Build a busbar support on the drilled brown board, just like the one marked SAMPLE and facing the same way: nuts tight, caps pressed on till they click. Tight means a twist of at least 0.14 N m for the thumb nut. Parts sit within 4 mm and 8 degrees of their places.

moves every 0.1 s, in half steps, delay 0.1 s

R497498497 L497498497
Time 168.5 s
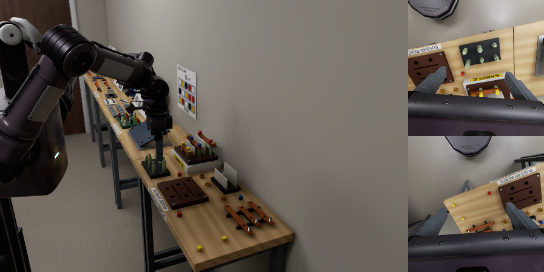C521 R464611511500600500487500599110e424519443 L439626619500600500487500599110e365549613

R497494497 L497492497
R498480496e501484506 L497478497e506478499
R498462496e503466505 L497462497e506462499
R497454497e503458505 L497454497e506454499
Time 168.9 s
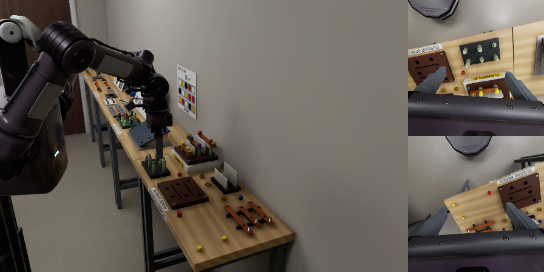C521 R464609511500600500487500599110e423518443 L439624619500600499487501599110e365547613

R497456497e502460507 L497454495e506454499
R498464496e505464507 L498462496e506458499
R498478496e505478507 L498476499e506474499
Le506490499
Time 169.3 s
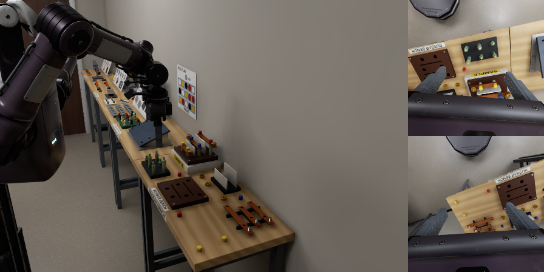C521 R464599511500600500487500599110e424508443 L439615619500600500487500599110e365537613

L497498497
hold
hold
hold
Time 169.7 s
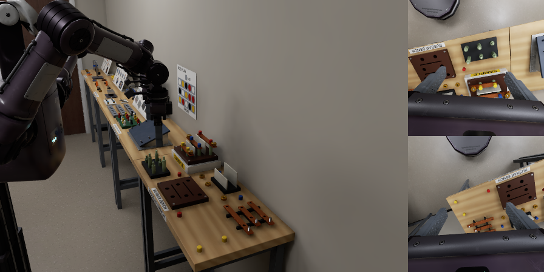C521 R464599511500600500487500599110e424507443 L439614619500600500487500599110e365537613

R497498497
L494500498
L493502499
L490502500500502500500
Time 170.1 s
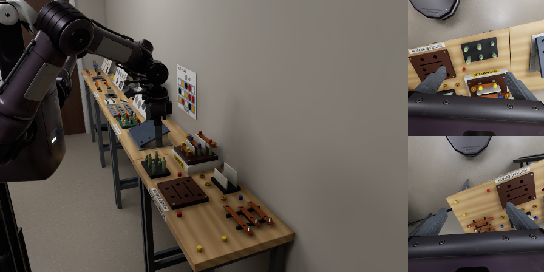C521 R464599511500600500487500599110e424507443 L438614619500600500487500599110e365537613

L484504500e494500501
L482506500500502500500e492502501
L480508499498504499500e489506501
L477510499498504499500e486508501
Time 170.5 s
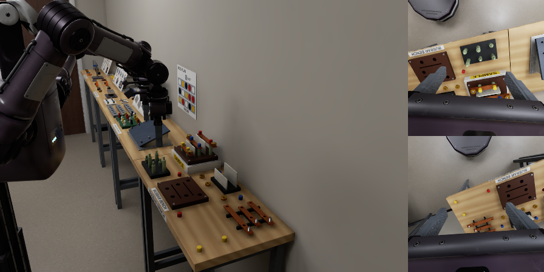C521 R464599511500600500487500599110e424507443 L436616620500600499489501599110e363538613

L476514498497504500500e485510503
L473518496497506500500e485516506
L474520491497508500500e482518506
L475522487497508500500e483518505
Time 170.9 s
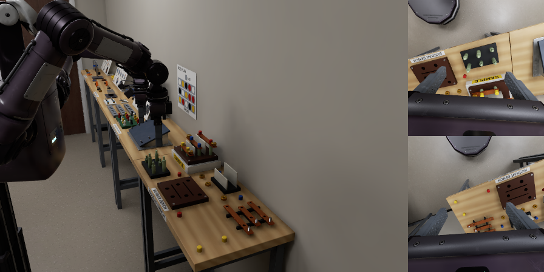C521 R464599511500600500487500599110e424507443 L431620620500600497493503600110e358541614

L474526481496510499500e483522505
L475528477493512499500e484530507
L479530472493516499500e488532508
L484532466494518498500e491536508
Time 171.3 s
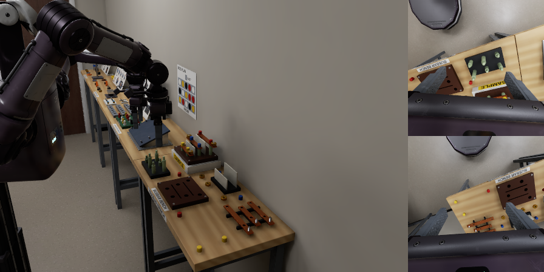C521 R464599511500600500487500599110e424507443 L426626616500600492502508600110e353546615

L486532460494518498500e494538508
L488532454493522499500e495540509
L494530451493524496500e499538507
L497528446493526496500e504542508
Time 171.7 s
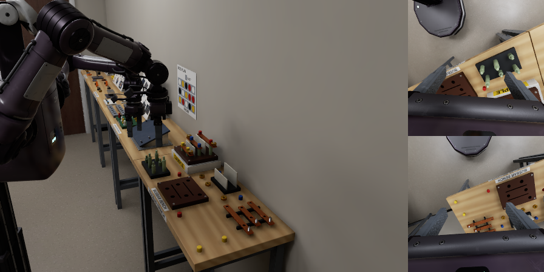C521 R464599511500600500487500599110e424507443 L423634608500599487518513598110e351553617

L498526442493528496500e512540507
L501524439494530495500e515540507
L502520437497530495500e519534505
L505516437497532495500e525528507
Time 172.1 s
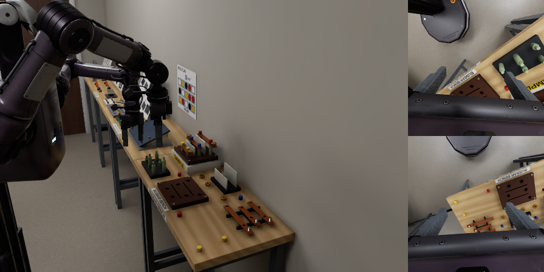C521 R464599511500600500487500599110e424507443 L424640595500598482539516590110e352561618

L504514438497534495500e528524507
L504510441499534494500e529520506
L500508443499536494500
L499506448499536494500
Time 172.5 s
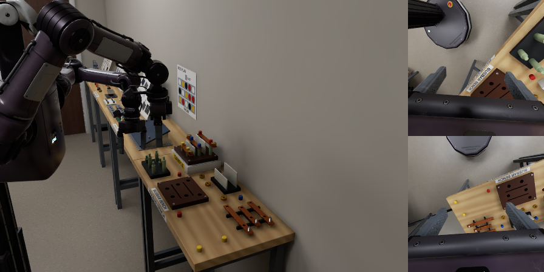C521 R464599511500600500487500599110e424507443 L425643582499598481562515577110e357566619

L499502453502534494500
L496502458505532494500e530510501
Re503502505 L495500462507532495500e530496501
L495498468507532495500e529492503
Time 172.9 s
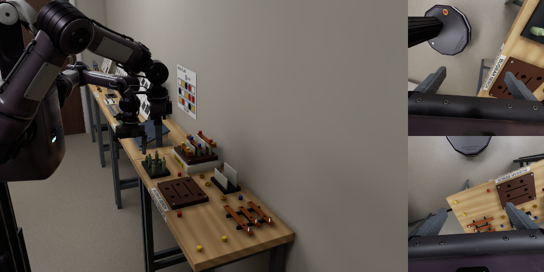C521 R464598511500600500487500599110e424507443 L425644572498599483581511558110e363568619

Re500504503 L494494469507536495500e531486500
L490496474509534495500e530484498
Re503502505 L491496482509530495500e524484499
L490498487507524498500e520488498
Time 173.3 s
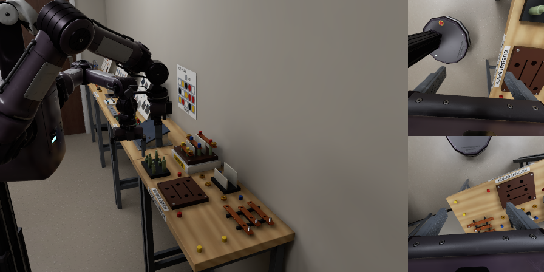C521 R464598511500600500487500599110e424507443 L424644567498599489592505538110e368566619

L492496491507520498500e518488497
L491496492507518498500e517484495
L491496495507516498500e513482497
L493496496507514498500
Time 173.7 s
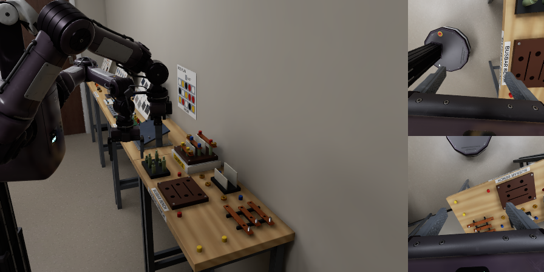C521 R464599511500600500487500599110e424507443 L422644566499600495597502523110e371563619

L494496498506512499500
L494498498506510499500
L496498499503508500500
L496498499501504498500e503492497
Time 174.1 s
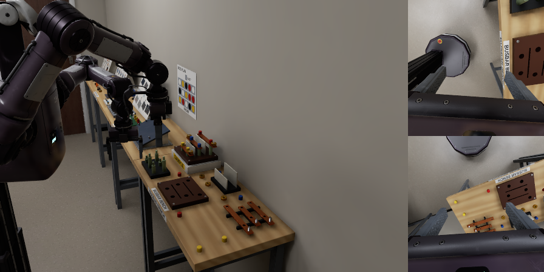C521 R464599511500600500487500599110e424507443 L421643566500600499599500515110e373561619

hold
hold
L497498497500500500500
hold
hold
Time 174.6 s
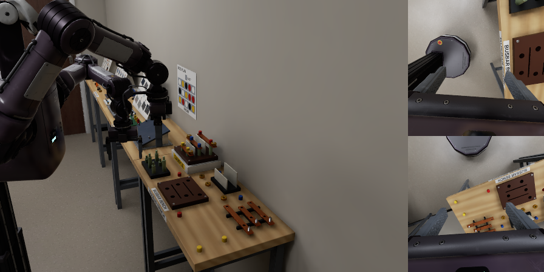C521 R464599511500600500487500599110e424507443 L421643566500600500599500514110e373560619

hold
hold
L498498496
L497496495
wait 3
B503502502
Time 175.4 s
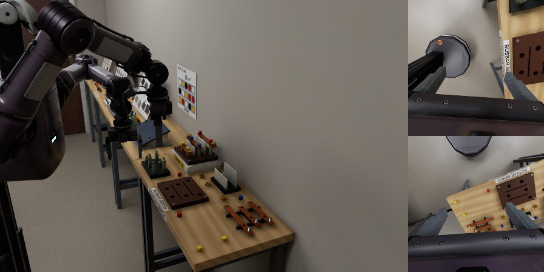C521 R464599511500600500487500599110e424507443 L421643565500600500599500514110e373560619

B510506508
B519511516
B527516522
B534521528
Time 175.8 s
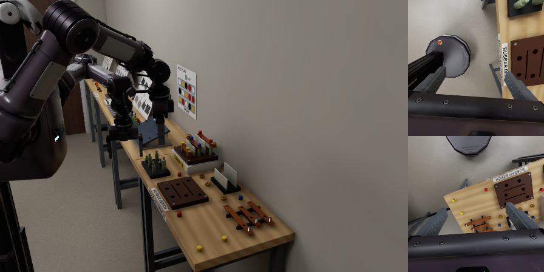C521 R466598515500600500484500599110e429507449 L422642569500600500599500516110e374560622

B540524532
L499500501 B544527535
B545528537
B544528537
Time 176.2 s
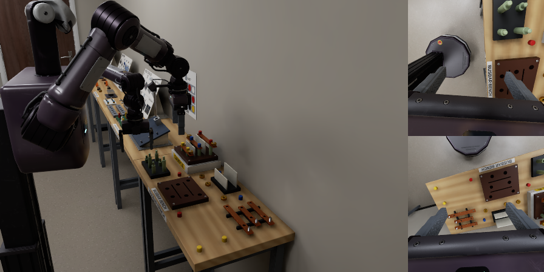C521 R479599540500600500475500597110e448507469 L430643589500600500597500526110e376560636

B542526535
B538524532
B533520528
B527516522
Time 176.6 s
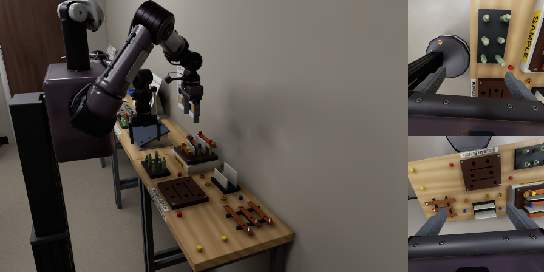C521 R489599568500600500464500593110e466507493 L435643612500600499593500536110e376560652

B520511516
B511506509
hold
hold
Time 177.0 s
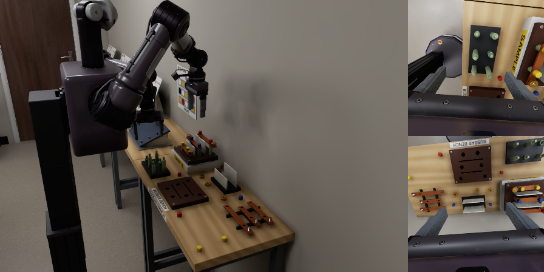C521 R493599582500600500460500592110e474507505 L437643622500600499591500541110e376560660

hold
hold
hold
hold
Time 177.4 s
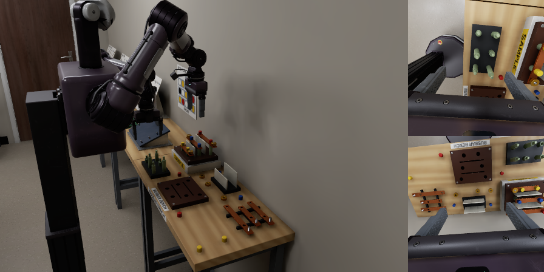C521 R492598580500600500460500591110e474507505 L436643621500600500591500541110e376560660

hold
hold
hold
E493500
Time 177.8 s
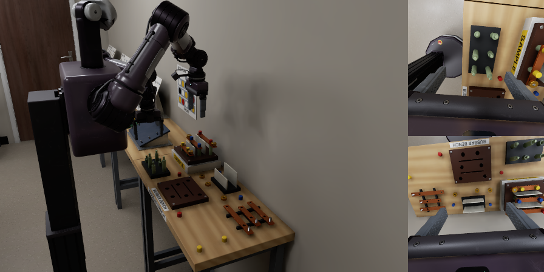C521 R493599582500600500460500591110e474507506 L437643622500600499591500541110e376560660

E471500
L500500500 E440501
E412501
E400502
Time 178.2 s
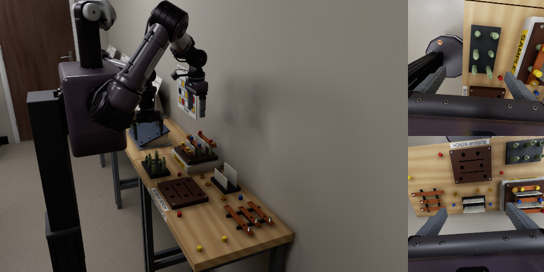C521 R493599581500600500460500591110e474507506 L436643622500600500591500541110e376560660

R498500496 E409501
E437501
hold
hold
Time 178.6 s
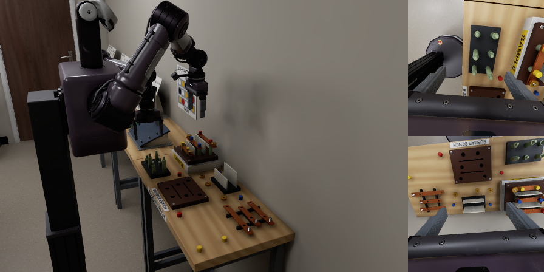C521 R493599581500600500460500591110e474507506 L437643622500600500591500541110e376560660

hold
hold
hold
hold
R504508486500508500460 L497510497500500500460
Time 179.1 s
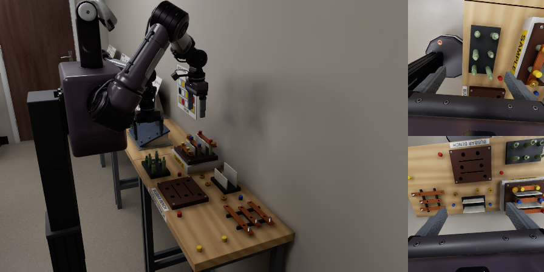C521 R493599581500600500460500591110e474507506 L437643622500600500591500541110e376560660

R512520473500516500460 L497526497500500500460
R524538456500528500460 L499546497500500500460
R534550443500538500500 L498562499
R540558435500544500500 L496560498
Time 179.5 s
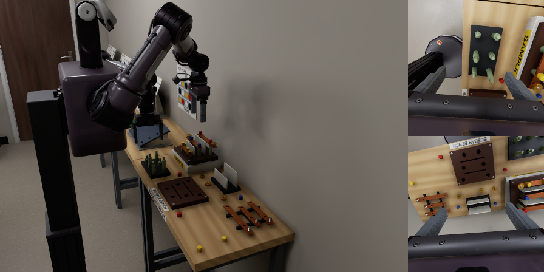C521 R496604576500600500472500596110e478509502 L436649622500600499591500541110e377562660

R542562431500546500460 L497548497500500500460
R540562430501546498460 L497530497500500500460
R540560430501546498464 L495514498500500500461
R539560432500546500500 L496504498
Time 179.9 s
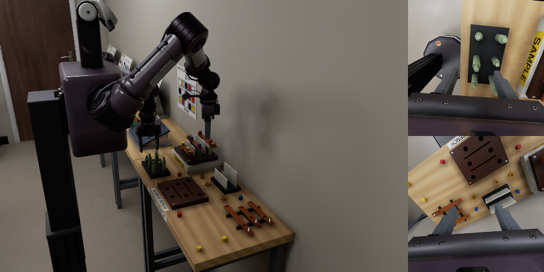C521 R504616564500600500502500600070e488515493 L436660622499600499591501541066e380564660

R541562433500546500500e541546461
R543562434500546500500e549566450
R541562433501546498500e551582440
R541562433501546498500e543586438
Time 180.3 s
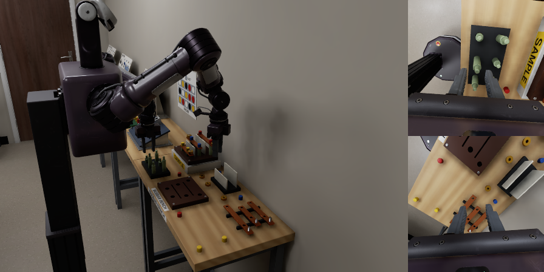C521 R515632547500600500541500591036e497526482 L436661622499600499591501541034e379564660

R542562431500546500500e530580443
R540562430500546500500e519574447
R541562433501544498500e511562455
R538568438500542500500e508556467
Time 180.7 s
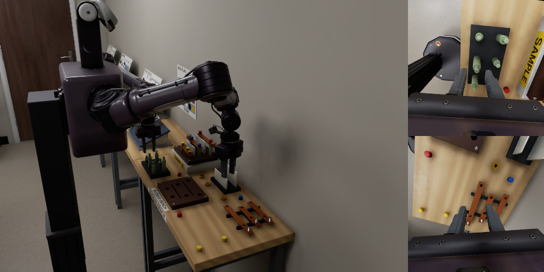C521 R525646532500600500571500570036e504543468 L436661622499600499591501541034e379564660

R533574445500538500500e507560475
R528582453499532497500e508562488
R519586467501524498500
R509580480500512500500
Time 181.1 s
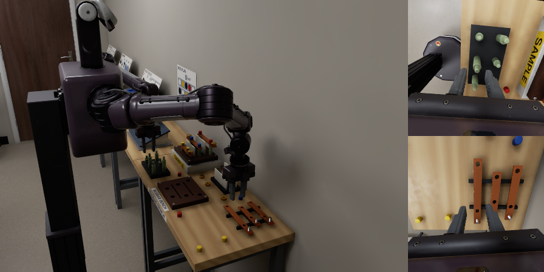C521 R533663520500600500588500547036e506556461 L436661622499600499591501541034e379564660

R502564490500504500500
R499540497501502498500
R498522499
hold
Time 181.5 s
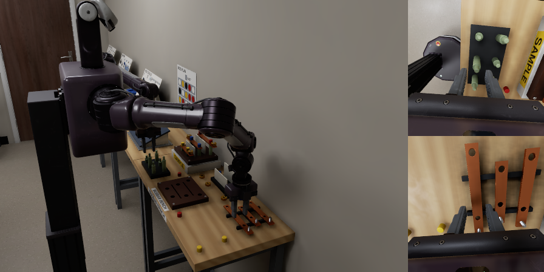C521 R534678517500600500591500541036e507564463 L436661622499600499591501541034e379564660

hold
R498498499
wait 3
R496498498
L498500499
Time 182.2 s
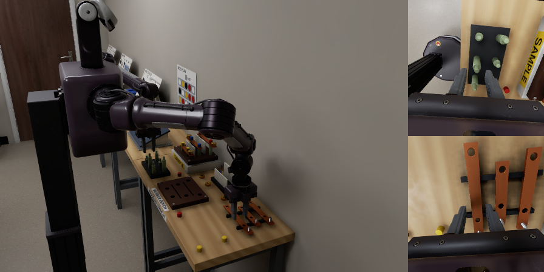C521 R534679517500600500591500541036e507565463 L436661622499600499591501541034e379564660

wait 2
R499498497
hold
L498506499
L500520500
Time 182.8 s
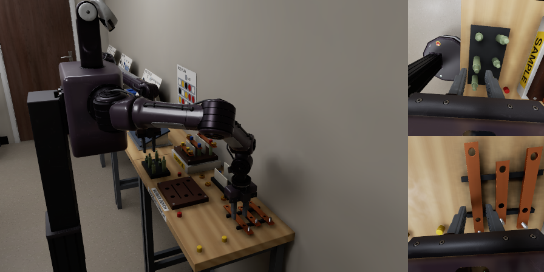C521 R534679517500600500591500541036e507565463 L436661622499600499591501541034e379564660

L500534500
R498498499 L500546500e516520503
L498546499e514522502
L498534499e516514498
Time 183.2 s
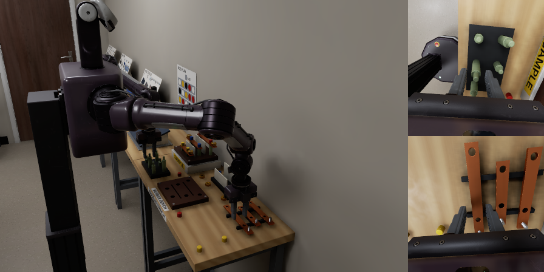C521 R534679517500600500591500541036e507565463 L436670623499600499591501541034e382567661

L498520499e511508500
hold
L499500497
L499498497
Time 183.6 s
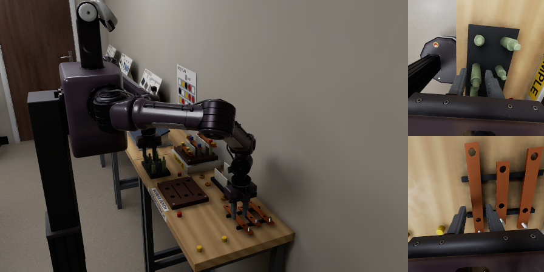C521 R534679517500600500591500541036e507565463 L436674623499600499591501541034e383569661

L498498499501500498466
hold
hold
hold
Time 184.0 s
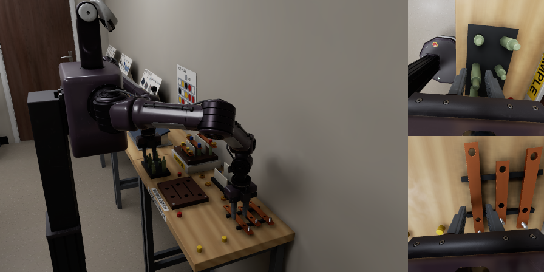C521 R534679517500600500591500541036e507565463 L436674623500600499591500541034e383569661

L499500497
hold
hold
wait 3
L498484499
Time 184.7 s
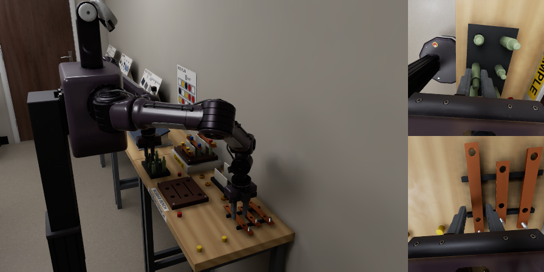C521 R534679517500600500591500541036e507565463 L436674622500600500591500541017e383569661

L499464497
L500440496
L505420494
L520416485
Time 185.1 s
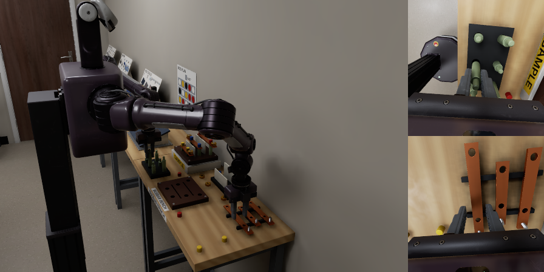C521 R534679517500600500591500541036e507565463 L436667622500600499591500541017e380567660

L538426473
L560448459501500503500e600464501
L574472448e627456491
L582488445e625460481
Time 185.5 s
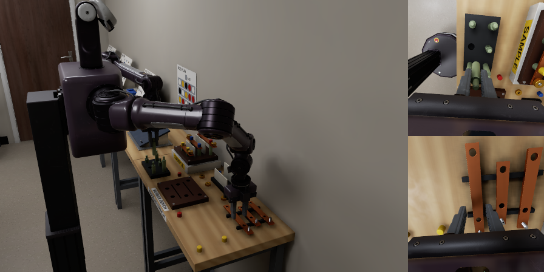C521 R534679517500600500591500541036e507565463 L445651617500600500591500541017e390562661

L583496443e615474473
L581500442e608486465
L579502441e604484454
L578508443e595480448
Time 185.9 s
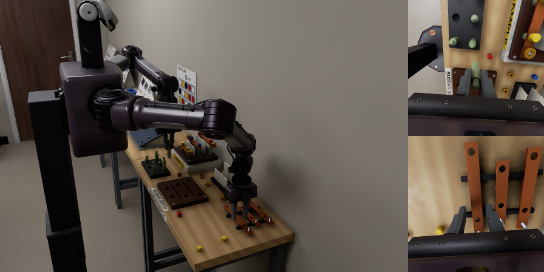C521 R534679517500600500591500541036e507565463 L464650604499600500591501541017e417555655

L574518448e585496448
L560538459e572522451
L543556469e554534463
L523558484
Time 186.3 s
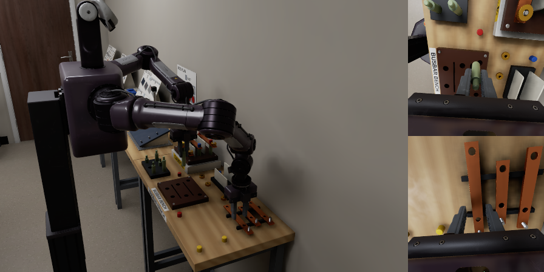C521 R534679517500600500591500541036e507565463 L480655593499600500591501541017e436555643

L507550494
L498538499e509534495
L497528501
L497516501
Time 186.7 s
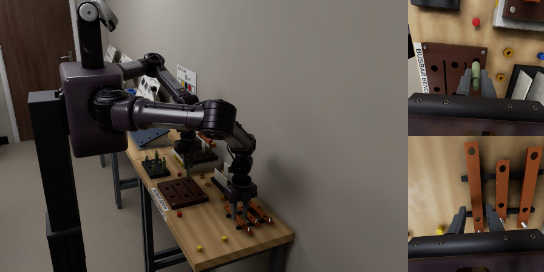C521 R534679517500600500591500541036e507565463 L484666590499600500591501541017e441562640

L497508501
hold
hold
hold
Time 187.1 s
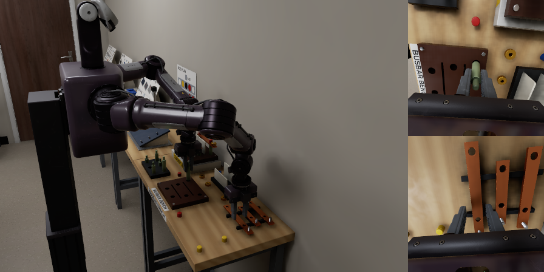C521 R534679517500600500591500541036e507565463 L484669590499600500591501541017e442564639

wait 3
L497500503
hold
L496498500
hold
hold
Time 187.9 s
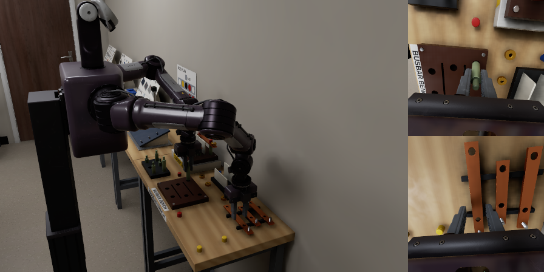C521 R534679517500600500591500541036e507565463 L483669590499600500591501541017e441564640

L498502499
L497506501
L497510501
L497510501
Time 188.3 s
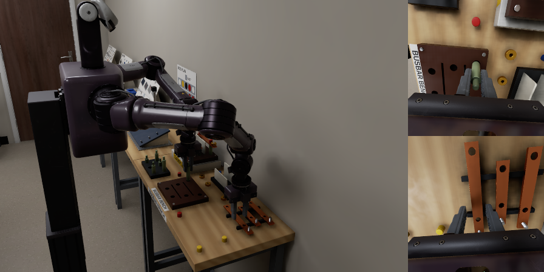C521 R534679517500600500591500541036e507565463 L483670590499600500591501541017e442564640

L497508501
L496508498
L496506498
L496508498
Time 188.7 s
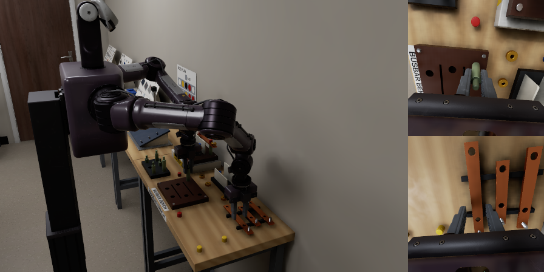C521 R534679517500600500591500541036e507565463 L484672590500600500591500541017e442566639

L496508498
L496508498
hold
hold
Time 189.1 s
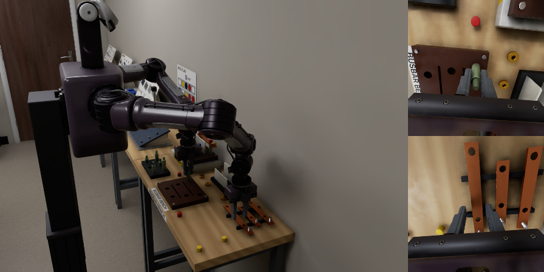C521 R534679517500600500591500541036e507565463 L484674590500600500591500541017e442567639

L496502498500500500514
L496502498500500500510
hold
L497500501
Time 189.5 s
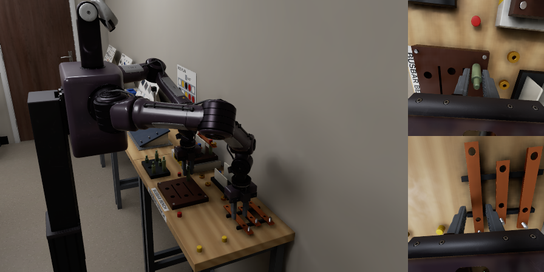C521 R534679517500600500591500541036e507565463 L483674590500600500591500541028e442567639

L499494502
L497480501
L495462502
L488440508
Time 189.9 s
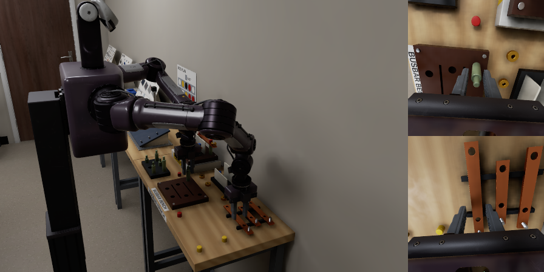C521 R534679517500600500591500541036e507565463 L483672590500600500591500541027e442566639

L477426516500500500507e473454521
L457436533
L437458548
L425478561
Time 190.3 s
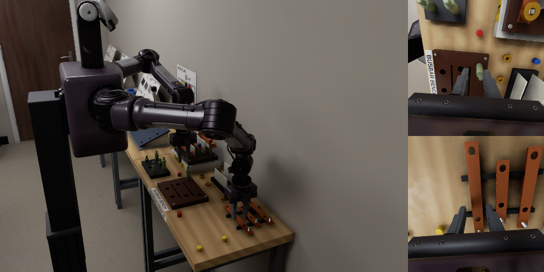C521 R534679517500600500591500541036e507565463 L477658595500600500591500541028e435558645

L420490567
L420496565497500501500
L426502557
L445516539e439508519
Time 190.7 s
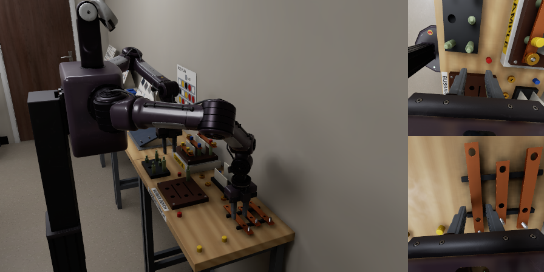C521 R534679517500600500591500541036e507565463 L460656610500600499591500541034e414557656

L468528523
L486526511
L497520503
hold
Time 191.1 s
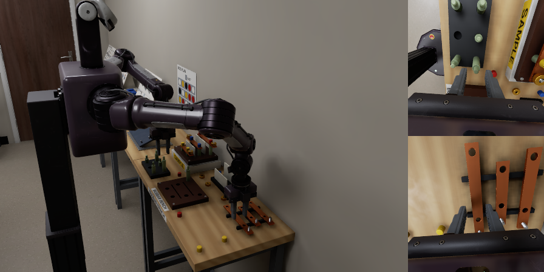C521 R534679517500600500591500541036e507565463 L454661615500600499591501541034e404560659

hold
L496498498
hold
hold
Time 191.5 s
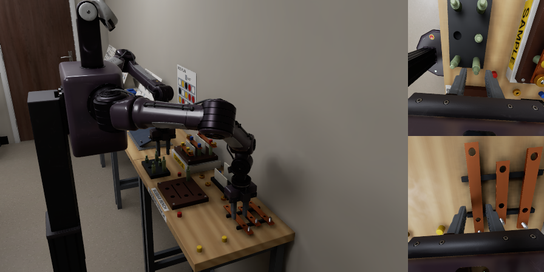C521 R534679517500600500591500541036e507565463 L454662615500600499591501541034e404560659

hold
L501500498
hold
L499498497
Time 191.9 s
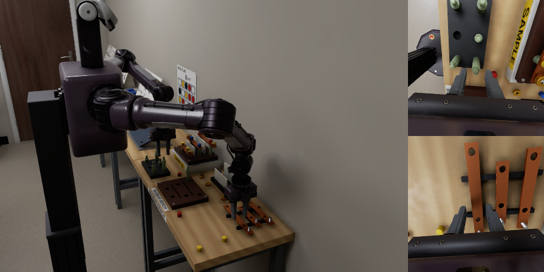C521 R534679517500600500591500541036e507565463 L454662614500600499591501541034e405560659

hold
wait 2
L499514497
L499530497
L499542497
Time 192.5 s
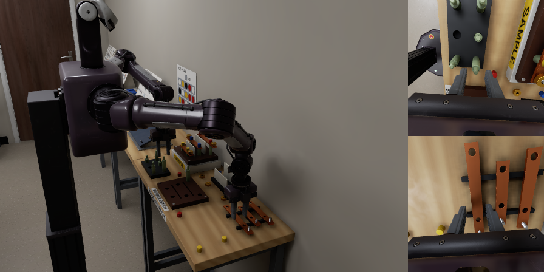C521 R534679517500600500591500541036e507565463 L454663614500600499591501541034e405561659

L498546499
L498538499
L498526499501500498500
L496514498
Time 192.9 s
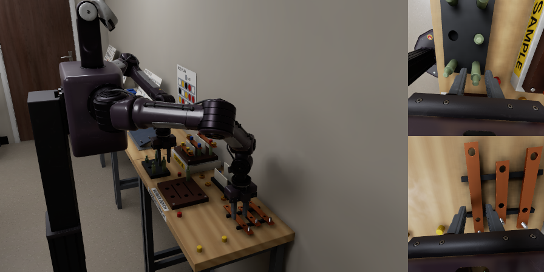C521 R534679517500600500591500541036e507565463 L454673614499600499591501541034e408565658

hold
hold
L498498499500500500466
hold
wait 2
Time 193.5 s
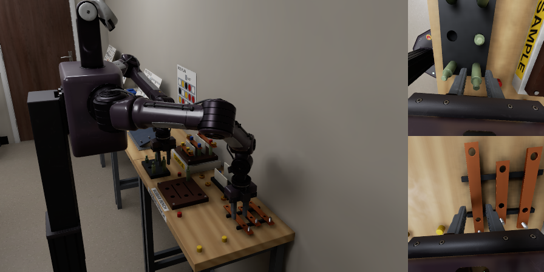C521 R534679517500600500591500541036e507565463 L454675614500600499591500541034e409566658

hold
hold
hold
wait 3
L498482499
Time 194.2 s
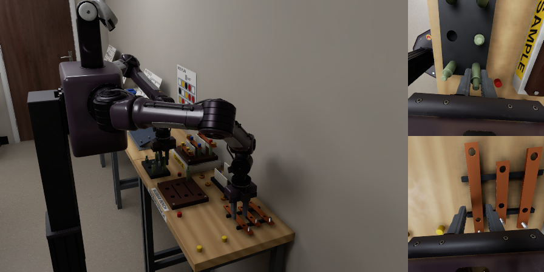C521 R534679517500600500591500541036e507565463 L454674614500600499591500541017e409566658

L502462496
L509448484
L520444470
L539460447
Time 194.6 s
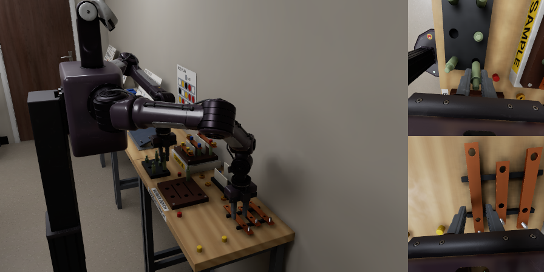C521 R534679517500600500591500541036e507565463 L455668613500600499591500541017e408563658

L555480426
L564490417
L565492413e600498442
L564494415e592498436
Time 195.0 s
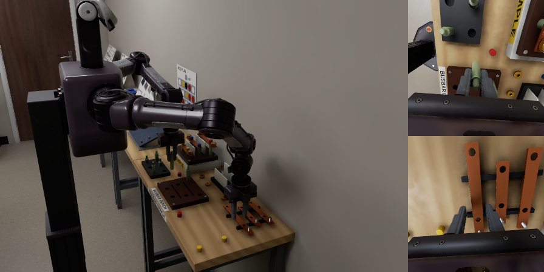C521 R534679517500600500591500541036e507565463 L467662598499600500591501541017e426562651

L564494415e583506432
L563494414e577508425
L564494417e570504422
L565496419
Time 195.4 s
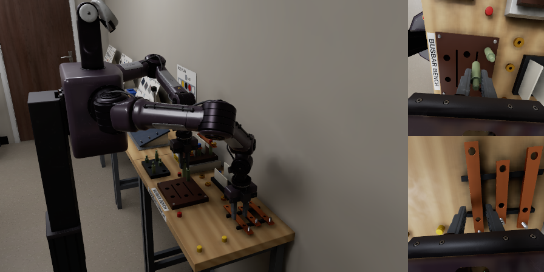C521 R534679517500600500591500541036e507565463 L482661579499600500591501541017e445562636

L560500424
L543516443
L527530464
L511534485
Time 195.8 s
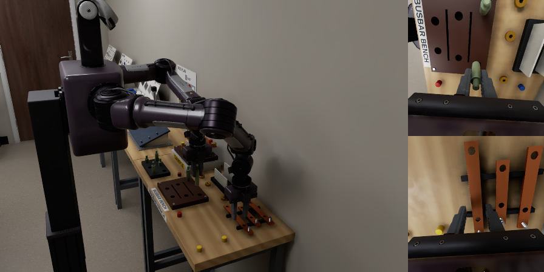C521 R534679517500600500591500541036e507564463 L495662562499600500591501541017e456565619

L501530498
L497520503
L497510503
L497504501
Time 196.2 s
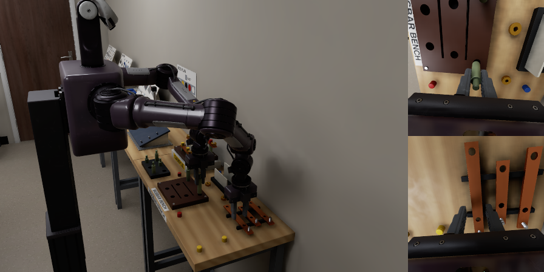C521 R534679517500600500591500541036e507564463 L497669560500600499591500541017e458569616

hold
hold
hold
hold
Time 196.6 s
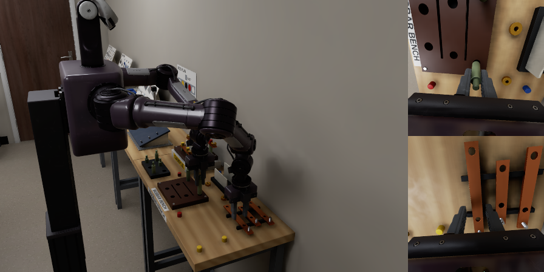C521 R534679517500600500591500541036e507564463 L497669560500600499591500541017e458569615

hold
hold
L495498502
hold
L497498503
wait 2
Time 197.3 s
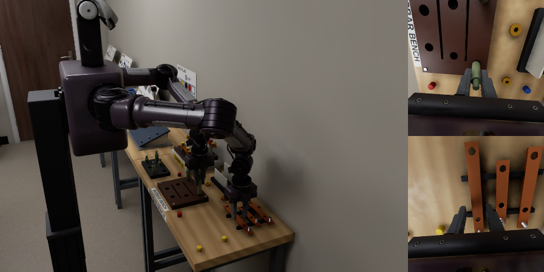C521 R534679517500600500591500541036e507564463 L497669561500600499591500541017e458569616

L497500501
L499504502
L499506502
L499508502
L497508501
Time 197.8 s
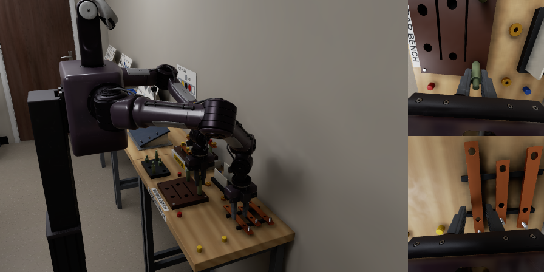C521 R534679517500600500591500541036e507564463 L497670561500600499591501541017e458570616

L497508501
L497508503
L497508503
L497508503
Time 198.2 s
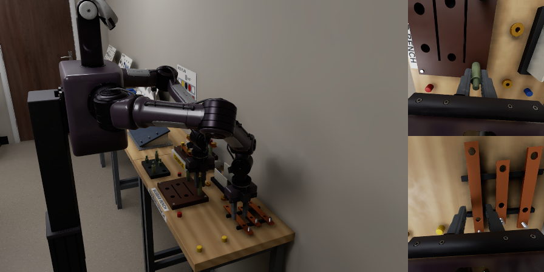C521 R534679517500600500591500541036e507564463 L497673561500600499591500541017e458571615

L497510503
L497508501
hold
hold
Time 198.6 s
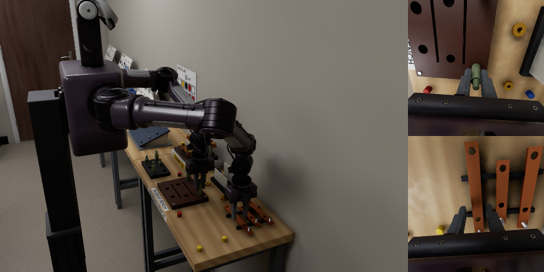C521 R534679517500600500591500541036e507564463 L497675561500600499591500541017e458572615

R497512503
R498526504
R498530504
R499524502e502526510
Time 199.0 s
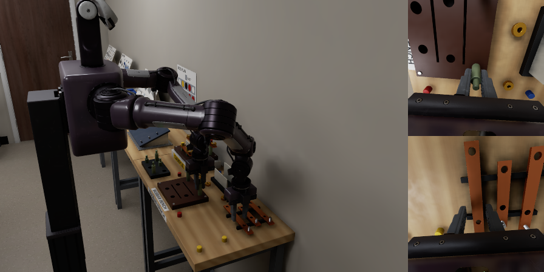C521 R534682517500600500591500541036e507566465 L497675561500600499591500541017e458572615

R498514499
hold
hold
R495498502500500500465 L497500503500500500515
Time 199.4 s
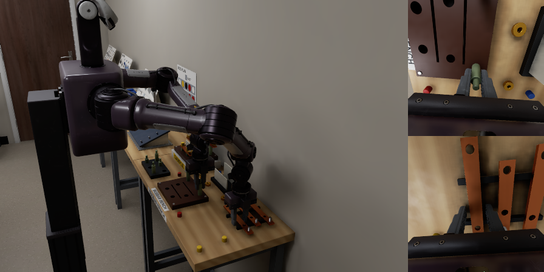C521 R534686517500600500591500541036e508569465 L497675561500600499591500541017e458572615

L497500503500500500510
R497498501
hold
L497500501
hold
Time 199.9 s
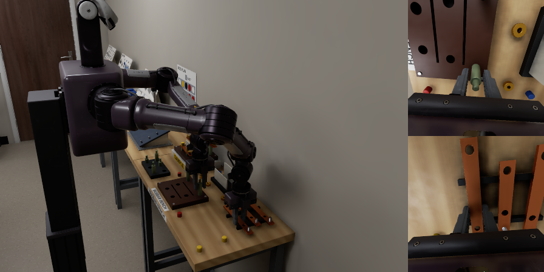C521 R534686517500600500591500541022e508569465 L497675561500600499591501541032e458572615

hold
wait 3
R497496503
hold
hold
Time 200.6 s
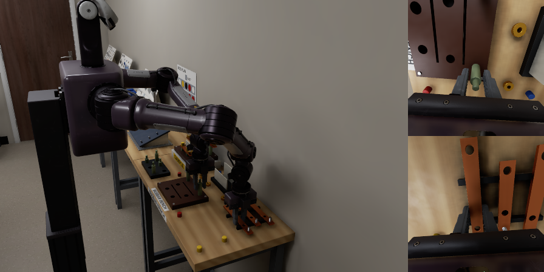C521 R534686517500600500591500541022e508569465 L497675561500600499591501541027e458572615

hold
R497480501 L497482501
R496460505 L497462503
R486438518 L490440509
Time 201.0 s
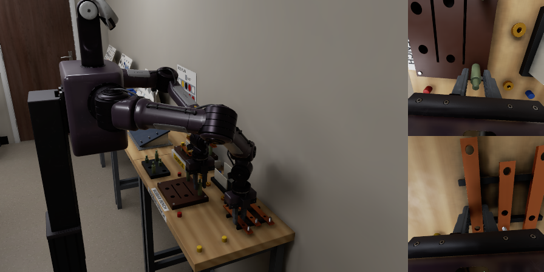C521 R534684518500600500591500541022e507568465 L497673561500600499591501541027e458572615

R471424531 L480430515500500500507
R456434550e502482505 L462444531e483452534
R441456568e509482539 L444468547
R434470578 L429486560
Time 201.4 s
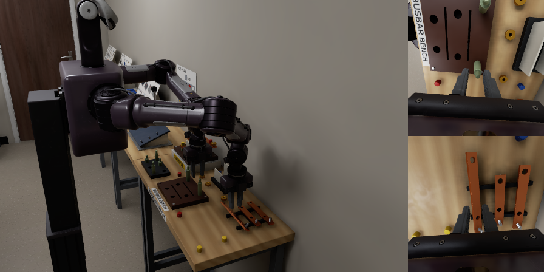C521 R529670524500600501591499541022e507563464 L493660564500600500591500541027e455563622

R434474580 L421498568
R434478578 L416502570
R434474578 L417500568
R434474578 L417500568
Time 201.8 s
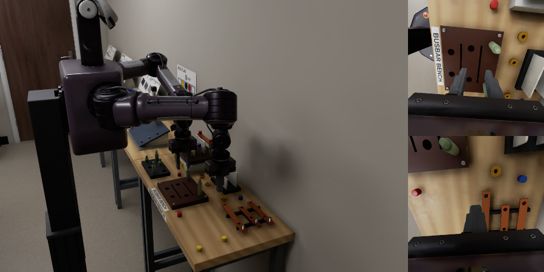C521 R515664542500600500591500541000e509560477 L477659579500600499591500541034e443560638

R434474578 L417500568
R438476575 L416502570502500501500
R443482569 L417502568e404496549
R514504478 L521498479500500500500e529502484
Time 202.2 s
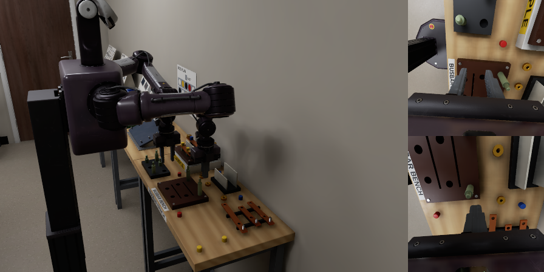C521 R501659559500600500591500541000e509560493 L458659594500600500591500541034e424560652

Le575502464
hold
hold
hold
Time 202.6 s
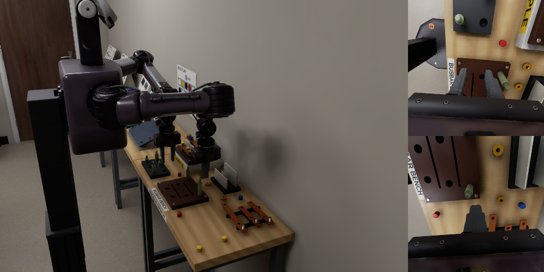C521 R504660556500600500591500541000e509560490 L462659591500600500591500541034e428560650

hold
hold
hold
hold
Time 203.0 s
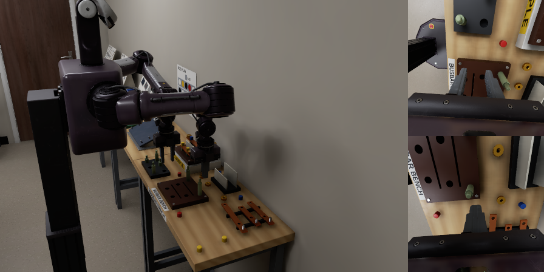C521 R502659557500600500591500541000e509560490 L461659592500600499591500541034e427560650

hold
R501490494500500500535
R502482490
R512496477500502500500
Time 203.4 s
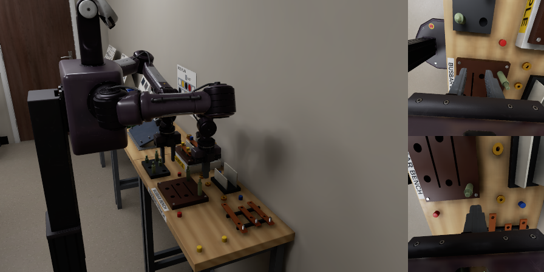C521 R503659556500600500591500541000e509560490 L462659592500600499591500541034e428560650

R527516459
R544530441500504500500
R556536429
R557540421501504498500
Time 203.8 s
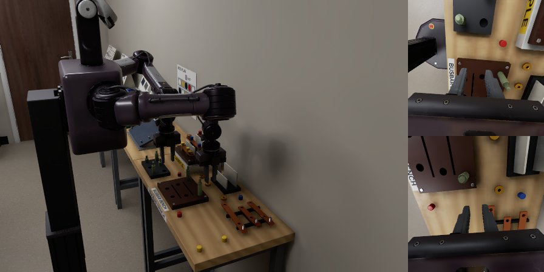C521 R509661549500600499592500539029e510560482 L461659592500600499591500541034e428560650

R557540422501504498500
R556540424500504500500
R552540427500504500500
R542534440501504498500
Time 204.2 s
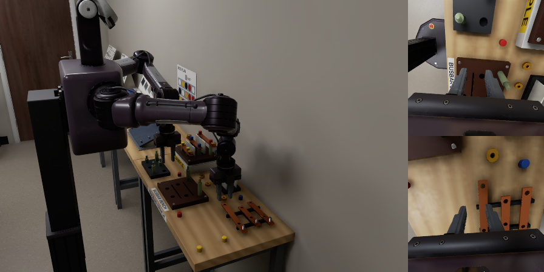C521 R523671531500600500593500537035e508564469 L461659592500600499591500541034e428560650

R533526456
R519518473500502500500
R504512491
R498506499
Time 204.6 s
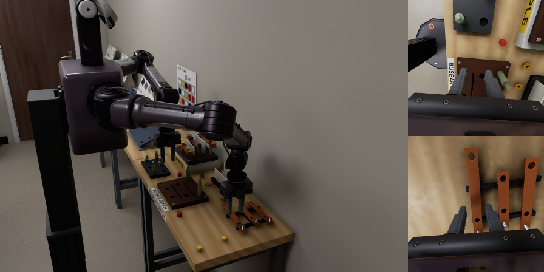C521 R531677521500600500594500535035e507566463 L461659592500600500591500541034e428560650

hold
hold
hold
R496508498
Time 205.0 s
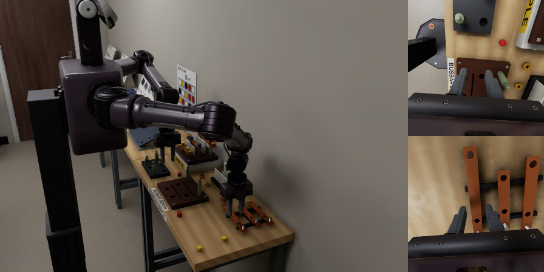C521 R531678521500600500594500534035e507567463 L461659592500600500591500541034e428560650

R496518500501500498500
R496522500
R498522499
R498518499
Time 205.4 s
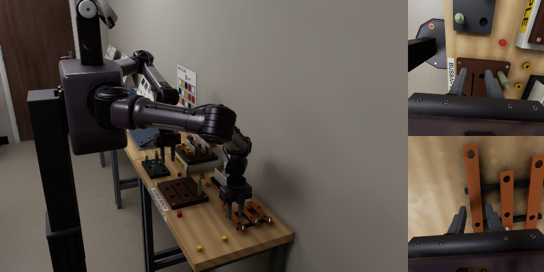C521 R530682521501600500594499534035e507569464 L461659592500600500591500541034e428560650

R497512501
R497506501
hold
hold
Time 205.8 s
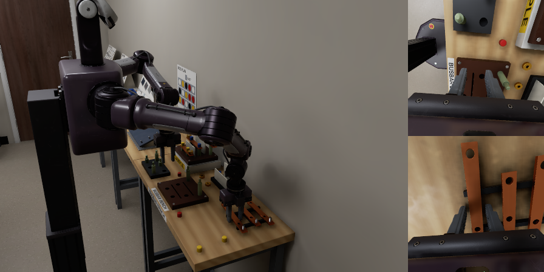C521 R530685521501600500594499534035e507570465 L461659592500600500591500541034e428560650

R496498498500500500465
hold
R498498499
hold
hold
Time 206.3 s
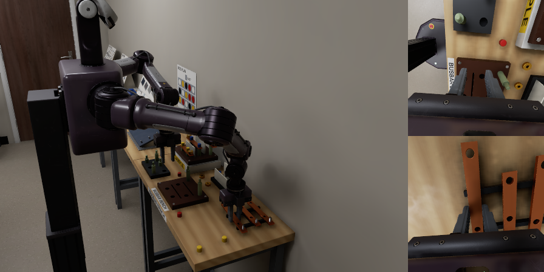C521 R530685521501600501594499534022e507570465 L461659592500600500591500541034e428560650

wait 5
R498498499
hold
hold
L494490508500500500506
L490478517
L484460530
L478446540
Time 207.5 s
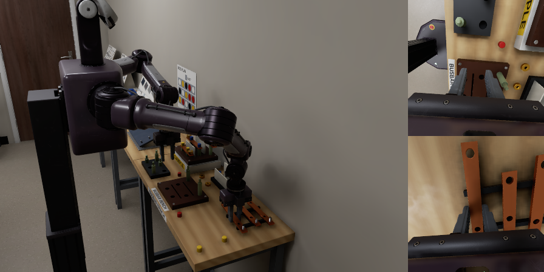C521 R530685521501600500594499534022e507570465 L461658593500600500591500541034e425559652

L476442544e437468522
Re503496508 L478448540e446458513
L484464530e462470507
L491484516e480490504
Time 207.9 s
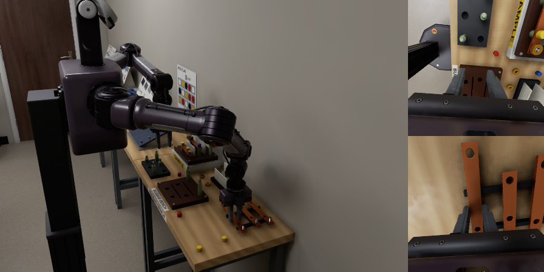C521 R530685521501600500594499534022e507570465 L456645603500600499591500541040e411551656

L495500506
L497508501
hold
hold
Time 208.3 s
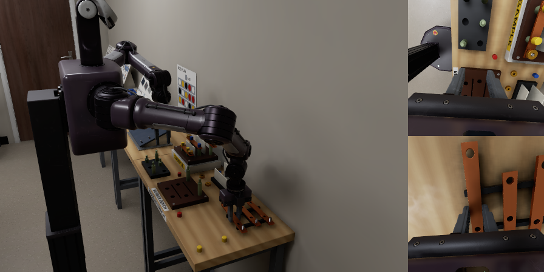C521 R530685521501600500594499534022e507570466 L455644605500600499591500541040e408551657

hold
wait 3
L499500497
hold
hold
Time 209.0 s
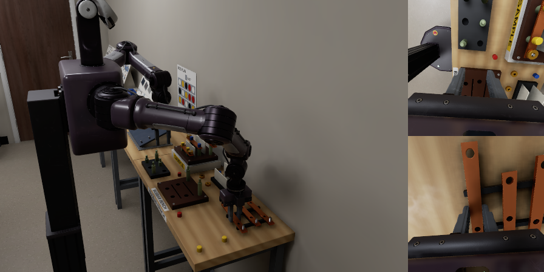C521 R530685521501600501594499534022e507570466 L455644605500600499591500541040e409551657

hold
R499480497 L498498499
R497458497
R496430498
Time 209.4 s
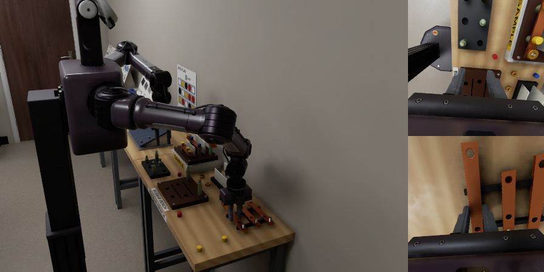C521 R531682521501600501594499534022e507569465 L455644605500600499591500541040e409551657

R496408500
R494402504
R488410512
R472438533500498500500
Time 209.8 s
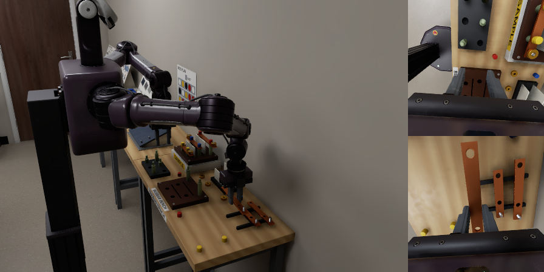C521 R530663521501600501594499534022e506560459 L455644605500600500591500541040e409551657

R455466557e510480542
R441484574497496501500e516490562
R434492584e517502575
R431498585500496500500e513506578
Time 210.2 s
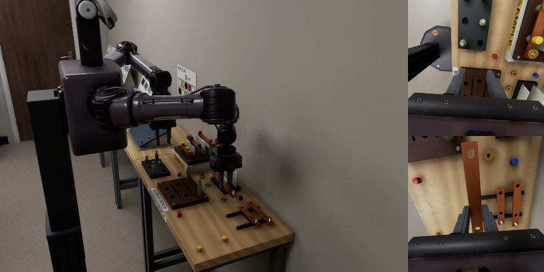C521 R519657535501600500593499536022e507556466 L455644605500600500591500541040e409551657

R433496586
R433498582502496501500
R434498580500496500500
R437498577500496500500
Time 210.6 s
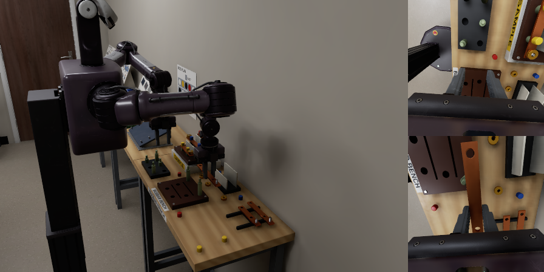C521 R505657554501600500592499539022e509558484 L455644605500600499591500541040e409551657

R442498571
R457504553502498501500
R473512532500498500500
R485520513
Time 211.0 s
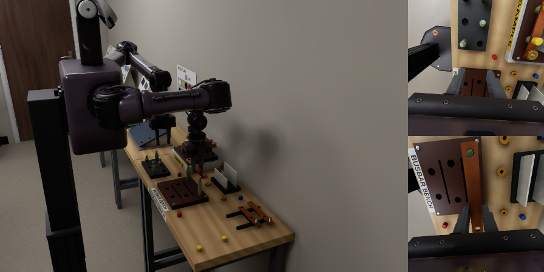C521 R494658568501600500591500541022e507560501 L455644606500600499591500541040e409551657

R496524500
R502518496
R501508498
hold
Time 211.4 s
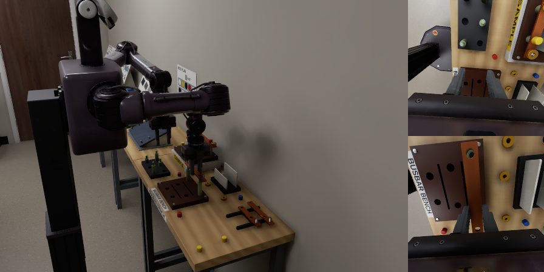C521 R493663569501600499591500541022e507563504 L455644605500600499591500541040e409551657

R496498498
hold
hold
R500498496
hold
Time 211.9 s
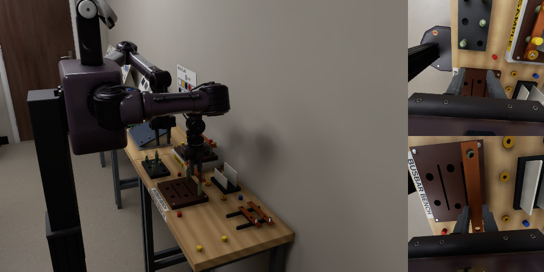C521 R493663570501600499591499541022e507563504 L455644605500600499591500541040e409551657

R500498496
R501498494
hold
hold
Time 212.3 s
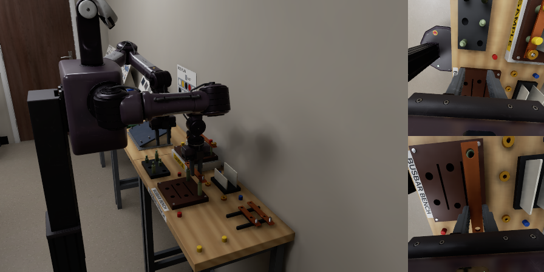C521 R493663569501600499591500541022e507563504 L455644605500600499591500541040e409551657

hold
R499500497
R499504497
R500508496
R500508496
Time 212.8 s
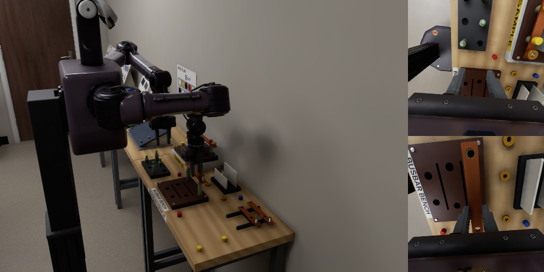C521 R493664569501600499591500541022e507564504 L455644605500600499591500541040e409551657

R499508497
R499508497
R499508497
R499508497
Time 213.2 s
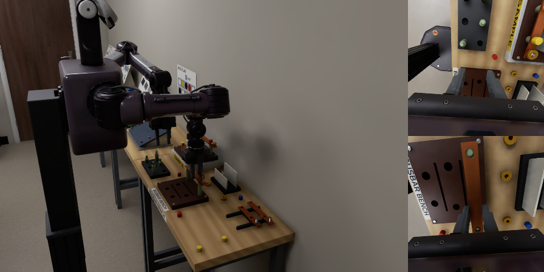C521 R494667569501600499591500541022e507565504 L455644605500600499591500541040e409551657

R499508497
R498506499
R496506498
R497508497
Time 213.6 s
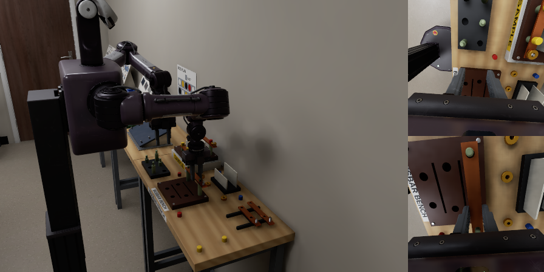C521 R494669569501600499591500541022e506566505 L455644605500600499591500541040e409551657

hold
hold
hold
R499498497500500500500
hold
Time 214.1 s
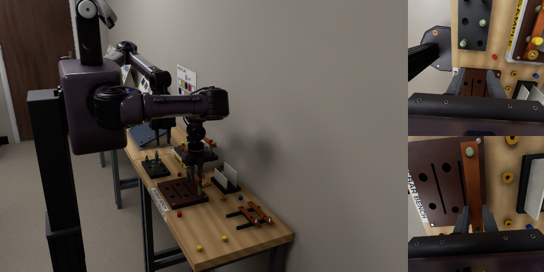C521 R493669569501600500591499541022e506567505 L455644605500600499591500541040e409551657

hold
hold
R499500497500500500514
R499500497500500500507
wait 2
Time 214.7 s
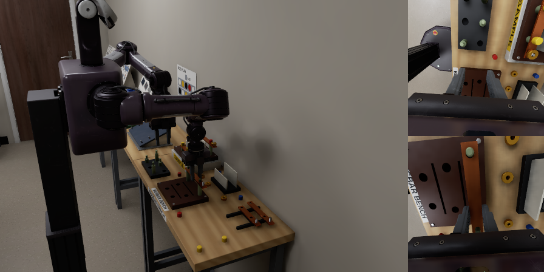C521 R493669569501600500591499541022e506567505 L455644605500600499591500541040e409551657

hold
hold
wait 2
R499494497 L496502498500500500494
R497484497 L485512500
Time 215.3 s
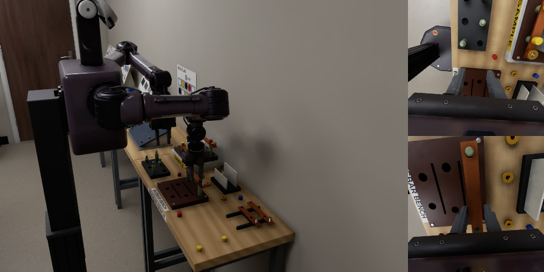C521 R493669569501600500591499541029e506567505 L455644605500600499591500541040e409551657

R497472492500500500505 L470526504
R497456481 L450548508500500500504
R495448467 L443564510
R493466442 L456570506
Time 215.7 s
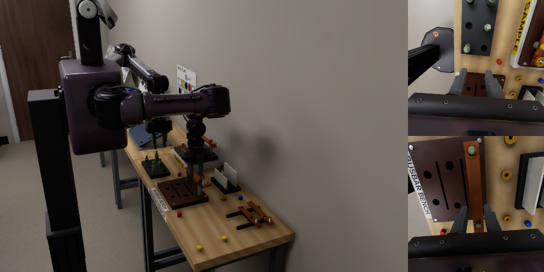C521 R493663568501600500591499541029e507564502 L449651607500600499591501541034e404555659

R494492421 L473566501
R496510406 L490544498
R496516402 L499522497e505520502
R492518400 L499508497e499514502
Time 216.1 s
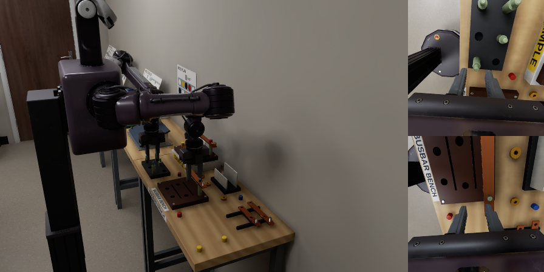C521 R492660552501600500591499541034e509561487 L442665608500600499591501541034e402562660

R491516402 Le497506501
R490516404
R490518404499500502500
R491518402
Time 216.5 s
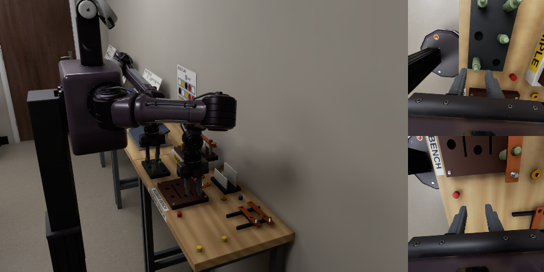C521 R491664530501600500591499541034e508562467 L442666608500600499591500541034e401564660

R493522407 L501498498
R495534419
R494546434e467530437
R495552458
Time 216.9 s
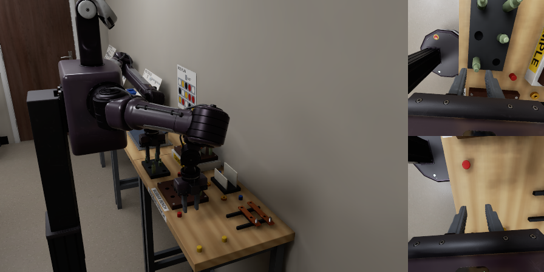C521 R489670510500600500591500541034e500565447 L442666608500600499591500541034e401564660

R496550480
R498536495
R497520501
hold
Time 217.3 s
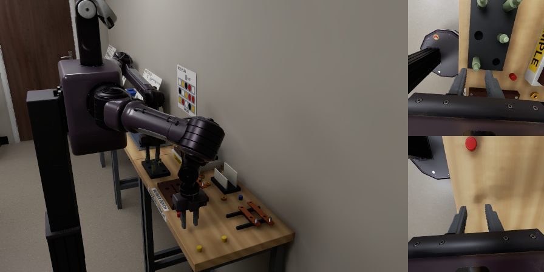C521 R489680504500600499591501541034e498571443 L443666608500600499591500541034e401564660

R498500499
hold
hold
hold
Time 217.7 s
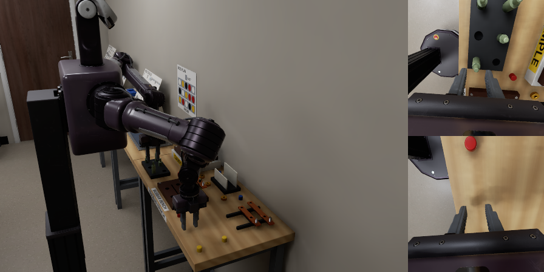C521 R489682504500600499591500541034e498571443 L442666608500600499591500541034e401564660

hold
R498498504
hold
R497498501
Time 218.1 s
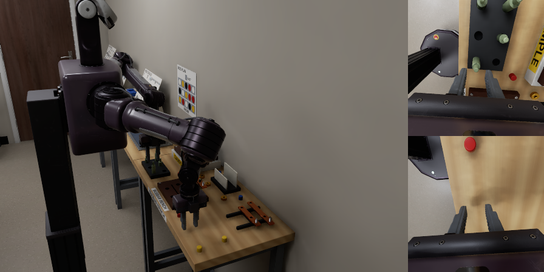C521 R489681505500600500591500541034e498571443 L443666608500600499591500541034e401564660

hold
hold
L497514501
L497530503
L497542503
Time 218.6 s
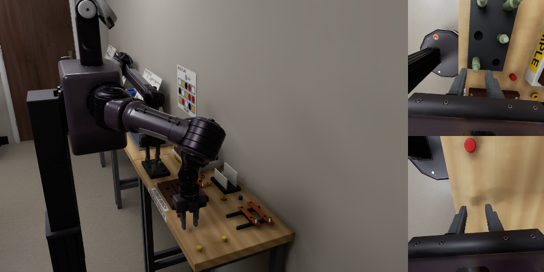C521 R489681505500600500591500541034e498571444 L442667608500600499591500541034e401564660

L497548501
L498542499
R498500499 L499530497
L499514497
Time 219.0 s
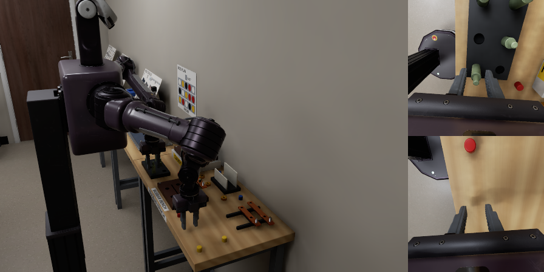C521 R489681505500600499591500541034e498571444 L442677609500600499591501541034e404569659

hold
hold
L497500501500500500466
hold
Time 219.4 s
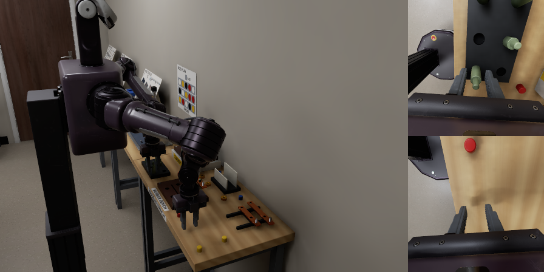C521 R489681505500600500591500541034e498571444 L442679609500600499591500541034e404570659

L498498499
hold
hold
hold
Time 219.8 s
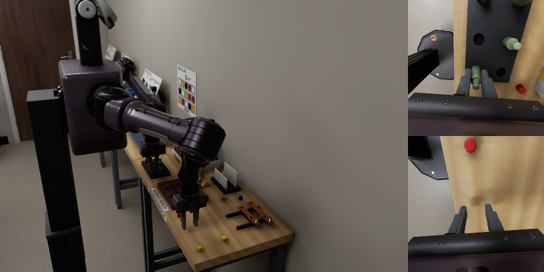C521 R489681505500600499591500541034e498571444 L442679609500600499591501541017e404570659

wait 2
L498484499
L499466497
L508458488
L519462473
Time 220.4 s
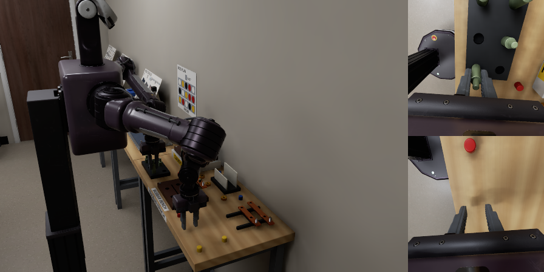C521 R489681505500600499591500541034e498571444 L443675608500600499591500541017e403568660

L537474451502500501500
L553488431
L562496420
L565496419
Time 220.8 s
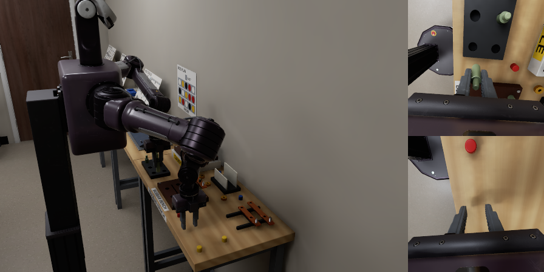C521 R488681505500600499591500541034e498571444 L450670599499600500591500541017e418568655

L560494419
L558494419e587504434
L560494419
L561494422
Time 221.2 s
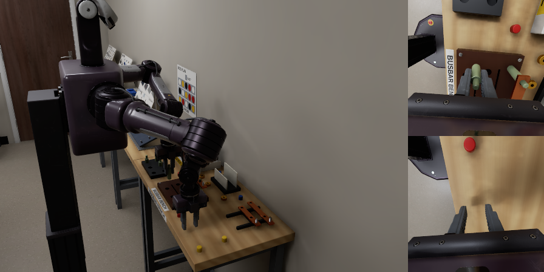C521 R489682505500600499591500541034e498572443 L465669580499600500591501541017e439570642

L559494426
L554498432
L539506447
L525514463
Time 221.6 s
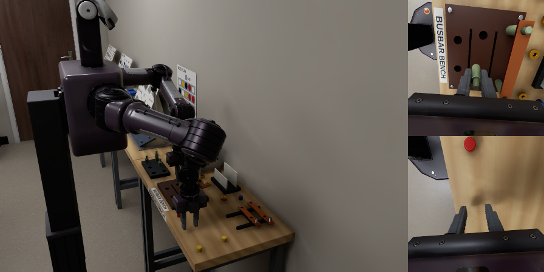C521 R489681505500600500591500541034e498572443 L477668565499600500591501541017e452572626

L512520483
L503522497
L499516502
L497508501501500498500
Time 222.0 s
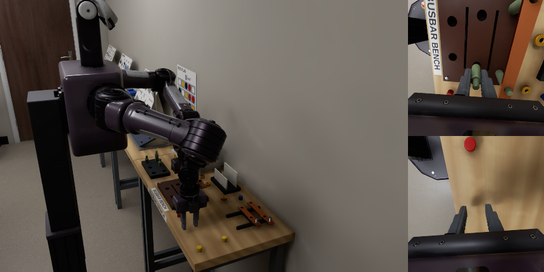C521 R489681505500600500591500541034e498572444 L483673558499600500591501541017e455575620

L497504501
L497500501
hold
hold
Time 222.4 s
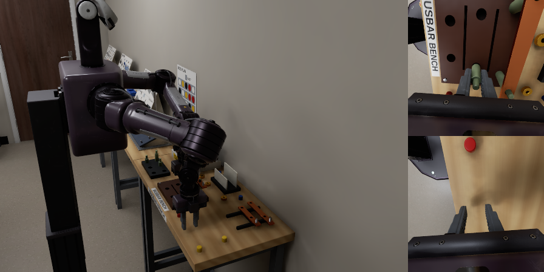C521 R489681505500600500591500541034e498572443 L483674558500600500591500541017e455576620

hold
hold
L497498503
hold
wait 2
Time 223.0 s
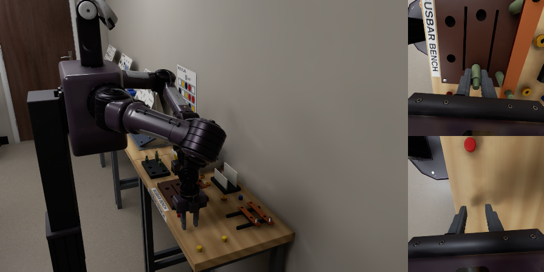C521 R489681505500600500591500541034e498572443 L483674558500600500591500541017e455576620

L497502501
L497506501
L496508498
L498508499
L497508501
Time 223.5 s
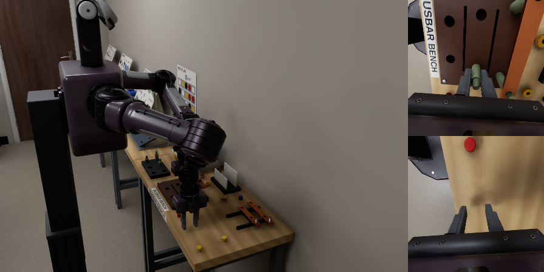C521 R489681505500600500591500541034e498572443 L483675558500600500591500541017e455576619

L497508501e502498495
L497508501
L497508501
L496508500
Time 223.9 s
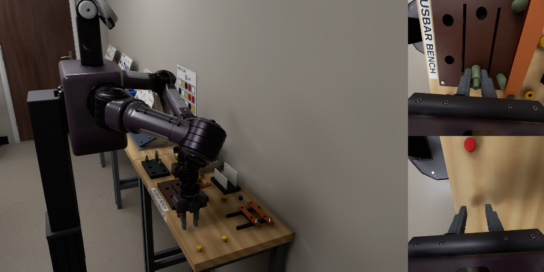C521 R489681505500600500591500541034e498571444 L483677558500600500591500541017e456577619

L497508501
L497506501
hold
hold
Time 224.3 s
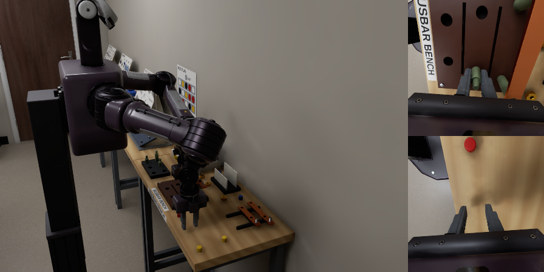C521 R489681505500600500591500541034e498571444 L483679558500600500591500541017e455578618

L497498501
hold
hold
hold
L497498501500500500514
L497500501500500500510
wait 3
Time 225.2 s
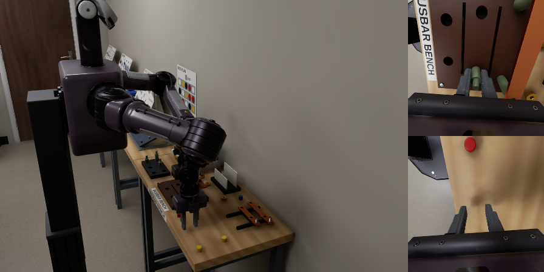C521 R489681505500600500591500541034e498571444 L483679558500600500591500541024e455578618

L497498501
L497492501
L496478500
R495498506 L495462502
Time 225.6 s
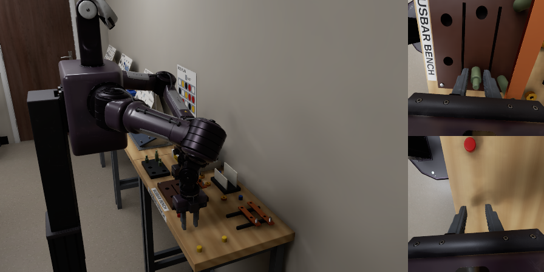C521 R489681505500600500591500541034e498571444 L483678558500600500591500541027e456577618

R490496517 L491446509
R482496536 L481444522500500500507
R471494559 L467462544
R467490575 L455482566
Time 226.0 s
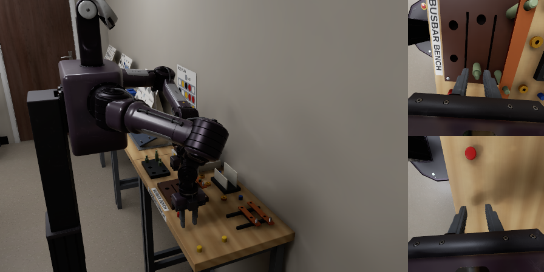C521 R487681509500600500591500541034e501572448 L481668560500600501591500541027e454572623

R464490580 L446492581e448482571
R466492570 L440496585
R474494548 L436498583
R484500526 L437498582
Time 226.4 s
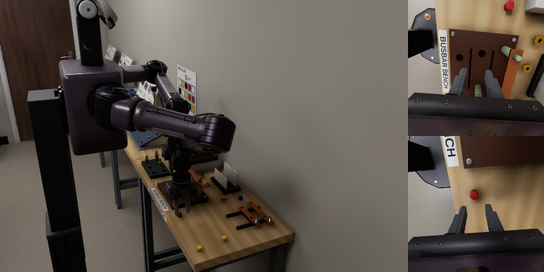C521 R480680525500600499591500541034e507576466 L470666577500600500591500541034e442568639

R493508510503500499500 L439498582
R498510499 L440498585e403486560
R499504497 L442498586e398484553
L440498585e389490542
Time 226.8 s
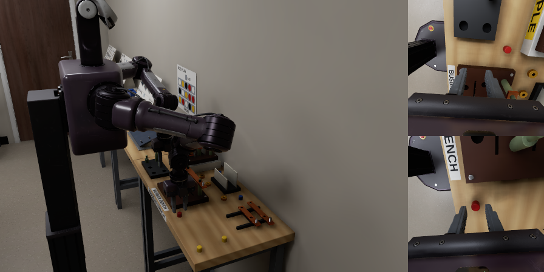C521 R478681529500600500591500541034e507578470 L457665596500600500591500541034e422566653

L440496585e383494531
L441496583499500502500e381498521
L440496585e377500511
L439498582e381502497
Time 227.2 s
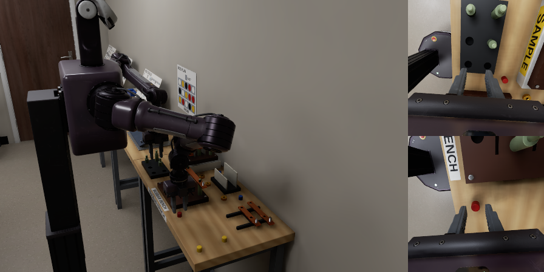C521 R478681529500600500591500541034e507578470 L444665616500600500591500541034e395565661

L443500578
L451506566
L467520544
L483530523
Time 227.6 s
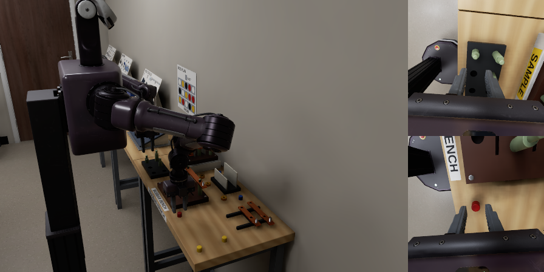C521 R478681529500600500591500541034e507578470 L432665633500600499591501541034e370566658

L495524506
L499514497
hold
L497500497
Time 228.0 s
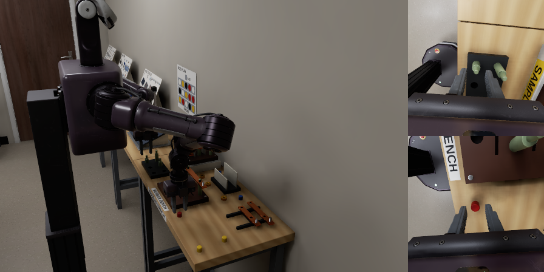C521 R478681529500600500591500541034e507577470 L430671636499600500591501541034e368567658

hold
hold
hold
hold
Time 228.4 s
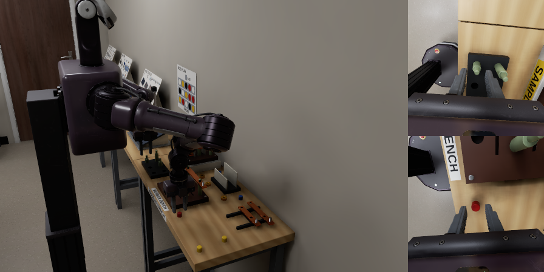C521 R478681529500600500591500541034e507577470 L429671636499600500591501541034e368567658

R500500496 L502498496
R500500496 L502498495
L501498494
hold
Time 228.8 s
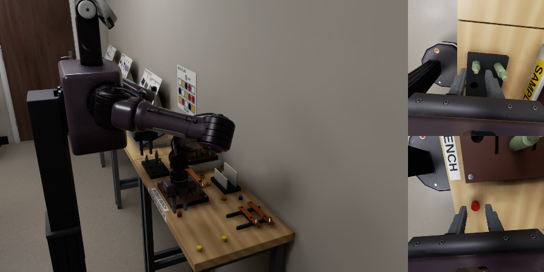C521 R478681529500600500591500541034e507577470 L430671636499600500591501541034e369567658

hold
hold
R499510497
R497522497
R497524497
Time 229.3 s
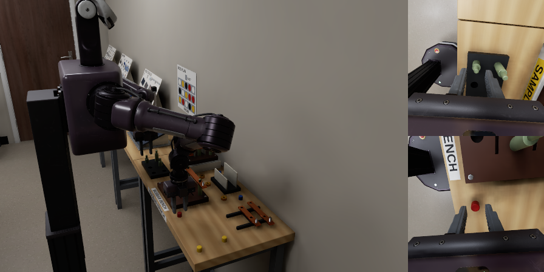C521 R478682529500600500591500541034e507578470 L430671636499600500591501541034e369567658

R499520497
R499510497
hold
hold
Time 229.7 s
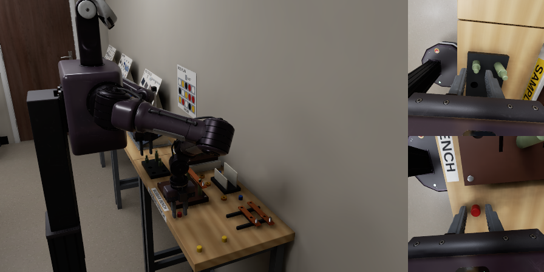C521 R478686529500600500591500541034e507580471 L430671636499600500591501541034e369567658

R499500497500500500466
hold
hold
hold
hold
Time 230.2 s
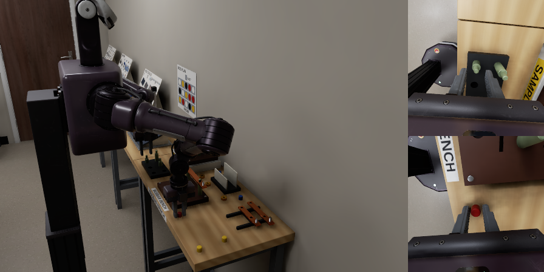C521 R478686529500600500591500541017e507580471 L430671636499600500591501541034e369567658

hold
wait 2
R499482497
R499464502
R501442513e508466512
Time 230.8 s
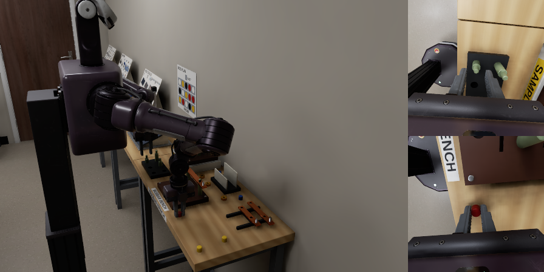C521 R478686529500600500591500541017e507580470 L430671636499600500591501541034e369567658

R502426529
R506432555
R507448578
R508462591e504480585
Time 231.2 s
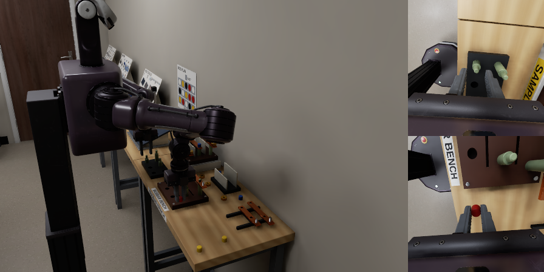C521 R479671536500600500591500541017e509572476 L430671636499600500591501541034e369567658

R510470596e499462596
R508472595e492466593 Le500502500
R507470593e486482581
R508470595e477474586
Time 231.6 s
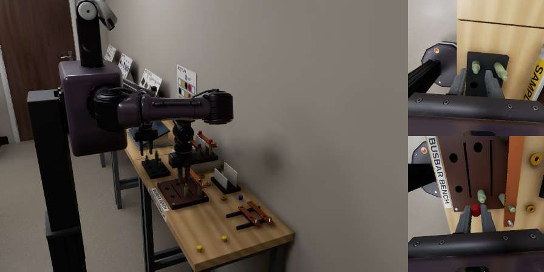C521 R481664558500600500591500541017e509566496 L430671636499600500591501541034e369568658

R508474595e469468589
R508474589e467472579 Le502500501
R506476579e463472573
R505490563e468478558
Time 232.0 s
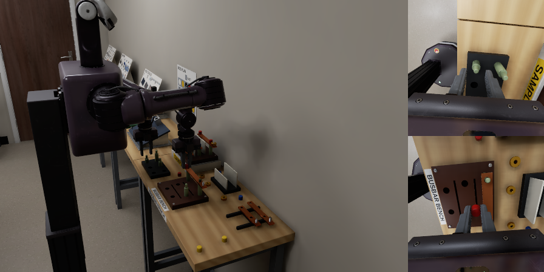C521 R483658577500600499591500541017e503560514 L430671636499600500591501541034e369568658

R503506543
R502516521
R501522503
R499516497
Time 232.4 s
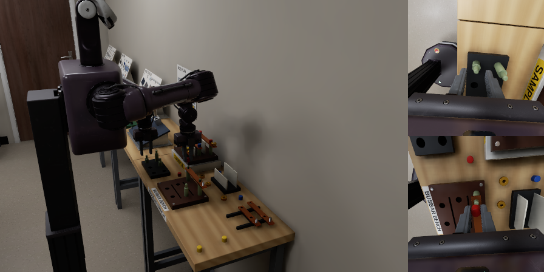C521 R484658590500600500591500541017e497558524 L430671636499600500591501541034e369567658

R498510499
hold
R497500497
hold
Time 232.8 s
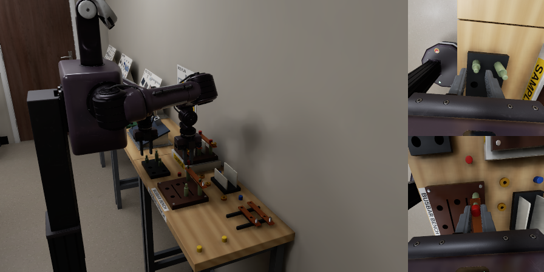C521 R484661590500600500591500541017e497560524 L430671636499600500591501541034e369567658

R500498496500502500500
hold
R499500497
R499504497
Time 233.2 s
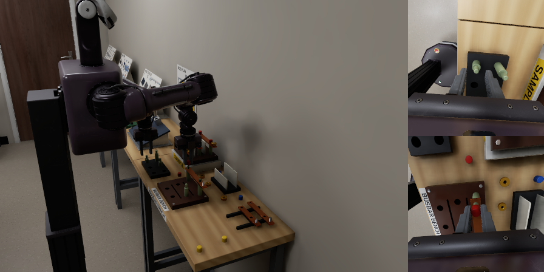C521 R484661590500600500592500540017e497560524 L430671636499600500591501541034e369567658

R500508496
R500510496
R502510496
R499510497
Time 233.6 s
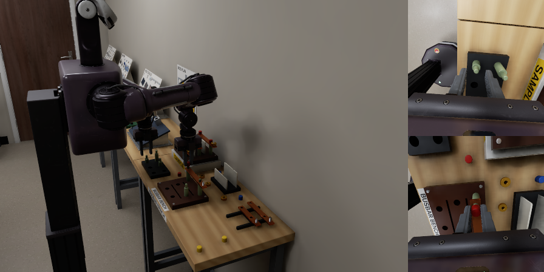C521 R484663590500600500592500540017e497561524 L430671636499600500591501541034e369567658

R499510497
R499510497
R499510497
R499510497
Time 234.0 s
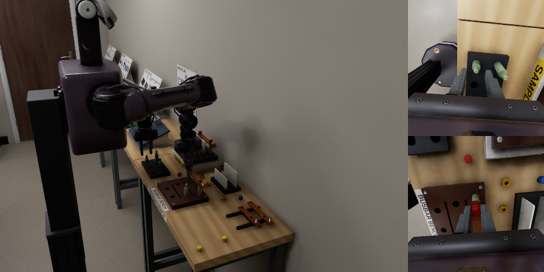C521 R484665590500600500591500540017e497563525 L430671636499600500591501541034e369567658

R500512496
hold
R501500498
hold
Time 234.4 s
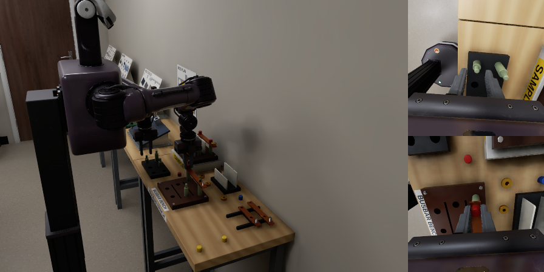C521 R484666590500600500592500540017e497563525 L430671636499600500591501541034e369567658

R499500497
hold
hold
hold
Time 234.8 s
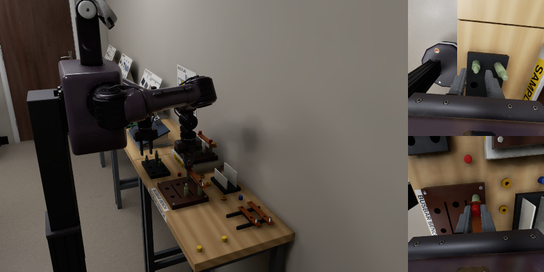C521 R484666590500600500591500540017e497563525 L430671636499600500591501541034e369567658

L498510499
L498522499
L499532497
L499538497
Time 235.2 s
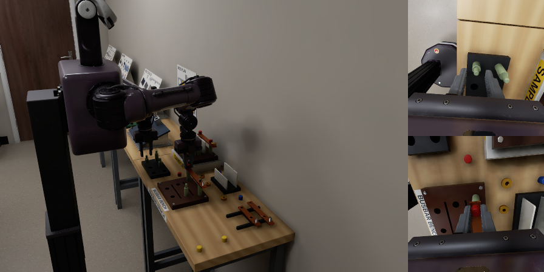C521 R484666590500600500592500540017e497563525 L430674636499600500591501541034e370568659

L499532497
L498522499
L499510497
hold
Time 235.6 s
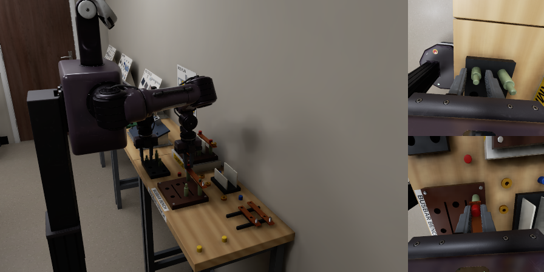C521 R484666590500600500591500540017e497563525 L430681636499600500591501541034e374569659

hold
R499500497500500500515 L498498499500500500466
R499500497500500500509
hold
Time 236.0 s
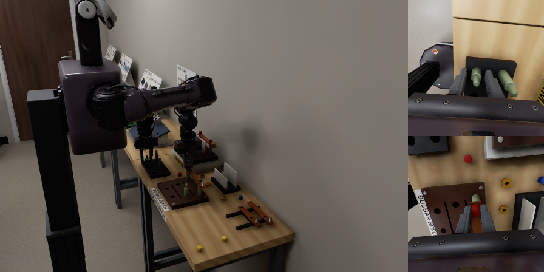C521 R484666590500600500592500540017e497563525 L430681636499600500591501541034e374569659

hold
hold
hold
hold
L499498497
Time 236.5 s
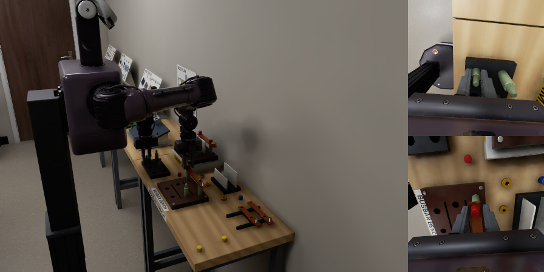C521 R484666590500600500592500540026e497563525 L430681636499600500591501541017e374569659

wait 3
R500498496
hold
hold
R497498497
hold
hold
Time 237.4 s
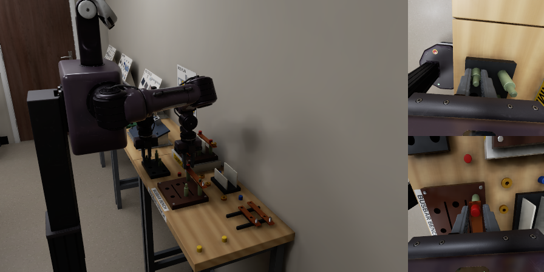C521 R484666590500600500591500540026e497563525 L430681636499600500591501541017e374569659

R500482496 L499480497
R503466493500498500516 L501462494
R514464482500496500500 L508456477
R529472469500494500500 L517460457
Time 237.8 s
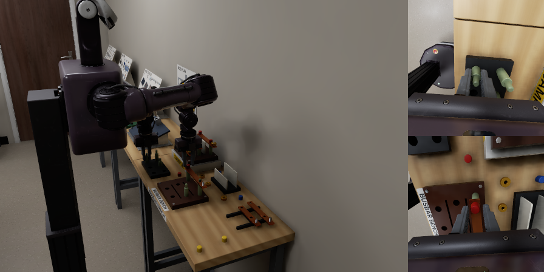C521 R485662590500600500591500541026e497561524 L430677636499600500591501541017e372568659

R552492453500490500500 L530474432
R570512441500486500500 L544488412e599500514
R577522436500484500500 L549494401e623502504
R578524434500484500500 L547494400
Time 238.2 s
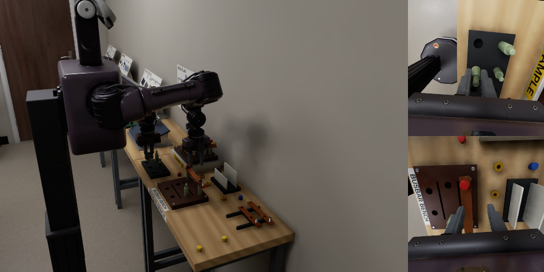C521 R495660581500600500588500548042e502557515 L436672622499600500591501541017e384568661

R576522433500484500500 L545494400
R573520434500486500500 L545492400
R569530439500486500500 L544494401e621512460
R561544446501488498500 L545496404501500498500e616512447
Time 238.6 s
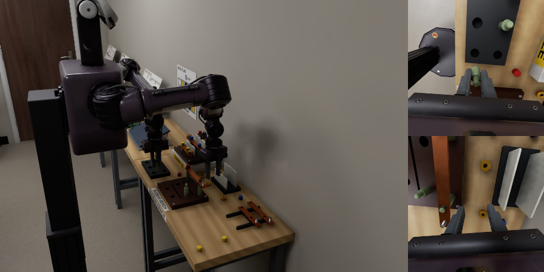C521 R513666566500600500582500558042e507557503 L448670600499600500591501541017e412571657

R540556463501492498500 L546496407e603516441
R520558480500496500500 L543496410e596504433
R503544493 L534502428e578490438
R496524498 L525510448e552498453
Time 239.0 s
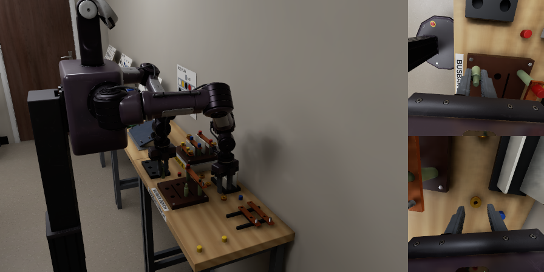C521 R523678558500600500577500563042e508563500 L458670579500600500591500541017e437573643

R496508500 L511520470e525512474
L503526488e510514487
L499520497
L498510499
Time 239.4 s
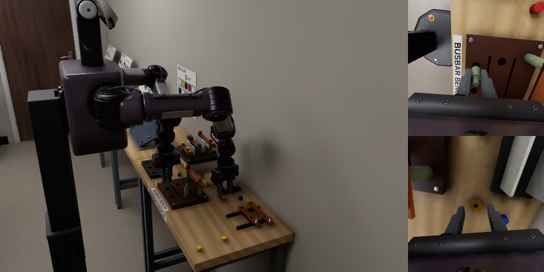C521 R523681558500600500577500563042e508565501 L462674572500600500591500541017e444574636

L498504499
hold
hold
hold
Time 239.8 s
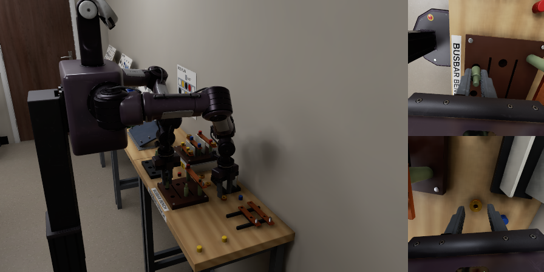C521 R523681558500600500577500563042e508565501 L462676572500600500591500541017e444575636

hold
hold
R497498501 L497500501
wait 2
L496498498
hold
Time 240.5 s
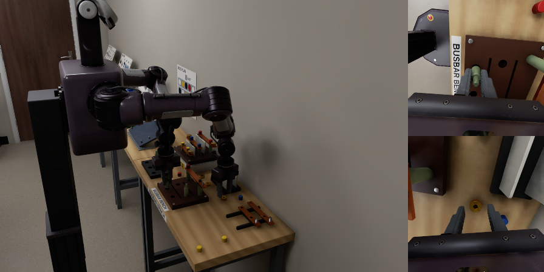C521 R523681559500600500577500563042e507565501 L462676572500600500591500541017e444575636

L498500499
L498506499
L498508499
L497508501
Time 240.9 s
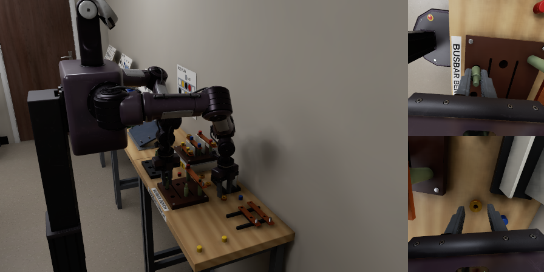C521 R523681558500600500577500563042e507565501 L462677572500600500591500541017e444576636

L497510501
L498510499
L496510498
L496508498
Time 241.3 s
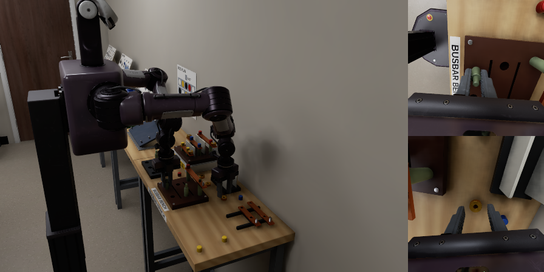C521 R523681558500600500577500563042e507565501 L462679572500600500591500541017e444577635

L496508498
L496510498
L496508498
hold
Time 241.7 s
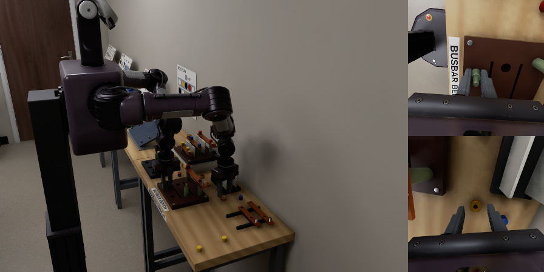C521 R523681559500600500577500563042e507565501 L462681572500600500591500541017e444578635

hold
R496510498
R496520498
R496522498
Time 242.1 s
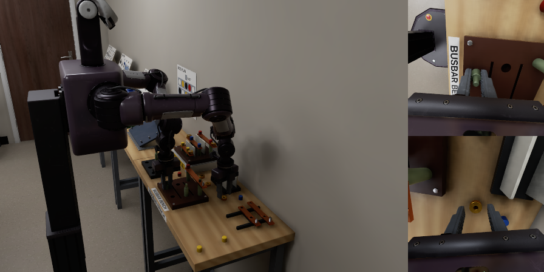C521 R523683558500600500577500563042e507566501 L462681572500600500591500541017e444579635

R498516499
R496508498
R496502498e499512502
hold
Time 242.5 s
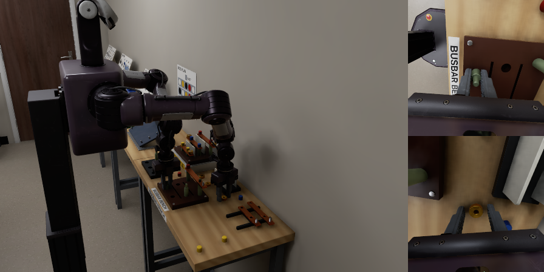C521 R522686559500600500577500563042e507568502 L462681572500600500591500541017e444579635

R499498497500500500460 L496500498500500500515
R498498499500500500460 L496500498500500500510
R498498499501500498460
hold
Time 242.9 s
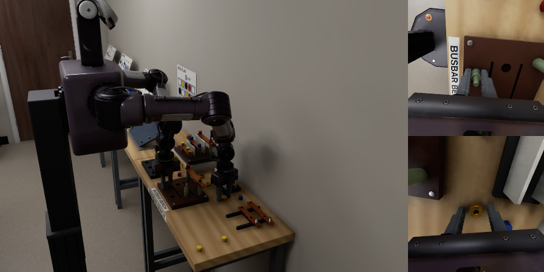C521 R522686558500600500577500563042e507569502 L461681572500600500591500541025e444579635

R498498499500500500500
R498498499500500500465
hold
hold
hold
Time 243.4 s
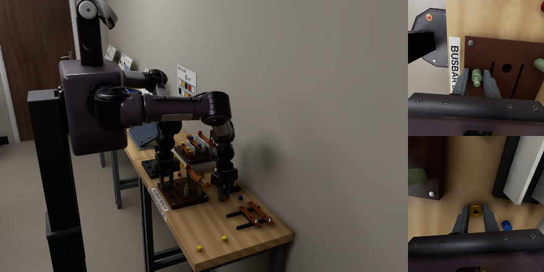C521 R522686558501600500577500563025e507569502 L461681572500600500591500541027e444579635

hold
hold
hold
L498500499
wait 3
R498482499 L498482499
R495462498500498500500 L497464501
R487438494500492500500 L496444509
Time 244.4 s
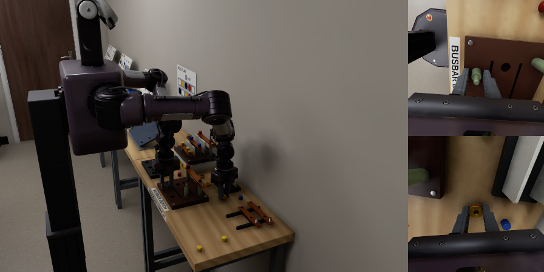C521 R522685559501600500577500563025e507568501 L461680572500600500591500541027e444578635

R475418491499484502500 L491430525500500500507
R457412489499472502500 L482438551e455454546
R439420484500462500500 L475460576e432462559
R431432482500456500500 L473478591e414474565
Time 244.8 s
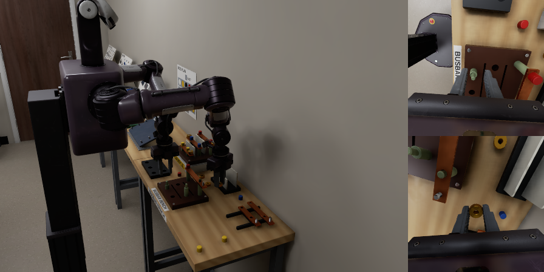C521 R516666557500600500565499576024e508556496 L459666581500600500591500541034e438570642

R433446483499456502500 L470488596e406478559
R446468484499464502500 L470494596
R461488489499474502500 L473494595
R477508492499484502500 L473492595
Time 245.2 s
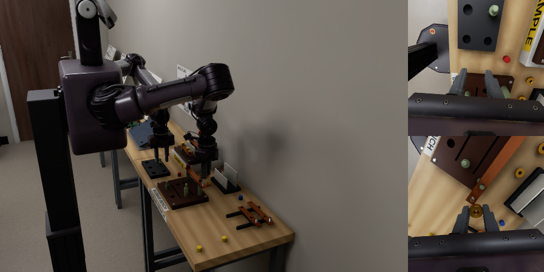C521 R503657554500600501542499591024e507546491 L454664600500600500591500541034e417564656

R491520496500494500500 L470492596
R496518498 L470492596
R499510497 L473492595
L473494591
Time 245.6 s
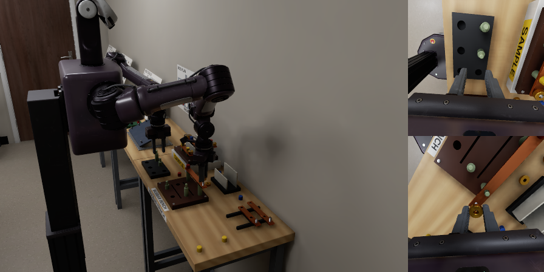C521 R501660553500600500536500593024e507548492 L447662625500600500591500541034e392564661

L477496582500500500500
L483506558
L489518535
R499500497 L495520515
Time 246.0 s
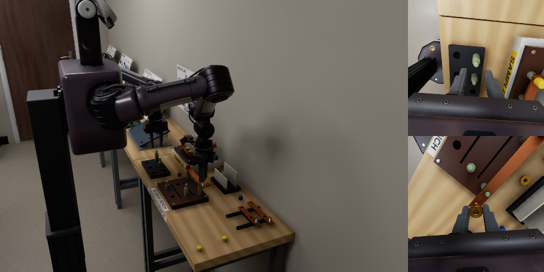C521 R501660553500600500536500593024e507548492 L442663641500600499591500541034e378565660

L499514502
L498508495
hold
L499498497
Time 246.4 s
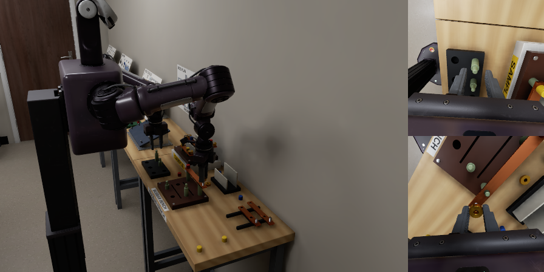C521 R501660553500600500536500593024e507548492 L442666642500600499591500541034e378565660

hold
hold
hold
R500498496 L500498496
R500498496 L500496496
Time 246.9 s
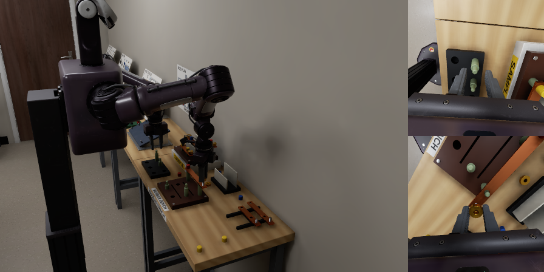C521 R501660553500600500536500593024e507548492 L442666642500600499591500541034e378565660

R500500496 L500496496
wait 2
R499498497
R499500497
R501502498
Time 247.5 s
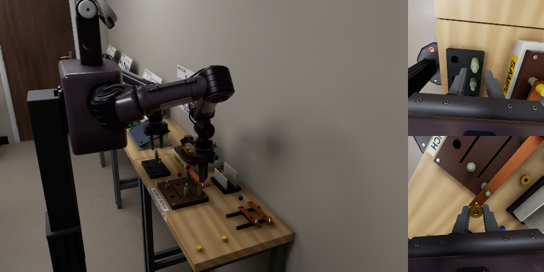C521 R501660553500600500536500593024e507548492 L442666642500600499591500541034e378565660

R501504498
R499504497
R499504497
R499502497
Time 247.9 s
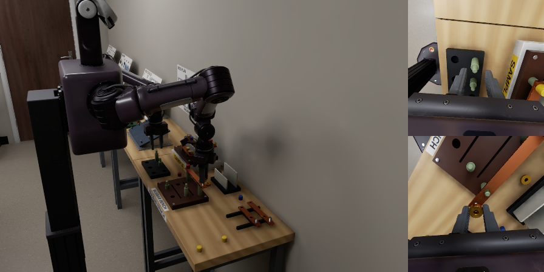C521 R501661553500600500536500593024e507549492 L442666642500600500591500541034e378565660

R499502497
R499504497
R500504496
R497504497
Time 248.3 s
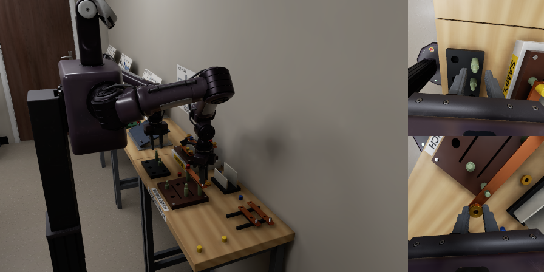C521 R501662553500600500536500593024e507549492 L442666642500600500591500541034e378565660

R497506497
R499508497
R499506497
R499504497
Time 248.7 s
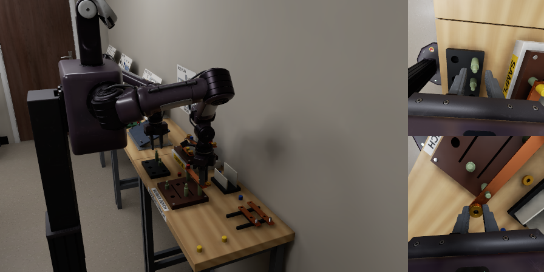C521 R501664553500600500536500593023e508550493 L442666642500600500591500541034e378565660

hold
R497500497
hold
hold
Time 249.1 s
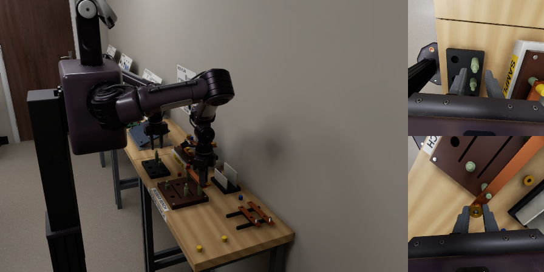C521 R501664553500600500536500593023e508551493 L442666642500600500591500541034e378565660

R499500497
R499500497500522500500
R499500497500564500500
R499500497500592500500
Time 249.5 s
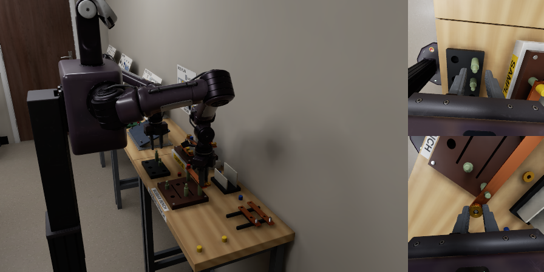C521 R501664553500600500549500587023e508551493 L442666642500600499591500541034e378565660

R499500497500600500500
R499500497500600500500
R499500497501600498500
R499500497501602498500
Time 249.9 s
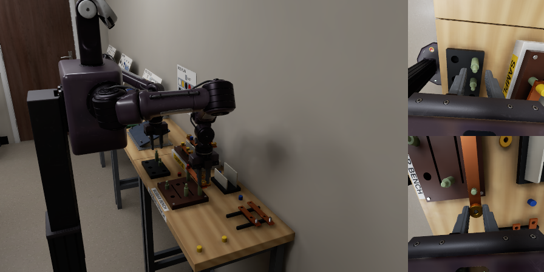C521 R501665553500600500596500529023e509558489 L442666642500600500591500541034e378565660

R499500497500600500500e502524490
R501500498500600500500 Le510494502
R501500498501600498500
R501500498501602498500
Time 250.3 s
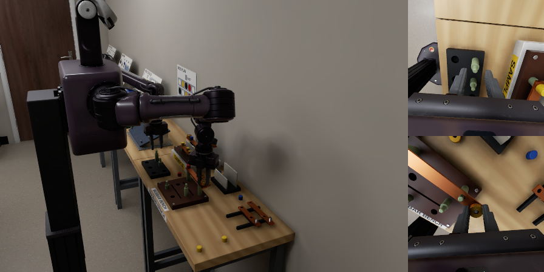C521 R501664553500600499588500453023e510563487 L442665642500600500591500541034e378565660

R499500497500602500500
R499500497500600500500 L499498497
R499500497501600498500e500516496
R499500497501600498500e500500504
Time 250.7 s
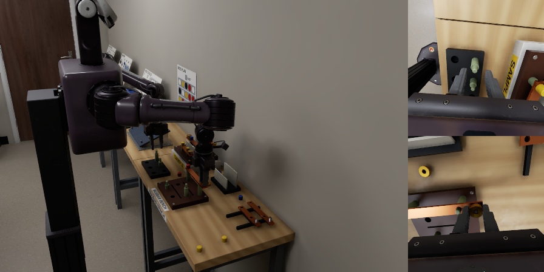C521 R501665553500600500530500405023e510568485 L443666642500600500591500541034e378565660

R500500496500600500500
R499500497500602500500e500502500
R500500496500602500500e500494504
R500500496500600500500
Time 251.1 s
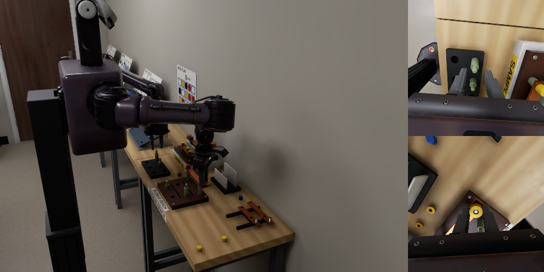C521 R501665553500600500454500411023e510569485 L443666642500600499591500541034e378565660

R499500497500600500500e500498511
R499500497498600499500
R499500497498602499500e500498504
R498500495500602500500e500496504
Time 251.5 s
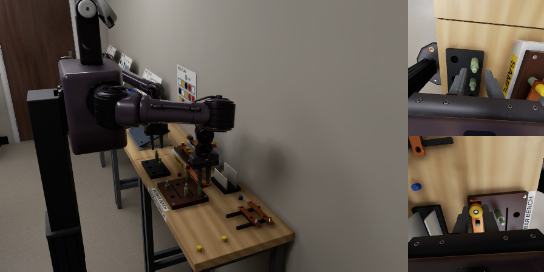C521 R501665553500600500408500460023e510569485 L443666642500600500591500541034e378565660

R498500495500600500500e500502500
R499500497500600500500e500494504
R499500497500600500500
R499500497500602500500e499514502 L499498497
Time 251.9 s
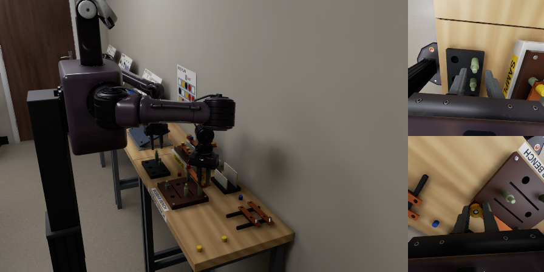C521 R501665553500600500411500545023e510568485 L443666642500600500591500541034e378565660

R497500497500602500500
R499500497500578500514
R499500497500536500508
hold
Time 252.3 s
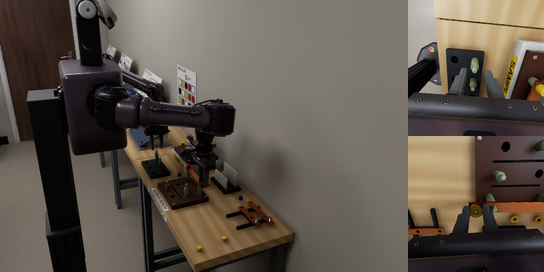C521 R501665553500600500455500589023e509572484 L443666642500600500591500541034e378565660

hold
hold
hold
R499498497500476500500
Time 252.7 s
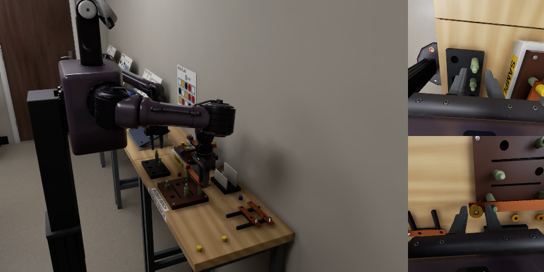C521 R501665553500600500456500590031e509572484 L443666642500600499591500541034e378565660

R499498497500436500500
R499498497500408500500e501476512
R499498497500400500500
R499498497500398500500
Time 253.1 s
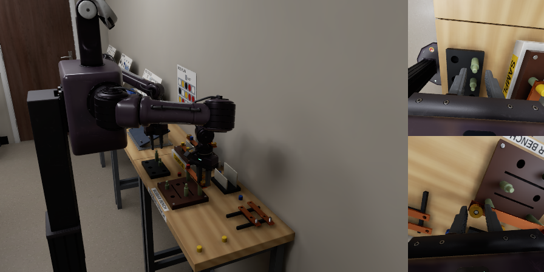C521 R501665553500600500417500556031e510569485 L442666642500600500591500541034e378565660

R497500497500398500500e501478513
R499498497500400500500
R499498497500398500500
R499500497502398501500e499476508
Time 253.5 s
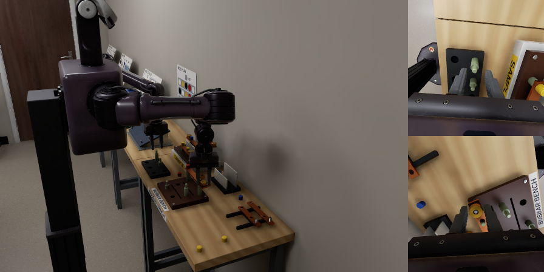C521 R501665553500600499402500481031e510564487 L443666642500600499591500541034e378565660

R499500497502398501500 Le510496502
R499498497501398498500
R499498497501400498500
R500500496500400500500
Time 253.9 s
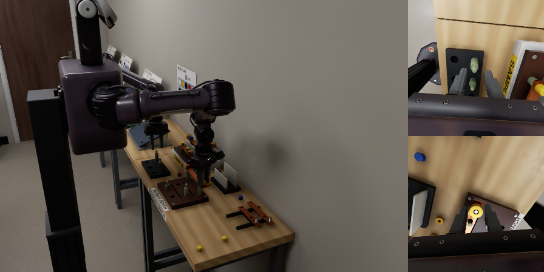C521 R500665553500600500445500417031e509558489 L443666642500600499591500541034e378564660

R499498497500398500500
R499498497500398500500e493472521
R499498497500400500500
R497498497500400500500
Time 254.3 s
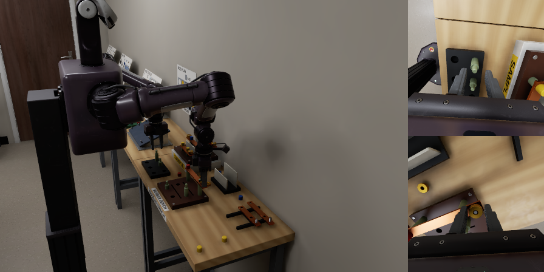C521 R501665553500600500520500402031e508553492 L443666642500600500591500541034e378565660

R499500497502398501500
R499498497502398501500e497492507
R499498497500400500500e502504496
R499500497500400500500
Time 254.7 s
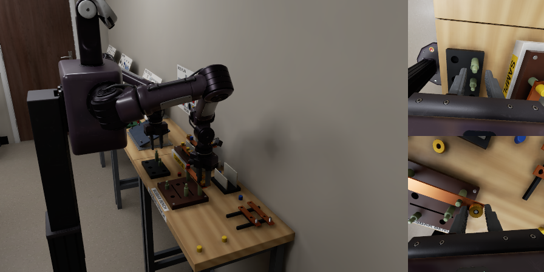C521 R501665553500600500583500445031e507548495 L442666642500600500591500541034e378565660

R499500497500398500500e501502503
R499498497500398500500e502504501
R500500496500400500500e502504496
R499498497500422500500
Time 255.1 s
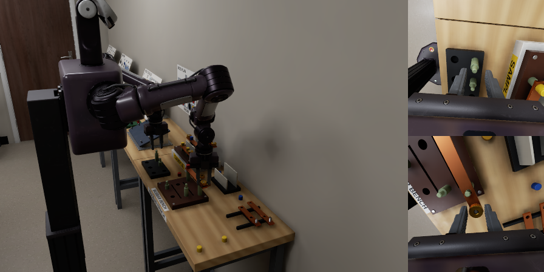C521 R501665553500600500598500520031e507549495 L443666642500600499591500541034e378565660

R499498497500464500500
hold
hold
R497498497502500501485
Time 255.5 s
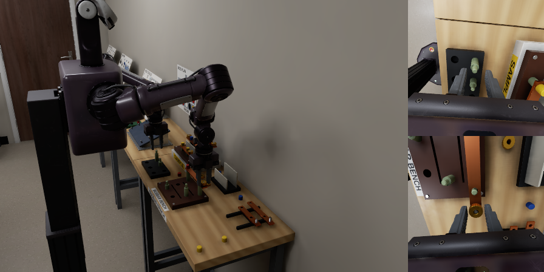C521 R501665553500600500590500544031e507548495 L442666642500600500591500541034e378565660

hold
R499500497
hold
hold
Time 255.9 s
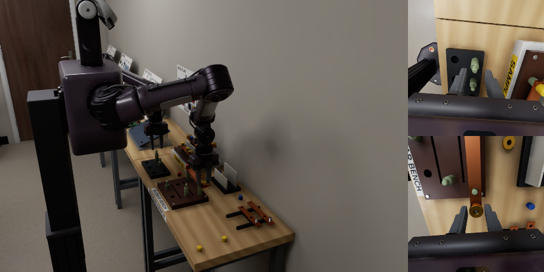C521 R501665553500600500590500544028e507548494 L443666642500600500591500541034e378565660

R499498497
hold
hold
R499498497500500500490
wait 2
R499498497501544498500
R499498497501588498500
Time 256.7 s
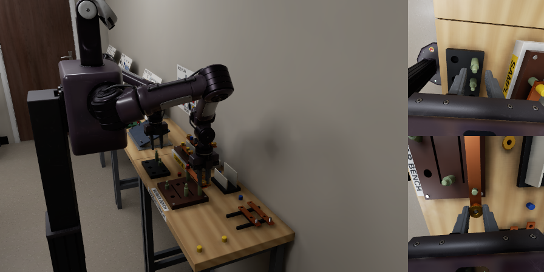C521 R501665553500600500592500540023e507548494 L443666642500600499591500541034e378565660

R499498497500600500500
R499500497500600500500
R497500497500600500500
R499498497498600499500
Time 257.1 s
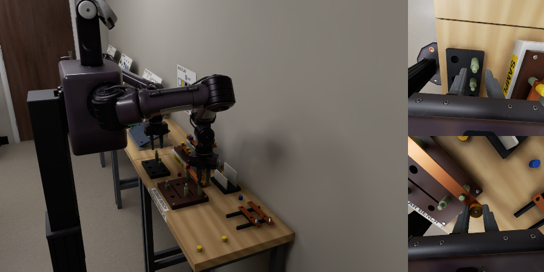C521 R501665553500600501593500464023e509555491 L443666642500600500591500541034e378565660

R499500497498600499500
R500500496500600500500e502520496
R500500496500600500500
R499500497500600500500
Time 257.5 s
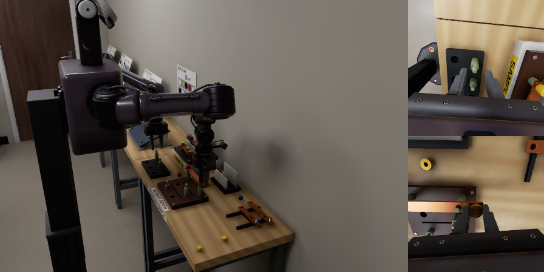C521 R501665552500600500550500414023e509560488 L443666642500600499591500541034e378565660

R499500497500600500500
R499500497500600500500
R499500497500600500500
R499500497500600500500e499520502
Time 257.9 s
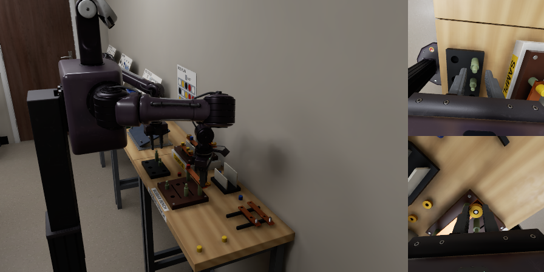C521 R500665553500600500466500406023e510566486 L443666642500600499591500541034e378564660

R499498497498600499500
R499498497500602500500e500500504
R499500497500602500500
R497498497500600500500e500496504
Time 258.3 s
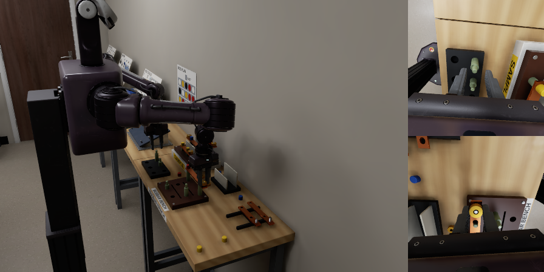C521 R501665553500600500410500457023e510569485 L443666642500600500591500541034e378565660

R499498497500600500500e500490504
R499500497500600500500
R499500497500600500500e499504506
R499498497500600500500e500498504
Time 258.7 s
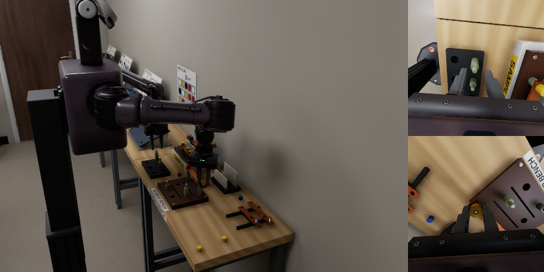C521 R501665553500600500403500523023e509569485 L443666642500600499591500541034e378565660

R499500497500602500500
R497498497500594500515
R499500497500556500508
R499500497500518500500
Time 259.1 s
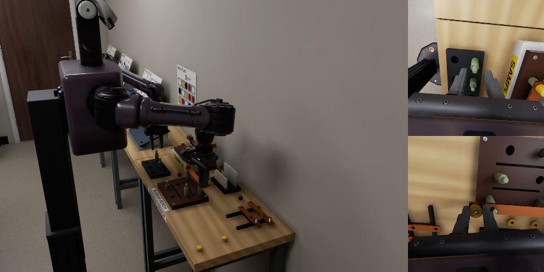C521 R501665553500600500449500586023e509572484 L443666642500600500591500541034e378565660

hold
hold
hold
R499498497500492500500
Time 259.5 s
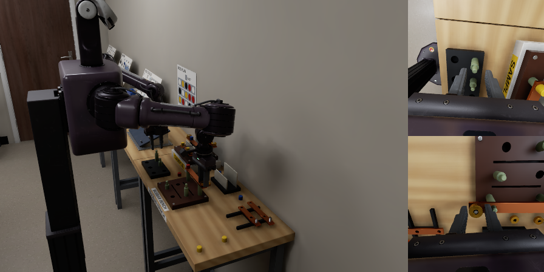C521 R501665553500600500452500588031e509572484 L443666642500600499591500541034e378565660

R499498497500456500500e501482507
R499498497501418498500
R499498497503402499500
R497498497500400500500
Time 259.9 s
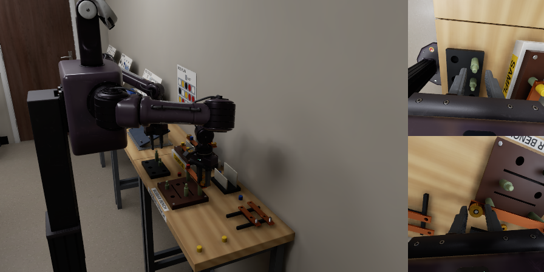C521 R501665553500600500426500567031e510569485 L443666642500600500591500541034e378565660

R500498496500400500500e502476514
R499498497500398500500
R499500497500398500500
R499500497500398500500e499478513
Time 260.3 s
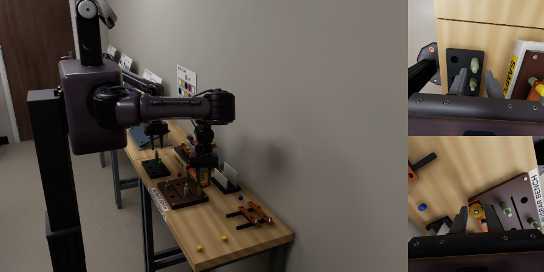C521 R500665553500600500401500486031e510564487 L443666642500600499591500541034e378565660

R499498497500398500500
R499498497500400500500e497472516
R499498497500400500500
R499498497500398500500
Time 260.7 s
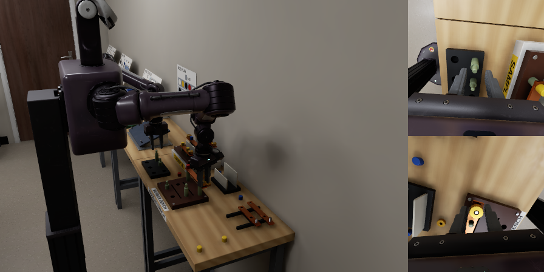C521 R501665553500600499440500420031e509559489 L443666642500600500591500541034e378565660

R499498497500398500500e495474515
R499498497502400501500
R499498497502400501500
R497500497500398500500e492470518
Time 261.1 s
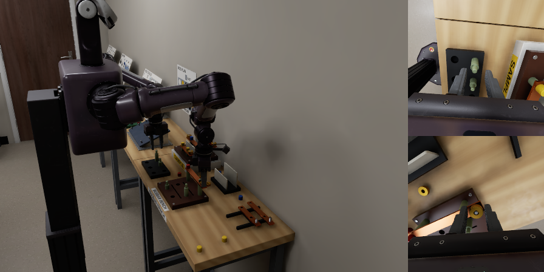C521 R501665553500600500514500401031e508553492 L443666642500600499591500541034e378565660

R499500497500398500500e494482517
R499498497500400500500e498492504
R499498497500400500500e500498500
R499500497500398500500e500498500
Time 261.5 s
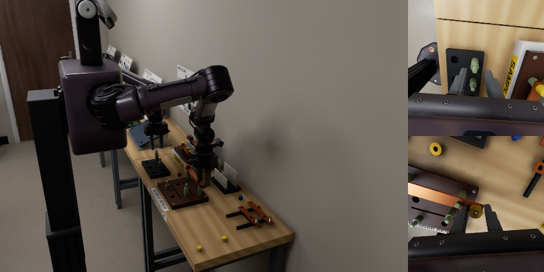C521 R501665553500600500580500440031e507549495 L442666642500600499591500541034e378565660

R499498497502398501500e502504496
R499498497500398500500
R499500497500400500500e501502503
R499498497500406500500
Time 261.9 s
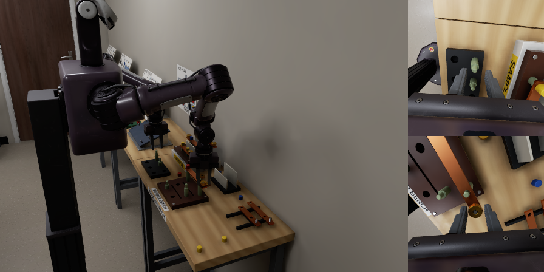C521 R501665553500600500599500514031e507548495 L443666641500600500591500541034e378565660

R500500496500442500500
R499498497
R499498497502498501500
R499498497502500501485
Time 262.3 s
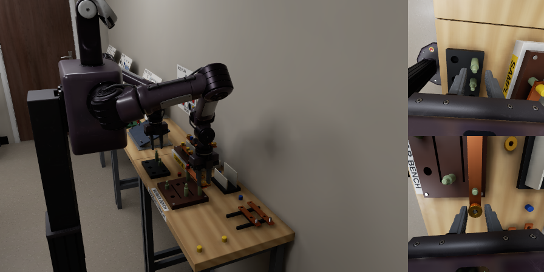C521 R501665553500600500588500548031e507547496 L443666642500600499591500541034e378565660

hold
hold
hold
hold
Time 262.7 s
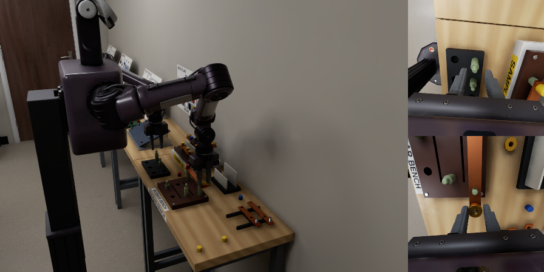C521 R501665553500600500588500548024e507547495 L443666642500600500591500541034e378565660

hold
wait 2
R497500497500544500490
R497500497500588500500
R499500497500600500500
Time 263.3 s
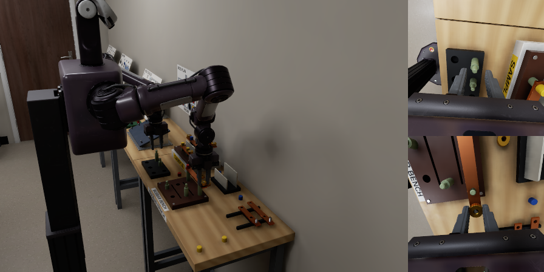C521 R501665553500600500597500526024e507549494 L442666642500600499591500541034e378565660

R499500497500600500500
R499500497500600500500
R499500497500602500500
R499500497501602498500
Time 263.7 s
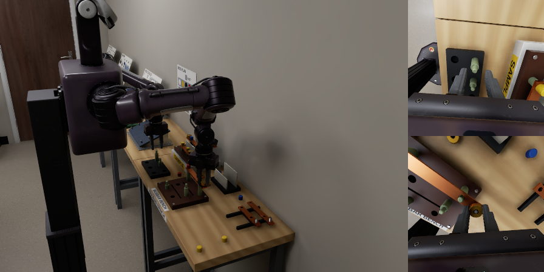C521 R501665552500600500587500451023e509556490 L443666642500600499591500541034e378565660

R499502497501602498500e502524495
R499502497500602500500
R501502498500602500500
R501500498501600498500
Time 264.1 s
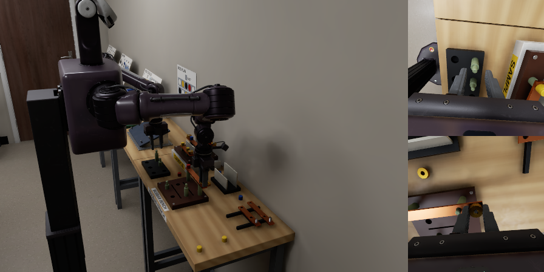C521 R500665553500600499526499404023e509561488 L442666642500600500591500541034e378564660

R499500497501600498500e501522494
R499502497502602501500
R500502496500602500500
R500502496500602500500
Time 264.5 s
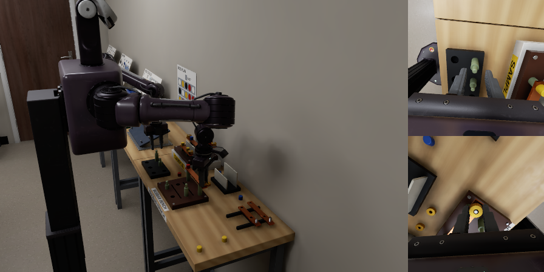C521 R500665553500600500451500413023e510567486 L442666642500600499591500541034e378565660

R499502497500602500500e500504500
R500502496500602500500e500492509
R500502496498600499500
R499502497498600499500e500496504
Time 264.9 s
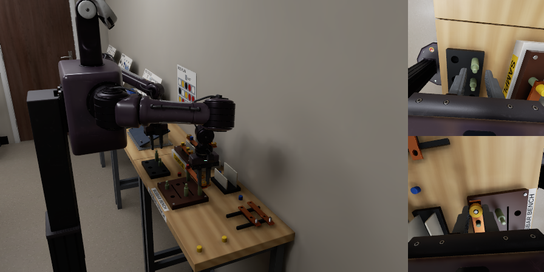C521 R500665553500600500404499474023e510569485 L442666642500600500591500541034e378565660

R500502496500602500500
R500502496501602498500e500500500
R500502496498600499500e499498506
R499502497498600499500
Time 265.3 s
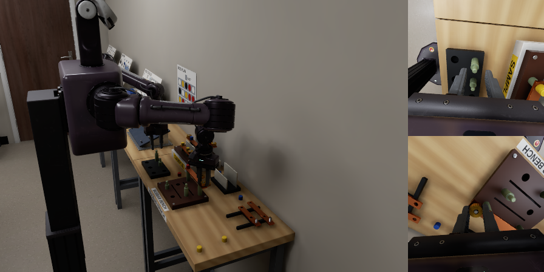C521 R501665553500600500413500549023e510569485 L443666642500600499591500541034e378565660

R499502497500594500514e499518497
R498500495500558500508
R499500497498520499500
hold
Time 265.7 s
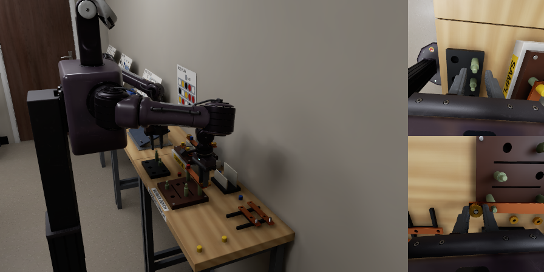C521 R501665553499600500452500588025e509571484 L443666642500600500591500541034e378565660

R499500497
hold
R497498497503492499500
R497498497503456499500
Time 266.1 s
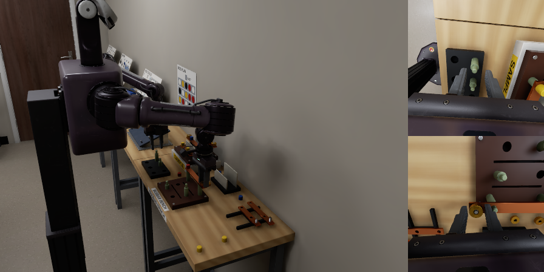C521 R501666553500600500451500587031e509572485 L443666642500600499591500541034e378565660

R499498497500418500500e501480512
R499498497500402500500
R499498497500398500500
R499498497500398500500e501476513
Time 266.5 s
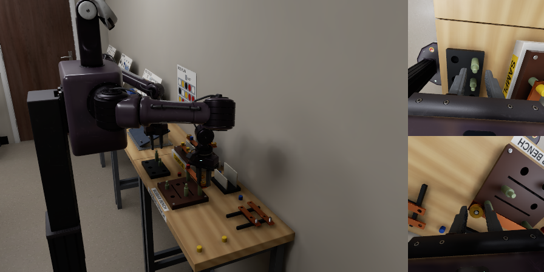C521 R501665553500600500410500543031e510568485 L442666642500600500591500541034e378565660

R499498497500400500500
R499500497500400500500
R499500497500398500500e499478513
R499498497500398500500
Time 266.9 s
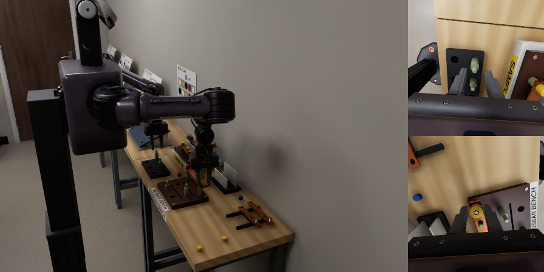C521 R501666553500600500406500467031e510563487 L443666642500600500591500541034e378565660

R499498497500398500500e497472516
R497498497500400500500
R499498497502400501500
R499500497502398501500e494476517
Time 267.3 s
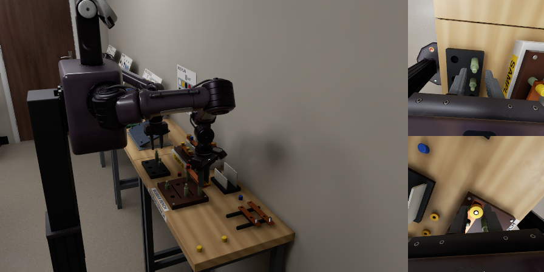C521 R500665553500600499457499410031e509557490 L443666642500600499591500541034e378564660

R499498497501398498500
R499498497501400498500
R499500497500400500500
R499500497500400500500e496486509
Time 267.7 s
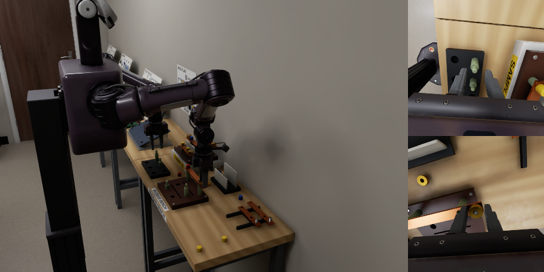C521 R501665553501600500524500403031e508551493 L443666642500600500591500541034e378564660

R499498497500398500500
R497498497500398500500e499500502
R497498497500400500500e502504496
R499500497500398500500e502506501
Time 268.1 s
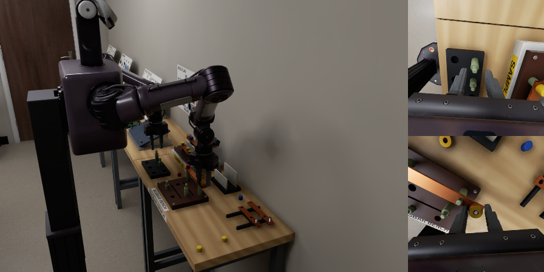C521 R501665553500600500590500457031e507549495 L442666642500600500591500541034e378565660

R499498497500398500500
R499500497500400500500e500500500
R498498499500406500500e502506496
R499498497499442502500
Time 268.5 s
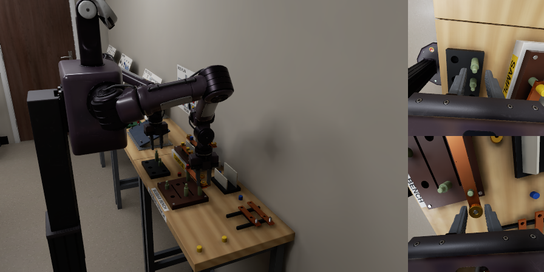C521 R501666553500600500594500533031e507549495 L442666642500600499591500541034e378565660

hold
hold
R499500497501500498485
hold
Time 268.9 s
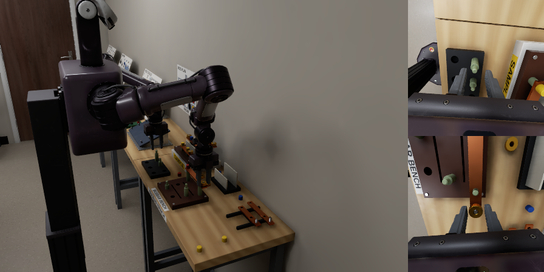C521 R501665553500600500588500548031e507549495 L443666642500600500591500541034e378565660

hold
hold
hold
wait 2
R499498497502500501490
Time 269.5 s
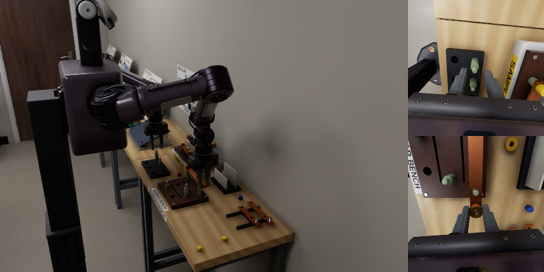C521 R501665553500600500588500548024e507549495 L443666642500600499591500541034e378565660

hold
hold
R499498497500544500500
R499498497500588500500
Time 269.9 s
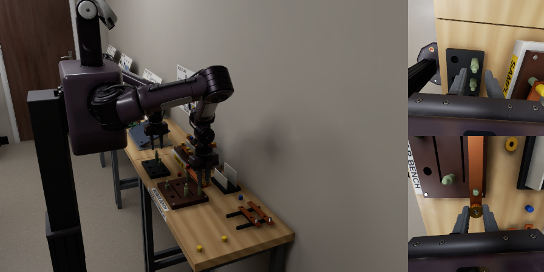C521 R501665553500600500588500548023e507549495 L443666642500600499591500541034e378565660

R499500497500602500500
R499500497500602500500
R499500497500602500500
R499500497501604498500
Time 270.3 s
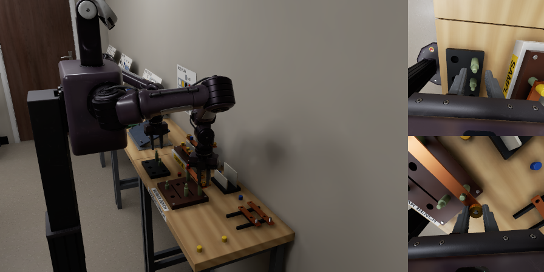C521 R501666553500600500595500468023e509555491 L443666642500600500591500541034e378565660

R499500497501604498500e503524493
R499500497500602500500
R499500497502602501500
R499500497501602498500
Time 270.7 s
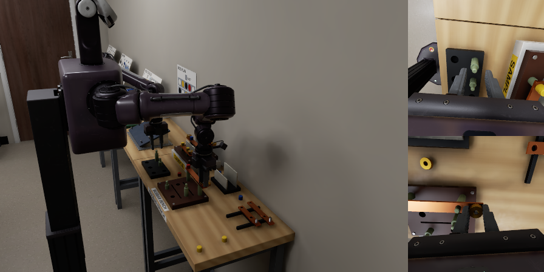C521 R501666553500600499552500415023e509561488 L443666642500600499591500541034e379564660

R499500497500602500500
R497500497500602500500e500522496
R497500497500604500500
R499500497500602500500
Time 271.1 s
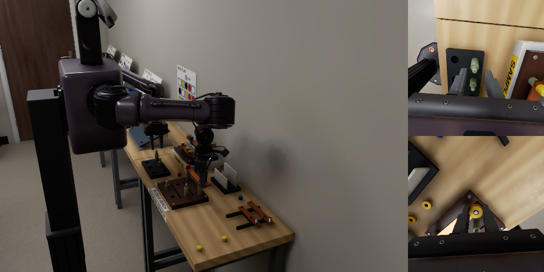C521 R500666553500600500466500406023e510567486 L443666642500600500591500541034e379564660

R499500497500602500500e499516502
R499500497500604500500e500498504
R497500497500602500500
R499500497500598500500e500496504
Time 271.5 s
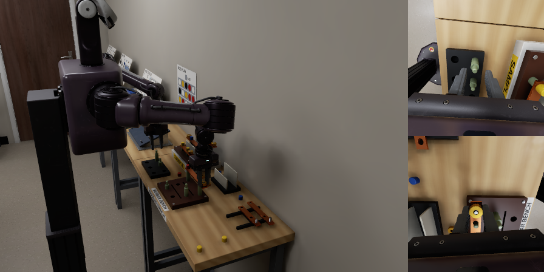C521 R500666553500600500409500459023e509570485 L443666642500600499591500541034e378565660

R500500496500582500500e500490509
R499500497498564499500
R499500497498544499500
R499500497501526498500
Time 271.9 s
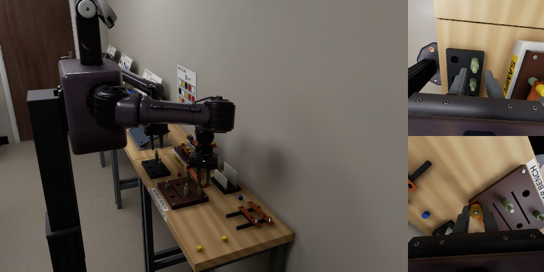C521 R500666553499600500401499515023e509570485 L442666642500600500591500541034e378564660

R500500496501512498500
hold
R501500498500502500500
hold
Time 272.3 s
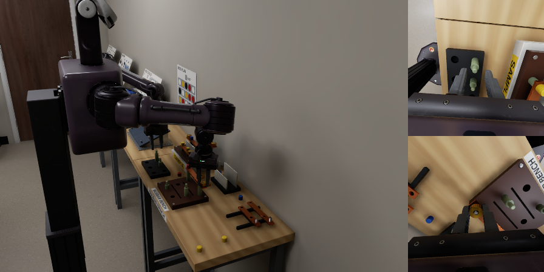C521 R500666553500600500403500522023e509571485 L442666642500600500591500541034e378564660

R499500497500504500500
R499500497501512498500
R499500497501520498500e500492509
R499500497500516500500
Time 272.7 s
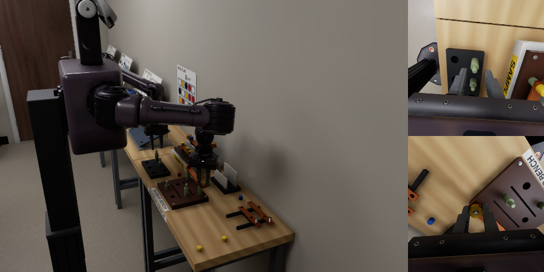C521 R500666553500600500404500528023e509571485 L443666642500600500591500541034e378564660

hold
hold
L497512497
L495528496
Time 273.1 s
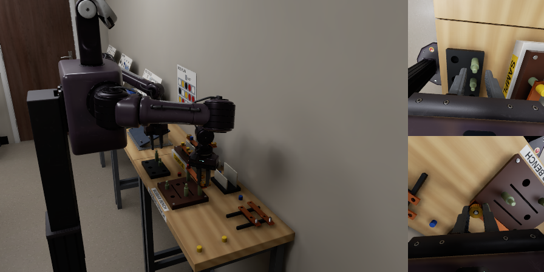C521 R500666553499600500405499532023e509570485 L443666642500600500591500541034e378565660

L495542496
L497548497
L497542497
L499528497
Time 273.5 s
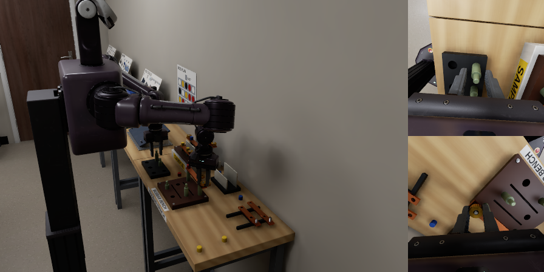C521 R500666553499600500405499532023e509570485 L442676641500600499591500541034e382566661

L499514497
hold
hold
R499500497501502498515 L499498497500500500466
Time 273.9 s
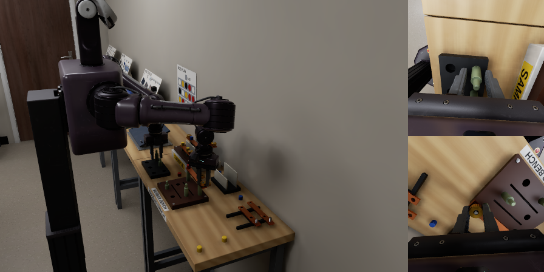C521 R500666553499600500405499532023e509570485 L442679641500600500591500541034e383568661

R501500498501502498508
R501500498
hold
hold
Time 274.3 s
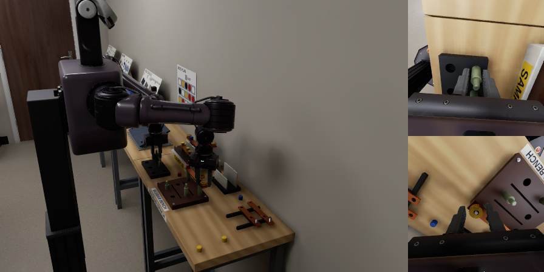C521 R501666553500600500406500533038e509570485 L442679641500600499591500541018e383568661

hold
hold
hold
R499482497 L499482497
R502464496500500500504e503466503 L500464496
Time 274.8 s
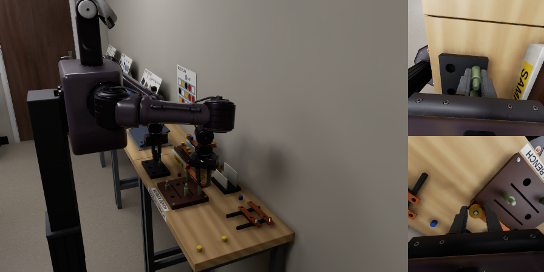C521 R501666553500600500406500533031e509570485 L442679641500600499591500541017e383568661

R513452490500494500500 L503444488
R527452484500488500500e499446488 L508432477
R551476475500480500500e498460484 L520444454
R571502468500472500500e498484484 L533464436
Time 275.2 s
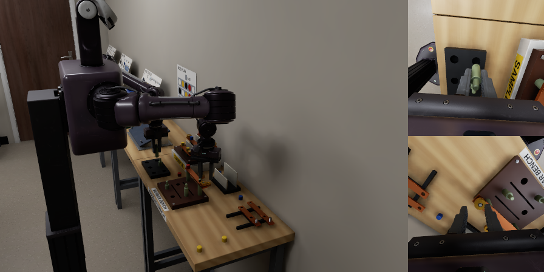C521 R504657552500600500404500529034e510560483 L443668639501600499591500541017e380566660

R585520461499468502500 L543482423
R590528461500466500500 L545494413
R588530460500464500500 L543500410500498500500
R586530460501464498500 L541500409
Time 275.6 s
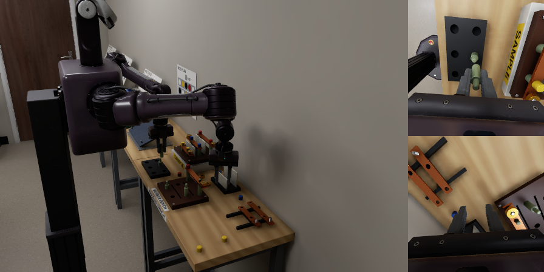C521 R522660544499600500400500505035e509559479 L452663623500600500591500541017e396564661

R585530461501464498500 L541500409
R585530461501464498500 L543500408
R584530463501464498500 L544500410
R579532465500468500500 L544500412
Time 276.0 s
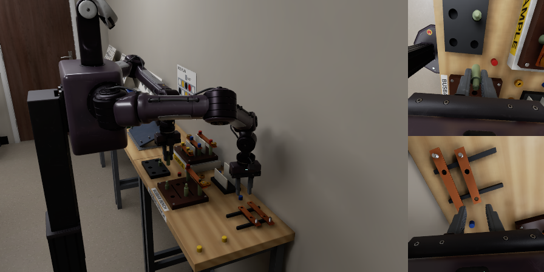C521 R541667536500600500403500478035e509561479 L462664603500600500591500542017e418566655

R555536474500478500500 L541506418e586506444
R528538486501486498500 L533512427e572510447
R510530493 L520522450
R498520499 L510534472
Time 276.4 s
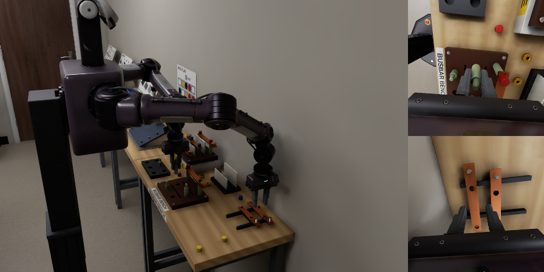C521 R555676530499600500408499460035e510566484 L471665585499600500591500542017e437569643

L505532489
R495500502 L498526499
R497498501 L497516503
L497510501
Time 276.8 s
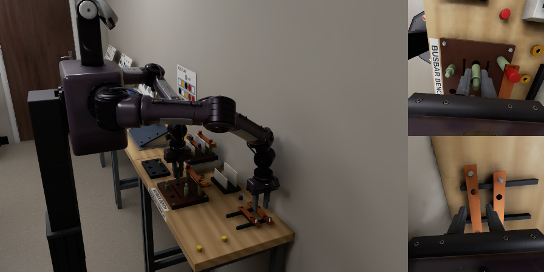C521 R555679530500600500409500460035e510568485 L473672581500600500591500542017e441573640

hold
hold
hold
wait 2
R495496502 L497498503
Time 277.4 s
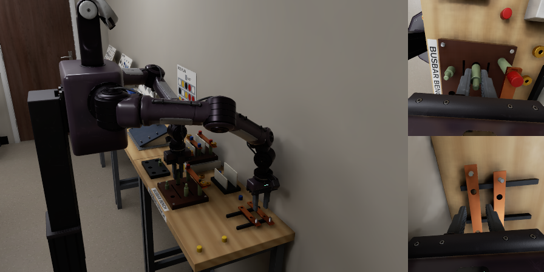C521 R555679530500600500408500460035e510568485 L473674581500600500591500542017e441574640

hold
R496498500
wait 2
L497500501
L496504500
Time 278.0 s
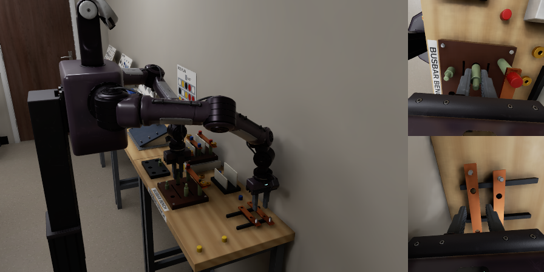C521 R555679530500600500408500460035e510568485 L473674581500600500591500542017e440574640

L496508500
L498510499
L498510499
L496510498
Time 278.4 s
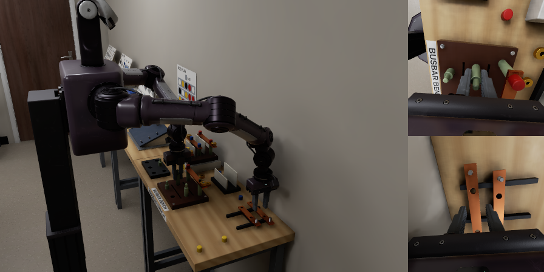C521 R555679530500600500408500460035e510568485 L473675581500600500591500542017e440575640

L496510500
L496508500
L497508501
L497510501
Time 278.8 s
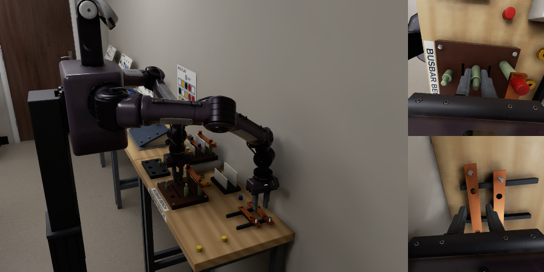C521 R555679530500600500408500460035e510568485 L473678581500600500591500542017e440576640

L496510500502500501500
hold
hold
hold
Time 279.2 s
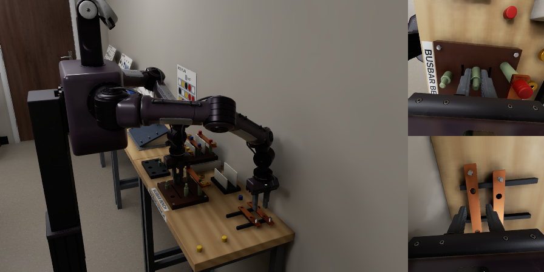C521 R555678530500600500408500460035e510568485 L473679581500600500591500542017e441577639

R499512502500498500500
R500528504
R499532502e495538520
R498526499e496540514
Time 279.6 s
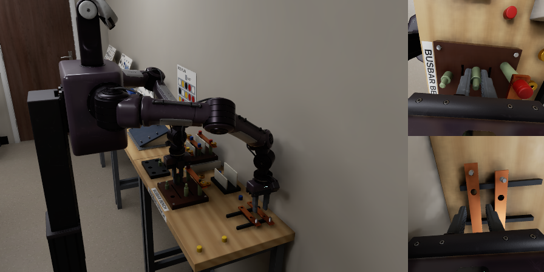C521 R555682531500600500409500459035e509571487 L473679581500600500591500541017e441577639

R498514499
hold
hold
R496498500500500500465 L497504501500500500514
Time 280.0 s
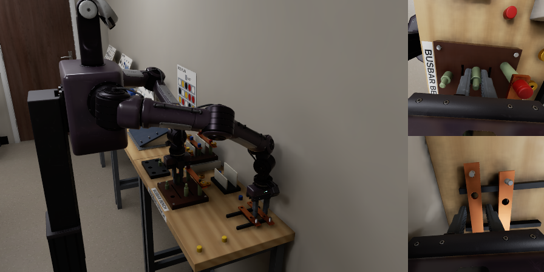C521 R556686531500600500409500459035e509575488 L473679581500600500591500541017e441577639

R496498498 L497504501500500500510
hold
hold
hold
hold
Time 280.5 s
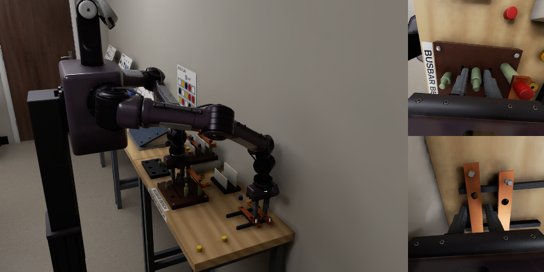C521 R555686531500600500409500459027e509575488 L473680581500600500591500541027e441578639

hold
L496498498
hold
hold
R496480500 L497484501
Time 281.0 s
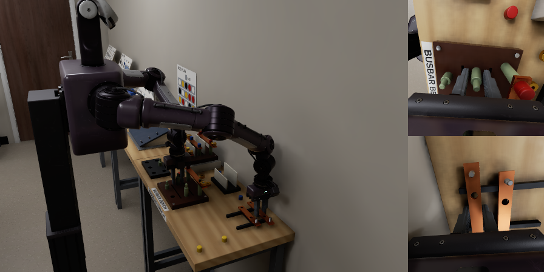C521 R555686531500600500409500459022e509575487 L473680581500600500591500541027e441578639

R495460502500498500500 L497466501
R489432504500490500500 L494446504
R476416509500478500500 L488434512500500500507e488460517
R458420521500456500500 L480442530
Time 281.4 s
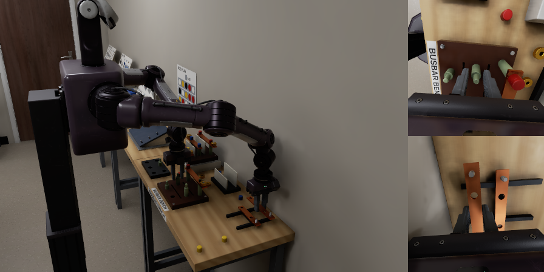C521 R555678531500600500410500456022e509570484 L472673581500600500591500541027e440574640

R441440529500438500500 L472462549
R432462535500428500500 L461482568
R428480538500424500500 L454494583
R428488538500422500500e498474525 L452500588
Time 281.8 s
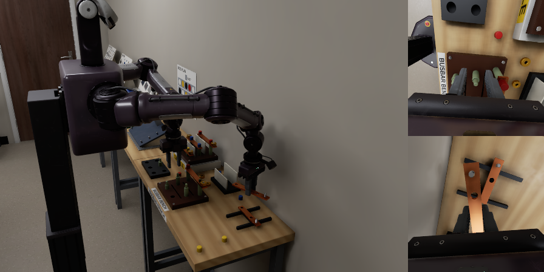C521 R543664537500600501438500422022e509559480 L467664592500600500591500542034e430568649

R427488540500422500500e497472531 L452500588
R428488538500422500500e496476533 L453498586
R427488535500422500500e495480535 L454498584500502500500
R428488534500424500500e493476534 L455500576
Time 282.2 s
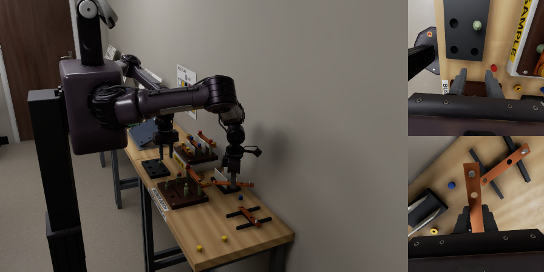C521 R530662545500600500487500401022e509553485 L458664609500600500591500542034e408566659

R427488535502422501500 L462506566
R429490536502422501500 L473520545
R430490534500422500500 L484530526
R431490533500422500500 L494526508
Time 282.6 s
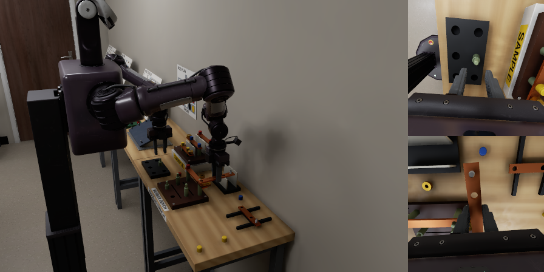C521 R512660554500600500552500415022e507548493 L448666626500600499591500541034e391566661

R431490533502422501500 L500516500
R430488534502422501500e478476554
R430488534500422500500 L497500497
R430488534500422500500
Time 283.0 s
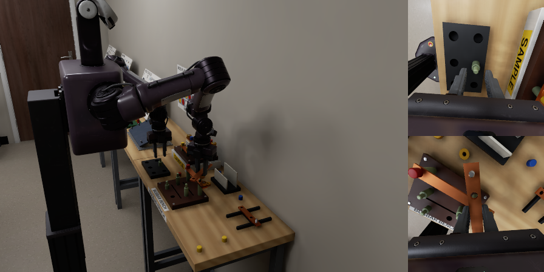C521 R497658563500600500592500461022e503543503 L448670628500600500591500541034e391567661

R430488534500424500500
R436498531500430500500
R446510524502440501500
R462526516502458501500
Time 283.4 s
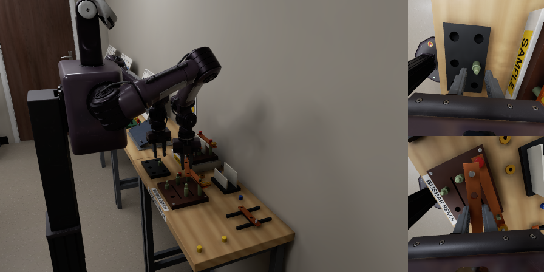C521 R483657570500600500599500512022e497539515 L448670628500600500591500541034e391567661

R476540509500474500500
R488540503500488500500
R496528498
R497516497502500501500
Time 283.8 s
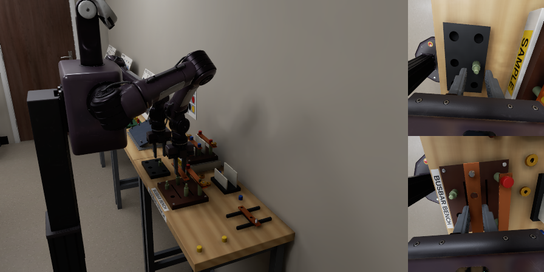C521 R476665574500600500591500541022e494543523 L448670628500600500591500541034e391568661

R499508497
hold
L499498497
R499498497
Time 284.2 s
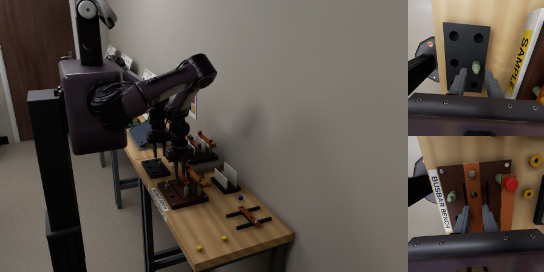C521 R476668574499600500591500541022e495545523 L448670628500600500591500541034e391567661

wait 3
R500498496 L500498496
L501498494
R500498496
hold
hold
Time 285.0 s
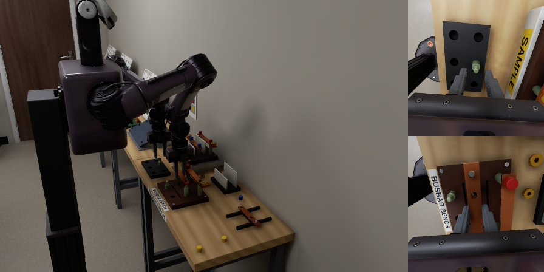C521 R476668574499600500591500541022e495545523 L448670628500600500591500541034e391568661

hold
R499500497
R499504497
R501506498500498500500
R501506498
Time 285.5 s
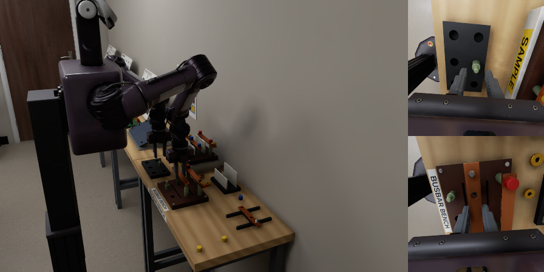C521 R476669574499600500591500541022e495546523 L448670628500600500591500541034e391568661

R499508497
R499508497
R499508497e504516502
R497508497e508522497
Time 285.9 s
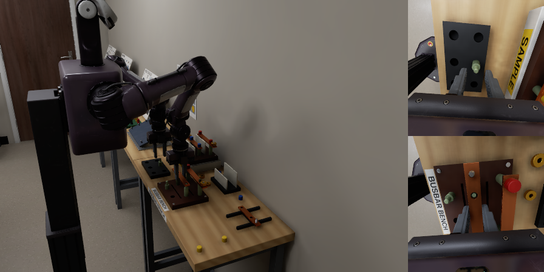C521 R476671574499600500591501541022e495547524 L448670628500600500591500541034e391568661

R499506497e509524495
R499508497e505520498
R499508497e504518500 Le507494503
R499508497e501514503
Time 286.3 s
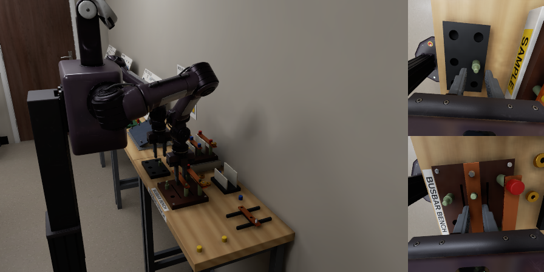C521 R476673574499600500591501541022e497552523 L448670628500600500591500541034e391568661

R499504497
hold
hold
hold
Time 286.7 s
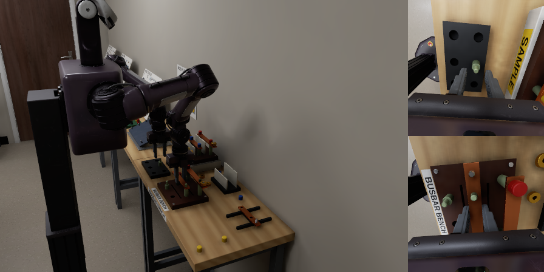C521 R476674574500600500591500541022e497553523 L448670628500600500591500541034e392567661

L499510497
L499524497
R499500497 L499536497
L499540497
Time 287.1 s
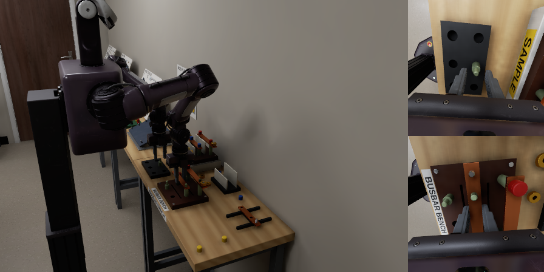C521 R476674574500600500591500541022e497553523 L448673628500600500591500541034e393568661

L499532497
L499522497
L499510497
hold
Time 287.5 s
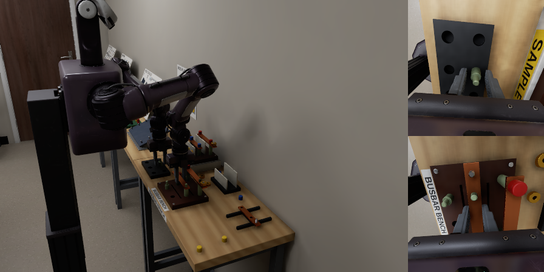C521 R476674574500600500591500541022e497553523 L448681628500600500591500541034e395571660

hold
R499500497500500500515 L499498497500500500466
R499500497500500500507
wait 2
R499500497
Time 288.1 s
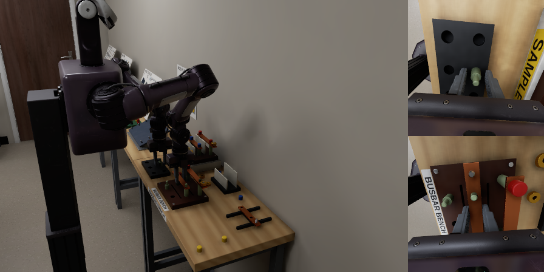C521 R476674574500600500591500541030e497553523 L448681628500600500591500541034e395571660

hold
hold
hold
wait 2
R499482497 L499482497
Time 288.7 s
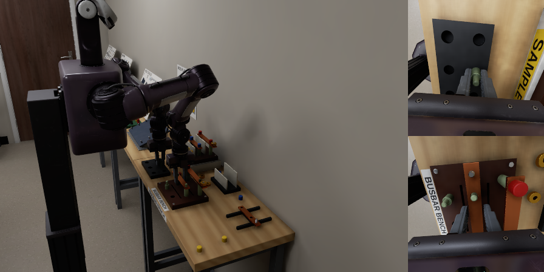C521 R476675574500600500591501541029e497553523 L448681628500600500591500541017e395571660

R502462495500500500506 L500462496
R512440488 L504448482
R523432478 L509444465
R548448460 L517456437e548486495
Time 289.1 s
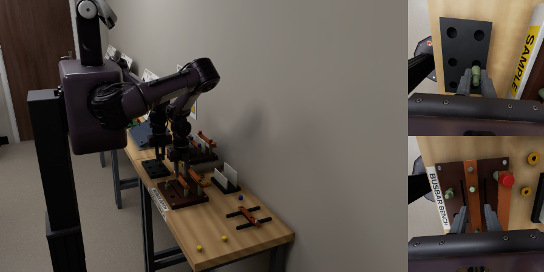C521 R478665573500600500591500541035e498548520 L449673625500600500591500541017e394569661

R570472446 L526476413e583494487
R582492438 L531488402e594504481
R586502435500502500500e528512427 L530492398e598508472
R587502438e533534416 L529490397
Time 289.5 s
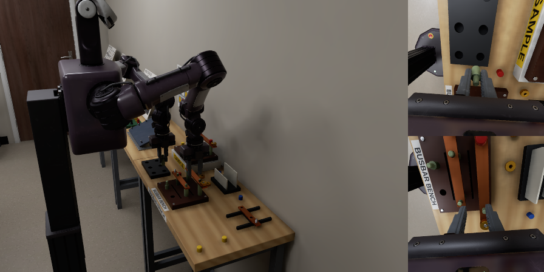C521 R494660561500600500591501541035e502541507 L455668607500600500591500541017e409567658

R585504437e526534417 L526490398
R583504436e517530427 L524490397
R582504438e512532433 L524490397e599490430
R585502437e508532438 L526490398e592488423
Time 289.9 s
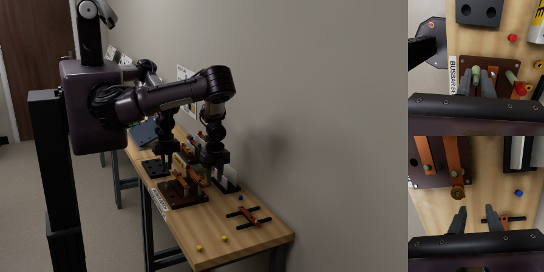C521 R514661547499600500591500541035e507547488 L461666584500600500591500541017e431570648

R586504435e504528447 L529490401e577500421
R585506437501500498500e501520459 L524498408e567496418
R581508442e500524470 L521510419e556492420
R571528449e504534486 L516528444e539508443
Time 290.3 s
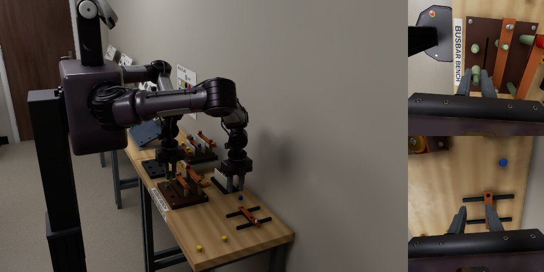C521 R534662533500600500591500541035e508553475 L467665562500600500591500541017e450568630

R557550460e504544500 L507542470e517524466
R535562476e506554507 L500540489
R515564491 L498530499
R501546498 L495518502
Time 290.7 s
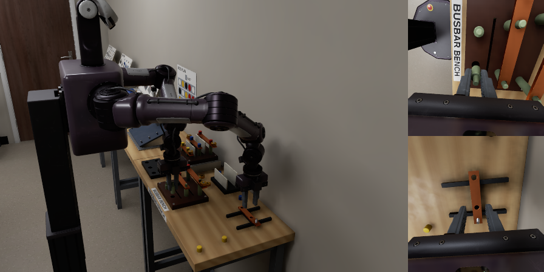C521 R545674525500600500591500541035e509562473 L469674556500600500591500541017e455571620

R497522501 L496510500
R496508498
hold
hold
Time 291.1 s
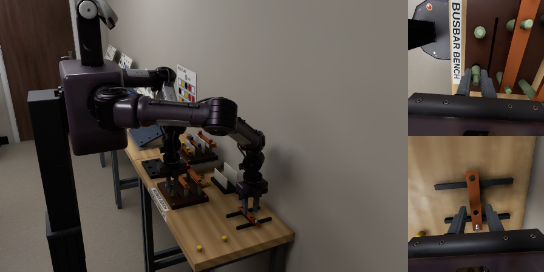C521 R545679525500600500591500541035e509566474 L469676556500600500591500541017e456573620

hold
R497498503
hold
R497498503 L497500503
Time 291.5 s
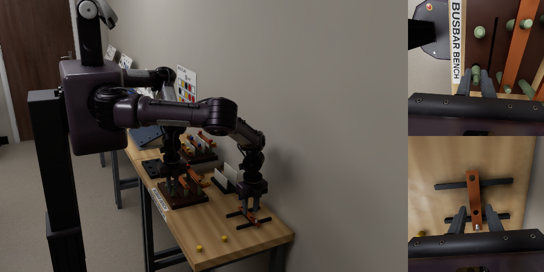C521 R545679525500600500591500541035e509566474 L469676556500600500591500541017e455573620

R496496505 L496500505
R494496504
L497498503
R497498501
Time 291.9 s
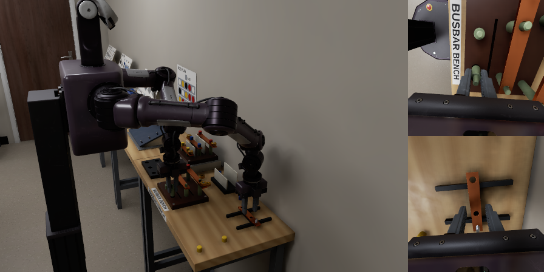C521 R545679525500600500591500541035e509566475 L469676556500600500591500541017e455573620

hold
L497500501
L498504499
L496506498
L496508498
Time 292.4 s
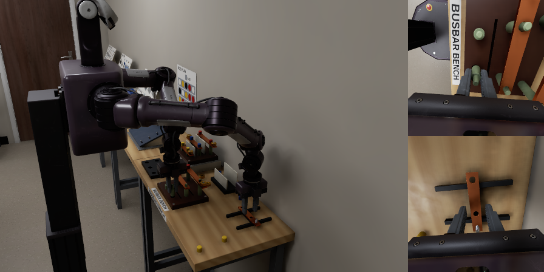C521 R545679525500600500591500541035e509566475 L469676556500600500591500541017e455573620

L497510501
L497508501
L497508501
L497508501
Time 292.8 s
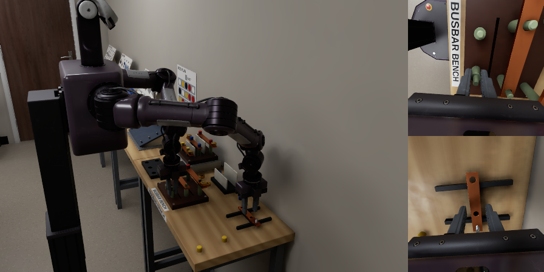C521 R545679525500600500591500541035e509566475 L469678556500600500591500541017e455575620

L497508501
L497508501
L497508501
hold
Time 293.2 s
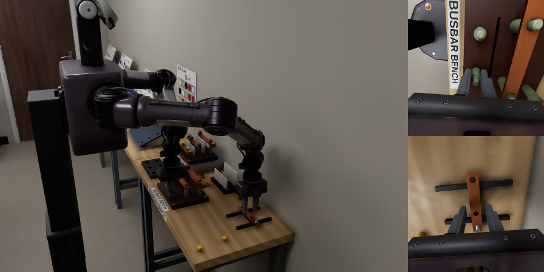C521 R545679525500600500591500541035e509566475 L469680556500600500591500541017e455576619

L497502501
hold
hold
R496512500
R496526500
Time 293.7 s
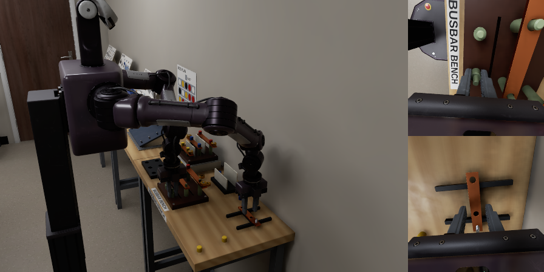C521 R545680526500600501591500541035e509566475 L469681556500600500591500541017e455576619

R496528500
R496522500
R497510501
hold
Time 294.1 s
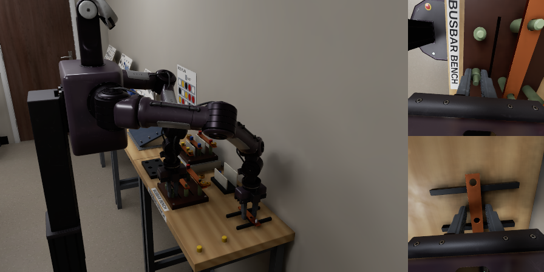C521 R544685525500600500591500541035e509570476 L469681556500600500591500541017e455576619

hold
R496498500500500500465 L497502501500498500515
L497502501500498500510
L497502501500500500500
hold
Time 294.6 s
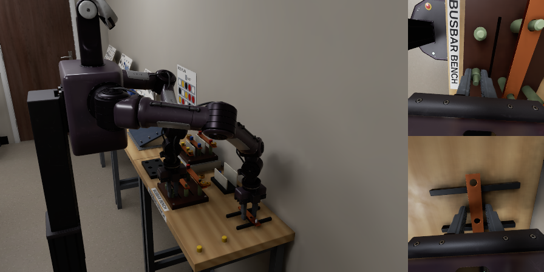C521 R544685525500600501591500541035e509570477 L469681556500600500591500541017e455576619

R498498499
hold
hold
hold
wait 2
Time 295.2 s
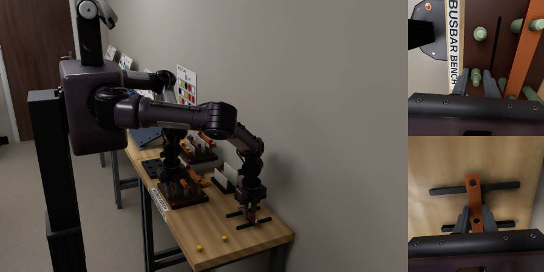C521 R545686525500600501591500541022e509570476 L469681556500600500591500541027e455577619

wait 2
R498480499 L497482501
R496458500 L497462503500502500507
R486430507 L495440515500506500500e495454522
R473412512 L495430535500512500500
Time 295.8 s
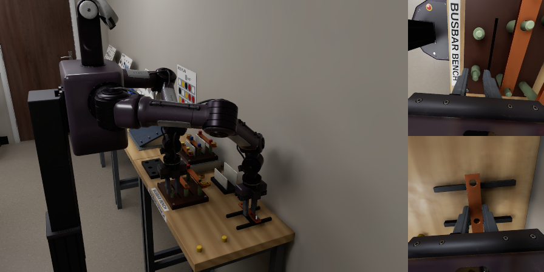C521 R544680525500600501591500541022e509568475 L469676557500600500592501540027e455574620

R449418525 L497446560500522500500
R425436535 L497470580500530500500
R410460541 L498488593500534500500
R402478544 L500496598500536500500
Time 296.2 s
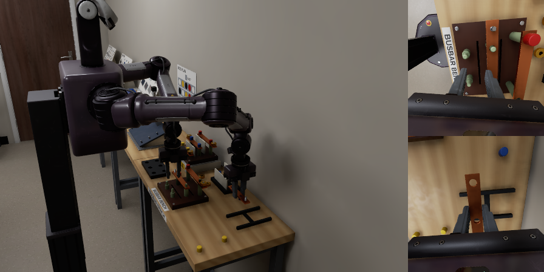C521 R532664531501600501591499541022e508559470 L469666571500600500598500522034e449564631

R399486545 L499500596500536500500e446474552
R400488543 L499500596500538500500
R400488543 L501500597500538500500
R400488543 L499500596500536500500
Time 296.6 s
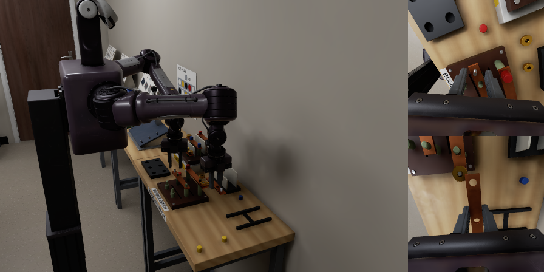C521 R510661541500600500591499541022e509558474 L469666593500600499600500494034e436558644

R400488543 L500500594501534498500e439504538
R402490544 L499504585501532498500e447512531
R402490544 L498518563502524501500e470520517
R402492542 L498528534502514501500e488532508
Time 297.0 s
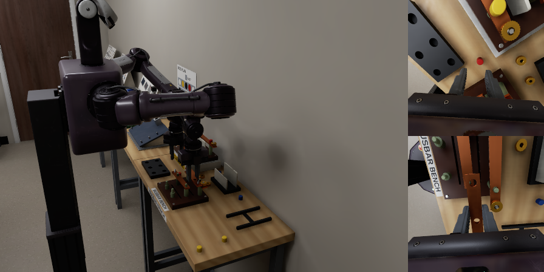C521 R488659551500600500591500541022e509559486 L470667613500600499595500469034e422558653

R411506537499500502500 L499526513500508500500
R425524530e485520572 L499518502
R448542518 L500508496
R470552508 L500502496
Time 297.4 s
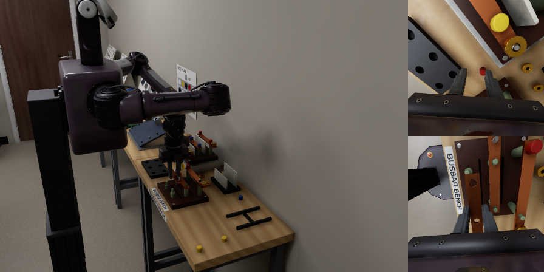C521 R470662560500600499591500541022e507562502 L470672616500600499593500464034e420562654

R487544501
R496530498
R499518497
R499510497
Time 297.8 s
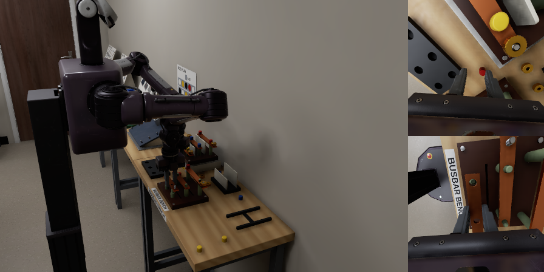C521 R467671560500600500591501541022e506569507 L470672616500600499593500464034e421562654

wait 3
R499498497
hold
R500498496 L501498494
hold
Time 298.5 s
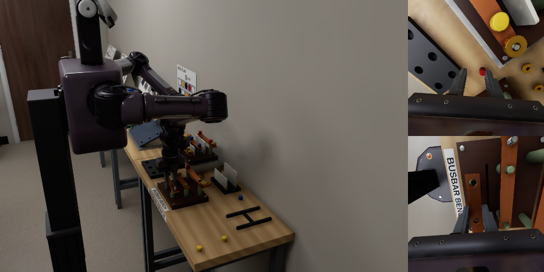C521 R467672561500600500591500541022e505570507 L470672616500600499593500464034e421562654

R500498496 L498498495
hold
hold
hold
R498502499
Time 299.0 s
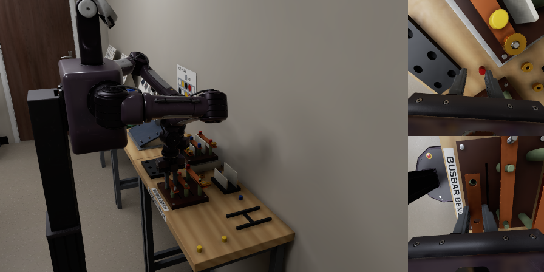C521 R467672560500600500591500541022e506570507 L470672616500600499593500464034e421562654

R496506498
R497508497
R499510497
R499510497
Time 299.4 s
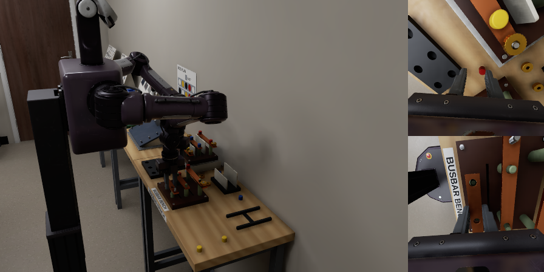C521 R467674560500600500591500541022e505571507 L470672616500600499593500464034e421562654

R499510497
R499508497
R499508497
R499508497
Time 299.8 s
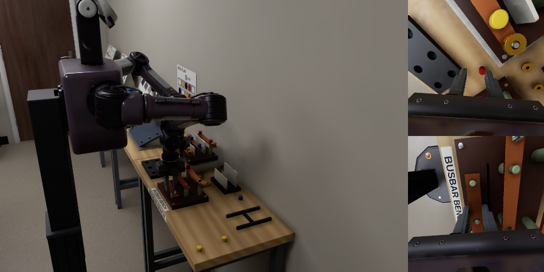C521 R467677560500600500591501541022e505572508 L470672616500600499593500464034e421562654

R499510497
hold
hold
hold
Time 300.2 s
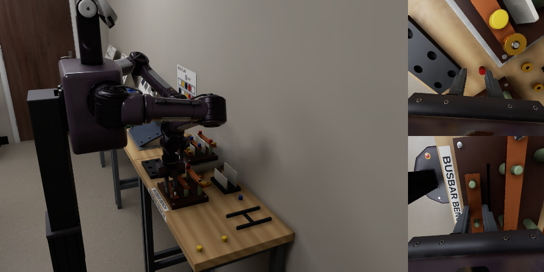C521 R467679560500600500591500541022e505573508 L470672616500600499593500464034e421562654

R499500497498500499514
R499500497498500499507
hold
hold
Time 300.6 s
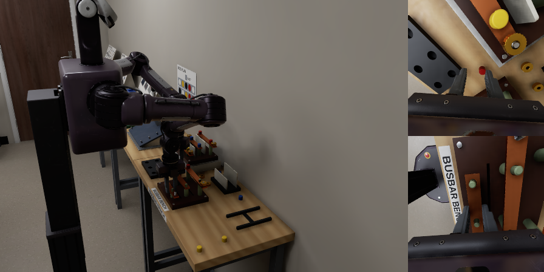C521 R467678560500600499591500541024e505573508 L470672616500600499593500464034e421562654

hold
hold
R497496497 L501500494
R499482497 L505506485
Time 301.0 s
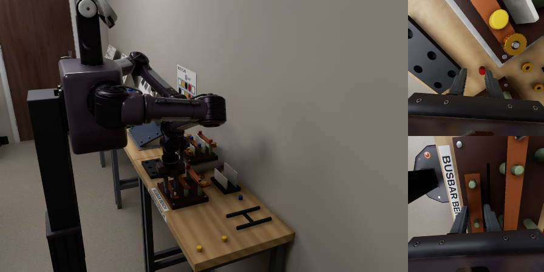C521 R467679560500600499591501541029e505573509 L470672616500600499593500464034e421562654

R502466495502500501505 L509516475503500499500
R510454483 L510530472
R521452468 L511536476
R537470446 L504528486
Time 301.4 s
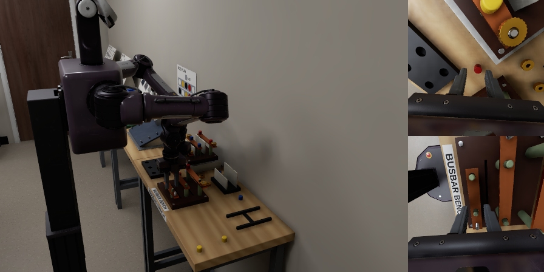C521 R469671558500600500591500541033e506569505 L472678611500600500593500464034e426565651

R553492431 L500516496
R559504421
R560508415 L499500497
R560508415499500497500
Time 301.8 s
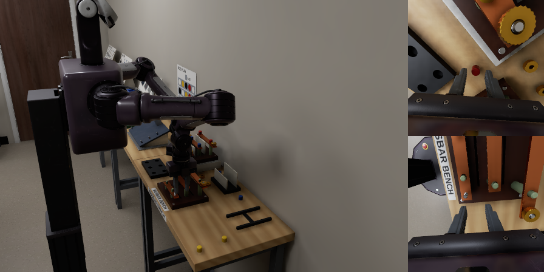C521 R481669543500600500591501541034e510565488 L473681610500600501593500464034e428568650

R562508416
R561508418
R561508418500500500500
R560508419e472508411
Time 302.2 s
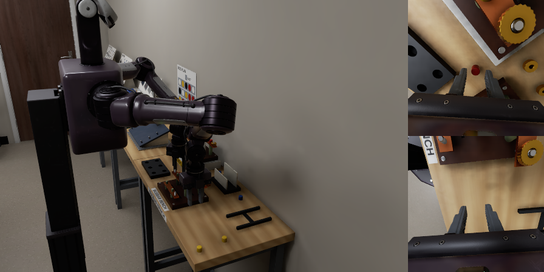C521 R493671526500600500591500541034e508563466 L473681610500600501593500464034e428568650

R561508418e466520410
R561508418e463518420
R560508419
R556508424
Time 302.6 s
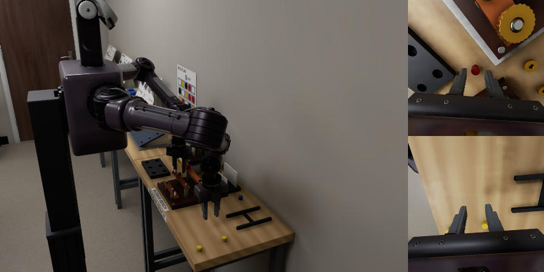C521 R509673506500600500591500541034e500565445 L473681610500600501593500464034e428568650

R551510435
R536522455
R516532474
R505528489
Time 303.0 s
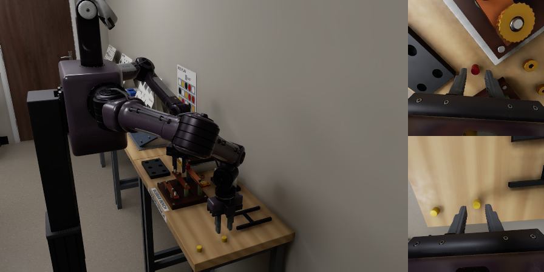C521 R519678493500600500591500541034e494566437 L473681610500600501593500464034e428568650

R501518498
hold
hold
hold
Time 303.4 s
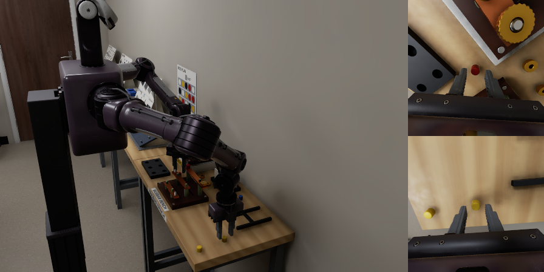C521 R519681492500600500591500541034e495568438 L473681610500600501593500464034e428568650

R497498501
hold
R496498505 L497500503
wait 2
L497500501
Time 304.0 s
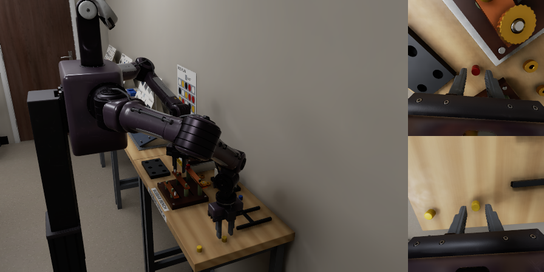C521 R519681493500600500591500541034e495568438 L473681610500600501593500464034e427568650

L496508500
L496518500
L497522501
L497518501
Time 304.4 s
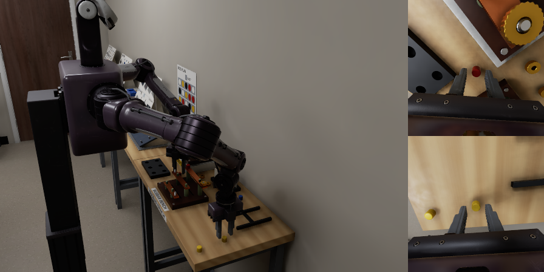C521 R519681493500600500591500541034e495568438 L472683610500600501593500464034e428570650

L498510499
hold
hold
L496498500500500500466
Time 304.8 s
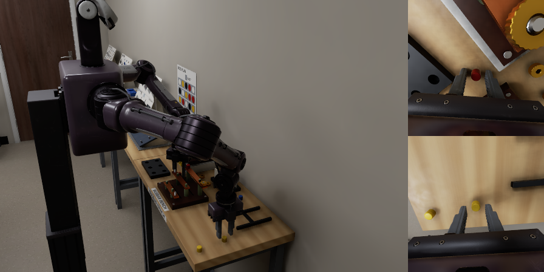C521 R519681493500600500591500541034e495568438 L472686610500600501593500464034e428571650

hold
hold
hold
hold
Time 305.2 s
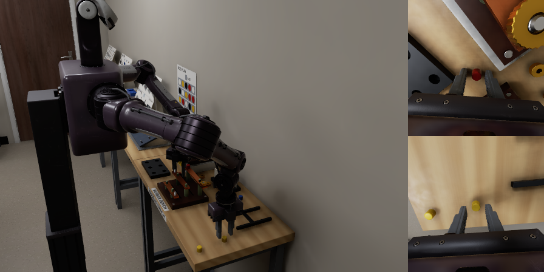C521 R519681493500600500591500541034e495568438 L472686610500600501593500464028e428571650

hold
hold
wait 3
L497484501
L498464499
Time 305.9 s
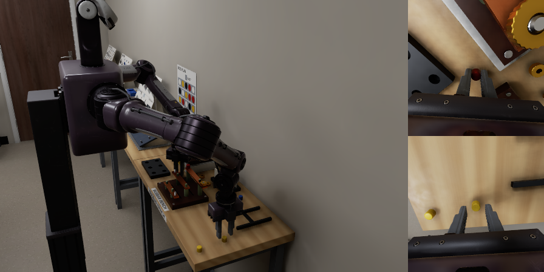C521 R519681493500600500591500541034e495568438 L472686610500600501593500464017e428571650

L500438496500498500500e496464505
Re504500506 L502418490500496500500e494454504
L511412476500488500500e503462497
L519420458499480502500e522472486
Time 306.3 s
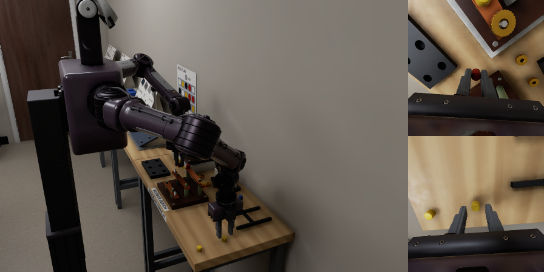C521 R519681493500600500591500541034e495567438 L473671608500600501594500467017e426564651

L529440441499474502500e544482471
L535460430500468500500e557488460
L535474426500466500500
L533482425500466500500
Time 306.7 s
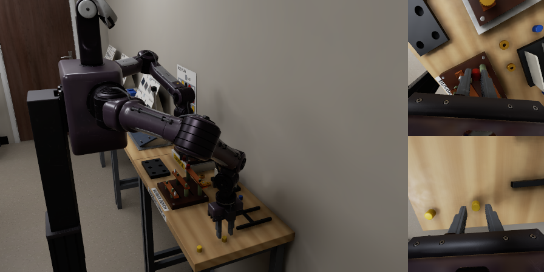C521 R519681493500600500591500541034e495568438 L480659595500600500599500488017e434559646

L533486425500466500500e558494445
L533484425500466500500e556482438
L535482426500466500500e553492436
L535482426498466499500e547488433
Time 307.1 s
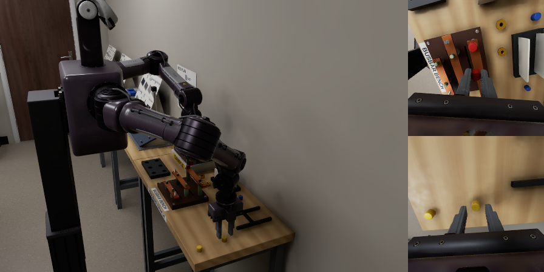C521 R519681493500600500591500541034e494568438 L489655578499600501599501515017e447558633

L532490433498468499500e539490437
L528496442501472498500e532502442
L520512456499480497500
L510528474498486499500
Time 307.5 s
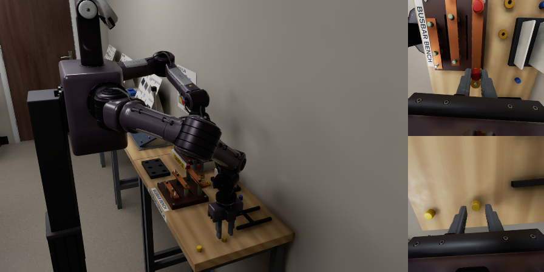C521 R519681493500600500591500541034e495568438 L496654563500600500593500537017e455556620

L502530490
L498524499
L497516501
L497510501501500498500
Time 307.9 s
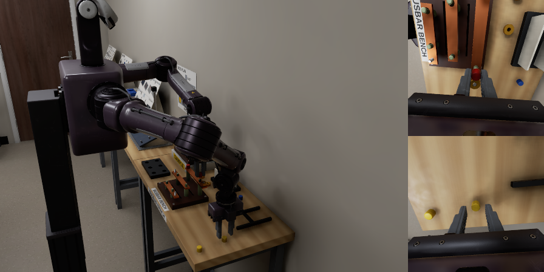C521 R519681493500600500591500541034e495568438 L497660561499600499591501541017e458561616

hold
hold
hold
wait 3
L496502500
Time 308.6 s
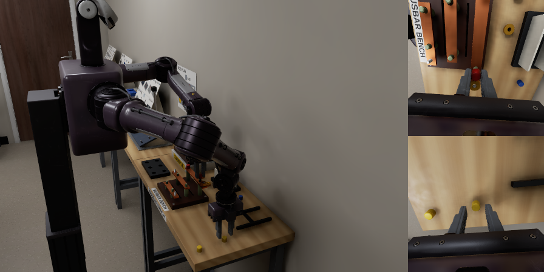C521 R519681493500600500591500541034e495568438 L497661561500600500591500541017e458562616

L495508502
L495510502
L497508501
L497508501
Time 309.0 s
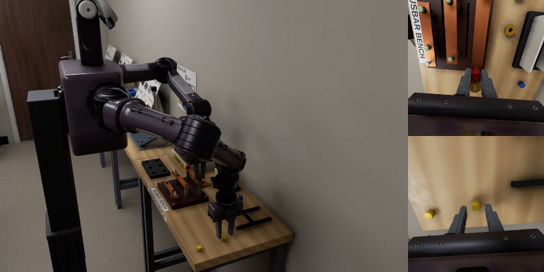C521 R519681493500600500591500541034e495568438 L497663561500600500591500541017e458563616

L497510501
L497510501
L495510502
L496510500
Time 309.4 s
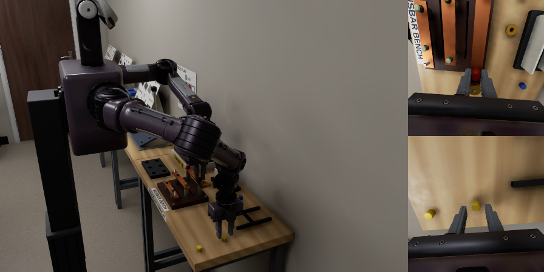C521 R519681493500600500591500541034e495568438 L497665561500600500591500541017e458564615

L497512501
hold
L499500502
L497500503
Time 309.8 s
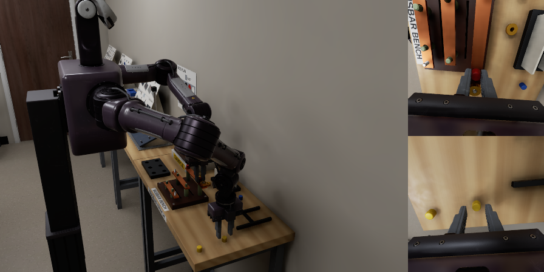C521 R519681493500600500591500541034e495568438 L497665560501600500591500541017e458564615

hold
hold
hold
hold
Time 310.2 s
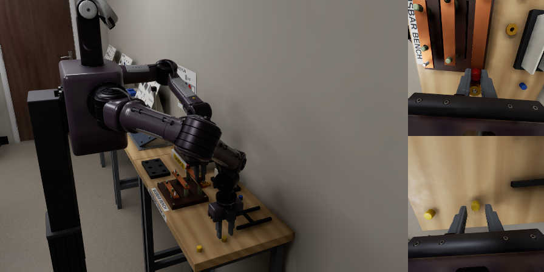C521 R519681493500600500591500541034e495568438 L497665561500600500591500541017e458564615

R497508501
R497518501
R497520501
R499516502
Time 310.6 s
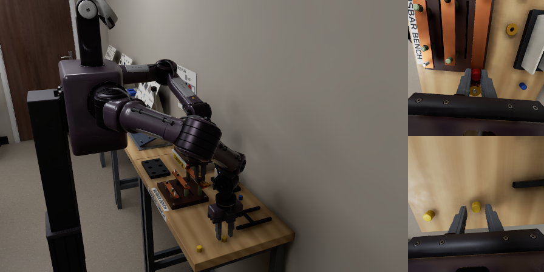C521 R519683493500600500591500541034e495569439 L497665561500600500591500541017e458564615

R497510501
hold
hold
R497498501500500500466 L495500502502500501515
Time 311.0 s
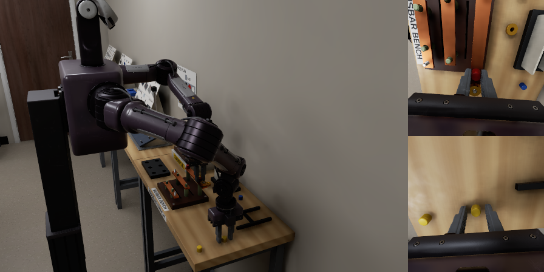C521 R519686493500600500591500541034e496570440 L497665561500600500591500541017e458564615

L495500502502500501509
hold
hold
hold
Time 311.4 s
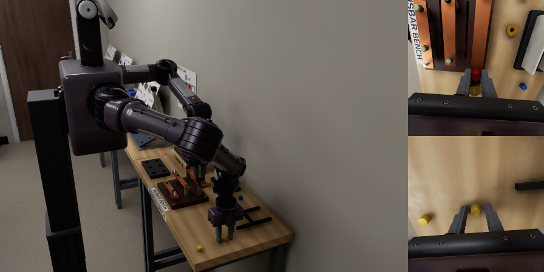C521 R519686493500600500591500541034e496570440 L497665561500600500591500541024e458564615

hold
hold
hold
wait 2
R497482503 L497482501
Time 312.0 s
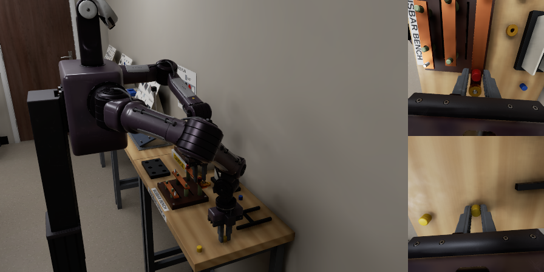C521 R519686493500600500591500541017e496570440 L497665561500600501591500541026e458564615

R493466506 L498464505498502499508
R483460519 L497452516498514499500
R470460537 L497450531500530500500
R458468560 L498464548499550502500
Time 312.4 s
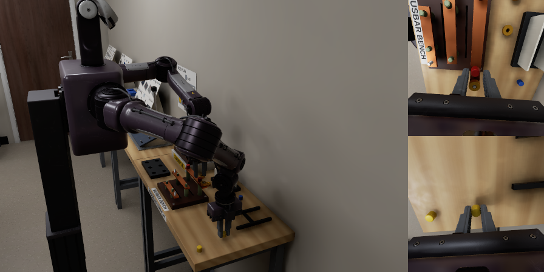C521 R518680495500600500591500541017e495568438 L497659562500600500593500537031e457560618

R447480575 L501482562499566502500
R440486581e537500560 L503490571500574500500e480464526
R439486582 L501490575500576500500
R437484582 L500488572500578500500
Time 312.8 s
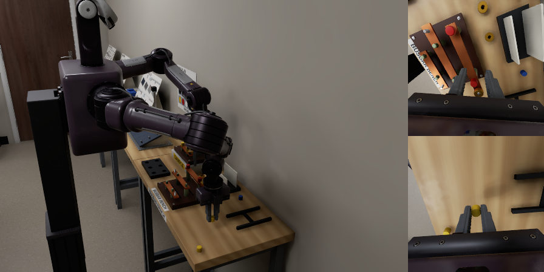C521 R507675510500600499591500541017e501567447 L498654575499600500600501491034e452552624

R435484581 L499486572500578500500
R438484580 L499486572500576500500
R438484580 L499488570500578500500e478470514
R440484581 L500490572500578500500e478474514
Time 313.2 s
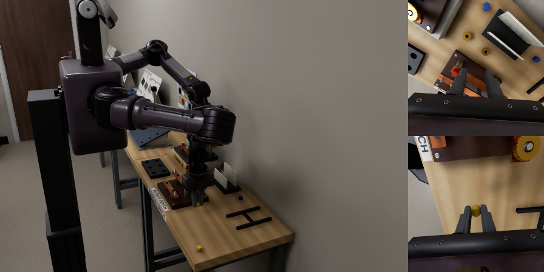C521 R496672526500600500591500541017e507569464 L498651589499600500582501442034e446546631

R440484581 L500488572500578500500e476494524
R442484581 L501488571500578500500e475510531
R443484580 L501488571500578500500e478514530
R441484579e487486602 L501488571500578500500e480510524
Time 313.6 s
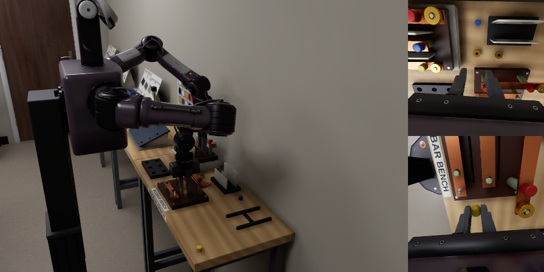C521 R481669546500600500591500541017e509571486 L499649607499600500527501404034e440543636

R441484579e480476603 L501488571500578500500e482510520
R444486571e475488590 L501488571500578500500e483514519
R449488565e472488577 L500488568500578500500e487512514
R461498548e474484563 L500488568500578500500e488508512
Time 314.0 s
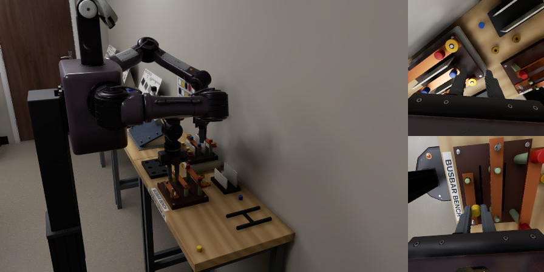C521 R468666564500600499591500541017e505568508 L500646624499600500468500405034e435545642

R473510532e479494543 L503488567501576498500e491508509
R485518515 L503490563503572499500e498506504
R492522503 L504494554502564501500e503504499
R499516497 L503508537500544500500e506518501
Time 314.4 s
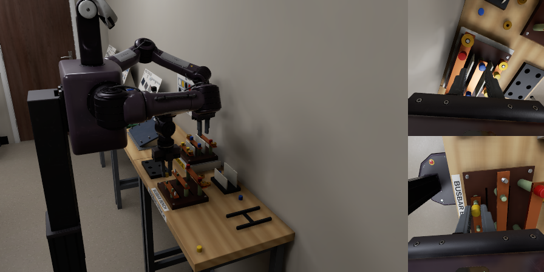C521 R462667573500600499591500541017e500567519 L501644640500600501421501439034e431546645

R499508497 L500524520500526500500e511526500
R499504497 L499526508500512500500
L498518499
R499498497 L497510497
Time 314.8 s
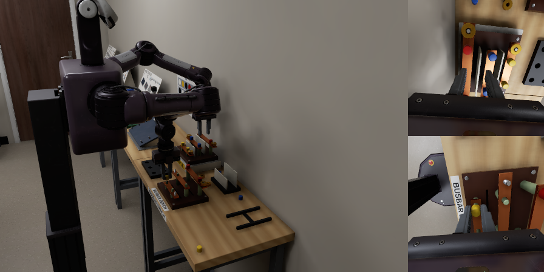C521 R462670573500600499591500541017e500569519 L502648646500600500409500459034e432549646

hold
R499498497
hold
hold
hold
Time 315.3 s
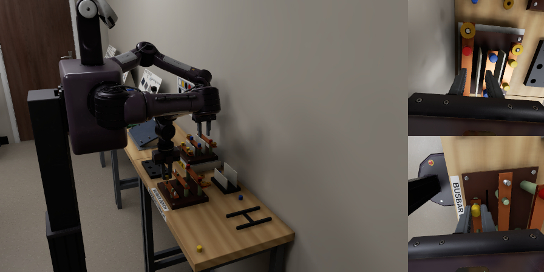C521 R462670573500600499591500541017e500569519 L501650646500600500409500459034e432550646

R500500496 L498496495
R499500493 L499496493
hold
hold
L497498497
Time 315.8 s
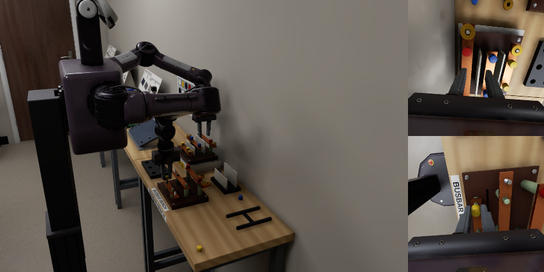C521 R462670572500600500591500541017e500569519 L502650645500600500409500459034e432550645

hold
R499500497
R500504496
R500508496
R501510498
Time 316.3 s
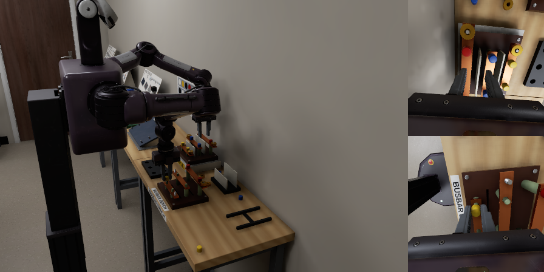C521 R462671572500600499591500541017e500569519 L501650645500600500409500459034e432550645

R499510497
R499510497
R499512497
R499510497
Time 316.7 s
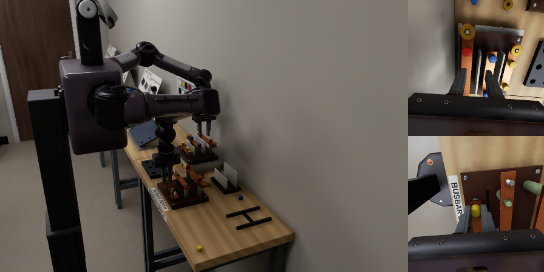C521 R462673572500600499591500541017e500571519 L501650645500600500409500459034e432550645

R497510497
R497510497
R499512497
hold
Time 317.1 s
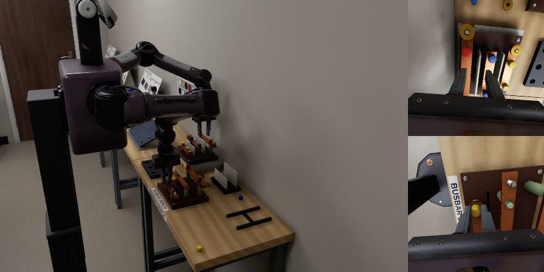C521 R462675572500600500591500541017e500571520 L501649645500600500409500459034e432550645

R499498497
hold
hold
hold
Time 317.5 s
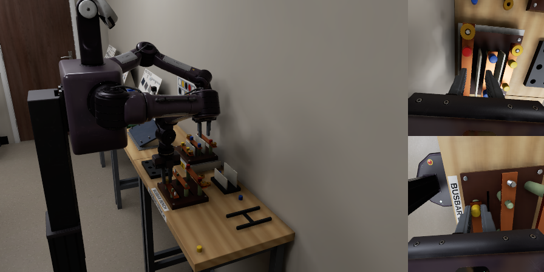C521 R462675572500600499591500541017e500571520 L502650646500600500409500459034e432550645

hold
hold
R499500497501500498514
R499500497500500500509
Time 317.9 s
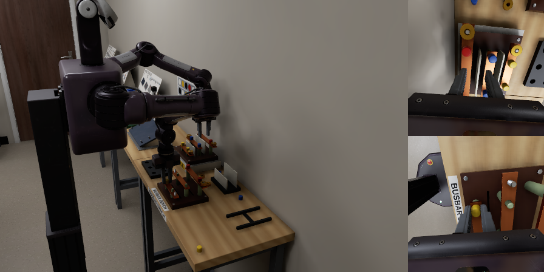C521 R462675572500600500591500541017e500571520 L501650645500600500409500459034e432550646

hold
hold
hold
hold
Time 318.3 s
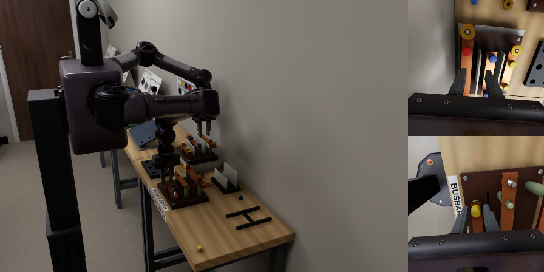C521 R462675572500600499591500541026e500572520 L501650645500600500409500459034e432550645

R499490497
R499474497
R505454498501504498516
R517438501501512498500
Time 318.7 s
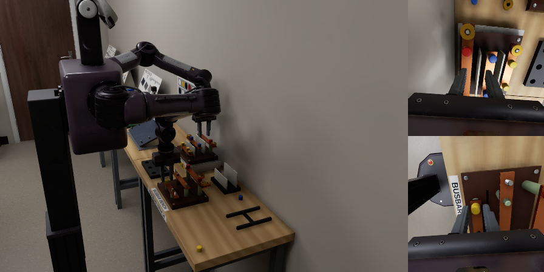C521 R462671572500600500591500540026e500570519 L501650645500600500409500459034e432550645

R535438509502524501500
R554456516500538500500
R572478521500548500500e504470491
R581492525500554500500e502474496
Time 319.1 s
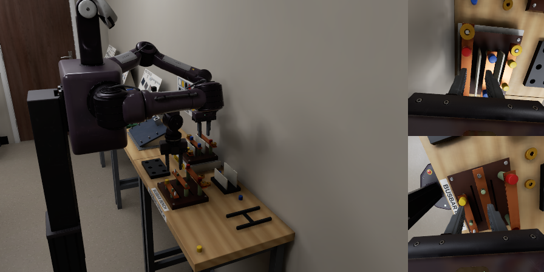C521 R470660575501600500597499523042e502564515 L501650645500600500409500459034e432550645

R584498527500558500500
R584502527500558500500
R585508525501558498500
R582520523501556498500
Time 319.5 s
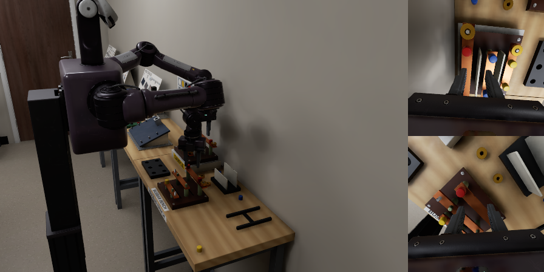C521 R491660582500600500597500474042e503562515 L501650646500600500409500459034e432550646

R568542519501548498500
R550564516501536498500
R531574509501522498500
R514570504501510498500
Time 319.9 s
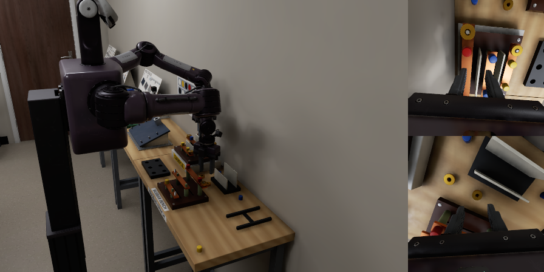C521 R505671586500600499583499444042e500570519 L502650645500600500409500459034e432550646

R503554499
R500530496503500499500
R498514495
hold
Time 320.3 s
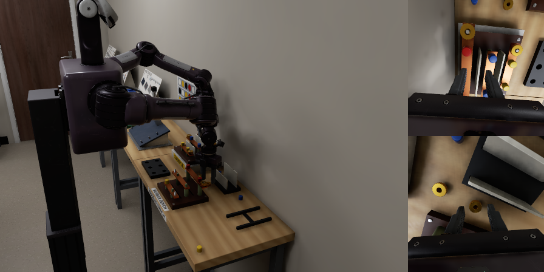C521 R506681587501600500581499441042e498577522 L501650646500600500409500459034e432550646

hold
hold
R496506498
R496514500
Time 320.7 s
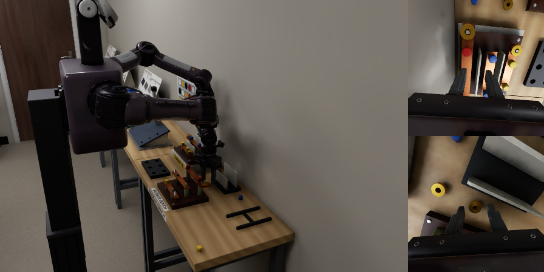C521 R506682587501600500581499441042e498578521 L501650645500600500409500459034e432550646

R496516498
R499512497
R500506496
hold
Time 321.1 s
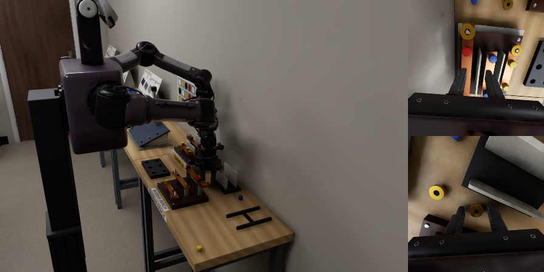C521 R506685587501600500581499441042e496580523 L501650645500600500409500459034e432550646

R497498497500500500460
R497498497500500500460
R499498497500500500460
R500498496500500500464
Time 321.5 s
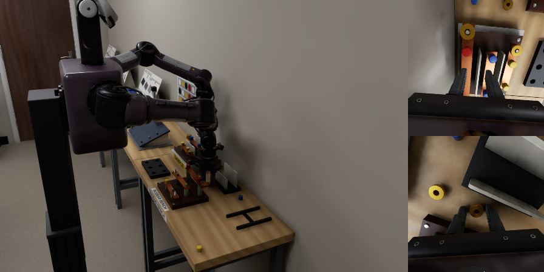C521 R506685587501600500581499441029e496580523 L501650645500600500409500459034e432550646

hold
hold
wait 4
R497482497
R495462496
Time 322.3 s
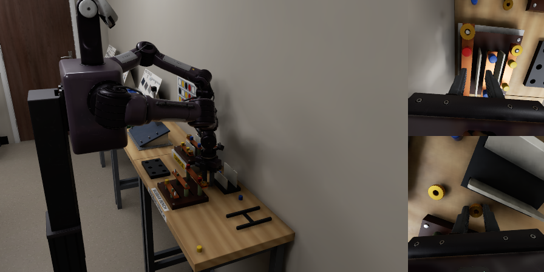C521 R506685587501600500581499441025e496580523 L501650645500600500409500459034e432550646

R493436490500492500500
R488416482500482500500
R472418464500464500500
R456434447499444502500
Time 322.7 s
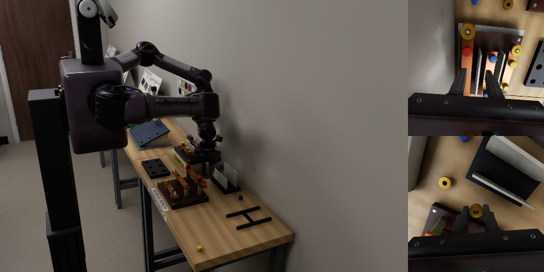C521 R505673586501600500585499447025e501572518 L501650646500600500409500459034e432550646

R445456436499430502500
R441474432499424502500
R441486432497422501500e512464464
R441488432497422501500e508464468
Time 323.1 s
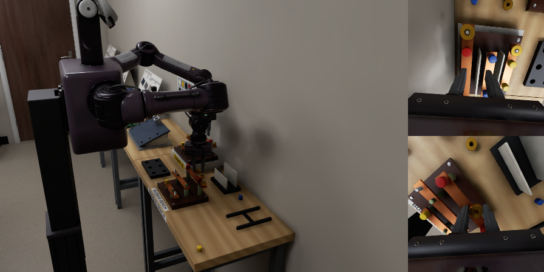C521 R494662573501600501600499495025e506562507 L501650645500600500409500459034e432550646

R441486432499422502500
R441488430499422502500
R446494434500428500500
R452504441499438502500
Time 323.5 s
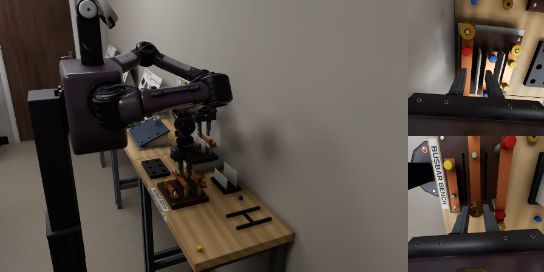C521 R481659558500600500585500553025e507554499 L501650646500600500409500459034e432550646

R464522458499454502500
R476536476500472500500
R489538486500488500500
R496530494500496500500
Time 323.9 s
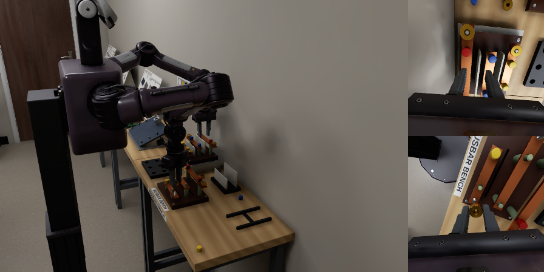C521 R473664549500600500560500580025e508555498 L501650645500600500409500459034e432550645

R499518497
R499508497
R497504497
hold
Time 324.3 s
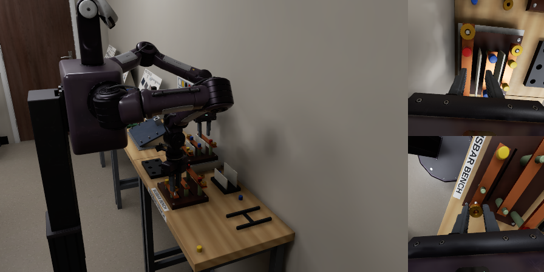C521 R473669549500600500558500581025e508558499 L501650645500600500409500459034e432550646

hold
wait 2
R498500499
R498502499
R498504499
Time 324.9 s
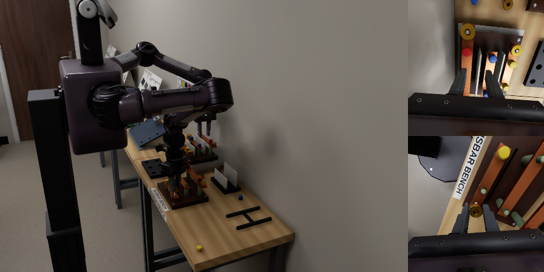C521 R473669549500600500559500581025e508558499 L501650645500600500409500459034e432550646

R499504497
R499502497
R499502497
R499502497
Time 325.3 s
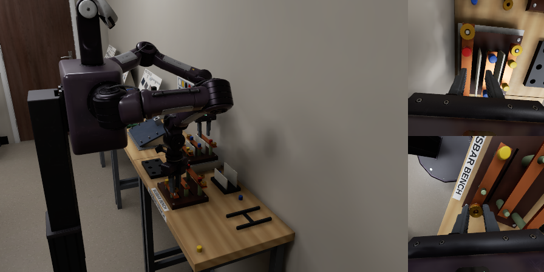C521 R473670549500600500559500581025e508559499 L501650645500600500409500459034e432550646

R499502497
R499502497
R499504497
R499506497
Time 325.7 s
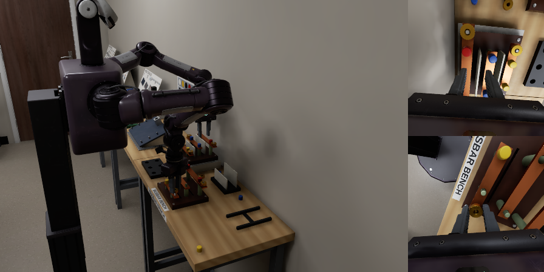C521 R473671549500600500559500581025e508559499 L501650645500600500409500459034e432550646

R497506497
R497506497
R499506497
R499506497
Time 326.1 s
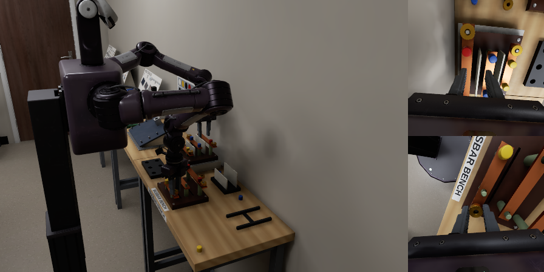C521 R473672549500600500559500581025e508561500 L501650645500600500409500459034e432550646

hold
hold
R499498497
hold
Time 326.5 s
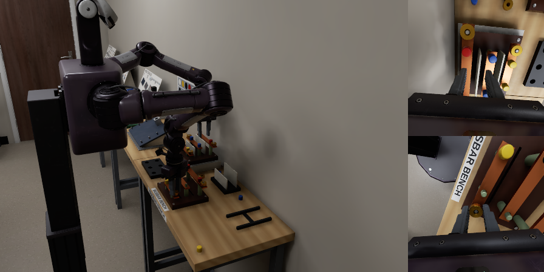C521 R473673549500600500559500581025e508561500 L501650645500600500409500459034e432550646

hold
hold
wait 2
R498500499500546500500
R498500499500592500500
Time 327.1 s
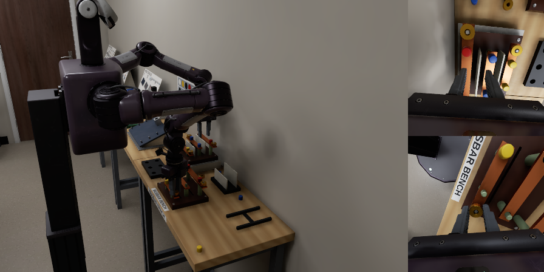C521 R473673549500600500559500581025e508561500 L501650645500600500409500459034e432550646

R499500497502606501500
R499500497502606501500
R499500497500606500500
R501500498500604500500
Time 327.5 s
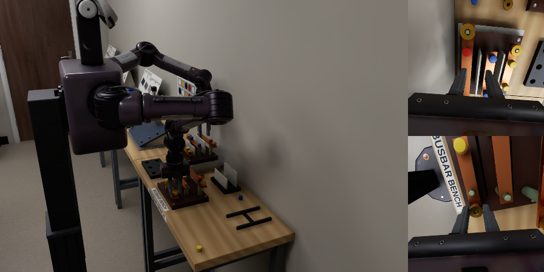C521 R473673549499600500598501518025e509568495 L501650645500600500409500459034e432550646

R501500498500604500500e497522492
R499500497498606499500
R499500497498606499500
R499500497501606498500
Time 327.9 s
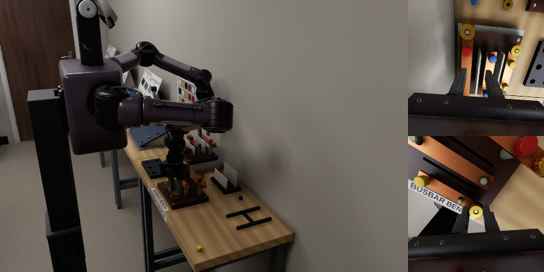C521 R473673548499600500581500441025e509573492 L501650645500600500409500459034e432550646

R499500497501606498500e499516493
R497500497500606500500e499500502
R499500497500606500500e499500502
R499500497500606500500e500494504
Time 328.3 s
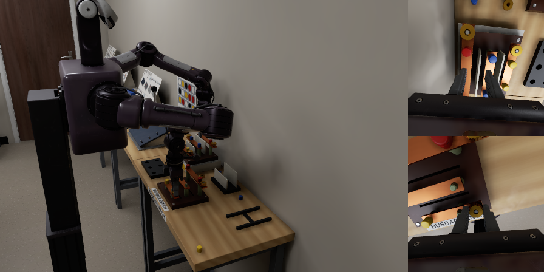C521 R472673548500600500522500402025e508577491 L501650645500600500409500459034e432550646

R499500497500606500500
R499500497500606500500e497506501
R499500497500606500500e499494506
R499500497500606500500
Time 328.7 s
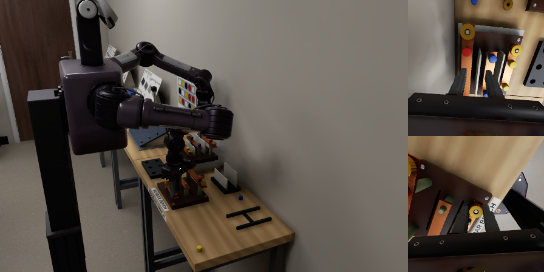C521 R472673548500600500444500417025e508577490 L501650645500600500409500459034e432550646

R497500497500606500500e500494504
R497500497500606500500
R498500499500606500500e498508499
R498500499500606500500e500496504
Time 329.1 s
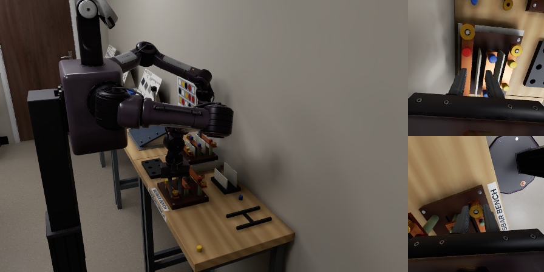C521 R472673549500600500400500495025e508577491 L501650645500600500409500459034e432550646

R498500499500606500500
R498500499500598500515e499514493
R499500497500562500506
hold
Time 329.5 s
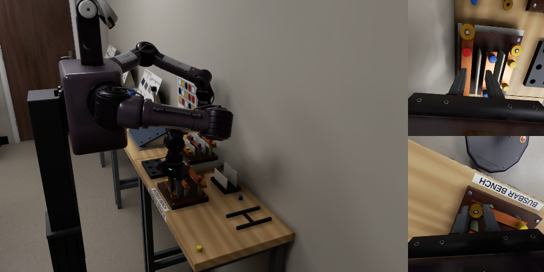C521 R472673549500600500426500568025e508578491 L501650645500600500409500459034e432550646

hold
hold
hold
hold
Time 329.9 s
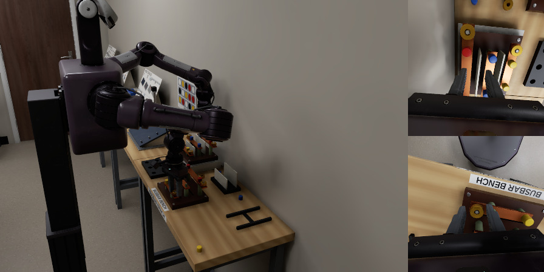C521 R473673549500600500433500574038e508578490 L501650645500600500409500459034e432550646

hold
R498500499500492500500
R498500499500456500500
R499498497500416500500
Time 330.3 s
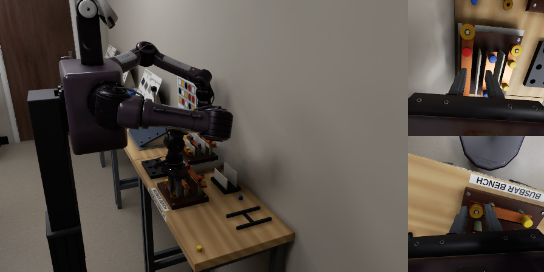C521 R472674549500600500427500569031e508578491 L501650645500600500409500459034e432550646

R499498497500398500500e504472511
R499498497500394500500
R498498499500394500500
R498500499500396500500e501476513
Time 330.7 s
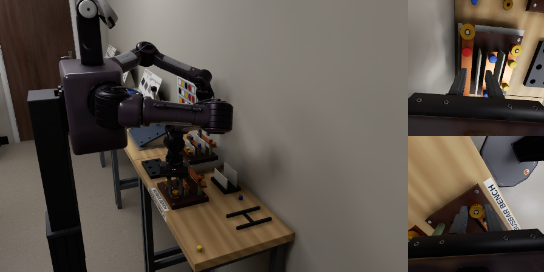C521 R472673549500600500400500498031e508573493 L501650645500600500409500459034e432550646

R499500497502396501500
R497498497500394500500e501470513
R499498497500394500500
R499498497500396500500
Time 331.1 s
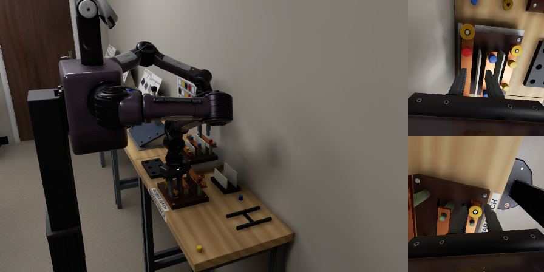C521 R472673549500600500433500426031e508568496 L501650645500600500409500459034e432550646

R499498497500396500500e496468518
R500498500500394500500
R500500500500394500500
R499500497502396501500e492472518
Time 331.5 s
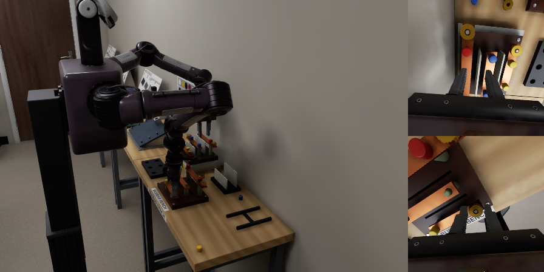C521 R472673549500600500508500400031e508561500 L501650645500600500409500459034e432550646

R497498497502396501500
R497498497500396500500e498494505
R499498497500396500500
R499500497500396500500e500504500
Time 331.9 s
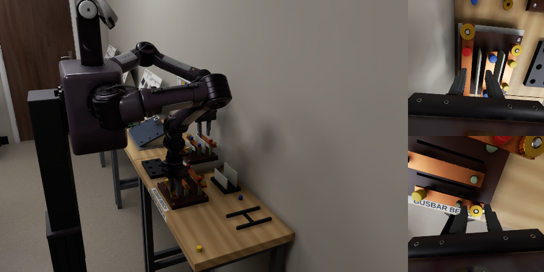C521 R472673549500600500577500437031e506556503 L501650645500600500409500459034e432550646

R499500497500394500500
R499498497502394501500e502500495
R499498497502394501500e503502493
R497500497500396500500e500506500
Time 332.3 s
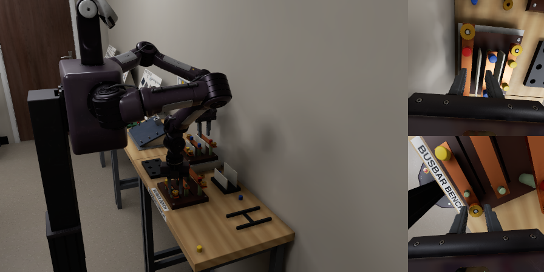C521 R473673549500600500600500503031e506556503 L501650645500600500409500459034e432550646

R499500497500396500500e502508496
R499498497500402500500e502504496
R499498497500440500500
R499500497500480500500
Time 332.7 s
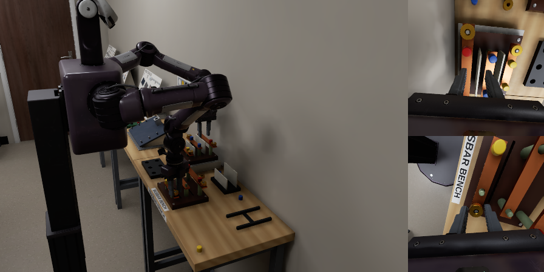C521 R473673549500600500564500577031e507556503 L501650645500600500409500459034e432550646

hold
R499498497500500500486
hold
hold
R497500497
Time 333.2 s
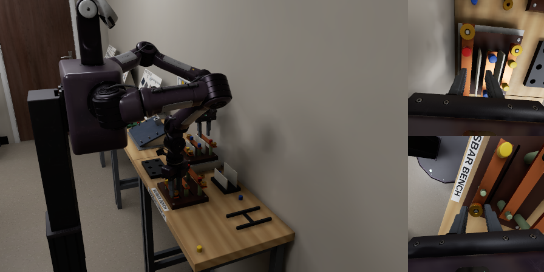C521 R473673549500600500561500579027e506556503 L501650645500600500409500459034e432550646

hold
hold
R499500497500546500500
R499500497500590500490
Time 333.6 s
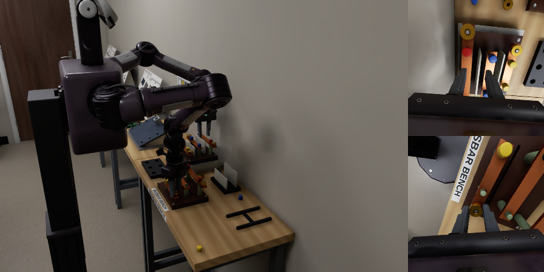C521 R473673549500600500565500576025e506556503 L501650645500600500409500459034e432550646

R499500497501604498500
R500500500501604498500
R500500500500604500500
R499500497500606500500e503526484
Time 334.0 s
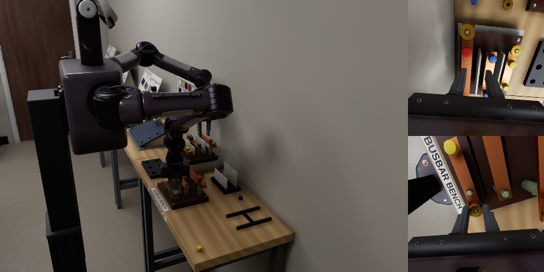C521 R473673548500600500600500507025e508563499 L501650645500600500409500459034e432550646

R499500497501604498500
R499500497501604498500
R499500497500604500500
R501500498500604500500
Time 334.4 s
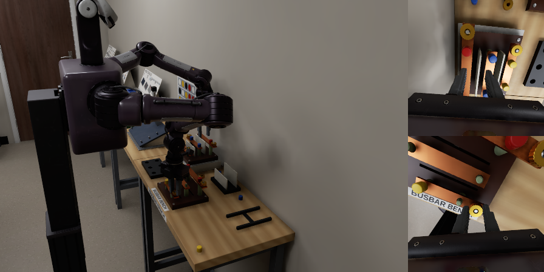C521 R472673548500600500574500432025e509569494 L501650645500600500409500459034e432550646

R499500497500604500500e497524492
R499500497498604499500
R499500497498604499500
R499500497500606500500e498514495
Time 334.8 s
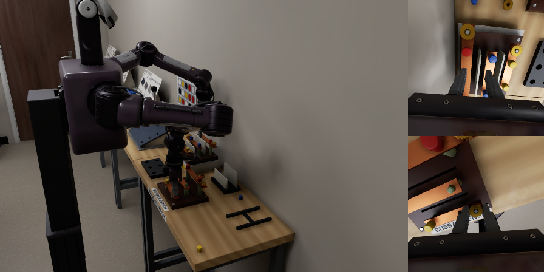C521 R472673549500600500512500401025e508575492 L501650645500600500409500459034e432550646

R499500497500606500500e501494503
R499500497500604500500
R499500497500604500500e497506501
R499500497500604500500e500494504
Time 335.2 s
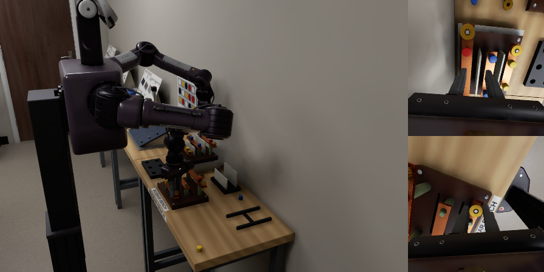C521 R472674549500600500429500430025e508577491 L501650645500600500409500459034e432550646

R499500497500604500500e498500504
R499500497500604500500e498500504
R499500497500604500500
R499500497500606500500e498514495
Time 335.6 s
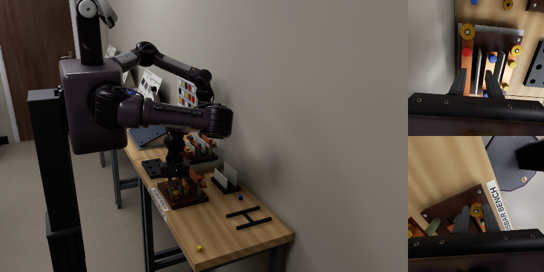C521 R472674549500600500400500502025e508576491 L501650645500600500409500459034e432550646

R499500497500606500500
R497500497500596500514
R497500497500558500506
R499500497500520500500
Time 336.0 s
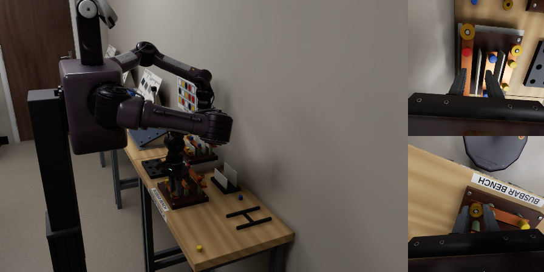C521 R473674549500600500428500569025e508581489 L501650645500600500409500459034e432550646

hold
R498498499500492500500e502488505
R498498499500456500500e505464518
R498498499500416500500e506456520
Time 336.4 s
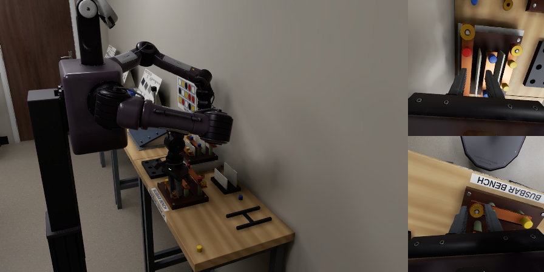C521 R473674549500600500426500567031e508580489 L501650645500600500409500459034e432550646

R496498498500398500500
R497498497500396500500
R499500497500396500500
R499500497500396500500
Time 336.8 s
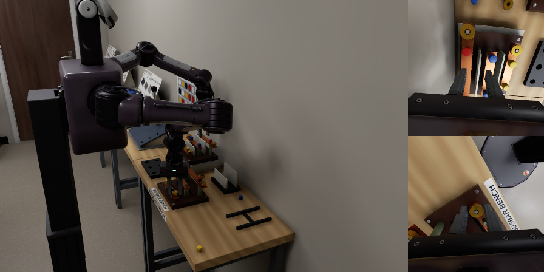C521 R472674549500600500400500496031e508573493 L501650645500600500409500459034e432550646

R499498497500398500500
R498498499502398501500
R499500497500396500500
R499500497500396500500e499470517
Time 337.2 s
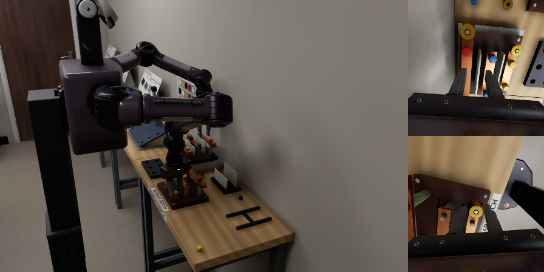C521 R472674549500600500426500433031e509569495 L501650645500600500409500459034e432550646

R499498497500396500500
R498498499500396500500
R499498497500396500500e495472515
R499498497502396501500
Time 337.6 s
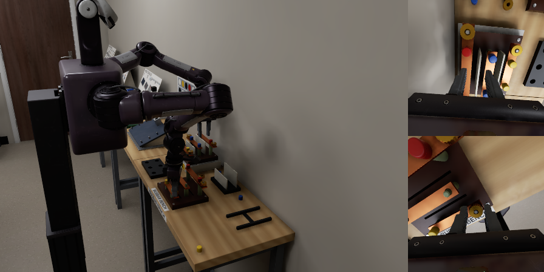C521 R472674549500600500507500400031e508563499 L501650645500600500409500459034e432550646

R499498497502396501500e491468520
R499498497500398500500e495478515
R498500499500398500500e499504502
R499502497500398500500
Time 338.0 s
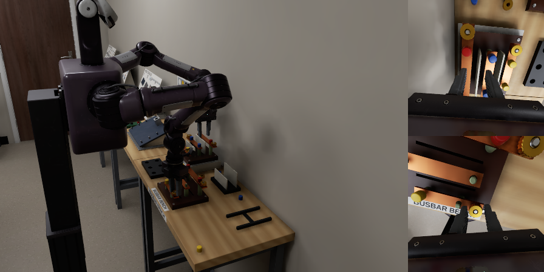C521 R473673548500600500577500436031e506556503 L501649645500600500409500459034e432550646

R500498496500396500500e502500495
R499496497502396501500
R497500497502396501500e502504495
R499500497500396500500
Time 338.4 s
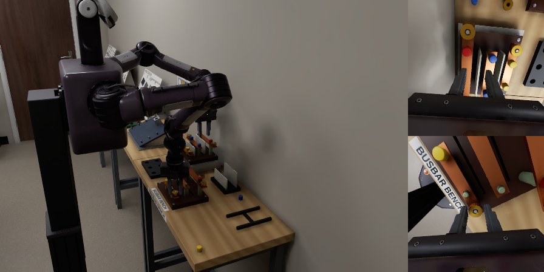C521 R473674548500600500599500510031e506556503 L501650645500600500409500459034e432550646

R499500497500396500500e501504498
R498498499500404500500
R496498498500442500500
R499498497500480500500
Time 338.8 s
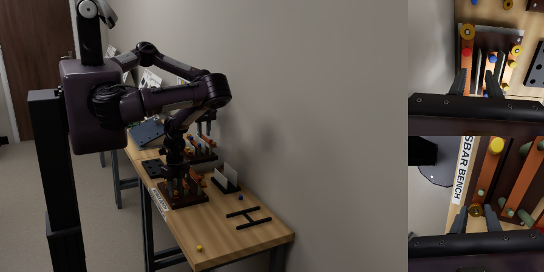C521 R473674549500600500567500574031e506556503 L501650645500600500409500459034e432550646

hold
R499500497500500500486
hold
hold
hold
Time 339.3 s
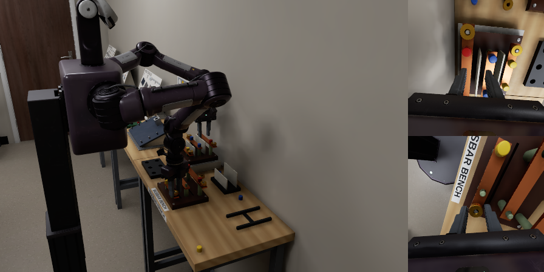C521 R473674549500600499564501577031e506555504 L501650645500600500409500459034e432550646

hold
hold
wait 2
R499498497500546500490
R499500497501590498500
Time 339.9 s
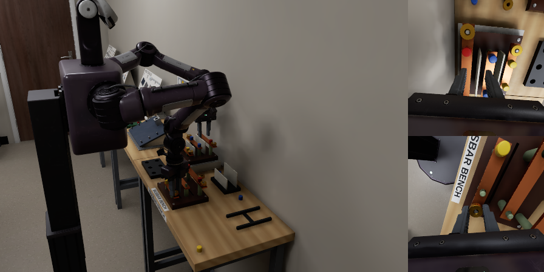C521 R473674549500600499568501573024e506555504 L501650645500600500409500459034e432550646

R499500497501602498500
R501500498502602501500
R501500498502602501500
R499500497501604498500
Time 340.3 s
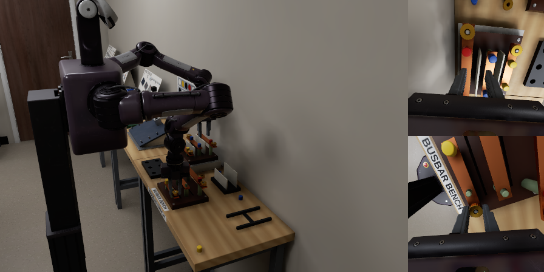C521 R473674548499600500600501504024e508562499 L501650645500600500409500459034e432550646

R499500497498604499500
R498500499500604500500
R498500499500604500500e501522487
R499500497500602500500
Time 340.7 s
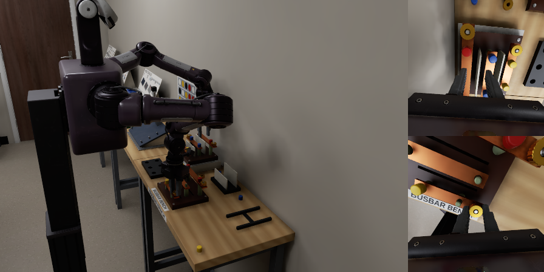C521 R473674548499600500579500438024e509569494 L501650645500600500409500459034e432550646

R499500497500602500500
R499500497498604499500
R499500497498604499500
R499500497501604498500
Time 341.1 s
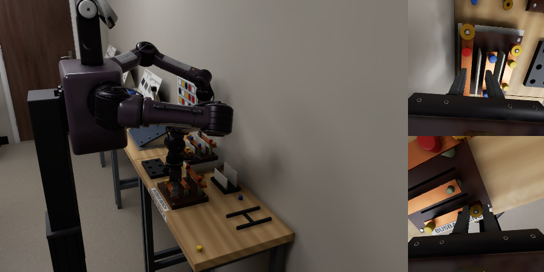C521 R472674548499600500501500400024e508575492 L501650645500600500409500459034e432550646

R499500497501604498500e500502500
R499500497500604500500e499494506
R499500497498602499500e500500504
R499500497500602500500e499494506
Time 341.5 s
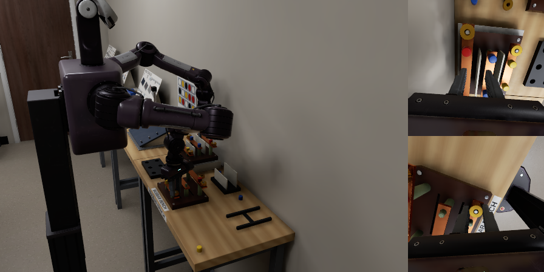C521 R472674549500600500429500430024e508577491 L501650645500600500409500459034e432550646

R499500497500604500500
R497500497500604500500e499502502
R497500497500604500500e500496504
R499500497499604502500
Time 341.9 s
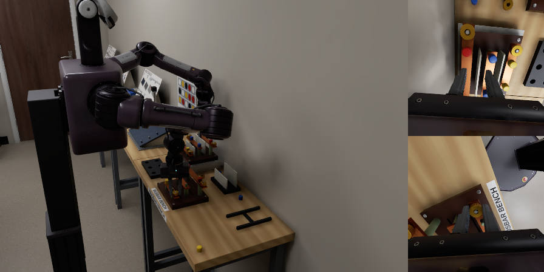C521 R472674549500600500400500502024e508577491 L501650645500600500409500459034e432550645

R499500497499604502500
R499500497500596500514e496518494
R499500497500558500508
R498500499500520500500
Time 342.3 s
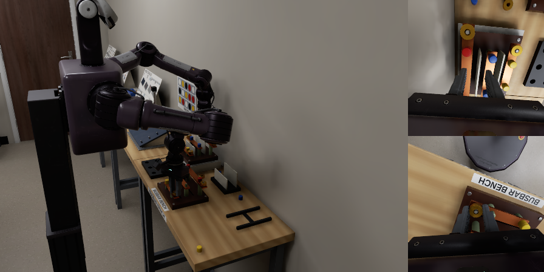C521 R473674549500600500427500568024e508580489 L501650645500600500409500459034e432550646

hold
R498498499500492500500
R499498497500454500500
R499498497501416498500
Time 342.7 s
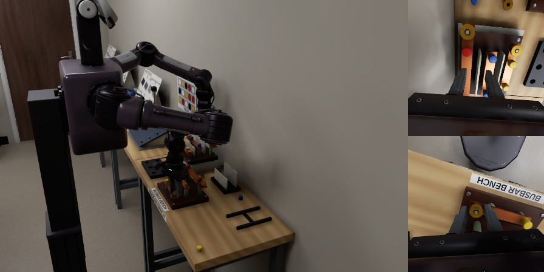C521 R473674549500600500425500566032e508581489 L501650645500600500409500459034e432550646

R496500498500402500500e503478512
R496500498500398500500
R499498497500396500500
R499498497500398500500e503470512
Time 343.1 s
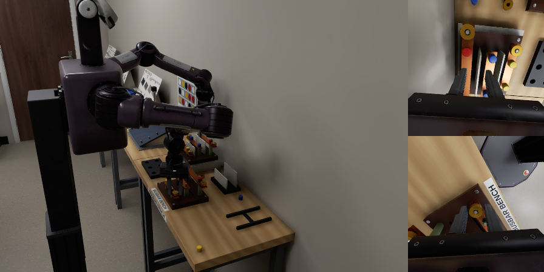C521 R472674549500600500400500496032e508576492 L501650645500600500409500459034e432550646

R499498497500398500500
R499498497500398500500
R499500497500398500500
R498500499502398501500e498472514
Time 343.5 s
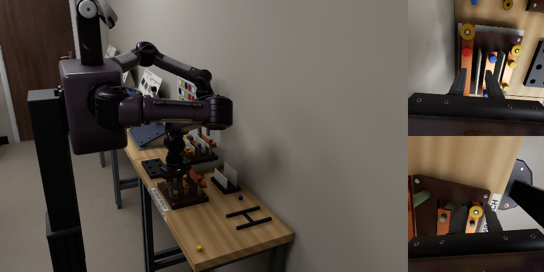C521 R472674549500600500426500433032e509571495 L501650645500600500409500459034e432550646

R498498499502396501500
R499498497500398500500
R499498497501398498500e495468520
R499500497500398500500
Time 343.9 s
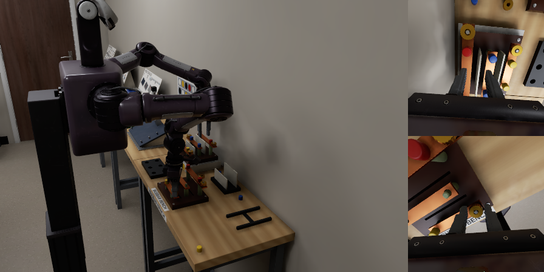C521 R472674549500600500506500400032e508565498 L501650645500600500409500459034e432550646

R499500497500398500500
R499498497500398500500
R499498497500398500500e496484509
R498498499502396501500e498488504
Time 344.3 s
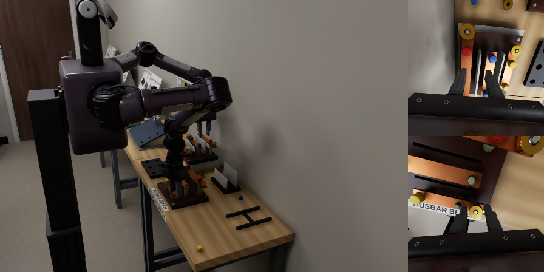C521 R473674548500600500575500434032e507558502 L501650645500600500409500459034e432550646

R497498497502398501500e502498496
R499498497500398500500e500500500
R499500497500398500500e501504498
R499500497500398500500e500500500
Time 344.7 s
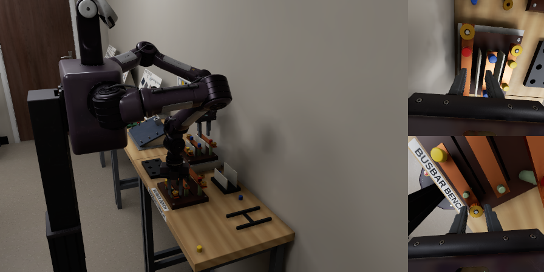C521 R473674548500600500600500498032e507557503 L501650645500600500409500459034e432550646

R499500497500398500500e502506496
R499498497500404500500
R499498497500442500500
R499500497500480500500
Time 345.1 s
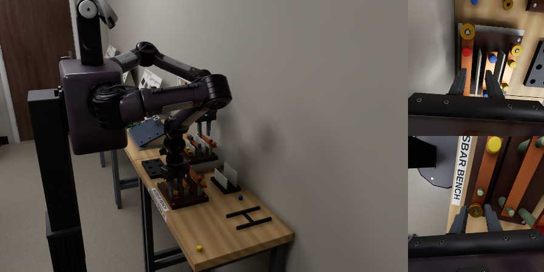C521 R473674549500600500570500572032e506557503 L501650645500600500409500459034e432550646

hold
R499498497500502500485
hold
hold
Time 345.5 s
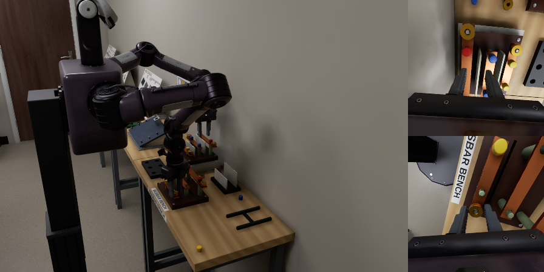C521 R473674549500600499567500574032e506556504 L501650645500600500409500459034e432550646

hold
hold
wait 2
R498500499502500501490
hold
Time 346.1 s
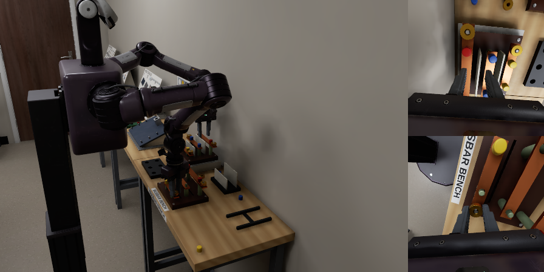C521 R473674549500600500568500574024e506556504 L501650645500600500409500459034e432550646

hold
R497500497500542500500
R497500497500584500500
R499500497500598500500
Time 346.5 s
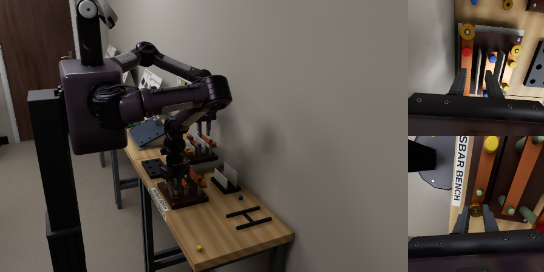C521 R473674548500600500582500557023e507557503 L501650645500600500409500459034e432550646

R499500497500600500500
R499500497501600498500
R501500498501600498500
R501500498500600500500
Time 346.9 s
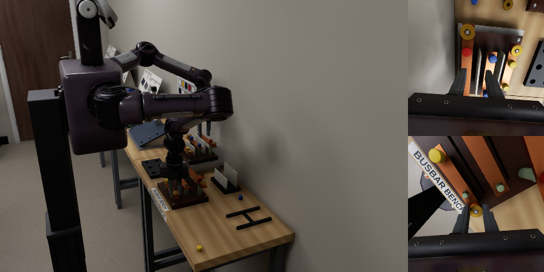C521 R473674548500600500600500493023e508564498 L501650645500600500409500459034e432550646

R499500497500598500500
R498500499500598500500e500522489
R498500499500598500500
R499500497500600500500
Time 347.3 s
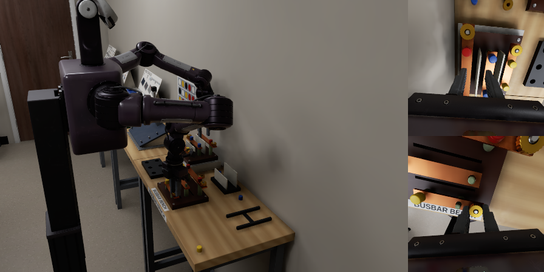C521 R472674548500600500567500426023e509570494 L501650645500600500409500459034e432550646

R499500497500600500500
R499500497498598499500
R499500497498598499500e498520495
R499500497500600500500e497512497
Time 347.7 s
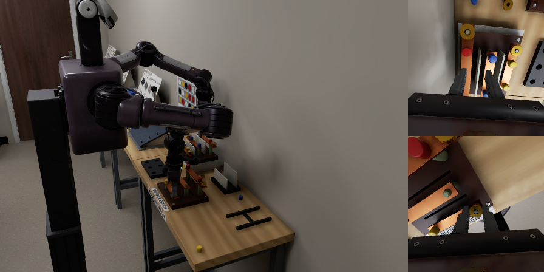C521 R472674549500600500488500401023e508577491 L501650645500600500409500459034e432550646

R499500497500600500500e501494503
R499500497498600499500
R499500497498598499500e499498506
R499500497500598500500e498498504
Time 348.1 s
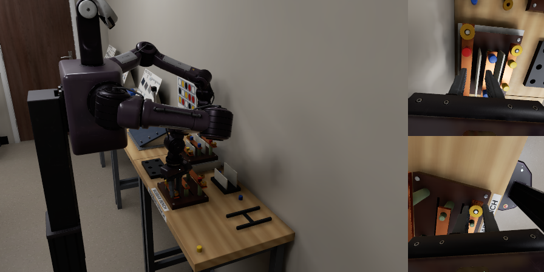C521 R472674549500600500422500437023e508578491 L501650645500600500409500459034e432550646

R499500497500596500500e498506499
R499500497500582500500e500494504
R499500497500564500500
R499500497500544500500
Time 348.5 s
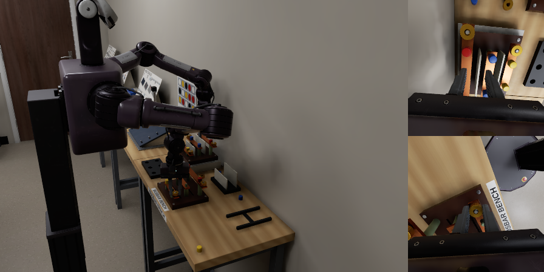C521 R472674549500600500400500493023e508577491 L501650645500600500409500459034e432550645

R499500497500528500500e500500500
hold
R501500498501504498500
hold
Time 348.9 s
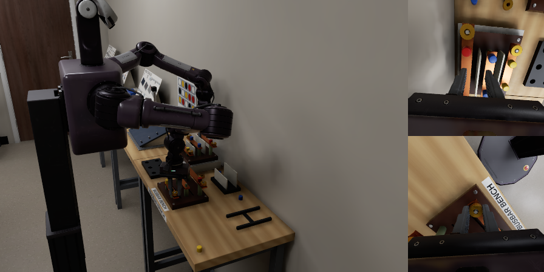C521 R472674549500600500401500516023e508577491 L501650645500600500409500459034e432550645

hold
R501500498500502500514
R501500498500502500508
hold
hold
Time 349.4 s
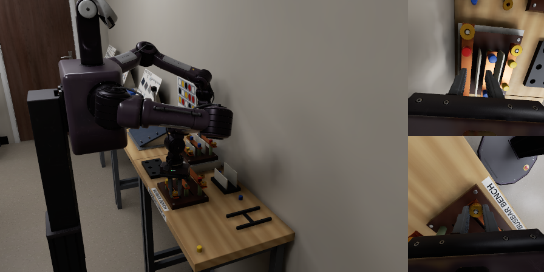C521 R472674549499600500401499516025e508577491 L501650645500600500409500459034e432550645

hold
hold
R497490497 L502496490
R497474497 L511496474501500498500
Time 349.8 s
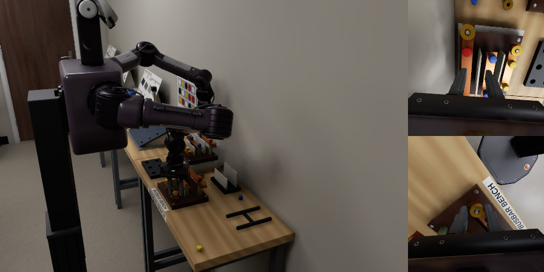C521 R473674549500600500401500517031e508577491 L502650645500600500409500459034e432550645

R501464487500498500503e506466492 L524496452502500496500
R508464473500494500500 L538496429502500495500
R518474451500488500500 L547500414502500495500
R525492424500482500500 L551506405502500495500
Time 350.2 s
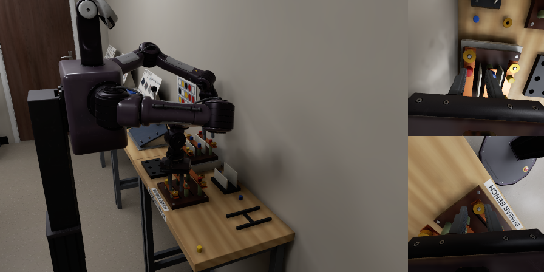C521 R474667545500600500401500513034e509571488 L509649634503600501409503459034e436550642

R531506406500478500500 L548522412503502493500
R532510403500476500500e486484393 L540546426
R532510405500476500500 L525572450502500496500
R533508407500478500500 L511592474
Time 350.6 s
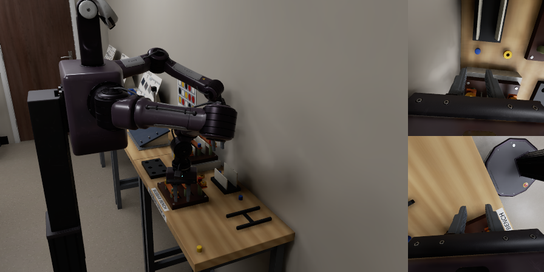C521 R481668525500600500400500496034e508568467 L519657616506600503409507460034e447555633

R532508409501478498500 L501596494
R532510409500476500500 L497584501
R533510407498476499500 L497560503
R533510405498476499500 L497536501
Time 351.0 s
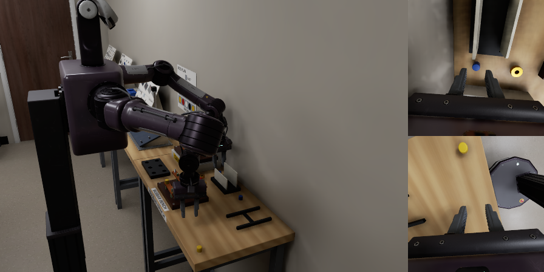C521 R489671504500600501402500479034e497566441 L520677614507600503409508459034e452568627

R530510408500478500500 L497516503501500498500
R529512416501480498500
R522520435499484497500
R513534460498490499500
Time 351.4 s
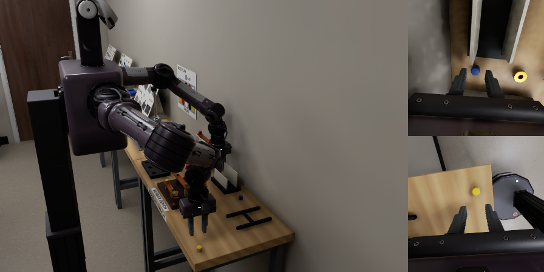C521 R496674484500600501407500464034e480567423 L520680614508600504409508459034e452571626

R506536483498494499500
R500526496
R497512501
R497502501
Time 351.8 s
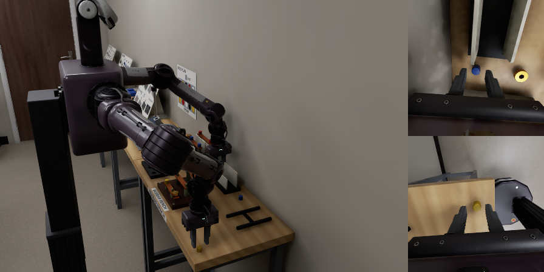C521 R498681480500600500408500460034e478568422 L520681614508600504409508459034e452571626

hold
hold
L497500501
hold
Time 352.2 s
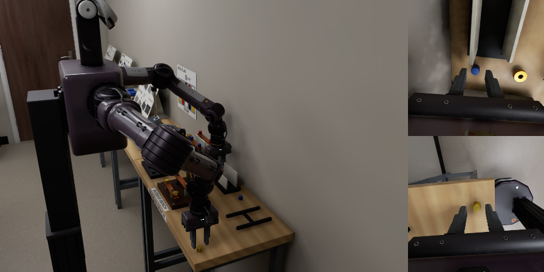C521 R497681480500600500408500460034e478568422 L520680614508600504409509459034e452571626

hold
R497498503 L497500503
R496498505 L494500504
hold
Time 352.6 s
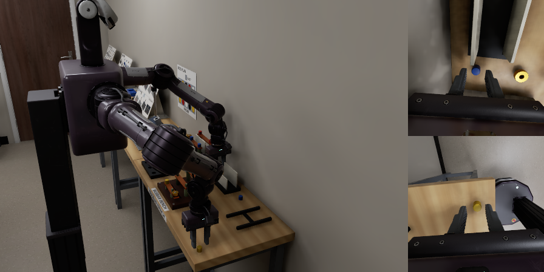C521 R498681481500600500408500460034e479568422 L520681614508600504409508459034e453571625

hold
hold
L502510501
L506520501
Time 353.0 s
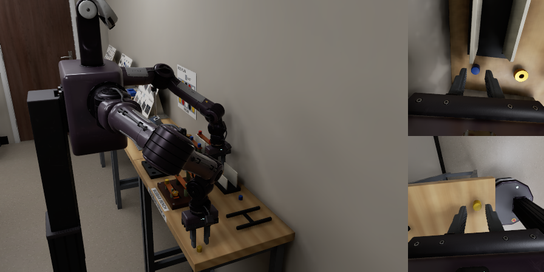C521 R497681481500600500408500460034e479568422 L520681614508600504409509459034e452571626

L502522501
L499518502
L497510501
R497498501 L495502502
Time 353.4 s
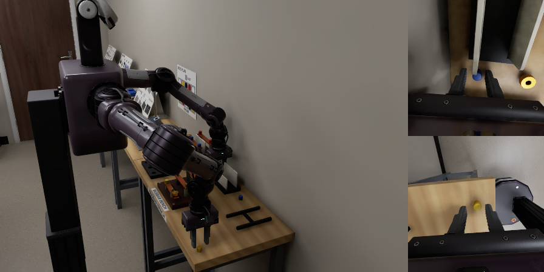C521 R498681481500600500408500460034e479568422 L521685614508600504409508459034e454575623

hold
L497498501500500500466
hold
hold
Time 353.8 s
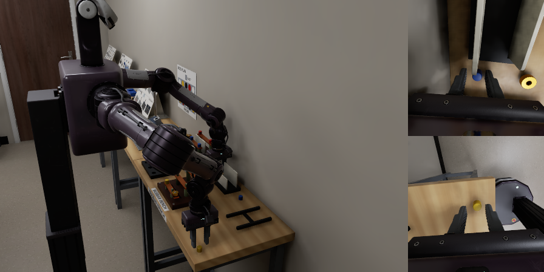C521 R497681481500600500408500460034e479568422 L521686614507600504409508459034e454575623

hold
hold
hold
hold
hold
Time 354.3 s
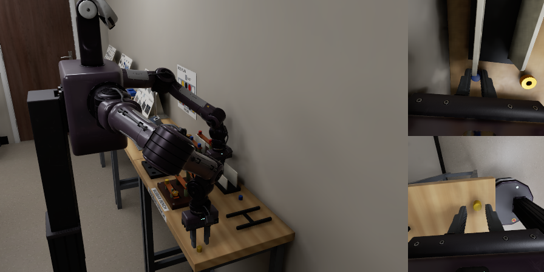C521 R498681481500600500408500460034e479568422 L521686614507600504409508459017e454575623

hold
hold
L496496500
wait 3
L496482500
L495462498
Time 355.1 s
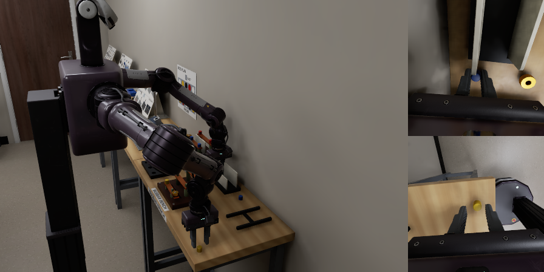C521 R498681481500600500408500460034e479568422 L521686614507600504409508459017e454575623

L486436487
L475422473
L460432452
L448452431
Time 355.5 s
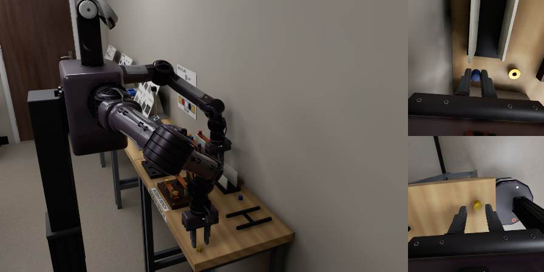C521 R498681481500600500408500460034e479568422 L519673611508600504409509459017e451566628

L440470418
L440480414
L441482412
L440482414e512490483
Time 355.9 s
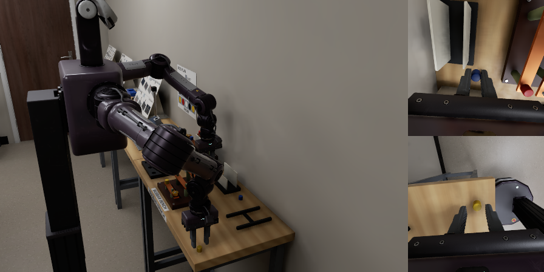C521 R497681481500600500408500460034e479568422 L507665594508600504409509459017e449561631

Re500504500 L438484413
L438484413498500499500
L442484419
L448486426
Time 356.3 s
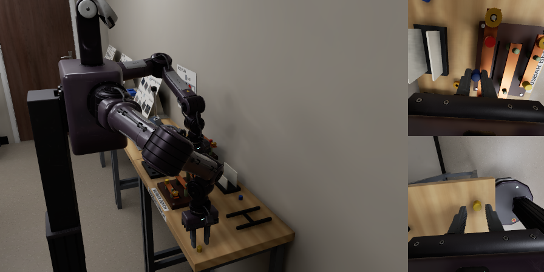C521 R497681481500600500408500460034e479569422 L493662574508600503409509459017e452559627

L455498438
L468508455
L482518477
L490524493
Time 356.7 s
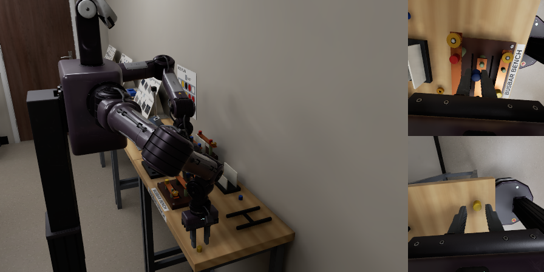C521 R498681481500600500408500460034e479569422 L484661560508600503409509459017e456561620

L496520500
L497510501
L497504501
hold
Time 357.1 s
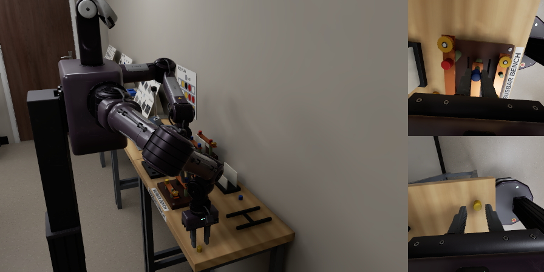C521 R498681481500600500408500460034e479569422 L483665559508600503409508459017e456564619

hold
hold
L496502498
L496508498
L496510498
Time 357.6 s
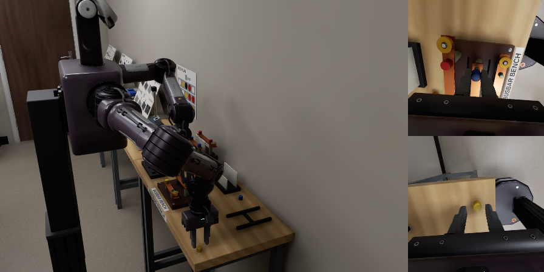C521 R498681481500600500408500460034e479569422 L483666559508600503409508459017e456564619

L496510498
L497510501
L497510501
L497510501
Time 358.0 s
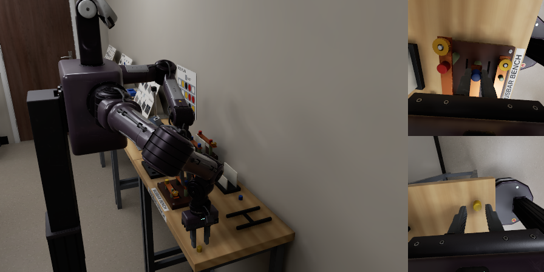C521 R498681481500600500408500460034e479569422 L483668558508600503409509459017e457566618

L497508501
L497508501
L497510501
L499510502
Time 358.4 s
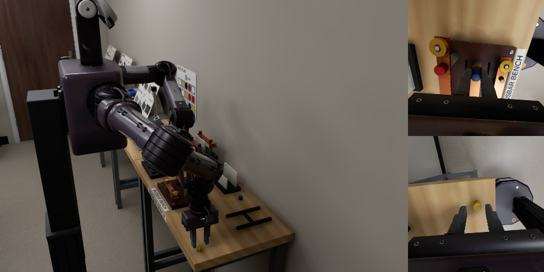C521 R498681481500600500408500460034e479569422 L483670558508600503409508459017e457567618

hold
L499500502
hold
hold
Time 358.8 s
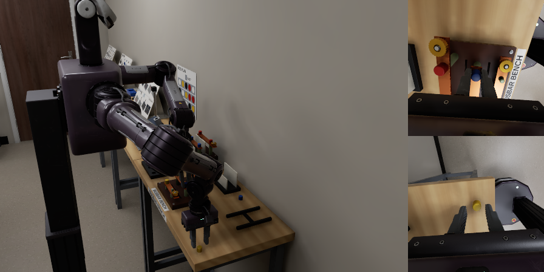C521 R497681481500600500408500460034e479569422 L483670558508600503409508459017e457567618

hold
hold
hold
R496510500
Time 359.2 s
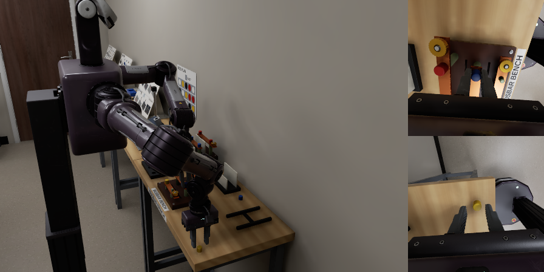C521 R497681481500600500408500460034e479569422 L483670558507600503409508459017e457567618

R495520498
R496520498
R497518501
R497510501
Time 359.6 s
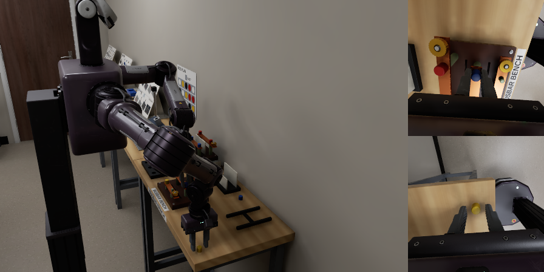C521 R497684481500600500408500460034e480570423 L483670558507600503409508459017e457567618

hold
hold
R497498501500500500466 L497500501500500500515
L499500502500500500509
hold
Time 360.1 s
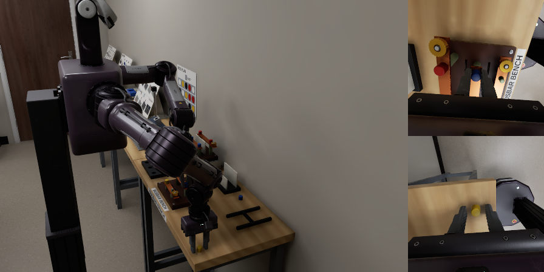C521 R497686481500600500408500460034e480570424 L483670558507600503409508459017e457567618

hold
hold
hold
L496498500
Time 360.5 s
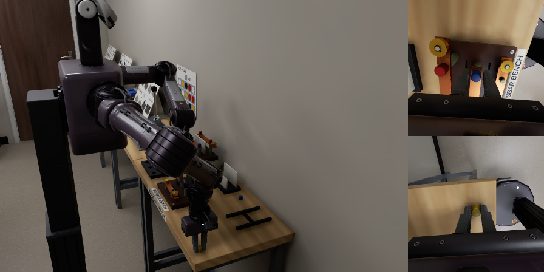C521 R497686481500600500408500460017e481570424 L483670558507600503409508459026e457567618

hold
hold
hold
R497482503 L499482502
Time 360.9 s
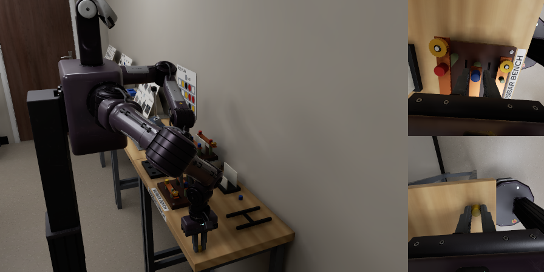C521 R497686481500600500408500460017e480570424 L483670558507600503409508459026e457567618

R497466507 L500466504500496500516
R489462524 L503466517498482499500
R480464546 L509476535498466499500
R472468573 L514488557496448500500
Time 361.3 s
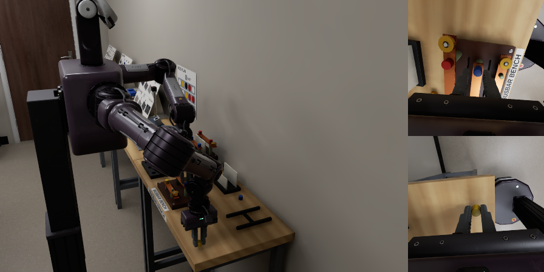C521 R496680483500600500408500460017e480569423 L484665560507600503412508454026e456564620

R466476592e571504567 L520498573495434502500
R462482599e579504583 L523504580495426502500
R460484598 L525502581496422500500
R459482596 L525500581496422500500
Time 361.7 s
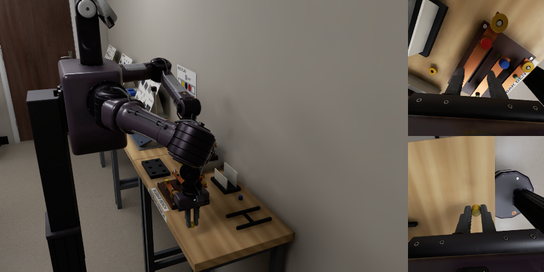C521 R490675502500600500408500460017e493570437 L489664575505600503443505418042e450565630

R458482595 L524500579497424503500
R460482594 L524504579497424503500
R462482595500498500500e536504617 L524510579497426501500
R464484596e527490621 L522530569499436502500
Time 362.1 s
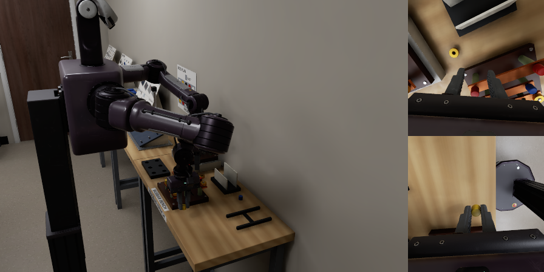C521 R481671523500600500408500460017e506573460 L495665592502600501500501400042e443569638

R464482596e515482623 L515552555499448502500
R466482592e505484612 L508564532499468502500
R465484583e496476603 L502560514500486500500
R470490568e492480582 L499542502501496498500
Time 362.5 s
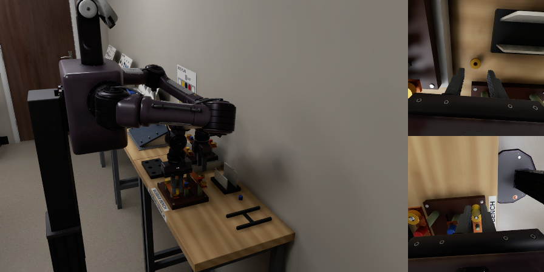C521 R474667545501600500409500459017e509570487 L499675605499600500539501408042e441575639

R478496549e490494557 L499522497
R488510527502500501500
R493520510 L499500497
R498518499
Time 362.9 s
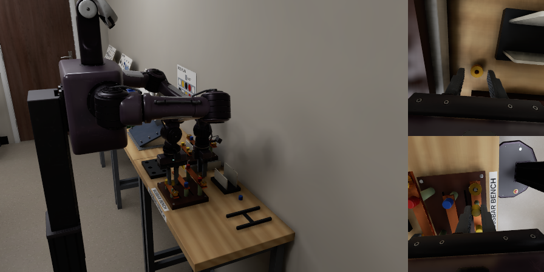C521 R469667557500600500409500459017e507569501 L499682605500600500541500409042e442578637

R499510497
hold
R498500499
hold
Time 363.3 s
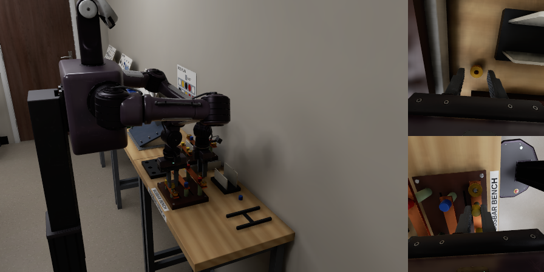C521 R469670557500600500409500459017e507571502 L499682605500600501541501409042e442578637

hold
hold
hold
R498500495 L500498496
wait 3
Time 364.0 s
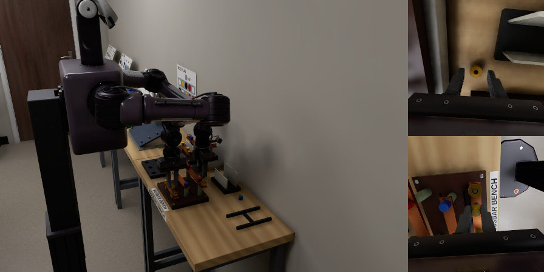C521 R469670556500600500409500459017e507571502 L500682605500600501541501409042e442578637

R499500497
R497504497
R496508498
R498510499 L499498497
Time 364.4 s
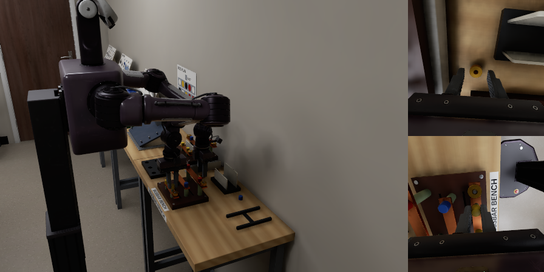C521 R469671556500600500409500459017e507571501 L500682605500600501541501409042e442578637

R499510497
R497510497
R498510499
R499510497
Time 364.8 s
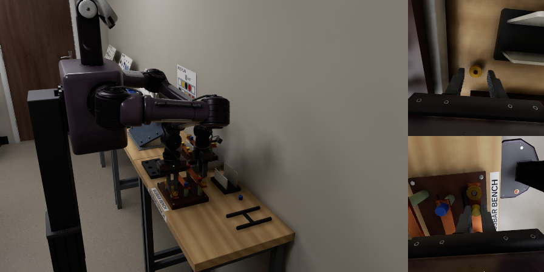C521 R469673556500600500409500459017e507573502 L500682605500600501541501409042e442578637

R499510497
R499512497
R499512497
R501500498
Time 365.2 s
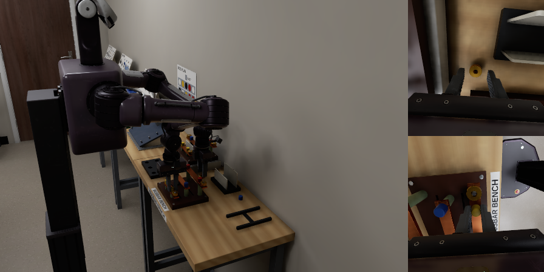C521 R469674556500600501409500459017e507573502 L499681605500600501541501409042e442578637

hold
R499500497
hold
hold
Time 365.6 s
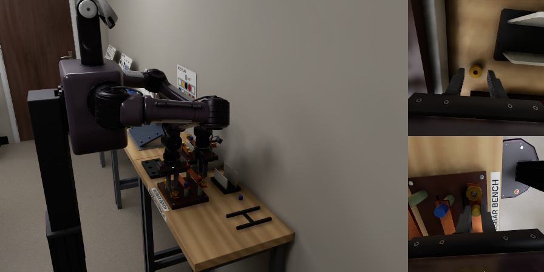C521 R469674556500600500409500459017e507573502 L500682605500600501541501409042e442579637

hold
L496508498
L496516498
L496518498
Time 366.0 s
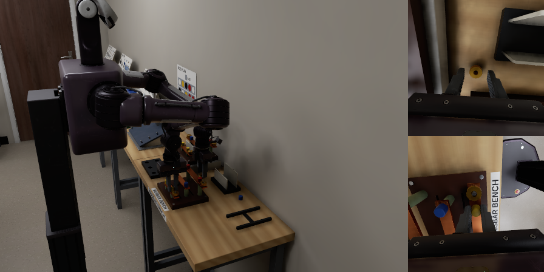C521 R469674556500600501409500459017e507573502 L499682605500600501541501409042e442579637

L498514499
hold
L499500497
R499500497498500499515 L497498497500500500460
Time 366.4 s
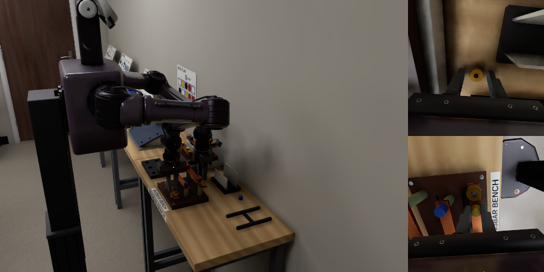C521 R469674556500600501409500459017e507573502 L499686605500600501541501409042e442581636

R499500497498500499509 L497498497500500500460
R499498497500500500500 L498498499500500500460
hold
hold
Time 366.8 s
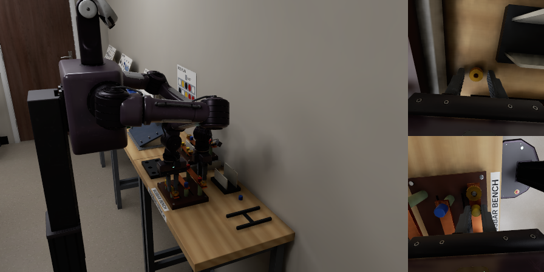C521 R469674556500600500409500459025e507573502 L499686605500600500541501409035e442581636

L499498497500500500472
hold
R498500499
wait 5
R498482499
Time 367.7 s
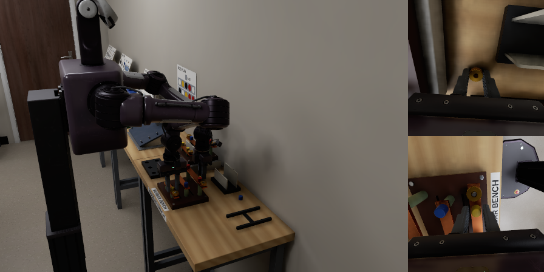C521 R469674556500600500409500459026e507573502 L499686605500600500541500409025e443581636

R501462498500500500508 L496496498
R512440499 L496484498
R529428500e506438483 L497464497501498498500e504496502
R556444501e505430478 L492438494501492498500e493470515
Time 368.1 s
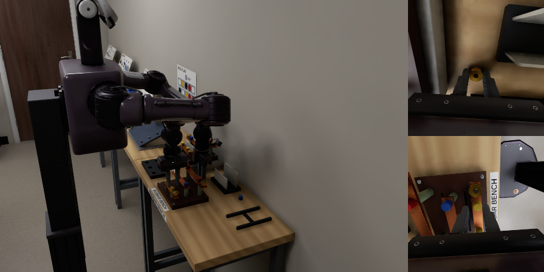C521 R470667556500600500409500459026e508569500 L499684605500600500541500409025e442580637

R582466504e505454469 L481420489500484500500e492460518
R595486503e505480469 L467414481499468502500e483466523
R602502502e503494477 L451420472499452502500e484456521
R605506505e501498487 L439430466500440500500e486436516
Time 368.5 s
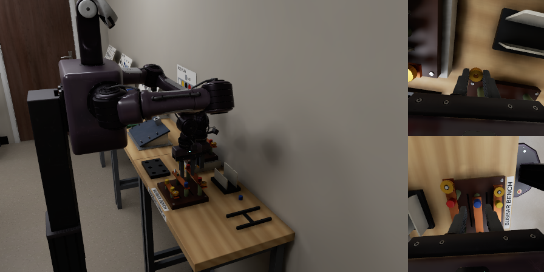C521 R487658557500600500409500459034e509558494 L495668603501600500553500415025e439573642

R602506506e501500494 L429440462500430500500e488428512
R603506504e500502504 L424452459499426502500e489444506
R603508504e498504514 L425464462499428502500e489458506
R603512504e497514523 L436490467499440502500e498482499
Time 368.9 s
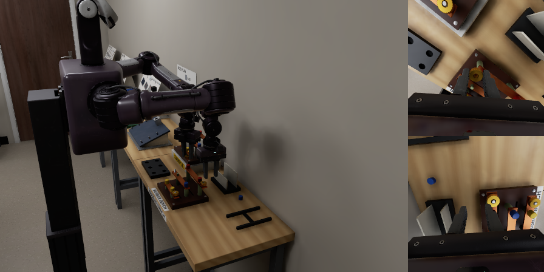C521 R511660559500600500409499459034e509558492 L481655595501600501588499452025e435559645

R601518505e499524528 L450514474499454502500
R588540504 L469534482499470502500
R571562503 L484544491499484502500
R543570502 L493540497500494500500
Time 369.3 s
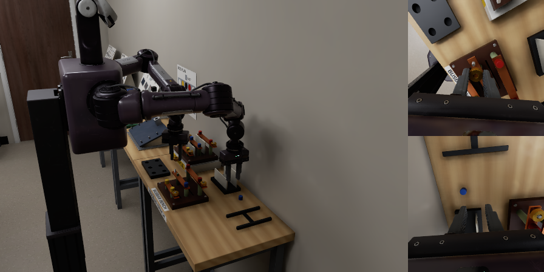C521 R533665560499600500409499459034e508562498 L470657589500600500599500487025e434559646

R515566500 L495528498
R501546498 L495516498
R497524497 L496506498
R497510497 L498502499
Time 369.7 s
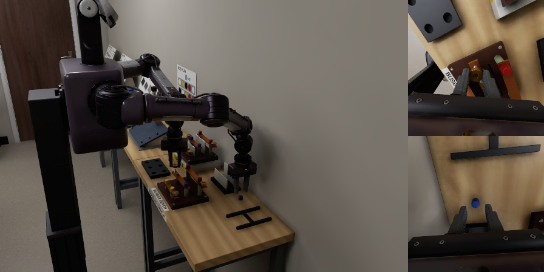C521 R539678560499600500409499459034e506572504 L469664589499600500599501490025e435563645

hold
hold
hold
hold
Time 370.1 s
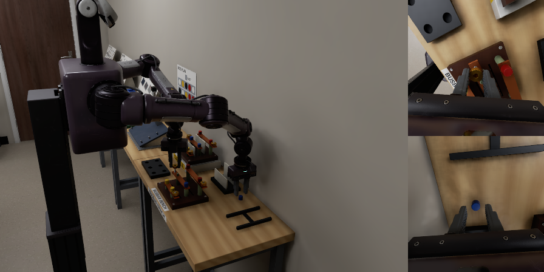C521 R540681560500600500409500459034e506573505 L469664589500600500599500489025e435563645

hold
R495498498
hold
hold
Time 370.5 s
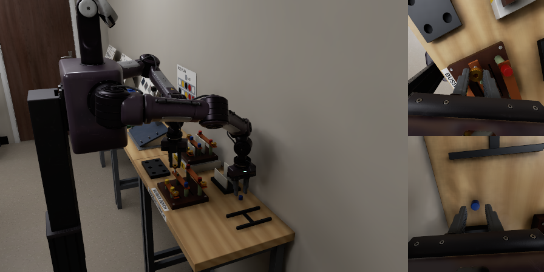C521 R539681560500600500409500459034e506573504 L469664589500600500599500489025e435563645

hold
L498500499
L498506499
L496508498
L496506498
L498504499
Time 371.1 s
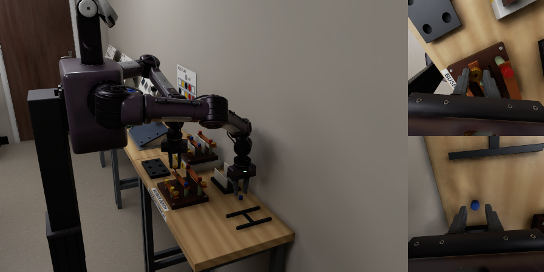C521 R539681560500600500409500459034e506573504 L469666589500600500599500489025e435564645

L498502499
L498502499
hold
L498502499
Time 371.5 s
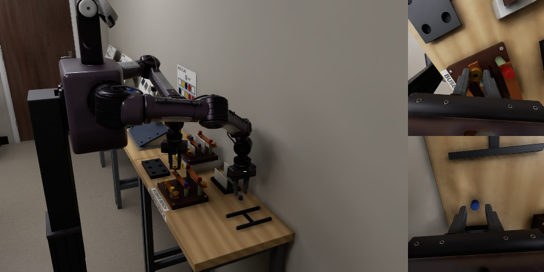C521 R539681560500600500409500459034e506573504 L469667589500600500599500489025e435565645

L498504499
L496508498
L496508498
L498506499
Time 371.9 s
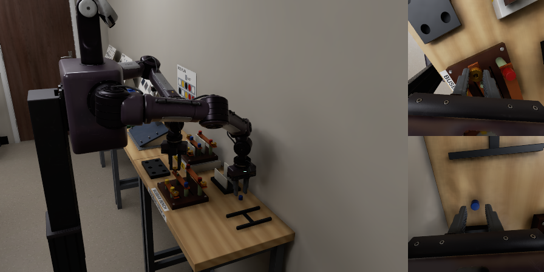C521 R539681560500600500409500459034e506573504 L469668589500600500599500489025e435565645

L498504499
hold
L499502497
L499498497
hold
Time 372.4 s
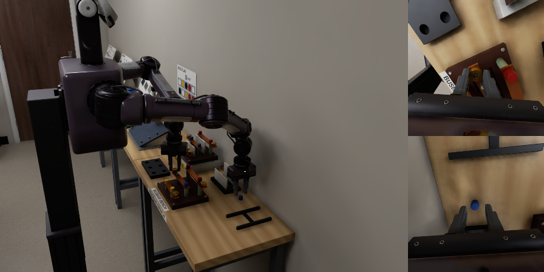C521 R539681560500600500409500459034e506573504 L469669589500600500599500489025e435566645

hold
hold
hold
hold
L498500499500542500500
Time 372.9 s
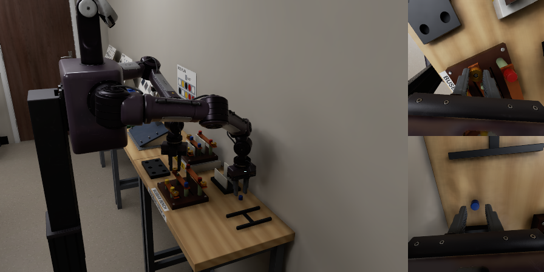C521 R539681560500600500409500459034e506573504 L469669589500600500599500489025e435566645

L498500499500584500500
L497500497500598500500
L497500497500598500500e510476491
L498500499500598500500
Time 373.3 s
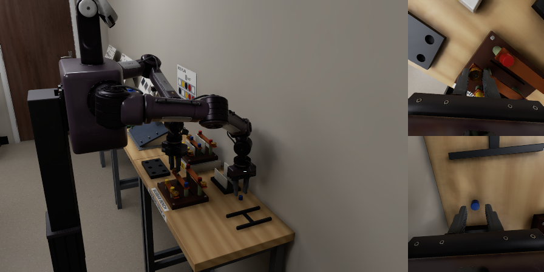C521 R539681560500600500409500459034e506573504 L469669589500600500576500435025e436564644

L498500499500598500500
L498500499500598500500e512476488
L496500498500600500500
L498500499500600500500e504490495
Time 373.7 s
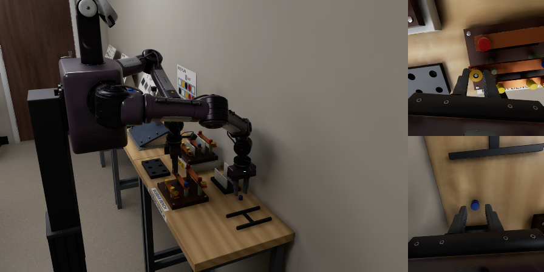C521 R539681560500600500409500459034e506573505 L469669589500600500519500402025e438558642

L497500497500600500500e500504500
L497500497500598500500
L498500499500598500500e499506502
L499500497500598500500
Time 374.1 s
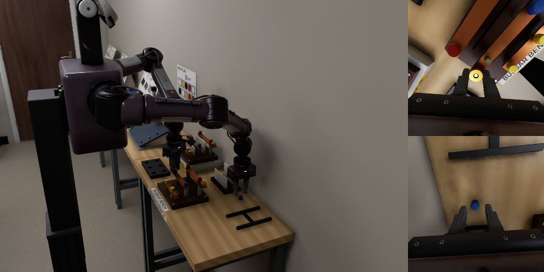C521 R539681560500600500409500459034e506573504 L469669589500600500438500422025e439556641

L497500497500598500500e499506502
L497500497500600500500
L496500498500600500500e503498497
L498500499500598500500e499504502
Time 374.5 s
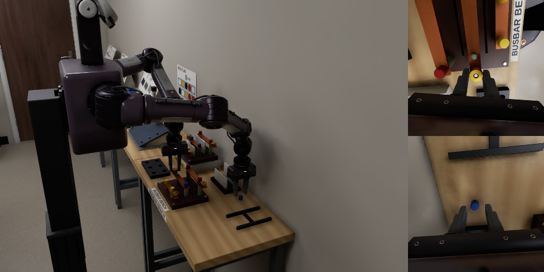C521 R539681560500600500409500459034e506573504 L469669589501600500401501487025e439556641

L498500499500598500500
L498500499500600500500
L499500497500592500514
L498500499500556500507
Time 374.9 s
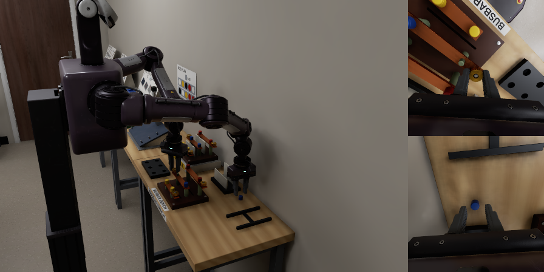C521 R539681560500600500409500459034e506573504 L469669589500600500414501551024e440555640

hold
hold
L499498497500500500500
hold
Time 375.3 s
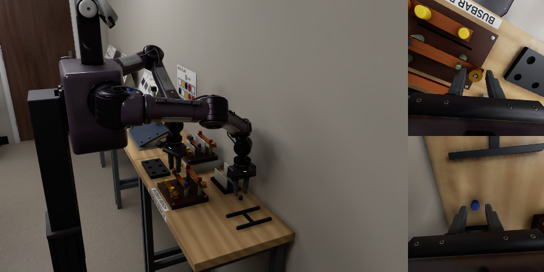C521 R539681560500600500409500459034e506573504 L469669589500600499429501571031e440553640

L498498499500492500500
L498498499500454500500
L498500499500414500500
L498500499500398500500
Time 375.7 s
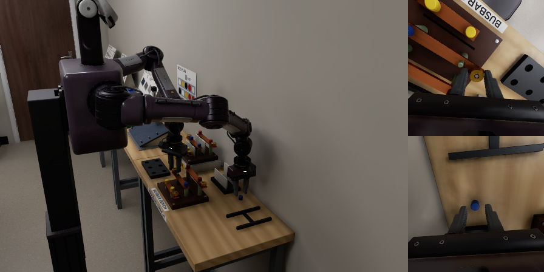C521 R539681560500600500409500459034e506573504 L469669589500600499414500552031e440554640

L498498499500396500500e495524506
L498498499500396500500
L496500498500396500500
L498500499500396500500
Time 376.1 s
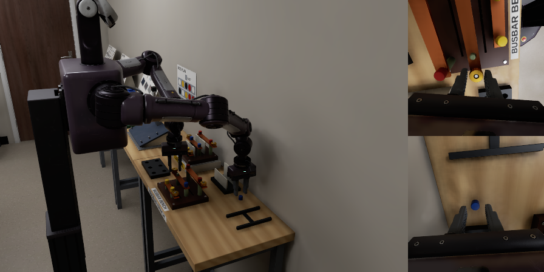C521 R539681560500600500409500459034e506573504 L469669589500600499404500474031e438559643

L500498500500396500500
L498498499500396500500e496516505
L499500497502396501500
L499498497502396501500
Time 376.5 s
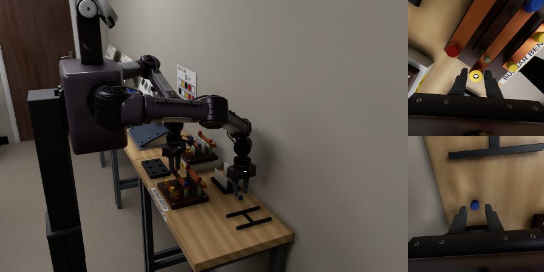C521 R539681560500600500409500459034e506573504 L469669589500600500452500412031e435565645

L498498499500394500500
L498500499500394500500
L496500498500396500500
L498500499500396500500e496516500
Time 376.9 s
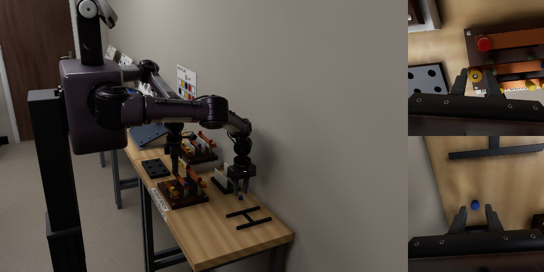C521 R539681560500600500409500459034e506573504 L469669589500600500531500405031e434570646

L498498499500396500500
L496498498502396501500e503504497
L496500498502396501500e505498498
L499498497500396500500
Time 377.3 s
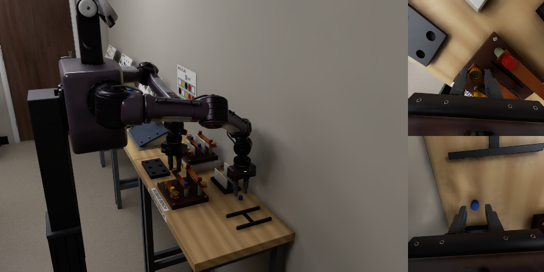C521 R539681560500600500409500459034e506573505 L469669589500600500590500457031e433573646

L499498497500394500500e503496499
L498500499500396500500e506492496
L498498499500396500500
L498498499502394501500e505496498
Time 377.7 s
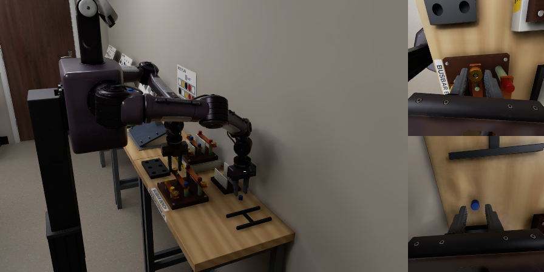C521 R539681560500600500409500459034e506573505 L469669589500600500594500535031e433572646

L498500499502394501500
L499498497500396500500e497508501
L496498498500396500500e503494499
L496498498500396500500
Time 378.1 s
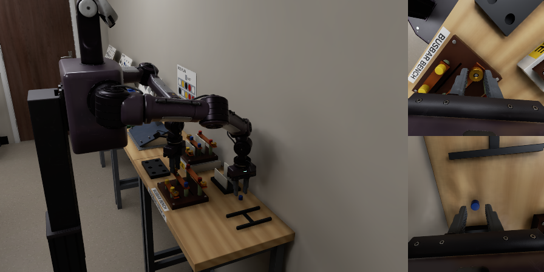C521 R539681560500600500409500459034e506573504 L469669589499600500539500592031e433573646

L499498497500404500500e497510501
L498500499500440500500
L498500499500480500500
hold
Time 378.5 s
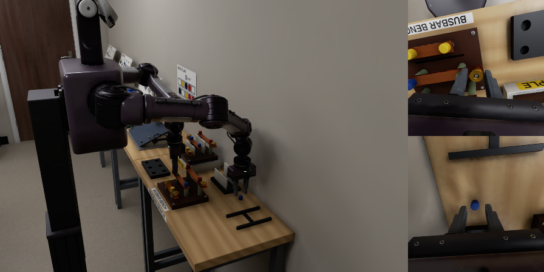C521 R539681560500600500409500459034e506573504 L469669589499600500483500599031e432574646

L498498499500500500486
hold
hold
hold
hold
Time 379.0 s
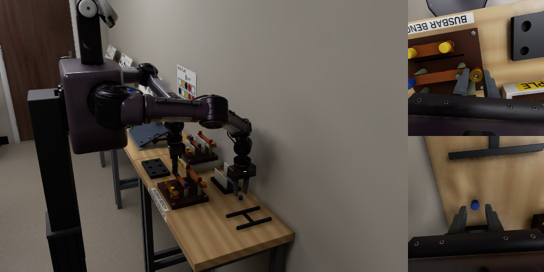C521 R539681560500600500409500459034e506573504 L469669589499600499483500598024e432574647

hold
hold
L499498497500500500490
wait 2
L498500499501546498500
L498500499501590498500e508482497
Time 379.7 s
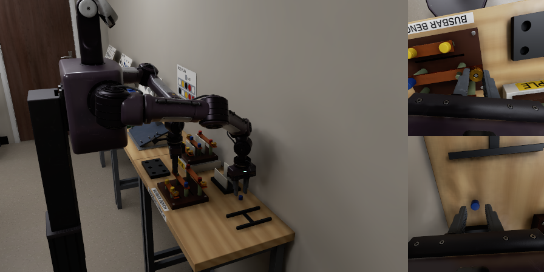C521 R539681560500600500409500459034e506573504 L469669589499600500487500599023e432574646

L496500498500604500500
L498500499500604500500
L498500499500604500500e512478492
L499500497500606500500
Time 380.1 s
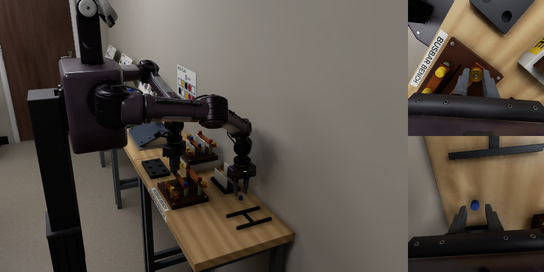C521 R539681560500600500409500459034e506573505 L469669589500600500562500578023e434570646

L499500497500604500500
L498500499500604500500e511476494
L498500499501606498500
L499500497501606498500
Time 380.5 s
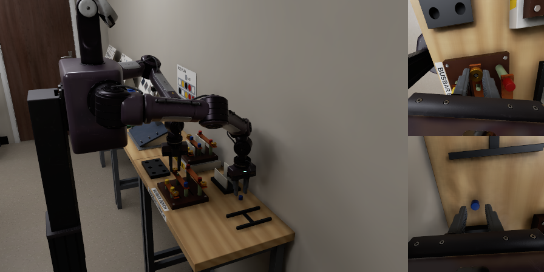C521 R539681560500600500409500459034e506573504 L469669589500600500600500508023e436565644

L498500499500604500500
L498500499500604500500e512478488
L498500499500604500500
L499500497500604500500
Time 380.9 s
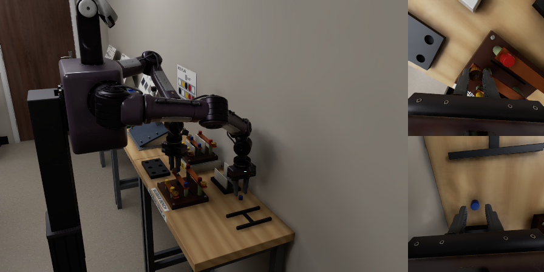C521 R539681560500600500409500459034e506573504 L469669589500600500575500433023e438560643

L499500497500604500500e508492493
L499500497501606498500
L498500499501606498500e500500500
L498500499500604500500e500504500
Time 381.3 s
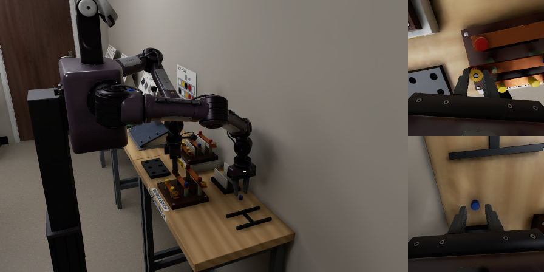C521 R539681560500600500409500459034e506573505 L469669589501600500503500400023e439556641

L499500497500604500500e499508502
L499500497500606500500e503504497
L496500498500606500500e504496495
L496500498500604500500e500506500
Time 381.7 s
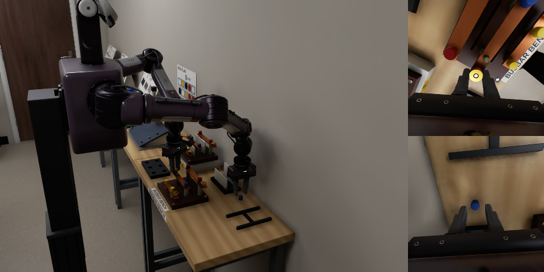C521 R539681560500600500409500459034e506573505 L469669589500600500429500429023e439557642

L496500498500604500500
L496500498500604500500e504504495
L496500498502606501500
L496500498500606500500
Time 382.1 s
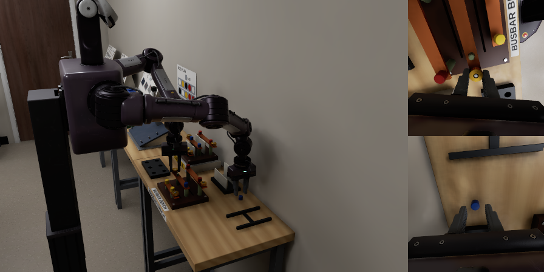C521 R539681560500600500409500459034e506573504 L469669589500600499400500502023e439557641

L496500498500604500500
L496500498502596501514
L498500499502560501508
hold
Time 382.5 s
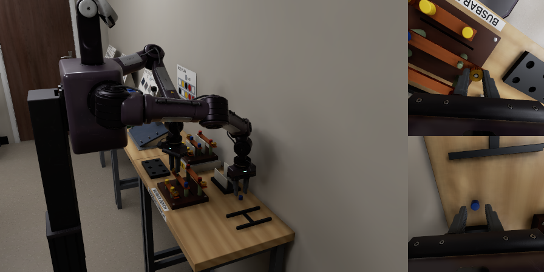C521 R539681560500600500409500459034e506573504 L469669589500600500427500569023e441552639

L498500499500502500500
hold
L498500499500500500500
L498498499500494500500
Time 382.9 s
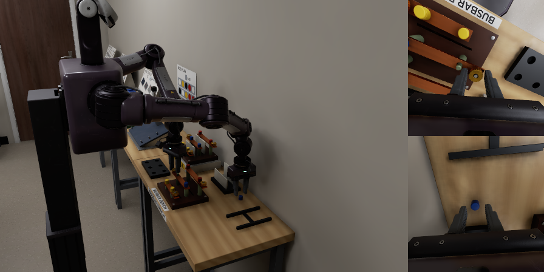C521 R539681560500600500409500459034e506573504 L469670589500600500430500571031e441552638

L498498499500456500500
L498498499500418500500
L498498499500402500500
L498500499500398500500
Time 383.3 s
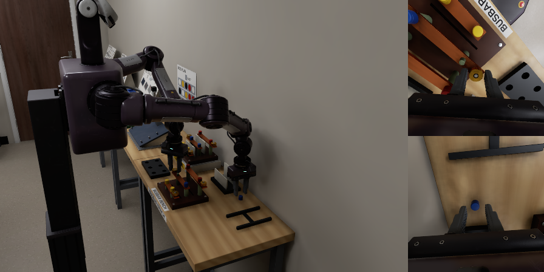C521 R539681560500600500409500459034e506573504 L469669589500600499411500545031e440554640

L498500499500398500500
L498498499500398500500
L498498499500400500500
L499500497500400500500
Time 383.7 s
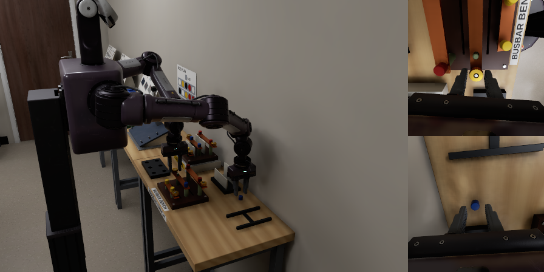C521 R539681560500600500409500459034e506573504 L469669589500600499409500459031e437560643

L499500497500398500500e497518503
L498498499500398500500
L498498499502400501500
L498500499502400501500
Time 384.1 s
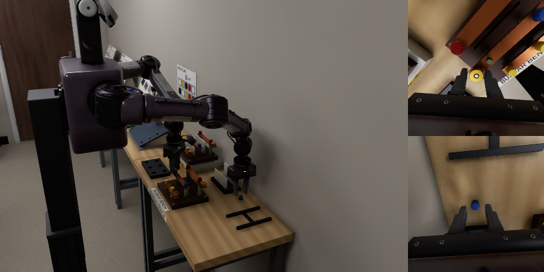C521 R539681560500600500409500459034e506573505 L469669589500600500464500407031e435565645

L498500499500398500500
L498500499501398498500
L499498497500398500500e498516499
L499498497500400500500
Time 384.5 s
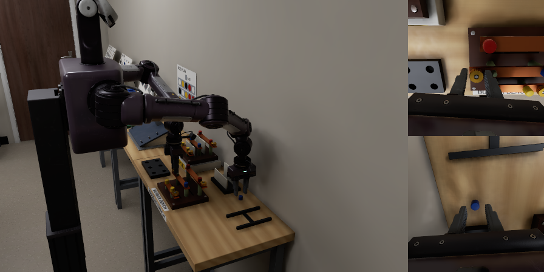C521 R539681560500600500409500459034e506573505 L469670589500600500541500409031e433571646

L499498497500400500500
L496498498500398500500e498510499
L498498499502398501500e505496498
L498498499500400500500e503498497
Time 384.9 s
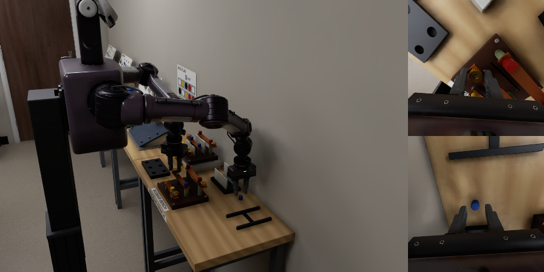C521 R539681560500600500409500459034e506573504 L469669589500600500593500464031e432573647

L496500498500398500500e503496499
L496500498500398500500e507496494
L499498497500400500500
L499498497500400500500e503500497
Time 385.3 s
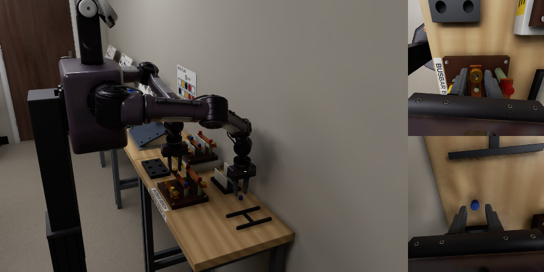C521 R539681560500600500409500459034e506573504 L469669589500600500591500541031e433572646

L498500499500398500500e507494494
L498500499500398500500
L498498499500398500500e498510499
L498498499500406500500e503494499
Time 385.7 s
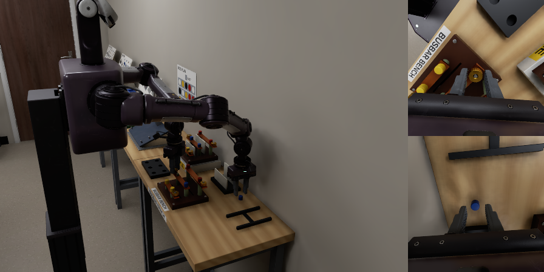C521 R539681560500600500409500459034e506573504 L469670589500600500536500593031e433573646

L498498499500442500500
hold
hold
L499500497500500500485
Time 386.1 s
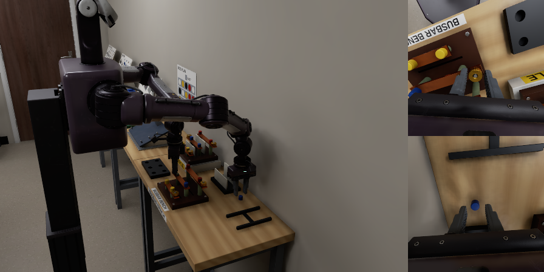C521 R539681560500600500409500459034e506573505 L469669589500600500501500600031e433573646

hold
hold
hold
hold
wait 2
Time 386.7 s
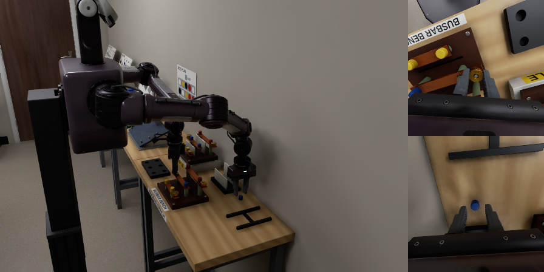C521 R539681560500600500409500459034e506573505 L469670589500600500501500600023e433573646

L498498499500500500490
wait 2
L496498498500544500500
L496498498500588500500e511478494
L498500499500600500500
L499500497500602500500
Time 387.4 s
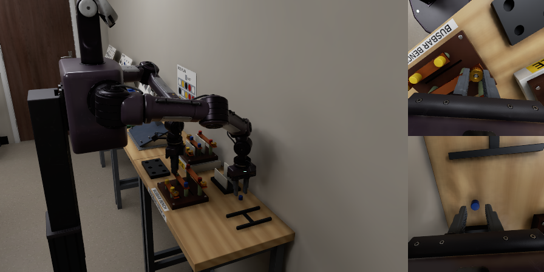C521 R539681560500600500409500459034e506573505 L469670589499600500533500594023e434571646

L498500499500602500500
L498500499500602500500e512476492
L498500499500602500500
L498500499501600498500
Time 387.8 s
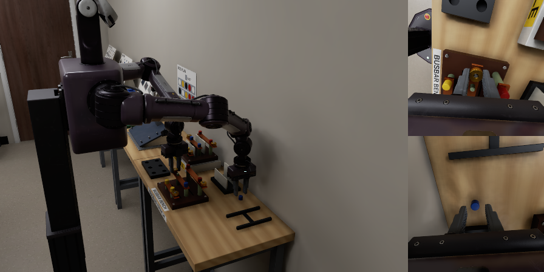C521 R539681560500600500409500459034e506573505 L469670589499600500590501543023e436566645

L498500499501600498500e510476491
L498500499502602501500
L498500499502602501500
L499500497500602500500
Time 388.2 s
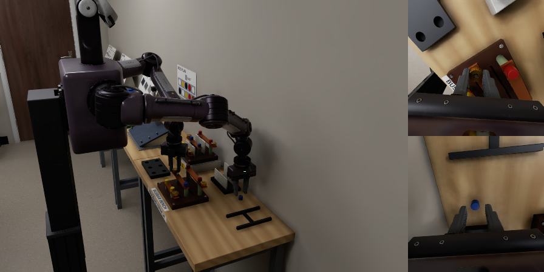C521 R539681560500600500409500459034e506573505 L469670589500600500594500467023e438561643

L498500499500602500500e513476486
L498500499500602500500e504492495
L499500497500600500500
L498500499500600500500e499508502
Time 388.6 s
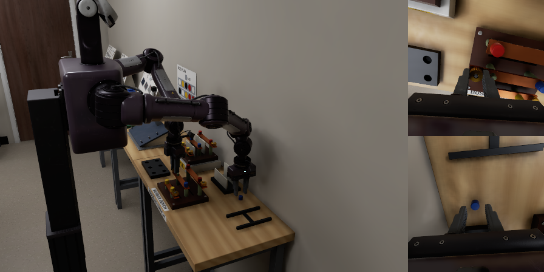C521 R539681560500600500409500459034e506573505 L469670589500600500543500410023e439557641

L499500497501602498500
L496500498500602500500e499502502
L496498498500602500500e500504500
L496500498500600500500
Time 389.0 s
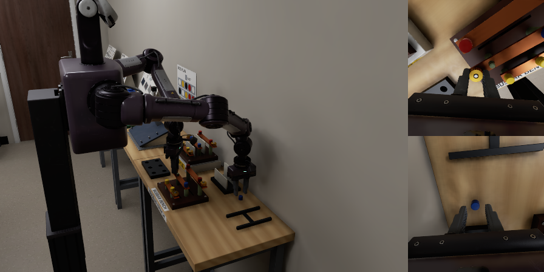C521 R539681560500600500409500459034e506573505 L469670589500600500467500406023e439557642

L499500497500602500500e503500497
L499498497500602500500
L498500499500602500500e499504502
L498500499500602500500
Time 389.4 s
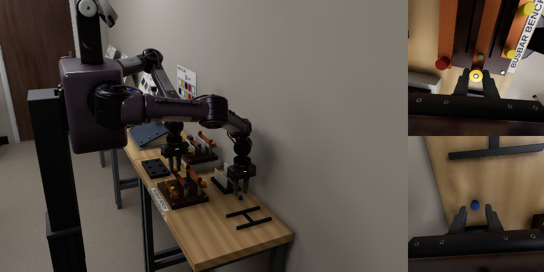C521 R539681560500600500409500459034e506573505 L469670589500600499410500457023e439556641

L496498498502600501500e503506497
L496498498502602501500
L498500499500602500500
L498500499500594500515
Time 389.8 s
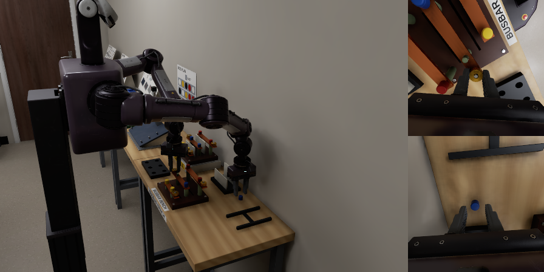C521 R539681560500600500409500459034e506573504 L469670589500600500406500533023e439557641

L498500499500558500508
hold
L498498499500502500500
L498498499500492500500
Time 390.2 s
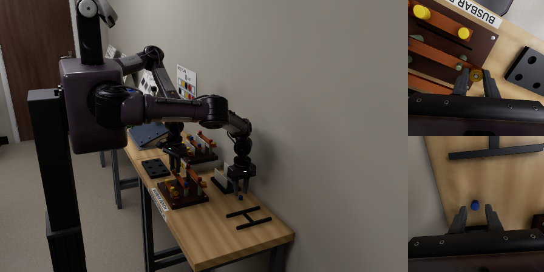C521 R539681560500600500409500459034e506573504 L469670589500600499430500571033e441554639

L499498497500456500500
L496500498500418500500
L498500499500402500500
L498500499500400500500
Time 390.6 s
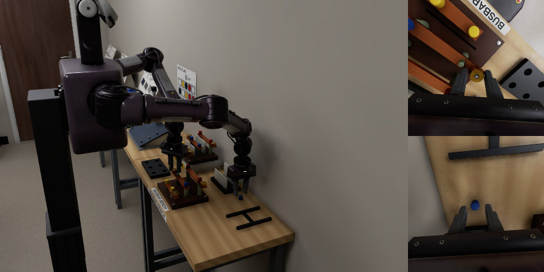C521 R539681560500600500409500459034e506573504 L469670589500600499410500545031e439556641

L498498499500398500500
L498498499500398500500
L498500499502398501500
L498500499502398501500
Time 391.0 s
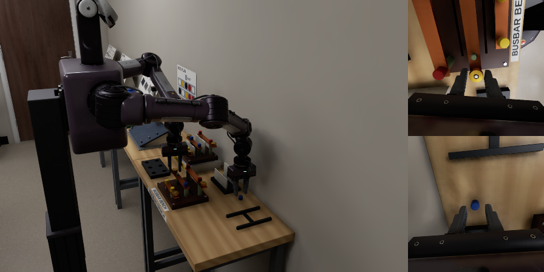C521 R539681560500600500409500459034e506573504 L469670589500600499405500469031e437562644

L499498497501400498500
L499498497501400498500
L496500498500398500500e494518504
L498500499500398500500
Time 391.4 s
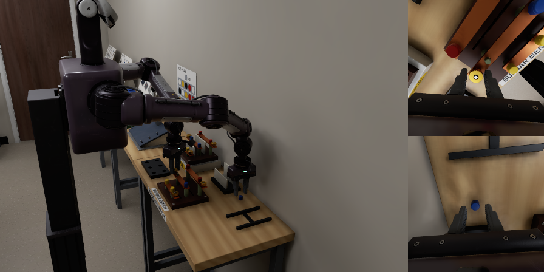C521 R539681560500600500409500459034e506573504 L469670589500600500455500411031e435568645

L498498499500400500500
L497498497500400500500
L498498499500398500500e496518500
L498500499500398500500
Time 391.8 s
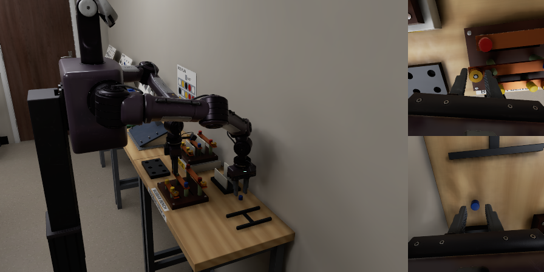C521 R539681560500600500409500459034e506573505 L469670589500600500531500405031e433572646

L498500499500400500500e504502495
L498498499500398500500e510490493
L499498497500398500500
L497498497500398500500e504502495
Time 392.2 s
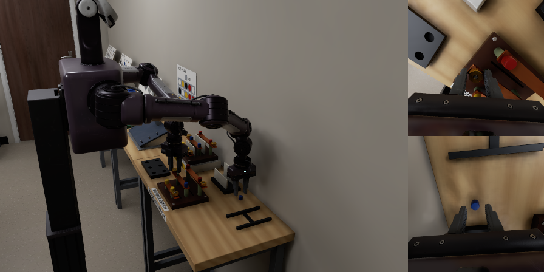C521 R539681560500600500409500459034e506573504 L469670589500600500584500447031e433573646

L496500498500398500500e507494494
L498498499500400500500
L498498499500400500500e503500497
L498500499500406500500
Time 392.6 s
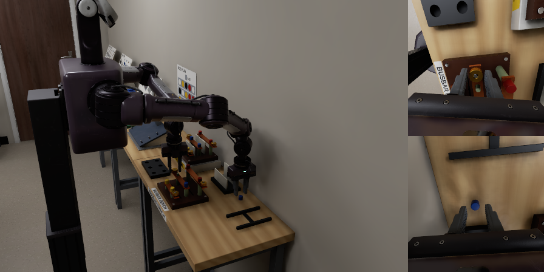C521 R539681560500600500409500459034e506573504 L469670589500600500598500522031e432574646

L499498497500442500500e503500497
L498498499500480500500
L498498499
L496500498500500500485
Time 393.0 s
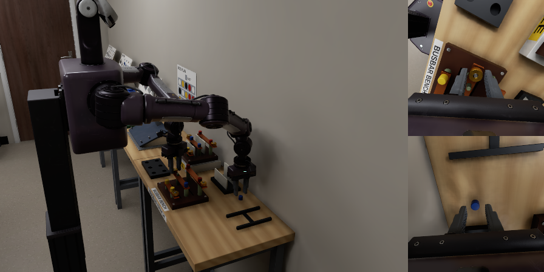C521 R539681560500600500409500459034e506573504 L469670589500600500571500570031e433573646

hold
hold
hold
hold
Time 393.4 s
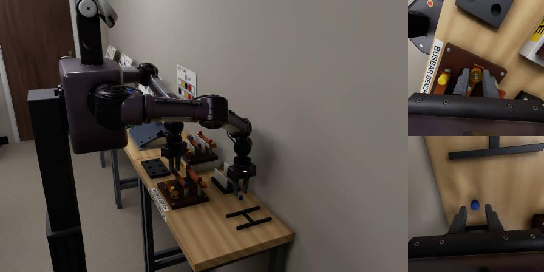C521 R539681560500600500409500459034e506573504 L469670589500600500571500570024e433573646

hold
hold
L498498499500500500490
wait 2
L499498497500542500500
L499498497500584500500
L498500499500598500500e511478494
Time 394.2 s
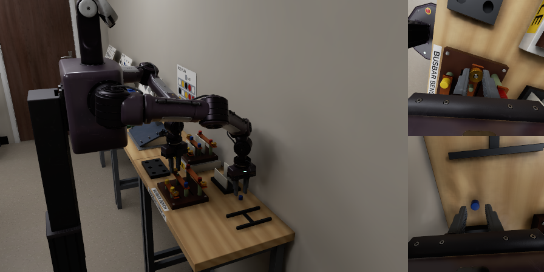C521 R539681560500600500409500459034e506573504 L469670589500600500585500553023e433573646

L498500499500598500500
L499500497500598500500
L499500497501598498500
L498500499501598498500
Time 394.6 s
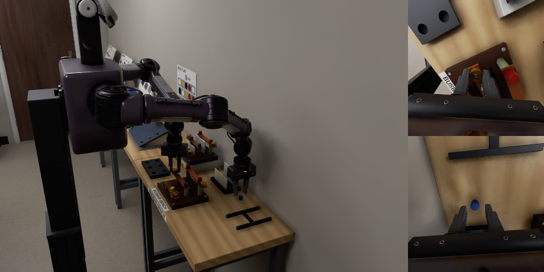C521 R539681560500600500409500459034e506573504 L469670589500600500598500480023e435568645

L498500499502598501500e515476491
L498498499502598501500
L499500497500598500500
L499500497500598500500
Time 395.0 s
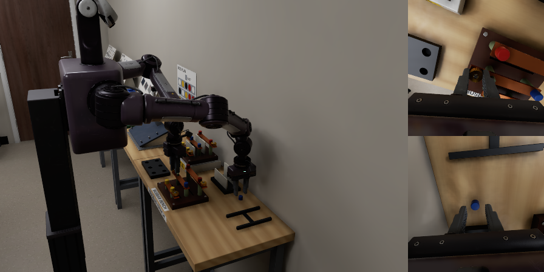C521 R539681560500600500409500459034e506573504 L469670589500600500564500423023e437564644

L498500499500598500500e511478490
L498500499500598500500
L498500499501598498500
L498500499500598500500e503490497
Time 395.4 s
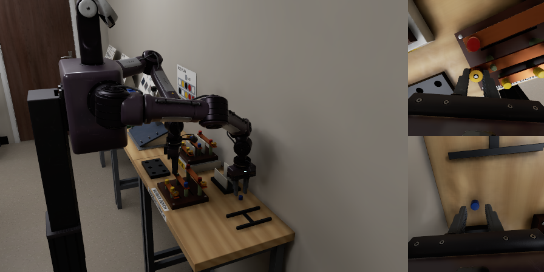C521 R539681560500600500409500459034e506573504 L469670589500600500484500401023e438559642

L499500497500598500500
L499500497500598500500e503500497
L498500499500594500500e499508502
L498500499500580500500
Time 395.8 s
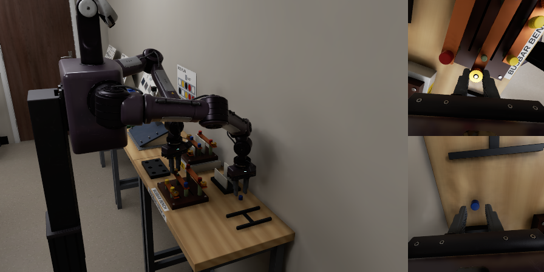C521 R539681560500600500409500459034e506573504 L469670589500600500421500439023e439557641

L499500497500562500500e503504497
L499500497500542500500e499514502
L498500499500526500500
L496500498501512498500
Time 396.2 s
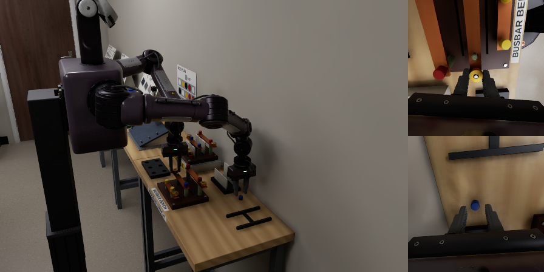C521 R539681560500600500409500459034e506573504 L469670589500600499403500477023e439558642

hold
L498500499500500500500
hold
hold
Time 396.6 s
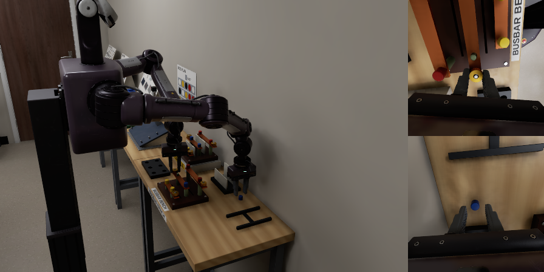C521 R539681560500600500409500459034e506573504 L469670589500600500402500480023e439558642

L498498499500524500500
L498498499500548500500
L499498497500544500500
L497498497500530500500
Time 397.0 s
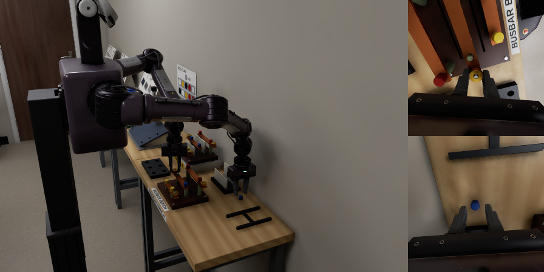C521 R539681560500600500409500459034e506573504 L469670589500600499400500498023e439557641

hold
L496498498500504500500
hold
hold
L498498499500514500500e499510502
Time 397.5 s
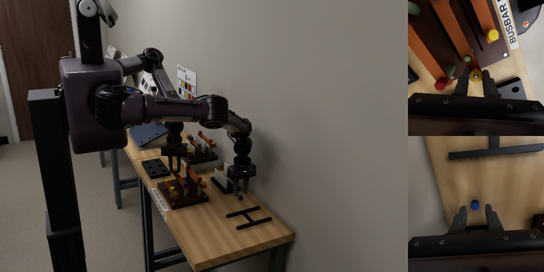C521 R539681560500600500409500459034e506573504 L469670589500600500401500511023e440556641

L499498497500528500500e495520506
L499498497500526500500
L496498498499516502500
L496498498499510502500
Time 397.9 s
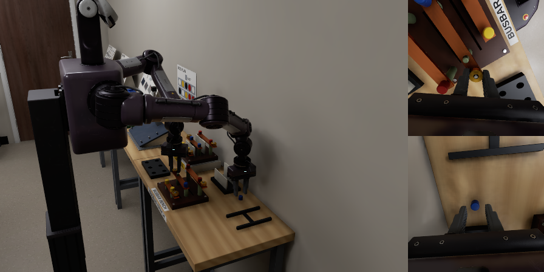C521 R539681560500600500409500459034e506573504 L470670589501600500403501525023e439558642

L497498497500504500500
hold
hold
L496498498500516500500
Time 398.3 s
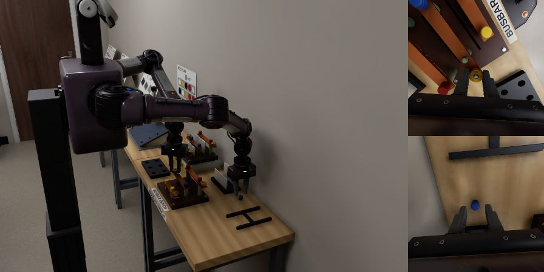C521 R539681560500600500409500459034e506573504 L470670589500600500404500528023e439558642

L496500498500528500500
L496500498500524500500
L496498498501518503500
hold
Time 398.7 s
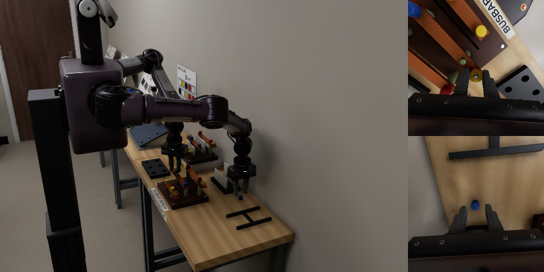C521 R539681560500600500409500459034e506573504 L470670589501600499409501541023e439557642

L496500498
hold
L495500498500502500500
hold
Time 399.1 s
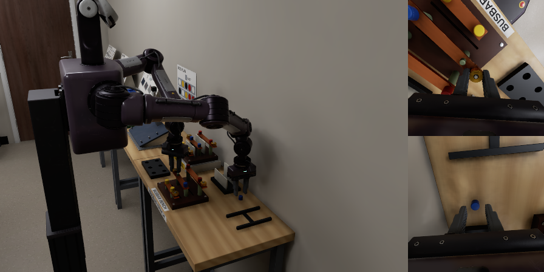C521 R539681560500600500409500459034e506573504 L470670589500600500410500544023e439557641

L496498498
hold
R499508497
R500518496
R500522496
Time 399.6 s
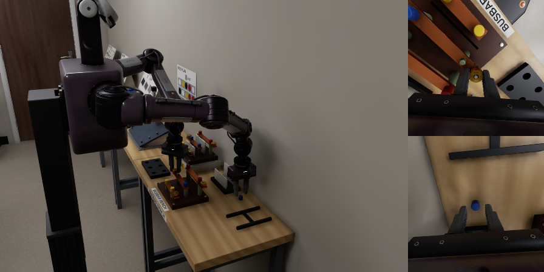C521 R539682560500600500409500459034e506574505 L470670589501600500410501544023e439557641

R499518497
R496510498
hold
hold
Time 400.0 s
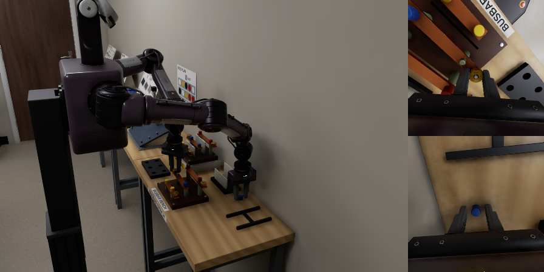C521 R540686560500600500409500459034e505577506 L470670589501600500410501544023e439557641

R497498497500500500466 L496500498499502502514
L496500498499502502508
hold
R496498498
hold
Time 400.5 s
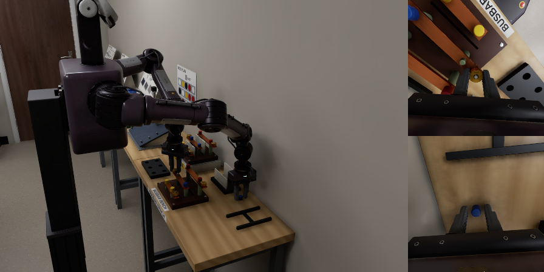C521 R540686560500600500409500459024e505577506 L470670589500600499410500544029e439557641

L498498499
hold
hold
R496482498 L500482500
R494464499 L501464503501498498500
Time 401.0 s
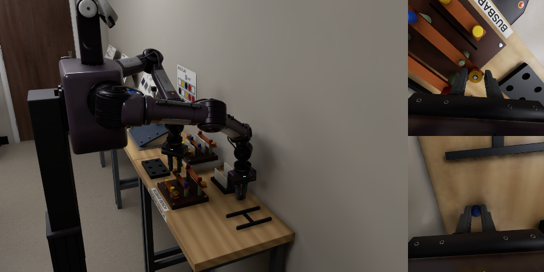C521 R540686560500600500409500459017e505577506 L469670589500600499411500545031e439557641

R481446503 L511452516501490498500
R462436507 L522448534500482500500
R438444516 L537454554500472500500
R420460523e502476501 L550464570502464501487
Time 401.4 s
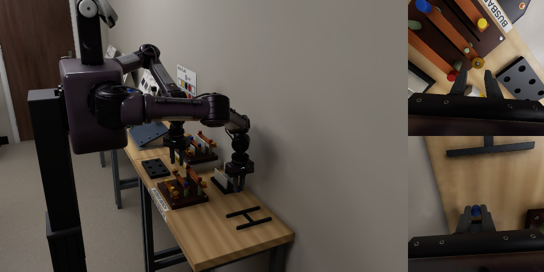C521 R537677561500600500409500459017e507570502 L472662592501600499408501540031e435552644

R409470527e499482508 L553466576502460501500
R408472529e497490512 L553466578500458500500
R406476528e496494518 L553466576500460500500e495498502
R405476527 L553466576502460501500e504494495
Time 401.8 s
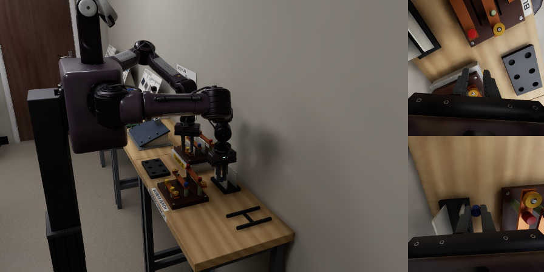C521 R517668567500600500409500459017e507565501 L484653610500600500400500509019e430548647

R405474527 L554464575503460499500
R407474526 L552466574501460498500
R405474527e486486542 L550468570501462498500
R406474528e480474550 L544476563502468501500
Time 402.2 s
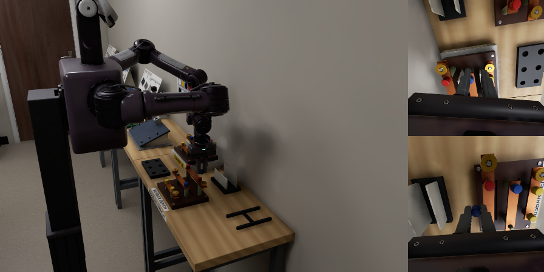C521 R496662574500600500409500459017e506564507 L497645628500600500402500478018e430547646

R412480524500500500500e479484547 L531496544502478501500
R424488519e479486543 L516518523501486498500
R444508512e482492536 L506524507
R466526507e486508527 L501516498
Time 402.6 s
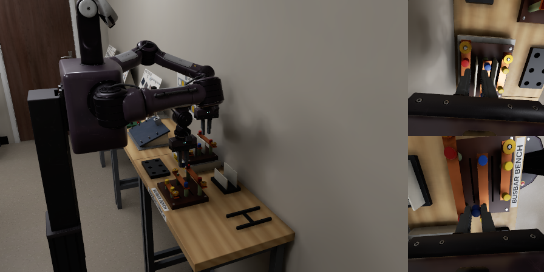C521 R477658580500600500409500459017e501559517 L504645638500600500408500460018e434549644

R484530502e490516517 L498510495
R495524498 L500502496
R499516497
R499510497
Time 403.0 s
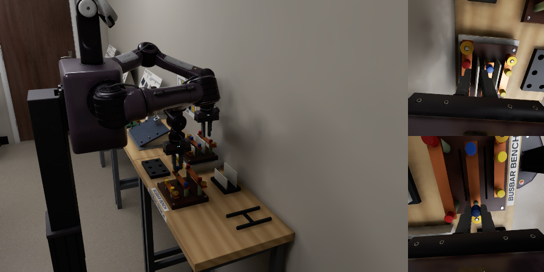C521 R472664582500600500409500459017e499561521 L505647639500600500409500460018e435550644

R499504497
hold
hold
hold
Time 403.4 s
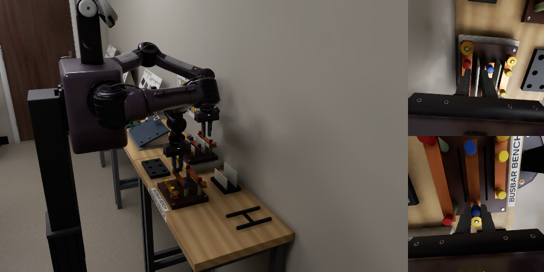C521 R472666582500600500409500459017e499562522 L504647639500600500409500460018e435550644

hold
hold
hold
R502498496 L498498495
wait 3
R497502497
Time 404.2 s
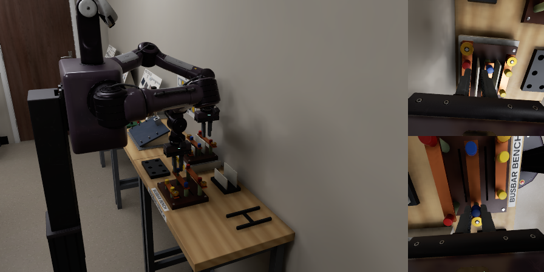C521 R473666582500600500409500459017e499562521 L505647638500600500409500460018e435550644

R497506497
R498508495
R498510495
R499510497
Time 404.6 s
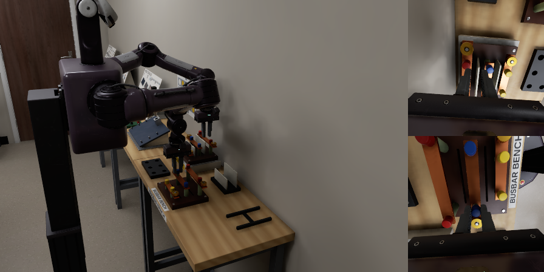C521 R473667581500600500409500459017e499563522 L505647638500600500408500460018e435550644

R499510497
R499510497
R499510497
R497510497
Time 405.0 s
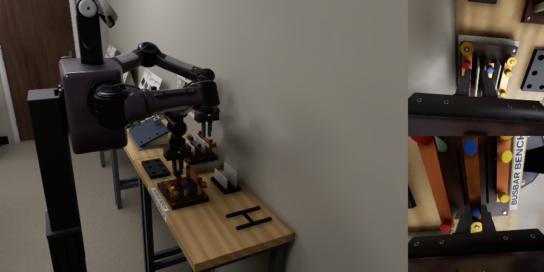C521 R473670581500600500409500459017e499565522 L505647638500600500408500460018e435550644

R499512497
R499514497
R499498497
hold
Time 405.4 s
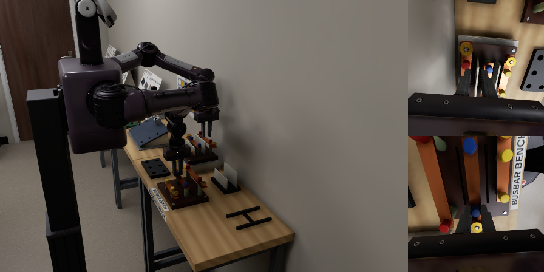C521 R472670582500600500409500459017e499565522 L504647638500600500408501460018e435550644

hold
hold
hold
hold
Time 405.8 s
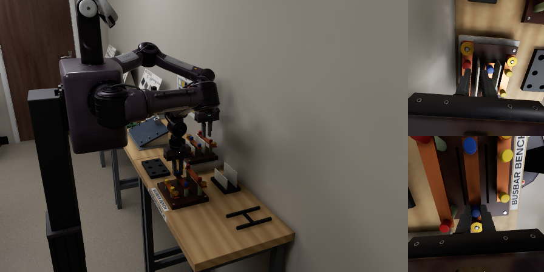C521 R473670582500600500409500459016e499565522 L505647638500600500409500460018e435550644

R500498496500500500514
R500498496500500500509
hold
hold
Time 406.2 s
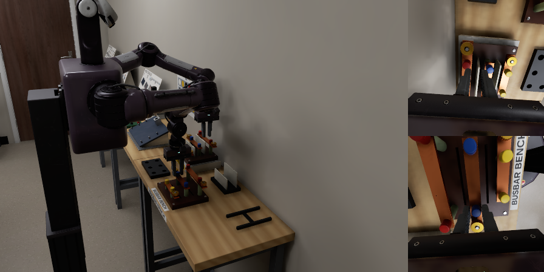C521 R473670581500600500409500459029e499565522 L505647638500600500409500460018e435550644

hold
hold
R497496497
R499484497
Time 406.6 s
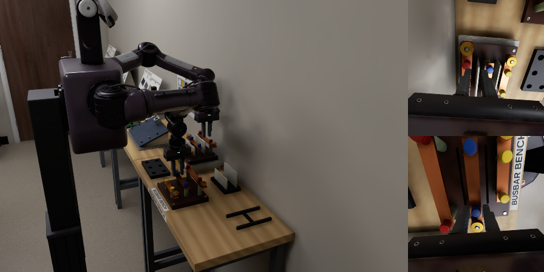C521 R473670581500600500409500459025e499565522 L505647638500600500408500460018e435550644

R501466498
R512448499
R529442500
R554456502
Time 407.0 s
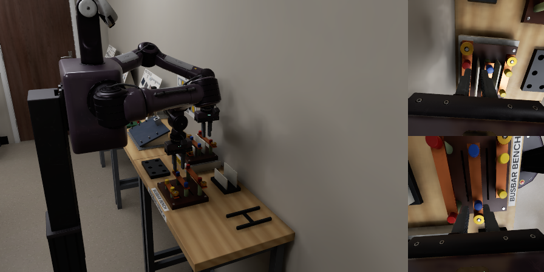C521 R475661582500600500409500459025e500561520 L505647638500600500409500460018e435550644

R575478505500500500493
R592496506e505490489
R599506505e502496496
R601510505e498502504
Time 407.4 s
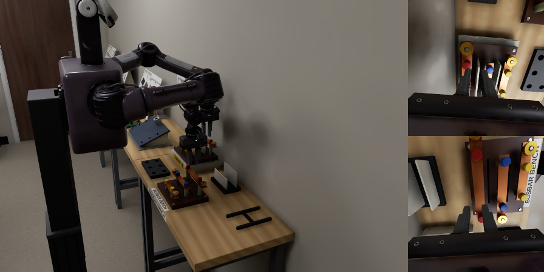C521 R489657583500600500409500459021e501557517 L505647638500600500408500460018e435550644

R596510506
R587510506
R576516506
R551530503
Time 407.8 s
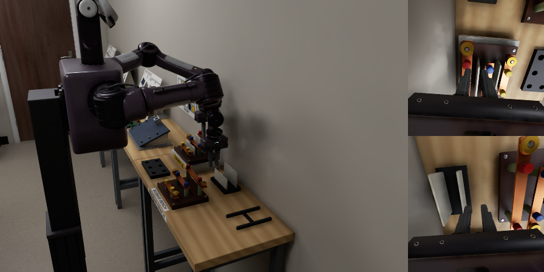C521 R513661585500600500409500459018e501558518 L505647638500600500409500460018e435550644

R527540499
R510532498
R502520496
R497508497
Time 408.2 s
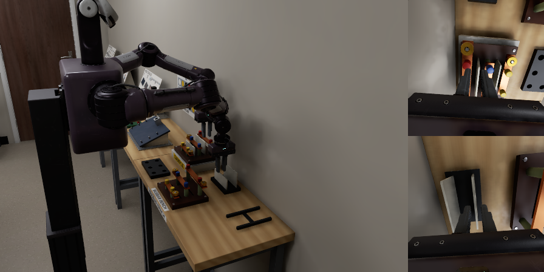C521 R520668586500600500409500459018e499564521 L505647638500600500408500460018e435550644

hold
hold
hold
R501512498500502500500
R502524501
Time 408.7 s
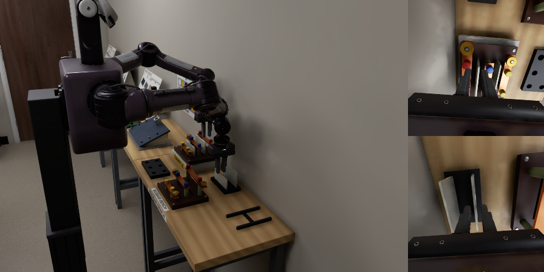C521 R520669586500600500409500459018e499565522 L505647638500600500409500460018e435550644

R498528499
R497524497
R497512497
hold
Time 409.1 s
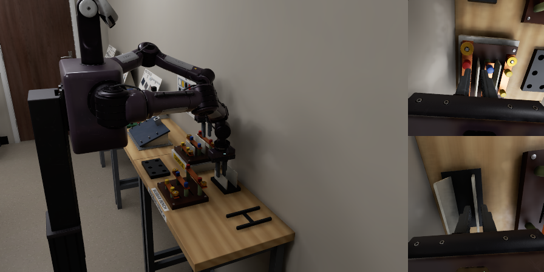C521 R520674586500600500408500460018e497569524 L505647638500600500408500460018e435550644

hold
R500498496502500501482
hold
R497498497500500500500
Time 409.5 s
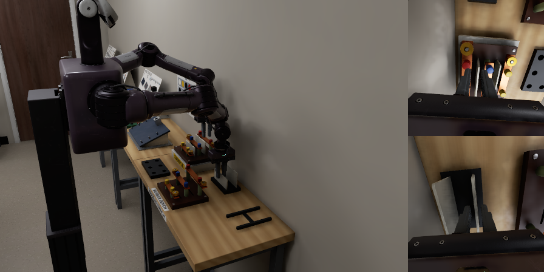C521 R520675586500600500408500460018e498569523 L505647638500600500408500460018e435550644

hold
hold
hold
hold
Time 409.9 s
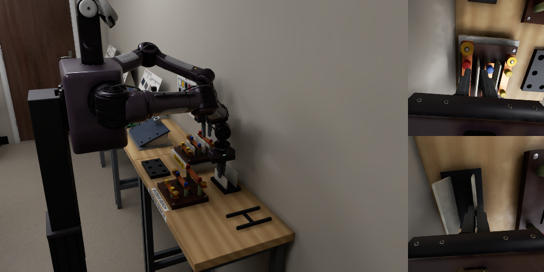C521 R520675587500600500408500460003e498570524 L505647638500600500408500460018e435550644

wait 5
R497480497
R495458496
R490432493
R481412489e511444481
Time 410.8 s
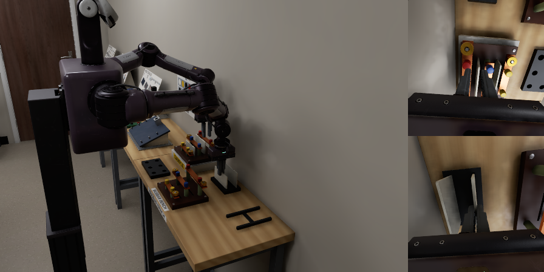C521 R520671587500600500409500460003e498567522 L505647638500600500409500460018e435550644

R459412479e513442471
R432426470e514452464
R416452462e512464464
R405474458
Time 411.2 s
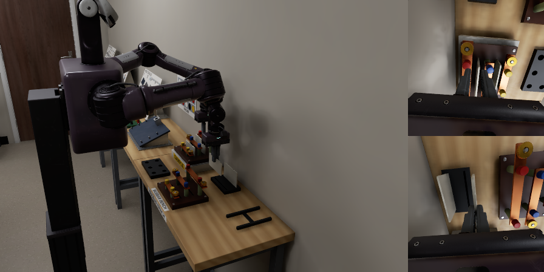C521 R511653583500600501408500460003e502554514 L505647638500600500409500460018e435550644

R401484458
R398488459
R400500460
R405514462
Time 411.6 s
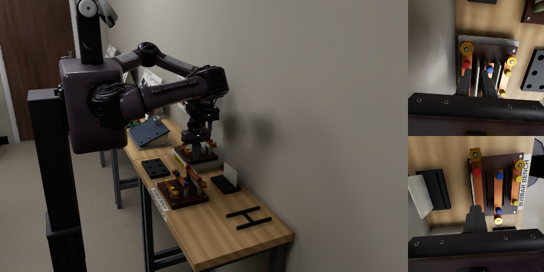C521 R489648574500600501408501460000e504551507 L505647638500600500409500460018e435550644

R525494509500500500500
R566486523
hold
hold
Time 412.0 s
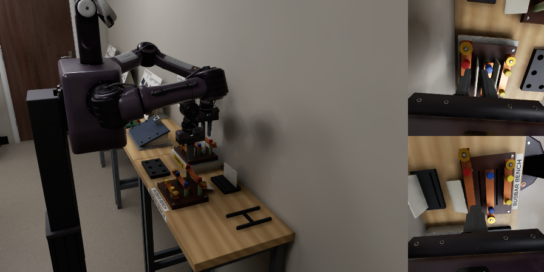C521 R487648574500600501408501460000e505552507 L504647638500600500409501460018e435550644

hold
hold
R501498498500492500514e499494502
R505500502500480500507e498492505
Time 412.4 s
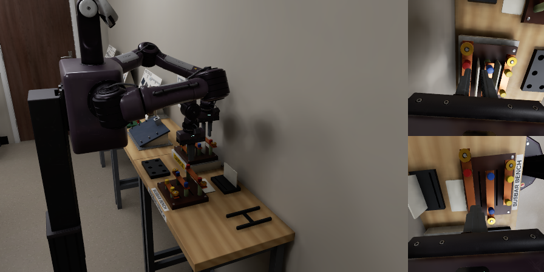C521 R487648574500600500408500460000e505552507 L504647638500600500409500460018e435550644

R513500506500466500500
R518500508500452500500
R519498511502444501500
R517496512502440501500e490480513
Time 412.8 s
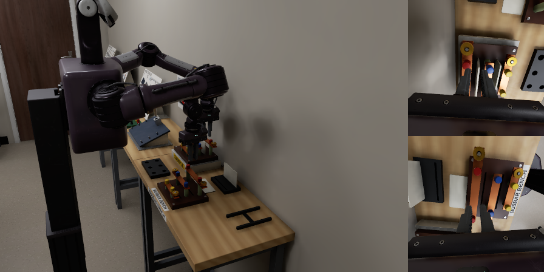C521 R490648575500600500422500438014e504550508 L505648638500600500408500460018e435550644

R519498511501440498500
R519498511501440498500
R520498513500440500500
R521498512500440500500
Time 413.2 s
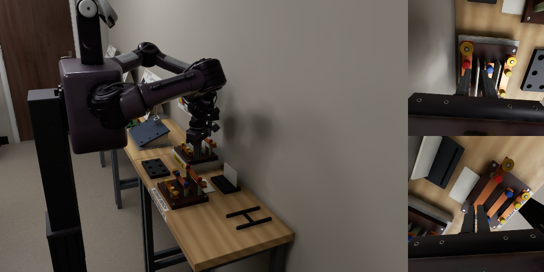C521 R494648578500600501458500409004e502546511 L504647638500600500409500460018e435550644

R521498512500440500500
R521498512500440500500
R519500511502442501500e487488520
R517504510502444501500e487490520
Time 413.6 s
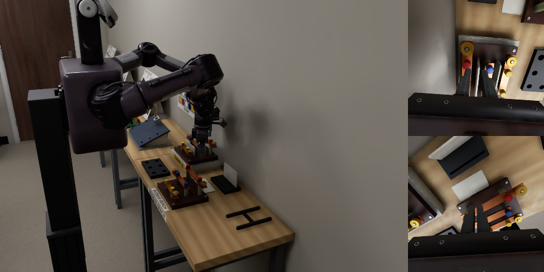C521 R500648582499600500503500400004e499543515 L505647638500600500408500460018e435550644

R515516507501454498500
R509534504501468498500
R504562500500482500500
R503584497500492500500
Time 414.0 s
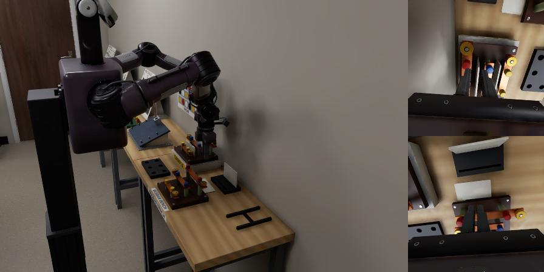C521 R503652584499600500538500407004e497543519 L504647638500600500409500460018e435550644

R499596497e509586515
R499598497e509600509
R498584495e502592505
R497562497e496570505
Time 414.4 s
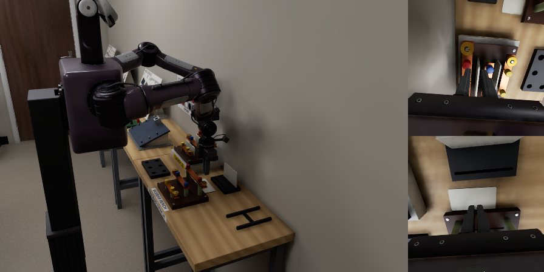C521 R503670584499600500541500409004e498560523 L505647638500600500408500460018e435550644

R499538497e493542506
R497520497e493518506
R497508497
hold
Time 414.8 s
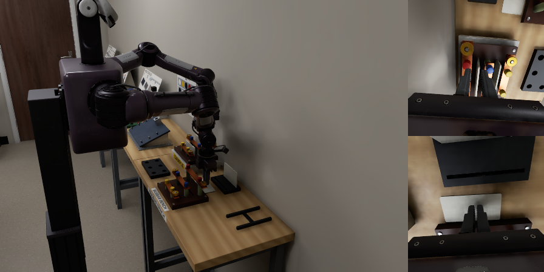C521 R504683584499600500541500409004e498570523 L505647638500600500409500460018e435550644

hold
hold
R499500497
R501502498
R501506498
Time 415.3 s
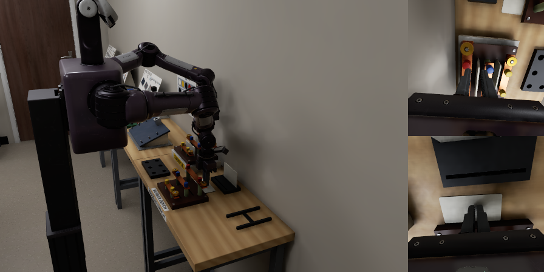C521 R504684584499600500541500409004e498570523 L505647638500600500408500460018e435550644

R499508497
R499508497
R501506498
R499506497503500499500
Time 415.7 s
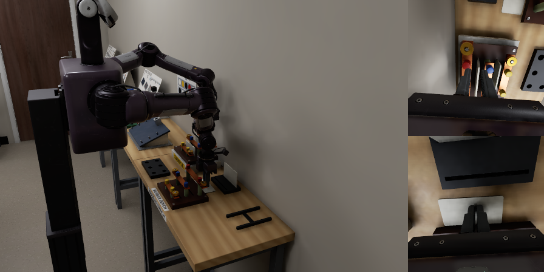C521 R504686584499600500541500409004e497572524 L505647638500600500408500460018e435550644

R499508497
R500498496500500500500
R498498495
hold
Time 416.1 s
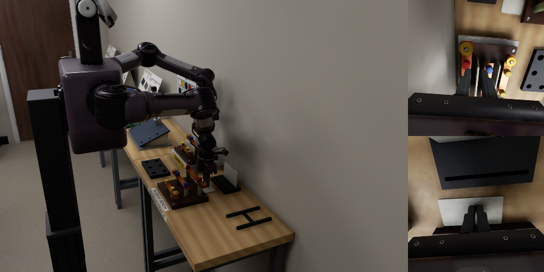C521 R504686584500600500541500409004e497572524 L504647638500600500408500460018e435550644

hold
hold
hold
R501500492
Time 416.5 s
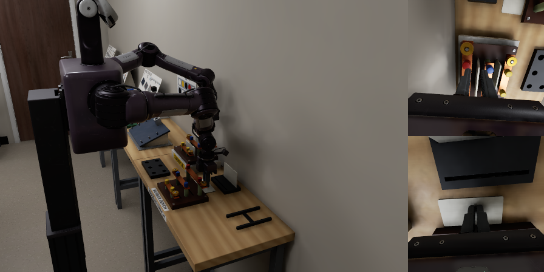C521 R504686584500600500541500409004e497572524 L505647638500600500409500460018e435550644

R506500481
R511502470
R515502467
R516502465
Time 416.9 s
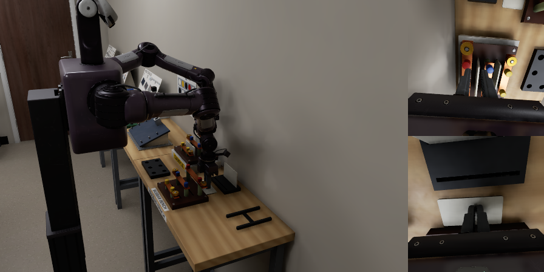C521 R506686580500600501541501409004e499571521 L505647638500600500409500460018e435550644

R514502464
R514502464
R516502465
R515502467
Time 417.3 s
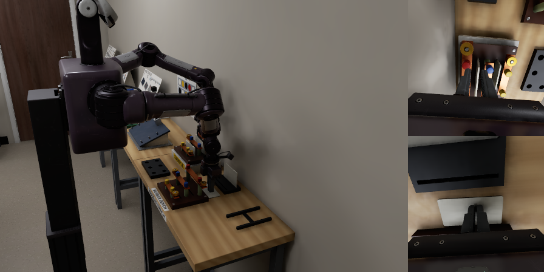C521 R509686574500600501541501409004e502570515 L505647638500600500408500460018e435550644

R513502466
R514502464
R514502464
R513502466
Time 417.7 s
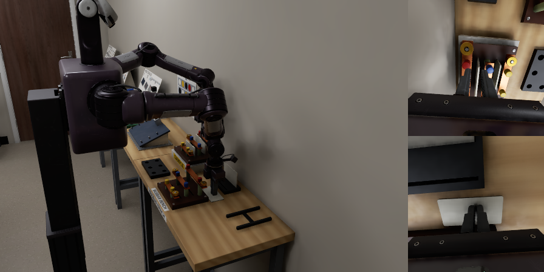C521 R512686567500600501541501409004e505569510 L505647638500600500409500460018e435550644

R515502465
R515502465
R513502466
R513502466
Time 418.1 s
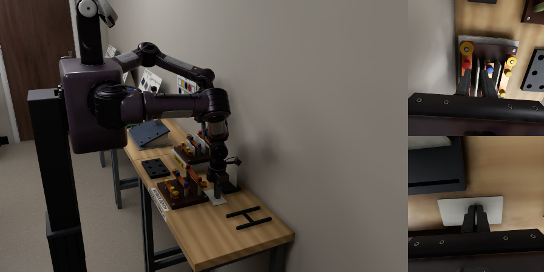C521 R516686560500600501541501409004e506567504 L505647638500600500408500460018e435550644

R513502466
R514502464
R515504465
R515502467
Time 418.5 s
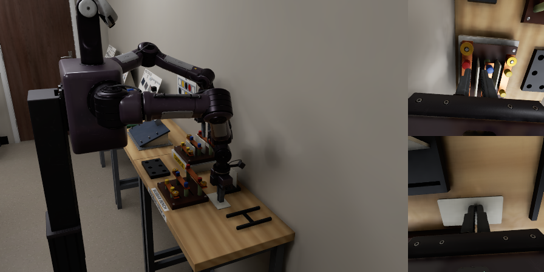C521 R518686555500600501541501409004e508566499 L505647638500600500409500460018e435550644

R514502464
R511502470
hold
R501502494
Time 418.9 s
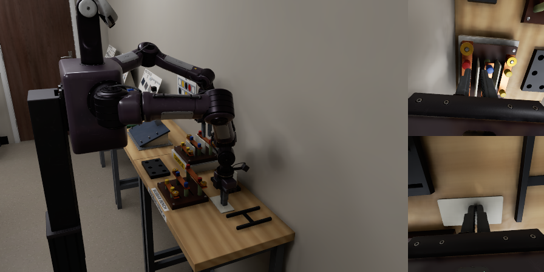C521 R522686548500600501541501409004e509565494 L505647638500600500409500460018e435550644

hold
hold
R500492496500502500540
R500484496500506500540e501500494
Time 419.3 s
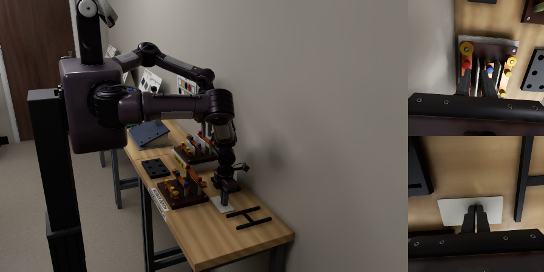C521 R522686548500600500541501409004e509565494 L505647638500600500409500460018e435550644

R499484497500516500540e501512487
R496490494500530500540e503520488
R496494494500542500540
R499494493500552500540
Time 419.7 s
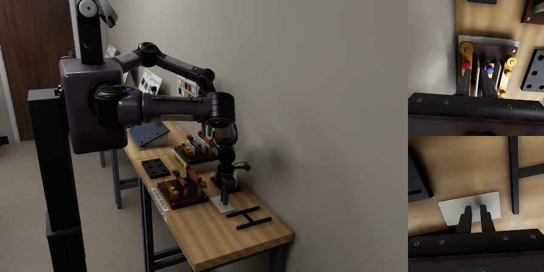C521 R522683547500600500524501403023e509567490 L505647638500600500408500460018e435550644

R499494493500556500540
R501494494500558500528
R499496493500558500500
R500496491498556499500
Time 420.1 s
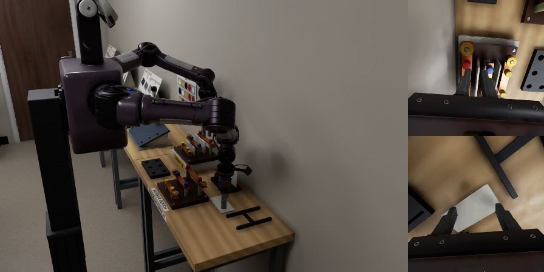C521 R522682546500600501481500402072e509570486 L505647638500600500409500460018e435550644

R497496492499556502500
R499494493500558500500e499510493
R499494493500558500500
R498496495500556500500
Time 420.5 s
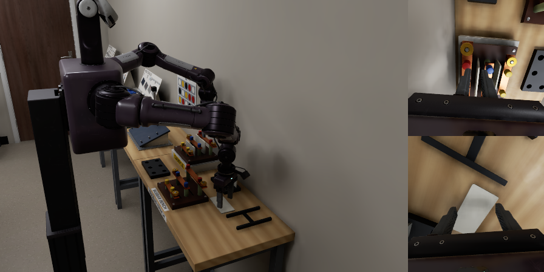C521 R522681545500600500440500420072e509572483 L505647638500600500408500460018e435550644

R499496493498556499500
R499496493498554499500
R496496494500544500500
R498498495500532500500
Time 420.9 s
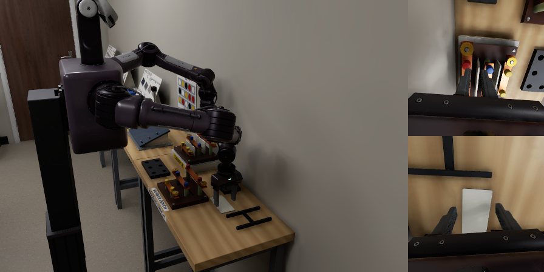C521 R522681544500600500413500451072e509575481 L505647638500600500409500460018e435550644

R497504497500518500500
R498508499500508500500
R498504499
hold
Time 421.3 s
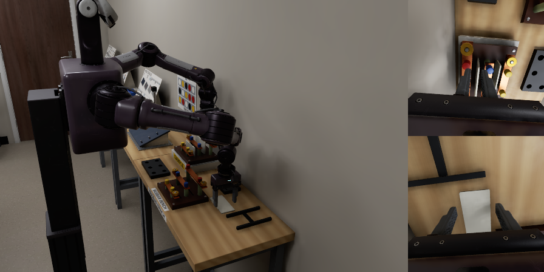C521 R522682544500600500407500463072e508577480 L505647638500600500409500460018e435550644

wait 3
R500498500
hold
R497498501
hold
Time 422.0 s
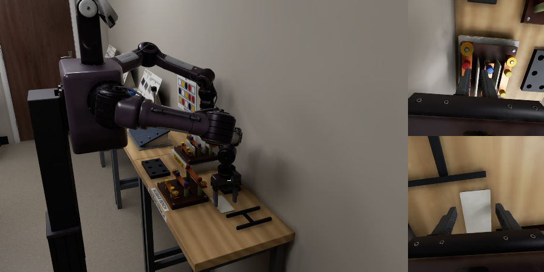C521 R522682544500600500407500463072e508577480 L505647638500600500408500460018e435550644

hold
hold
R496512498e500502511
R496522498502498501500
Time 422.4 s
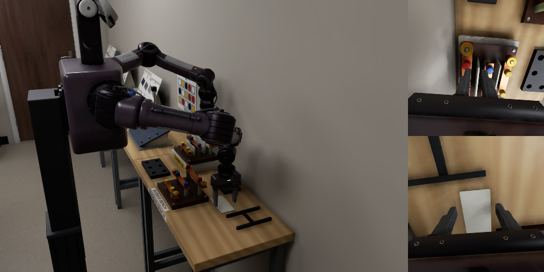C521 R522682544500600500407500462072e508577480 L505647638500600500408500460018e435550644

R498522499
R497518501
R496510498
hold
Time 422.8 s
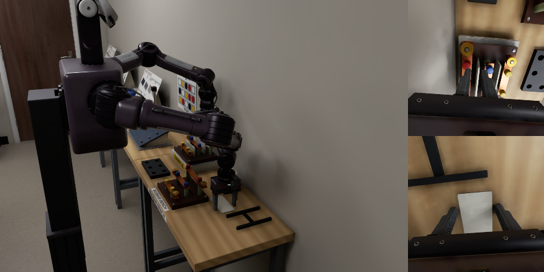C521 R522687544499600500408500462072e508579481 L505647638500600500409500460018e435550644

hold
R499500497500500500460
R499500497500500500460
R499500497500500500460
R499500497500500500460
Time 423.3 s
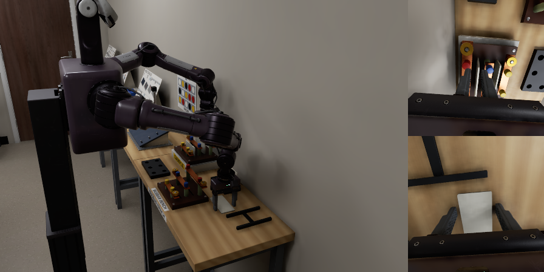C521 R522687544500600501408500462070e508579481 L505647638500600500409500460018e435550644

R496500498500500500490
R496500498500500500490
R496500498500500500490
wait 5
R498482499 L499480497
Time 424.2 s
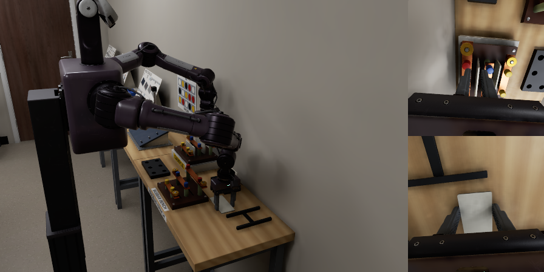C521 R522687544500600501408500462059e508579481 L505647638500600500408500460018e435550644

R498460499 L497464497500498500504
R498430499 L491460490496494498500
R496408498 L485464480493486497500
R498394499e506446492 L476470461486472496500
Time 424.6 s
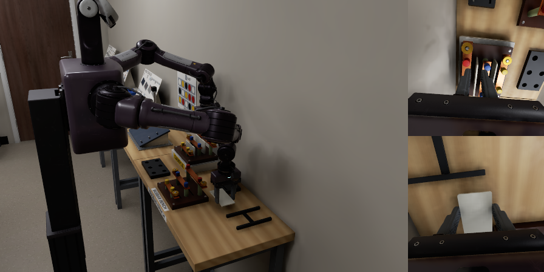C521 R522676544500600501408500462059e509575479 L504641637501600499410500456018e433547645

R498392499e503434493 L467476446480458495500
R497392501e500420500 L462478437476450496500
R496394500e495408506 L460476432471446496500
R496398500500498500500e488402508 L459474429470446500500
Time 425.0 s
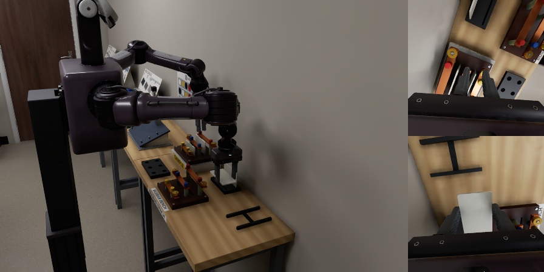C521 R522652544500600501408500462059e509560475 L497635625508598484429494430022e423549651

R496406500502494501500e484418502 L460474427468448503500
R488428508507484503500e487452494 L461474426467448505500
R476454514513472506500 L461474426466448507500
R466478522519460506500 L461472426465450510500
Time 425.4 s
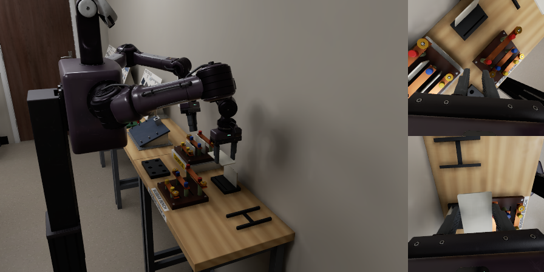C521 R520634546498600504412500453059e506543474 L488629609516593466463473411022e409554657

R458492531526450505500 L460472427464452512500
R452498533530446502500 L462472428463452514500
R452496533530446500500 L462472428461454518500
R452496533532448497500 L463472431461458518500
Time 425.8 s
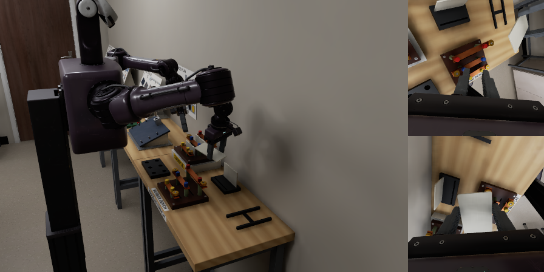C521 R512632552492598519432508427059e505544467 L481624595523584451496450413022e397560660

R453496532533448495500 L465474436464464517500
R453496532534448493500 L475486449474474515500
R452496533535450491500 L486498463483484510500
R454496534536452488500 L498506475491492505500
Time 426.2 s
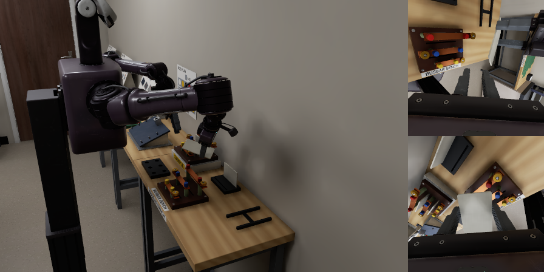C521 R500632560482590540471534410059e505548461 L474620581528572437527431433022e388563661

R455496532537454486500 L503508484
R453496532538454484500
R454494530537458481500
R460492526532466482500 L496500498
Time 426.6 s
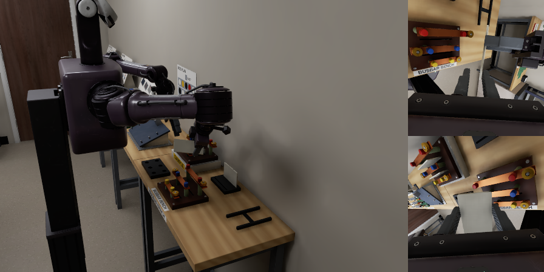C521 R490631568475579556508559420059e504554457 L474621578528571436530430435022e389564661

R469494521526474485500
R479498513517482490500
R489498504509490495500
R494498499504496500500
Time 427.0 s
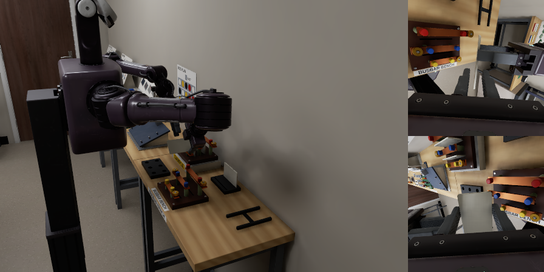C521 R484630573472571564528570434059e504557456 L474621578529571436529430435022e389564661

R496498498502500501500
Re501494503
Le504492500
hold
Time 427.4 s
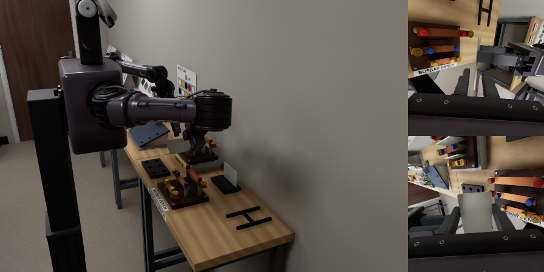C521 R484630573471570565529571436059e504557456 L474621578529571436529430435022e389564661

hold
hold
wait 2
L497500501
hold
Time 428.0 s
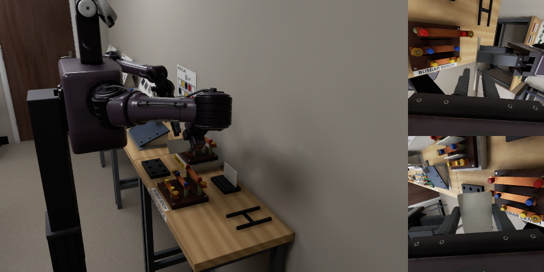C521 R484630573471571565528571435059e504556456 L474621578529571436529430435022e389563661

hold
hold
L504506486
L508516477
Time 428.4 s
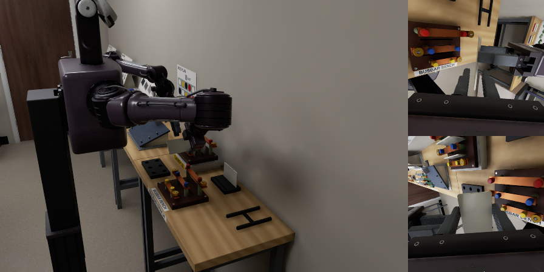C521 R484630573471571565529571435059e504556456 L474621578529571436529430435022e389563661

R499500497 L511520476
L510520478
L506516481
L502512486
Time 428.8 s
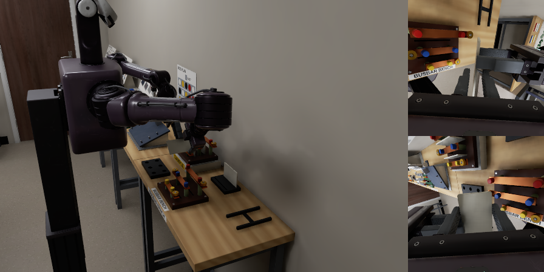C521 R484630573471571565528571435059e504556456 L477626573528571436529430435022e395565661

L500506491
hold
hold
L498498499501500498478
hold
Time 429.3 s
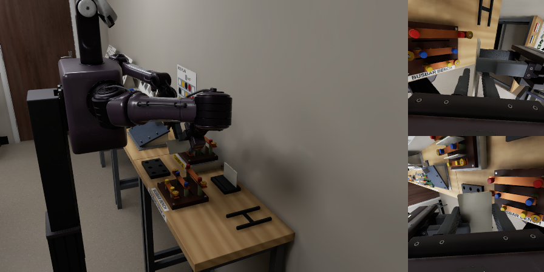C521 R484630573471571565529571435059e504556456 L477627572529571436529430435022e397566661

hold
hold
hold
hold
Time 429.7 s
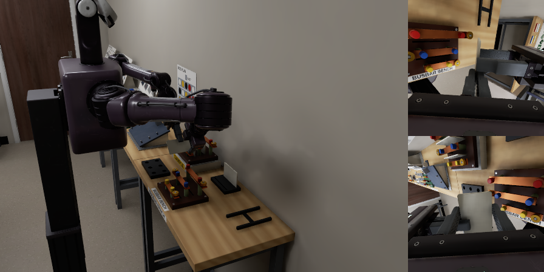C521 R484630573471571565528571435059e504556456 L477627572529571436529430435003e397566661

hold
hold
R498500499500500500515
hold
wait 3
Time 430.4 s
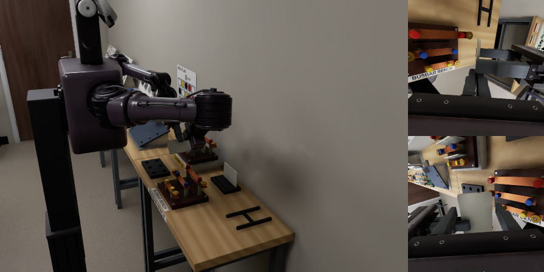C521 R484630573471570565528571436074e504556456 L477627572529571436529430435003e397566661

hold
R499492493
R503482484
R512476468497500497500
R522476451493500497500
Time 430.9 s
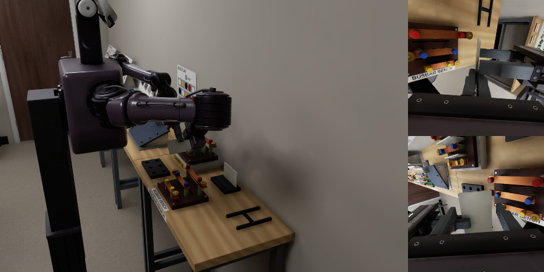C521 R485629571471571565528571435074e503556454 L477627572529571436529430435003e397566661

R528488433484500493500 L497498497503504499500
R533508416473500488500 L497498497506508496500
R540520406465500485500e485470485 L495500496515516491500
R542526401463500484500e487472490 L492502494526528485500
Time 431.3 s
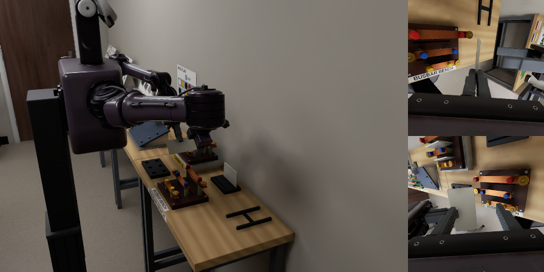C521 R491627557476580555532560427074e499552446 L477627572528572437526431433003e398565660

R543526399462498483500e492476494 L493502492534536482500
R544524397462500483500e494480499 L493502492539542482500
R542524401462500483500e497480501 L491502491538546484500
R541522404463500484500e499482506 L491502491535546485500
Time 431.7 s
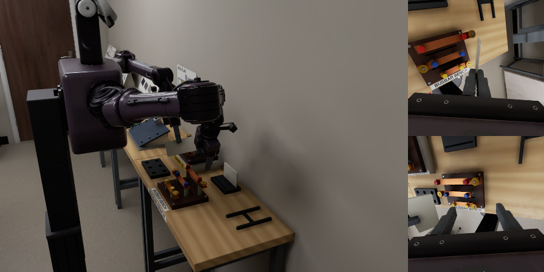C521 R501632535487594531538534414074e496547443 L476628571522583449497448415003e408561658

R536518415469500486500e500486509 L490502493534546489500
R529512434474500489500 L489502495535548491500
R522508451480500491500 L489500495534550493500
R514506464485500493500 L490500493531552494500e562460453
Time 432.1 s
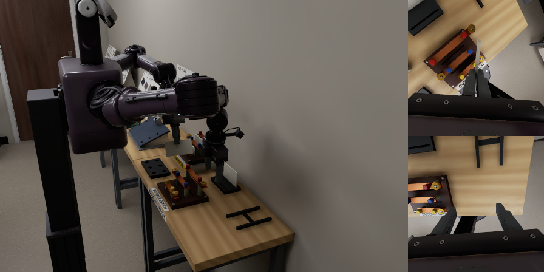C521 R509636517496600509540509409074e495544443 L474629569515593466461474412003e422553653

R508504477489500495500 L490502493529552498500e559458452
R504502486 L489500495530552500500
R501500494496500498500 L491502496527550503500
L491506496524548504500e542454440
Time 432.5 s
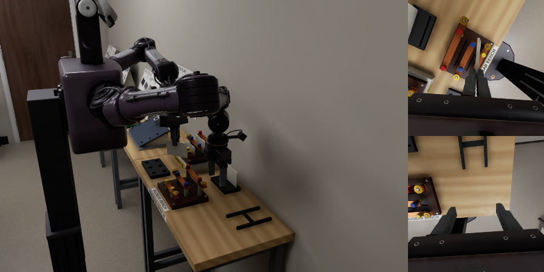C521 R512637511500600501541501409074e495543443 L473629568507599485428494431003e435544642

L491518496520540505500e536460444
L493536497514528504500e533488456
L494560499505516502500e529520474
L495584502502506501500e531546485
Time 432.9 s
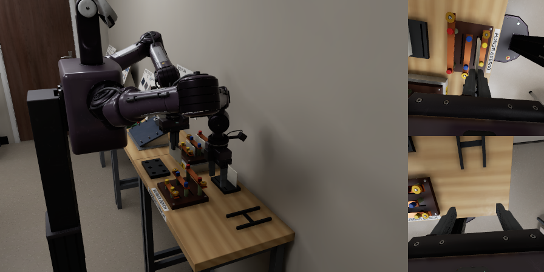C521 R512637510500600500541500409074e495543444 L471634566501600499410500456003e444537630

R497498503 L497596501
L498598504e525570494
L497586503e517566497
L496568500
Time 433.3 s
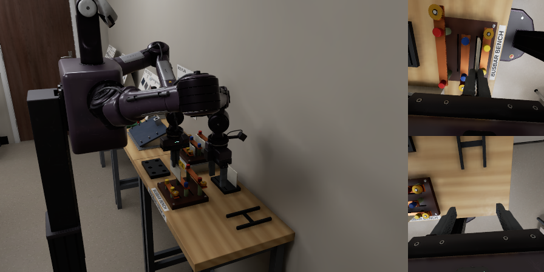C521 R512637511500600500541500409074e495543444 L471652567500600500409500459003e450550627

L496552500
L496536498
L497524501
L499512502
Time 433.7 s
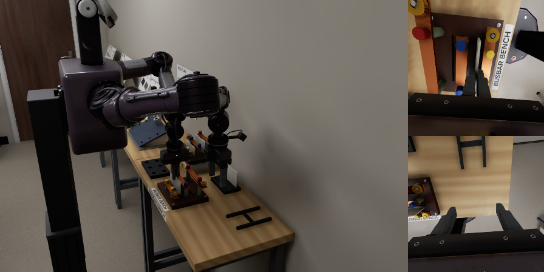C521 R512637511500600500541500409074e495544444 L471667567500600500409500458003e452559626

L497506501
hold
hold
hold
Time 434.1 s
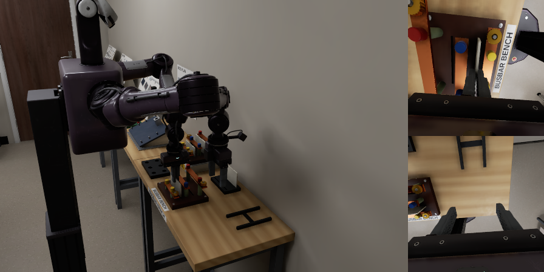C521 R512637511500600500541500409074e495543444 L471669567500600500409500458003e453560626

hold
L497498503
R497498503 L496498505
hold
R495498502
hold
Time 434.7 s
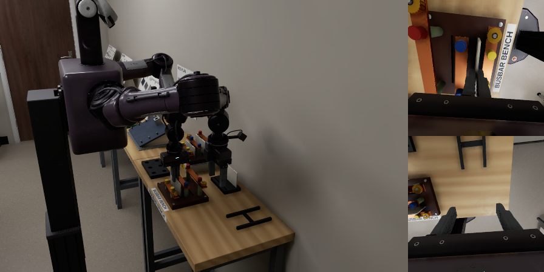C521 R512637511500600500541500409074e495543444 L471669567500600500409500458003e452560626

hold
L497498501
L498500504505502502500
L500502504509502504500
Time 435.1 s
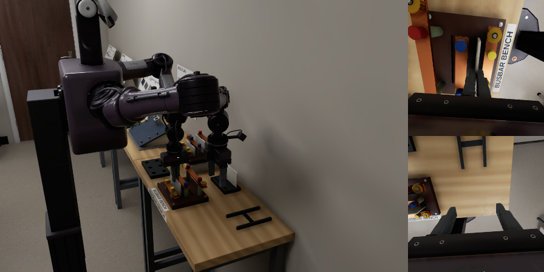C521 R512637511500600500541500409074e495543444 L471669567500600501409500458003e452560626

L499502502505502502500
L497502501
L494500499
R497498503 L492500499
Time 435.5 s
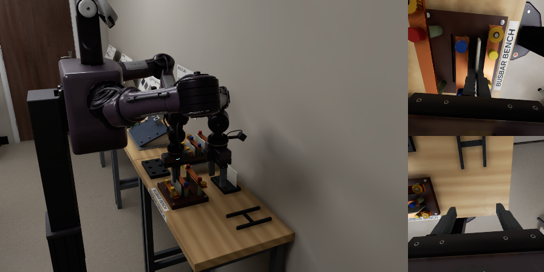C521 R512637511500600500540500409074e495543444 L472670567498600504409500460003e454560623

L496500500
L501500503
L503500503
L503500503
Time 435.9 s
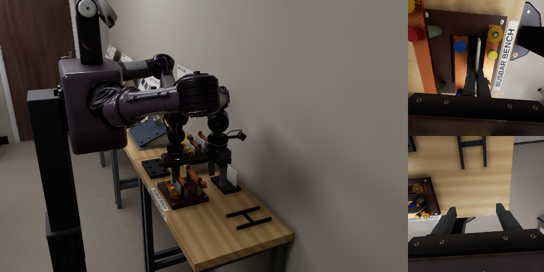C521 R512637511500600500541500409074e495543444 L471670567498600504408500460003e454560623

L499500502
L496500498
L497502497
L498502495
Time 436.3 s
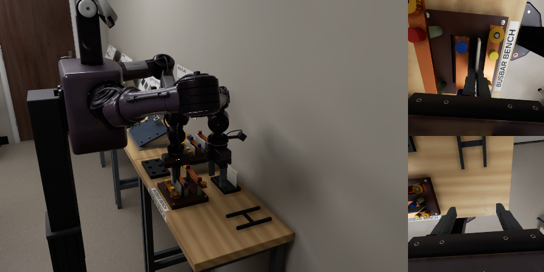C521 R512637511500600500540500409074e495543444 L472671567498600504409500460003e454560623

L496502498496500498500
L495504502491500496500
L495506502
L497508503496500498500
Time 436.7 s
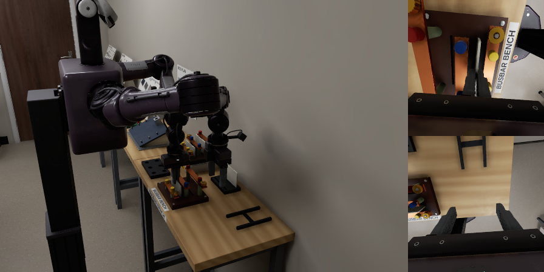C521 R512637511500600500541500409074e495543444 L472672567500600501409500459003e453561625

L497508501
L497508501
L497508501
L497506501
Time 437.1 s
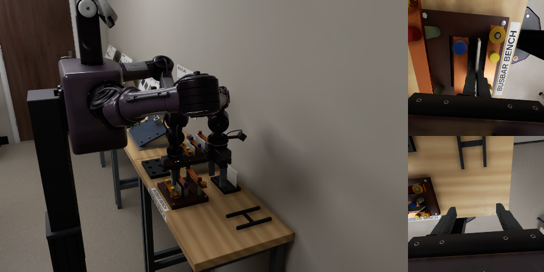C521 R512637511500600500541500409074e495543444 L472674567500600500408500460003e453562625

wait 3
L497500501500500500515
L497500501500500500507
hold
hold
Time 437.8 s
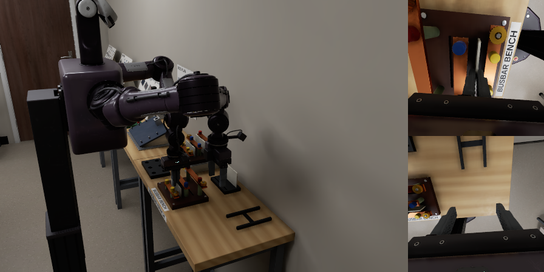C521 R512637511500600500541500409074e495543444 L472674567500600500408500460003e453563625

hold
hold
L496496500
L496482500
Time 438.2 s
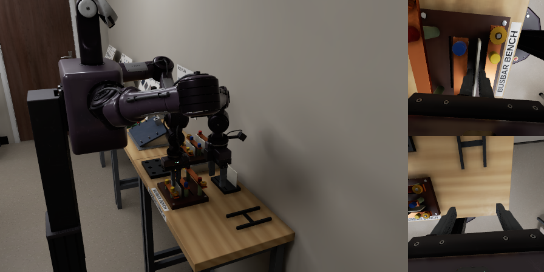C521 R512637511500600500540500409074e495543444 L472675567500600500409500460010e453563625

L501464503501500498508
L512446508
L527436514
L553448524
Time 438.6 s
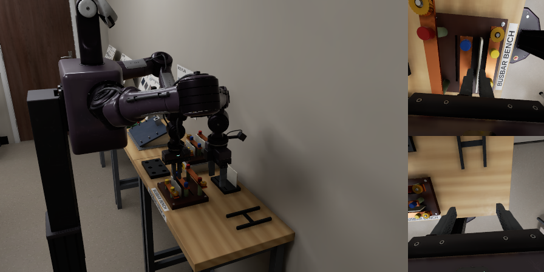C521 R512637511500600500541500409074e495543444 L473667568501600500408501460010e452558627

L574468531
L587484536501500498500
L592492539
L595494538501500498500
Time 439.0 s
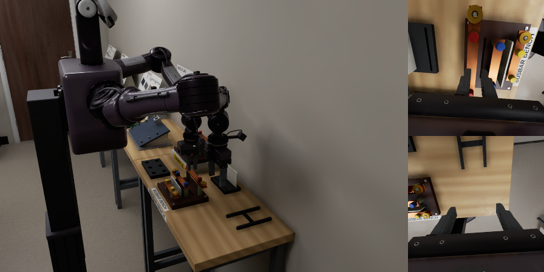C521 R512637511500600500541500409074e495543444 L491659575501600501409501460018e451553627

L593494537502500496500
L590492538
L590492538
L585494536502498496500
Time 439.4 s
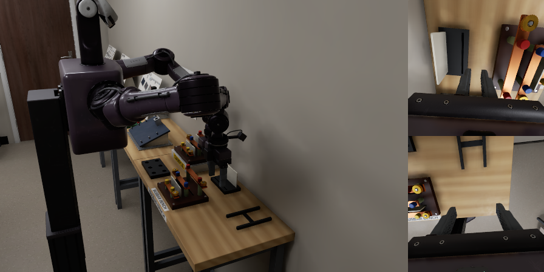C521 R512637511500600500541500409074e495543444 L513658584502600501409503460018e455554620

L575500533
L553514524
L529528513
L510526507
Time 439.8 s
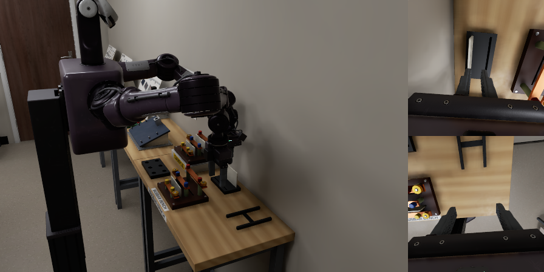C521 R512637511500600500541500409074e495543444 L528660590503600502409503459018e460558610

L500518504499500497500
L497508503
hold
hold
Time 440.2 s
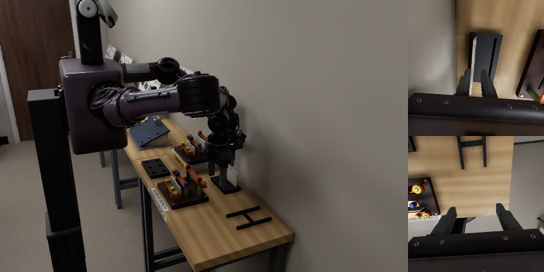C521 R512637511500600500541500409074e495543444 L529664590504600502409504459018e461562609

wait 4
L495500502
hold
hold
hold
L501508503
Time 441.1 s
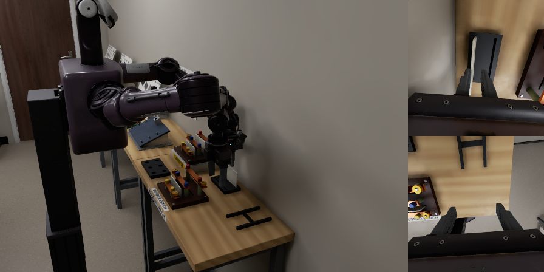C521 R512637511500600500541500409074e495543444 L529664590504600502409504459018e461562609

L506518505500502500500
L504522502
L500520500
L496512500
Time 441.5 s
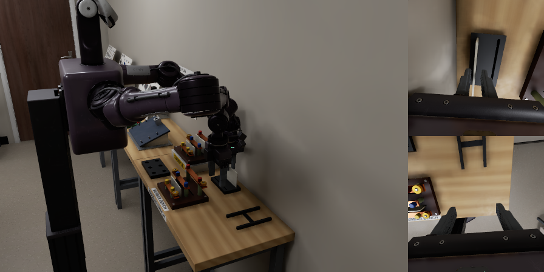C521 R512637511500600500541500409074e495543444 L531668590504600502409504460018e461565606

hold
hold
L495498502500500500482
hold
hold
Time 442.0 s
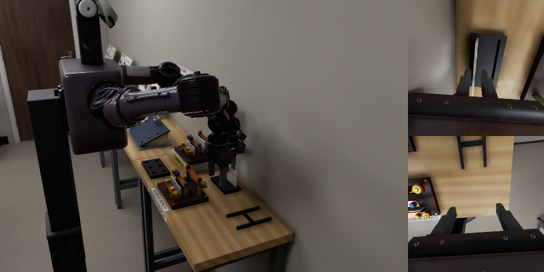C521 R512637511500600500541500409074e495543444 L531669591504600502409504460018e461566606

hold
hold
hold
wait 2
L495482502
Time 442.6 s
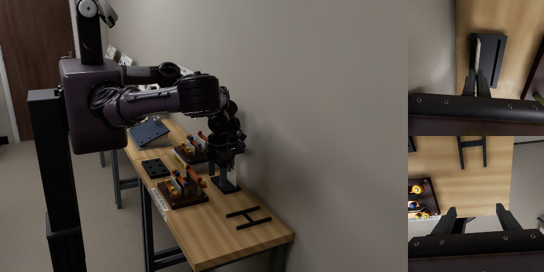C521 R512637511500600500541500409074e495543444 L531669591504600502409504460003e461566606

L493462501
L480440495e493468521
Re502498505 L460428487
L435436478499500502500e477452547
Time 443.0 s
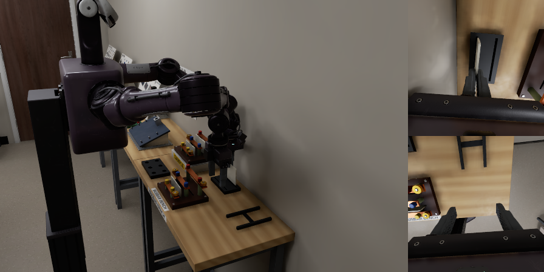C521 R512637511500600500541500409074e496543444 L529662590504600502409504460003e460561609

L412452467e476460544
L404454464498498504500
L402462465
R497500501 L401464467498500504500
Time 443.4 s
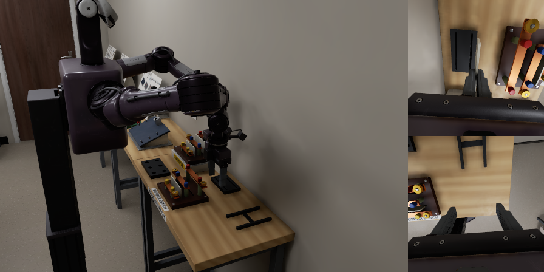C521 R512637511500600500541500409074e495543444 L512649584503600501409503459003e454551622

L403466468
L411482469
L423502472498498504500
L445534482
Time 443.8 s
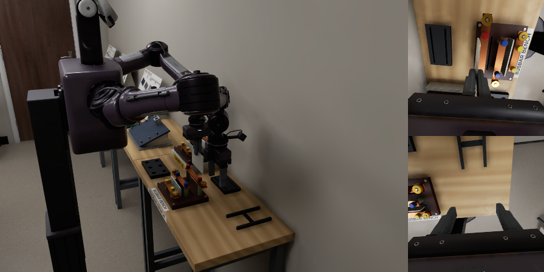C521 R512637511500600500541500409074e495543444 L492643576502600501409502460003e448547630

L467562490
L485570495
L494562499
L496546500
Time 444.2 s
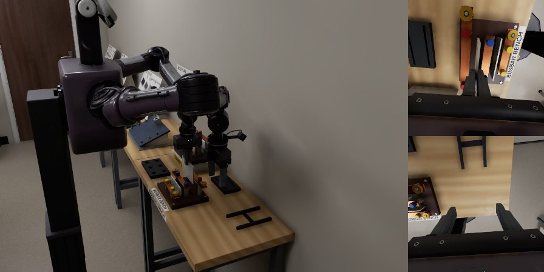C521 R512637511500600500541500409074e495543444 L484654573500600500409500459003e449554630

L495532502
L496518500
L496510500
hold
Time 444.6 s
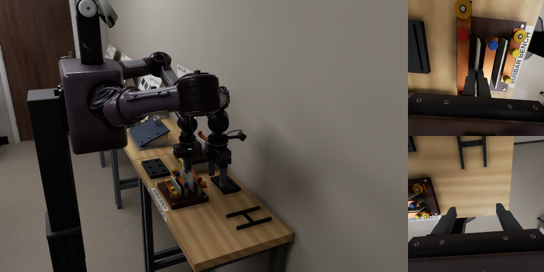C521 R512637511500600500541500409074e495543444 L484662573500600500409500459003e450559629

hold
hold
hold
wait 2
L498500499502500501500
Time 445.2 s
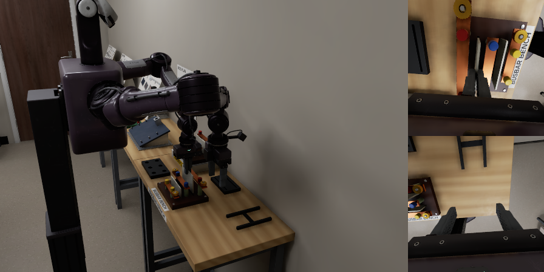C521 R512637511500600500541500409074e495543444 L484663573500600500409500459003e450559629

L499504497505502502500
L500506496509502504500e519496471
L500504496507500503500
L499502497
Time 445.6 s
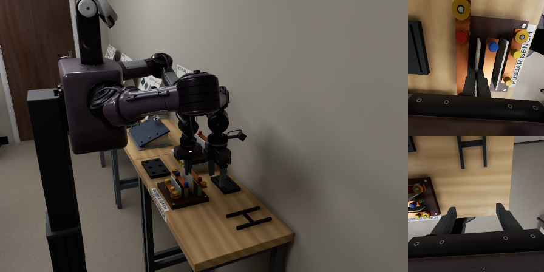C521 R512637511500600500541500409074e495543444 L484664573498600504409500460003e453559625

L495502502
L492500503
L493498501
L496498500
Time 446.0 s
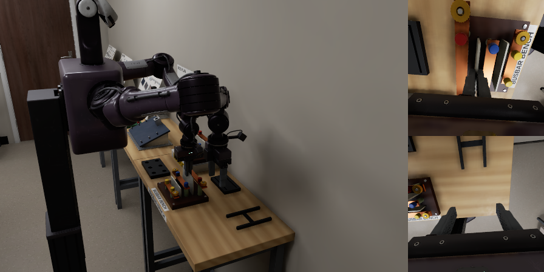C521 R512637511500600500540500409074e495543444 L484665572498600505409500459003e454559624

L500500500
L502500501
L502500501
L498500499
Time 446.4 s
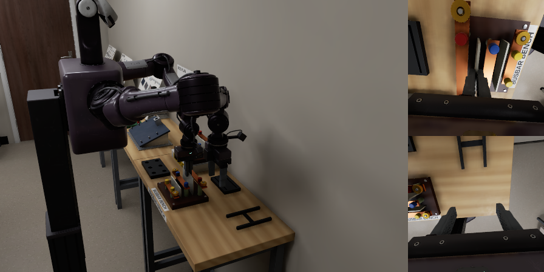C521 R512637511500600500541500409074e495543444 L485665572498600505409500459003e454559624

L496500498501500498500
L497500497
L496502498498500499500
L495502502493500497500
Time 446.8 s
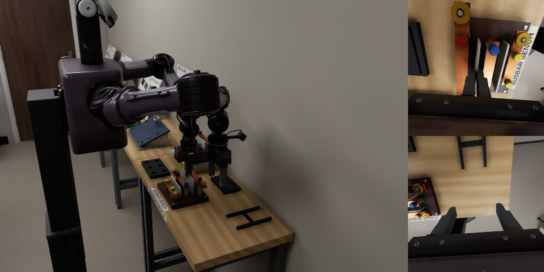C521 R512637511500600500541500409074e495543444 L485666572498600506409500459003e454560623

L496504505491500496500
L497504503
L497506503
L497508503
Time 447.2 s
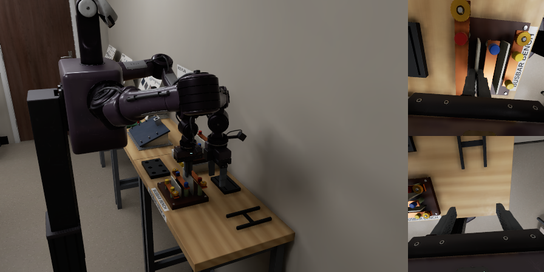C521 R512637511500600500541500409074e495543444 L484667572500600502409500459003e452560626

L497508501
L496508500
L495506502
hold
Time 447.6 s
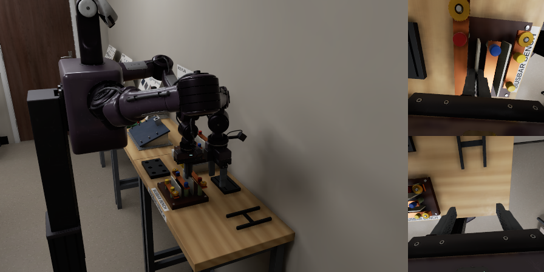C521 R512637511500600500540500409074e495543444 L484669572500600502409500459003e452562626

L497502501500500500500
hold
hold
L497498501500500500500
hold
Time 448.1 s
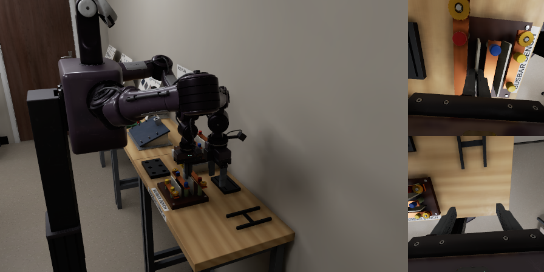C521 R512638511500600500541500409074e495543444 L484669572500600501409500459003e452562627

hold
hold
L497500501500500500514
L497500501500500500506
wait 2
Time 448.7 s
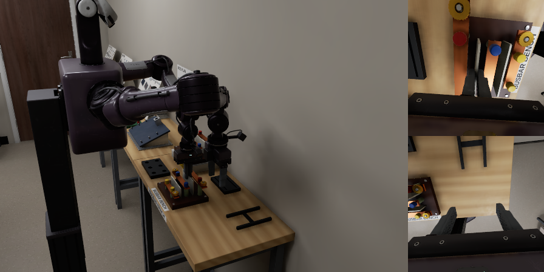C521 R512637511500600500541500409074e495543444 L484669572500600501409500459011e452562627

L497496501
L497484501
L496468505500500500540
L488448517500500500540
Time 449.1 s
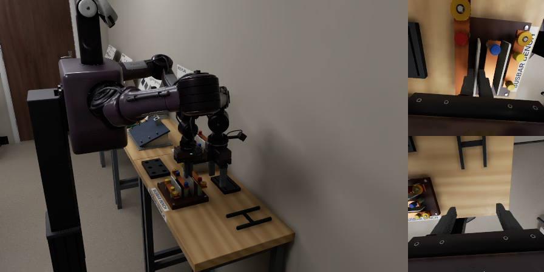C521 R512637511500600500541500409074e495543444 L484667572500600501409500459008e452561627

L483434534500500500540
L473438556500500500540
L464450576500500500532
L460458581
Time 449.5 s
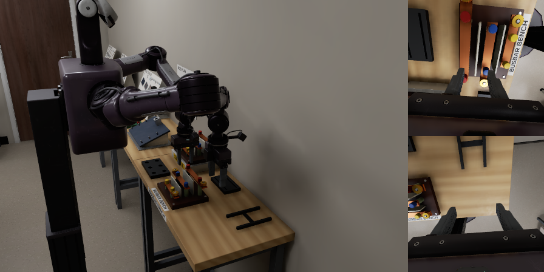C521 R512637511500600500541500409074e495543444 L480654582500600501409500459048e445553635

L462466575
L470476557
L482488536
L491500516
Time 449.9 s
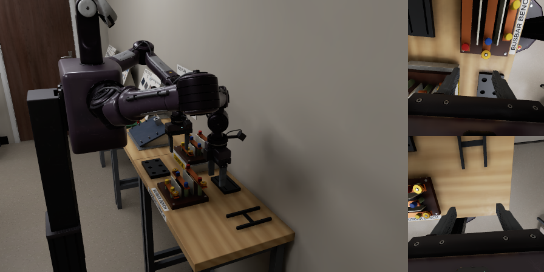C521 R511637511500600499541499409074e495543444 L473647597500600500409500459060e430548647

L496508505
hold
hold
L498500499
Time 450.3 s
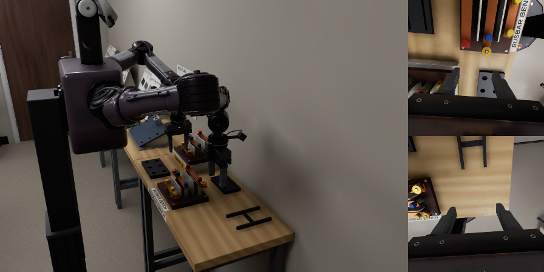C521 R512637511500600500540500409074e495543444 L473648598500600501409500459060e428549648

hold
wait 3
L500500500
hold
hold
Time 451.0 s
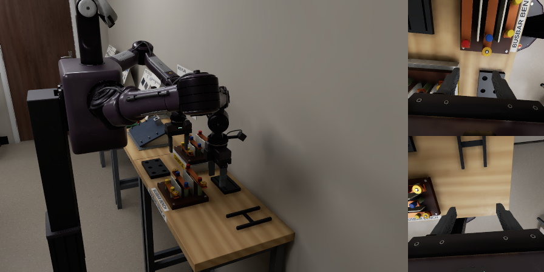C521 R512637511500600500541500409074e495543444 L473648598500600501409500459060e429549648

hold
hold
hold
L497498501
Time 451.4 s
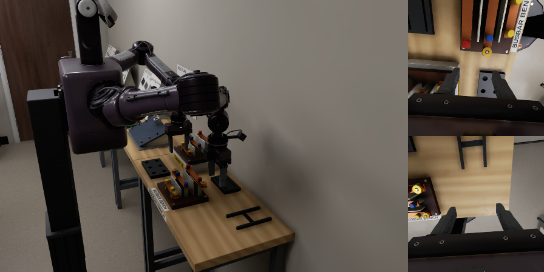C521 R512637511500600500541500409074e495543444 L473649598500600501409500459060e429549648

hold
hold
hold
hold
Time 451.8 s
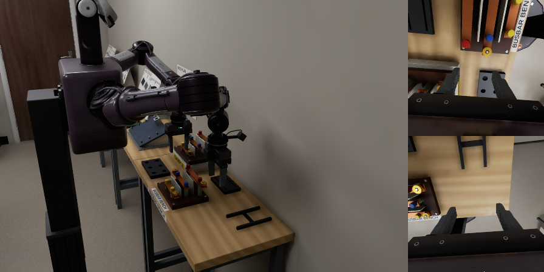C521 R512637511500600500541500409074e495543444 L473648598500600501409500459060e429549648

done
